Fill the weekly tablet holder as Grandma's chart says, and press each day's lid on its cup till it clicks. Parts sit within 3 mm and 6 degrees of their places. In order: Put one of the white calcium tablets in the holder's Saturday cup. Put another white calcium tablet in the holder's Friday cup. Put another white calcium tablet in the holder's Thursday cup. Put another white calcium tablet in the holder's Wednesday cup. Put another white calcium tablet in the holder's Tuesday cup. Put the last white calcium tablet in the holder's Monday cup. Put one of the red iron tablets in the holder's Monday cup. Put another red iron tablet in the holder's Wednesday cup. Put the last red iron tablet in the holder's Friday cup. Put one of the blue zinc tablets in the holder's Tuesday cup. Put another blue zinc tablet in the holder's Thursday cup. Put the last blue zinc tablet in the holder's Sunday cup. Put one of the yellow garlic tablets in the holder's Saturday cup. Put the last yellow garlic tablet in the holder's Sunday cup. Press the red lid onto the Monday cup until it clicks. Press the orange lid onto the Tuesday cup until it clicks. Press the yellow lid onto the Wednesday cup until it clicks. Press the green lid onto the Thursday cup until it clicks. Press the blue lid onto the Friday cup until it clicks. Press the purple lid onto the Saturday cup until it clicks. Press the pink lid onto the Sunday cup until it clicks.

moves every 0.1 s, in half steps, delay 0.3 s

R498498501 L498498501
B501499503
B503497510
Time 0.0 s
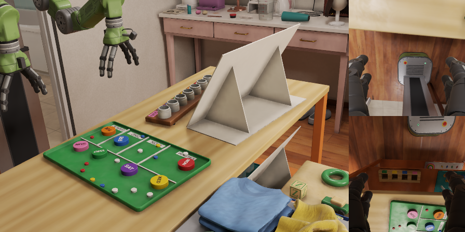C525 R375613544498600505558497581126t518426647i518574647m482574647r482426647e321577594 L445613608502600500446501416126t518574647i518426647m482426647r482574647e392577659

B507495520
L500500500 B511492531
B514489541
R502502499 B517487550
B520485559
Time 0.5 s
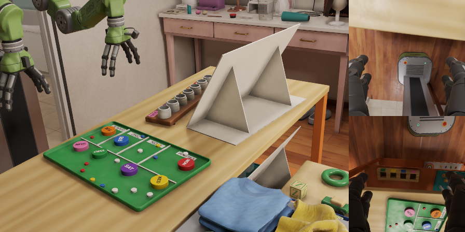C525 R379613544498600505555497583126t518426647i518574647m482574647r482426647e323577593 L447613611502600500449501414126t518574647i518426647m482426647r482574647e393576659

B523484566
B525482572
B527481577
B528480582
B529480584
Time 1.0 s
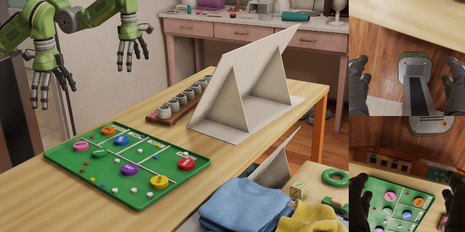C525 R404613545497600505537497593126t518426647i518574647m482574647r482426647e338577582 L457613624502600500467501406126t518574647i518426647m482426647r482574647e394576661

B529480584
B529479584
B529480582
B528480580
B526482575
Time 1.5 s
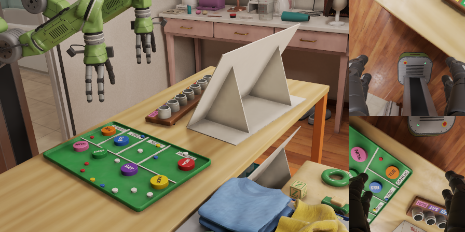C525 R440613555495600504509497600126t518426647i518574647m482574647r482426647e365577572 L467613647502600501496501400126t518574647i518426647m482426647r482574647e396576663

B523483569
B521485561
B518486554
B515488545
B512491536
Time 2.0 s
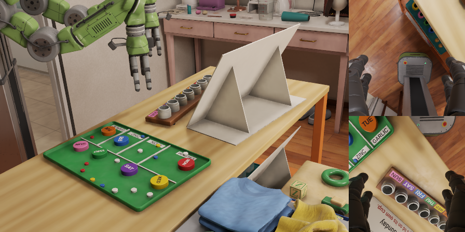C525 R468613574494600502482497598126t518426647i518574647m482574647r482426647e392577570 L470613669501600501523501403126t518574647i518426647m482426647r482574647e397576666

B509494526
B505496515
hold
hold
hold
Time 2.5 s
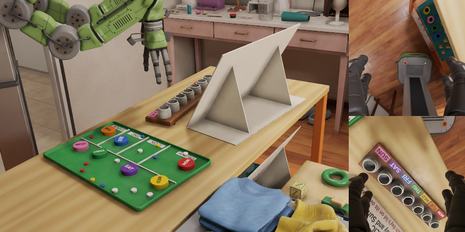C525 R480613586494600501468497595126t518426647i518574647m482574647r482426647e407577572 L469613681501600501536501407126t518574647i518426647m482426647r482574647e397576668

hold
hold
hold
hold
hold
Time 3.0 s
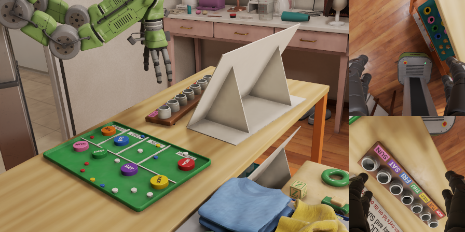C525 R480613586494600501468497595126t518426647i518574647m482574647r482426647e408577572 L469613681502600501536501407126t518574647i518426647m482426647r482574647e397576668

hold
hold
hold
hold
hold
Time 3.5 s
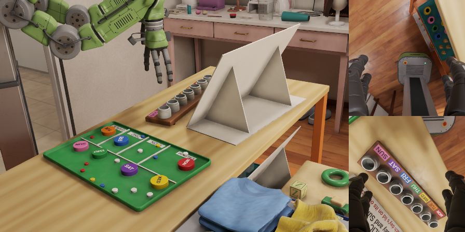C525 R480613586494600501468497595126t518426647i518574647m482574647r482426647e408577572 L469613681501600501536501407126t518574647i518426647m482426647r482574647e397576668

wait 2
R496498491500498500500t500504500i500496500m500496500r500504500
R494498477t500508500i500493500m500493500r500507500
R494498460500494500500t500507501i500496501m500496501r500504501
R494498465t500512503i500481504m500481504r500519504
R496498481t500501499i500497499m500497499r500503499
Rt500499498i500500498m500500498r500500498
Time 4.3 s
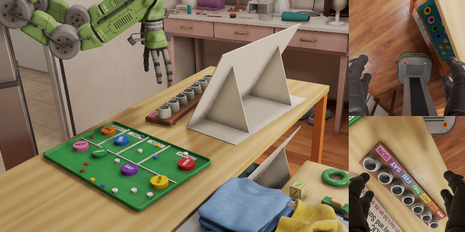C525 R480613584494600501467497594123t518431647i518569647m482569647r482431647e407576572 L469613681501600501536501407126t518574647i518426647m482426647r482574647e397576668

Rt500498498i500505497m500505497r500495497
Rt500508502i500487502m500487502r500513502
Rt500501500i500500499m500500499r500500499
Ri500503499m500503499r500497499
hold
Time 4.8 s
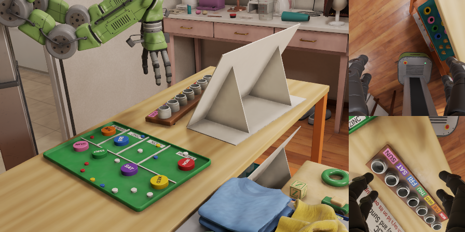C525 R479613580494600501465497594112t518436647i518563647m482563647r482437647e406576571 L469613681501600501536501407126t518574647i518426647m482426647r482574647e397576668

R494498499
hold
hold
hold
R501504492500498500500t500504500i500498500m500498500r500502500
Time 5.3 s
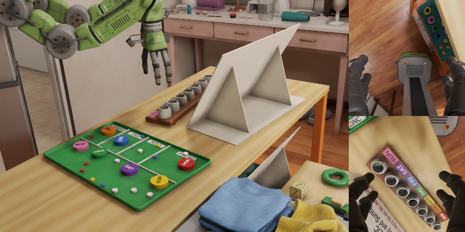C525 R479613580494600501465497594110t518437647i518563647m482563647r482437647e406576571 L469613681501600501536501407126t518574647i518426647m482426647r482574647e397576668

R504508482500496500500t500509501i500489502m500489502r500511502
R506516467500494500500t500503500i500498500m500498500r500502500
R508520453500492500500t500505500i500495500m500495500r500505500e500504497
R510526434499490498500t500507499i500493499m500493499r500507499e499498496
R509530423499488498500t500501500i500495500m500495500r500505500e502498496
R504530409499486498500t500510501i500480500m500480500r500520500e504502495
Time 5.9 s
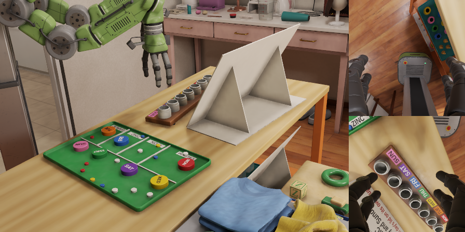C525 R480614576494600501463497593098t518443647i518557647m482557647r482443647e406577571 L469613681501600501536501407126t518574647i518426647m482426647r482574647e397576668

R498524401499484498500t500499500i500497500m500497500r500503500
R488516398499484498500t500505500i500496500m500496500r500504500
R478512397499484498500t500507497i500496494m500496494r500504494
R470506399499484498500t500510495i500496496m500496496r500504496
R465502400497484500500t500510492i500494493m500494493r500506493
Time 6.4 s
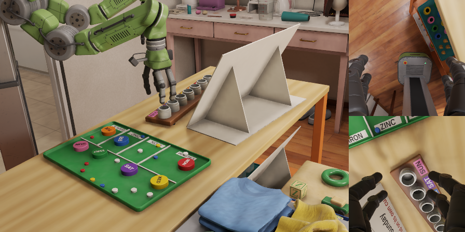C525 R482622556494600501452496588076t518451647i518543647m482543647r482457647e407577570 L469613681501600501536501407126t518574647i518426647m482426647r482574647e397576668

R462500402497484500500t500507491i500496493m500496493r500504493
R460500406498484501500t500505492i500493490m500493490r500506490
R461500410498486501500t500509492i500496495m500496495r500504495
R463498413497486500500t500508500i500492500m500492500r500508500
R469496429497488500500t500495505i500499497m500499497r500502497
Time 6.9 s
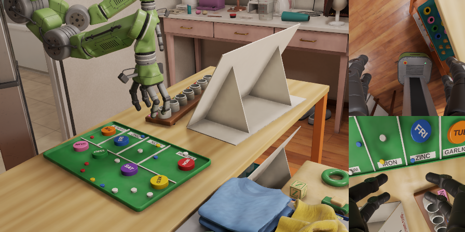C525 R475624530495600500440497580058t518463639i518537639m482537639r482463639e408576567 L469613681501600501536501407126t518574647i518426647m482426647r482574647e397576668

R474496443498492501500t500496501i500494496m500494496r500506496
R482496461498494501500t500504494i500493496m500493496r500507496
R488498477t500512494
Rt500511497i500495500m500495500r500505500
R496498498i500495500m500495500r500505500
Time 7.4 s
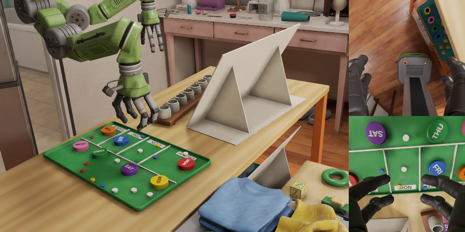C525 R467624510495600500432496573048t518465637i518530632m482530632r482470632e411574562 L469613681501600501536501407126t518574647i518426647m482426647r482574647e397576668

hold
Ri500498500m500498500r500502500
Rt500500499i500495498m500495498r500505498
Rt500504497i500491496m500491496r500509496
R500504503t500501500i500501500m500501500r500499500
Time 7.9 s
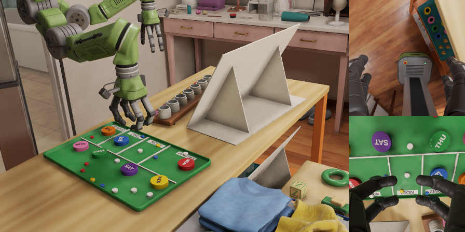C525 R465624507494600499431496572026t518479631i518521631m482521631r482479631e411573561 L469613681501600501536501407126t518574647i518426647m482426647r482574647e397576668

R503512505
R510522510
R513534515r500498501
R516546518499500498500
R516558518
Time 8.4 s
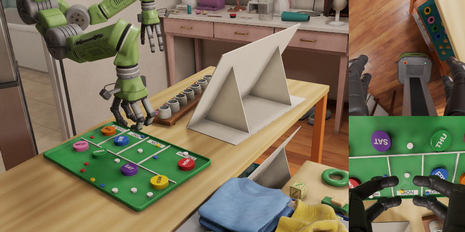C525 R466625507494600499431496572022t518480630i518518630m482518630r482482630e411574561 L469613681501600501536501407126t518574647i518426647m482426647r482574647e397576668

R513558515
R507552510499500498500
R502538506
R500522503
R500510503
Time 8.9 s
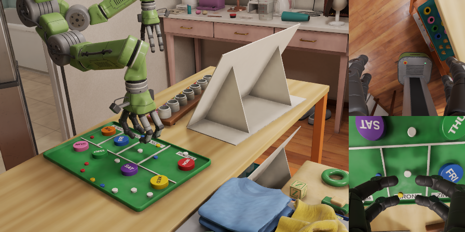C525 R470638511494600499431497572024t518480631i518520630m482520630r482480630e411580562 L469613681501600501536501407126t518574647i518426647m482426647r482574647e397576668

hold
hold
R497498500
hold
R498502501
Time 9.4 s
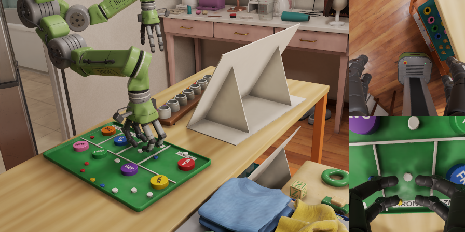C525 R471644512495600499431497572024t518480631i518520630m482520630r482480630e411582563 L469613681501600501536501407126t518574647i518426647m482426647r482574647e397576668

R498506504
R496510505
R498510504
R498508501
R498504501
R497502500
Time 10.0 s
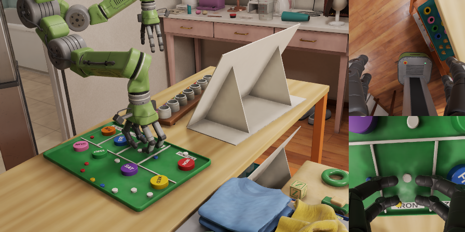C525 R471645512495600499431497572024t518480631i518520630m482520630r482480630e411582563 L469613681501600501536501407126t518574647i518426647m482426647r482574647e397576668

R497502500
hold
hold
Rt500503500i500498500m500498500r500503500
R498502501t500506500i500495500m500495500r500505500
hold
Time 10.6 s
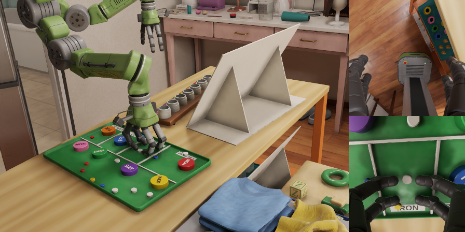C525 R471647512495600498431497572024t518480630i518520630m482520630r482480630e411583563 L469613681501600501536501407126t518574647i518426647m482426647r482574647e397576668

Ri500496500m500496500r500505500
Rt500502500i500496500m500496500r500504500
Ri500496501m500496501r500504501
Rt500498501i500500501m500496501r500504501
Rm500496500r500505500
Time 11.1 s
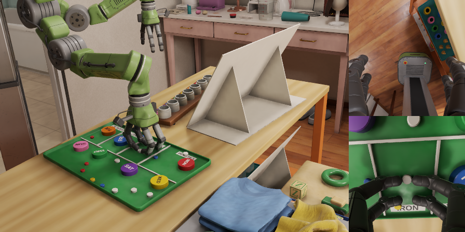C525 R471647512495600498431498572013t518486630i518516630m482515630r482485630e411583563 L469613681501600501536501407126t518574647i518426647m482426647r482574647e397576668

Rt500498500m500495500r500505500
Rm500495500r500505500
R498500501m500495500r500505500
R497496502t500501500i500499500m500499500r500501500
R497490502t500504499i500496498m500497498r500503498
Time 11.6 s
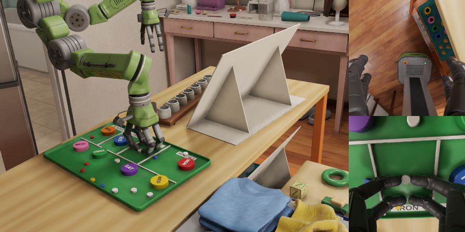C525 R471647512495600498431497572014t518485630i518514630m482509630r482492630e411583563 L469613681501600501536501407126t518574647i518426647m482426647r482574647e397576668

R498484501t500506498i500493497m500495497r500505497
R500482500
R500480500t500501500i500501501m500500501r500501500
R497480500t500503499i500497499m500497499r500503499
R497478500t500504498i500495497m500495497r500505497
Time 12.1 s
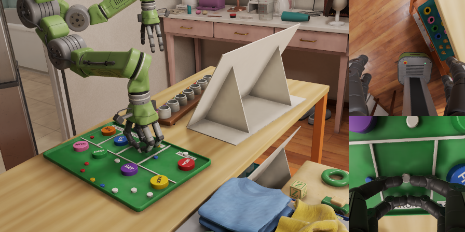C525 R471645513495600498431497572009t518487630i518512630m482507630r482494630e411582563 L469613681501600501536501407126t518574647i518426647m482426647r482574647e397576668

R498474501
R498472501i500494497m500494497r500506497
R498480501
hold
hold
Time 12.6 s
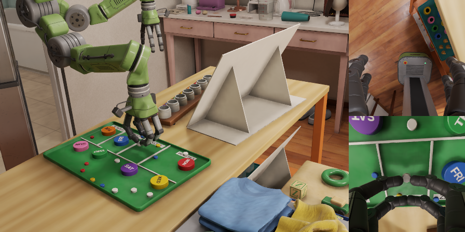C525 R471639513495600499431497572009t518488630i518513630m482507630r482495630e411581563 L469613681501600501536501407126t518574647i518426647m482426647r482574647e397576668

hold
R499492506
R502482513
R505470524
R508464536
R513464557
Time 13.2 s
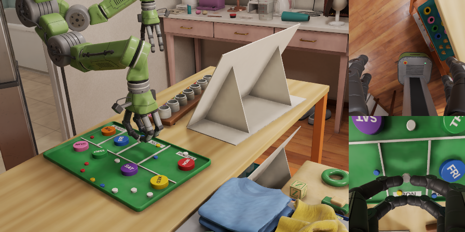C525 R471637513495600498431497572009t518488630i518513630m482506630r482495630e411580563 L469613681501600501536501407126t518574647i518426647m482426647r482574647e397576668

R517468576
R520480587
R521490588
R523498587
R523498587
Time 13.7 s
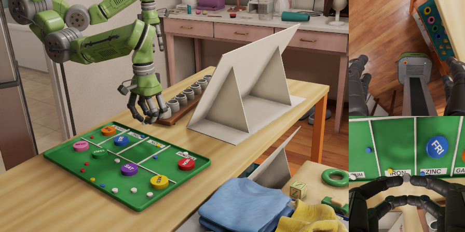C525 R475628527495600498431498572009t518488630i518513630m482506630r482495630e409578566 L469613681501600501536501407126t518574647i518426647m482426647r482574647e397576668

R525498587
R528498588
R531500588
R534502589
R536504585503500500500
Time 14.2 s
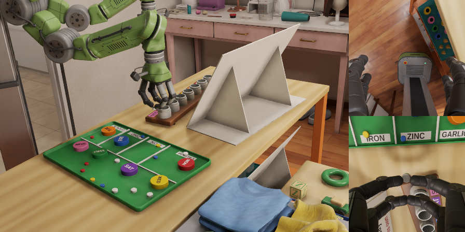C525 R482628549494600498431498572009t518488630i518513630m482506630r482495630e407579570 L469613681501600501536501407126t518574647i518426647m482426647r482574647e397576668

R537506579
R532508566
R525512549
R515510531
R508508519
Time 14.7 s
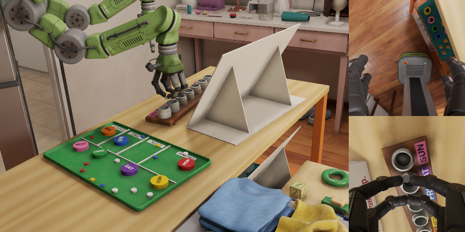C525 R491629571494600498431497572009t518488630i518513630m482506630r482495630e413580571 L469613681501600501536501407126t518574647i518426647m482426647r482574647e397576668

R503504508
hold
R498498501
hold
R497500500
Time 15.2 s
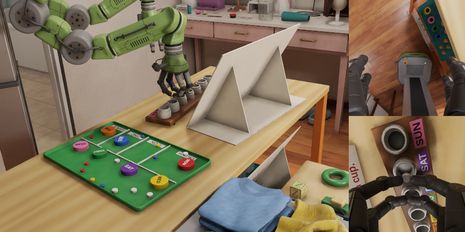C525 R494631577494600499431497572009t518488630i518513630m482506630r482495630e417581572 L469613681501600501536501407126t518574647i518426647m482426647r482574647e397576668

R497506495
R496510491
R497512490
R499510491t500503499i500495498m500496498r500504498
Rt500501499i500498499m500499499r500501499
Rt500499500i500501500m500501500r500499500
Rt500498500i500502500m500501500r500499500
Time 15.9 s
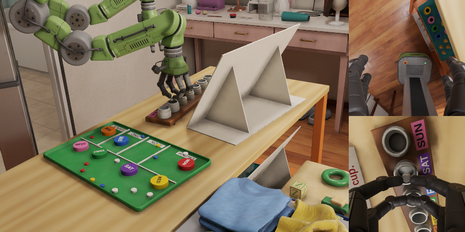C525 R494633576494600499431497572009t518488630i518512630m482506630r482495630e417582572 L469613681501600501536501407126t518574647i518426647m482426647r482574647e397576668

Rt500498500i500503500m500502500r500498500
R497500500t500494500i500507500m500509500r500490500
Rt500492500i500509500m500513500r500486500
Rt500495500i500506500
Rt500498500i500502500
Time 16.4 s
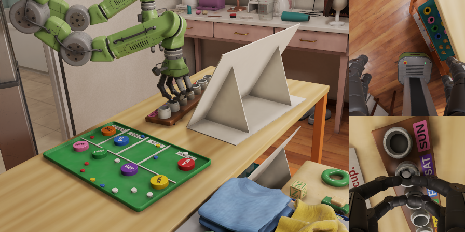C525 R494634575494600499431497572013t518485631i518515630m482509631r482492631e416582572 L469613681501600501536501407126t518574647i518426647m482426647r482574647e397576668

hold
hold
hold
hold
hold
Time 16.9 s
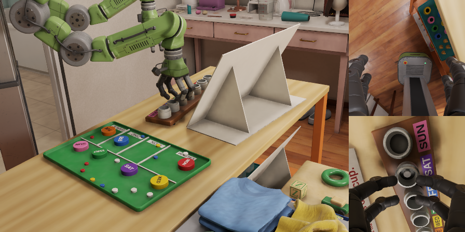C525 R494634575494600499431497572026t518479631i518521630m482521631r482479631e416582572 L469613681501600501536501407126t518574647i518426647m482426647r482574647e397576668

R495490496
R490482490
R484472477
R476466463
R465474441502502496500
R455490424504506495500
R449498411505508494500
R449500404505508494500
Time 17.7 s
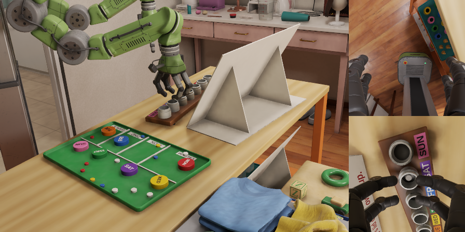C525 R491629571494600499431497572026t518479631i518521630m482521631r482479631e414581571 L469613681501600501536501407126t518574647i518426647m482426647r482574647e397576668

R454502400504508492500
R461504397504508492500
R470504396506508491500
R478504393506508491500e522508482
R483502390504508492500e531508471
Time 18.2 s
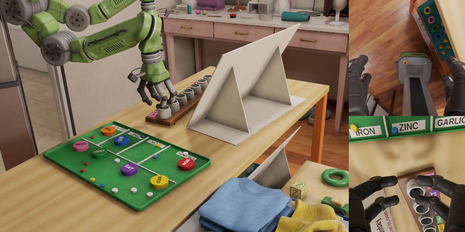C525 R480628548501600504435497576026t518479631i518521630m482521631r482479631e403581570 L469613681501600501536501407126t518574647i518426647m482426647r482574647e397576668

R486502387504508492500
R490502387504508492500
R493502387504508492500
R493504387504508492500
R490504387504508492500
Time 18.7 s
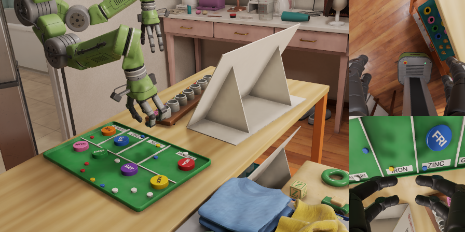C525 R475629520509599510440497580026t518479631i518521630m482521631r482479631e408582565 L469613681501600501536501407126t518574647i518426647m482426647r482574647e397577668

R490504387506510491500
R492504388506510491500
R492504388503508490500
R491504391503508490500
R492510403503506493500
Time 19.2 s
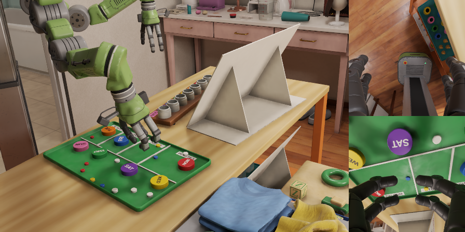C525 R473630491517597516446496584026t518479631i518521630m482521631r482479631e417580546 L469613681501600501536501407126t518574647i518426647m482426647r482574647e397577668

R495518420500504497500
R497532451
R498538477497502500500
R499532496
R500516500
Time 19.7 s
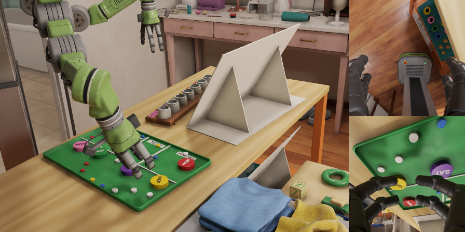C525 R472633465524595519450495587026t518479631i518521630m482521631r482479631e421573525 L469613681501600501536501407126t518574647i518426647m482426647r482574647e397577668

hold
R498500501
R498500501
hold
hold
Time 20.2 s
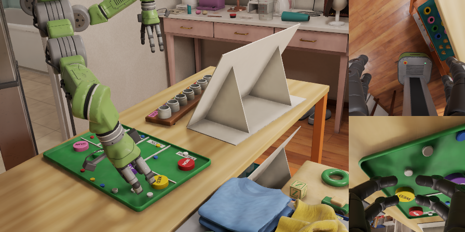C525 R472640462524595518451496587026t518479631i518521630m482521631r482479631e422573522 L469613681501600501536501407126t518574647i518426647m482426647r482574647e397577668

hold
hold
R498496504
hold
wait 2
R498500501
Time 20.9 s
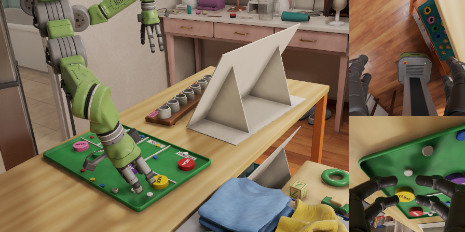C525 R472640462524595518451496587026t518479631i518521630m482521631r482479631e422573522 L469613681501600501536501407126t518574647i518426647m482426647r482574647e397577668

R498504504
R499508506
R499512506
R499514506
R500516503
R498514501
hold
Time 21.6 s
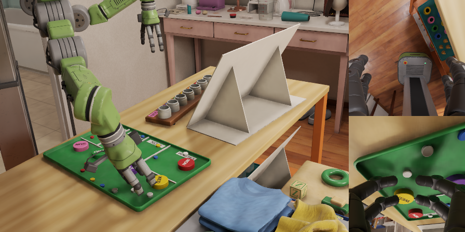C525 R472642463524595518451496587026t518479631i518521630m482521631r482479631e422574523 L469613681501600501536501407126t518574647i518426647m482426647r482574647e397577668

R497502502
Ri500500501
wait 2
Rt500505501i500496501m500495500r500505500
hold
Ri500495501m500495500r500505500
Rt500503500i500495500m500495500r500505500
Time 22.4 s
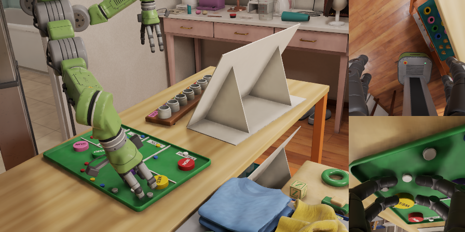C525 R473644463524595518451496587025t518479630i518520630m482521631r482479631e422575523 L469613681501600501536501407126t518574647i518426647m482426647r482574647e397577668

Ri500495500m500495500r500505500
Rt500502500i500495500m500495500r500505500
Rt500498501i500500501m500495500r500505500
R497500502m500495500r500505500
Rt500498500m500495500r500505500
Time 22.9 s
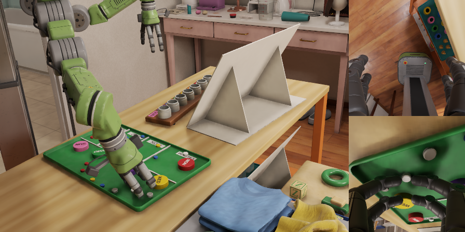C525 R473644463524595518451496587012t518486630i518514630m482514631r482486631e422575523 L469613681501600501536501407126t518574647i518426647m482426647r482574647e397577668

Ri500501500m500495500r500505500
Rt500502499i500497499m500498498r500502498
Rt500505498i500493497m500495496r500505496
Rt500505499
R497498502i500495498
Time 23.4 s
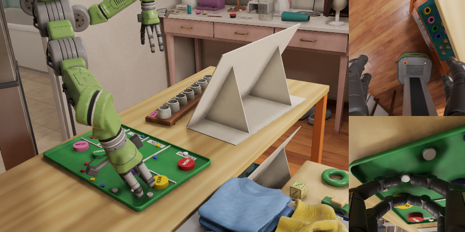C525 R473644463524595518451496587013t518484630i518513630m482507631r482493631e422575523 L469613681501600501536501407126t518574647i518426647m482426647r482574647e397577668

R498494501m500496498
R498488501
R498482501
R497480502t500502499i500496498m500498499r500502499
R497480500i500497499
R497478500
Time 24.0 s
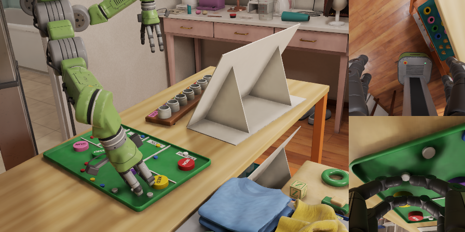C525 R473643463524595518451496587009t518486630i518512630m482506630r482494630e422575523 L469613681501600501536501407126t518574647i518426647m482426647r482574647e397577668

R498474501
R498478501
hold
hold
hold
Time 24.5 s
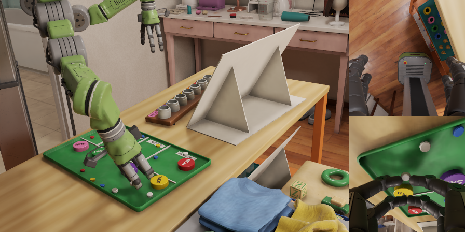C525 R472637463524595517451496587009t518486630i518512630m482506630r482494630e422573523 L469613681501600501536501407126t518574647i518426647m482426647r482574647e397576668

R498490501
R499480506
R500468517
R499464530
R500474552
R501486570
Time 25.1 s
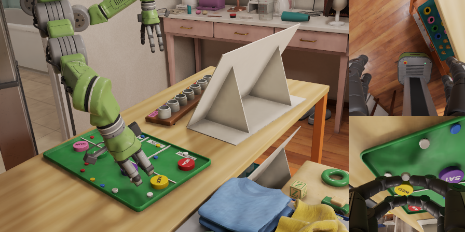C525 R473635463524595518451496587009t518486630i518512630m482506630r482494630e422573525 L469613681501600501536501407126t518574647i518426647m482426647r482574647e397577668

R502492589t500503499i500495498m500497499r500504499
R502492599m500496499
R502494606t500504498i500494497m500495498r500505498
R503496611t500505498i500493497r500505497
R504496613
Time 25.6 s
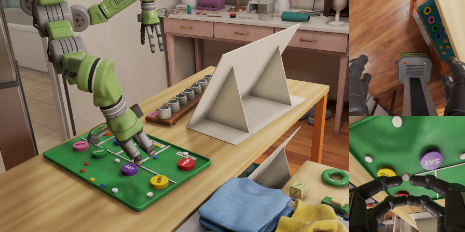C525 R473630477524595517451497587009t518486630i518512631m482506630r482494630e419578536 L469613681501600501536501407126t518574647i518426647m482426647r482574647e397576668

R503498611m500495497
R502496609
R502496606
R507496606
R509496606
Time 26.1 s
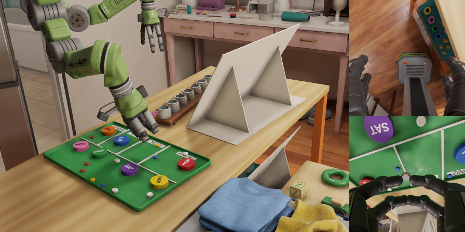C525 R475629505524596517451497587009t518487631i518511631m482506630r482494630e411584557 L469613681501600501536501407126t518574647i518426647m482426647r482574647e397576668

R515496607
R519496607
R528494605
R534492603
R544494599
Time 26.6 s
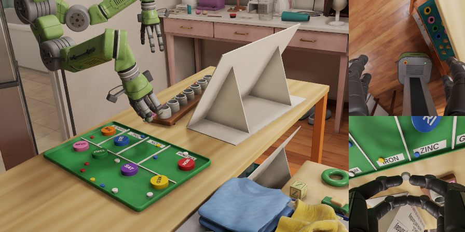C525 R478627535524596517451497587009t518487631i518511631m482506630r482494630e399586573 L469613681501600501536501407126t518574647i518426647m482426647r482574647e397576668

R548496596
R552498593
R553498592
R552496590
R549496586
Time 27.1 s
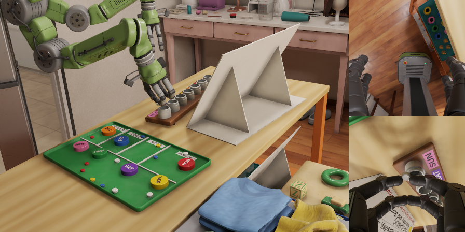C525 R488626561524596517451497587009t518487631i518511631m482506630r482494630e397588572 L469613681501600501536501407126t518574647i518426647m482426647r482574647e397576668

R542500573
R535508559
R523518540
R511528522
R503524510
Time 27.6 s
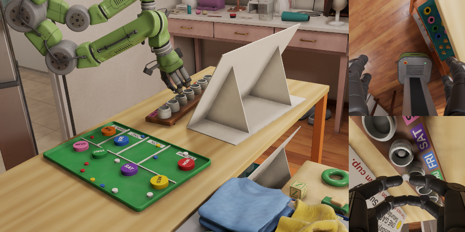C525 R500626580524596517451497587008t518487631i518511631m482506630r482494630e405589571 L469613681501600501536501407126t518574647i518426647m482426647r482574647e397576668

R500514503t500504498i500495498m500496499r500504499
R498506501t500503498i500496498m500497499r500503499
R497502500
Ri500495497
hold
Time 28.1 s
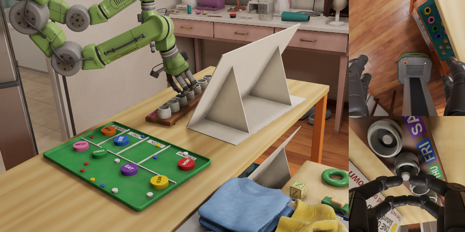C525 R503631586524595518451496587008t518487631i518511631m482506630r482494630e408590571 L469613681501600501536501407126t518574647i518426647m482426647r482574647e397576668

hold
hold
hold
R499500498
hold
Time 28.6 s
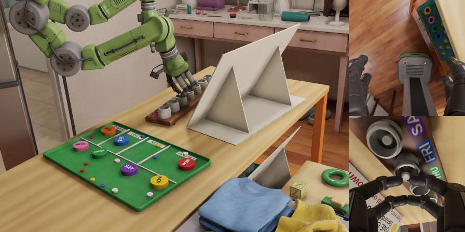C525 R503632586524595518451496587008t518487631i518511631m482506631r482494631e407590571 L469613681501600501536501407126t518574647i518426647m482426647r482574647e397576668

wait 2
R497498500t500502499i500498499m500498499r500502499
Rt500499500i500499500m500499500r500501500
Ri500501500m500501500r500499500
Rt500498500i500502500m500502500r500498500
Rt500496500i500505500m500506500r500494500
Rt500492500i500509499m500512499r500487499
Rt500494500m500512500
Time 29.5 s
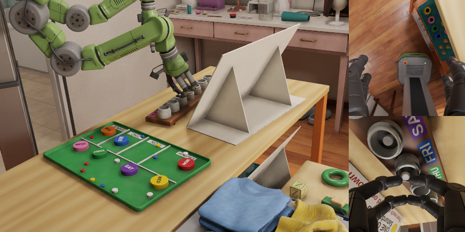C525 R503632586524595518451496587009t518486631i518511631m482507631r482493631e407590571 L469613681501600501536501407126t518574647i518426647m482426647r482574647e397576668

Rt500498500m500508500r500492500
Ri500502500
hold
hold
hold
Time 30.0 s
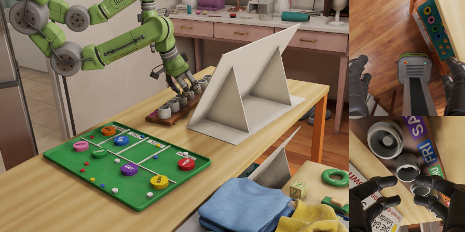C525 R503632586524595518451496587025t518479631i518520630m482519631r482481630e407590571 L469613681501600501536501407126t518574647i518426647m482426647r482574647e397576668

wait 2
R495490493
R491484487
R481478474
R472478461
R464484442500498503500
R454494425496496505500e473488500
R446498413495496506500
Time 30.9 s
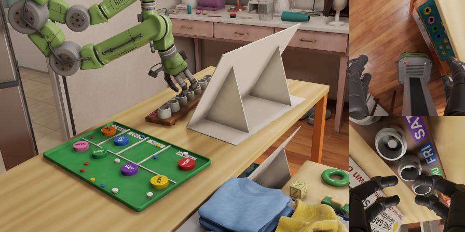C525 R502629583524595518451496587025t518480631i518521630m482520631r482480631e406590571 L469613681501600501536501407126t518574647i518426647m482426647r482574647e397576668

R441502410493494507500
R440504405494494509500
R445502402493494510500
R450502398491494509500
R453502396491494509500
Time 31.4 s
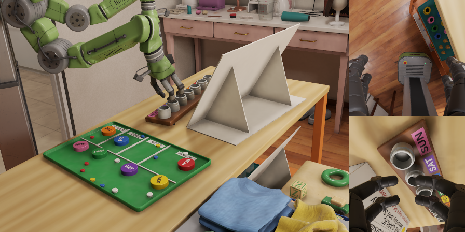C525 R490628564520597516448497586025t518480631i518521630m482520631r482480631e399587572 L469613681501600501536501407126t518574647i518426647m482426647r482574647e397576668

R457502395493494510500
R462502395493494510500
R465504392493494510500
R468504390491492509500
R472504388491492509500
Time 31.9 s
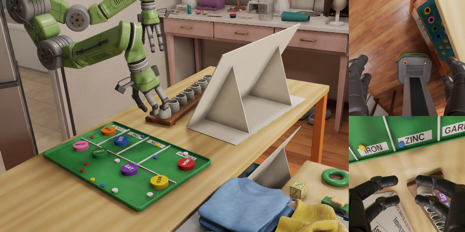C525 R477628538513598512444497583025t518480631i518521630m482520631r482480631e401584572 L469613681501600501536501407126t518574647i518426647m482426647r482574647e397576668

R473506387491494509500
R475506385491494509500
R476508387491494509500
R475508390491494509500
R472506392491494509500
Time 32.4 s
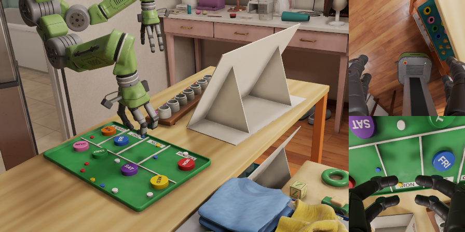C525 R469630510505600508439497579025t518480631i518521630m482520631r482480631e410581562 L469613681501600501536501407126t518574647i518426647m482426647r482574647e397576668

R472502392491494509500
R473502394491494509500
R478510403
R482520420495498503500
R488532449496498501500
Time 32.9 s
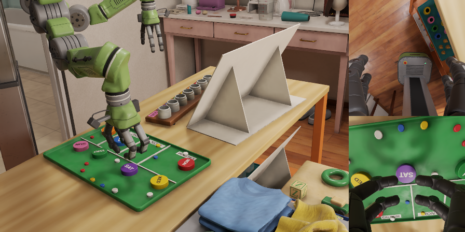C525 R462632482497600503435496576025t518480631i518521630m482520631r482480631e418578545 L469613681501600501536501407126t518574647i518426647m482426647r482574647e397576668

R495538479
R498532497
R500518500
R498508501
hold
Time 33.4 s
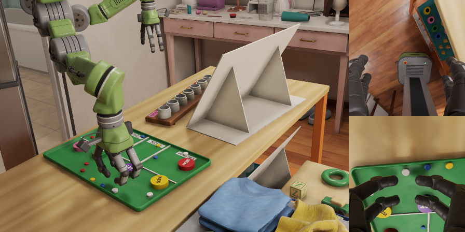C525 R459639465494600500433496574025t518480631i518521630m482520631r482480631e421576533 L469613681501600501536501407126t518574647i518426647m482426647r482574647e397576668

hold
hold
hold
R498500501
R497504500
R497510500
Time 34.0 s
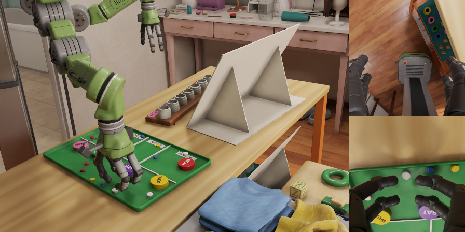C525 R459642465495600499433497574025t518480631i518521630m482520631r482480631e421577533 L469613681501600501536501407126t518574647i518426647m482426647r482574647e397576668

R497514500
R498516501
R498514501
R498510501
R498504501
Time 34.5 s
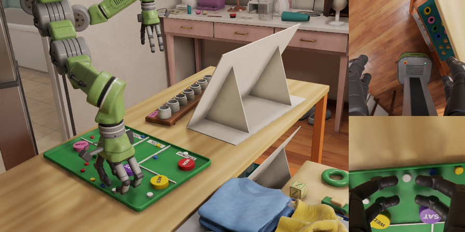C525 R459645464495600499433497574025t518480631i518521630m482520631r482480631e421577533 L469613681501600501536501407126t518574647i518426647m482426647r482574647e397576668

hold
R497502502
hold
Rt500500499
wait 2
Rt500503500i500498500m500497500r500503500
Rt500504500i500495500m500495500r500505500
hold
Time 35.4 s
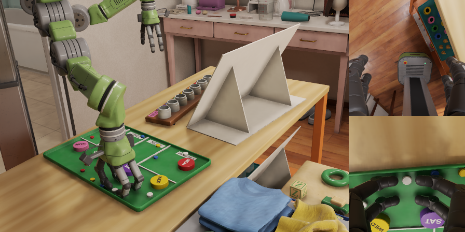C525 R459647464495600499433497575024t518480630i518521630m482520630r482480631e421578533 L469613681501600501536501407126t518574647i518426647m482426647r482574647e397576668

Rt500503500i500496500m500495500r500505500
Ri500496500m500495500r500505500
Rt500503501i500496501
Rt500503501i500496501m500496501r500504501
Rt500498500i500501500m500496500r500504500
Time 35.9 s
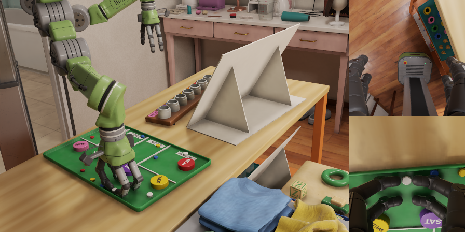C525 R459647465495600499433497575014t518485630i518515630m482514630r482486630e421578533 L469613681501600501536501407126t518574647i518426647m482426647r482574647e397576668

Ri500501500m500495500r500505500
Rt500498500m500495500r500505500
Rm500495500r500505500
Rt500503500i500497499m500498499r500502499
Rt500506498i500494497m500496497r500504497
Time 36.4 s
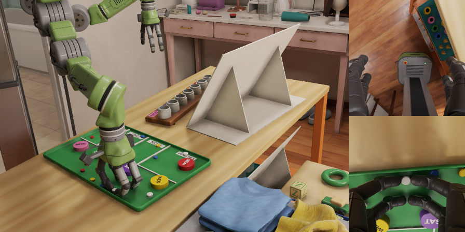C525 R459647464495600499433497575014t518484630i518514630m482508630r482492630e421578533 L469613681501600501536501407126t518574647i518426647m482426647r482574647e397576668

R498500501i500494497
R498496501i500494498m500496498r500504498
R498490501t500503499i500495498
R497484500t500502499i500497499m500498499r500502499
R497480500
R498478501t500502500i500497499
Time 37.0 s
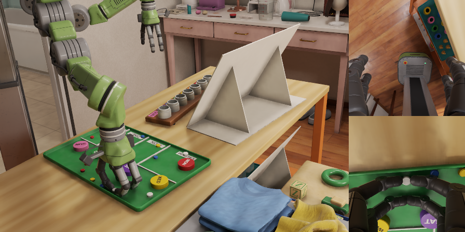C525 R459647464495600499433497575010t518487630i518513630m482506630r482494630e421578533 L469613681501600501536501407126t518574647i518426647m482426647r482574647e397576668

R497478502
R497474502
R498468504
R499460513
R503454528
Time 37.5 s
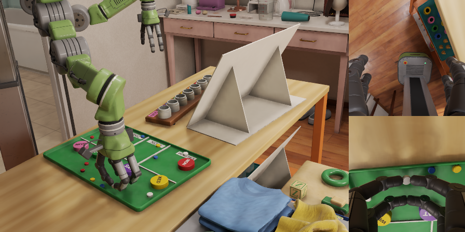C525 R459642464495600499433497575009t518487630i518513631m482506630r482494630e421577533 L469613681501600501536501407126t518574647i518426647m482426647r482574647e397576668

R509464555
R516478582
R519490599t500502499i500495498m500496499r500504499
R521494605i500494497m500496498r500504498
R519494607t500503499i500493497m500495498r500505498
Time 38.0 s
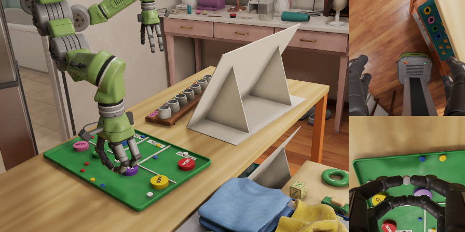C525 R460633470495600499433498575009t518488630i518513631m482506630r482494630e420576537 L469613681501600501536501407126t518574647i518426647m482426647r482574647e397576668

R518492605t500504498
R519494607m500495497r500505497
R519496607i500493496
R519494607
R521492608
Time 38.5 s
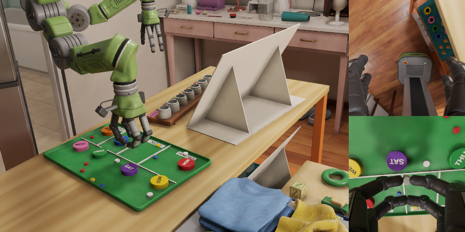C525 R466631496495600498433498574009t518487631i518512631m482506630r482494630e415580555 L469613681501600501536501407126t518574647i518426647m482426647r482574647e397576668

R524492606
R525492605
R530494604
R533496602
R539498600
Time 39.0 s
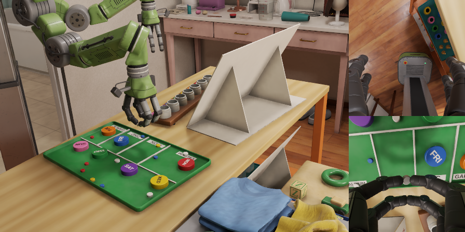C525 R471629523495600498433498575009t518488631i518512631m482506630r482494630e408581567 L469613681501600501536501407126t518574647i518426647m482426647r482574647e397576668

R542500600
R546498600
R548496596
R548498596
R548500596
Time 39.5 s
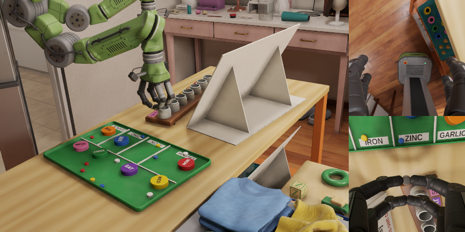C525 R481628549494600498433498575008t518488630i518512631m482506630r482494630e407582570 L469613681501600501536501407126t518574647i518426647m482426647r482574647e397576668

R553500595
R556500595
R556500595
R552500593
R545502584t500503500
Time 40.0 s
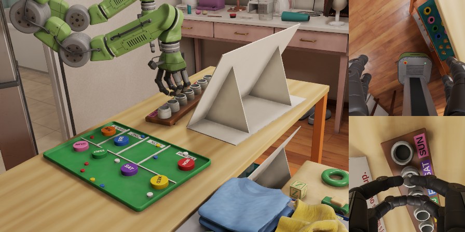C525 R495628576494600498433497575008t518488630i518512631m482506630r482494630e421583573 L469613681501600501536501407126t518574647i518426647m482426647r482574647e397576668

R535510570
R524520547
R514528527
R505526511
R502516503
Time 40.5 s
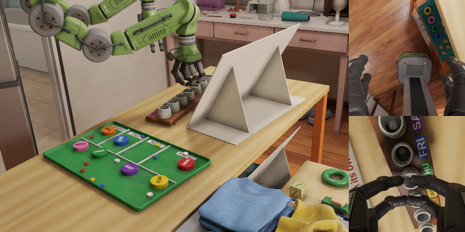C525 R507629595494600498433497575008t518488631i518512631m482506630r482494630e432582578 L469613681501600501536501407126t518574647i518426647m482426647r482574647e397576668

Rt500502499m500495498r500505498
Rt500501499i500495497m500497499r500503499
R497498500
hold
hold
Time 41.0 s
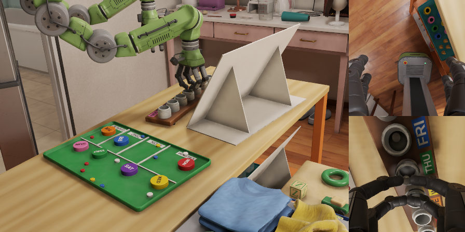C525 R509634599494600499433497574008t518488631i518512631m482506630r482494630e433584579 L469613681501600501536501407126t518574647i518426647m482426647r482574647e397576668

R495500496
R491500494i500496498m500497499r500503499
R491500494t500501500i500499499m500499500r500501500
Rt500499500i500501500m500501500r500499500
R497498500t500498500i500501500
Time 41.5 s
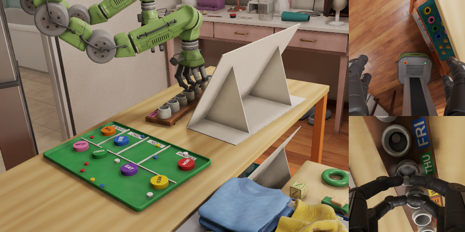C525 R508634599495600499433497574008t518488631i518512631m482506631r482494631e433584579 L469613681501600501536501407126t518574647i518426647m482426647r482574647e397576668

Rt500497500i500502500m500502500r500498500
Rt500497500i500503500m500503500r500497500
Rt500493500i500508500m500511500r500489500
Rm500512500r500488500
Rt500497500i500504500
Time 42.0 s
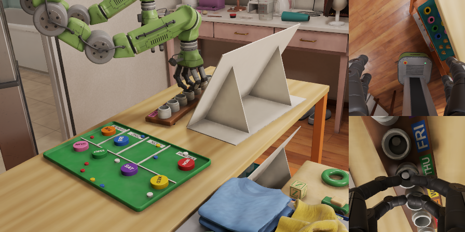C525 R508634598495600499433497574012t518485631i518514631m482508631r482492631e432584579 L469613681501600501536501407126t518574647i518426647m482426647r482574647e397576668

hold
hold
Ri500500499
Rr500500499
Rm500500499
hold
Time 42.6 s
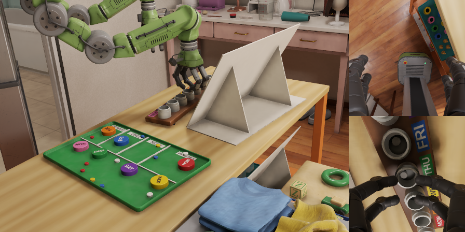C525 R508635598495600499433497574024t518480631i518520630m482520630r482480630e432584579 L469613681501600501536501407126t518574647i518426647m482426647r482574647e397576668

hold
R495492496
R493484490
R487474482
R482470471500502500500
R472476454500504500500
R464486440500508500500
R455494426499520498500
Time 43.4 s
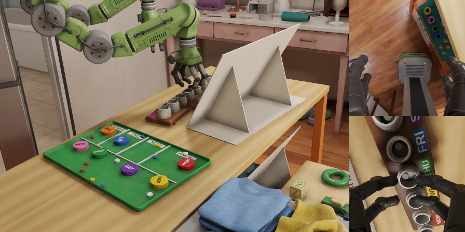C525 R506630595495600499434497575024t518480631i518520630m482520630r482480630e430583577 L469613681501600501536501407126t518574647i518426647m482426647r482574647e397576668

R453498420497532495500
R449498418498538494500
R449498418498540494500
R450498420498540494500
R450502420497540495500
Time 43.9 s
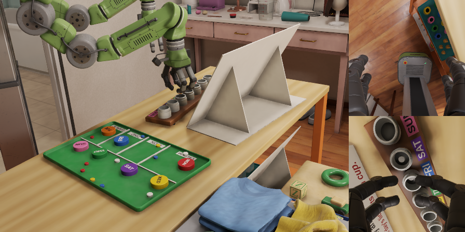C525 R497628578498600499447499585024t518480631i518520630m482520630r482480630e420585573 L469613681501600501536501407126t518574647i518426647m482426647r482574647e397576668

R453502420497538495500
R455502416497538495500
R460502416497540495500
R464504415497540495500
R469504412497540492500
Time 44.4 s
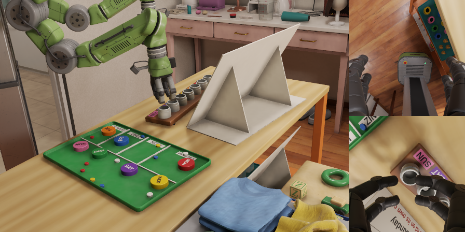C525 R484628556503600499479502598024t518480631i518520630m482520630r482480630e406588571 L469613681501600501536501407126t518574647i518426647m482426647r482574647e397576668

R474502408497538492500
R480502406495538493500
R484504406497540495500
R491502405497540495500
R499500405497540492500
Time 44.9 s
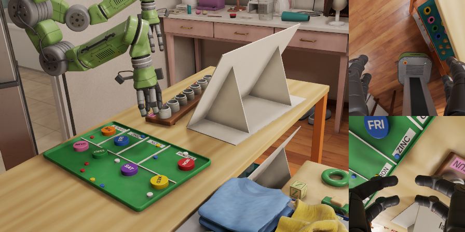C525 R476628533508600495513503599024t518480631i518520630m482520630r482480630e401590571 L469613681501600501536501407126t518574647i518426647m482426647r482574647e397576668

R504500406497538492500
R503502407495538493500
R503502407497540495500
R501502406497540492500
R501502406497538492500
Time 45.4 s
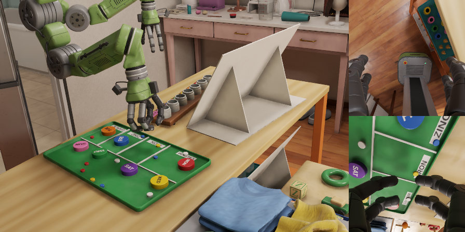C525 R475629508511599491547503588024t518480631i518520630m482520630r482480630e408591566 L469613681501600501536501407126t518574647i518426647m482426647r482574647e397576668

R501502408497538492500
R503500407497540492500
R503502404497540492500
R503502404495538493500
R504500409495536493500
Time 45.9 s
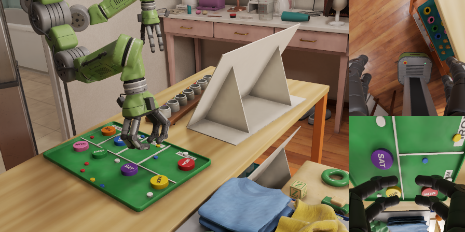C525 R475630484513598485574500567024t518480631i518520630m482520630r482480630e416590555 L469613681501600501536501407126t518574647i518426647m482426647r482574647e397576668

R503498412498534494500
R503500414498528494500
R503514424498516497500
R501528440
R500536466
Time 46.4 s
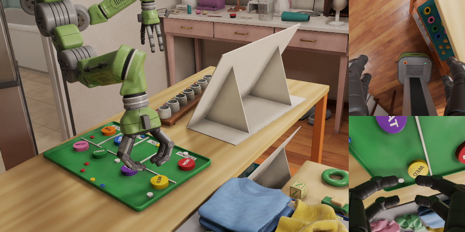C525 R476631459512597480592497540024t518480631i518520630m482520630r482480630e424586540 L469613681501600501536501407126t518574647i518426647m482426647r482574647e397576668

R500534486
R500526500
R500516503
R500506503
hold
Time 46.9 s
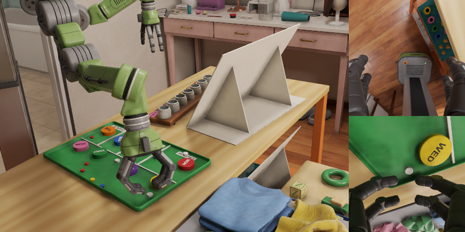C525 R476639448512597479593497536024t518480631i518520630m482520630r482480630e428582531 L469613681501600501536501407126t518574647i518426647m482426647r482574647e397576668

hold
hold
R498500501
R501504502
R503506500499500498500
R503508500
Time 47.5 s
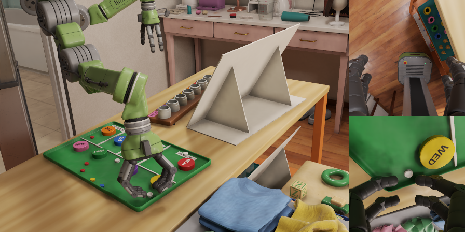C525 R476641448512597479593496536024t518480631i518520630m482520630r482480630e427583532 L469613681501600501536501407126t518574647i518426647m482426647r482574647e397576668

R500510500
R498512501
R498512501
R497508500
hold
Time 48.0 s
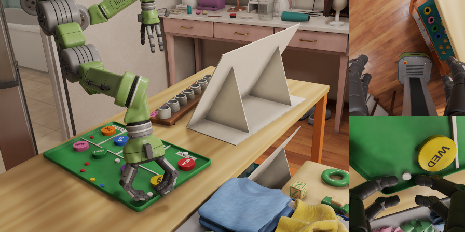C525 R477643448512597478593496536024t518480631i518520630m482520630r482480630e428583532 L469613681501600501536501407126t518574647i518426647m482426647r482574647e397576668

hold
Ri500500501
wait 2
Rt500504500i500495500m500495500r500505500
hold
Rt500504500i500495500
Rt500503500i500495500m500495500r500505500
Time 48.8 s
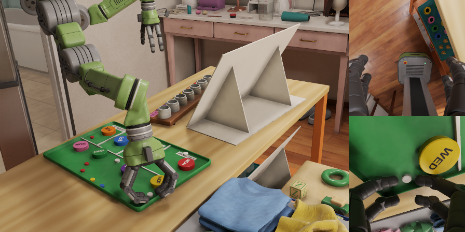C525 R477644448513597478593496536024t518480631i518520630m482520630r482480630e428583531 L469613681501600501536501407126t518574647i518426647m482426647r482574647e397576668

Rm500495500r500505500
Rt500502500i500496500m500495500r500505500
Rt500498500i500501500m500495500r500505500
R497498502m500495500r500505500
Rm500495500r500505500
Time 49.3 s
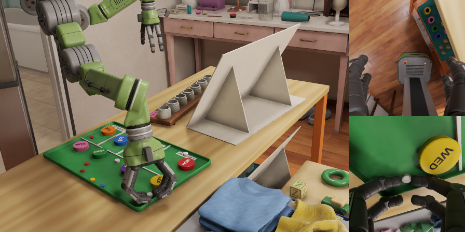C525 R477645448513597478593496536012t518486630i518513630m482512630r482488630e428583531 L469613681501600501536501407126t518574647i518426647m482426647r482574647e397576668

R498496501t500499501m500495500r500505500
R498494501t500503499i500497499m500498498r500502498
R498492501t500504499i500495498m500497497r500503497
R497488502t500505499i500494498m500496497r500504497
R497482502
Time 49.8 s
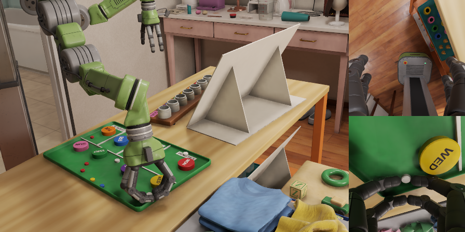C525 R477644448512597478593496536014t518484630i518514630m482507631r482493631e428583532 L469613681501600501536501407126t518574647i518426647m482426647r482574647e397576668

R497480502
R497476500t500504498i500495498m500495498r500505498
R497470500
R497460507500498500500i500494498
R497454520500494500500
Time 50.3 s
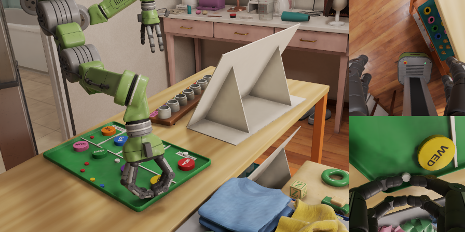C525 R477642448513597478593496536009t518487630i518512630m482506630r482494630e428583532 L469613681501600501536501407126t518574647i518426647m482426647r482574647e397576668

R496458542500490500500
R494472571500482500500i500494497
R493488593501476502500
R495494607501472502500
R495496609501472502500
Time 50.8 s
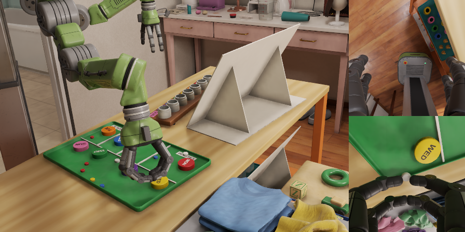C525 R477632452514597478592496539009t518487630i518512631m482506630r482494630e426583534 L469613681501600501536501407126t518574647i518426647m482426647r482574647e397576668

R497496610502470499500
R497496610502470499500
R494498612503470500500
R491496612501470502500
R492494609501470502500
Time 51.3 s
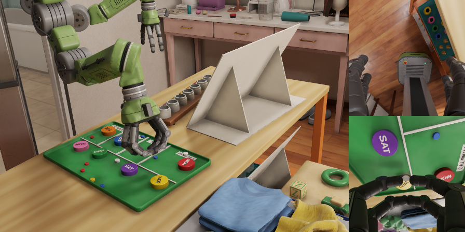C525 R477630478518597481580497560009t518487630i518512631m482506630r482494630e417590552 L469613681501600501536501407126t518574647i518426647m482426647r482574647e397576668

R492492609503472500500
R492494609502472499500
R495496609502470499500
R499496609503470500500
R506496609503470500500
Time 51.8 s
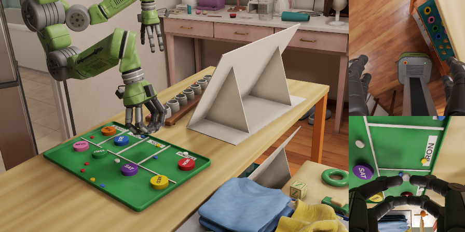C525 R476628506521597487562497578009t518487630i518512631m482506630r482494630e406593568 L469613681501600501536501407126t518574647i518426647m482426647r482574647e397576668

R512496607502470499500
R519496607502470499500
R527496603502470499500
R536496602503470500500
R544498599503470500500
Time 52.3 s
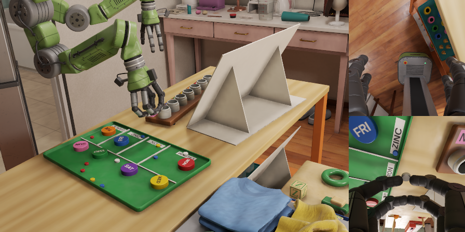C525 R478627534524597493541497591009t518487630i518512631m482506630r482494630e394592575 L469613681501600501536501407126t518574647i518426647m482426647r482574647e397576668

R551498599502470499500
R554500597502470499500
R556498595502470499500
R557496594502470499500
R557496594502470499500
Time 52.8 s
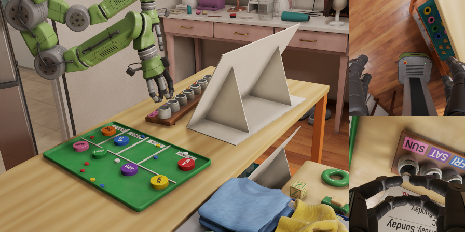C525 R488627560525597499516497599009t518487630i518512631m482506630r482494630e396592572 L469613681501600501536501407126t518574647i518426647m482426647r482574647e397576668

R557498594502470499500
R558500596502470499500
R558498596502472499500
R553500588503478500500
R545502576
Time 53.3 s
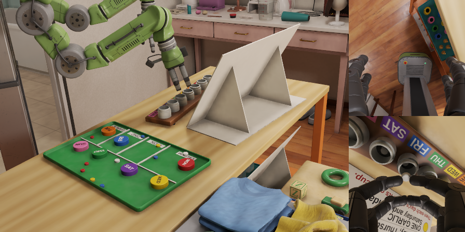C525 R503626585524597505490497599009t518487630i518512631m482506630r482494630e412592573 L469613681501600501536501407126t518574647i518426647m482426647r482574647e397576668

R533512557502496499500
R519524538
R508528519
R500520507
R498510501
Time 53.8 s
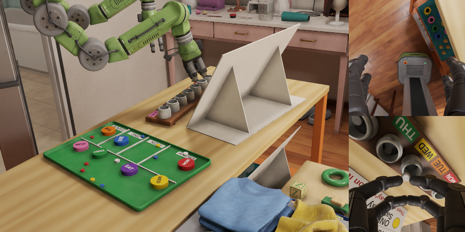C525 R516628606522597509476497597009t518487630i518512631m482506630r482494630e426590579 L469613681501600501536501407126t518574647i518426647m482426647r482574647e397576668

R497504500
hold
hold
hold
R495498496
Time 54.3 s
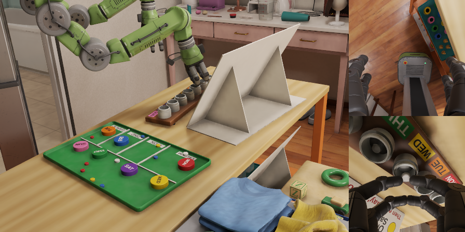C525 R517632608523597509475497597009t518487630i518512631m482506630r482494630e427590580 L469613681501600501536501407126t518574647i518426647m482426647r482574647e397576668

R494498495t500503499i500495497m500496498r500504498
R494498495t500501499i500498499m500499499r500501499
Rt500499500i500501500m500501500r500499500
Rt500498500i500502500m500501500r500499500
Rt500498500i500503500m500502500r500498500
Rt500494500i500506500m500509500r500491500
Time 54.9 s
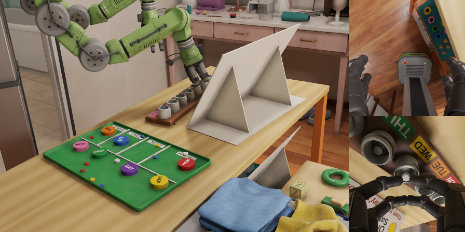C525 R517632608523597509475496597009t518487631i518512631m482506630r482494630e426590579 L469613681501600501536501407126t518574647i518426647m482426647r482574647e397576668

Rt500493500i500508500m500513500r500487500
Rt500496500i500506500
Ri500503500
hold
hold
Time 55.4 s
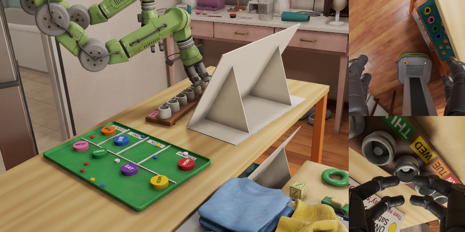C525 R516632608523597509475496597021t518481631i518517631m482514630r482486630e426590579 L469613681501600501536501407126t518574647i518426647m482426647r482574647e397576668

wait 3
R497492495
R491484487
R484476474
R475476461
R465482444500494500500
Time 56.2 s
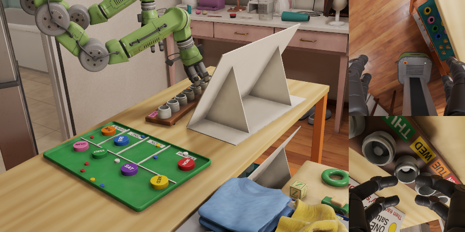C525 R516632607523597509475496597025t518480631i518520631m482521630r482479630e426590579 L469613681501600501536501407126t518574647i518426647m482426647r482574647e397576668

R455492429498486501500
R446498418498480501500
R442502411498476501500
R442502409497474502500
R445502409497474502500
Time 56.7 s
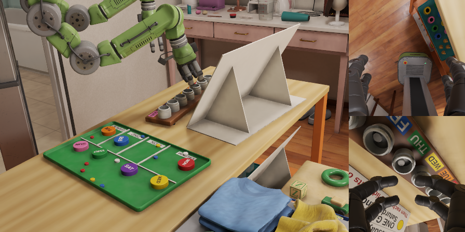C525 R509627596523597511471496596025t518480631i518520631m482521630r482479630e418591575 L469613681501600501536501407126t518574647i518426647m482426647r482574647e397576668

R447502408497474502500
R445502406497474502500
R441502407498474504500
R441502407498476504500
R443502406497474502500
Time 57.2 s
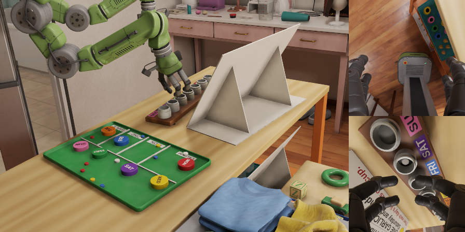C525 R494628571519597514448497586025t518480631i518520631m482521630r482479630e403591571 L469613681501600501536501407126t518574647i518426647m482426647r482574647e397576668

R444500407497474502500
R444500407497474502500
R444502407497474502500
R444506405497474502500
R446508403496474505500
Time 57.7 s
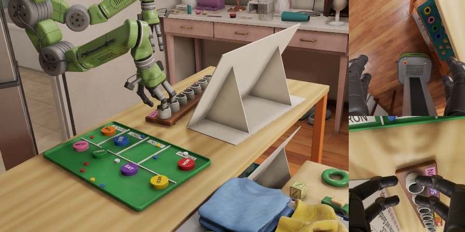C525 R481628550514597517432497573025t518480631i518520631m482521630r482479630e400589572 L469613681501600501536501407126t518574647i518426647m482426647r482574647e397576668

R449508401496474505500
R451508400497474502500
R449508401497474502500
R449510404497476502500
R454518418497482502500
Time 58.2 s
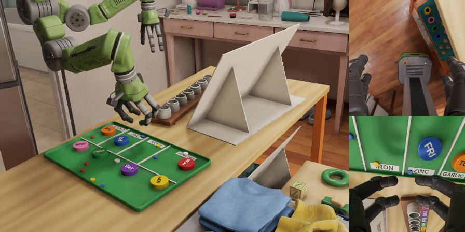C525 R466630524508598519416497554025t518480631i518520631m482521630r482479630e406584565 L469613681501600501536501407126t518574647i518426647m482426647r482574647e397576668

R464526435
R478536462
R487538482
R493530497
R496518501
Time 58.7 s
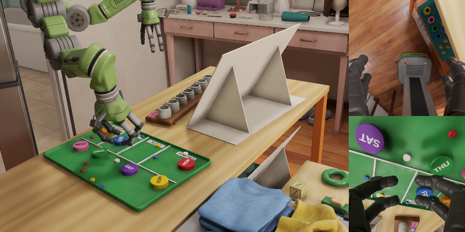C525 R455634505505598519409496541025t518480631i518520631m482521630r482479630e410581556 L469613681501600501536501407126t518574647i518426647m482426647r482574647e397576668

hold
R498500501
hold
hold
R498502501500498500500
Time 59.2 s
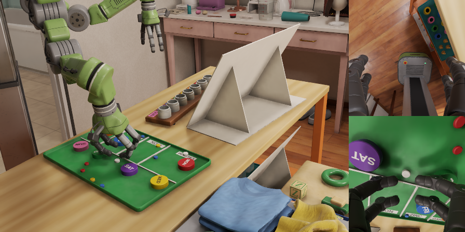C525 R454641502504598518409496541025t518480631i518520631m482521630r482479630e410584556 L469613681501600501536501407126t518574647i518426647m482426647r482574647e397576668

R498504501
R498508501
R498508501
R498512501
R498514501
R498514501
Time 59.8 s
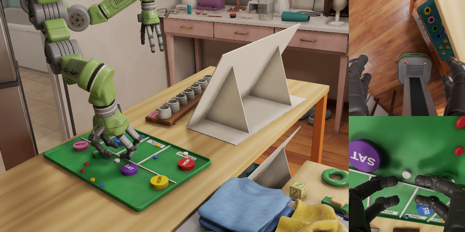C525 R454642502504598518408496540025t518480631i518520631m482521630r482479630e410584555 L469613681501600501536501407126t518574647i518426647m482426647r482574647e397576668

R498506501
R498502501
R497502502
hold
hold
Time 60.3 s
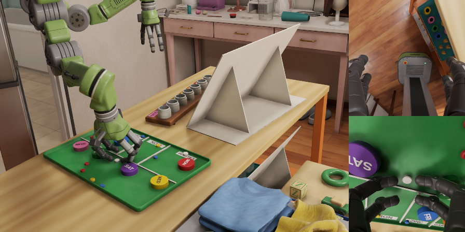C525 R454645502504598518409496540024t518480630i518520630m482521630r482479630e410585555 L469613681501600501536501407126t518574647i518426647m482426647r482574647e397576668

R498502501500500500500t500503500i500498500m500498500r500502500
Rt500505500i500496500m500495500r500505500
hold
R497500502t500503501i500496501m500495500r500505500
Rt500502501i500496501m500495500r500505500
Rt500502501i500496501m500495500r500505500
Rt500503500i500495500m500495500r500505500
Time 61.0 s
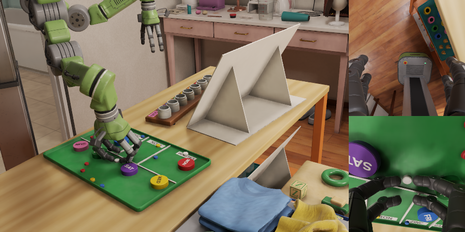C525 R454645502504598518408496540016t518485630i518516630m482516630r482484630e410585556 L469613681501600501536501407126t518574647i518426647m482426647r482574647e397576668

Rt500498500i500501500m500495500r500505500
R498500501i500501500m500495500r500505500
R498498501m500495500r500505500
R498496501t500501500i500499500m500499500r500501500
R496494501t500504499i500495498m500497498r500503498
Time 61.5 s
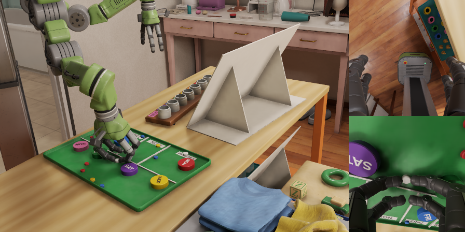C525 R454645502504598518408496540012t518486630i518514630m482509630r482491630e410585556 L469613681501600501536501407126t518574647i518426647m482426647r482574647e397576668

R496490501t500505498i500493497m500495496r500505496
R496486501m500495497r500505497
R497482500t500504499i500495498
R500480500
R500474500t500504498
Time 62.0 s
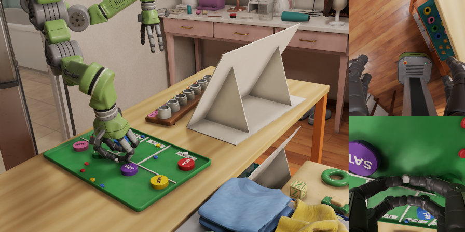C525 R454644502504598518409496540009t518487630i518512630m482506629r482494629e410585556 L469613681501600501536501407126t518574647i518426647m482426647r482574647e397576668

R500466503
R504456512
R511452526500502500500
R524462554
R534478579500504500500
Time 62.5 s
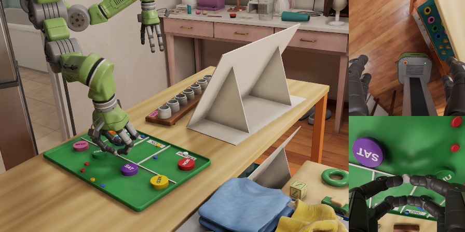C525 R454637503504598518409496540009t518487631i518512630m482506630r482494630e410583556 L469613681501600501536501407126t518574647i518426647m482426647r482574647e397576668

R542488593502504499500
R547490597502506499500
R548492598503506500500
R550492597503506500500
R550490594502504499500
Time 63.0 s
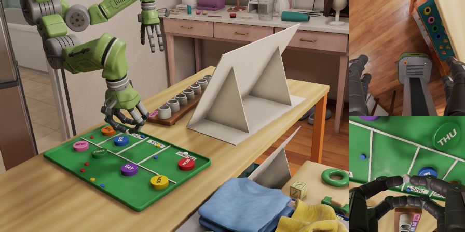C525 R463630520505598517410497543009t518487631i518512630m482506630r482494630e408582563 L469613681501600501536501407126t518574647i518426647m482426647r482574647e397576668

R550488594502504499500
R552492598502506499500
R555496598
R554496597503504498500
R552496598503506498500
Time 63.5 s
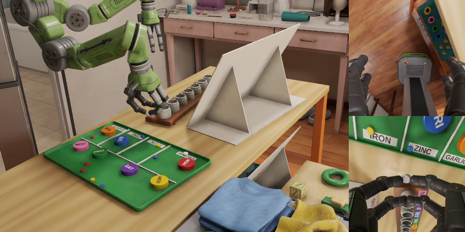C525 R476628544504599516412496547009t518487630i518512630m482506630r482494630e404585569 L469613681501600501536501407126t518574647i518426647m482426647r482574647e397576668

R554496597502506499500
R555496598502506499500
R555496598
R552498598502504499500
R554500597502506499500
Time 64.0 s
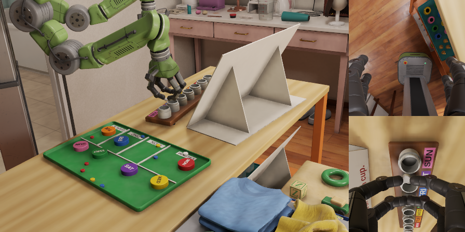C525 R491627569505599516414496551009t518487630i518512630m482506630r482494630e409588569 L469613681501600501536501407126t518574647i518426647m482426647r482574647e397576668

R554500597502506499500
R554496597502506496500
R552494598502506496500
R554494599502506499500
R555496598502504499500
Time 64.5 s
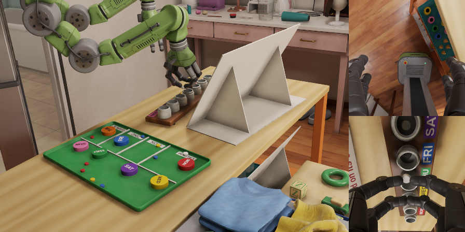C525 R505628594506599516417496555009t518487630i518512630m482506630r482494630e421589573 L469613681501600501536501407126t518574647i518426647m482426647r482574647e397576668

R547498587
R538504571
R525518549502502499500
R515528528
R505528511
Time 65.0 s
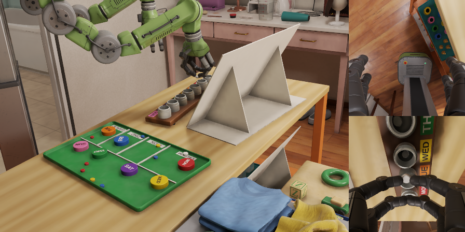C525 R518627618507598516418496558009t518487630i518512630m482506630r482494630e436585582 L469613681501600501536501407126t518574647i518426647m482426647r482574647e397576668

R501518502
hold
R500500500500500497500
hold
hold
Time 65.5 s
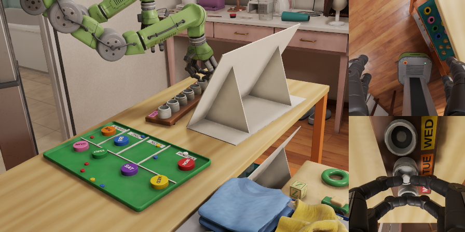C525 R521633624507598516419496558009t518487630i518512630m482506630r482494630e440584585 L469613681501600501536501407126t518574647i518426647m482426647r482574647e397576668

Rt500502499i500496499m500497499r500503499
Rt500501500i500499500m500499500r500501500
Rt500499500i500501500m500501500r500499500
Rt500498500i500502500
Rt500497500i500503500m500502500r500498500
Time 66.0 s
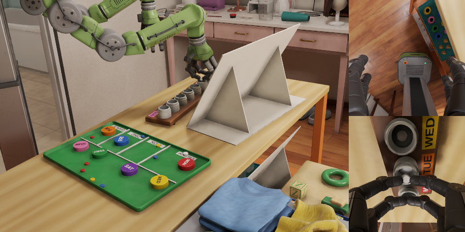C525 R521633624508598516419497558009t518487630i518512631m482506630r482494630e439585585 L469613681501600501536501407126t518574647i518426647m482426647r482574647e397576668

Rt500494500i500507500m500510500r500490500
Rt500493500i500508500m500512500r500488500
Rt500496500i500505500m500510500r500490500
hold
hold
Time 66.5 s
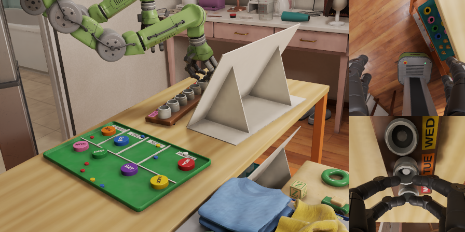C525 R521633624508598517419497558018t518482631i518517631m482512630r482488630e439585585 L469613681501600501536501407126t518574647i518426647m482426647r482574647e397576668

hold
hold
Rm500501500
Rr500499500
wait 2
R495492493
R491482487
R483474476
R476470463
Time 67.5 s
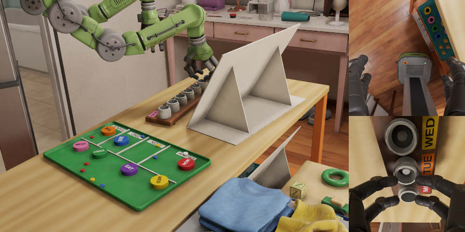C525 R521633624508598517419497558025t518480631i518520631m482521630r482479630e440585585 L469613681501600501536501407126t518574647i518426647m482426647r482574647e397576668

R465480444498500501500
R456490428497502502500
R450498416496504505500
R448502410496504505500
R445504406495504506500
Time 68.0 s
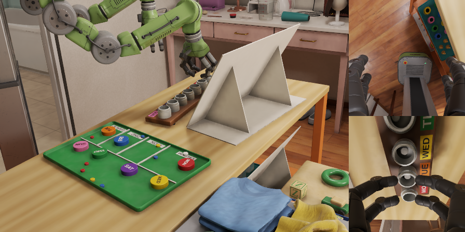C525 R515628614508598516419497558025t518480631i518520631m482521630r482479630e432587580 L469613681501600501536501407126t518574647i518426647m482426647r482574647e397576668

R445502406493504505500
R448498407493504505500
R449498408493504505500
R448500407493504505500
R445502406493504505500
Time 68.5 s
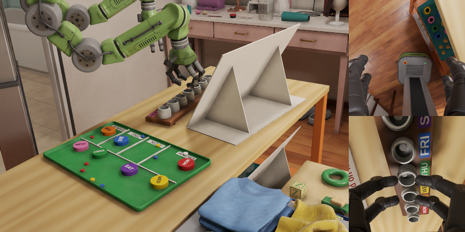C525 R503628593506599513421496561025t518480631i518520631m482521630r482479630e422589574 L469613681501600501536501407126t518574647i518426647m482426647r482574647e397576668

R444502405495504506500
R446502403495504506500i500499500
R452500399493504505500m500499500r500501500
R460500399493502505500
R473502397492504506500
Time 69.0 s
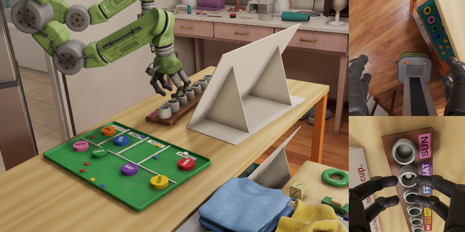C525 R489628566502600509424496564025t518480631i518520631m482521630r482479630e408588570 L469613681501600501536501407126t518574647i518426647m482426647r482574647e397576668

R490506397492504506500
R512508393493504505500
R529510396493504505500
R544510400493504505500
R553508406492504503500
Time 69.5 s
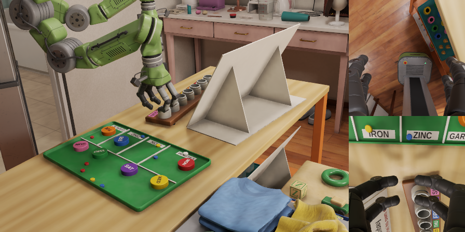C525 R482629543499600505426496567024t518480631i518520631m482520630r482480630e409586568 L469613681501600501536501407126t518574647i518426647m482426647r482574647e397576668

R558506409492504503500
R559508414494504502500
R555516426496502501500
R546528440
R526536464
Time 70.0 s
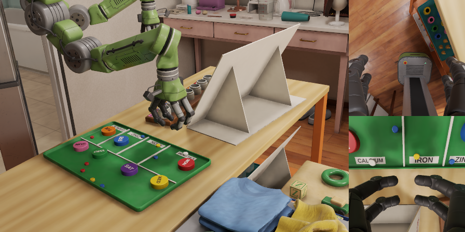C525 R493632517495600501428496569024t518480631i518519631m482520630r482480630e427583555 L469613681501600501536501407126t518574647i518426647m482426647r482574647e397576668

R508540484
R499530498
R500516503
R500506503
hold
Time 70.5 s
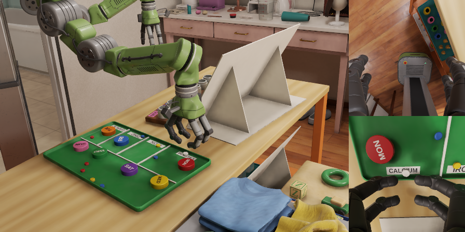C525 R503640504493600500429495570024t518480631i518519631m482520630r482480630e437581547 L469613681501600501536501407126t518574647i518426647m482426647r482574647e397576668

hold
hold
hold
R497500500
R497504500
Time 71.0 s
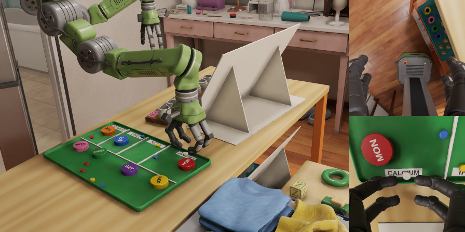C525 R503642504494600499429497570024t518480631i518519631m482520630r482480630e437581547 L469613681501600501536501407126t518574647i518426647m482426647r482574647e397576668

R497508500
R497510500
R497512500
R496514501
R497510502
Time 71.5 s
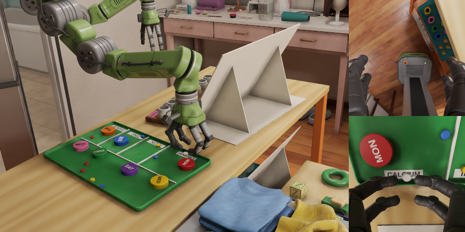C525 R503644504494600499429497570024t518480631i518519631m482520630r482480630e437582547 L469613681501600501536501407126t518574647i518426647m482426647r482574647e397576668

R497504502
R498500501
hold
R497500500
hold
Ri500501500
hold
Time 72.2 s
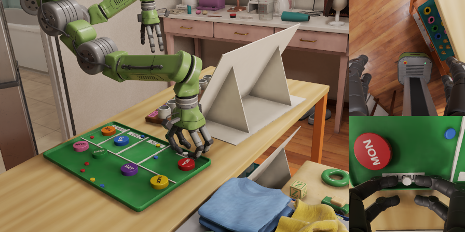C525 R503647504494600499429497570023t518480630i518519631m482520630r482480630e437582547 L469613681501600501536501407126t518574647i518426647m482426647r482574647e397576668

Rt500502500i500497500m500498500r500502500
R497500502t500505500i500495500m500496500r500505500
Rm500496500
Ri500495500m500496500r500505500
R498500501t500502500i500496500m500496500r500505500
Rt500503500i500496500m500496500
Rt500498500i500500501m500496500r500505500
Rm500496500r500505500
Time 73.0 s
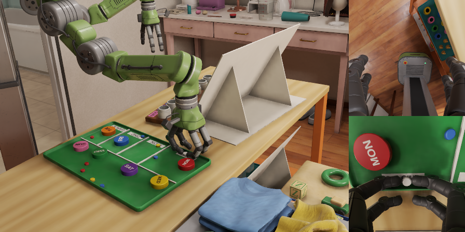C525 R503647504494600499429497570014t518485630i518515630m482516630r482485630e437582547 L469613681501600501536501407126t518574647i518426647m482426647r482574647e397576668

Rm500496500r500505500
Rm500495500r500505500
R498498501m500495500
Rt500501501m500498500r500501500
R498496501t500504500i500496499m500497498r500503498
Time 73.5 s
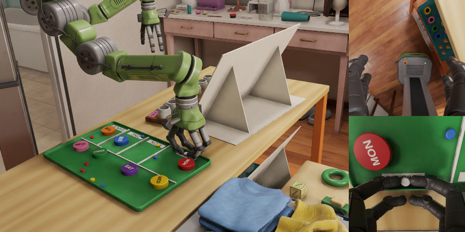C525 R503647504494600499429497570013t518483630i518513630m482509630r482493630e437582547 L469613681501600501536501407126t518574647i518426647m482426647r482574647e397576668

R498494501t500506499i500494498m500495497r500506497
R498490501
R498486501t500503499m500496498r500504498
R497482502t500502499i500496498m500497498
R497478502
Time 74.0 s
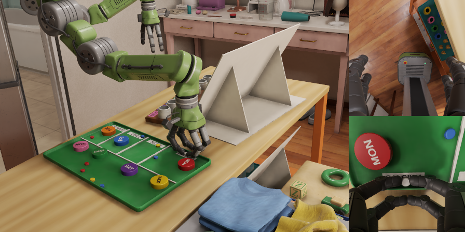C525 R503646504494600499429497570009t518486630i518511630m482507630r482495630e437582547 L469613681501600501536501407126t518574647i518426647m482426647r482574647e397576668

R498472501
R498464501
R491456509500502500500
R484448519
R469454542
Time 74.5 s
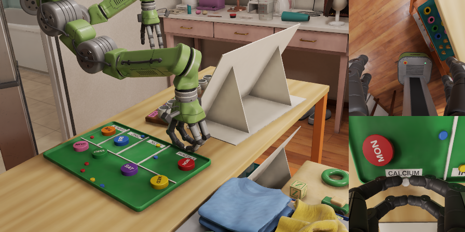C525 R503641504495600499429497570009t518486631i518511630m482507630r482495630e437581547 L469613681501600501536501407126t518574647i518426647m482426647r482574647e397576668

R452468566500502500500
R439482583t500503498m500496498r500504498
R435486591501502502500t500504498i500495498m500495498r500505498
R437490594501502502500i500494498m500494498r500506497
R445492595m500494497
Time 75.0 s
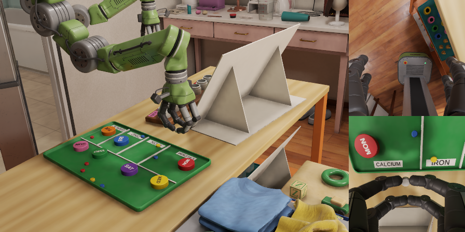C525 R496631514495600498430498571009t518486631i518511630m482507630r482495630e431582553 L469613681501600501536501407126t518574647i518426647m482426647r482574647e397576668

R460492599502504503500t500504498i500494497
R475494606
R495496609501502502500
R512498607501502502500
R532498603
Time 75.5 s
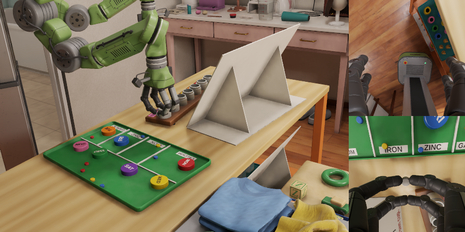C525 R483628538495600498432498573009t518486631i518511631m482507630r482495631e413586566 L469613681501600501536501407126t518574647i518426647m482426647r482574647e397576668

R546498600503504500500
R551500599
R552500598502502499500
R551500596502502499500
R552498598
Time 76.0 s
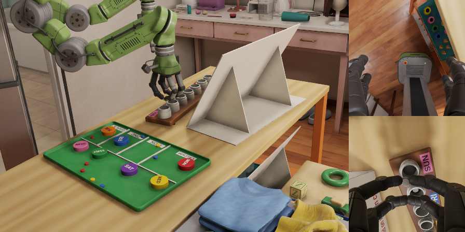C525 R490628565494600498433497575009t518486631i518511631m482507630r482495631e413586570 L469613681501600501536501407126t518574647i518426647m482426647r482574647e397576668

R552498598502502499500
R555498598502504499500
R552498598
R551500599502502499500
R551500599502502499500
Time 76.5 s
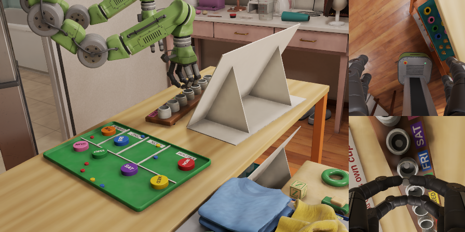C525 R503628590494600498435497576009t518486631i518511631m482507630r482495631e427586575 L469613681501600501536501407126t518574647i518426647m482426647r482574647e397576668

R552500598502504499500
R554500597
R556500595502502496500
R549500586
R540506570
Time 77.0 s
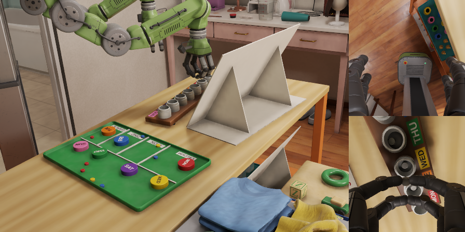C525 R517629614493600498437497578008t518487631i518511631m482507630r482495631e444581586 L469613681501600501536501407126t518574647i518426647m482426647r482574647e397576668

R525518546
R514526527
R505524511
R501516502
hold
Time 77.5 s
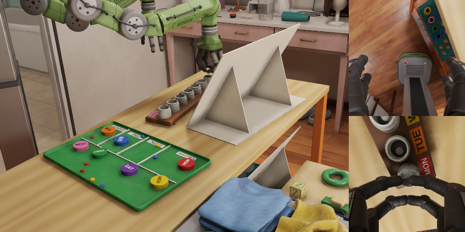C525 R528632632494600498437497578008t518487631i518511631m482507630r482495631e457571598 L469613681501600501536501407126t518574647i518426647m482426647r482574647e396576668

hold
hold
hold
Rt500502499i500497499m500497499r500503499
R497498500t500499500i500499500m500499500r500501500
Ri500501500m500501500r500499500
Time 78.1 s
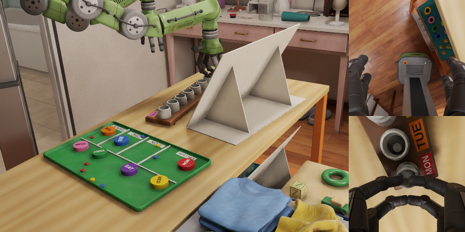C525 R529635633495600499437497578008t518487631i518511631m482507630r482495631e457571598 L469613681501600501536501407126t518574647i518426647m482426647r482574647e396576668

Rt500498500i500502500m500502500r500498500
Rt500497500i500504500m500505499r500495499
Rt500493500i500508500m500510500r500488500
Rt500496500i500506500m500509500r500489500
Rt500499500
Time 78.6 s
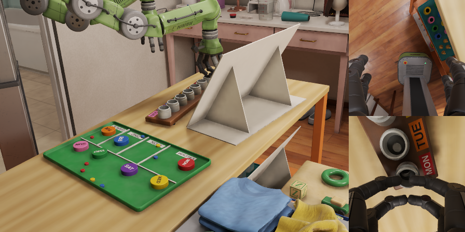C525 R529635633495600499437497578010t518485631i518512631m482509631r482493631e457571598 L469613681501600501536501407126t518574647i518426647m482426647r482574647e396576668

hold
hold
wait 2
R495490496
R493480490
R485470479
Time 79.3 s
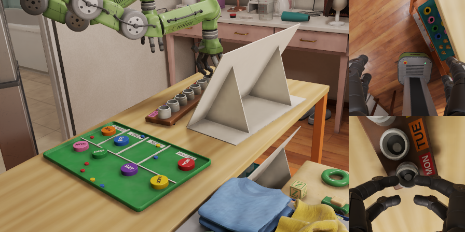C525 R529635633495600499437497578021t518482631i518518631m482518631r482482631e457571598 L469613681501600501536501407126t518574647i518426647m482426647r482574647e396576668

R476468463
R465476444
R453490428
R447498415500500500500
R445500409502500499500
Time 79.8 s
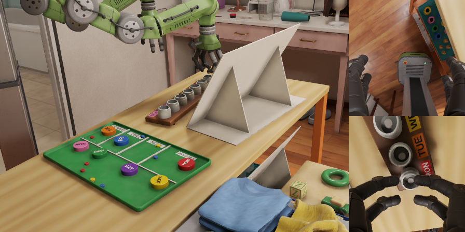C525 R525629627495600500437497578021t518482631i518518631m482518631r482482631e454574596 L469613681501600501536501407126t518574647i518426647m482426647r482574647e396576668

R444500405503500498500
R445502402
R445502402502500499500
R443502403502500499500
R442502404502500499500
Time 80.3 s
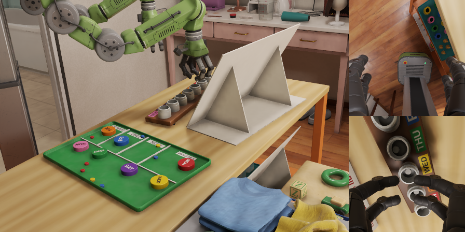C525 R512628605498600502437497578021t518482631i518518631m482518631r482482631e439584583 L469613681501600501536501407126t518574647i518426647m482426647r482574647e397576668

R442500404502500499500
R440500403500500497500
R439502401500500497500
R441502400502500499500
R441502400502500499500
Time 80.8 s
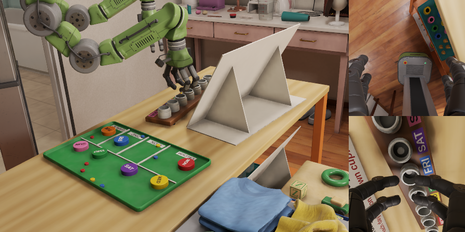C525 R498628581500600505437496578021t518482631i518518631m482518631r482482631e422589573 L469613681501600501536501407126t518574647i518426647m482426647r482574647e397576668

R443502403500500497500
R443502406500500497500
R439500408500500497500
R435498409
R433500410500500497500
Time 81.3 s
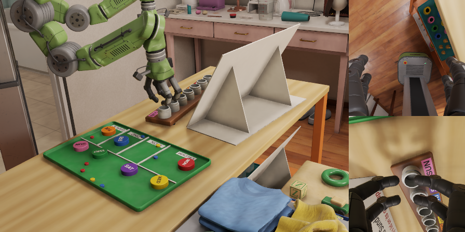C525 R484628556503600507437496578021t518482631i518518631m482518631r482482631e407590570 L469613681501600501536501407126t518574647i518426647m482426647r482574647e397576668

R432504411
R432508411502500499500
R430508412502500499500
R429506411500500497500
R429506411500500497500
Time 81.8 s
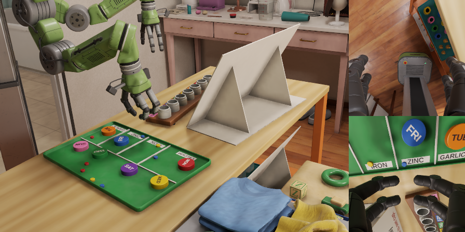C525 R468628533506599509437497578021t518482631i518518631m482518631r482482631e401589572 L469613681501600501536501407126t518574647i518426647m482426647r482574647e397576668

R426506410502500499500
R426506410502500499500
R426506413502500499500
R428508419
R435516429500500500500
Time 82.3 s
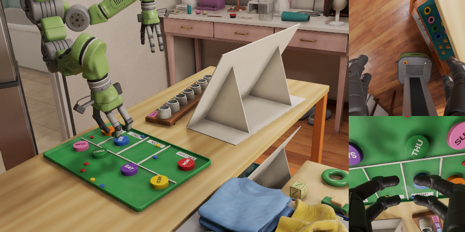C525 R450630510509599512437496578021t518482631i518518631m482518631r482482631e403587568 L469613681501600501536501407126t518574647i518426647m482426647r482574647e397576668

R444524439
R465534461
R483540483
R495532496
R497520500
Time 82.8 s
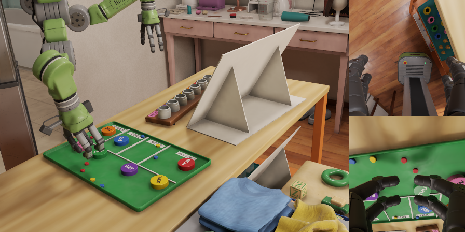C525 R435635492511598514437496578021t518482631i518518631m482518631r482482631e405585557 L469613681501600501536501407126t518574647i518426647m482426647r482574647e397576668

hold
hold
hold
hold
hold
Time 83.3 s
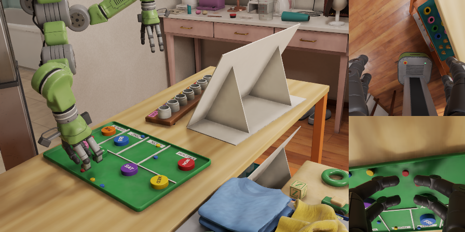C525 R434641490510599513437496578021t518482631i518518631m482518631r482482631e405587556 L469613681501600501536501407126t518574647i518426647m482426647r482574647e397576668

hold
R498500504
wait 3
R497500500
R499504496499500498500
R499508496
R499510498
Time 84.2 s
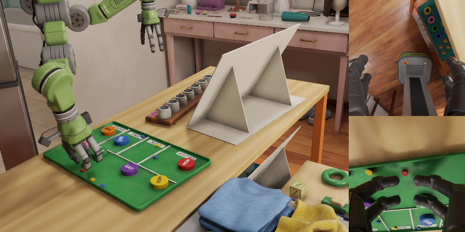C525 R434641491510599513437496578021t518482631i518518631m482518631r482482631e405587556 L469613681501600501536501407126t518574647i518426647m482426647r482574647e397576668

R500512500
R498514501
R498512501
R498506501
R498504501
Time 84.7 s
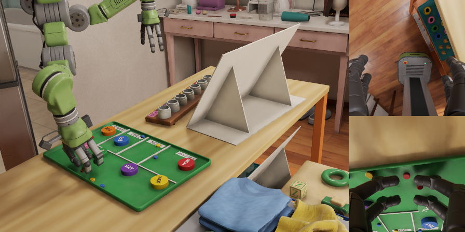C525 R434643490511599513437497578021t518482631i518518631m482518631r482482631e405588556 L469613681501600501536501407126t518574647i518426647m482426647r482574647e397576668

hold
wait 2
Rt500505500i500495500m500495500r500506500
hold
Rt500505500i500495500m500495499
Rt500503500i500496500m500495499r500506499
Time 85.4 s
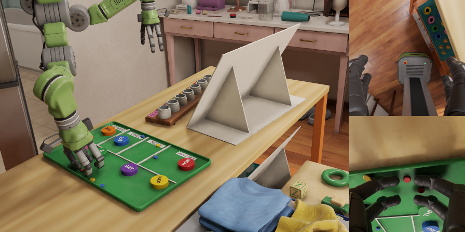C525 R434645490510599512437497578020t518482631i518518630m482518631r482482631e405589556 L469613681501600501536501407126t518574647i518426647m482426647r482574647e397576668

Ri500496501m500495500r500506500
Rt500498501i500500501r500505500
Rm500495500r500505500
Rt500498500m500495500r500504500
R498500501t500501500i500499500m500499500r500501500
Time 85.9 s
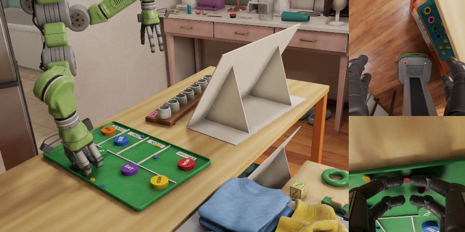C525 R434645490510599512437497578008t518488630i518512630m482511630r482490631e405589556 L469613681501600501536501407126t518574647i518426647m482426647r482574647e397576668

R498498501t500503499i500496498m500498498r500503497
Rt500505498i500494497m500495496r500506496
R498494501m500495497
R497490502t500502500i500496499m500497499r500503499
R497484500i500497499
R497480500
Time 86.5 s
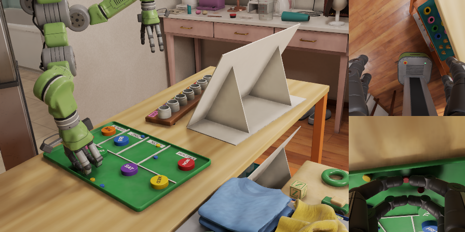C525 R434645490510599513437497578007t518488630i518511630m482507630r482495630e405589556 L469613681501600501536501407126t518574647i518426647m482426647r482574647e397576668

R497474500t500502499
R498470501
R505462507
R510454517
R524456534
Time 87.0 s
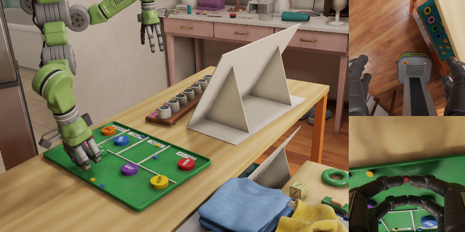C525 R434641490510599513437497578006t518488631i518511630m482507630r482495630e405587556 L469613681501600501536501407126t518574647i518426647m482426647r482574647e397576668

R542470556
R558484574t500503498i500496498m500496498r500504498
R564488587i500495498
R565490588t500504498m500495498r500505498
R567494587i500494497r500505497
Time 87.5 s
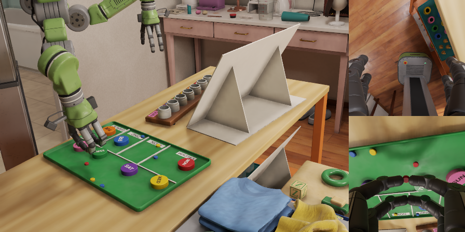C525 R441631499510599512437497578006t518488631i518511630m482507630r482495630e405585563 L469613681501600501536501407126t518574647i518426647m482426647r482574647e397576668

R569494586m500495497
R569494586
R567494587r500505497
R567494587
R565494588
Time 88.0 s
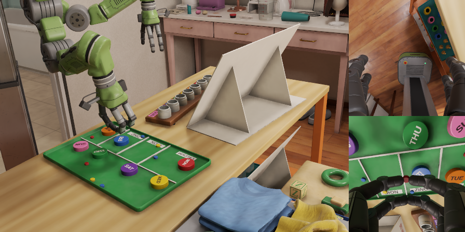C525 R457629519510599512437497578006t518488631i518511631m482507630r482495630e402587571 L469613681501600501536501407126t518574647i518426647m482426647r482574647e397576668

R563494592
R562494594
R562494594
R559496593
R556498593
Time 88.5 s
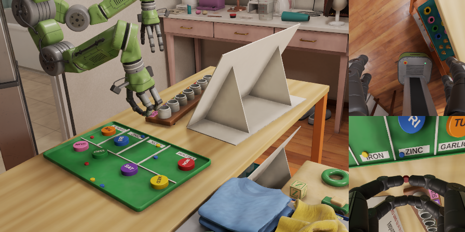C525 R475628541510599512437497578006t518488631i518511631m482507630r482495630e401590572 L469613681501600501536501407126t518574647i518426647m482426647r482574647e397576668

R556498593
R555498594
R557498597
R557498597
R556496595
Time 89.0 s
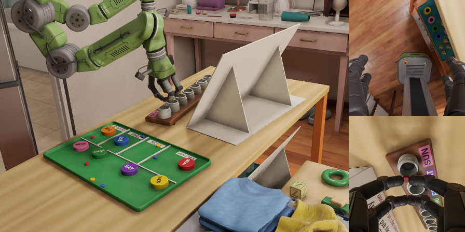C525 R490628565510599512437497578006t518488631i518510631m482507630r482495630e407592570 L469613681501600501536501407126t518574647i518426647m482426647r482574647e397576668

R556496595
R556496595
R556494595
R554492597
R554492597
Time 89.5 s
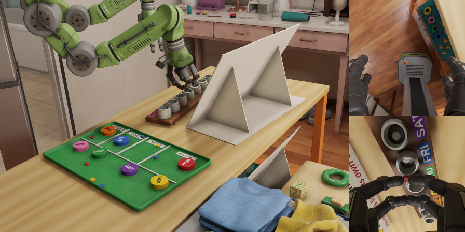C525 R504627590510599512437497578006t518488631i518510631m482507630r482495630e421591573 L469613681501600501536501407126t518574647i518426647m482426647r482574647e397576668

R554494597
R557498597
R552502590
R544504579
R535512559
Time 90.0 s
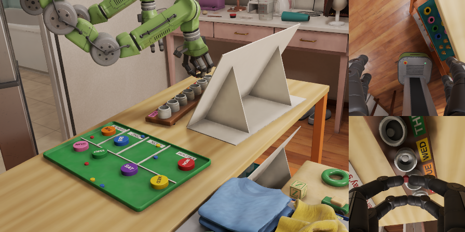C525 R519627615510599512437497578006t518489631i518510631m482507630r482495630e437586583 L469613681501600501536501407126t518574647i518426647m482426647r482574647e397576668

R523524535
R512528516
R502522503
R499510498
Rt500503498i500496498m500496498r500504498
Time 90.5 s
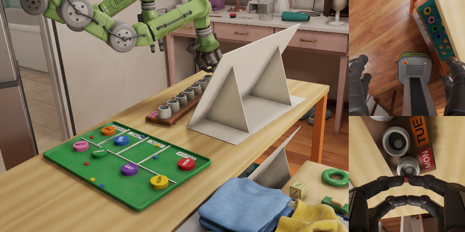C525 R529631633510599512437497578005t518489631i518510630m482507630r482495630e448579593 L469613681501600501536501407126t518574647i518426647m482426647r482574647e396576668

Ri500497499m500497499r500503499
R500498500
hold
Rt500501499i500498499m500498499r500502499
Rt500499500i500500499m500500499r500500499
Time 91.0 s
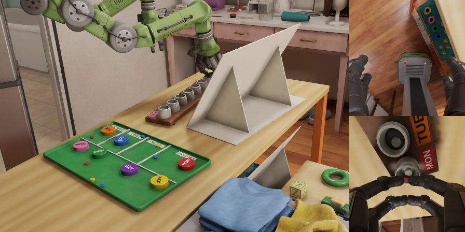C525 R530633633510599513437497578005t518489630i518510631m482507630r482495631e448580593 L469613681501600501536501407126t518574647i518426647m482426647r482574647e397576668

Ri500501500m500501500r500499500
Rt500498500i500502500m500502500r500498500
Rt500496500i500505500m500506500r500493500
Rt500492500i500508500m500510500r500488500
Rt500495500i500506500
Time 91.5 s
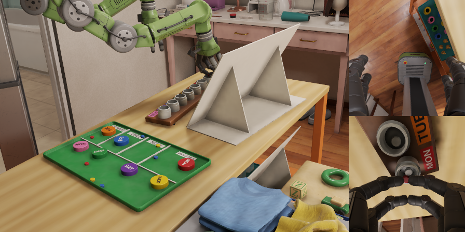C525 R530633634511599513437497578006t518488630i518510631m482508631r482494631e448580593 L469613681501600501536501407126t518574647i518426647m482426647r482574647e397576668

hold
hold
hold
hold
hold
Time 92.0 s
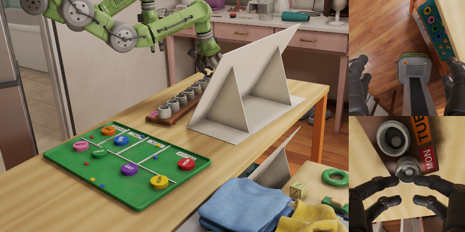C525 R530633634511599513437497578020t518481630i518518631m482518631r482482631e448580593 L469613681501600501536501407126t518574647i518426647m482426647r482574647e397576668

hold
hold
hold
R498498497
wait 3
R497490495
R492482489
R483474476
R472472461
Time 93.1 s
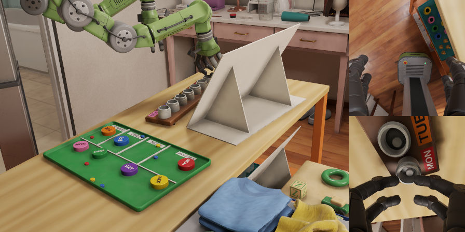C525 R530633633510599513437497578021t518482630i518518631m482518631r482481631e448580592 L469613681501600501536501407126t518574647i518426647m482426647r482574647e397576668

R462478443
R452490429498500501500
R442500416496498505500
R436502410495498506500
R437504408495498506500
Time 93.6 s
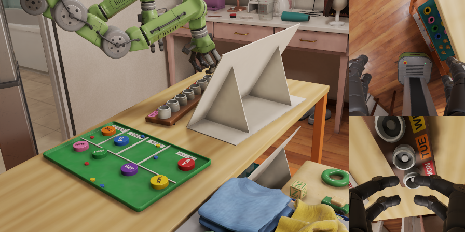C525 R524627624511599513437497578021t518482630i518518631m482518631r482481631e443583588 L469613681501600501536501407126t518574647i518426647m482426647r482574647e397576668

R438504406495498506500
R440504405493496507500
R438502406493496507500
R437502408495498506500
R437500408495498506500
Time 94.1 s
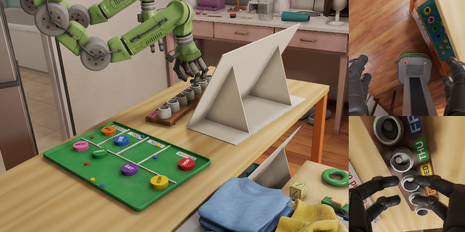C525 R508628600507599510436497577021t518482630i518518631m482518631r482481631e428589578 L469613681501600501536501407126t518574647i518426647m482426647r482574647e397576668

R437500408493498507500
R438502409493498507500
R435502409493498507500
R432502408495496506500
R432502408493496505500
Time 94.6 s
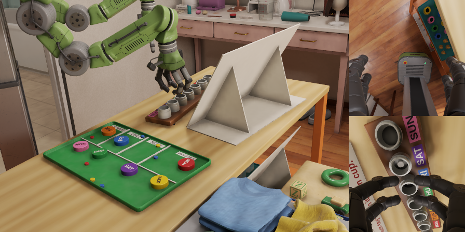C525 R492628577502600506434497575021t518482630i518518631m482518631r482481631e414590571 L469613681501600501536501407126t518574647i518426647m482426647r482574647e397576668

R435504409492498506500
R435502406493498507500
R435502406495498506500
R432504408495498506500
R428504409493496507500
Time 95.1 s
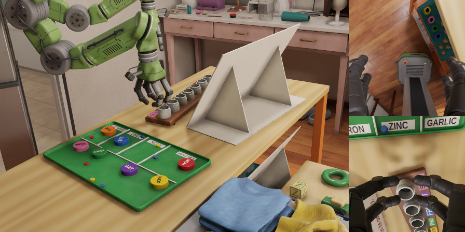C525 R476629553498600502432498574021t518482630i518518631m482518631r482481631e402589571 L469613681501600501536501407126t518574647i518426647m482426647r482574647e397576668

R428504409492496506500
R430506412492498506500
R432508411493498507500
R430510412493498507500
R430510412495496506500
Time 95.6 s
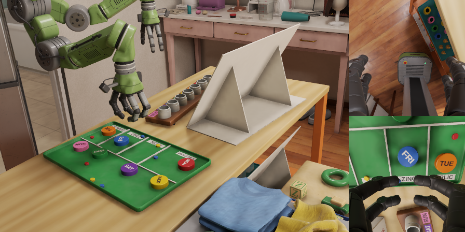C525 R459630530494600498431498572021t518482630i518518631m482518631r482481631e397586574 L469613681501600501536501407126t518574647i518426647m482426647r482574647e397576668

R430508415495496506500
R428506413493498505500
R428506416493498505500
R433512427
R444522442
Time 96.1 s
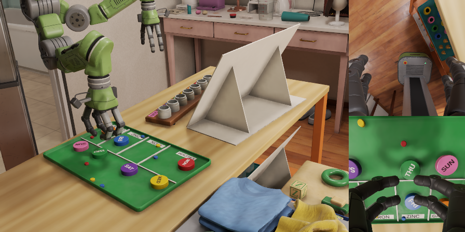C525 R441632508489599494429497570021t518482630i518518631m482518631r482481631e400585573 L469613681501600501536501407126t518574647i518426647m482426647r482574647e397576668

R465534461
R483542480
R494534492
R496520498
R497506500
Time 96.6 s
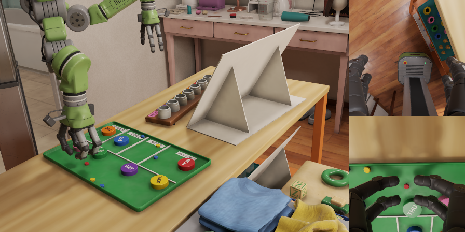C525 R429638493488599492429497570021t518482630i518518631m482518631r482481631e403587568 L469613681501600501536501407126t518574647i518426647m482426647r482574647e397576668

hold
hold
hold
R498502501
R496504501498500501500
R496508501
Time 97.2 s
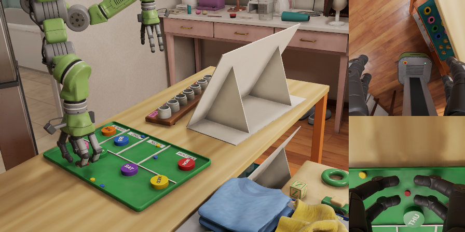C525 R428642492488599491429497570021t518482630i518518631m482518631r482481631e403588567 L469613681501600501536501407126t518574647i518426647m482426647r482574647e397576668

R497510500
R498512501
R498514501
R497512500
R497506500
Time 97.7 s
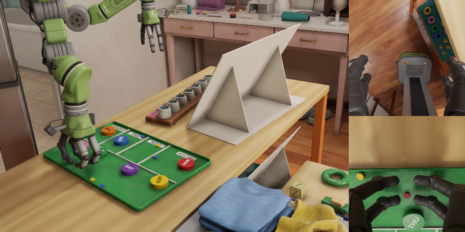C525 R428644492487599491429497570021t518482630i518518631m482518631r482481631e403589568 L469613681501600501536501407126t518574647i518426647m482426647r482574647e397576668

R497504500
hold
hold
hold
Rt500506500i500495500m500495500r500505500
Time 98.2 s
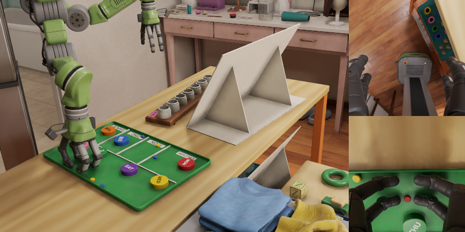C525 R428646492487599491429497570021t518482630i518518631m482518630r482482630e403589568 L469613681501600501536501407126t518574647i518426647m482426647r482574647e397576668

hold
Ri500495500r500505500
Rt500503501i500495500m500496501r500504501
Ri500495500m500496501r500504501
Rt500503500i500495500m500496501r500504501
Rt500504500i500495500m500501500r500499500
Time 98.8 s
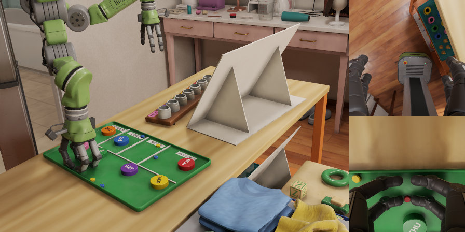C525 R428646492487599491429497570010t518487630i518513631m482513630r482487630e403589568 L469613681501600501536501407126t518574647i518426647m482426647r482574647e397576668

Rt500504500i500495500
R498502501t500504500
Rt500500499i500499499m500499500r500501500
Rt500501498i500496497m500495499r500504499
Rt500502497i500495496m500494498r500506498
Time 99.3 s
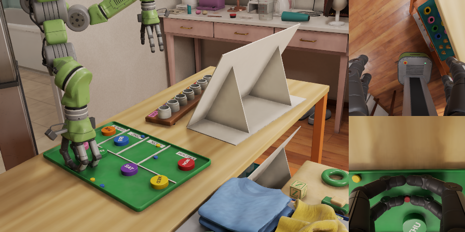C525 R428646492487599491429497570000t518493631i518506631m482513630r482488630e403589568 L469613681501600501536501407126t518574647i518426647m482426647r482574647e397576668

Ri500495497
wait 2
R497498500
hold
R498496501
R498496501
R497492500
R497486500
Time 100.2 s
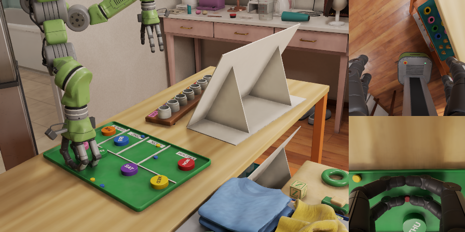C525 R428646492487599491429497570000t518493630i518505630m482511630r482489630e403589568 L469613681501600501536501407126t518574647i518426647m482426647r482574647e397576668

R498482501
R498478501
R497474500
R500468500
R506458508
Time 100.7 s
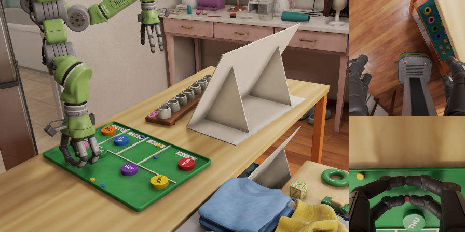C525 R428643492487599491429497570000t518493630i518505630m482511630r482489630e403589568 L469613681501600501536501407126t518574647i518426647m482426647r482574647e397576668

R515452521
R533462546
R552478566
R563488578
R569492583
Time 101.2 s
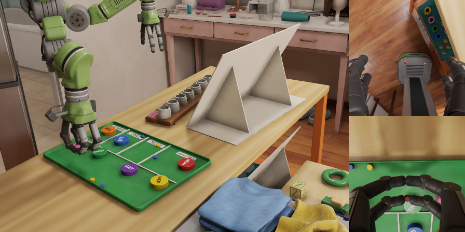C525 R430633495487599490429498570000t518492630i518505630m482511630r482489630e403586568 L469613681501600501536501407126t518574647i518426647m482426647r482574647e397576668

R571494582
R571494582
R569492583
R567492587
R568492589
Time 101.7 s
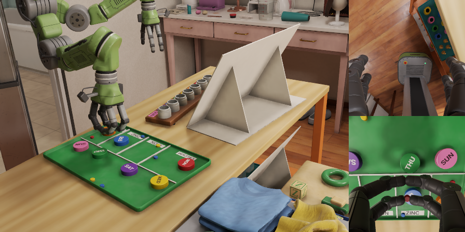C525 R448631515487599490429498570000t518492630i518505630m482511630r482489630e399585574 L469613681501600501536501407126t518574647i518426647m482426647r482574647e397576668

R571494589
R571494589
R568496589
R565496591
R562496591
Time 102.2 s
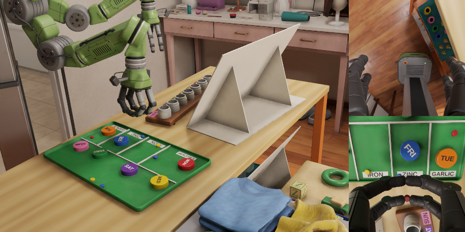C525 R466629537487599490429498570000t518492630i518505630m482511630r482489630e400585572 L469613681501600501536501407126t518574647i518426647m482426647r482574647e397576668

R559496593
R556498595
R554500597
R556500595
R557500597
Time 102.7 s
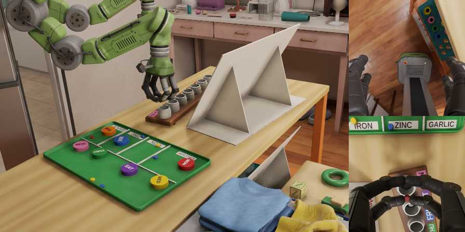C525 R483628561487599490429498570000t518492630i518505630m482511630r482489630e410585570 L469613681501600501536501407126t518574647i518426647m482426647r482574647e397576668

R557500597
R557498597
R555498594
R546498582
R537504569
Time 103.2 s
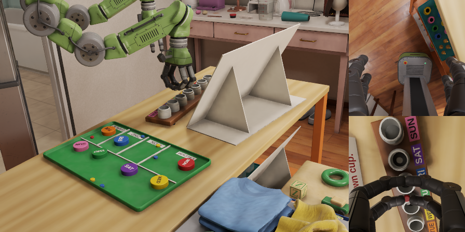C525 R497629585486599490429497570000t518492630i518505630m482511630r482489630e425584575 L469613681501600501536501407126t518574647i518426647m482426647r482574647e397576668

R525516546
R514526527
R505524511
R501514502
R499506498
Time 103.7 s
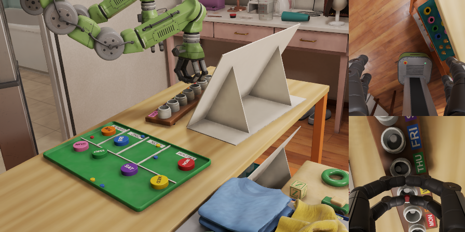C525 R507631603486599490429497570000t518492630i518505630m482511630r482489630e439583583 L469613681501600501536501407126t518574647i518426647m482426647r482574647e397576668

R499500498
hold
hold
hold
Rt500499499i500500499m500498498r500502498
Rt500493501i500508501m500503500r500497500
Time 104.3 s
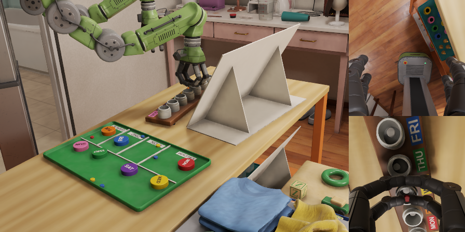C525 R508634604487599491429497570000t518492630i518505630m482511630r482489630e439584584 L469613681501600501536501407126t518574647i518426647m482426647r482574647e397576668

Rt500490502i500513501m500507500r500493500
Rt500491501i500512501m500508501r500492501
Rm500505500r500495500
Rm500502500r500498500
hold
hold
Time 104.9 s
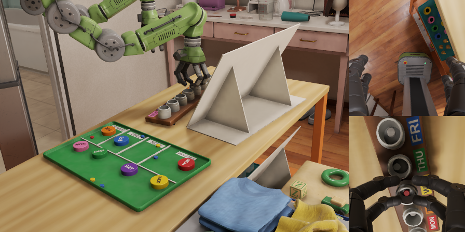C525 R508634604487599491429497570018t518482631i518516631m482518630r482483631e439584584 L469613681501600501536501407126t518574647i518426647m482426647r482574647e397576668

hold
R497492495
R492484489
R485474479
R478470466
R466478448504492499500
R452492433508484497500
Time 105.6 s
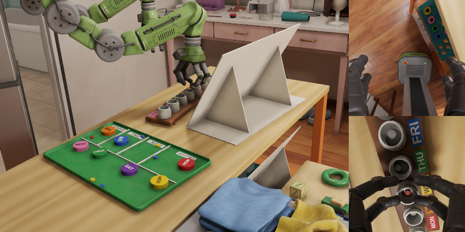C525 R508633603487599491429497570021t518481631i518518631m482518630r482482630e438584583 L469613681501600501536501407126t518574647i518426647m482426647r482574647e397576668

R443500420510480497500
R440502415510476497500
R438502414510474497500
R438502414510474497500t500501500
R442500411512474496500
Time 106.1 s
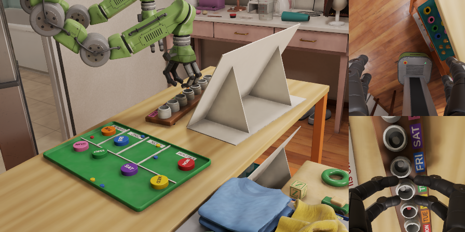C525 R498629589490599495422496563021t518481631i518518631m482518630r482482630e427586576 L469613681501600501536501407126t518574647i518426647m482426647r482574647e397576668

R443502410512474496500
R440502413510474497500
R436504418510474497500
R428504426512474496500
R420506432512474496500
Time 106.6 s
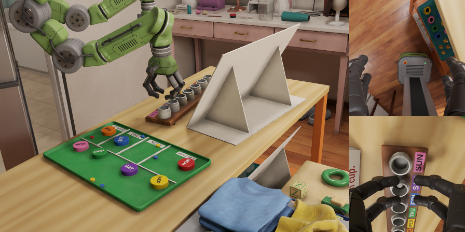C525 R483629567494600505410493543020t518482631i518518631m482518630r482482630e409587570 L469613681501600501536501407126t518574647i518426647m482426647r482574647e397576668

R411506443510474497500
R406508454510472497500
R400508466510472497500
R399508476510474497500
R397510483510474497500
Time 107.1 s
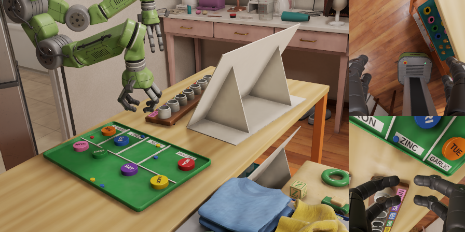C525 R464630549496599515402493520020t518482631i518518631m482518630r482482630e398584573 L469613681501600501536501407126t518574647i518426647m482426647r482574647e397576668

R399512486512474499500
R407518487509480499500
R421524490506488501500
R445534492
R471538494
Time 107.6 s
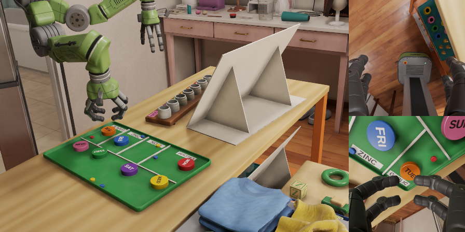C525 R438632543495597524400496496020t518482631i518518631m482518630r482482630e392576584 L469613681501600501536501407126t518574647i518426647m482426647r482574647e397576668

R488530496
R496518498
R497508500
hold
hold
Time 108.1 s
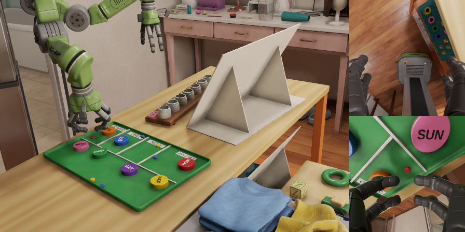C525 R427639542494596527401497491020t518482631i518518631m482518630r482482630e393576589 L469613681501600501536501407126t518574647i518426647m482426647r482574647e397576668

R498500501
R498504501
R497508500499500498500
R497510500
R498512501
R497514502
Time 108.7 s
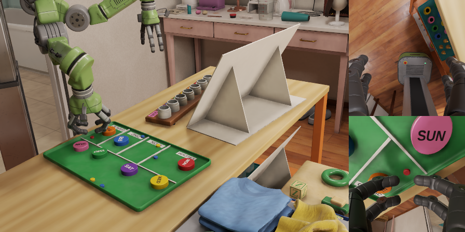C525 R427641542494596526401496491020t518482631i518518631m482518630r482482630e393577589 L469613681501600501536501407126t518574647i518426647m482426647r482574647e397576668

R497514502
R498510501
hold
hold
R497504500i500500501
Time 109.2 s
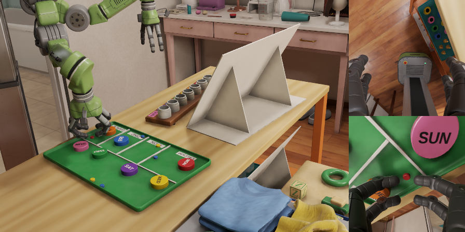C525 R426644542494596526400497491020t518482631i518518630m482518630r482482630e392578589 L469613681501600501536501407126t518574647i518426647m482426647r482574647e397576668

R497502500
hold
hold
Rt500505500i500495500m500495500r500505500
hold
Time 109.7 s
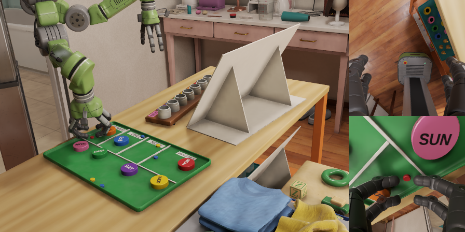C525 R427644542494597525401496491020t518482631i518518630m482518630r482482630e392578589 L469613681501600501536501407126t518574647i518426647m482426647r482574647e397576668

Rt500504500m500495500r500505500
Rt500503500i500496500m500495500r500505500
Rt500503500i500496500m500495500r500505500
Rt500503500i500496501m500495500r500505500
Rt500498500i500501500m500495500r500505500
Rm500495500r500505500
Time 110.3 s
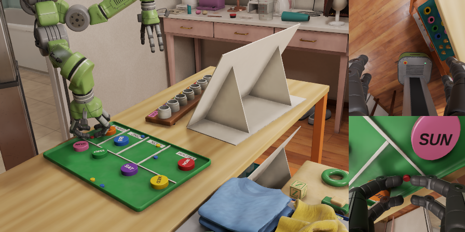C525 R426644542494596526401496491008t518488631i518512630m482512630r482488631e392579589 L469613681501600501536501407126t518574647i518426647m482426647r482574647e397576668

Rt500501499i500498499m500499499r500501499
Rt500504498i500495498m500497497r500503497
Rt500504499i500496499m500498498r500502498
hold
hold
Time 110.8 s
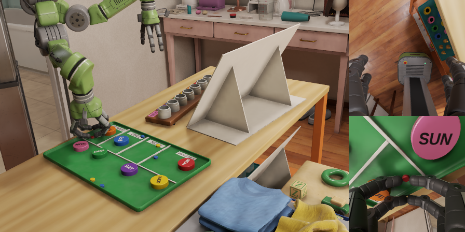C525 R426644542494596526400497491008t518487630i518511630m482507630r482493631e392579589 L469613681501600501536501407126t518574647i518426647m482426647r482574647e397576668

Ri500495498
R498498501m500498499r500503499
R497496500m500497498r500503498
R497496500t500503498i500494497
R497492500t500504498m500496498r500504498
R499488498
R500482500
R498478501
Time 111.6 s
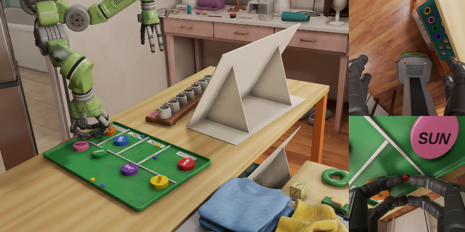C525 R426644542494596526400497491006t518488631i518510630m482507629r482494629e392578589 L469613681501600501536501407126t518574647i518426647m482426647r482574647e397576668

R500474500
R504472499
R520468500
R538466502
R562472505500498500500
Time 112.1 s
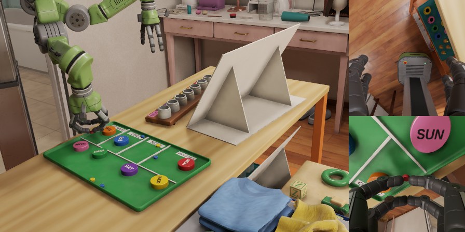C525 R427639542494597525400497491006t518488631i518510630m482506629r482494629e392576590 L469613681501600501536501407126t518574647i518426647m482426647r482574647e397576668

R580482509i500494497
R594484514499498498500
R600484517499498498500
R602482523499498498500e535508453
R599484532499498498500e540500459
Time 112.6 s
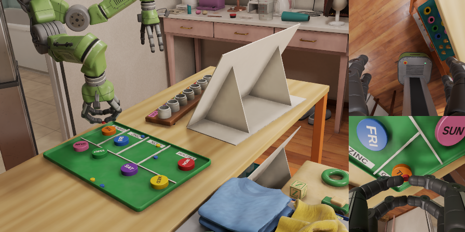C525 R439632543493597525401496490006t518488631i518510630m482506629r482494629e393575583 L469613681501600501536501407126t518574647i518426647m482426647r482574647e397576668

R591486545498498497500e538500471
R587490556e538508478
R578492568499498496500
R572494577
R568496584499498498500
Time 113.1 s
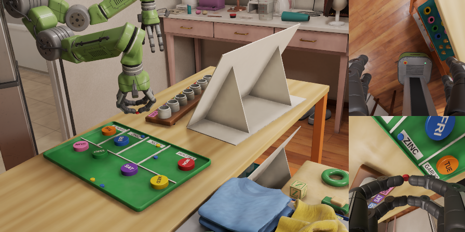C525 R467628552492597523401495487006t518488631i518510630m482506629r482494629e404577570 L469613681501600501536501407126t518574647i518426647m482426647r482574647e397576668

R564496590
R558494591500498497500
R555494588500498497500
R549500578
R538508564500500497500
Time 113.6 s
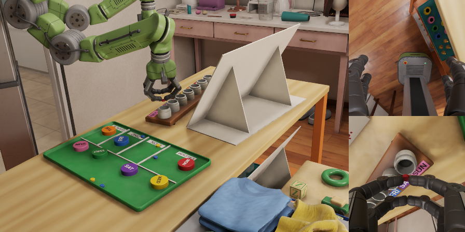C525 R483628571492597521401495485006t518488631i518510630m482506629r482494629e412580569 L469613681501600501536501407126t518574647i518426647m482426647r482574647e397576668

R523520543
R512528523
R503524508
R500514500
hold
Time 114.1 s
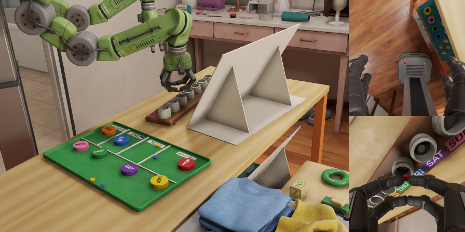C525 R495629589492598520401496484006t518488631i518510630m482506629r482494629e422583571 L469613681501600501536501407126t518574647i518426647m482426647r482574647e397576668

hold
hold
Rt500502499i500497499m500498499r500502499
Rt500500501i500499500m500499500r500501500
Rt500499500i500501500m500501500r500499500
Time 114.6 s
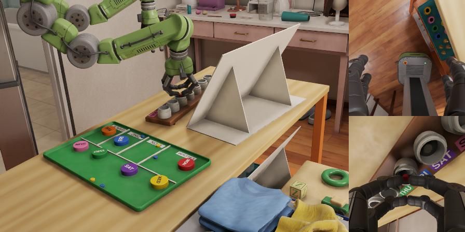C525 R496633590493598521401496484006t518488631i518510630m482506629r482494629e422584571 L469613681501600501536501407126t518574647i518426647m482426647r482574647e397576668

Rt500498500i500502500m500502500r500498500
Rt500497500i500503500m500503500r500497500
Rt500493499i500508500m500509500r500490500
Rt500495500m500510501r500490501
Rt500497500i500505500
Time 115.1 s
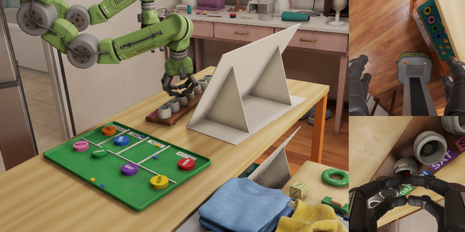C525 R496633590493598521401497484009t518487631i518511631m482508630r482492630e422584571 L469613681501600501536501407126t518574647i518426647m482426647r482574647e397576668

hold
Rt500500499
Rr500499500
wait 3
R495490496
R490482490
R485474479
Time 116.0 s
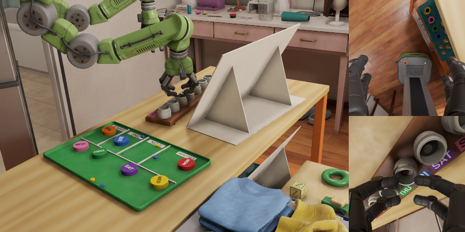C525 R496633590493598521401497484021t518481630i518519631m482518631r482482631e422584571 L469613681501600501536501407126t518574647i518426647m482426647r482574647e397576668

R481472462497498500500
R471478442496492498500
R463488428493484497500
R457496415493478497500
R457498408490476497500
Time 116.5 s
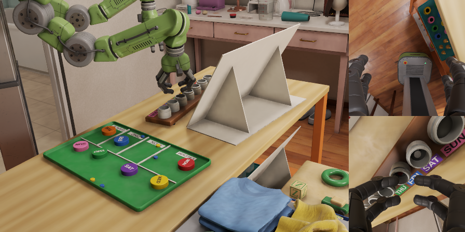C525 R493628584494598520401497483021t518481630i518519631m482518631r482482631e420583570 L469613681501600501536501407126t518574647i518426647m482426647r482574647e397576668

R458500403490476497500
R459504401489476495500
R462508399489476495500
R467508398488476496500
R475508395488474496500
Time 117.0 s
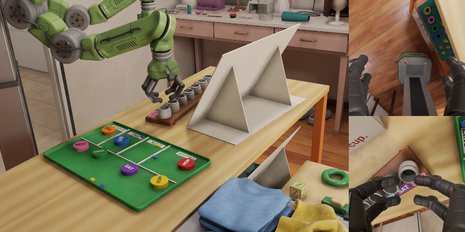C525 R482627561494599512406499465021t518481630i518519631m482518631r482482631e412579568 L469613681501600501536501407126t518574647i518426647m482426647r482574647e397576668

R480508396489474495500
R485510396489476495500
R488514398489476495500
R494514399488476496500
R498514401489476495500
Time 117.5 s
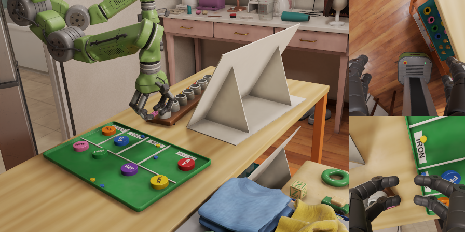C525 R475630534497600503416499446021t518481630i518519631m482518631r482482631e411577566 L469613681501600501536501407126t518574647i518426647m482426647r482574647e397576668

R500516407490482497500
R499522420492486496500
R500530448
R500538473
R499532491
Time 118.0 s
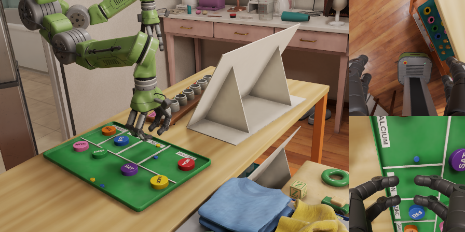C525 R474635507500600496428497430021t518481630i518519631m482518631r482482631e418577556 L469613681501600501536501407126t518574647i518426647m482426647r482574647e397576668

R499518498
hold
hold
hold
R497500500
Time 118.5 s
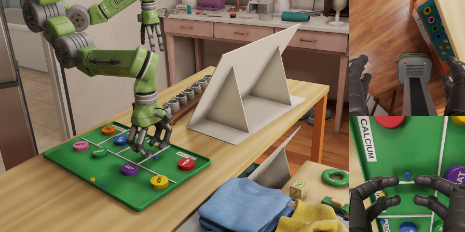C525 R474642503501600495429497430021t518481630i518519631m482518631r482482631e419579555 L469613681501600501536501407126t518574647i518426647m482426647r482574647e397576668

R496502501
R494506502
R495512503
R497516502
R498518501
R497518500
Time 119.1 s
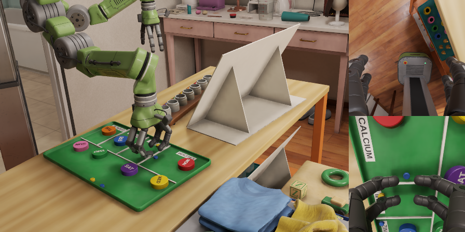C525 R474643503501600494429497430021t518481630i518519631m482518631r482482631e418580555 L469613681501600501536501407126t518574647i518426647m482426647r482574647e397576668

hold
R497504500
R497502502
hold
hold
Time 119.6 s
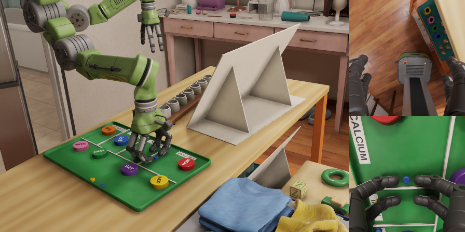C525 R474647503501600494429497430021t518481630i518519630m482518630r482482630e418581555 L469613681501600501536501407126t518574647i518426647m482426647r482574647e397576668

hold
Rt500505500i500495500m500495500r500505500
hold
Ri500495500
Rt500503500i500495500m500496500r500504500
Ri500496501m500496501r500504501
Rt500503501i500496501m500496501r500504501
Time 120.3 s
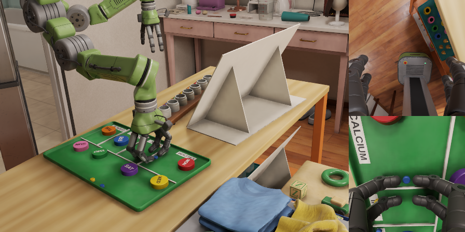C525 R474647503501600494429497430014t518485630i518515630m482515630r482485630e418581555 L469613681501600501536501407126t518574647i518426647m482426647r482574647e397576668

Rt500498500i500501500m500495500r500505500
Rm500495500r500505500
Rm500495500r500505500
Rt500503499i500496499m500499499r500501499
R496500501t500505498i500493497m500497497r500503497
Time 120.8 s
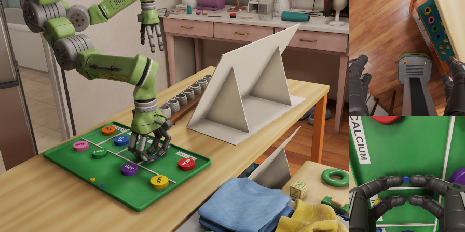C525 R474647503502600494429497430008t518487631i518511631m482509631r482491631e418581555 L469613681501600501536501407126t518574647i518426647m482426647r482574647e397576668

R496498501t500505498m500496497r500504497
R498496501t500504499
R498492501
R498490501
R498484501
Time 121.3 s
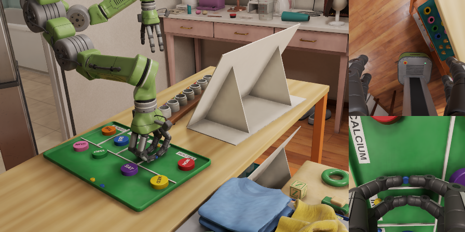C525 R474647504501600494429497430007t518488630i518510630m482506629r482494629e418581555 L469613681501600501536501407126t518574647i518426647m482426647r482574647e397576668

R497480500
R497474500
R497470500
R499460506500502500500
R498452514500506500500
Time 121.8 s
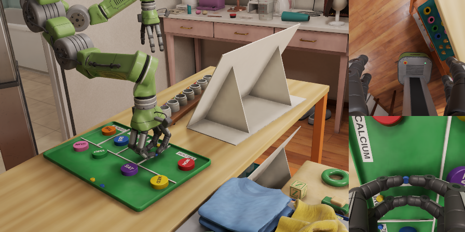C525 R474644504501600494429497430006t518488630i518510630m482506629r482494629e418580555 L469613681501600501536501407126t518574647i518426647m482426647r482574647e397576668

R497450534500512500500
R496462564500518500500
R496476591501522502500
R496484601501524502500
R498488604501526502500
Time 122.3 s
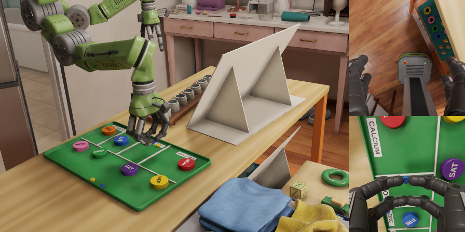C525 R474634506502600494426497433006t518488631i518510630m482506629r482494629e417577557 L469613681501600501536501407126t518574647i518426647m482426647r482574647e397576668

R502492606503526500500
R511494605502526499500
R519494602502526499500
R528496601503526500500
R534500603503526500500
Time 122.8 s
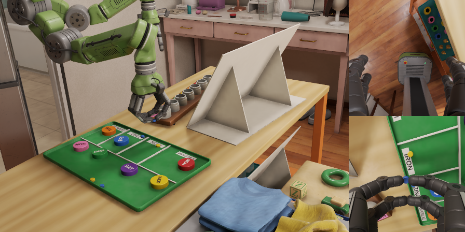C525 R474629531500600493413496450006t518488631i518510630m482506629r482494629e408578568 L469613681501600501536501407126t518574647i518426647m482426647r482574647e397576668

R542500600503526500500
R546498600502526499500
R550498597502526499500
R548500596502526499500
R548500596502526499500
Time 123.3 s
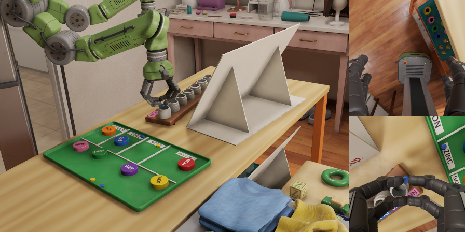C525 R482629557498600494404496471006t518488631i518510630m482506629r482494629e408581570 L469613681501600501536501407126t518574647i518426647m482426647r482574647e397576668

R548500596502526499500
R550500597502526499500
R548500596502526499500
R548500596502526499500
R548498596502526499500
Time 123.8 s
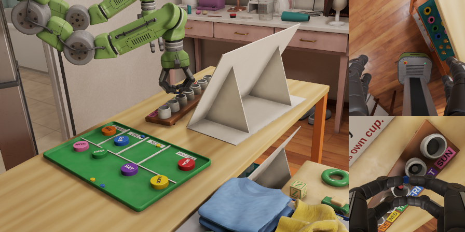C525 R496629582497600494400496494006t518488631i518510630m482506629r482494629e420582573 L469613681501600501536501407126t518574647i518426647m482426647r482574647e397576668

R548498596503526498500
R548500596503526498500
R547502590502522499500
R539504578500514497500
R527510559t500505497i500495498
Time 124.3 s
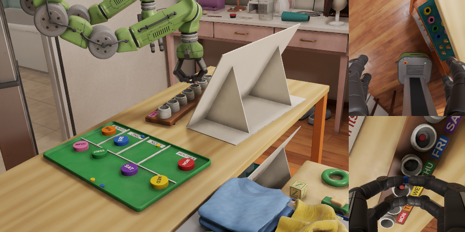C525 R509629606495600495402496517006t518488631i518510630m482506629r482494629e436580582 L469613681501600501536501407126t518574647i518426647m482426647r482574647e397576668

R516522536
R507526517
R503520505
R501510502
hold
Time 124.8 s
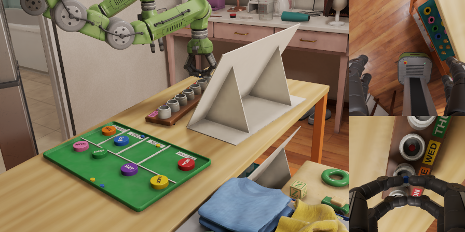C525 R518632623495600495404497528006t518489630i518511631m482506629r482494629e447577591 L469613681501600501536501407126t518574647i518426647m482426647r482574647e397576668

hold
hold
Rt500502499i500497499m500498499r500502499
Rt500499500i500499500m500499500r500501500
Ri500501500m500501500r500499500
Rt500498500i500502500m500502500r500498500
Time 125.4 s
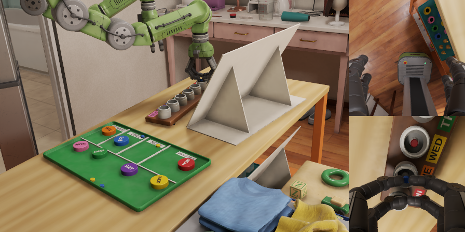C525 R519635624496600496404497527006t518489630i518511631m482506629r482494629e447577592 L469613681501600501536501407126t518574647i518426647m482426647r482574647e397576668

Rt500497500i500504500m500505500r500495500
Rt500493500i500508500m500510500r500490500
Rt500495500i500506500r500491501
Rm500507501r500493501
hold
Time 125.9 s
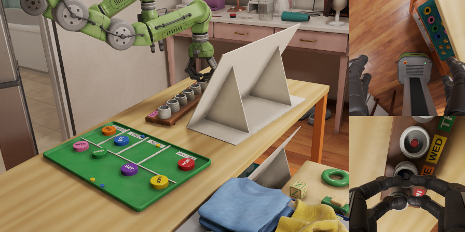C525 R519635624496600496404497527010t518487630i518512631m482509630r482491630e447577592 L469613681501600501536501407126t518574647i518426647m482426647r482574647e397576668

hold
hold
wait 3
R497490495
R493480490
R486470480
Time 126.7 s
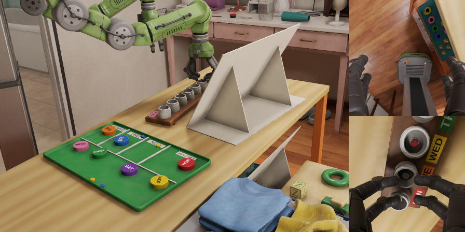C525 R519635624496600496404497527021t518482630i518518631m482518631r482482631e447577591 L469613681501600501536501407126t518574647i518426647m482426647r482574647e397576668

R480466468
R470472448500502500500
R462484429501504502500
R453496413500506503500
R448500407498510501500
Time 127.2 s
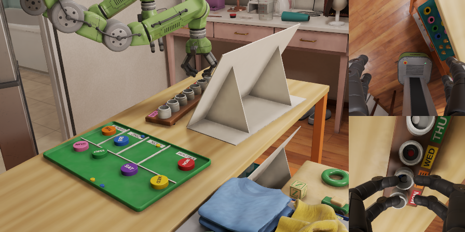C525 R516629619497600496404498528021t518482630i518518631m482518631r482482631e444578589 L469613681501600501536501407126t518574647i518426647m482426647r482574647e397576668

R449504404498510501500
R450504403498510501500
R449502404498510501500
R448502407498512501500
R450502406500512503500
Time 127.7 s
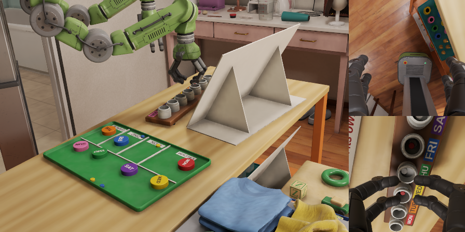C525 R504628596496600497406498534021t518482630i518518631m482518631r482482631e431583579 L469613681501600501536501407126t518574647i518426647m482426647r482574647e397576668

R452502404498510501500
R449500404498510501500
R446500403498510501500
R445500402498512501500
R446502401498512501500
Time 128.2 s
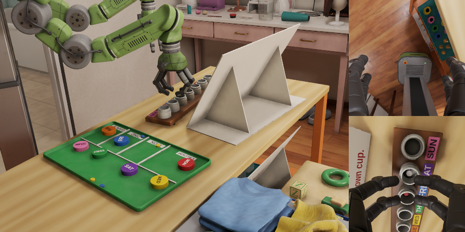C525 R492629572496600497410498543021t518482630i518518631m482518631r482482631e416585571 L469613681501600501536501407126t518574647i518426647m482426647r482574647e397576668

R451502400498510501500
R454502400498510501500
R455504402498510501500
R455506402498512501500
R455508402498512501500
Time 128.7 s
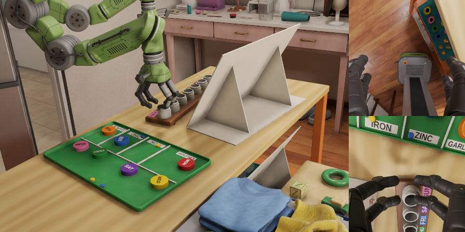C525 R479629547496600498414497551021t518482630i518518631m482518631r482482631e407584570 L469613681501600501536501407126t518574647i518426647m482426647r482574647e397576668

R458508403498510501500
R458506400497510502500
R458504400497510502500
R459504401498512501500
R461506400497512500500
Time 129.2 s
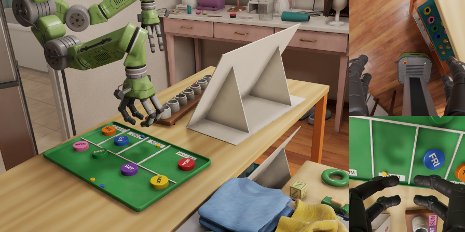C525 R468631522495600499420497559021t518482630i518518631m482518631r482482631e407584567 L469613681501600501536501407126t518574647i518426647m482426647r482574647e397576668

R462506399497510500500
R464504398498510501500
R462506399498510501500
R462508399497508500500
R465512410
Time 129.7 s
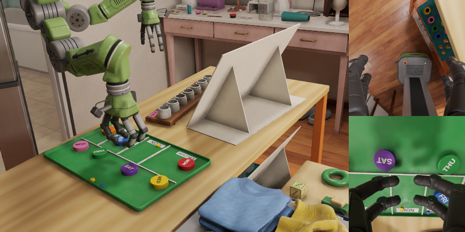C525 R459632496495600499426497567021t518482630i518518631m482518631r482482631e412583558 L469613681501600501536501407126t518574647i518426647m482426647r482574647e397576668

R471516425
R478528452
R485536476
R493532493
R496520498
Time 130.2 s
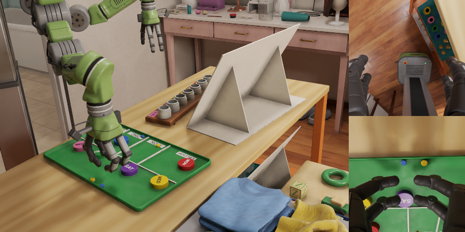C525 R451636473495600500429496570021t518482630i518518631m482518631r482482631e416581542 L469613681501600501536501407126t518574647i518426647m482426647r482574647e397576668

hold
R497502502
hold
hold
hold
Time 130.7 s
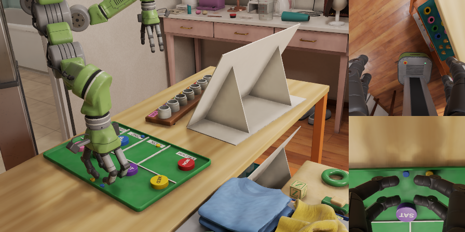C525 R450642471495600499429497570021t518482630i518518631m482518631r482482631e416582541 L469613681501600501536501407126t518574647i518426647m482426647r482574647e397576668

R499500498
R499506498500502500500
R499512498
R498516501
R498514501
R498514501
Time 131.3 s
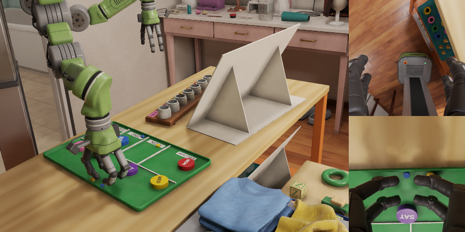C525 R450643471494600499429497571021t518482630i518518631m482518631r482482631e416583541 L469613681501600501536501407126t518574647i518426647m482426647r482574647e397576668

R498510501
R498506501
hold
R497502502
hold
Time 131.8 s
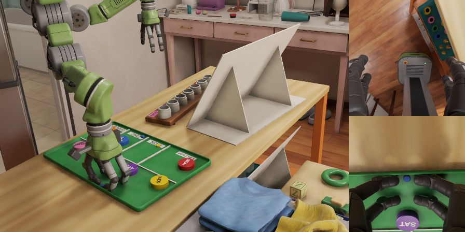C525 R450646471494600499429497571021t518482630i518518631m482518631r482482631e416583541 L469613681501600501536501407126t518574647i518426647m482426647r482574647e397576668

hold
hold
Rt500505500i500496500m500496500r500504500
R497500502t500506500i500495500m500495500r500505500
Rt500505500m500495500r500505500
Rt500503500i500495500m500495500r500505500
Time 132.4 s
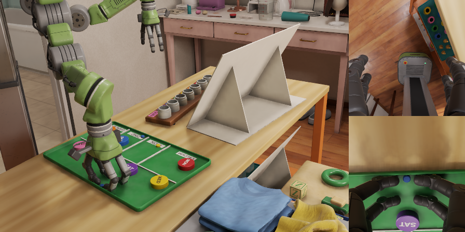C525 R450646471494600499430497571020t518482630i518518630m482518631r482482631e416583541 L469613681501600501536501407126t518574647i518426647m482426647r482574647e397576668

Rt500502500i500495500m500495500r500505500
Rt500503500m500495500r500505500
Rt500503500i500495500m500495500r500505500
R498500501t500499500i500501500m500495500r500505500
Rt500500499i500498499m500499499r500501499
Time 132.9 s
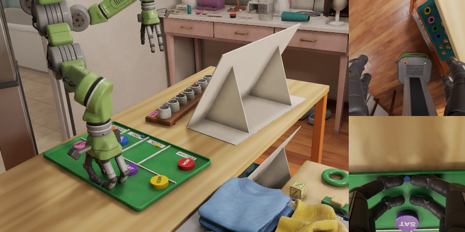C525 R450646471494600499430497571008t518488631i518512630m482511631r482489631e416583541 L469613681501600501536501407126t518574647i518426647m482426647r482574647e397576668

Rt500502498i500495497m500497497r500503497
Rt500503498m500496497r500504497
Rt500504499i500495498
hold
hold
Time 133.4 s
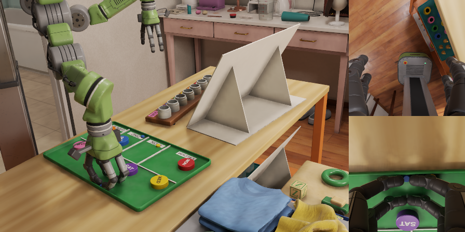C525 R450646471494600499429497571006t518489630i518511630m482507630r482493630e416583541 L469613681501600501536501407126t518574647i518426647m482426647r482574647e397576668

hold
R497498502
hold
R496494501
R496490501
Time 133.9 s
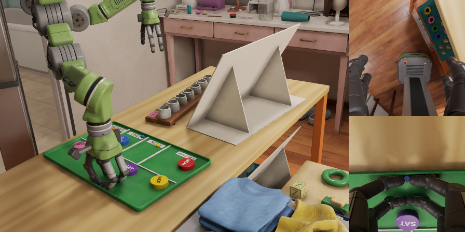C525 R450646471494600498429497571006t518489630i518512630m482506630r482494630e416583541 L469613681501600501536501407126t518574647i518426647m482426647r482574647e397576668

R498486501
R498480501
R498474501
R497468500
R499464506
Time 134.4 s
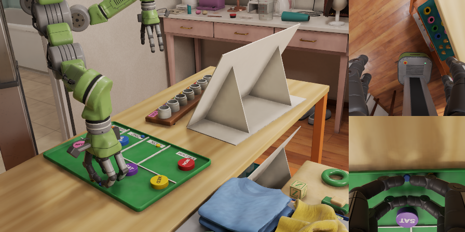C525 R450644471495600499429497571006t518490631i518512631m482506630r482494630e416583541 L469613681501600501536501407126t518574647i518426647m482426647r482574647e397576668

R504452517
R511452536
R521466564
R531484588
R534490603
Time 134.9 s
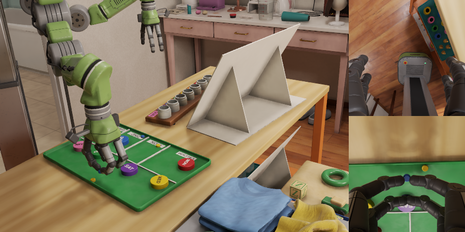C525 R451635473495600498430498571006t518490631i518512630m482506630r482494630e416581541 L469613681501600501536501407126t518574647i518426647m482426647r482574647e397576668

R535492608
R535494608
R537494607
R537494607
R536494609
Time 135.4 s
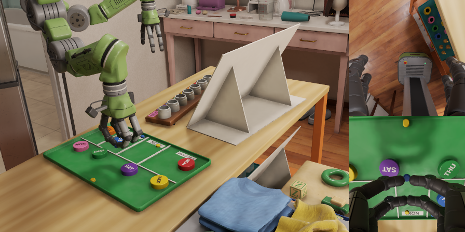C525 R459631497494600498429498571006t518490631i518512630m482506630r482494630e413583556 L469613681501600501536501407126t518574647i518426647m482426647r482574647e397576668

R537494611
R541492609
R542494607
R544496606
R546498602
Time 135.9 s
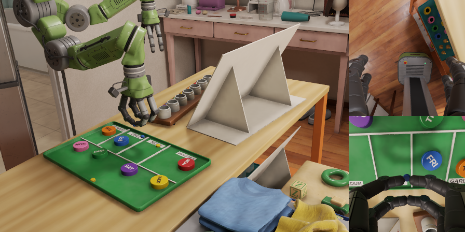C525 R470629527494600498430498571006t518490631i518512630m482506630r482494630e406584568 L469613681501600501536501407126t518574647i518426647m482426647r482574647e397576668

R548498601
R550498602
R552496600
R555498601
R555498601
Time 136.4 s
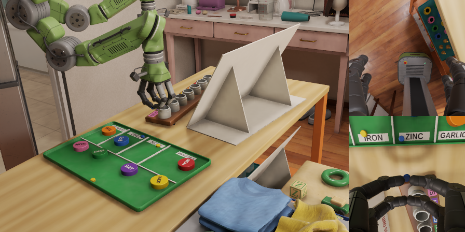C525 R481628550494600498430497571006t518490631i518512630m482506630r482494630e407585569 L469613681501600501536501407126t518574647i518426647m482426647r482574647e397576668

R555500601
R552500600
R552500600
R550502594
R545506584
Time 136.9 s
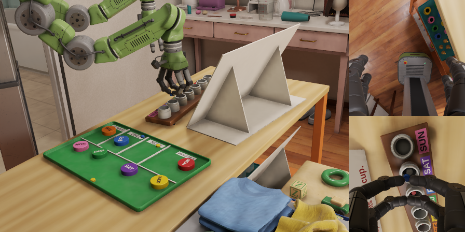C525 R495628576494600498430497571006t518490631i518512630m482506630r482494630e419586572 L469613681501600501536501407126t518574647i518426647m482426647r482574647e397576668

R536512568
R524522544
R513526525
R504522509
R501512502
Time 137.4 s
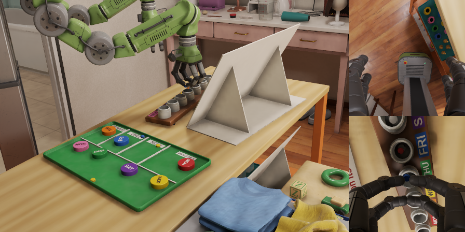C525 R507630597494600498429497571006t518490631i518511630m482506630r482494630e432585578 L469613681501600501536501407126t518574647i518426647m482426647r482574647e397576668

R499504498
hold
hold
Rt500502499i500497499m500498499r500502499
Rt500501500i500499500m500499500r500501500
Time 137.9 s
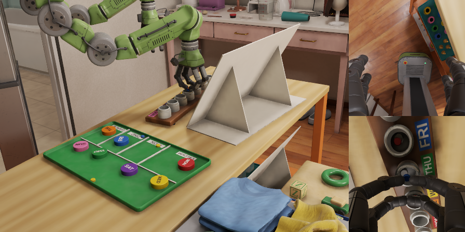C525 R508635599494600499429497571006t518490631i518511630m482506630r482494630e433586579 L469613681501600501536501407126t518574647i518426647m482426647r482574647e397576668

Rt500499500i500501500m500501500r500499500
Rt500498500i500502500m500502500r500498500
Rt500497500i500503500m500502500r500498500
Rt500493500i500507500m500509500r500491500
Rm500510501r500490501
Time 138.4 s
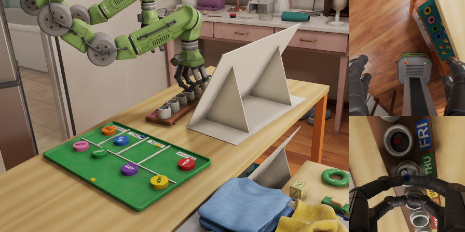C525 R508635599494600499429497571006t518489631i518512631m482507630r482493630e433586579 L469613681501600501536501407126t518574647i518426647m482426647r482574647e397576668

Ri500504500
Ri500501500
Rm500502500r500498500
hold
hold
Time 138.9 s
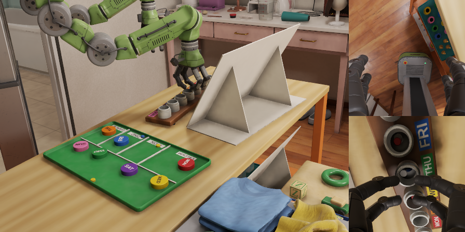C525 R508635599494600499429497571020t518482631i518519631m482517631r482483631e433586579 L469613681501600501536501407126t518574647i518426647m482426647r482574647e397576668

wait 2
R497492495
R493482490
R487472482
R482468471t500499500
R470476450
R460488433
R453498420
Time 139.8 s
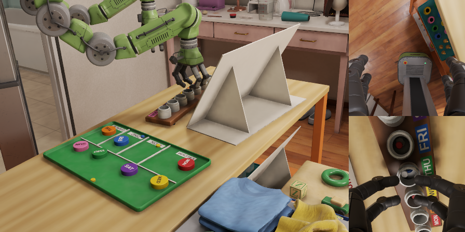C525 R507632597495600499429497571021t518482631i518519631m482518631r482482631e432586579 L469613681501600501536501407126t518574647i518426647m482426647r482574647e397576668

R450502416
R447502412
R445502409i500501500m500501500r500499500
R445502409498498501500
R446502411
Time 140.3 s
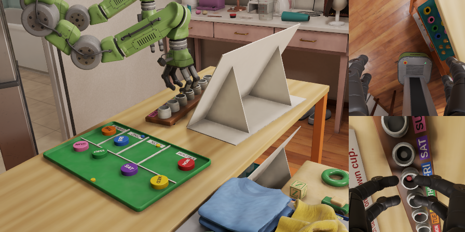C525 R498629580495600499429497571022t518481631i518519631m482518631r482482631e422587573 L469613681501600501536501407126t518574647i518426647m482426647r482574647e397576668

R447502412
R448504410
R446512411
R448520414
R455530426
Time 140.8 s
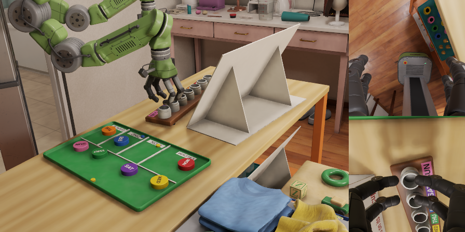C525 R483629555495600499429497570022t518481631i518519631m482519631r482481631e407587570 L469613681501600501536501407126t518574647i518426647m482426647r482574647e397576668

R463536441
R473542463
R484542482
R494532495
R497518500500500500500
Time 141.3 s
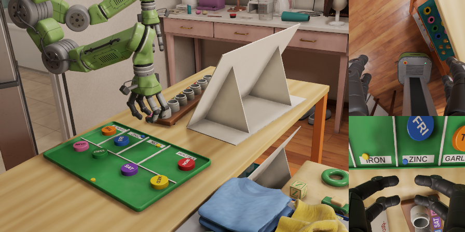C525 R472635537495600499429497570022t518481631i518519631m482519631r482481631e403588570 L469613681501600501536501407126t518574647i518426647m482426647r482574647e397576668

R500506500
hold
hold
hold
R497500502
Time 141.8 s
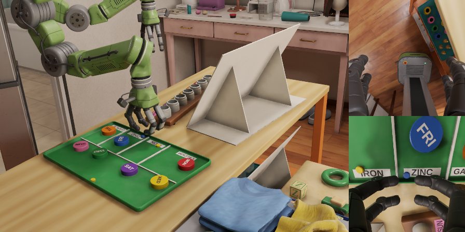C525 R471642535494600499429496570022t518481631i518519631m482519631r482481631e402590571 L469613681501600501536501407126t518574647i518426647m482426647r482574647e397576668

R495504503
R495508503
R496512501
R497514500
R498516501
R498512501
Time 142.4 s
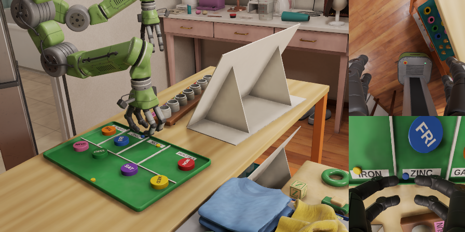C525 R470644535494600499429497570022t518481631i518519631m482519631r482481631e402590571 L469613681501600501536501407126t518574647i518426647m482426647r482574647e397576668

R497508502
R497506502500500500500
R497502502
hold
Rt500499502
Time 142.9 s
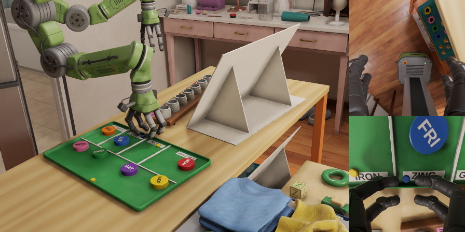C525 R471646535495600499429497570022t518481629i518519631m482519631r482481631e401591571 L469613681501600501536501407126t518574647i518426647m482426647r482574647e397576668

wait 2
Rt500504501i500495500m500495500r500505500
hold
R496502501i500495500m500495500r500505500
Rt500502501i500495500m500495500r500505500
Rt500502501i500495500m500495500r500505500
Rt500502501i500495500m500495500r500505500
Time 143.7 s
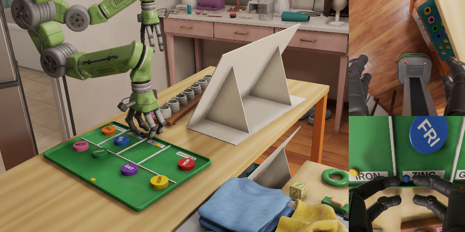C525 R471646535495600498429497570016t518485630i518516631m482516631r482484631e401591571 L469613681501600501536501407126t518574647i518426647m482426647r482574647e397576668

Rt500503501i500495500m500495500r500505500
Rt500504500i500495500m500495500r500505500
Rt500499500i500499499m500495500r500505500
R497502502t500501498i500496497m500498498r500502498
Rt500503497i500493495m500496496r500504496
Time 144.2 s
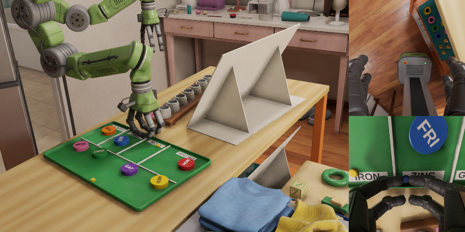C525 R470646535495600499429497570006t518488631i518510631m482509631r482491631e401591571 L469613681501600501536501407126t518574647i518426647m482426647r482574647e397576668

Ri500494497
Rt500505498i500493497
Rm500496498r500504498
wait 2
R497498500
R498494501
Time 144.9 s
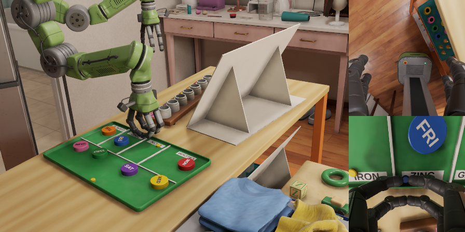C525 R470646535494600499429497570006t518488631i518510631m482506629r482494629e401591571 L469613681501600501536501407126t518574647i518426647m482426647r482574647e397576668

R498490501
R498484501
R497480500
R499478498
R497478500
R498472501
R498462501
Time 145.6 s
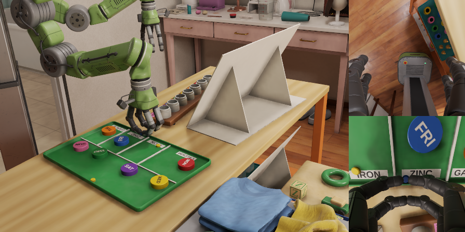C525 R470643535495600499429497570006t518488631i518510631m482506629r482494629e401590571 L469613681501600501536501407126t518574647i518426647m482426647r482574647e397576668

R499450506
R508448521
R523454543
R536472560
R544486572
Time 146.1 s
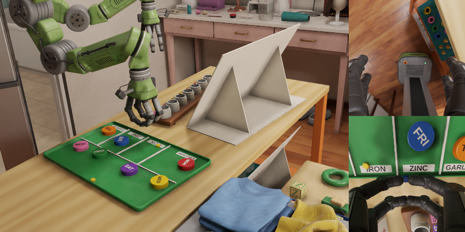C525 R470635535495600499429497570006t518488631i518510631m482506629r482494629e402588571 L469613681501600501536501407126t518574647i518426647m482426647r482574647e397576668

R546494578
R546498578
R539504568
R531510557
R519520538
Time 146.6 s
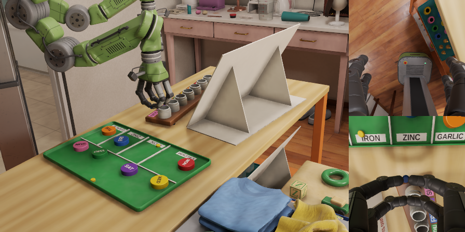C525 R480628551494600498429497570006t518488631i518510631m482506629r482494629e407586570 L469613681501600501536501407126t518574647i518426647m482426647r482574647e397576668

R510528520
R501524509
R498514501
hold
R497500500
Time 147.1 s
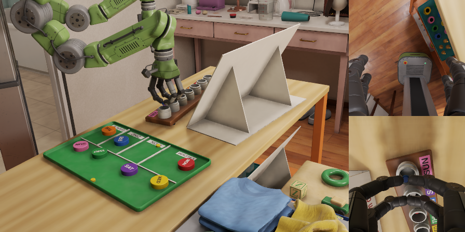C525 R487632563494600498429497570006t518488631i518510631m482506629r482494629e411588570 L469613681501600501536501407126t518574647i518426647m482426647r482574647e397576668

hold
hold
Rt500503499i500494497m500497499r500503499
Rt500501500i500498499m500499500r500501500
Rt500499500i500501500m500501500r500499500
Ri500502500
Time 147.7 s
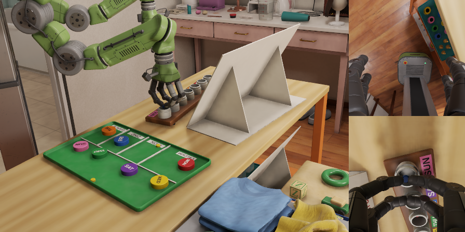C525 R487634564494600499429497570006t518488631i518510631m482506629r482494629e411589570 L469613681501600501536501407126t518574647i518426647m482426647r482574647e397576668

Rt500498499i500503500m500502499r500498499
Rt500494500i500507500m500508500r500492500
Rt500493500i500508500m500511501r500489501
Rt500496500i500506499
hold
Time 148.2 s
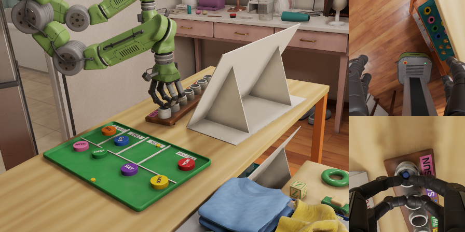C525 R487634564494600499429497570008t518487631i518511631m482508630r482492630e411589570 L469613681501600501536501407126t518574647i518426647m482426647r482574647e397576668

hold
Rm500501500r500499500
Rm500501500
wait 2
R495490496
R490482490
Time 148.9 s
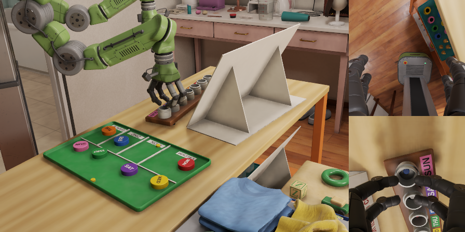C525 R487634564494600499429497570022t518481631i518519630m482519631r482481631e411589570 L469613681501600501536501407126t518574647i518426647m482426647r482574647e397576668

R484474477
R477470460
R467478440
R460490423
R454500408
R451504400
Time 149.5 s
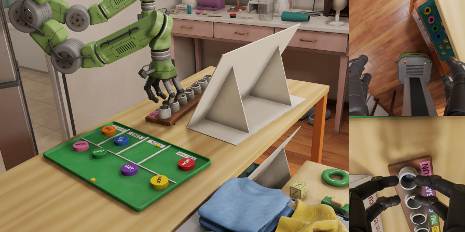C525 R484629559495600499429497570022t518481631i518519630m482519631r482481631e409587570 L469613681501600501536501407126t518574647i518426647m482426647r482574647e397576668

R447506398
R446506401
R445508402
R444510400
R445512399
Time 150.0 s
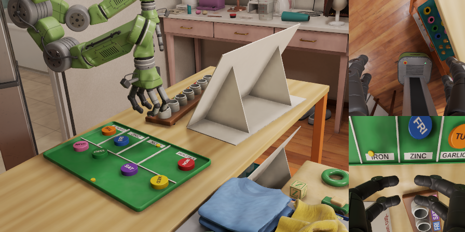C525 R473629536495600500429496570022t518481631i518519630m482519631r482481631e405586569 L469613681501600501536501407126t518574647i518426647m482426647r482574647e397576668

R446510401
R448508402
R448508402
R446508401
R448508402
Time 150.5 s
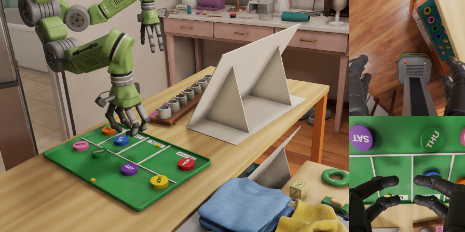C525 R458632508495600500429496570022t518481631i518519630m482519631r482481631e408585563 L469613681501600501536501407126t518574647i518426647m482426647r482574647e397576668

R453512410
R458520424
R471530449
R484538474
R494532492
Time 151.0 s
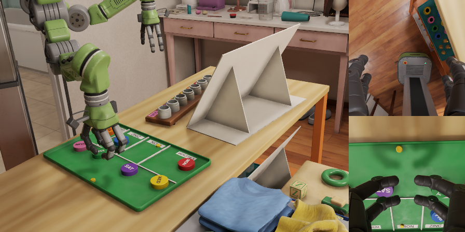C525 R447634486495600500429496570022t518481631i518519630m482519631r482481631e411584553 L469613681501600501536501407126t518574647i518426647m482426647r482574647e397576668

R496518498
R498506501
hold
hold
hold
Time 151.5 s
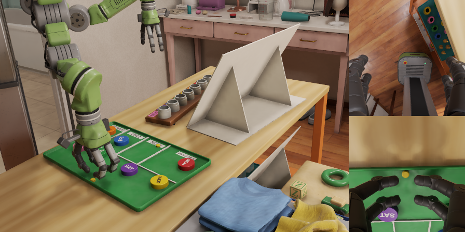C525 R443642478494600500429496570022t518481631i518519630m482519631r482481631e411585548 L469613681501600501536501407126t518574647i518426647m482426647r482574647e397576668

R497500500
R498504497
R498508497499500498500
R499510498
R498512501
R498514501
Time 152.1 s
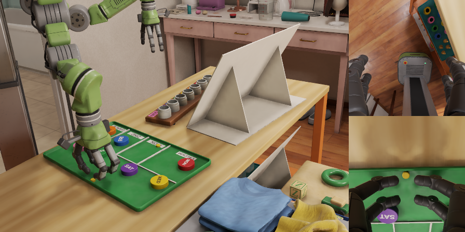C525 R443643478494600499429497570022t518481631i518519630m482519631r482481631e411586548 L469613681501600501536501407126t518574647i518426647m482426647r482574647e397576668

R497514502
R497508500
R497502500
hold
R497502502
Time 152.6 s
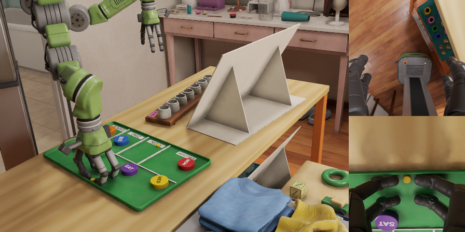C525 R443647478495600499429497570022t518481631i518519630m482519631r482481631e411587548 L469613681501600501536501407126t518574647i518426647m482426647r482574647e397576668

Rr500499500
Rt500499500
Ri500501501
hold
Rt500505501i500496501m500496501r500504501
Rt500505500
Ri500495500m500495500r500505500
R498502501t500503500i500495500m500495500r500505500
Rt500503500i500495500m500495500r500505500
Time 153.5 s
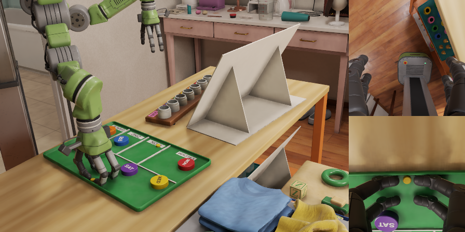C525 R443647478495600498429498570018t518483631i518517631m482517631r482482631e411587549 L469613681501600501536501407126t518574647i518426647m482426647r482574647e397576668

Rt500503500i500495500m500495500r500505500
Rt500498500i500501500m500495500r500505500
R497500502i500501500m500495500r500505500
R498498501m500495500r500505500
R498496501t500501500i500499500m500499500r500501500
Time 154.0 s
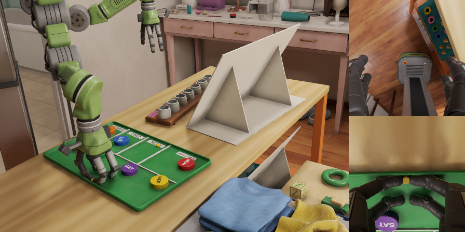C525 R443647478495600498429498570009t518487631i518512631m482510630r482490631e411587548 L469613681501600501536501407126t518574647i518426647m482426647r482574647e397576668

Rt500505499i500495498m500497498r500503498
R497494502t500506498i500493497m500496496r500505496
R497488502m500495497r500505497
R497484502
R498480501
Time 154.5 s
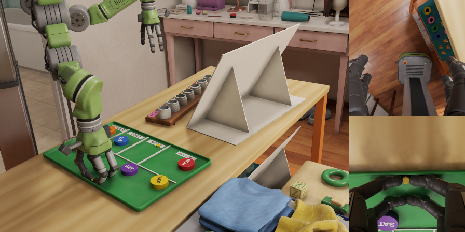C525 R443646478495600499429497570008t518487630i518511630m482506630r482493630e411587548 L469613681501600501536501407126t518574647i518426647m482426647r482574647e397576668

R497478502
R497472500
R500462503
R504450509
R515452531
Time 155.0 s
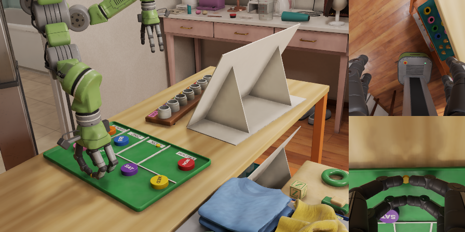C525 R443642478495600498429498570007t518488631i518511630m482506630r482494630e411586549 L469613681501600501536501407126t518574647i518426647m482426647r482574647e397576668

R527466559
R540480580
R544488589
R546492595
R546494600
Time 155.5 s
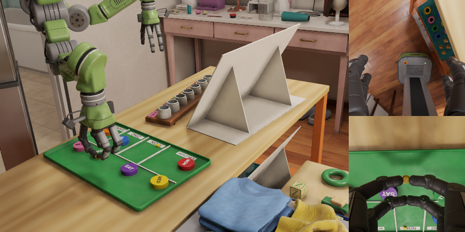C525 R447632486495600498429498570007t518488631i518511630m482506630r482494630e411584552 L469613681501600501536501407126t518574647i518426647m482426647r482574647e397576668

R546494600
R548494598
R548494598
R548494598
R547492597
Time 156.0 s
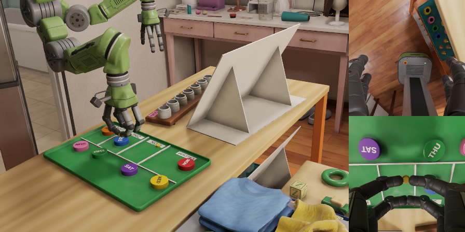C525 R460630511495600498429498570007t518488631i518511630m482506630r482494630e407585565 L469613681501600501536501407126t518574647i518426647m482426647r482574647e397576668

R547492597
R548494596
R550498594
R551500596
R551500599
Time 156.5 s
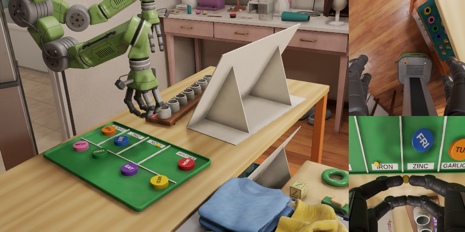C525 R472628535495600497429498570007t518488631i518511630m482506630r482494630e405586569 L469613681501600501536501407126t518574647i518426647m482426647r482574647e397576668

R550498597
R548498596
R547500590
R541506579
R533516560
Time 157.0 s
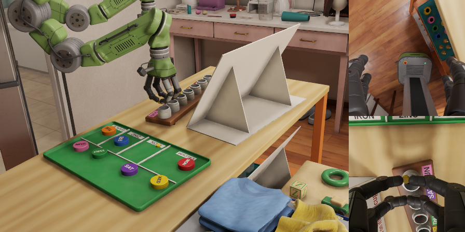C525 R486628560495600498429498570007t518488631i518511630m482506630r482494630e410587570 L469613681501600501536501407126t518574647i518426647m482426647r482574647e397576668

R521526537
R510528517
R501520504
R497510500
R497504500
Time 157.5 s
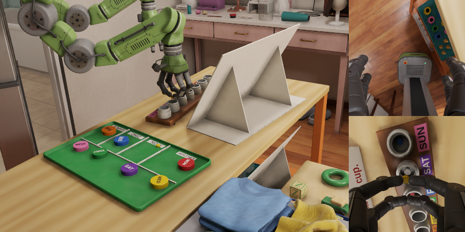C525 R494632576494600498429497570007t518488631i518511630m482506630r482494630e418588572 L469613681501600501536501407126t518574647i518426647m482426647r482574647e397576668

hold
hold
hold
Rt500502499i500498499m500498499r500502499
Rt500499500i500499500m500499500r500501500
Ri500501500m500501500r500499500
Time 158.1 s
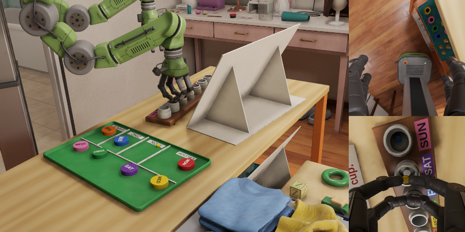C525 R495634576495600498429497570007t518488631i518511630m482506630r482494630e418590572 L469613681501600501536501407126t518574647i518426647m482426647r482574647e397576668

Rt500498500i500502500m500502500r500498500
Rt500496500i500505500m500506500r500494500
Rt500493500i500508500m500511500r500489500
Rt500495500m500510500
Rt500498500
hold
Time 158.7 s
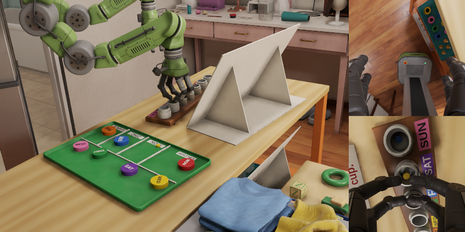C525 R495634576495600499429498570011t518485631i518512630m482509630r482491630e418590572 L469613681501600501536501407126t518574647i518426647m482426647r482574647e397576668

hold
Rr500499500
hold
hold
hold
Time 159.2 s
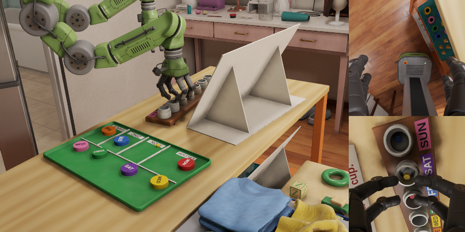C525 R495634576495600498429497570022t518481631i518519630m482518630r482481630e418590572 L469613681501600501536501407126t518574647i518426647m482426647r482574647e397576668

hold
R495490496
R490482490
R484472477
R476468463
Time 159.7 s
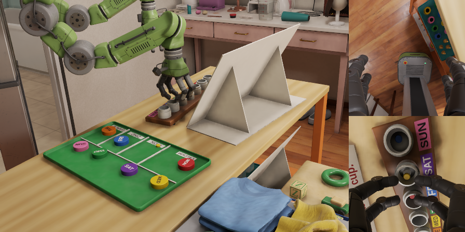C525 R495634576495600498429497570022t518481631i518519630m482518630r482481630e418590572 L469613681501600501536501407126t518574647i518426647m482426647r482574647e397576668

R468476442
R461488425
R455498409
R455502402
R463508396
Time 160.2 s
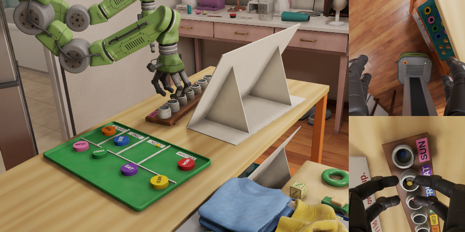C525 R489628566495600499429498570022t518481631i518519630m482518630r482481630e412587570 L469613681501600501536501407126t518574647i518426647m482426647r482574647e397576668

R475512395
R491516391
R504520389498500501500
R510526397
R511530416
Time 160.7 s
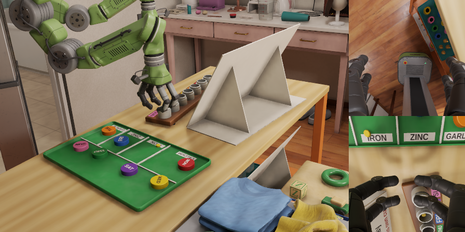C525 R481630543495600499429497570022t518481631i518519630m482518630r482481630e409587568 L469613681501600501536501407126t518574647i518426647m482426647r482574647e397576668

R508536445
R502538472
R497530490
R499518498
R498508501
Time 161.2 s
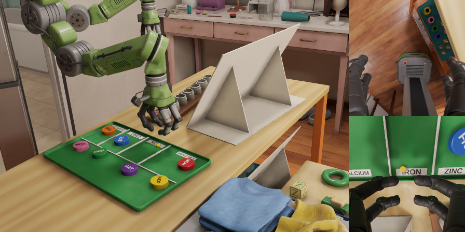C525 R483637520494600500429496570022t518481631i518519630m482518630r482481630e418588561 L469613681501600501536501407126t518574647i518426647m482426647r482574647e397576668

hold
hold
hold
R500500503
R498504504
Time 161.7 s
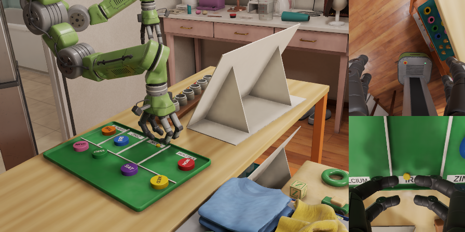C525 R483642518495600499429497570022t518481631i518519630m482518630r482481630e417589560 L469613681501600501536501407126t518574647i518426647m482426647r482574647e397576668

R499508506
R498510504
R498512501
R498516501
R498514501
R498508501
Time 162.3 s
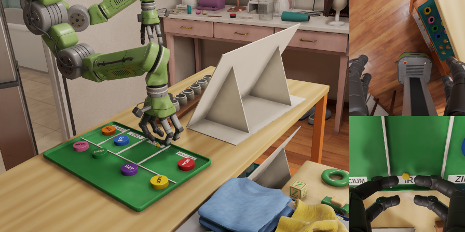C525 R483644519495600499429497570022t518481631i518519630m482518630r482481630e417590561 L469613681501600501536501407126t518574647i518426647m482426647r482574647e397576668

hold
Rm500501501
Rt500499501
hold
hold
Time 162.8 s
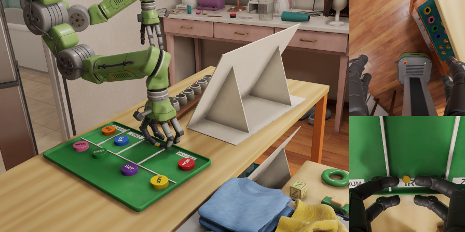C525 R483646519495600499429497570022t518481630i518519630m482518630r482481630e417590561 L469613681501600501536501407126t518574647i518426647m482426647r482574647e397576668

Rt500504501i500496501m500495500r500505501
hold
Rt500504500i500495500m500494499r500505500
Rt500503501i500495500m500494500r500506500
Ri500495500m500495500r500506500
Rt500503501i500495500m500495500r500506500
Rt500498500i500500499m500495500r500506500
Rm500495499r500506499
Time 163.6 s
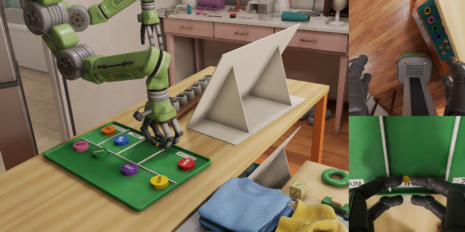C525 R483646519495600499429497570010t518487630i518513631m482512631r482488631e417590561 L469613681501600501536501407126t518574647i518426647m482426647r482574647e397576668

Rt500501499i500497499m500499499r500502499
Rt500504499i500493498m500497498r500503497
Rt500505498i500493497m500496497r500504496
Ri500493497r500504497
Rm500496498
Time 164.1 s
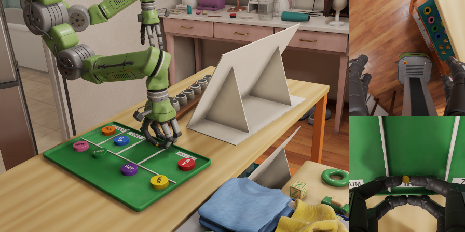C525 R483647519495600499429497570010t518486630i518513630m482507631r482494631e417590561 L469613681501600501536501407126t518574647i518426647m482426647r482574647e397576668

R497498500
R498496501
R498492501
R498486501
R498482501
R498480501
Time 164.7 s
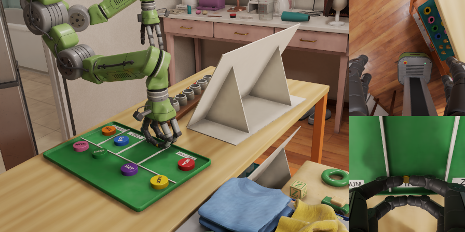C525 R483646519495600499429497570007t518488630i518511631m482507630r482494630e417590561 L469613681501600501536501407126t518574647i518426647m482426647r482574647e397576668

R498478501
R497472500
R497464502
R496454505
R495452521
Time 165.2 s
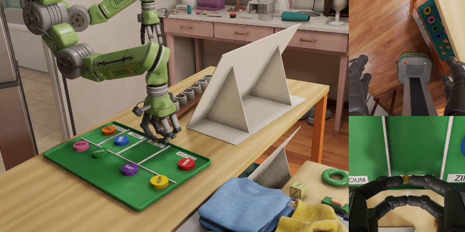C525 R483642519495600499429497570007t518488630i518511631m482507630r482494630e417589561 L469613681501600501536501407126t518574647i518426647m482426647r482574647e397576668

R491456546
R487468571
R485478586
R490486596501500502500
R498490597
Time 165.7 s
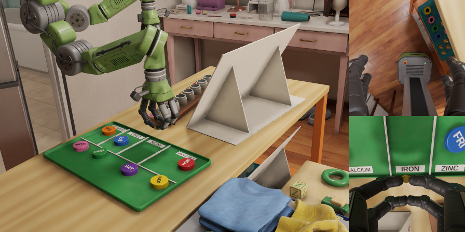C525 R482632523495600499429498570007t518488630i518511631m482507630r482494630e416587562 L469613681501600501536501407126t518574647i518426647m482426647r482574647e397576668

R510494596
R519496592
R523502584
R524508571
R517516552
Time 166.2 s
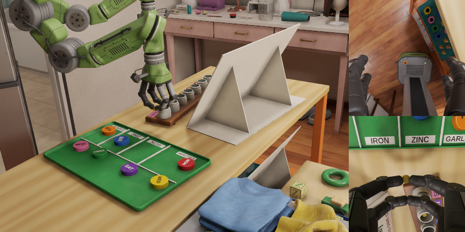C525 R481628547495600498429498570007t518488630i518511631m482507630r482494630e409587569 L469613681501600501536501407126t518574647i518426647m482426647r482574647e397576668

R510524532
R503526515
R501518504
R498508501
hold
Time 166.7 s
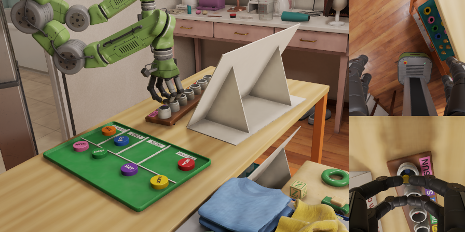C525 R487631563494600498429497570007t518488630i518511631m482507630r482494630e411589570 L469613681501600501536501407126t518574647i518426647m482426647r482574647e397576668

R497500500
hold
hold
Rt500502499i500497498m500498499r500502499
Rt500499500i500499500m500499500r500501500
Ri500501500m500501500r500499500
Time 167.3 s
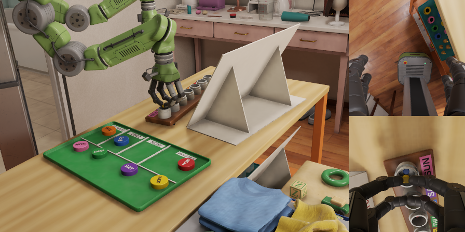C525 R487634564494600499429497570007t518488630i518511631m482507630r482494630e411590570 L469613681501600501536501407126t518574647i518426647m482426647r482574647e397576668

Rt500498500i500502500m500502500r500498500
Rt500497500i500504500m500505500r500495500
Rt500493500i500508500m500511500r500488500
Rt500495500
hold
Rm500503501
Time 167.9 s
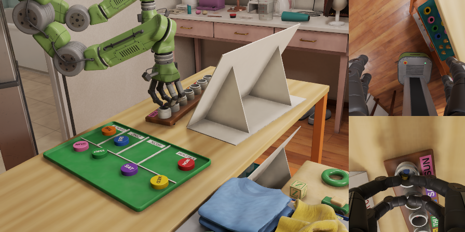C525 R487634564494600499429497570011t518485630i518512631m482509630r482492630e411590570 L469613681501600501536501407126t518574647i518426647m482426647r482574647e397576668

hold
hold
hold
R496490498
R493480493
R488470484
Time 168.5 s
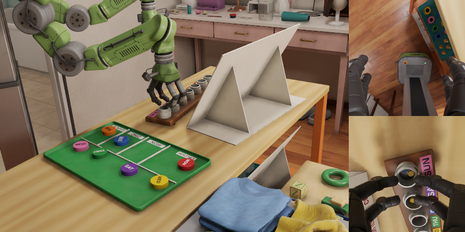C525 R487634564494600499429497570023t518480630i518519631m482519631r482481630e411590570 L469613681501600501536501407126t518574647i518426647m482426647r482574647e397576668

R481466470
R473472448e485478496
R465484427t500498500i500502500m500502500r500498500
R466494411t500495500i500505500m500505500r500495500
R470500403t500498501i500502500m500502500r500498501
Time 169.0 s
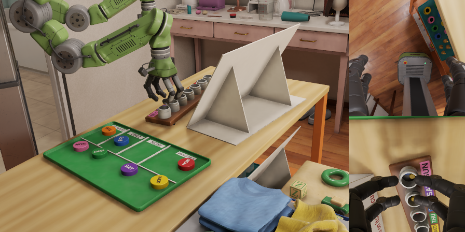C525 R484628559495600499429497570023t518480630i518519631m482519631r482481630e410588570 L469613681501600501536501407126t518574647i518426647m482426647r482574647e397576668

R487502399t500495501i500506500m500506500r500494501
R505504396t500499500i500502500m500502500r500498500
R521504399t500494501i500507500m500507500r500493500
R531504399t500499500i500501500m500501500r500499500
R541506402t500494500i500506500m500506500r500494500
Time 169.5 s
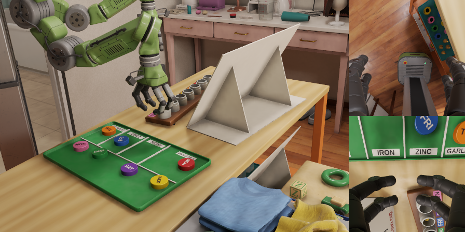C525 R478627535495600500429496570033t518475631i518524631m482524631r482476631e409585568 L469613681502600501536501407126t518574647i518426647m482426647r482574647e397576668

R543508405t500499499i500501500m500501500r500499500
R545508409t500495501i500506502m500506502r500494502
R544510410t500499501i500501500m500501500r500499500
R543508415t500496503i500506504m500506504r500494504
R541506424t500496503
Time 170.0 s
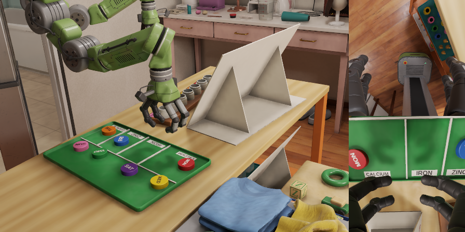C525 R488629510494600500429495570043t518471631i518529631m482529631r482471631e424582555 L469613681501600501536501407126t518574647i518426647m482426647r482574647e397576668

R536504437t500493508i500509510m500509510r500491510
R527504451t500494509i500502502m500502502r500498502
R517500468t500495507i500505507m500505507r500495507
R510498483498498497500t500491506i500509507m500509507r500491507
R504496492t500487504i500515507m500515507r500485507
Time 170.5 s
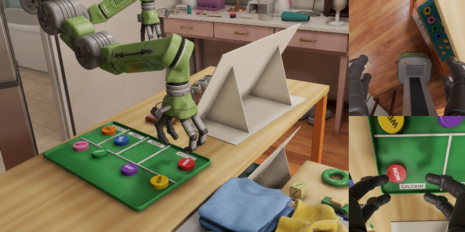C525 R498632490493600500429495570060t518463638i518539639m482539639r482462639e438576540 L469613681501600501536501407126t518574647i518426647m482426647r482574647e397576668

Rt500484502i500516503m500516503r500484503
Rt500483501i500516501m500516501r500483501
Rt500483500i500517500m500517500r500483500
Rt500483500i500516500m500516500r500484500
Rt500490500
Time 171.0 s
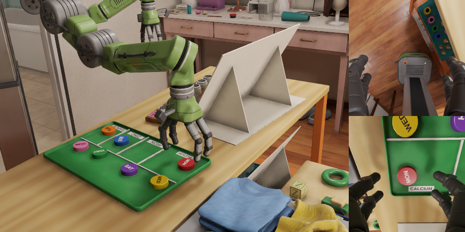C525 R500632486495600499428497570095t518445647i518556647m482555647r482445647e441574537 L469613681501600501536501407126t518574647i518426647m482426647r482574647e397576668

R497498502
hold
hold
hold
hold
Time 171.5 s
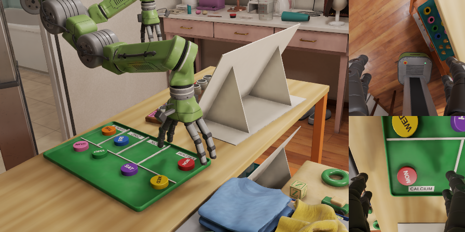C525 R500632486495600499428497570126t518426647i518574647m482574647r482426647e440574537 L469613681501600501536501407126t518574647i518426647m482426647r482574647e397576668

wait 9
R497500502t500505500i500495500m500495500r500505500
R497502502t500508500i500492500m500492500r500508500
R497502502t500511500i500489500m500489500r500511500
R498502501t500510499i500490499m500490499r500511499
R497502500t500508499i500490499m500490499r500511499
R496502501t500506500i500489500m500489500r500511500
R496502501t500505500i500488500m500488500r500512500
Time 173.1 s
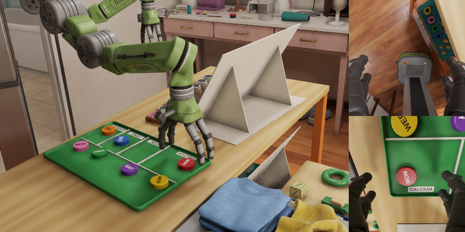C525 R500633487495600499428497570111t518436647i518564647m482564647r482436647e440575537 L469613681501600501536501407126t518574647i518426647m482426647r482574647e397576668

R497502502t500506500i500488500m500488500r500513500
R497502500t500507500i500488500m500488500r500512500
R497504500t500508500i500488500m500488500r500512500
R497504500t500509500i500488500m500488500r500512500
R497504502t500509500i500488500m500488500r500511500
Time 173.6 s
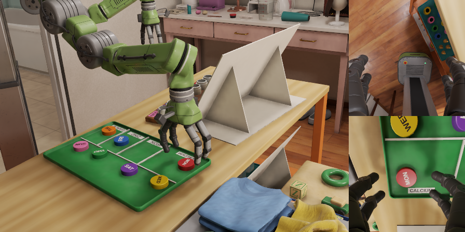C525 R500634486495600499428497570086t518446647i518548647m482548647r482453646e440575537 L469613681501600501536501407126t518574647i518426647m482426647r482574647e397576668

R497506502t500509500i500495500m500495500r500505500
R497508500t500511500i500495500m500495500r500504500
R497508500i500499500m500499500r500501500
R497508500t500502500i500492499m500492499r500508499
Rt500501500i500499500m500499500r500501500
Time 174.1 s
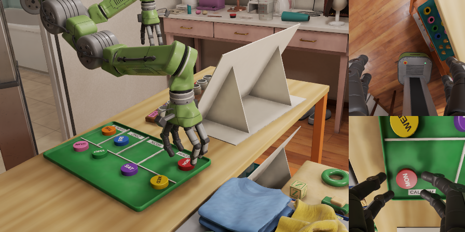C525 R500636486495600499428497570054t518461647i518532647m482531647r482469647e440575537 L469613681501600501536501407126t518574647i518426647m482426647r482574647e397576668

Rt500501500i500499500m500499500r500501500
Rt500506499i500495499m500495499r500505499
Rt500502500i500501500m500501500r500499500
Rt500501500i500499500m500499500r500501500
R497500502t500501501i500503501m500503501r500497501
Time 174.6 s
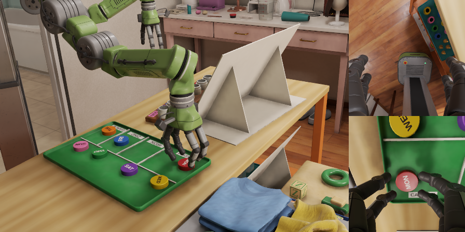C525 R500638486495600499428497570045t518467647i518528646m482528647r482472646e440576537 L469613681501600501536501407126t518574647i518426647m482426647r482574647e397576668

R497504502t500502500
R498506501m500502500
R498508501i500501500r500499500
R498508501
R497510502
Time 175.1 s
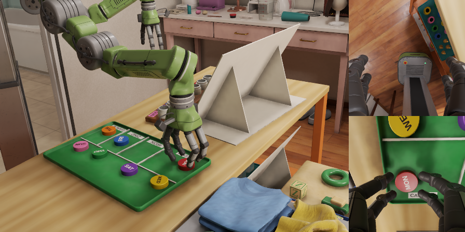C525 R500639486495600499428497570041t518471647i518528647m482528647r482472647e440576537 L469613681501600501536501407126t518574647i518426647m482426647r482574647e397576668

R497508502
R497506502
R498504501
R498502501
hold
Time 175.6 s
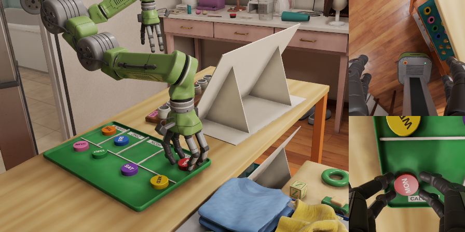C525 R500642486495600499428497570041t518472646i518529647m482529647r482472647e440576537 L469613681501600501536501407126t518574647i518426647m482426647r482574647e397576668

hold
Rt500502500i500497500m500497500r500503500
R498498501498502501500t500505500i500495500m500495500r500505500
Ri500495500r500505500
R497498502500500500500t500505500i500495500m500495500r500505500
R497498502t500505500i500495500m500495500r500505500
Ri500499500m500495500r500505500
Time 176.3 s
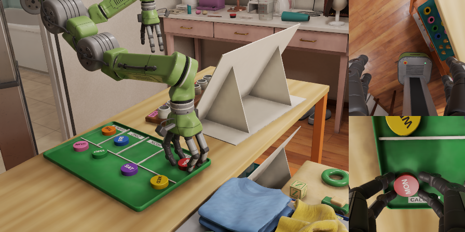C525 R500642486494600499429497570036t518474646i518526647m482526647r482474647e440576537 L469613681501600501536501407126t518574647i518426647m482426647r482574647e397576668

Ri500495499m500496499r500504499
R498496501t500508497i500486495m500488495r500513495
R498494501t500514495i500477492m500479492r500521492
R498490501t500516494i500476491m500477491r500523491
R498486501i500478491
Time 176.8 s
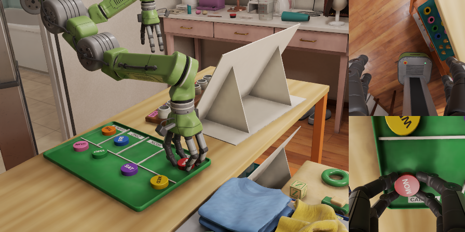C525 R500642486494600499429497570028t519479647i518523647m482522647r482478647e440576537 L469613681501600501536501407126t518574647i518426647m482426647r482574647e397576668

R498476501m500480492
R497468502
R494454509
R488446521
R478454548
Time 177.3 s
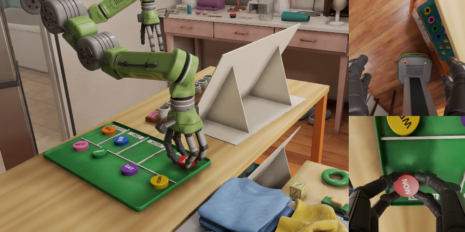C525 R500639486494600498429497570024t519480646i518520646m482519646r482479646e440576537 L469613681501600501536501407126t518574647i518426647m482426647r482574647e397576668

R464474577
R454484594
R452486601
R450488602
R450490602
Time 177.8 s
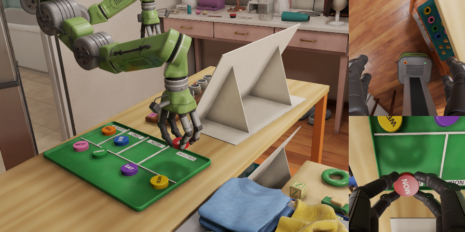C525 R496629495495600498429498570024t519480646i518520646m482519646r482480646e435578544 L469613681501600501536501407126t518574647i518426647m482426647r482574647e397576668

R452492601
R457494602
R469494605
R482492609
R497494610
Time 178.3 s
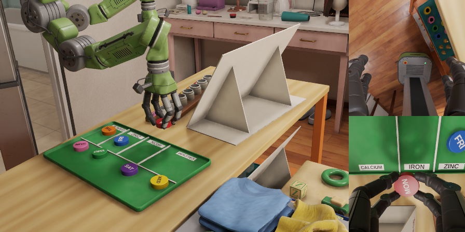C525 R484626521495600498429498570024t519480646i518520646m482519646r482480646e419583560 L469613681501600501536501407126t518574647i518426647m482426647r482574647e397576668

R511496608
R525498607
R537496604
R548496601
R552496600
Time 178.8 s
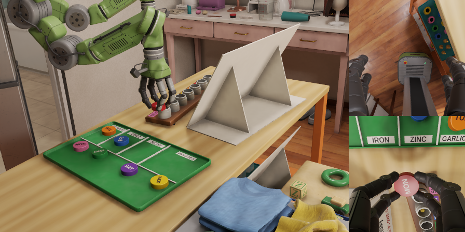C525 R481624548495600497429498570024t519480646i518520646m482519645r482480646e409584569 L469613681501600501536501407126t518574647i518426647m482426647r482574647e397576668

R556496600t499515494i501479492m501482493r501522491
R556496600
R554496597
R552498593i501478491m501482493r501522491
R551502596
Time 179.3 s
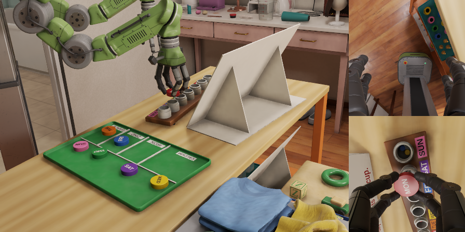C525 R494624574494600498429497570024t519480646i518520646m482519645r482480646e419584572 L469613681501600501536501407126t518574647i518426647m482426647r482574647e397576668

R551502599i501479491m501482493r501521491
R552498600i501479491m501482493r501521491
R554494599i501479491m501482493r501521491
R555494598i501479492m501482493r501521492
R554494597i501479492m501482493r501521492
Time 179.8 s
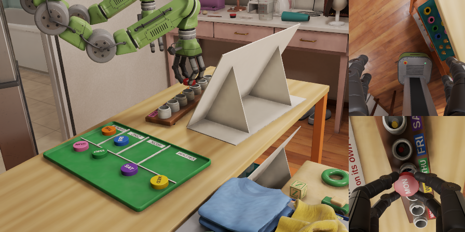C525 R508624599494600498429497570024t519480646i518520646m482519645r482481646e435583580 L469613681501600501536501407126t518574647i518426647m482426647r482574647e397576668

R546496585i501479492m501482493r501521492
R538500571i501479492m501482493r501521492
R526510550i502479492m502482493r502521492
R516518533t498514494i502479492m502482493r502521492
R504520517i502479492m502482493r502521492
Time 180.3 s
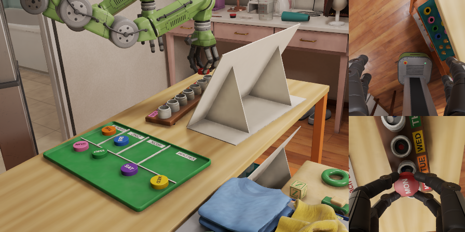C525 R522624623493600498429497570023t519481646i518520646m482519645r482481646e451575593 L469613681501600501536501407126t518574647i518426647m482426647r482574647e396576668

R499512506i502479492m502482493r502521492
Ri502479492m502481493r502520492
R499500498i502479492m502481493r502520492
Ri502479492m502481493r502520492
Ri502479492m502481493r502520492
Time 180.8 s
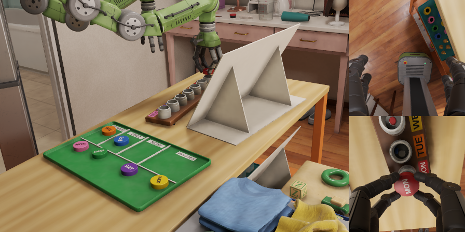C525 R526628631494600498429497570023t519481646i518520646m482519645r482481646e455572597 L469613681501600501536501407126t518574647i518426647m482426647r482574647e396576668

Ri502479492m502481493r502520492
Ri502479492m502481493r502520492
R496498498i502479492m502481493r502520492
R498498497i502479492m502481493r502520492
R498498497i502479492m502481493r502520492
Ri502479492m502481493r502520492
Ri502479492m502481493r502520492
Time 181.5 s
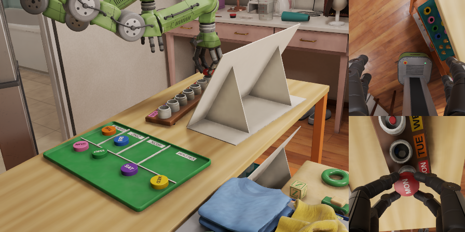C525 R526628631494600499429497570023t519481646i518520646m482519646r482481646e455572597 L469613681501600501536501407126t518574647i518426647m482426647r482574647e396576668

Ri502479492m502481493r502520492
R497500500i502479492m502481493r502520492
R494504499i502479492m502481493r502520492
R493506500i502479492m502481493r502520492
R493506500i502479492m502481493r502520492
R494506499i502479492m502481493r502520492
R496506498i502479492m502481493r502520492
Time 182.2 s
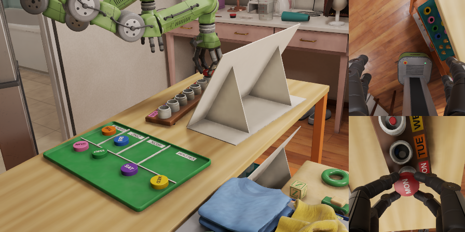C525 R526629630494600498429497570023t519481646i518520646m482519646r482481646e455572597 L469613681501600501536501407126t518574647i518426647m482426647r482574647e396576668

Ri502479492m502481493r502520492
Ri502479492m502481493r502520492
Ri502479492m502481492r502520492
Ri502479492m502481492r502520492
Ri502479492m502481493r502520492
R500500500i502479492m502481493r502520492
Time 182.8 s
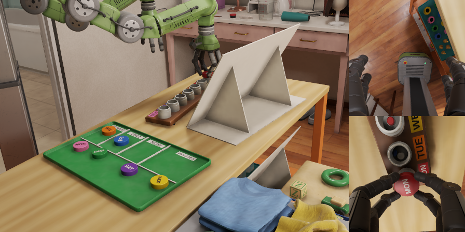C525 R525630630494600499429497570023t519481646i518520646m482519646r482481646e454573596 L469613681501600501536501407126t518574647i518426647m482426647r482574647e396576668

R500502500i502479492m502481493r502520492
R500504500i502479492m502481493r502520492
R497506500i502479492m502481492r502520492
R497504500i502479492m502481492r502520492
R496504498i502479492m502481492r502520492
R497504500i502479492m502481493r502520492
R497504500i502479492m502481493r502520492
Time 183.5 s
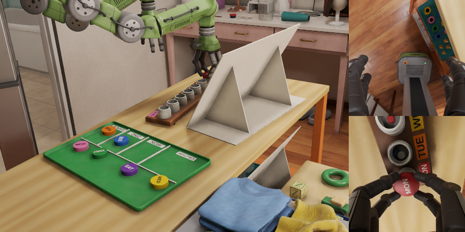C525 R525631631494600498429497570023t519481646i518520646m482519646r482481646e454573597 L469613681501600501536501407126t518574647i518426647m482426647r482574647e396576668

R497504500t499514494i502479492m502481493r502520492
R499504498i502479492m502481493r502520492
R499506498i502479492m502481493r502520492
Ri502479492m502481492r502520492
Ri502479492m502481492r502520492
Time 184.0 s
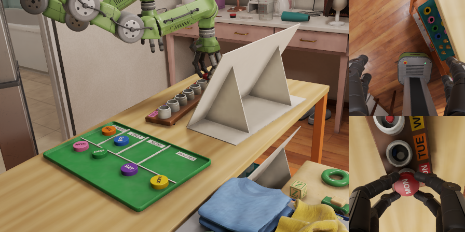C525 R525632631494600499429497570023t519481646i518520646m482519646r482481646e454573597 L469613681501600501536501407126t518574647i518426647m482426647r482574647e396576668

Ri502479492m502481492r502520492
Ri502479492m502481493r502520492
R498508497i502479492m502481493r502520492
R496512498i502479492m502481493r502520492
R496514498i502479492m502481493r502520492
R496516498i503479492m503481493r503520492
R499516498i503479492m503481493r503520492
R499518498i503479492m503481493r503520492
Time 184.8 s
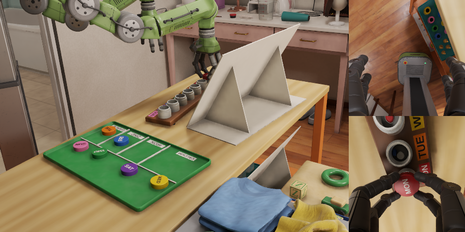C525 R525633631495600499429497570023t519481646i518520646m482519646r482481646e454573597 L469613681502600501536501407126t518574647i518426647m482426647r482574647e397576668

Ri503479492m503481493r503520492
Rt499513495i500478491m500480492
R499518498
hold
hold
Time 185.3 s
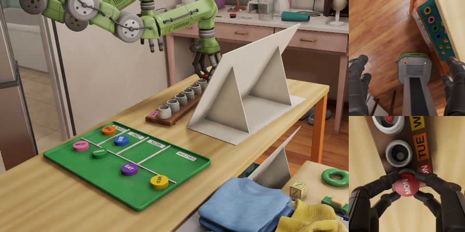C525 R525633631495600499429497570023t519481645i518520646m482519646r482481645e455573597 L468613681502600501536501407126t518574647i518426647m482426647r482574647e397576668

R498518497
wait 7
R499516498
R499514498
R498510497
R498508497
hold
hold
hold
hold
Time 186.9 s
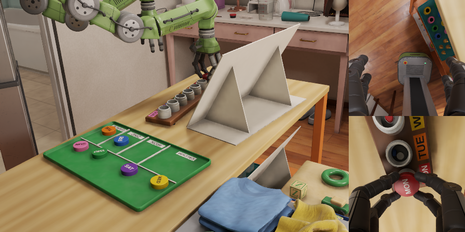C525 R525633631494600499429497570023t519481645i518520645m482519645r482481645e454573597 L469613681502600501536501407126t518574647i518426647m482426647r482574647e397576668

hold
R499506498
R499502498
R499498498
R499496498
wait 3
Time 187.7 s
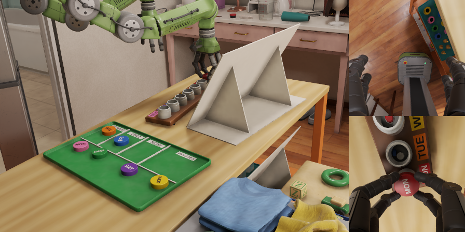C525 R525633631494600499429497570023t519481645i518520645m482519645r482481646e454573597 L469613681501600501536501407126t518574647i518426647m482426647r482574647e397576668

hold
hold
R498494497
hold
hold
R497496500
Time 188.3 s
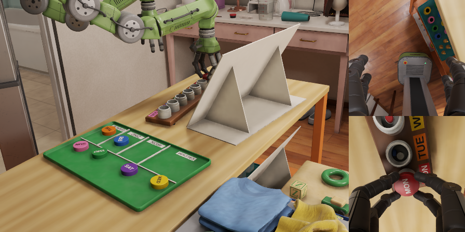C525 R525633631494600499429497570023t519481645i518520645m482519645r482481646e454573597 L469613681501600501536501407126t518574647i518426647m482426647r482574647e396576668

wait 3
Rt500507498i500489497m500490497r500511497
Rt500501500i500499500m500499500r500501500
Rt500499500i500501500m500501500r500499500
Rt500499500i500501500m500501500r500499500
Rt500498499i500501499m500501499r500499499
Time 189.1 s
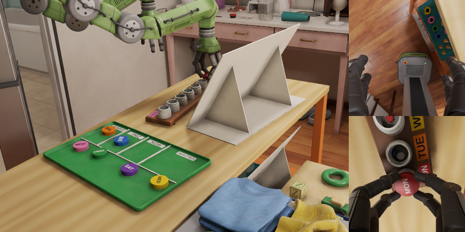C525 R525632631494600499429497570023t519481646i518520646m482519646r482481646e454573596 L469613681501600501536501407126t518574647i518426647m482426647r482574647e396576668

R496496498t500498499i500502499m500502499r500498499
Rt499493500i500507500m500507500r500493500
Rt499493501i500508501m500509501r500491501
Rt499495501i500505501m500507501r500493501
Rm500503500r500498500
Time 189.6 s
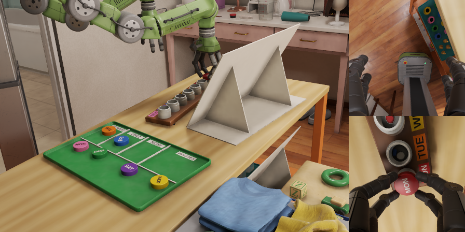C525 R525632631494600499429497570029t520477645i518523646m482522646r482478646e454573596 L469613681501600501536501407126t518574647i518426647m482426647r482574647e396576668

hold
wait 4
R497490500
R496482498e503504500
R494470492
R489468481
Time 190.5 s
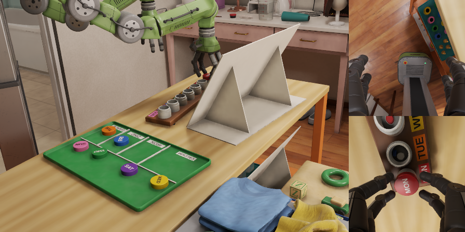C525 R525632630494600498429497570042t519471646i518529647m482530646r482471646e454573596 L469613681501600501536501407126t518574647i518426647m482426647r482574647e396576668

R475474461
R459492439
R449500421
R445500412
R440500413
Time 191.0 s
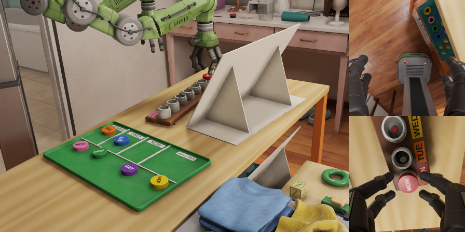C525 R523626627495600499429497570042t519471646i518529647m482530646r482471646e452576594 L469613681501600501536501407126t518574647i518426647m482426647r482574647e397576668

R437502412
R439504411
R442504411
R442504411
R441504410
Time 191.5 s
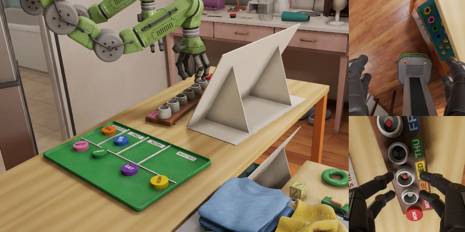C525 R509626605495600499429497570042t519471646i518529647m482530646r482471646e436585582 L469613681501600501536501407126t518574647i518426647m482426647r482574647e397576668

R439504408
R439504408
R439504408
R439504408
R438504409
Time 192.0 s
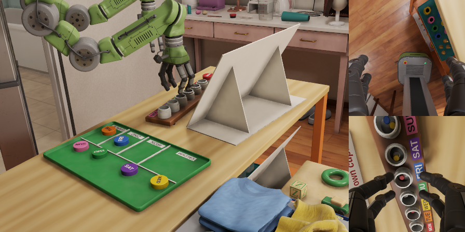C525 R494627582495600499429497570042t519471646i518529647m482530646r482471646e419588573 L469613681501600501536501407126t518574647i518426647m482426647r482574647e397576668

R436504413
R429502421498500501500
R422504428
R414506438
R408508450
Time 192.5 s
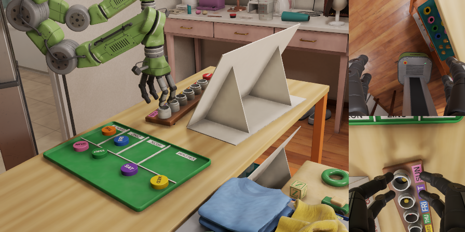C525 R479628559495600499429497570042t519471646i518529647m482530646r482471646e404588571 L469613681501600501536501407126t518574647i518426647m482426647r482574647e397576668

R400512466
R396516481
R403518491
R420520495
R448528496
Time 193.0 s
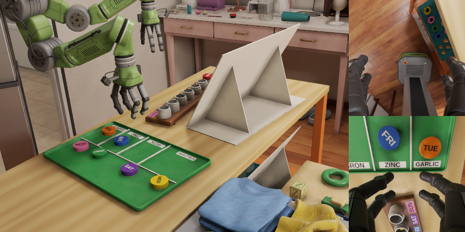C525 R457629545495600500429497570042t519471646i518529647m482530646r482471646e389587578 L469613681501600501536501407126t518574647i518426647m482426647r482574647e397576668

R472534498
R489528498
R496516498
R497506500
R497502500
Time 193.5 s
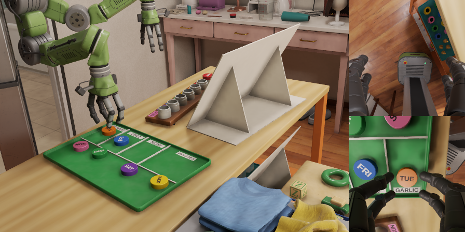C525 R440635544495600499429497570042t519471646i518529647m482530646r482471646e378585589 L469613681501600501536501407126t518574647i518426647m482426647r482574647e397576668

hold
R497500500
hold
R500502500
R502504499
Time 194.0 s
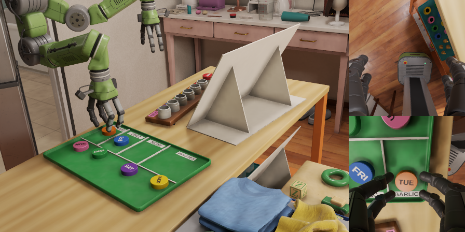C525 R439638543494600499429497570042t519471646i518529647m482530646r482471646e378586590 L469613681501600501536501407126t518574647i518426647m482426647r482574647e397576668

R502506499
R499508498
R499510498
R500510500
R498512501
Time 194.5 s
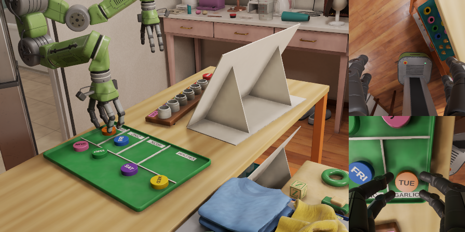C525 R440639543494600499429497570042t519471646i518529647m482530646r482471646e378586590 L469613681501600501536501407126t518574647i518426647m482426647r482574647e397576668

R497510500
R499508498
R499506498
R499504498
R497500500
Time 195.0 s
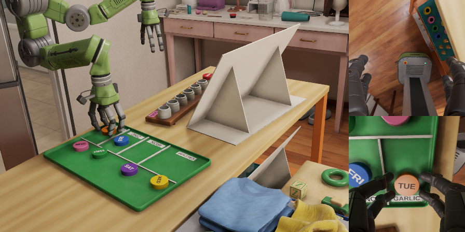C525 R440642543494600499429497570042t519471646i518529647m482530646r482471646e378587590 L469613681501600501536501407126t518574647i518426647m482426647r482574647e397576668

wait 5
Rt500501500i500499500
Rt500505500i500495500m500496500r500504500
hold
Rt500505500i500495500r500504500
Rt500504500i500495500m500496500r500504500
Rt500504500i500495500r500504500
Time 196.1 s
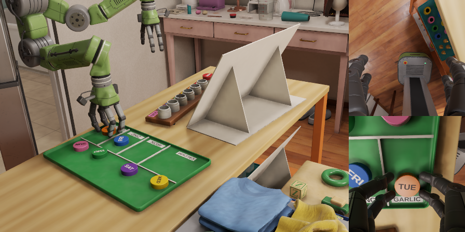C525 R440642543494600499429497570040t519473646i518528646m482529646r482471646e378587590 L469613681501600501536501407126t518574647i518426647m482426647r482574647e397576668

Rt500504500i500495500m500496500r500504500
Rt500499500i500500501m500501500r500501500
Rt500504498i500493498m500493498r500507498
Rt500511496i500484494m500484495r500515495
Rt500516494i500476490m500477492r500523491
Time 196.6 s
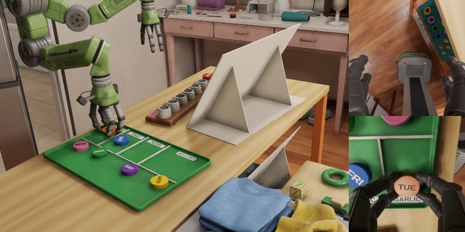C525 R440642543494600499429497570027t519479647i518522647m482524646r482477646e378587590 L469613681501600501536501407126t518574647i518426647m482426647r482574647e397576668

Ri500479491
Ri500480492
hold
hold
R497496500
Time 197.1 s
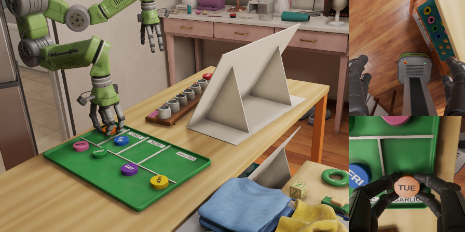C525 R440642543494600499429497570021t519482645i518519645m482521646r482479646e378587590 L469613681501600501536501407126t518574647i518426647m482426647r482574647e397576668

R497494500
R499492498
R499488498
R502478499
R506470498
R520464498
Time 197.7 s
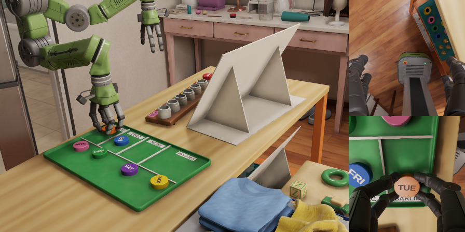C525 R440641543494600499429497570021t519482645i518519645m482521646r482479646e378587590 L469613681501600501536501407126t518574647i518426647m482426647r482574647e397576668

R538460498
R563460499
R583464502
R595468513
R597470526
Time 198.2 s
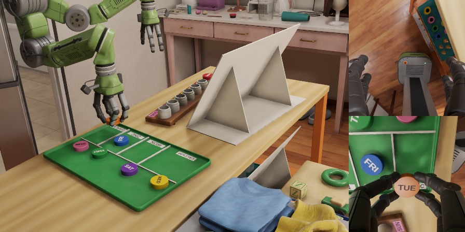C525 R446633543494600499429497570021t519482645i518519645m482521646r482479646e381586586 L469613681501600501536501407126t518574647i518426647m482426647r482574647e397576668

R596476545502500499500e567490462
R586480562
R576486576
R568490584
R562494591
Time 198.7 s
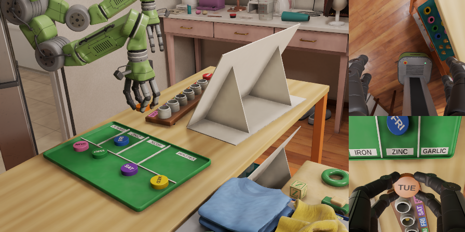C525 R473625551493600499429496570021t519482645i518519645m482521645r482479646e401585571 L469613681501600501536501407126t518574647i518426647m482426647r482574647e397576668

R558496591
R558498591
R559500593
R556502593
R555502594
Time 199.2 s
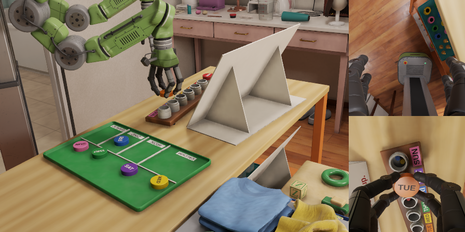C525 R488624572494600498429497570021t519482645i518519645m482521645r482479646e412585571 L469613681501600501536501407126t518574647i518426647m482426647r482574647e397576668

R555500594
R557496594
R558496591
R556496585i501481493m501481492r501521492
R552494576
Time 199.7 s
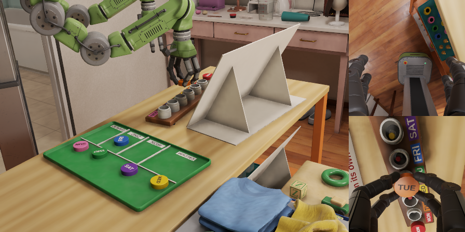C525 R503624596493600498429496570021t519482645i518519645m482520645r482479645e429585577 L469613681501600501536501407126t518574647i518426647m482426647r482574647e397576668

R544494565
R530508545
R517520527t498513495i501481493m501482493r501521492
R506522513i501481493m501482493r501521492
R502514503i501481493m501481493r501521492
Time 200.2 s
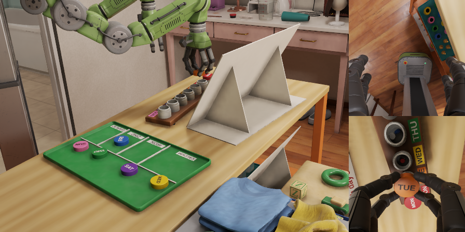C525 R517624616493600498429496570021t520482645i518519645m482520645r482479645e445579588 L469613681501600501536501407126t518574647i518426647m482426647r482574647e396576668

Ri501481493m501481493r501521492
R499500498i501481493m501481493r501521492
Ri501481493m501481493r501521492
Ri501481493m501481492r501521492
R497500500502500499500i501481493m501481492r501521492
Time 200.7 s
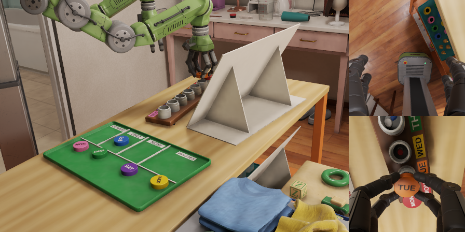C525 R519627619494600499429496570021t519482645i518519645m482520645r482479645e447579590 L469613681501600501536501407126t518574647i518426647m482426647r482574647e396576668

R496504498506500498500i501481493m501481492r501521492
R495508496509500499500i501481493m501481492r501521492
R495512496510500500500i501481493m501481493r501521492
R495512496507498500500i502481493m502481493r502521492
R498508497504498499500i502481493m502481492r502521492
R497504500i502481493m502481492r502521492
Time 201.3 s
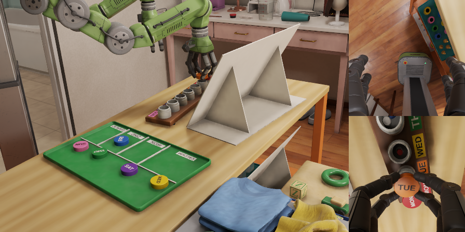C525 R519628619495600503429495570021t519482645i518519645m482520645r482479645e446581588 L469613681501600501536501407126t518574647i518426647m482426647r482574647e396576668

R498502501i502481493m502481492r502521492
Ri502481493m502481492r502521492
Ri502481493m502481493r502521492
Ri502481493m502481493r502521492
Ri502481493m502481493r502521492
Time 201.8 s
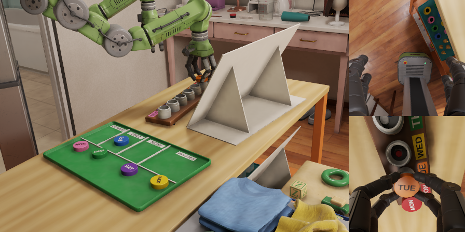C525 R518631619495600506428492569021t519482645i518519645m482520645r482479645e445582587 L469613681501600501536501407126t518574647i518426647m482426647r482574647e397576668

R497500500i502481493m502481492r502521492
R499504498500502500500i502481493m502481492r502521492
R499506498i502481493m502481492r502521492
R499504498i502481493m502481492r502521492
R497504500i502481493m502481492r502521492
R497504500i502481493m502481493r502521492
R497504500i502481493m502481493r502521492
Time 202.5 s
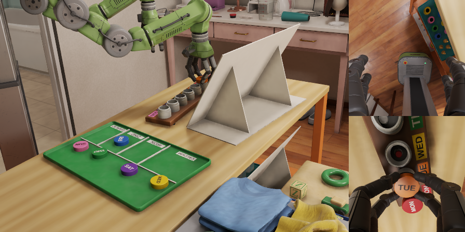C525 R518632619495600506429492570021t519482645i518519646m482520645r482479645e445582587 L469613681501600501536501407126t518574647i518426647m482426647r482574647e397576668

R497504500i502481493m502481493r502521492
Ri502481493m502481492r502521492
Ri502481493m502481492r502521492
Ri502482493m502481492r502521492
Ri502482493m502481493r502521492
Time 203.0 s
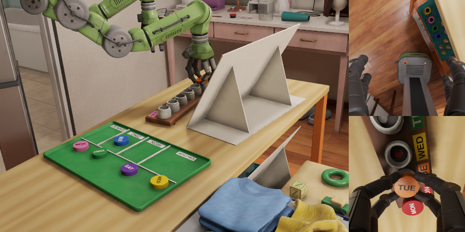C525 R518633619495600506429492570021t519482645i518519646m482520645r482479645e445582587 L469613681501600501536501407126t518574647i518426647m482426647r482574647e397576668

Ri502481493m502481493r502521492
R497506500i502481493m502481493r502521492
R497512500i502482493m502481493r502521492
R497514500i502482493m502481493r502521492
R497516500i502482494m502481493r502520492
R497516500i502482494m502481493r502520492
Rt499512496i502482494m502481493r502520492
R497518500i502482493m502481492r502520492
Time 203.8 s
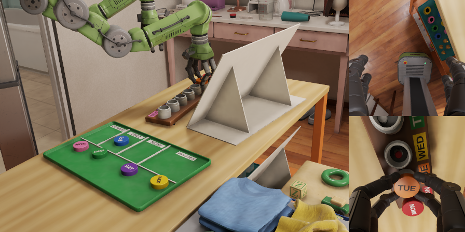C525 R518634619495600506429492570020t519482645i518519645m482520645r482480645e445582587 L469613681502600501536501407126t518574647i518426647m482426647r482574647e397576668

Ri502482493m502481492r502520492
R497518500t499512495i500480492m500481493r500519493
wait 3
R496514501
R494510499
R496508498
R496504498
hold
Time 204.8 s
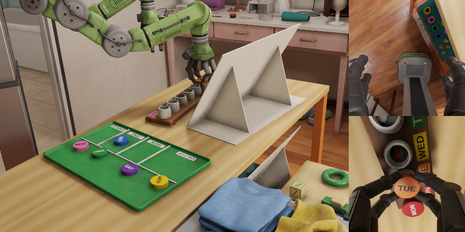C525 R518634619495600506429492570020t520483645i518519645m482520644r482480645e445582587 L468613681502600501536501407126t518574647i518426647m482426647r482574647e397576668

R496502501
R496500501
R496498501
R497498500
R497496500
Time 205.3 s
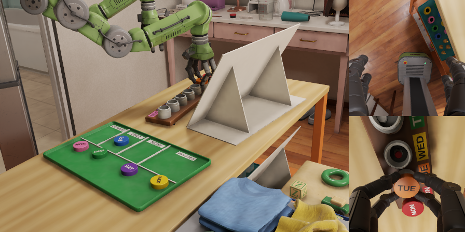C525 R518634619495600506429492570020t520482645i518519645m482520645r482480645e445582587 L469613681501600501536501407126t518574647i518426647m482426647r482574647e397576668

hold
R497494500
hold
R499492498
hold
R499490498
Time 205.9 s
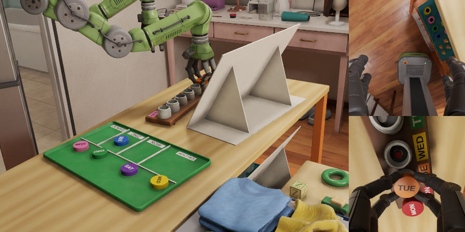C525 R518634619494600506429492569020t520482645i518519645m482520645r482479645e445582587 L469613681501600501536501407126t518574647i518426647m482426647r482574647e396576668

hold
hold
hold
R498498501
R497500502
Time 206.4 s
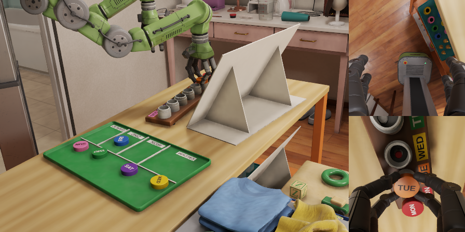C525 R518633619495600506429492570020t520482645i518519645m482520645r482479645e445582587 L469613681501600501536501407126t518574647i518426647m482426647r482574647e396576668

R496500501
R497500500
R497502500
R499502498
hold
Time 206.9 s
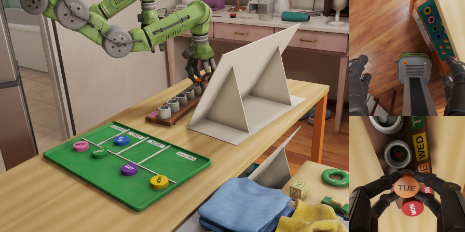C525 R518633619495600506429492569020t520482645i518519645m482520645r482479645e445582587 L469613681501600501536501407126t518574647i518426647m482426647r482574647e396576668

hold
hold
hold
hold
Rt499506498i500490497m500491498r500511497
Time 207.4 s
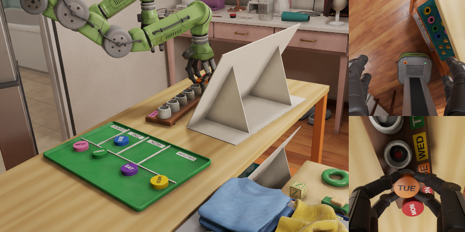C525 R518634619495600506429492570020t520482645i518519645m482520645r482480645e445582587 L469613681501600501536501407126t518574647i518426647m482426647r482574647e397576668

Rt500499500i500499500m500499500r500501500
Ri500501500m500501500r500499500
Rt500499500i500501500m500501500r500499500
Rt500498500i500501500m500502500r500498500
Rt500497500i500502500m500502500r500498500
R497500500t499493501i500506500m500506501r500494500
Rt499491501i500508500m500507501
Rt499494501i500506500m500507501
Ri500502501m500502501
Rm500499500
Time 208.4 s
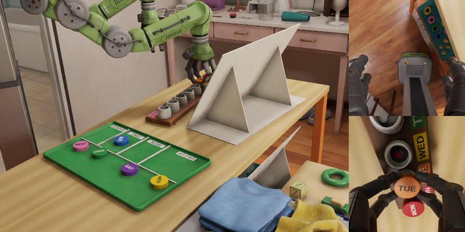C525 R518634619495600506429492570030t520477645i518523646m482525645r482475646e445582587 L469613681501600501536501407126t518574647i518426647m482426647r482574647e397576668

Rm500498500
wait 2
R497490500
R497480500
R497466500
R495458496
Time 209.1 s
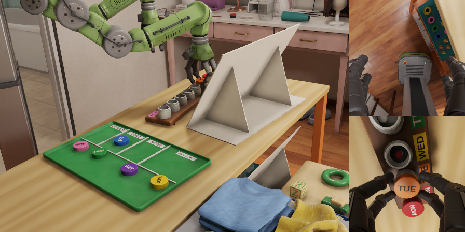C525 R518634619495600506429492570041t519471646i518528647m482529646r482471646e445582587 L469613681501600501536501407126t518574647i518426647m482426647r482574647e397576668

R483466473
R469480446
R457492423
R452498412
R445502406498500501500
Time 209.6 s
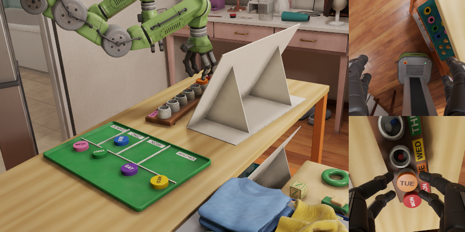C525 R516626615495600506429492570041t519471646i518528647m482529646r482471646e444582586 L469613681501600501536501407126t518574647i518426647m482426647r482574647e397576668

R443502406
R443502406497500502500
R444502405
R443500406496500501500
R441500407
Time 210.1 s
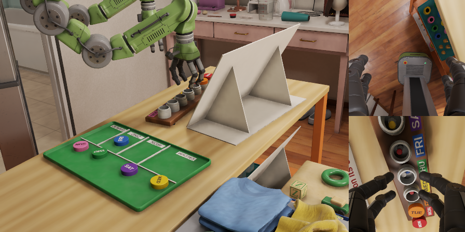C525 R503626593496600506429492570041t519471646i518528647m482529646r482471646e430587576 L469613681501600501536501407126t518574647i518426647m482426647r482574647e397576668

R441502407
R442504409497500502500
R445506406
R449506404497500502500
R457506398496500501500
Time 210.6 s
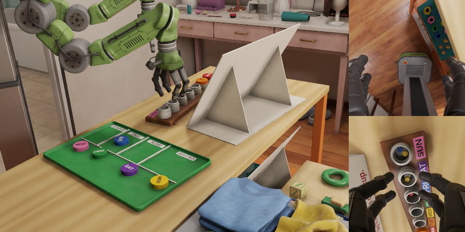C525 R489626569496600505429494570041t519471646i518528647m482529646r482471646e415588570 L469613681501600501536501407126t518574647i518426647m482426647r482574647e397576668

R465504395
R472504392
R478504390497500502500
R485504390496500501500
R495506390496500501500
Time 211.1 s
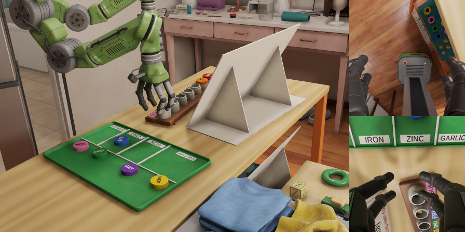C525 R478627540495600503429494570041t519471646i518528647m482529646r482471646e409586568 L469613681501600501536501407126t518574647i518426647m482426647r482574647e397576668

R503506390496500501500
R507508392
R509506393
R511506391494500499500
R511502394
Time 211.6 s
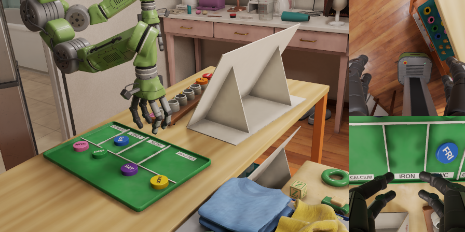C525 R477629515495600502429495570041t519471646i518528647m482529646r482471646e416585560 L469613681501600501536501407126t518574647i518426647m482426647r482574647e397576668

R510502397
R509500395e536460433 Le500502500
R509502395e534458431
R510504404e532468435
R509512420e527478444
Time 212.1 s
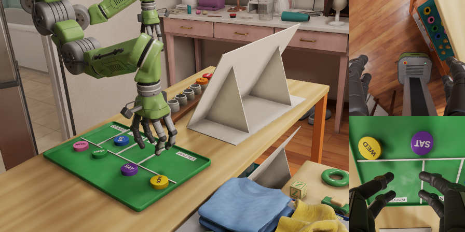C525 R480631488494600501429495570041t519471646i518528647m482529646r482471646e426581544 L469613681501600501536501407126t518574647i518426647m482426647r482574647e397576668

R506520447
R502528472
R499526491
R498516497
R497506500497500500500
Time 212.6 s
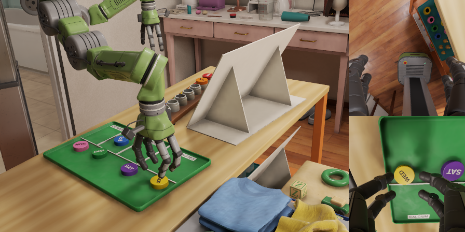C525 R483634468494600501429495570041t519471646i518528647m482529646r482471646e434573529 L469613681501600501536501407126t518574647i518426647m482426647r482574647e397577668

hold
R498500501
hold
hold
R496498501
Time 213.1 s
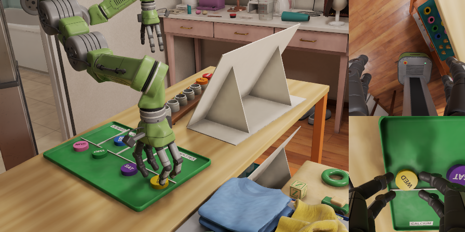C525 R483638467494600499429496570041t519471646i518528647m482529646r482471646e434573528 L469613681501600501536501407126t518574647i518426647m482426647r482574647e397577668

R493500500
R493504500
R496508501
R498510501
R498510501
R498508501
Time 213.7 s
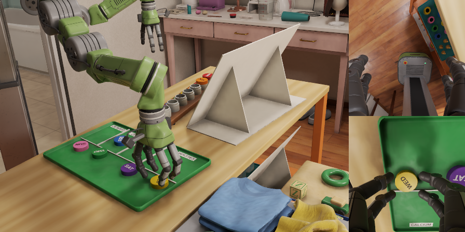C525 R482638467494600499429497570041t519471646i518528647m482529646r482471646e434574528 L469613681501600501536501407126t518574647i518426647m482426647r482574647e397577668

R497508502
R497506502
R497504500
hold
R497500500
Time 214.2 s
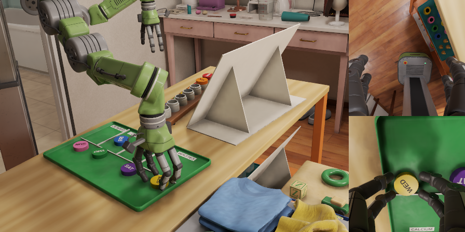C525 R482642467494600499429496570041t519471646i518528647m482529646r482471646e434574528 L469613681501600501536501407126t518574647i518426647m482426647r482574647e397577668

Rr500500501
hold
Ri500501500
hold
Rt500502500i500498500m500498500r500502500
Rt500504500i500495500m500495500r500505500
Rt500504500
Rt500504500i500495500m500495500r500505500
Rt500504500i500495500m500495500r500505500
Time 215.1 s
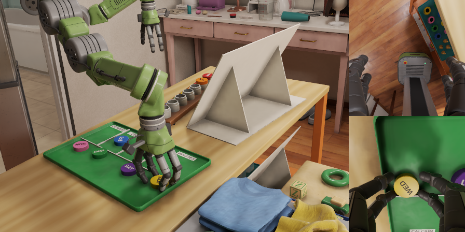C525 R482642467495600499429497570039t519472646i518528647m482528646r482472647e434574528 L469613681501600501536501407126t518574647i518426647m482426647r482574647e397577668

Rt500504500i500495500m500495500r500505500
Rt500504500i500499500m500500501r500501500
Rt500504499i500492498m500493498r500508498
Rt500510496i500483494m500483494r500517494
R498498501497500500500t500515494i500476490m500476490r500524490
R498492501
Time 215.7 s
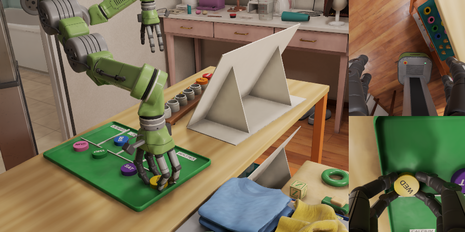C525 R482642467495600499429497570028t519478647i518522647m482522647r482477647e434574528 L469613681501600501536501407126t518574647i518426647m482426647r482574647e397577668

R497486502
R497476502i500479492m500480492r500520492
R495468503i500480492m500481492
R497454510
R497448520
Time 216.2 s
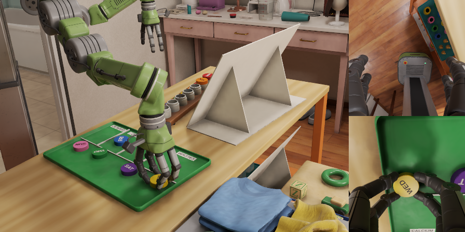C525 R482641467495600498429498570023t520480646i518519646m482518645r482481645e434575529 L469613681501600501536501407126t518574647i518426647m482426647r482574647e397577668

R495456548
R491468577
R488480600503500500500
R486486608
R485490614
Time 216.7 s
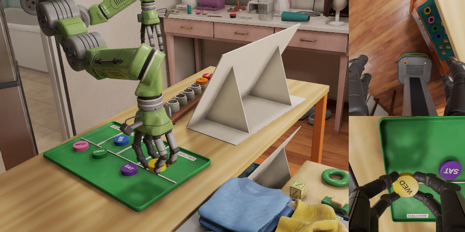C525 R482631471495600497429498570023t520480646i518519645m482518645r482481645e432575532 L469613681501600501536501407126t518574647i518426647m482426647r482574647e397577668

R485492614
R485492614
R487492613
R488494614
R488496614
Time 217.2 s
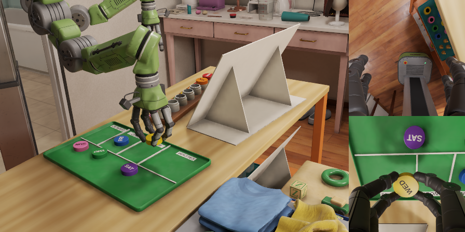C525 R479627498495600498429498570023t520480646i518519645m482518645r482481645e422581551 L469613681501600501536501407126t518574647i518426647m482426647r482574647e397577668

R491498615
R500498613
R510498611t498514494i501481493m501482493r501519493
R520496611
R529498610e500496510
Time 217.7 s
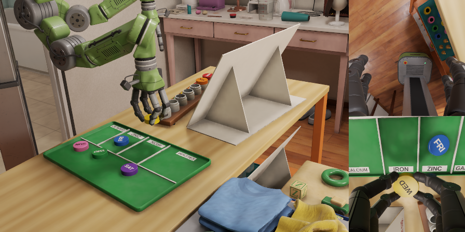C525 R476626527495600498429498570023t520480646i518519645m482518645r482481645e411584566 L469613681501600501536501407126t518574647i518426647m482426647r482574647e397577668

R535500608
R543502602
R551502599
R555502598i501481493m501481493r501519493
R555502598i501481493m501481493r501519493
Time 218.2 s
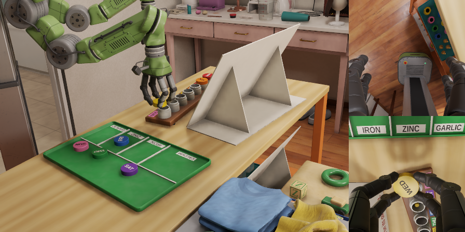C525 R482625555495600498429498570023t519480646i518519645m482518645r482481645e408584570 L469613681501600501536501407126t518574647i518426647m482426647r482574647e397577668

R554500597i501481493m501481493r501519493
R555500594i501481493m501481493r501519493
R555498594i501481493m501481493r501519493
R553496595i501481493m501481493r501519493
R547496587i501481493m501481493r501519493
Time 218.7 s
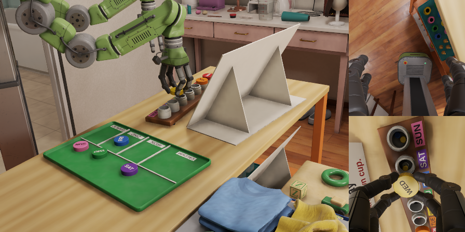C525 R496626580494600498429497570023t519480646i518519645m482518645r482481645e421584573 L469613681501600501536501407126t518574647i518426647m482426647r482574647e397577668

R539498575i501481493m501481493r501519493
R528508556i501481493m501481493r501519493
R518518539i502481493m502481492r502519493
R508520519i502481493m502481492r502519493
R500514507i502481493m502480492r502519493
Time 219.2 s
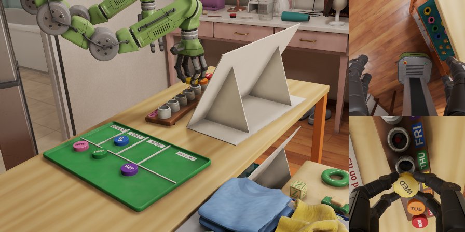C525 R509626602494600498429497570023t519480645i518519645m482519646r482481646e436582581 L469613681501600501536501407126t518574647i518426647m482426647r482574647e397577668

Ri502481493m502481493r502519493
Ri502481493m502481493r502519493
Ri502481493m502481492r502519493
Ri502481493m502480492r502519493
Ri502481493m502480492r502519493
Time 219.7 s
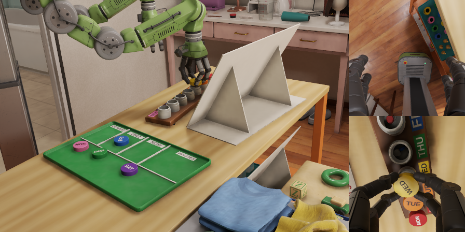C525 R512630607494600499429497570023t519480645i518519645m482519646r482481646e439582583 L469613681501600501536501407126t518574647i518426647m482426647r482574647e397577668

R497502500497502495500i502481493m502481492r502519492
R496504501494502492500i502481493m502481492r502519492
R493506500496500491500i502481493m502480492r502519492
R494504502497500492500i502481493m502481492r502519492
R496504501i502481493m502481492r502519492
R498502501i502481493m502481492r502519492
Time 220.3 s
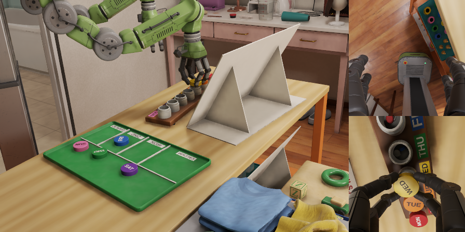C525 R512630607498600496430501571023t519480645i518519645m482519646r482481646e436584583 L469613681501600501536501407126t518574647i518426647m482426647r482574647e397577668

Ri502481493m502481492r502519492
Ri502481493m502481492r502519492
Ri502481493m502481492r502519492
Ri502481493m502481492r502519492
Ri502481493m502481492r502519492
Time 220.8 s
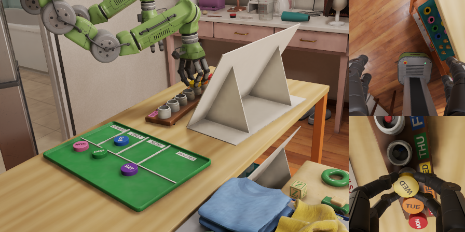C525 R512631608501600495430504571023t519480645i518519645m482519645r482481646e435585583 L469613681501600501536501407126t518574647i518426647m482426647r482574647e397577668

R497500500499498498500i502481493m502481492r502519492
R496504498i502481493m502481492r502519492
R496506498i502481493m502481492r502519492
Ri502481493m502481492r502519492
R500502500i502481493m502481492r502519492
R500504500i502481493m502481492r502519492
R497506500i502481493m502481492r502519492
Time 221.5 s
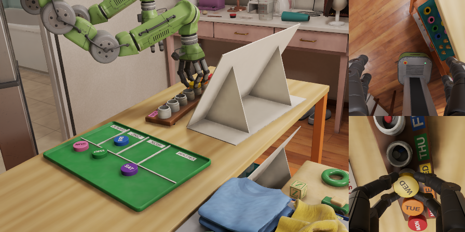C525 R511632607501600495429505570022t519480645i518519645m482519645r482481646e434585583 L469613681501600501536501407126t518574647i518426647m482426647r482574647e397577668

R497504500i502481493m502481492r502518492
R497504500i502481493m502481492r502519492
Ri502481493m502481492r502519492
Ri502482493m502481492r502519492
Ri502482493m502481492r502519492
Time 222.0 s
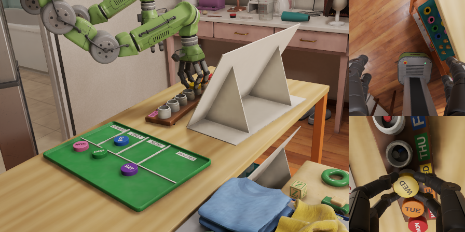C525 R511633607501600495429505570022t519480645i518519645m482518645r482481646e434585583 L469613681501600501536501407126t518574647i518426647m482426647r482574647e397577668

Ri502482493m502481492r502519492
R497506500i502482493m502481492r502519492
R497512500t498514494i502482493m502481492r502519492
R499514498i503482494m502481493r502519493
R499514498i503482494m503481493r503519493
R499516498i503482494m503482493r503518493
Ri503482494m503482493r503518493
R499518498t500513495i500480492m500481492r500519492
hold
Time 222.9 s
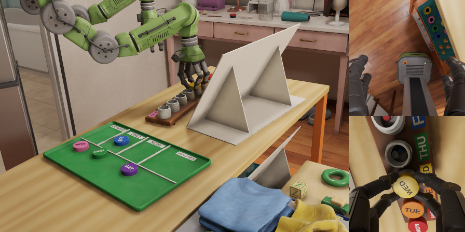C525 R511634607502600495429505570022t519480645i518518645m482518645r482481645e434586583 L468613681502600501536501407126t518574647i518426647m482426647r482574647e397577668

hold
R499518498
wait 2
R500514497
R500510497
R500506497
R498502497
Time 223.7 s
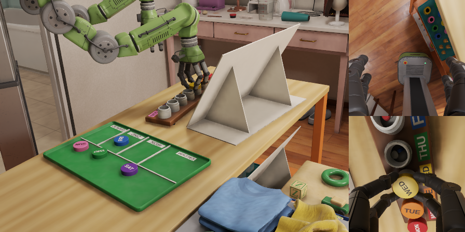C525 R511634608502600495429505570022t520480645i518518644m482517644r482481645e435586583 L468613681502600501536501407126t518574647i518426647m482426647r482574647e397577668

R498500497
R499496498
hold
R499496498
hold
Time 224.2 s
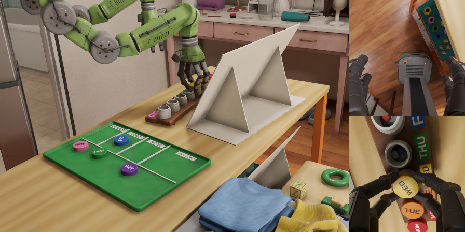C525 R511634608501600495429504570022t520480645i518518645m482517644r482481645e434586583 L469613681501600501536501407126t518574647i518426647m482426647r482574647e397577668

hold
hold
Rt499507498i500490497m500490497r500510497
Rt500501500i500499500m500499500r500501500
R499496498500500500500t500499500i500501500m500501500r500499500
Rt500499500i500501500m500501500r500499500
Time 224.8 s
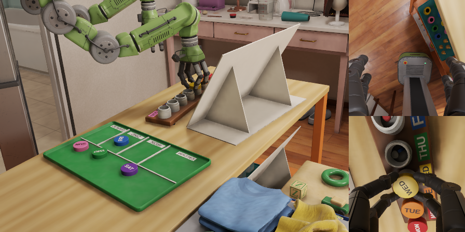C525 R511634607501600495429504570022t520480645i518518645m482518644r482481645e434586583 L469613681501600501536501407126t518574647i518426647m482426647r482574647e397577668

Rt500498499i500501499m500501499r500498499
Rt500497499i500502499m500501499r500498499
R497500500t499493500i500506500m500506500r500493500
Rt499495501i500508501m500508501r500493501
Ri500508502m500509502
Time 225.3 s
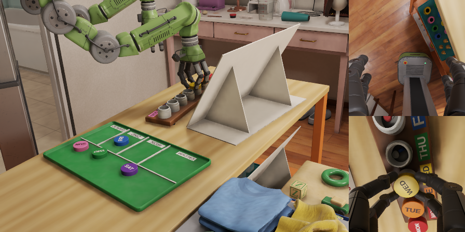C525 R512633607501600495429504570027t520478645i518521645m482521645r482478646e435585583 L469613681501600501536501407126t518574647i518426647m482426647r482574647e397577668

Rt499499501i500504501m500504501
Ri500501501
hold
hold
R497490500
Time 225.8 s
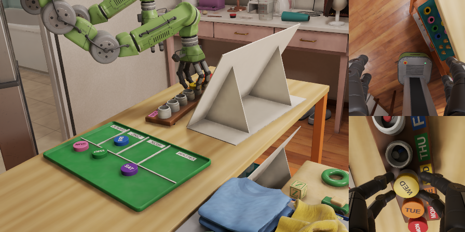C525 R511634607501600495429504570042t518471646i518530647m482530646r482471646e435585583 L469613681501600501536501407126t518574647i518426647m482426647r482574647e397577668

R499480498
R498468497t500499500
R494462492
R480468468
R461482439
R446496418
R441504410500500503500
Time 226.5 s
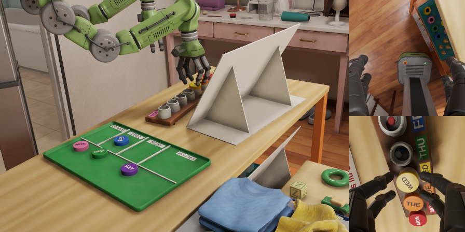C525 R511628607501600495429504570043t518471646i518530647m482530646r482471646e435584583 L469613681501600501536501407126t518574647i518426647m482426647r482574647e397577668

R438506406501500504500
R437506405
R439504404
R440504403500500503500
R442504401
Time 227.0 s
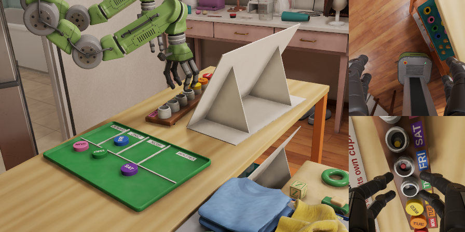C525 R497626585500600496429503570043t518470646i518530647m482530646r482471646e418587573 L469613681501600501536501407126t518574647i518426647m482426647r482574647e397577668

R441504400500500503500
R440502403500500503500
R440502405
R437502408498500504500
R431504407499500506500
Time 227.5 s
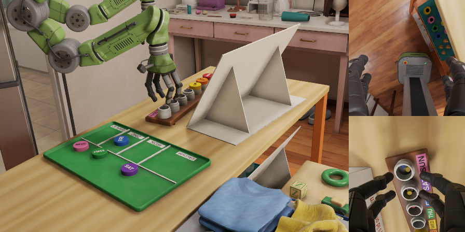C525 R484627562499600497429501570043t518470646i518530647m482530646r482471646e406587571 L469613681501600501536501407126t518574647i518426647m482426647r482574647e397577668

R426506410
R423508413
R422508415500500503500
R422508415
R422510418500500503500
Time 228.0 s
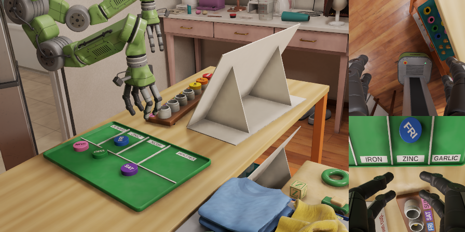C525 R468628538497600498429499570043t518470646i518530647m482530646r482471646e399585573 L469613681501600501536501407126t518574647i518426647m482426647r482574647e397577668

R423510420
R431510427498500504500
R441514441
R458524461
R474532477
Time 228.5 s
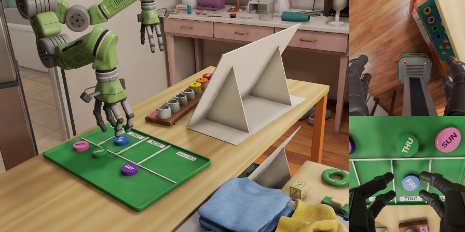C525 R448630517496600499429498570043t518470646i518530647m482530646r482471646e399584575 L469613681501600501536501407126t518574647i518426647m482426647r482574647e397577668

R487528489
R493516497
R496506501
hold
hold
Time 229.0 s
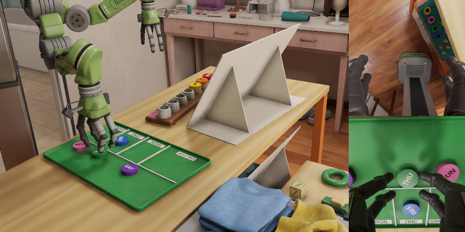C525 R439636508495600499429497570043t518470646i518530647m482530646r482471646e400586574 L469613681501600501536501407126t518574647i518426647m482426647r482574647e397577668

R498500501
R497502500
R496504501
R496508501
R496510501
R496510501500502500500
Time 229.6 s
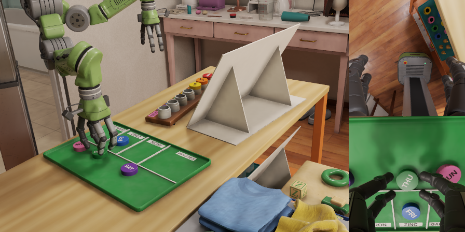C525 R439638508495600498429497570043t518470646i518530647m482530646r482471646e400586574 L469613681501600501536501407126t518574647i518426647m482426647r482574647e397577668

R498508501
R498510501
R497510500
R496510501
R496506501
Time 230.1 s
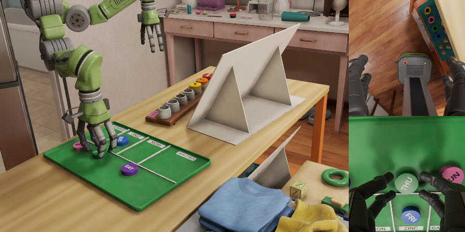C525 R439640508494600499429497571043t518470646i518530647m482530646r482471646e400587574 L469613681501600501536501407126t518574647i518426647m482426647r482574647e397577668

R497504502
R498502501
hold
R497500500
hold
hold
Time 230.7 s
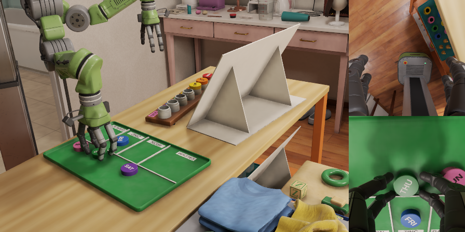C525 R438642508494600499429497571043t518470646i518529647m482530646r482471646e400587575 L469613681501600501536501407126t518574647i518426647m482426647r482574647e397577668

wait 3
Ri500499499
Rt500505500i500495500m500496500r500505500
hold
Ri500496500m500496500
Rt500504500i500495500m500496500r500504500
Rt500504500i500495500m500496500r500504500
Rt500504500i500495500m500496500r500504500
Rt500502500i500501500m500496500r500499500
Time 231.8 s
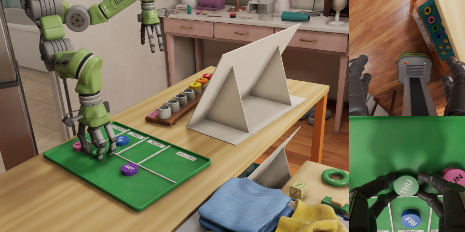C525 R438642508494600499429497571034t518475646i518525647m482526646r482475646e400587575 L469613681501600501536501407126t518574647i518426647m482426647r482574647e397577668

Ri500497500m500499500r500502500
Rt500507498i500488497m500490497r500511497
Rt500513495i500479493m500482493r500520493
Rt500516493i500476490m500478491r500524490
Rt500515494
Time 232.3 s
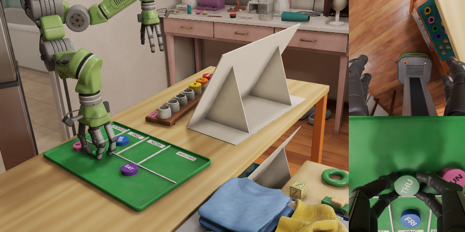C525 R438642508494600499429497571029t518478647i518523647m482523647r482477647e400587575 L469613681501600501536501407126t518574647i518426647m482426647r482574647e397577668

Ri500478491
Rr500520492
hold
R498498501
hold
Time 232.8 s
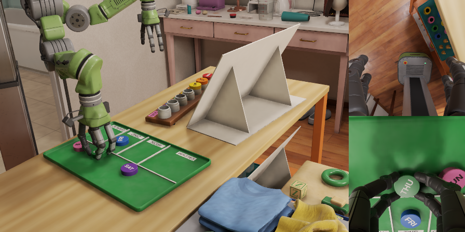C525 R438642508494600499429497571023t520481645i518520646m482520645r482481645e400587575 L469613681501600501536501407126t518574647i518426647m482426647r482574647e397577668

hold
R497498500
R497496500
R497490500
R498486501
R498478501
R500470503
R507460510
R518456519
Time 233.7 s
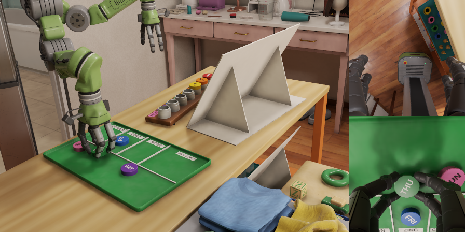C525 R438641508494600499429497571023t520481645i518520646m482520645r482481645e400587575 L469613681501600501536501407126t518574647i518426647m482426647r482574647e397577668

R538462537
R556474554
R566480568t498513495i501479491m501481493r501520492
R569480573
R570482578
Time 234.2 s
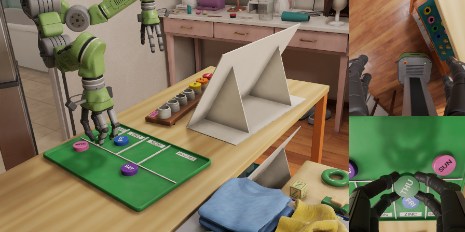C525 R443632512494600498429497571023t520481645i518520646m482520645r482481645e399584575 L469613681501600501536501407126t518574647i518426647m482426647r482574647e397577668

R570484578
R570484578
R569484576
R565486581e522492487
R562488584503498498500i501479491m501481493r501520492e525492490
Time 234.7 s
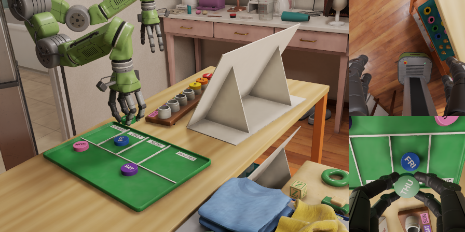C525 R461627531494600498429497571023t519481645i518520646m482520645r482481645e398584573 L469613681501600501536501407126t518574647i518426647m482426647r482574647e397577668

R559492586i501479491m501481493r501520492e530496494
R555496588i501479491m501481493r501520492e534498496
R555500591i501479492m501481493r501520492e539498499
R555502594i501479492m501481493r501520492
R553502592i501479492m501481493r501520492
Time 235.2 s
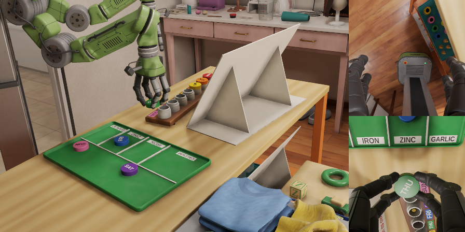C525 R479624554494600498429497570023t519481645i518520646m482520645r482481645e407582570 L469613681501600501536501407126t518574647i518426647m482426647r482574647e397576668

R552498590i501479491m501481493r501520492
R552496590i501479491m501481493r501520492
R553494588i501479491m501481493r501520492
R547496580i501479492m501481493r501520492
R539500568i501479492m501481493r501520492
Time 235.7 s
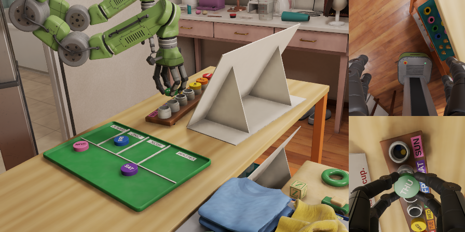C525 R492624575494600498429497570023t519481645i518520646m482520645r482481645e416582572 L469613681501600501536501407126t518574647i518426647m482426647r482574647e397576668

R528510549i502479492m502481493r502520492
R515518528i502479491m502481493r502520492
R506518513i502479491m502481493r502520492
R502510503i502479491m502481493r502520492
Ri502479492m502481493r502520492
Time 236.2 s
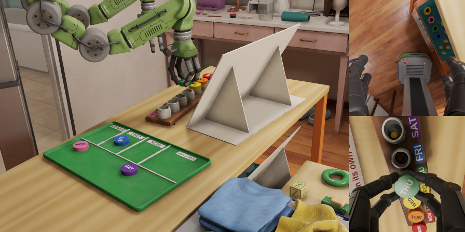C525 R503625594494600498429497570023t519481645i518520646m482520645r482481645e429582577 L469613681501600501536501407126t518574647i518426647m482426647r482574647e397576668

Ri502479492m502481493r502520492
Ri502479492m502481493r502520492
R497500500i502479492m502481494r502520492
Ri502479492m502481494r502520492
Ri502479492m502481493r502520492
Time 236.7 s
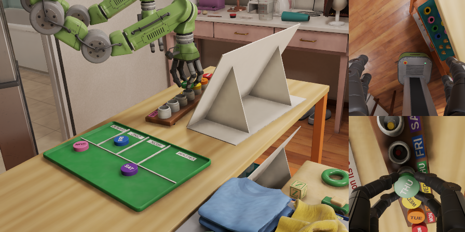C525 R504628596495600499429497570023t519481645i518520646m482520645r482481645e430583578 L469613681501600501536501407126t518574647i518426647m482426647r482574647e397576668

R497502500498500501500i502479492m502481493r502520492
R500508500495500503500i502479492m502481493r502520492
R501512502493500505500i502479492m502481493r502520492
R501514502492500503500i502479492m502481493r502520492
R500512500i502479492m502481493r502520492
R499508498i502479492m502481493r502520492
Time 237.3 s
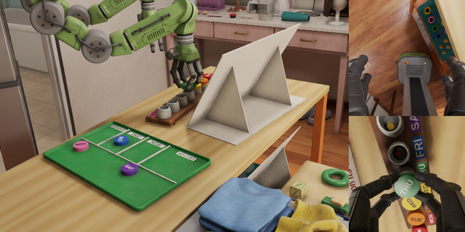C525 R504629596493600498429497570023t519481645i518520646m482520646r482481645e430583578 L469613681501600501536501407126t518574647i518426647m482426647r482574647e397576668

R497504500i502479492m502481493r502520492
Ri502479492m502481493r502520492
Ri502479492m502481493r502520492
R500498500i502479491m502481492r502520492
Ri502479491m502481492r502520492
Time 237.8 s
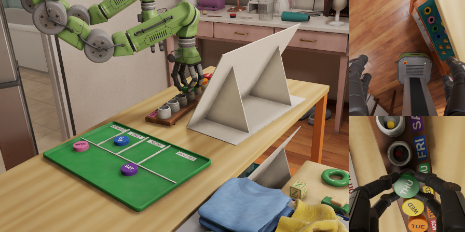C525 R505632596492600494429498570023t519481645i518520646m482519646r482481645e431583579 L469613681501600501536501407126t518574647i518426647m482426647r482574647e397576668

R499500498500502500500i502479492m502481493r502520492
R499502498i502479492m502481493r502520492
R499504498i502479492m502481493r502520492
R498504501i502479492m502481493r502520492
R498504501i502479492m502481493r502520492
R497504500i502479492m502481493r502520492
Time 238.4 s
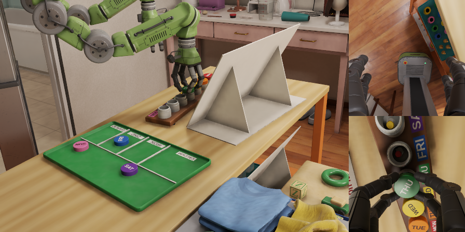C525 R505632596492599494429498571023t519481645i518519646m482519645r482481645e431583579 L469613681501600501536501407126t518574647i518426647m482426647r482574647e397576668

R499504498i502479492m502481493r502520492
R499506498i502479492m502481493r502520492
Ri502479492m502481493r502520492
R497504500i502479492m502481493r502520493
Ri502479492m502482493r502520493
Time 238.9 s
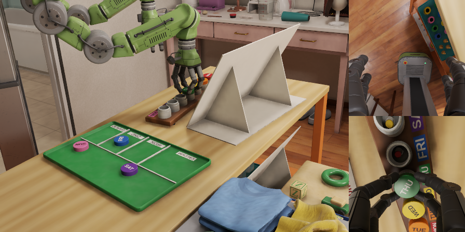C525 R505633596492600494429498571023t519481645i518519646m482519645r482481645e431584579 L469613681501600501536501407126t518574647i518426647m482426647r482574647e397576668

Ri502479492m502482493r502520493
Ri502480492m502482493r502520492
R497506500i502480492m502482493r502520492
R497512500i502479492m502482493r502520492
R497514500i502480492m502482493r502520492
R499514498i502480492m502482494r502519493
R499514498500500503500i502480492m502482494r502519493
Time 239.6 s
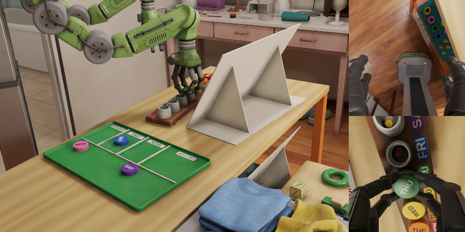C525 R505634596492600495429498571022t519481645i518519646m482519645r482481645e431584579 L469613681501600501536501407126t518574647i518426647m482426647r482574647e397576668

R499516498i502480492m502482494r502519493
R499518498i502480492m502482494r502519493
hold
hold
hold
hold
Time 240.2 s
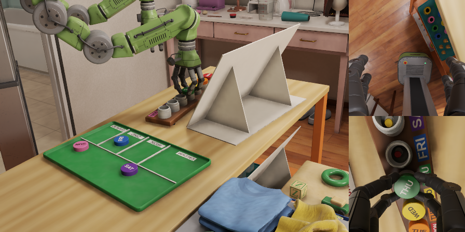C525 R505634596492600495429498571022t519481645i518519645m482519645r482482645e432584579 L468613681502600501536501407126t518574647i518426647m482426647r482574647e397576668

hold
R497514500
R497510500
R497508500
R497504500
R497500500
R498498501
R498498501t500513495m500481493r500520492
hold
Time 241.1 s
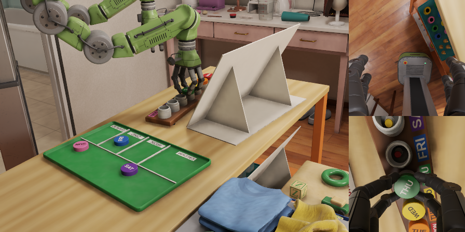C525 R505634596492600495429498571022t519481645i518519645m482519645r482481645e431584579 L469613681501600501536501407126t518574647i518426647m482426647r482574647e397576668

hold
hold
hold
R498496501
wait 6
Rt499507498i500489497m500490497r500510497
Rt500499500i500499500m500499500r500501500
R497496500i500501500m500501500r500499500
Rt500499500i500501500m500501500r500499500
Rt500499500i500501500m500502500r500499500
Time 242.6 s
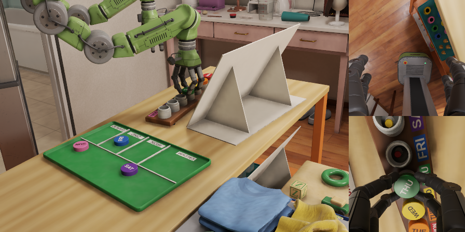C525 R505634596491599495429498571024t520481646i518520646m482519645r482481646e431584579 L469613681501600501536501407126t518574647i518426647m482426647r482574647e397576668

Rt500498500i500502500m500502500r500498500
Rt499493500i500507499m500507500r500493500
Rt499492500i500508499m500508500r500491500
Rt499495500i500506500
Ri500502501m500502501r500497501
Rt500500501
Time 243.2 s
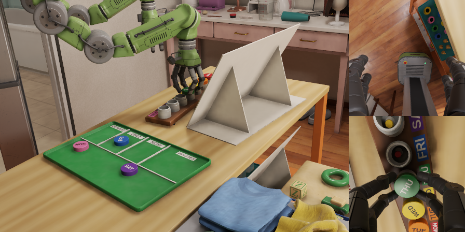C525 R505633596491599494429498571036t519474646i518526646m482525646r482475646e431584579 L469613681501600501536501407126t518574647i518426647m482426647r482574647e397576668

Rr500501500
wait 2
R500490500
R500482500
R498468497
R493460490
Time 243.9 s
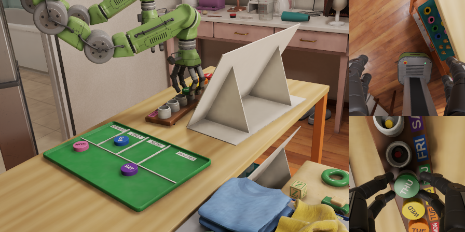C525 R505633596491599494429498571043t519471647i518530647m482529647r482471646e431584579 L469613681501600501536501407126t518574647i518426647m482426647r482574647e397576668

R477466467
R461484442
R448498420502500499500
R442502409
R439504404
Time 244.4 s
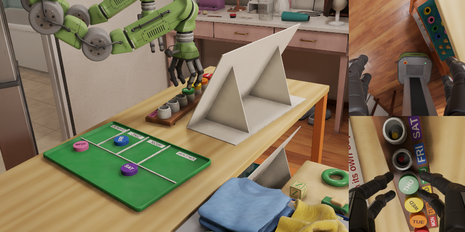C525 R501626589492600495429498571043t519471647i518530647m482529647r482471646e428582576 L469613681501600501536501407126t518574647i518426647m482426647r482574647e397576668

R440502405500500500500
R440502405
R439502404500500500500
R435504406500500500500
R431506407500500500500
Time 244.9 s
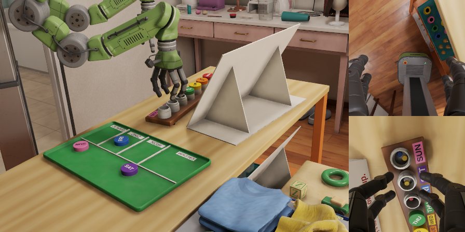C525 R486626565493600497429498571043t519471647i518530647m482529647r482471646e411583571 L469613681501600501536501407126t518574647i518426647m482426647r482574647e397576668

R428508409500500500500
R426510410500500500500
R422512415500500500500
R420514419500500500500
R428516431
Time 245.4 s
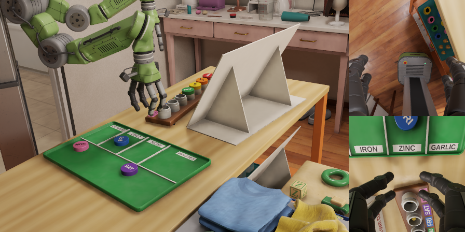C525 R471628544494600498429497571043t519471647i518530647m482529647r482471646e401583571 L469613681501600501536501407126t518574647i518426647m482426647r482574647e397576668

R441522444
R457530464
R474536481
R488528494
R495518496
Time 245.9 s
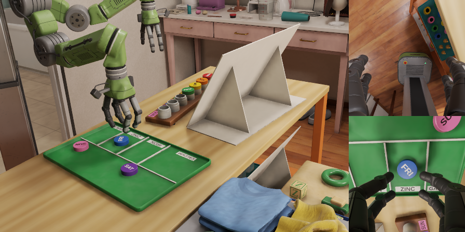C525 R454632527495600499429497571043t519471647i518530647m482529647r482471646e396583576 L469613681501600501536501407126t518574647i518426647m482426647r482574647e397576668

R497508500
hold
hold
hold
hold
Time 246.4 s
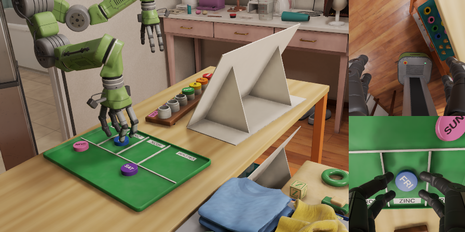C525 R452638525494600499429497571043t519471647i518530647m482529647r482471646e395585578 L469613681501600501536501407126t518574647i518426647m482426647r482574647e397576668

hold
hold
R498500501
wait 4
R499502498502498499500
R500504497
R502508499
R500510500
R500510500
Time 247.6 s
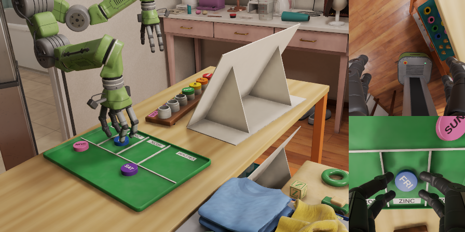C525 R452638525495600499429497570043t519471647i518530647m482529647r482471646e395585578 L469613681501600501536501407126t518574647i518426647m482426647r482574647e397576668

R499510498
R497508500
R497508500
R497506500
R497504500
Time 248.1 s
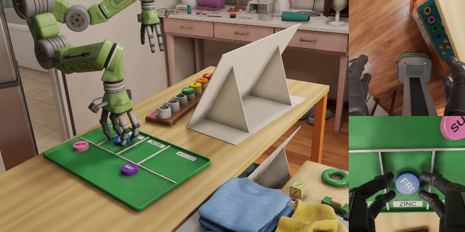C525 R452641525494600499429496570043t519471647i518530647m482529647r482471646e395586577 L469613681501600501536501407126t518574647i518426647m482426647r482574647e397576668

hold
R498500501
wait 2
Rt500504500i500497500m500497500r500502500
Rt500506500i500495500m500495500r500504500
Rt500506500i500495500m500495500r500504500
Rt500506500i500495500m500495500r500504500
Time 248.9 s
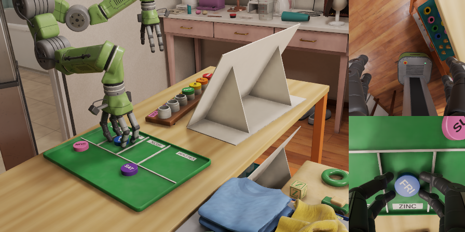C525 R452642525495600499429497570042t519471647i518529647m482529647r482471646e395586577 L469613681501600501536501407126t518574647i518426647m482426647r482574647e397576668

Rt500506500i500495500m500495500r500504500
R497498500t500506500i500495500m500495500r500504500
Rt500500499i500499500m500500499r500504501
R497498500500502500500m500500499r500504500
Rr500505500
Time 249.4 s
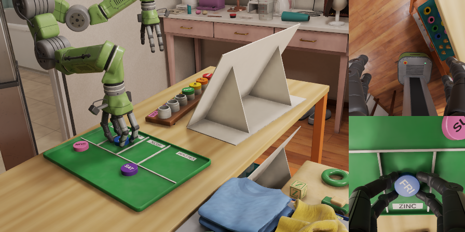C525 R452642525495600499429497570028t519479647i518524647m482523647r482477646e395586577 L469613681501600501536501407126t518574647i518426647m482426647r482574647e397576668

R500492500t499505499i500494499m500494499r500504499
R500486500t499511497i500485495m500485496r500513495
R500478500t500515495i500478492m500478493r500520492
R502470499
R508460504t500514495i500481493m500481493
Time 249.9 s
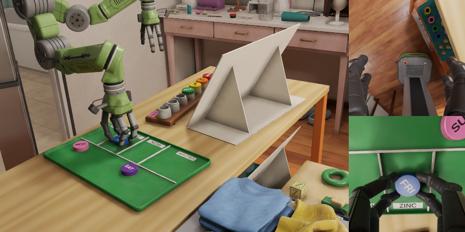C525 R452641525494600499429497571026t519480646i518522647m482523647r482480647e395586577 L469613681501600501536501407126t518574647i518426647m482426647r482574647e397576668

R516450513
R535456532
R555464549t499515494i500480492m500480492r500519492
R566474566500500500500t499516493i500478491m500478491r500521491
R565478574
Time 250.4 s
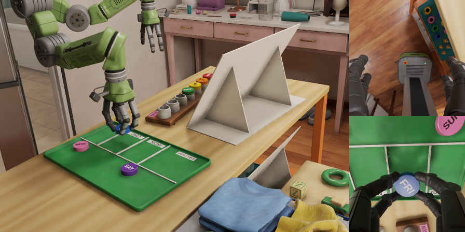C525 R455632527495600499429497571023t520481646i518520646m482520646r482482646e396584576 L469613681501600501536501407126t518574647i518426647m482426647r482574647e397576668

R564482580
R562486581t499515494
R559492583
R558496584
R558498589
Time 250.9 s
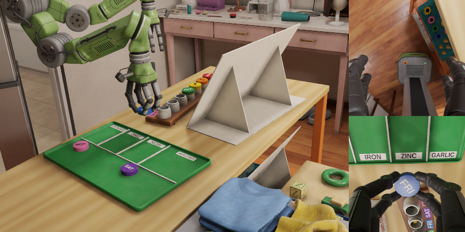C525 R472626544494600498429497571022t520482646i518520646m482520646r482482646e400583572 L469613681501600501536501407126t518574647i518426647m482426647r482574647e397576668

R557498590
R554498587
R554498582
R547498572
R540500563
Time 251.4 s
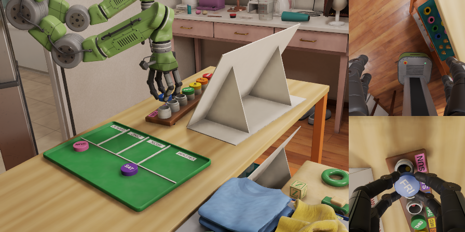C525 R487625567494600498429497571022t520482646i518520646m482520646r482482646e411583570 L469613681501600501536501407126t518574647i518426647m482426647r482574647e397576668

R529508544
R517518527
R506518513
R501512504
R498504501i501478491m501479491r501520492
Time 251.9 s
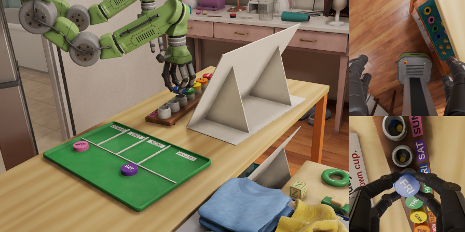C525 R498626582494600498429497571022t520482646i518520646m482520646r482482646e422584573 L469613681501600501536501407126t518574647i518426647m482426647r482574647e397576668

hold
hold
hold
R496502501496500501500
R496504501493500500500
R494504502493500500500
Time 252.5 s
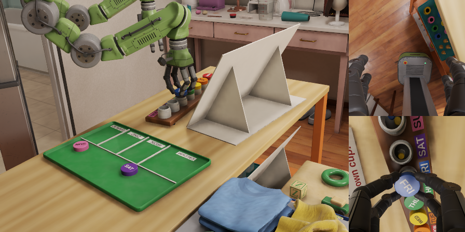C525 R499629584494600499429497571022t520482646i518520646m482520646r482482646e423585574 L469613681501600501536501407126t518574647i518426647m482426647r482574647e397576668

R496504501494500502500
hold
R498502501
hold
Ri501478491m501479491r501520492
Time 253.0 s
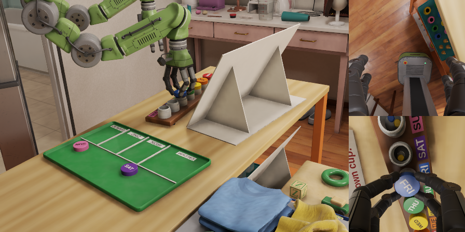C525 R498630584493600494429500571022t520482646i518520646m482520646r482482646e423585574 L469613681501600501536501407126t518574647i518426647m482426647r482574647e397576668

Rt498516493i501478491m501479491r501520492
Ri501478491m501479491r501520492
Ri501478491m501479491r501520492
R497502500i501478491m501479491r501519492
R497504500i501478491m501479491r501519492
R497504500i501478491m501479491r501519492
R497504500i502478491m502479491r502519492
Ri502478491m502479491r502519492
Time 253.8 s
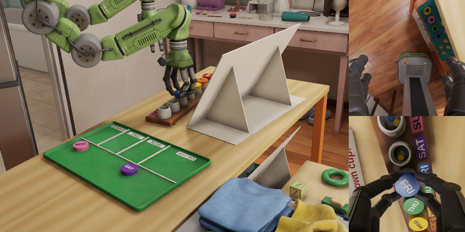C525 R498631584493600494429500571022t519482646i518520646m482520646r482482646e423585574 L469613681501600501536501407126t518574647i518426647m482426647r482574647e397576668

Ri502478492m502479492r502519493
R498504501i502478492m502479492r502519493
Ri502478492m502479492r502519493
Ri502479492m502479492r502519493
Ri502479491m502479491r502519492
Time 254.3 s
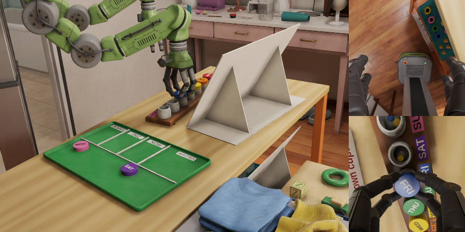C525 R498631584494600494429500571022t519482646i518520646m482520646r482483646e423585574 L469613681501600501536501407126t518574647i518426647m482426647r482574647e397576668

Ri502479491m502479491r502519492
Ri502479491m502479491r502519492
Ri502479492m502479492r502519493
Ri502479492m502479492r502519493
R499500498i502479492m502479492r502519493
R499506498i502479492m502479492r502519493
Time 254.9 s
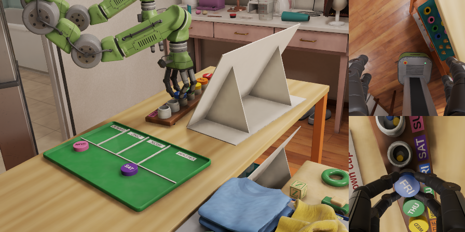C525 R498632584493600494429500571021t519482646i518519646m482520646r482482646e423586574 L469613681501600501536501407126t518574647i518426647m482426647r482574647e397576668

R497510500i502479491m502479491r502519492
R497512500i502479492m502479492r502519493
R497514500i502479492m502479492r502519493
R497514500i502479492m502479492r502519493
R497516500i502479492m502479492r502519493
Ri502479492m502479492r502519493
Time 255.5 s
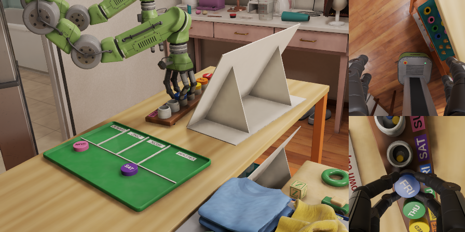C525 R498633584494600494429500571021t519482646i518520646m482520645r482483646e423586574 L469613681501600501536501407126t518574647i518426647m482426647r482574647e397576668

R497516500i502479491m502479492r502519492
Ri502479491m502480492r502519492
R497516500t499515494m500479492r500520491
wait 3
R497512500
R497510500
R497506500
R497502500
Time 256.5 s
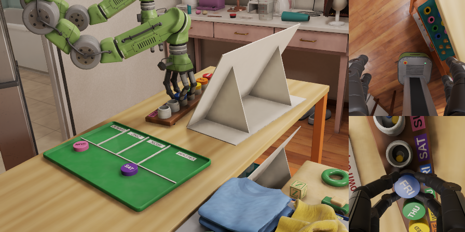C525 R498634584494600494429500571021t520482646i518519645m482519645r482483645e423587574 L468613681502600501536501407126t518574647i518426647m482426647r482574647e397576668

R497498500
R497496500
hold
hold
hold
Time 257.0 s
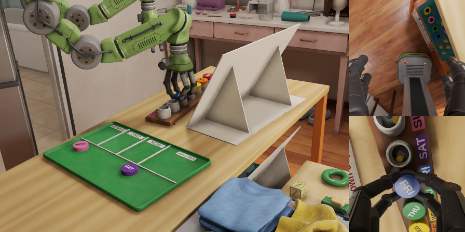C525 R498634584493600494429500571021t520482646i518519645m482519645r482483645e423586574 L469613681501600501536501407126t518574647i518426647m482426647r482574647e397576668

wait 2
Rt499508498i500489497m500489497r500510497
Rt500499500i500499500m500499500r500501500
Ri500501500m500501500r500499500
Rt500499500i500501500m500501500r500499500
Rt500499499i500501499m500502499r500499499
Rt500498500i500502500m500502500r500498500
Rt499492500i500508500m500508500r500491500
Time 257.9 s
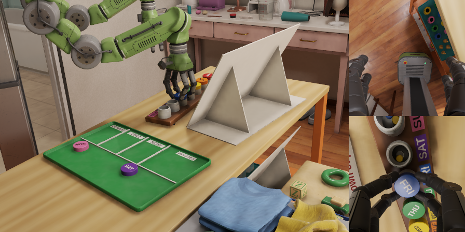C525 R498633584493600494429500571026t520480646i518522646m482522646r482480646e423586574 L469613681501600501536501407126t518574647i518426647m482426647r482574647e397576668

R497498500t499491500i500509500m500509501r500489500
Rt499494500i500507500m500507501r500492500
Ri500501500m500501500r500497500
Rm500499500
hold
Rr500501501
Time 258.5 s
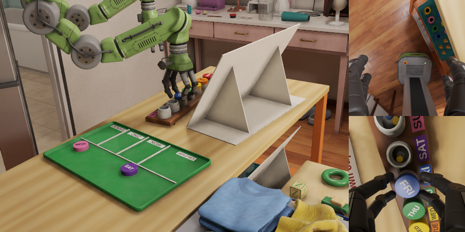C525 R498633584493600494429500571043t519471646i518530646m482530646r482470646e422586574 L469613681501600501536501407126t518574647i518426647m482426647r482574647e397576668

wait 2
R497492500
R499482498
R497468495
R492460489
R479468471
R464484447
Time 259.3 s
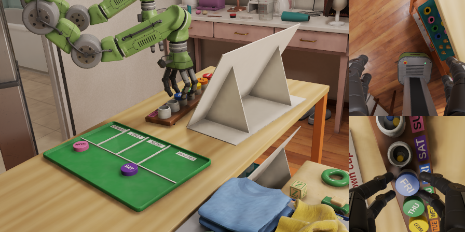C525 R498631584493600494429500571042t519471646i518529646m482529646r482471647e423586574 L469613681501600501536501407126t518574647i518426647m482426647r482574647e397576668

R455496424501498502500
R452500412
R448504407502500499500
R447506405
R449504401500500500500
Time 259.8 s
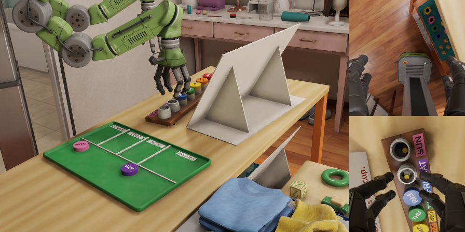C525 R491626571493600495429499570042t519471646i518529646m482529646r482471647e417584572 L469613681501600501536501407126t518574647i518426647m482426647r482574647e397576668

R452502402
R456502401
R459502401500500500500
R463502396
R467504396500500500500
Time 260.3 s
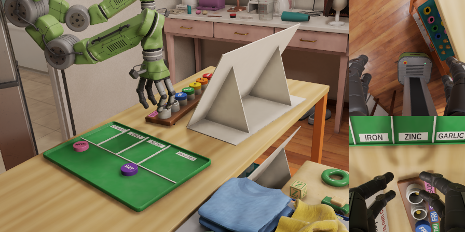C525 R478627546494600496429498570042t519471646i518529646m482529646r482471647e406584570 L469613681501600501536501407126t518574647i518426647m482426647r482574647e397576668

R472506395
R475510395
R476510394500500500500
R476508394
R478506393
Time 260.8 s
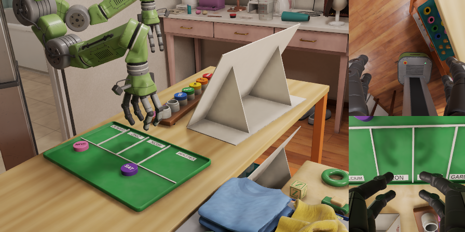C525 R470628520495600498429498570042t519471646i518529646m482529646r482471647e408583567 L469613681501600501536501407126t518574647i518426647m482426647r482574647e397576668

R479508395
R481510408
R483512424500500500500
R487520448
R494528470
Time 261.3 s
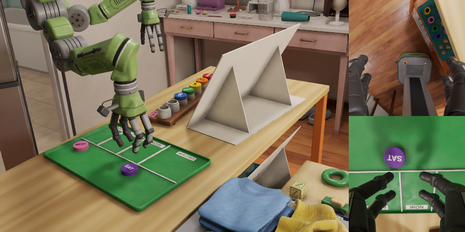C525 R465631493495600499429497570042t519471646i518529646m482529646r482471647e415581554 L469613681501600501536501407126t518574647i518426647m482426647r482574647e397576668

R496524491
R499514498
R498504501
hold
hold
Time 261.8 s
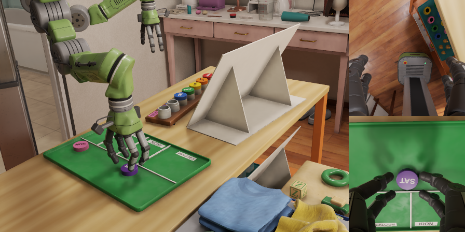C525 R463637484494600500429496570042t519471646i518529646m482529646r482471647e418581546 L469613681501600501536501407126t518574647i518426647m482426647r482574647e397576668

hold
R498500501
R497502502
R496506501
R496508501
R497508502
R498510501497500500500
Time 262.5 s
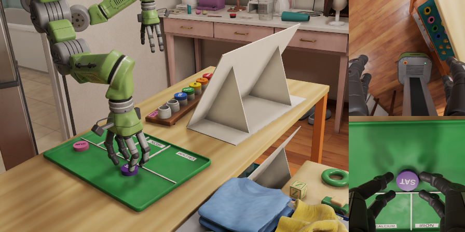C525 R463638484494600499429497570042t519471646i518529646m482529646r482471647e418582547 L469613681501600501536501407126t518574647i518426647m482426647r482574647e397576668

R498512501
R498510501
R498508501
R497508502
R497506502
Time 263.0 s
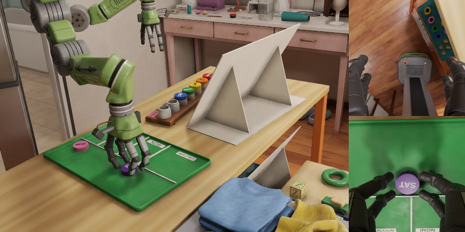C525 R463641484495600498429497570042t519471646i518529646m482529646r482471647e418583547 L469613681501600501536501407126t518574647i518426647m482426647r482574647e397576668

hold
hold
R498498501
hold
hold
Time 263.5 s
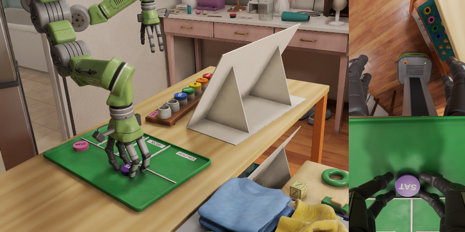C525 R463642484495600498429498570042t519471646i518529646m482529646r482471647e418584548 L469613681501600501536501407126t518574647i518426647m482426647r482574647e397576668

hold
Rr500499500
hold
Rt500504501i500496501m500496501r500505500
hold
Rt500504500i500496500m500495500r500505500
Rt500506500i500495500m500494500r500506500
Ri500494500m500494500r500505500
Rt500505500m500495500r500505500
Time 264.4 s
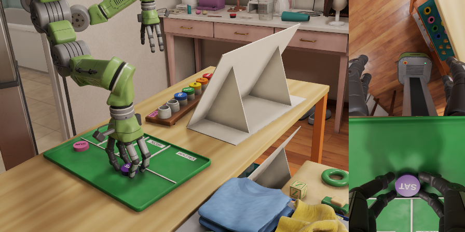C525 R463642484495600498429497570036t519474647i518526647m482527647r482475647e418583547 L469613681501600501536501407126t518574647i518426647m482426647r482574647e397576668

Rt500501499i500498499m500498499r500502499
Rt500507497i500490496m500490496r500511496
Rt500513495i500481493m500482493r500519493
Rt499517494i500476491m500477491r500524490
hold
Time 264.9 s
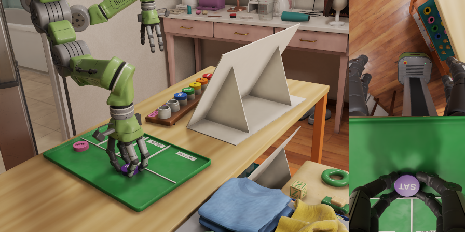C525 R463642484495600498429497570029t519478647i518523647m482522647r482478647e418583547 L469613681501600501536501407126t518574647i518426647m482426647r482574647e397576668

Ri500477491r500522491
Rr500520492
hold
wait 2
R497494500
R496490501
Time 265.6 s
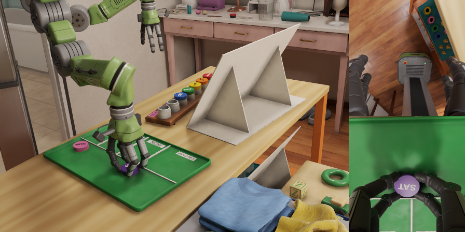C525 R463642484495600498429498570023t519481646i518520646m482520646r482482646e418583547 L469613681501600501536501407126t518574647i518426647m482426647r482574647e397576668

R497486502
R497478502
R500466503
R501454512
R504448527
R509458555
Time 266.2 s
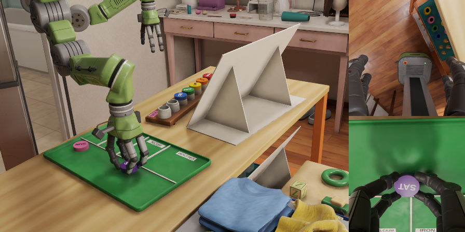C525 R462640484495600498429498570023t519481646i518520646m482520646r482482646e418583547 L469613681501600501536501407126t518574647i518426647m482426647r482574647e397576668

R515474583
R519484602503500500500
R520486611
R520488614
R521490615
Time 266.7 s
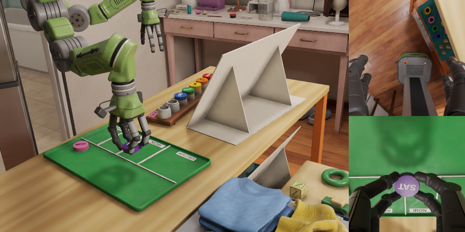C525 R465630494495600497429498570023t519481646i518520646m482520646r482482646e416581554 L469613681501600501536501407126t518574647i518426647m482426647r482574647e397576668

R521488615
R524486616
R527488611
R531492608
R537494607
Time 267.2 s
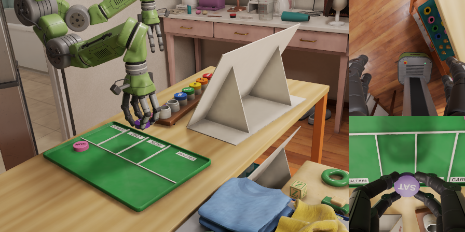C525 R471626523495600498429498570023t519481646i518520646m482520646r482482646e408582566 L469613681501600501536501407126t518574647i518426647m482426647r482574647e397576668

R543494605
R545496601
R544498596e528494502
R540500587
R533502574
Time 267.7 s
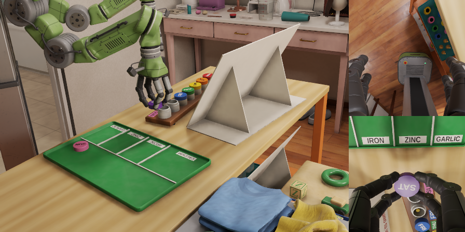C525 R480624550495600498429498570023t519481646i518520646m482520646r482482646e407583570 L469613681501600501536501407126t518574647i518426647m482426647r482574647e397576668

R524512554
R516520533
R508520514
R502512506
R498504501
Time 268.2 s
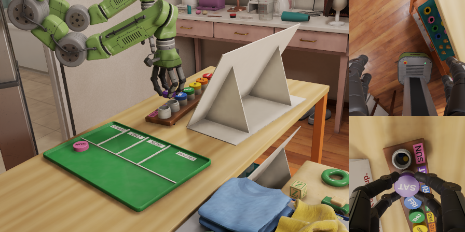C525 R489625570494600498429497570023t519481646i518520646m482520645r482482646e414583571 L469613681501600501536501407126t518574647i518426647m482426647r482574647e397576668

hold
hold
Rt499515494i501479491m501480492r501519492
R498500501
R500502500
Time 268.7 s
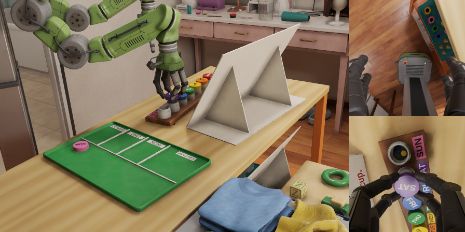C525 R491628572495600499429497570023t519481646i518520646m482520645r482482646e414585571 L469613681501600501536501407126t518574647i518426647m482426647r482574647e397576668

R500506500
R500508497500502500500
R500508500
R500506500
R498504501
hold
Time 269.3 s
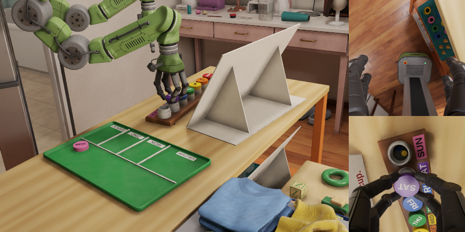C525 R491630572494600499429497571023t519481646i518520646m482519645r482482646e414585571 L469613681501600501536501407126t518574647i518426647m482426647r482574647e397576668

hold
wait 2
R497502500
R497504500i501479492m501480493r501519493
R497504500
R497504500
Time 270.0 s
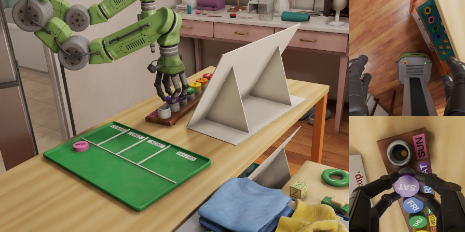C525 R491631572495600499429497571023t519481646i518520646m482519645r482482646e414586571 L469613681501600501536501407126t518574647i518426647m482426647r482574647e397576668

R497506500i501479492m501480493r501519493
R498504501i501479492m501480492r501519492
R498504501i501479492m501480492r501519492
R498504501i501479492m501480492r501519492
R497504500i501479492m501480492r501519492
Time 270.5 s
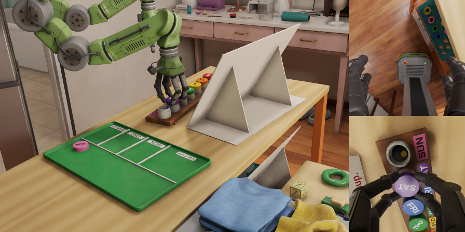C525 R491632572494600499429497571023t519481646i518520646m482519646r482482646e414586571 L469613681501600501536501407126t518574647i518426647m482426647r482574647e397576668

R497504500i501479492m501480492r501519492
Ri501479492m501480492r501519492
Ri501479492m501480493r501519493
Ri501479492m501480493r501519493
Ri502479492m502480493r502519493
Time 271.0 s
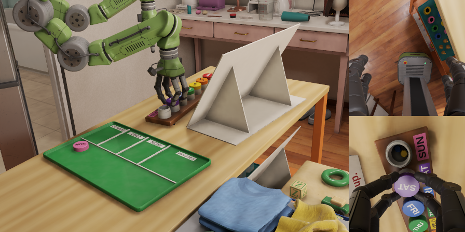C525 R491633572495600499429497571023t519481646i518520646m482519646r482482646e414587571 L469613681501600501536501407126t518574647i518426647m482426647r482574647e397576668

R497506500i502479492m502480492r502519492
R497510500i502479492m502480492r502519492
R497512500i502479492m502480492r502519492
R497514500t498515494i502479492m502480492r502519493
R497516500i502479492m502480492r502518493
Ri502479492m502480492r502518493
Ri502479492m502480492r502518494
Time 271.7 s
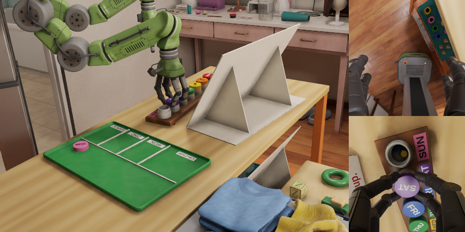C525 R491633572495600499429497571022t520481646i518520646m482519646r482483645e414587571 L469613681502600501536501407126t518574647i518426647m482426647r482574647e397576668

R497516500i502479492m502480492r502518494
Ri502479491m502480492r502517494
Rt499514495m500479492r500520493
R497518500
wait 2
R497512500
R497508500
R497506500
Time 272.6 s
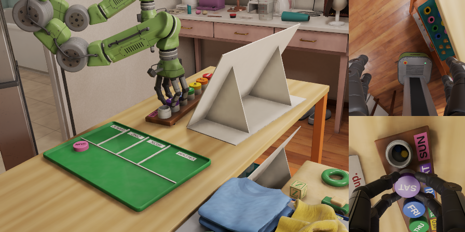C525 R491634572496600499429498571022t520482645i518520645m482520646r482483645e414587571 L468613681502600501536501407126t518574647i518426647m482426647r482574647e397576668

R497502500
R497498500
R497494500
hold
R498496501
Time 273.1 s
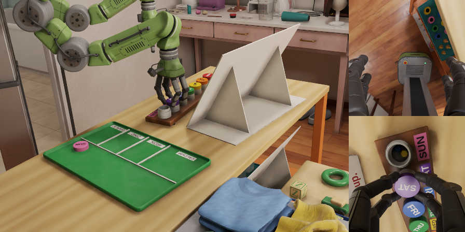C525 R491633572495600499429497571022t520482646i518520645m482520646r482483645e414587571 L469613681501600501536501407126t518574647i518426647m482426647r482574647e397576668

hold
hold
hold
hold
R497498500i500480492r500521490
hold
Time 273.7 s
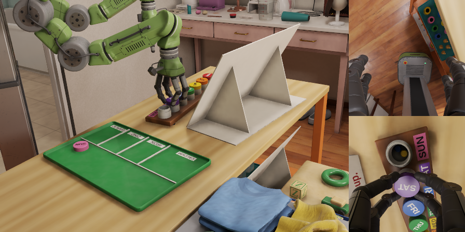C525 R491633572494600499429497571022t520481646i518520645m482520646r482483646e414586571 L469613681501600501536501407126t518574647i518426647m482426647r482574647e397576668

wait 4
R498494501
R497490500
R497490500
R497490500
R498490501
R497492500
hold
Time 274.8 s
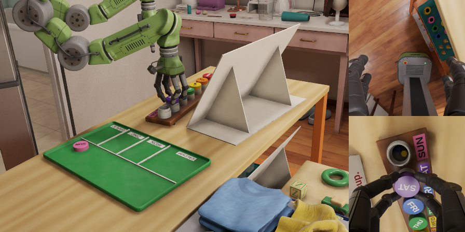C525 R491631572495600499429497571022t520481646i518520645m482520646r482483646e414586571 L469613681501600501536501407126t518574647i518426647m482426647r482574647e397576668

hold
R498498501
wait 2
R498500501499498496500
R498502501500498493500
R500502500500500493500
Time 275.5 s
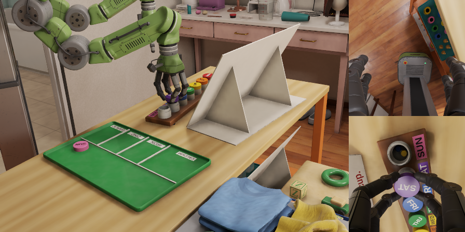C525 R491630572495600499429497571022t520481646i518520645m482520646r482483646e414585571 L469613681501600501536501407126t518574647i518426647m482426647r482574647e397576668

R500504500
hold
R497502500499500498500
hold
hold
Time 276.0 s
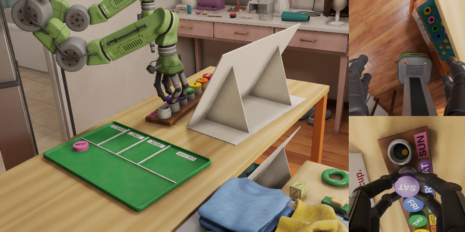C525 R492631573499600499429500570022t520481646i518520645m482520646r482483646e413587571 L469613681501600501536501407126t518574647i518426647m482426647r482574647e397576668

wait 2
R497502500
R497504500i500480493m500480492r500522489
R497506500
R497504500
R498504501
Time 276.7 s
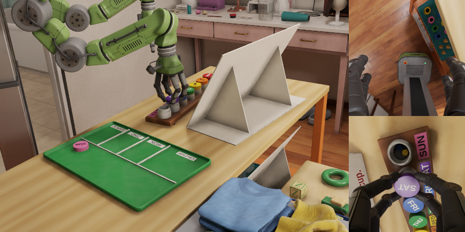C525 R491631572499600498429501570022t520481646i518520645m482520646r482483646e412587571 L469613681501600501536501407126t518574647i518426647m482426647r482574647e397576668

R498504501
R497504500
R497504500
hold
hold
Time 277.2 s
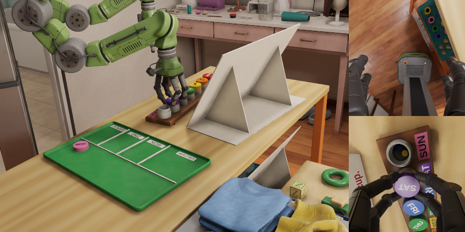C525 R491633572499600498429501570023t520482646i518520646m482520646r482483645e412587571 L469613681501600501536501407126t518574647i518426647m482426647r482574647e397576668

hold
R498506501
R498510501
R497512500
R498514501
R498514501
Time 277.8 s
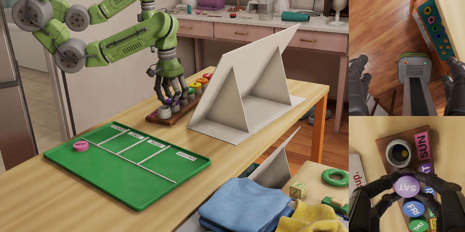C525 R491633572499600498429501570022t520482646i518520646m482520645r482483645e411588571 L469613681501600501536501407126t518574647i518426647m482426647r482574647e397576668

R498516501
R497516500501500502500i500479492m500479492r500519493
hold
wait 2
R498518501
hold
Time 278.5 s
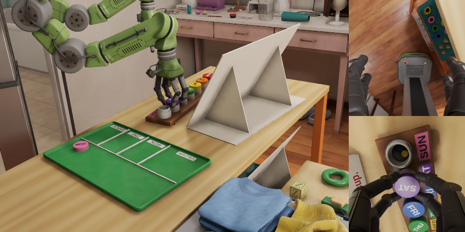C525 R491634572500600498429501570022t520482646i518520645m482519645r482483645e412588571 L468613681502600501536501407126t518574647i518426647m482426647r482574647e397576668

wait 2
R498514501
R497512500
R497510500
R497506500
R498504501
R498502501
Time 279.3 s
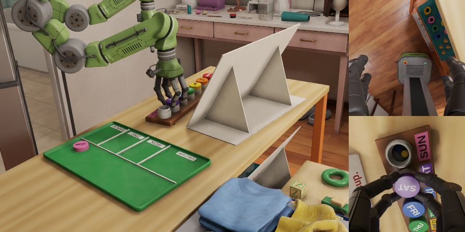C525 R491634572500600498429501570022t520482646i518520645m482519645r482483645e412588571 L468613681502600501536501407126t518574647i518426647m482426647r482574647e397576668

hold
hold
hold
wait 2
R498500501
hold
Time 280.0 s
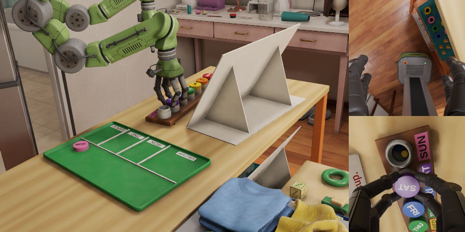C525 R491634572499600498429500570022t520482646i518520645m482519645r482483645e412588571 L469613681501600501536501407126t518574647i518426647m482426647r482574647e397576668

R497498500
R497496500
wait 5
R498494501
R498488501
R498486501
R500486500m500480492r500521491
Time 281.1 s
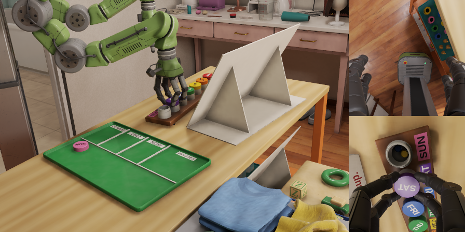C525 R491633572499600498429500570022t520481646i518520645m482519645r482483645e411588571 L469613681501600501536501407126t518574647i518426647m482426647r482574647e397576668

R500488500
R500492500
R497496500
hold
hold
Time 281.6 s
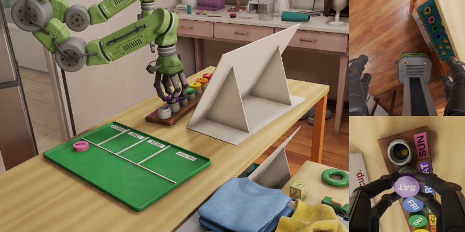C525 R491630573499600498429500570022t520482646i518520645m482519645r482483645e412587571 L469613681501600501536501407126t518574647i518426647m482426647r482574647e397576668

hold
R498500501
R497506500
R499510498
R499510498
R498508501
R498506501
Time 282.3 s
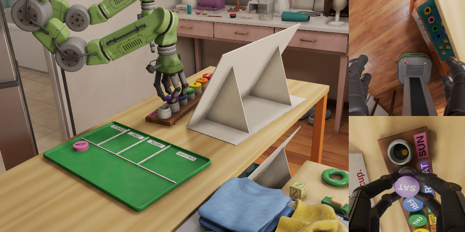C525 R491630573499600498429500570022t520482646i518520645m482519645r482483645e412587571 L469613681501600501536501407126t518574647i518426647m482426647r482574647e397576668

hold
hold
R498504501
hold
hold
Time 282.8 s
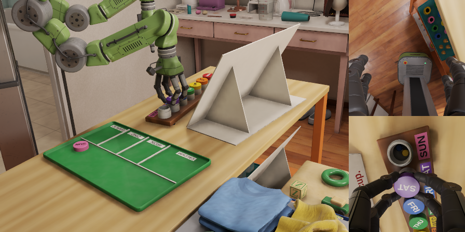C525 R491632572499600498429500570022t520481646i518520645m482519645r482483645e412587571 L469613681502600501536501407126t518574647i518426647m482426647r482574647e397576668

R497502500
hold
hold
R498498501
hold
hold
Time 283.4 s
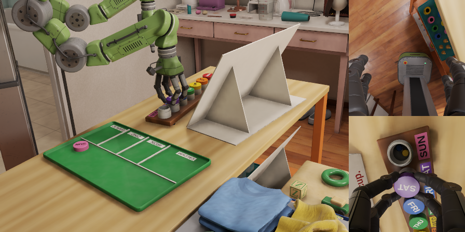C525 R491632572499600498429500570022t520481646i518520645m482519645r482483645e412587571 L469613681501600501536501407126t518574647i518426647m482426647r482574647e397576668

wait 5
Rt499510497i500486496m500486496r500515494
Rt500503499i500496499m500496499r500505499
Rt500499500i500501500m500501500r500499500
Rt500499500r500499500
Rt500498500i500501500m500501500r500499500
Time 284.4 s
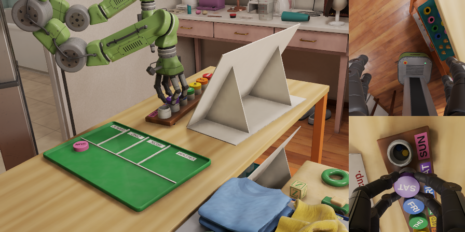C525 R491632572499600498429500570023t520481646i518520646m482520646r482483645e412587571 L469613681501600501536501407126t518574647i518426647m482426647r482574647e397576668

Rt500498500i500502500m500502500r500498500
Rt499494500i500505500m500506500r500494500
Rt498494500i500506500m500507500r500492500
Rm500506501
Ri500502501m500502501r500497500
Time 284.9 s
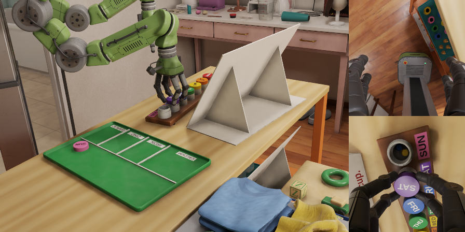C525 R491632572499600498429500570029t520478646i518523646m482522646r482480646e412587571 L469613681501600501536501407126t518574647i518426647m482426647r482574647e397576668

Ri500500501
Rm500499500
Ri500499500
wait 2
R497498500501500504500
R497498500501500509500
R500496500
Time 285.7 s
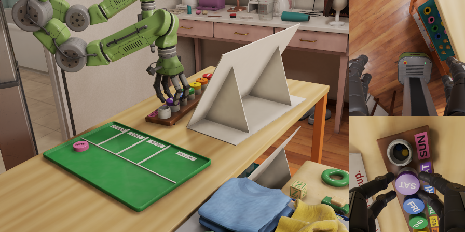C525 R491632572499600498429500570039t518472646i518528647m482528646r482473646e412587571 L469613681501600501536501407126t518574647i518426647m482426647r482574647e397576668

R498494501
hold
hold
hold
R497504500
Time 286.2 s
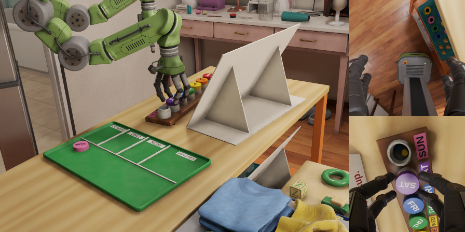C525 R491631572495600499429497570039t518472646i518528647m482528646r482473646e414586571 L469613681501600501536501407126t518574647i518426647m482426647r482574647e397576668

R497506500
R497506500
R497504500500500500500
hold
hold
Rt500502500i500497500m500497500r500502500
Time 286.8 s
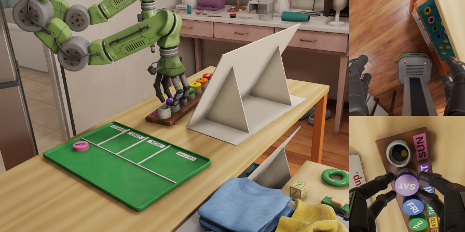C525 R491632572495600499429497570039t518472646i518528647m482528646r482473646e414586571 L469613681501600501536501407126t518574647i518426647m482426647r482574647e397576668

Rt500504500i500495500m500495500r500504500
Rt500504500i500495500
Rt500504500i500495500m500495500r500504500
Rt500504500i500495500m500495500r500504500
Rt500499500i500499500m500500501r500504500
Rt500505498i500492497m500492497r500507498
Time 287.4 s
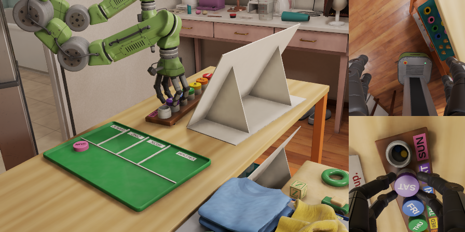C525 R491633572495600499429497570032t518476646i518524647m482524646r482475646e414586571 L469613681501600501536501407126t518574647i518426647m482426647r482574647e397576668

Rt500511496i500483494m500483494r500515495
Rt500517494i500476490m500476490r500522491
Rt500515495i500478492m500479492
hold
hold
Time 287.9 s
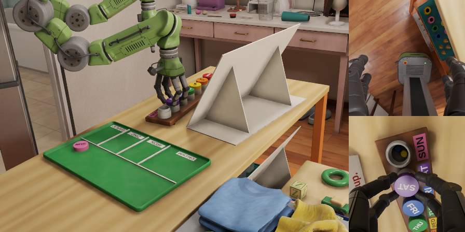C525 R491633572495600499429497570026t518478646i518520646m482521646r482478646e414586571 L469613681501600501536501407126t518574647i518426647m482426647r482574647e397576668

R498502501
R498508501i500479491
R497512500
R497514500
R499516498
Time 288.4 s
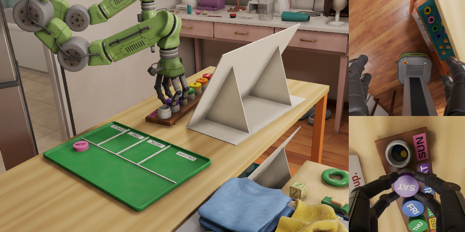C525 R491633572495600499429497570024t519480646i518519646m482519646r482479645e414587571 L469613681501600501536501407126t518574647i518426647m482426647r482574647e397576668

hold
R499514498
hold
R499516498
hold
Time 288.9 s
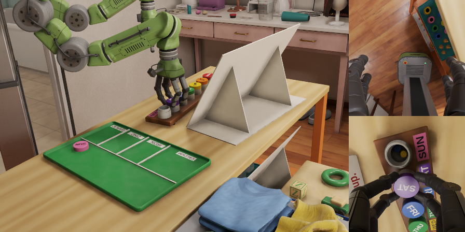C525 R491634572495600499429497570023t519480645i518519645m482519645r482480645e414587571 L468613681502600501536501407126t518574647i518426647m482426647r482574647e397576668

R499516498
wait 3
R497512500
R497508500
R497506500
R497502500
R497498500
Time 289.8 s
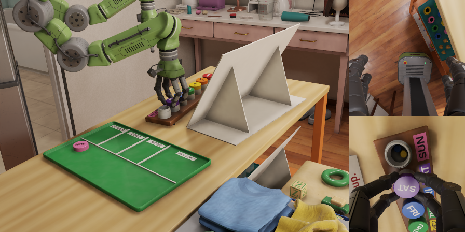C525 R491634572495600499429497570023t519480645i518519645m482519645r482480645e414587571 L468613681502600501536501407126t518574647i518426647m482426647r482574647e397576668

R497496500
hold
hold
hold
hold
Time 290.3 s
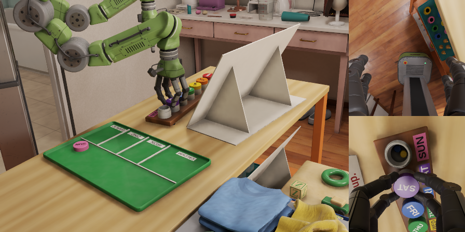C525 R491634572495600499429497570023t519480645i518519645m482519645r482480645e414587571 L469613681501600501536501407126t518574647i518426647m482426647r482574647e397576668

hold
hold
hold
R497496500
hold
hold
R499494498
R499492498
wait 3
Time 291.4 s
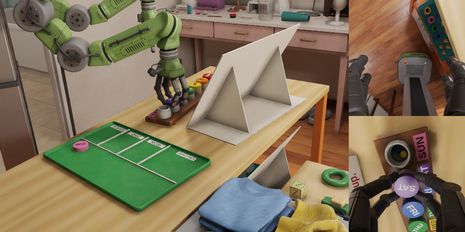C525 R491633572495600499429497570023t519480645i518519645m482519645r482480645e414587571 L469613681501600501536501407126t518574647i518426647m482426647r482574647e397576668

hold
hold
R498494501
R498492501
hold
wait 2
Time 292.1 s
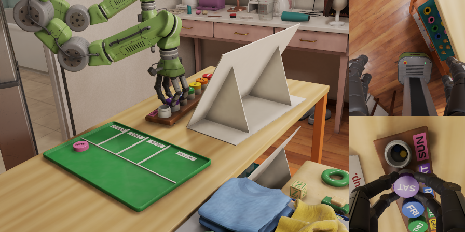C525 R491633572495600499429497570023t519480645i518519645m482519645r482480645e414587571 L469613681501600501536501407126t518574647i518426647m482426647r482574647e397576668

hold
hold
hold
hold
hold
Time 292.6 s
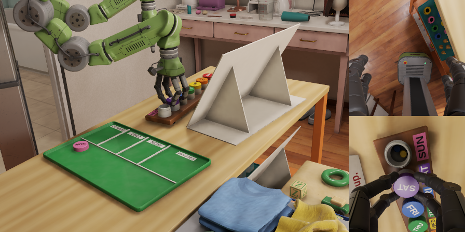C525 R491633572495600499429497570023t519480645i518519645m482519645r482480645e414586571 L469613681501600501536501407126t518574647i518426647m482426647r482574647e397576668

R498494501
hold
hold
hold
R498492501
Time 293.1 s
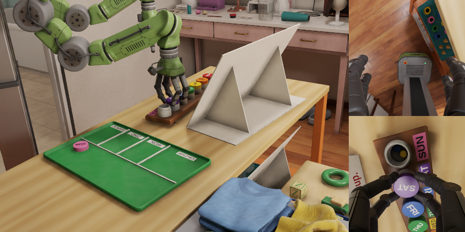C525 R491632572495600499429497570023t519480645i518519645m482519645r482480645e414586571 L469613681501600501536501407126t518574647i518426647m482426647r482574647e397576668

R498486501500500500500
R498478504
R501474509
R510480520
R518488532
R517494534
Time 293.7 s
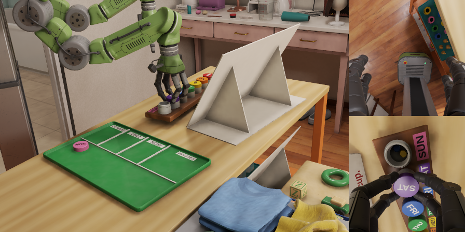C525 R491630573494600499429497570023t519480645i518519645m482519646r482480645e415586571 L469613681501600501536501407126t518574647i518426647m482426647r482574647e397576668

R515496531
R509496523
R506494515
hold
R500494503
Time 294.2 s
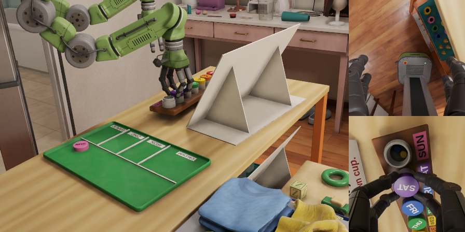C525 R496628580494600498429497570023t520480645i518519645m482518646r482480645e419584573 L469613681501600501536501407126t518574647i518426647m482426647r482574647e397576668

hold
hold
hold
hold
hold
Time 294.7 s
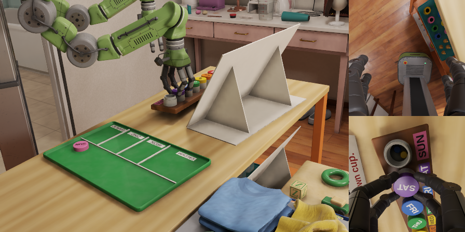C525 R496628581494600499429497570023t520480645i518519645m482518646r482480645e420584573 L469613681501600501536501407126t518574647i518426647m482426647r482574647e397576668

R497498502
hold
hold
hold
R497496495
R494498492
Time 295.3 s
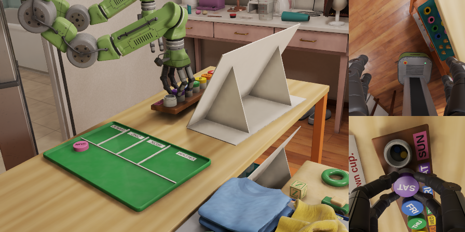C525 R496628581494600499429497570023t520480645i518519645m482518646r482480645e420584573 L469613681501600501536501407126t518574647i518426647m482426647r482574647e397576668

R491498491
R490500490
R490500485
R487502482
R486500483
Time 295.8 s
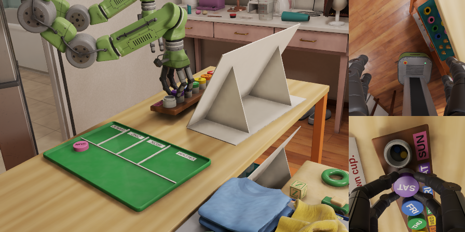C525 R495629580494600499429497570023t520480645i518519645m482518646r482480645e419585573 L469613681501600501536501407126t518574647i518426647m482426647r482574647e397576668

R486500483
R487502482
R487504482
R487506485
R489506488
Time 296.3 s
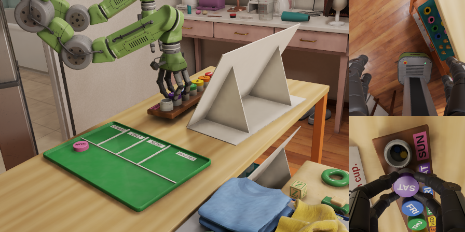C525 R493630575495600499429497570023t520480645i518519645m482518646r482480645e416585572 L469613681501600501536501407126t518574647i518426647m482426647r482574647e397576668

R494508492
R498506497
R497504500
hold
R498500501498500501500i501480492r501520492
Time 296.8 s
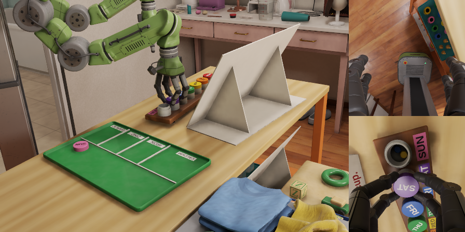C525 R491632573495600499429497570023t520480646i518519645m482518645r482480645e414586571 L469613681501600501536501407126t518574647i518426647m482426647r482574647e397576668

R498498501
hold
hold
hold
hold
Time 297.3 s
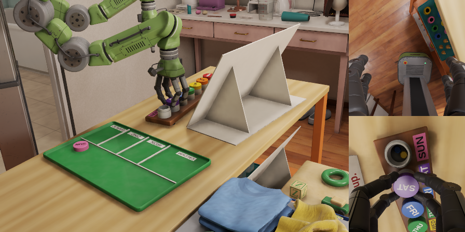C525 R491633572494600499429497570023t520480646i518519645m482518645r482480645e414587571 L469613681501600501536501407126t518574647i518426647m482426647r482574647e397576668

R498500501
hold
R498500501
R498500501
hold
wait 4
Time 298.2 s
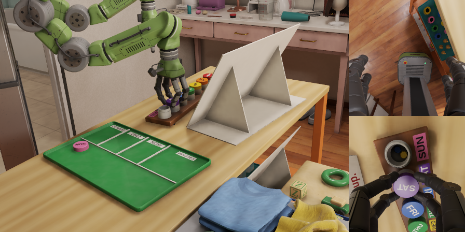C525 R491634572494600499429497570023t520480646i518519645m482518645r482480645e414587571 L469613681501600501536501407126t518574647i518426647m482426647r482574647e397576668

hold
R498496501
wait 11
R498498501t499511496i501484494m501485494r501516494
Rt499504498i500494498m500494498r500506498
Rt500499500i500501500m500501500r500499500
Rt500499500i500501500m500501500r500499500
Rt500499500i500501500m500501500r500499500
Rt500498500i500502500m500502500r500498500
Rt499495500i500505500m500507500r500495500
Rt499493500i500507500m500509501r500493501
Rt498493500m500508501r500494501
Rt499497501m500504501r500497501
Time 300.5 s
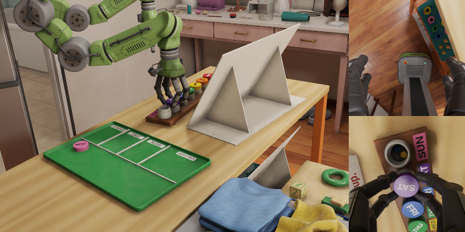C525 R491634573494600498429497570030t520477646i518523646m482521645r482477645e414587571 L469613681501600501536501407126t518574647i518426647m482426647r482574647e397576668

hold
Rt500501500
Rt500501500
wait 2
R497494500
R497486500
R498472497
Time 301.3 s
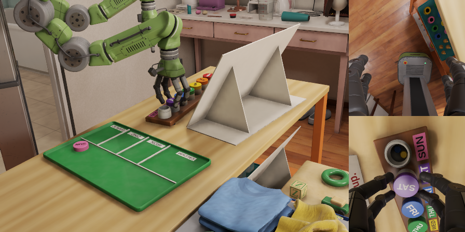C525 R491634573494600498429497570042t518471647i518529646m482529647r482470646e414587571 L469613681501600501536501407126t518574647i518426647m482426647r482574647e397576668

R493462490
R475470471
R456488448
R441500427500500500500
R432504416
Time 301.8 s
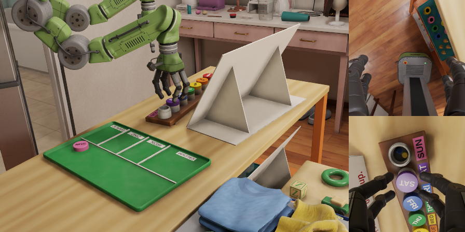C525 R489627570494600499429497570042t518471647i518529646m482529647r482470646e413584571 L469613681501600501536501407126t518574647i518426647m482426647r482574647e397576668

R427506415
R423508420
R416508427
R410506432
R408506436
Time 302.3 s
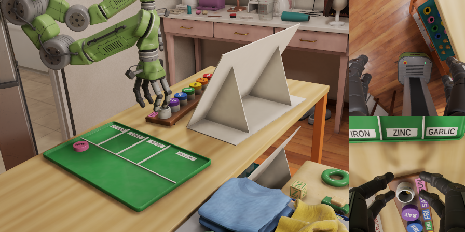C525 R474628552495600499429497570042t518471647i518529646m482529647r482470646e402584571 L469613681501600501536501407126t518574647i518426647m482426647r482574647e397576668

R408508440
R403510444498500501500
R398510447
R398508450e501498546
R404508451e517502537
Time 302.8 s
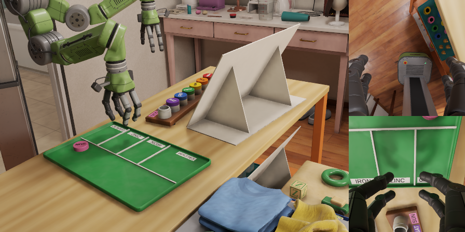C525 R452630535495600499429497570042t518471647i518529646m482529647r482470646e391583579 L469613681501600501536501407126t518574647i518426647m482426647r482574647e397576668

R413512454
R428516461
R450526474
R470532485
R487526495
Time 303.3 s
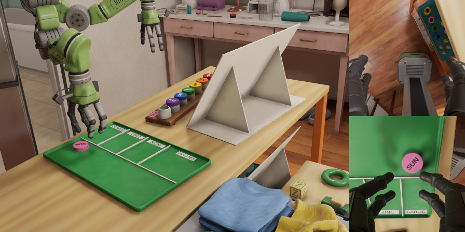C525 R427633522496600499429497570042t518471647i518529646m482529647r482470646e393582590 L469613681501600501536501407126t518574647i518426647m482426647r482574647e397576668

R493514500
R497506502
hold
hold
hold
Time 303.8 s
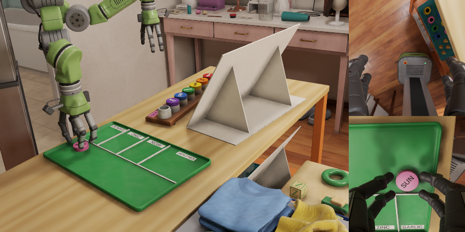C525 R423638520495600499429497570042t518471647i518529646m482529647r482470646e394583591 L469613681501600501536501407126t518574647i518426647m482426647r482574647e397576668

R497502500
R497504500
R497508500
R497508500
R497508500
R497506500
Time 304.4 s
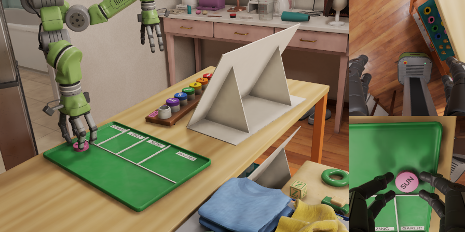C525 R423639520494600499429497570042t518471647i518529646m482529647r482470646e394583592 L469613681501600501536501407126t518574647i518426647m482426647r482574647e397576668

R497506500
R497506500
R497506500
R497504500
R498502501
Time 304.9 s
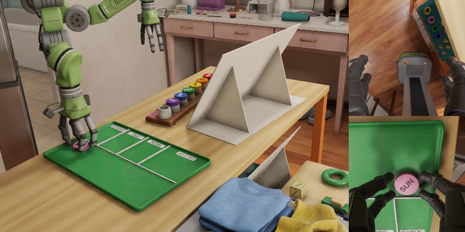C525 R422641520494600499429497570042t518471647i518529646m482529647r482470646e394584592 L469613681501600501536501407126t518574647i518426647m482426647r482574647e397576668

hold
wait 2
R499500498t500505500i500496500m500495500r500505500
hold
Rt500505500m500495500
Rt500505500i500496501m500495500r500504500
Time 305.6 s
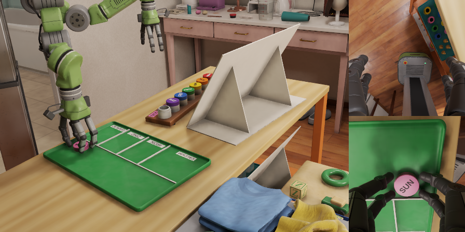C525 R422642520494600499429497570042t518471647i518529646m482529647r482470646e394584592 L469613681501600501536501407126t518574647i518426647m482426647r482574647e397576668

Rt500505500i500496501m500495500r500504500
Rt500505500i500496500m500495500r500504500
Rt500499500i500494500m500501500r500504500
R497498500t500504498i500495498m500495498r500504499
R497496500t500510496i500487495m500486495r500512496
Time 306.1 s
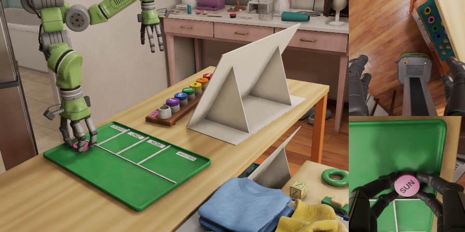C525 R422642520494600499429497570029t518478647i518524647m482523647r482477646e394584592 L469613681501600501536501407126t518574647i518426647m482426647r482574647e397576668

R497492500t500517494i500480492m500477492r500520492
R497488500t500517494i500478492m500476491r500523491
R502480499i500478492
R507474500
R520466503
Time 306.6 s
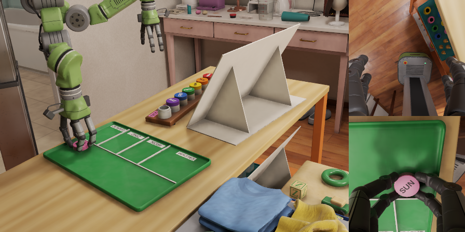C525 R422641520494600499429497570025t519480646i518521646m482521646r482479646e394584592 L469613681501600501536501407126t518574647i518426647m482426647r482574647e397576668

R533462511
R553468523502500499500
R569476534
R579480539
R582478542
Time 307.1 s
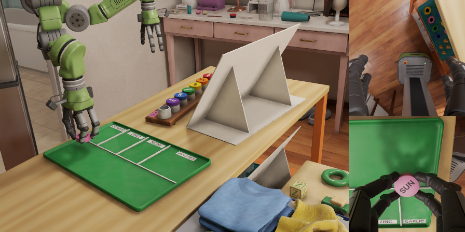C525 R426634521494600498429497570023t520481646i518520646m482520646r482480646e393582590 L469613681501600501536501407126t518574647i518426647m482426647r482574647e397576668

R584480546
R585482547
R584486548
R582486552
R579490556t498511496i501479492m501478491r501523491
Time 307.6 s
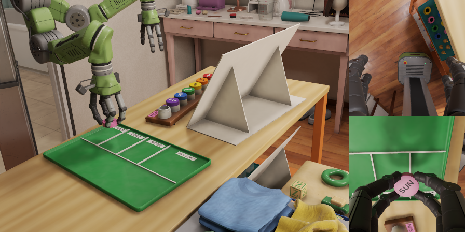C525 R447628531494600498429497570019t520485645i518519646m482520646r482479646e390583582 L469613681501600501536501407126t518574647i518426647m482426647r482574647e397576668

R579492559
R574492563
R568492564
R561494562e542496490
R553498553e538494495
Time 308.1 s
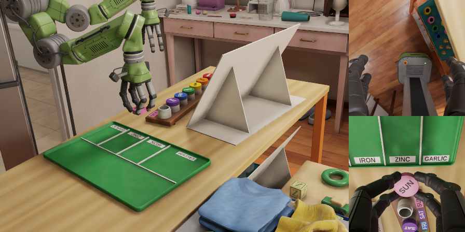C525 R470626547494600498429497570019t519484646i518519646m482520646r482479646e400584572 L469613681501600501536501407126t518574647i518426647m482426647r482574647e397576668

R537508538
R520518525
R507516510
R501510502i501480492m501478491r501523490
hold
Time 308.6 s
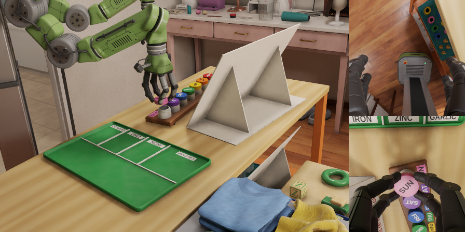C525 R483626559494600499429497570019t519484646i518519646m482520646r482479646e408583570 L469613681501600501536501407126t518574647i518426647m482426647r482574647e397576668

hold
R498500501
R498500501i501480492m501478491r501523490
Rt499510496i501482493m501480492r501522491
R497500500499500498500t499508497i501484495m501483494r501519493
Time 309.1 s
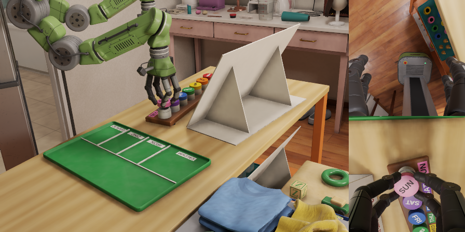C525 R484628561495600499429497570019t519484646i518519646m482520646r482479646e409585570 L469613681501600501536501407126t518574647i518426647m482426647r482574647e397576668

R496502501498500497500t499506498i501486496m501485495r501517494
R496504501498500497500t498505498i502488496m502486495r502516494
R496502501498500497500i502488496m502487496r502515495
R498502501t499505498i502489496m502488496r502514495
R498502501499500498500t499505498i502490496m502488496r502514495
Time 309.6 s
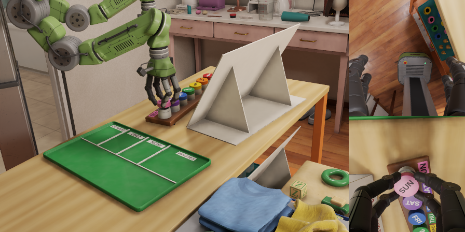C525 R484629561496600498429498570019t519484646i518519646m482520646r482479646e408585570 L469613681501600501536501407126t518574647i518426647m482426647r482574647e397576668

R498502501i502490496m502489496r502514495
Rt499504498i502491497m502489496r502513495
R497500500i502491497m502489496r502513495
Ri502491498m502489497r502513496
Rt499504499i502492498m502490497r502513496
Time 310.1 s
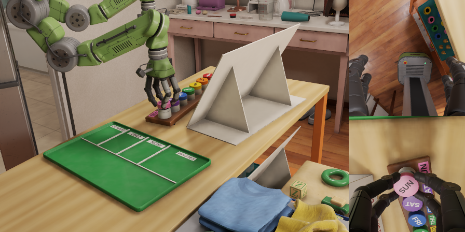C525 R484630561497600497429500570020t519483646i518519646m482520646r482478646e406586570 L469613681501600501536501407126t518574647i518426647m482426647r482574647e397576668

Ri502492498m502490497r502513496
Ri502491497m502489496r502513496
R498500501i502491497m502489497r502513496
R498502501i502491497m502489497r502513496
R498504501i502492497m502489496r502513496
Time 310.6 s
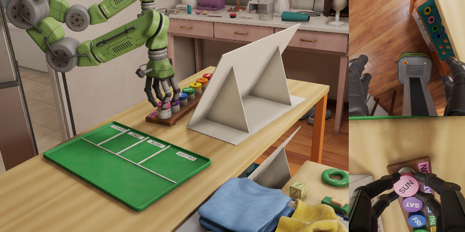C525 R484630561497600497429500570021t519483646i518520646m482520646r482478646e406586570 L469613681501600501536501407126t518574647i518426647m482426647r482574647e397576668

R497504500i502492497m502489496r502513496
R497504500i502492498m502489497r502513496
R497504500i502492498m502490497r502513496
Ri502492498m502490497r502513496
R498502501i502491497m502489496r502513496
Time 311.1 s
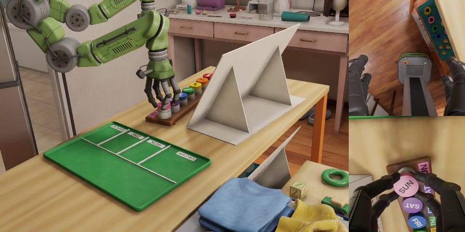C525 R484631561497600497429500570021t519483646i518519646m482520646r482478646e406587570 L469613681501600501536501407126t518574647i518426647m482426647r482574647e397576668

R498504501i502491497m502489496r502513496
R498504501i502491497m502489496r502513496
R497504500i502492498m502490497r502513496
Ri502492498m502490497r502513496
Ri502492498m502490497r502513496
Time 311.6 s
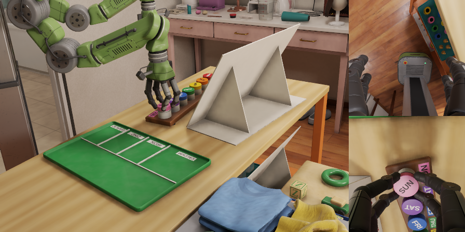C525 R484632561497600497429500570021t519483646i518520646m482520646r482478646e406587570 L469613681501600501536501407126t518574647i518426647m482426647r482574647e397576668

Ri502492498m502489497r502513496
Ri502492497m502489497r502513496
Ri502492497m502489497r502513496
Rt499503499i501494498m501492497r501510497
Rt500501499i501498499m501497499r501503499
Rt500499500i500501500m500501500r500499500
Rt500499500i500501500m500501500r500499500
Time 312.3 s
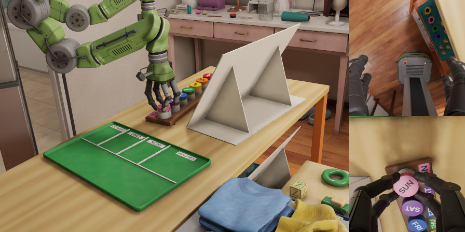C525 R484633561497600497429500570021t519483646i518519646m482520646r482478646e406587571 L469613681501600501536501407126t518574647i518426647m482426647r482574647e397576668

Rt500498500i500502500m500502500r500499500
Rt500497500i500503500m500502500r500498500
R498500501t500493500i500506500m500505500r500495500
Rt499492500m500505500r500494500
Rt499495500m500503500r500497500
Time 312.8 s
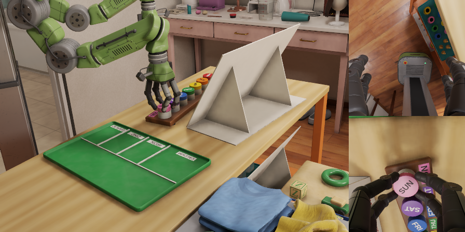C525 R484633561497600497429500570025t519480646i518522646m482522646r482476646e406587571 L469613681501600501536501407126t518574647i518426647m482426647r482574647e397576668

Rr500500501
Rr500502500
Rr500502500
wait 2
R500498497502500503500
R500498497503500505500t500501500i500498500m500498500r500502500
R500498497t500504500i500496500m500496500r500505500
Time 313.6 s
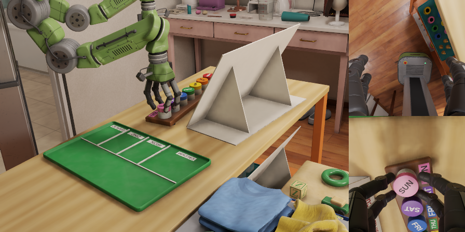C525 R484633561497600497429500570038t518473646i518527646m482527646r482472646e406587571 L469613681501600501536501407126t518574647i518426647m482426647r482574647e397576668

R500498500501500502500m500496500
Rt500504500i500496500m500496500r500505500
Rt500503500i500496500m500496500r500505500
Rt500501500i500496500m500500501
Rt500502500i500496499m500496499r500504499
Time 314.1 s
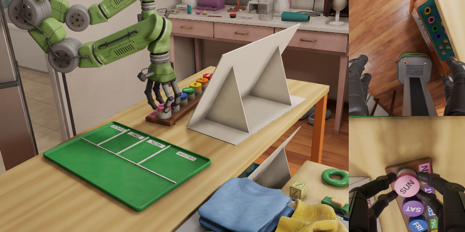C525 R484633561495600499429497570032t518476646i518524646m482524646r482476646e408587570 L469613681501600501536501407126t518574647i518426647m482426647r482574647e397576668

Rt500508497i500488496m500486495r500513495
Rt500514495i500480492m500478491r500521492
Rt500515495i500478492m500477491r500522491
Rt500514495i500479492m500479492
hold
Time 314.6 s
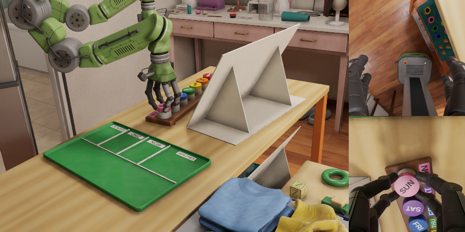C525 R484633561495600499429497570026t518479646i518521646m482521646r482480646e408587570 L469613681501600501536501407126t518574647i518426647m482426647r482574647e397576668

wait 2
R497502500
R497508500
R497512500
R497514500
R497516500
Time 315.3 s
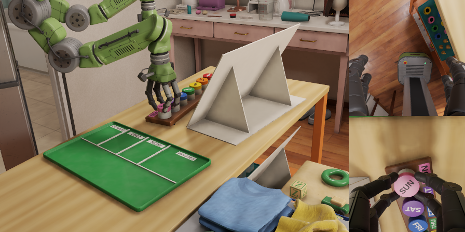C525 R484633561495600499429497570025t519479646i518520645m482520646r482480646e408587570 L469613681501600501536501407126t518574647i518426647m482426647r482574647e397576668

hold
R497516500
hold
R497516500
hold
R497518500
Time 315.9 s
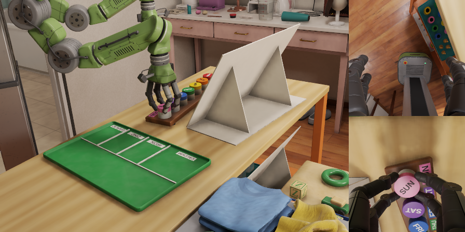C525 R484634561496600499429498571025t519480645i518520645m482520645r482481645e408587570 L468613681502600501536501407126t518574647i518426647m482426647r482574647e397576668

hold
R497516500
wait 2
R497514500
R497510500
R497506500
R497504500
R497500500
R497498500
R497498500
hold
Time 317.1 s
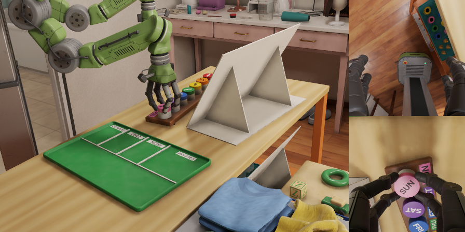C525 R484634561495600499429497571025t519480645i518520645m482520645r482481645e408587570 L469613681501600501536501407126t518574647i518426647m482426647r482574647e397576668

R497498500
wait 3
R497496500
hold
R497494500
hold
R497494500
R497494500
hold
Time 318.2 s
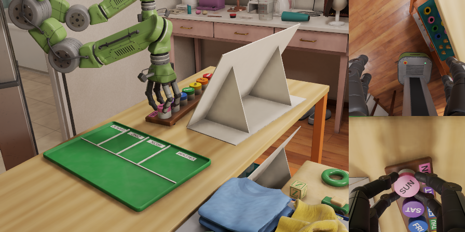C525 R484633561495600499429497570025t519480645i518520646m482520646r482481645e408587570 L469613681501600501536501407126t518574647i518426647m482426647r482574647e397576668

R497494500
R497494500
R499494498
R499494498
R497492500
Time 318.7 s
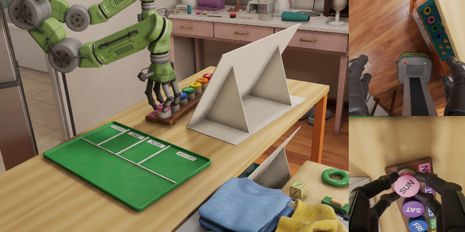C525 R484633561495600499429497570025t519480645i518520646m482520646r482481645e408587570 L469613681501600501536501407126t518574647i518426647m482426647r482574647e397576668

hold
R497498500
hold
hold
hold
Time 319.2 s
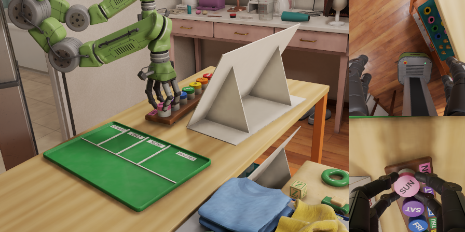C525 R484632561495600499429497570025t519480645i518520646m482520646r482481645e408586570 L469613681501600501536501407126t518574647i518426647m482426647r482574647e397576668

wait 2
R497498500
R497500500
R497502500
R498502501
R498502501
R498502501
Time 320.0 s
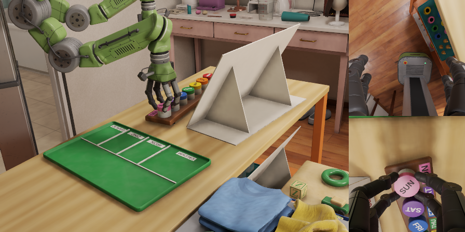C525 R484633560495600499429497570025t519480645i518520646m482520646r482481645e408587570 L469613681501600501536501407126t518574647i518426647m482426647r482574647e397576668

hold
hold
hold
hold
hold
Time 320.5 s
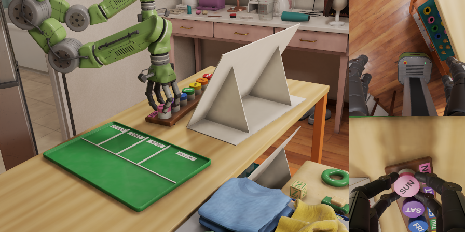C525 R484633560495600499429497570025t519480645i518520646m482520645r482481645e408587570 L469613681501600501536501407126t518574647i518426647m482426647r482574647e397576668

R498496501
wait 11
R498498501t499511497i500483494m500484494r500517494
Rt500504499i500493498m500494498r500507498
Rt500499500i500501500m500501500r500499500
Ri500501500m500501500r500499500
Rt500499500i500501500m500501500r500499500
Rt500498500i500502500m500502500r500498500
Rt500495500i500505500m500506500r500494500
Rt499493500i500506500m500508500r500492500
Rt499495500i500505500m500506500r500494500
hold
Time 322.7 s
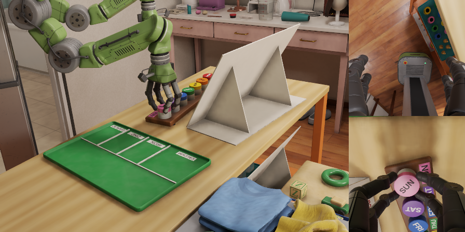C525 R484633560495600499429497570031t519477646i518523646m482522646r482478646e408587570 L469613681501600501536501407126t518574647i518426647m482426647r482574647e397576668

Rt500500501m500501501
Rr500500501
hold
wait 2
R497494500
R496486501
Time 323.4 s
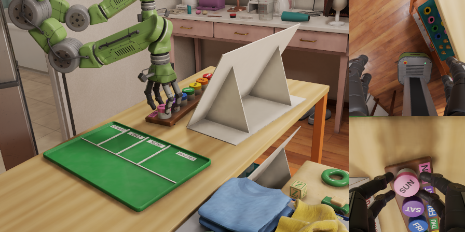C525 R484633560495600499429497570043t519471647i518530646m482530647r482471647e408587570 L469613681501600501536501407126t518574647i518426647m482426647r482574647e397576668

R497470500
R494456492
R480456465
R466466438t500498500i500502501m500502500r500497500
R454478418t500493500i500506501m500506500r500493500
R449486408t500498500i500502500m500502500r500498500
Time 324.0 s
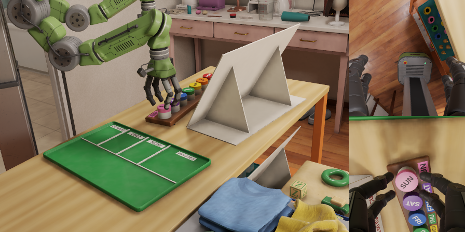C525 R484628560495600499429497570043t519471647i518530646m482530647r482471647e408585570 L469613681501600501536501407126t518574647i518426647m482426647r482574647e397576668

R448490407t500494500i500506500m500506500r500494500
R450490406t500498500i500502500m500502500r500498500
R446486403t500493500i500508500m500508500r500492500
R445484402t500498500i500502500m500502500r500498500
R447486408t500494500i500507500m500507500r500493500
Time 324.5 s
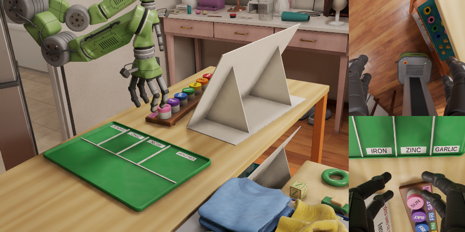C525 R473622540495600500429497570051t519466647i518534647m482534647r482466647e404581570 L469613681501600501536501407126t518574647i518426647m482426647r482574647e397576668

R451488417t500498500i500502500m500502500r500498500
R458490431t500493500i500507500m500507500r500493500
R466492446t500498500i500503500m500503500r500497500
R479494463t500493500i500507500m500507500r500493500
R487496478t500489500i500511500m500511500r500489500
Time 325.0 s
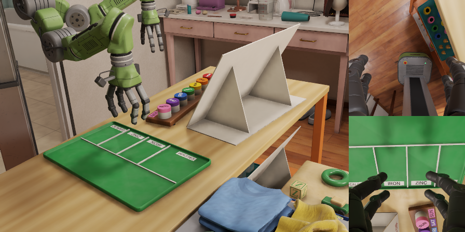C525 R460619516495600500429497570066t519459647i518541647m482541647r482459647e406577567 L469613681501600501536501407126t518574647i518426647m482426647r482574647e397576668

R493498490t500485500i500516500m500516500r500484500
Rt500485499i500517499m500518499r500483499
Rt500484499i500518499m500518499r500482499
Rt500486500i500515499m500514499r500485499
Ri500509500
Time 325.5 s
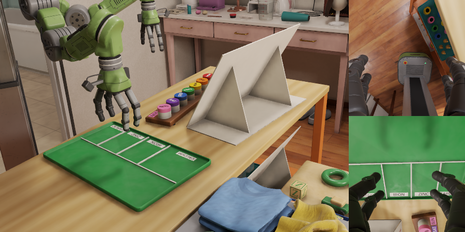C525 R455618507495600499429497570092t519445647i518554647m482554647r482446647e407576564 L469613681501600501536501407126t518574647i518426647m482426647r482574647e397576668

Rt500496500m500503500r500497500
hold
hold
hold
hold
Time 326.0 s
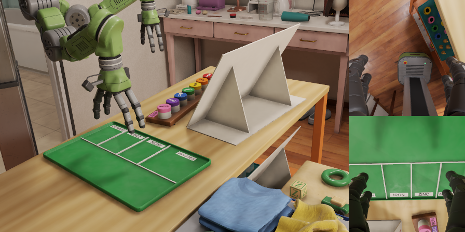C525 R455618507495600499429497570126t519426647i518574646m482574646r482426646e407576564 L469613681501600501536501407126t518574647i518426647m482426647r482574647e397576668

hold
hold
hold
hold
hold
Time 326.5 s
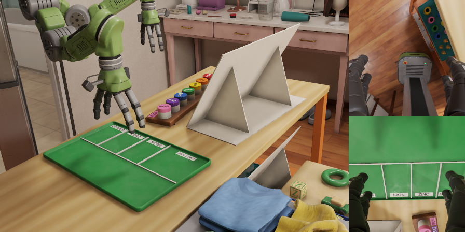C525 R455618507495600499429497570126t519426646i518574647m482574646r482426646e407576564 L469613681501600501536501407126t518574647i518426647m482426647r482574647e397576668

hold
hold
hold
hold
hold
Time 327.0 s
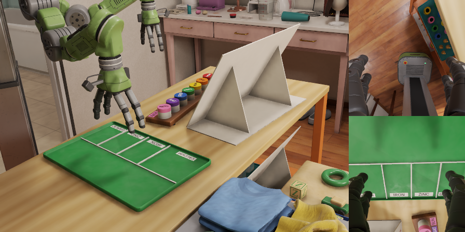C525 R455618507495600499429497570126t519426646i518574647m482574646r482426646e407576564 L469613681501600501536501407126t518574647i518426647m482426647r482574647e397576668

done
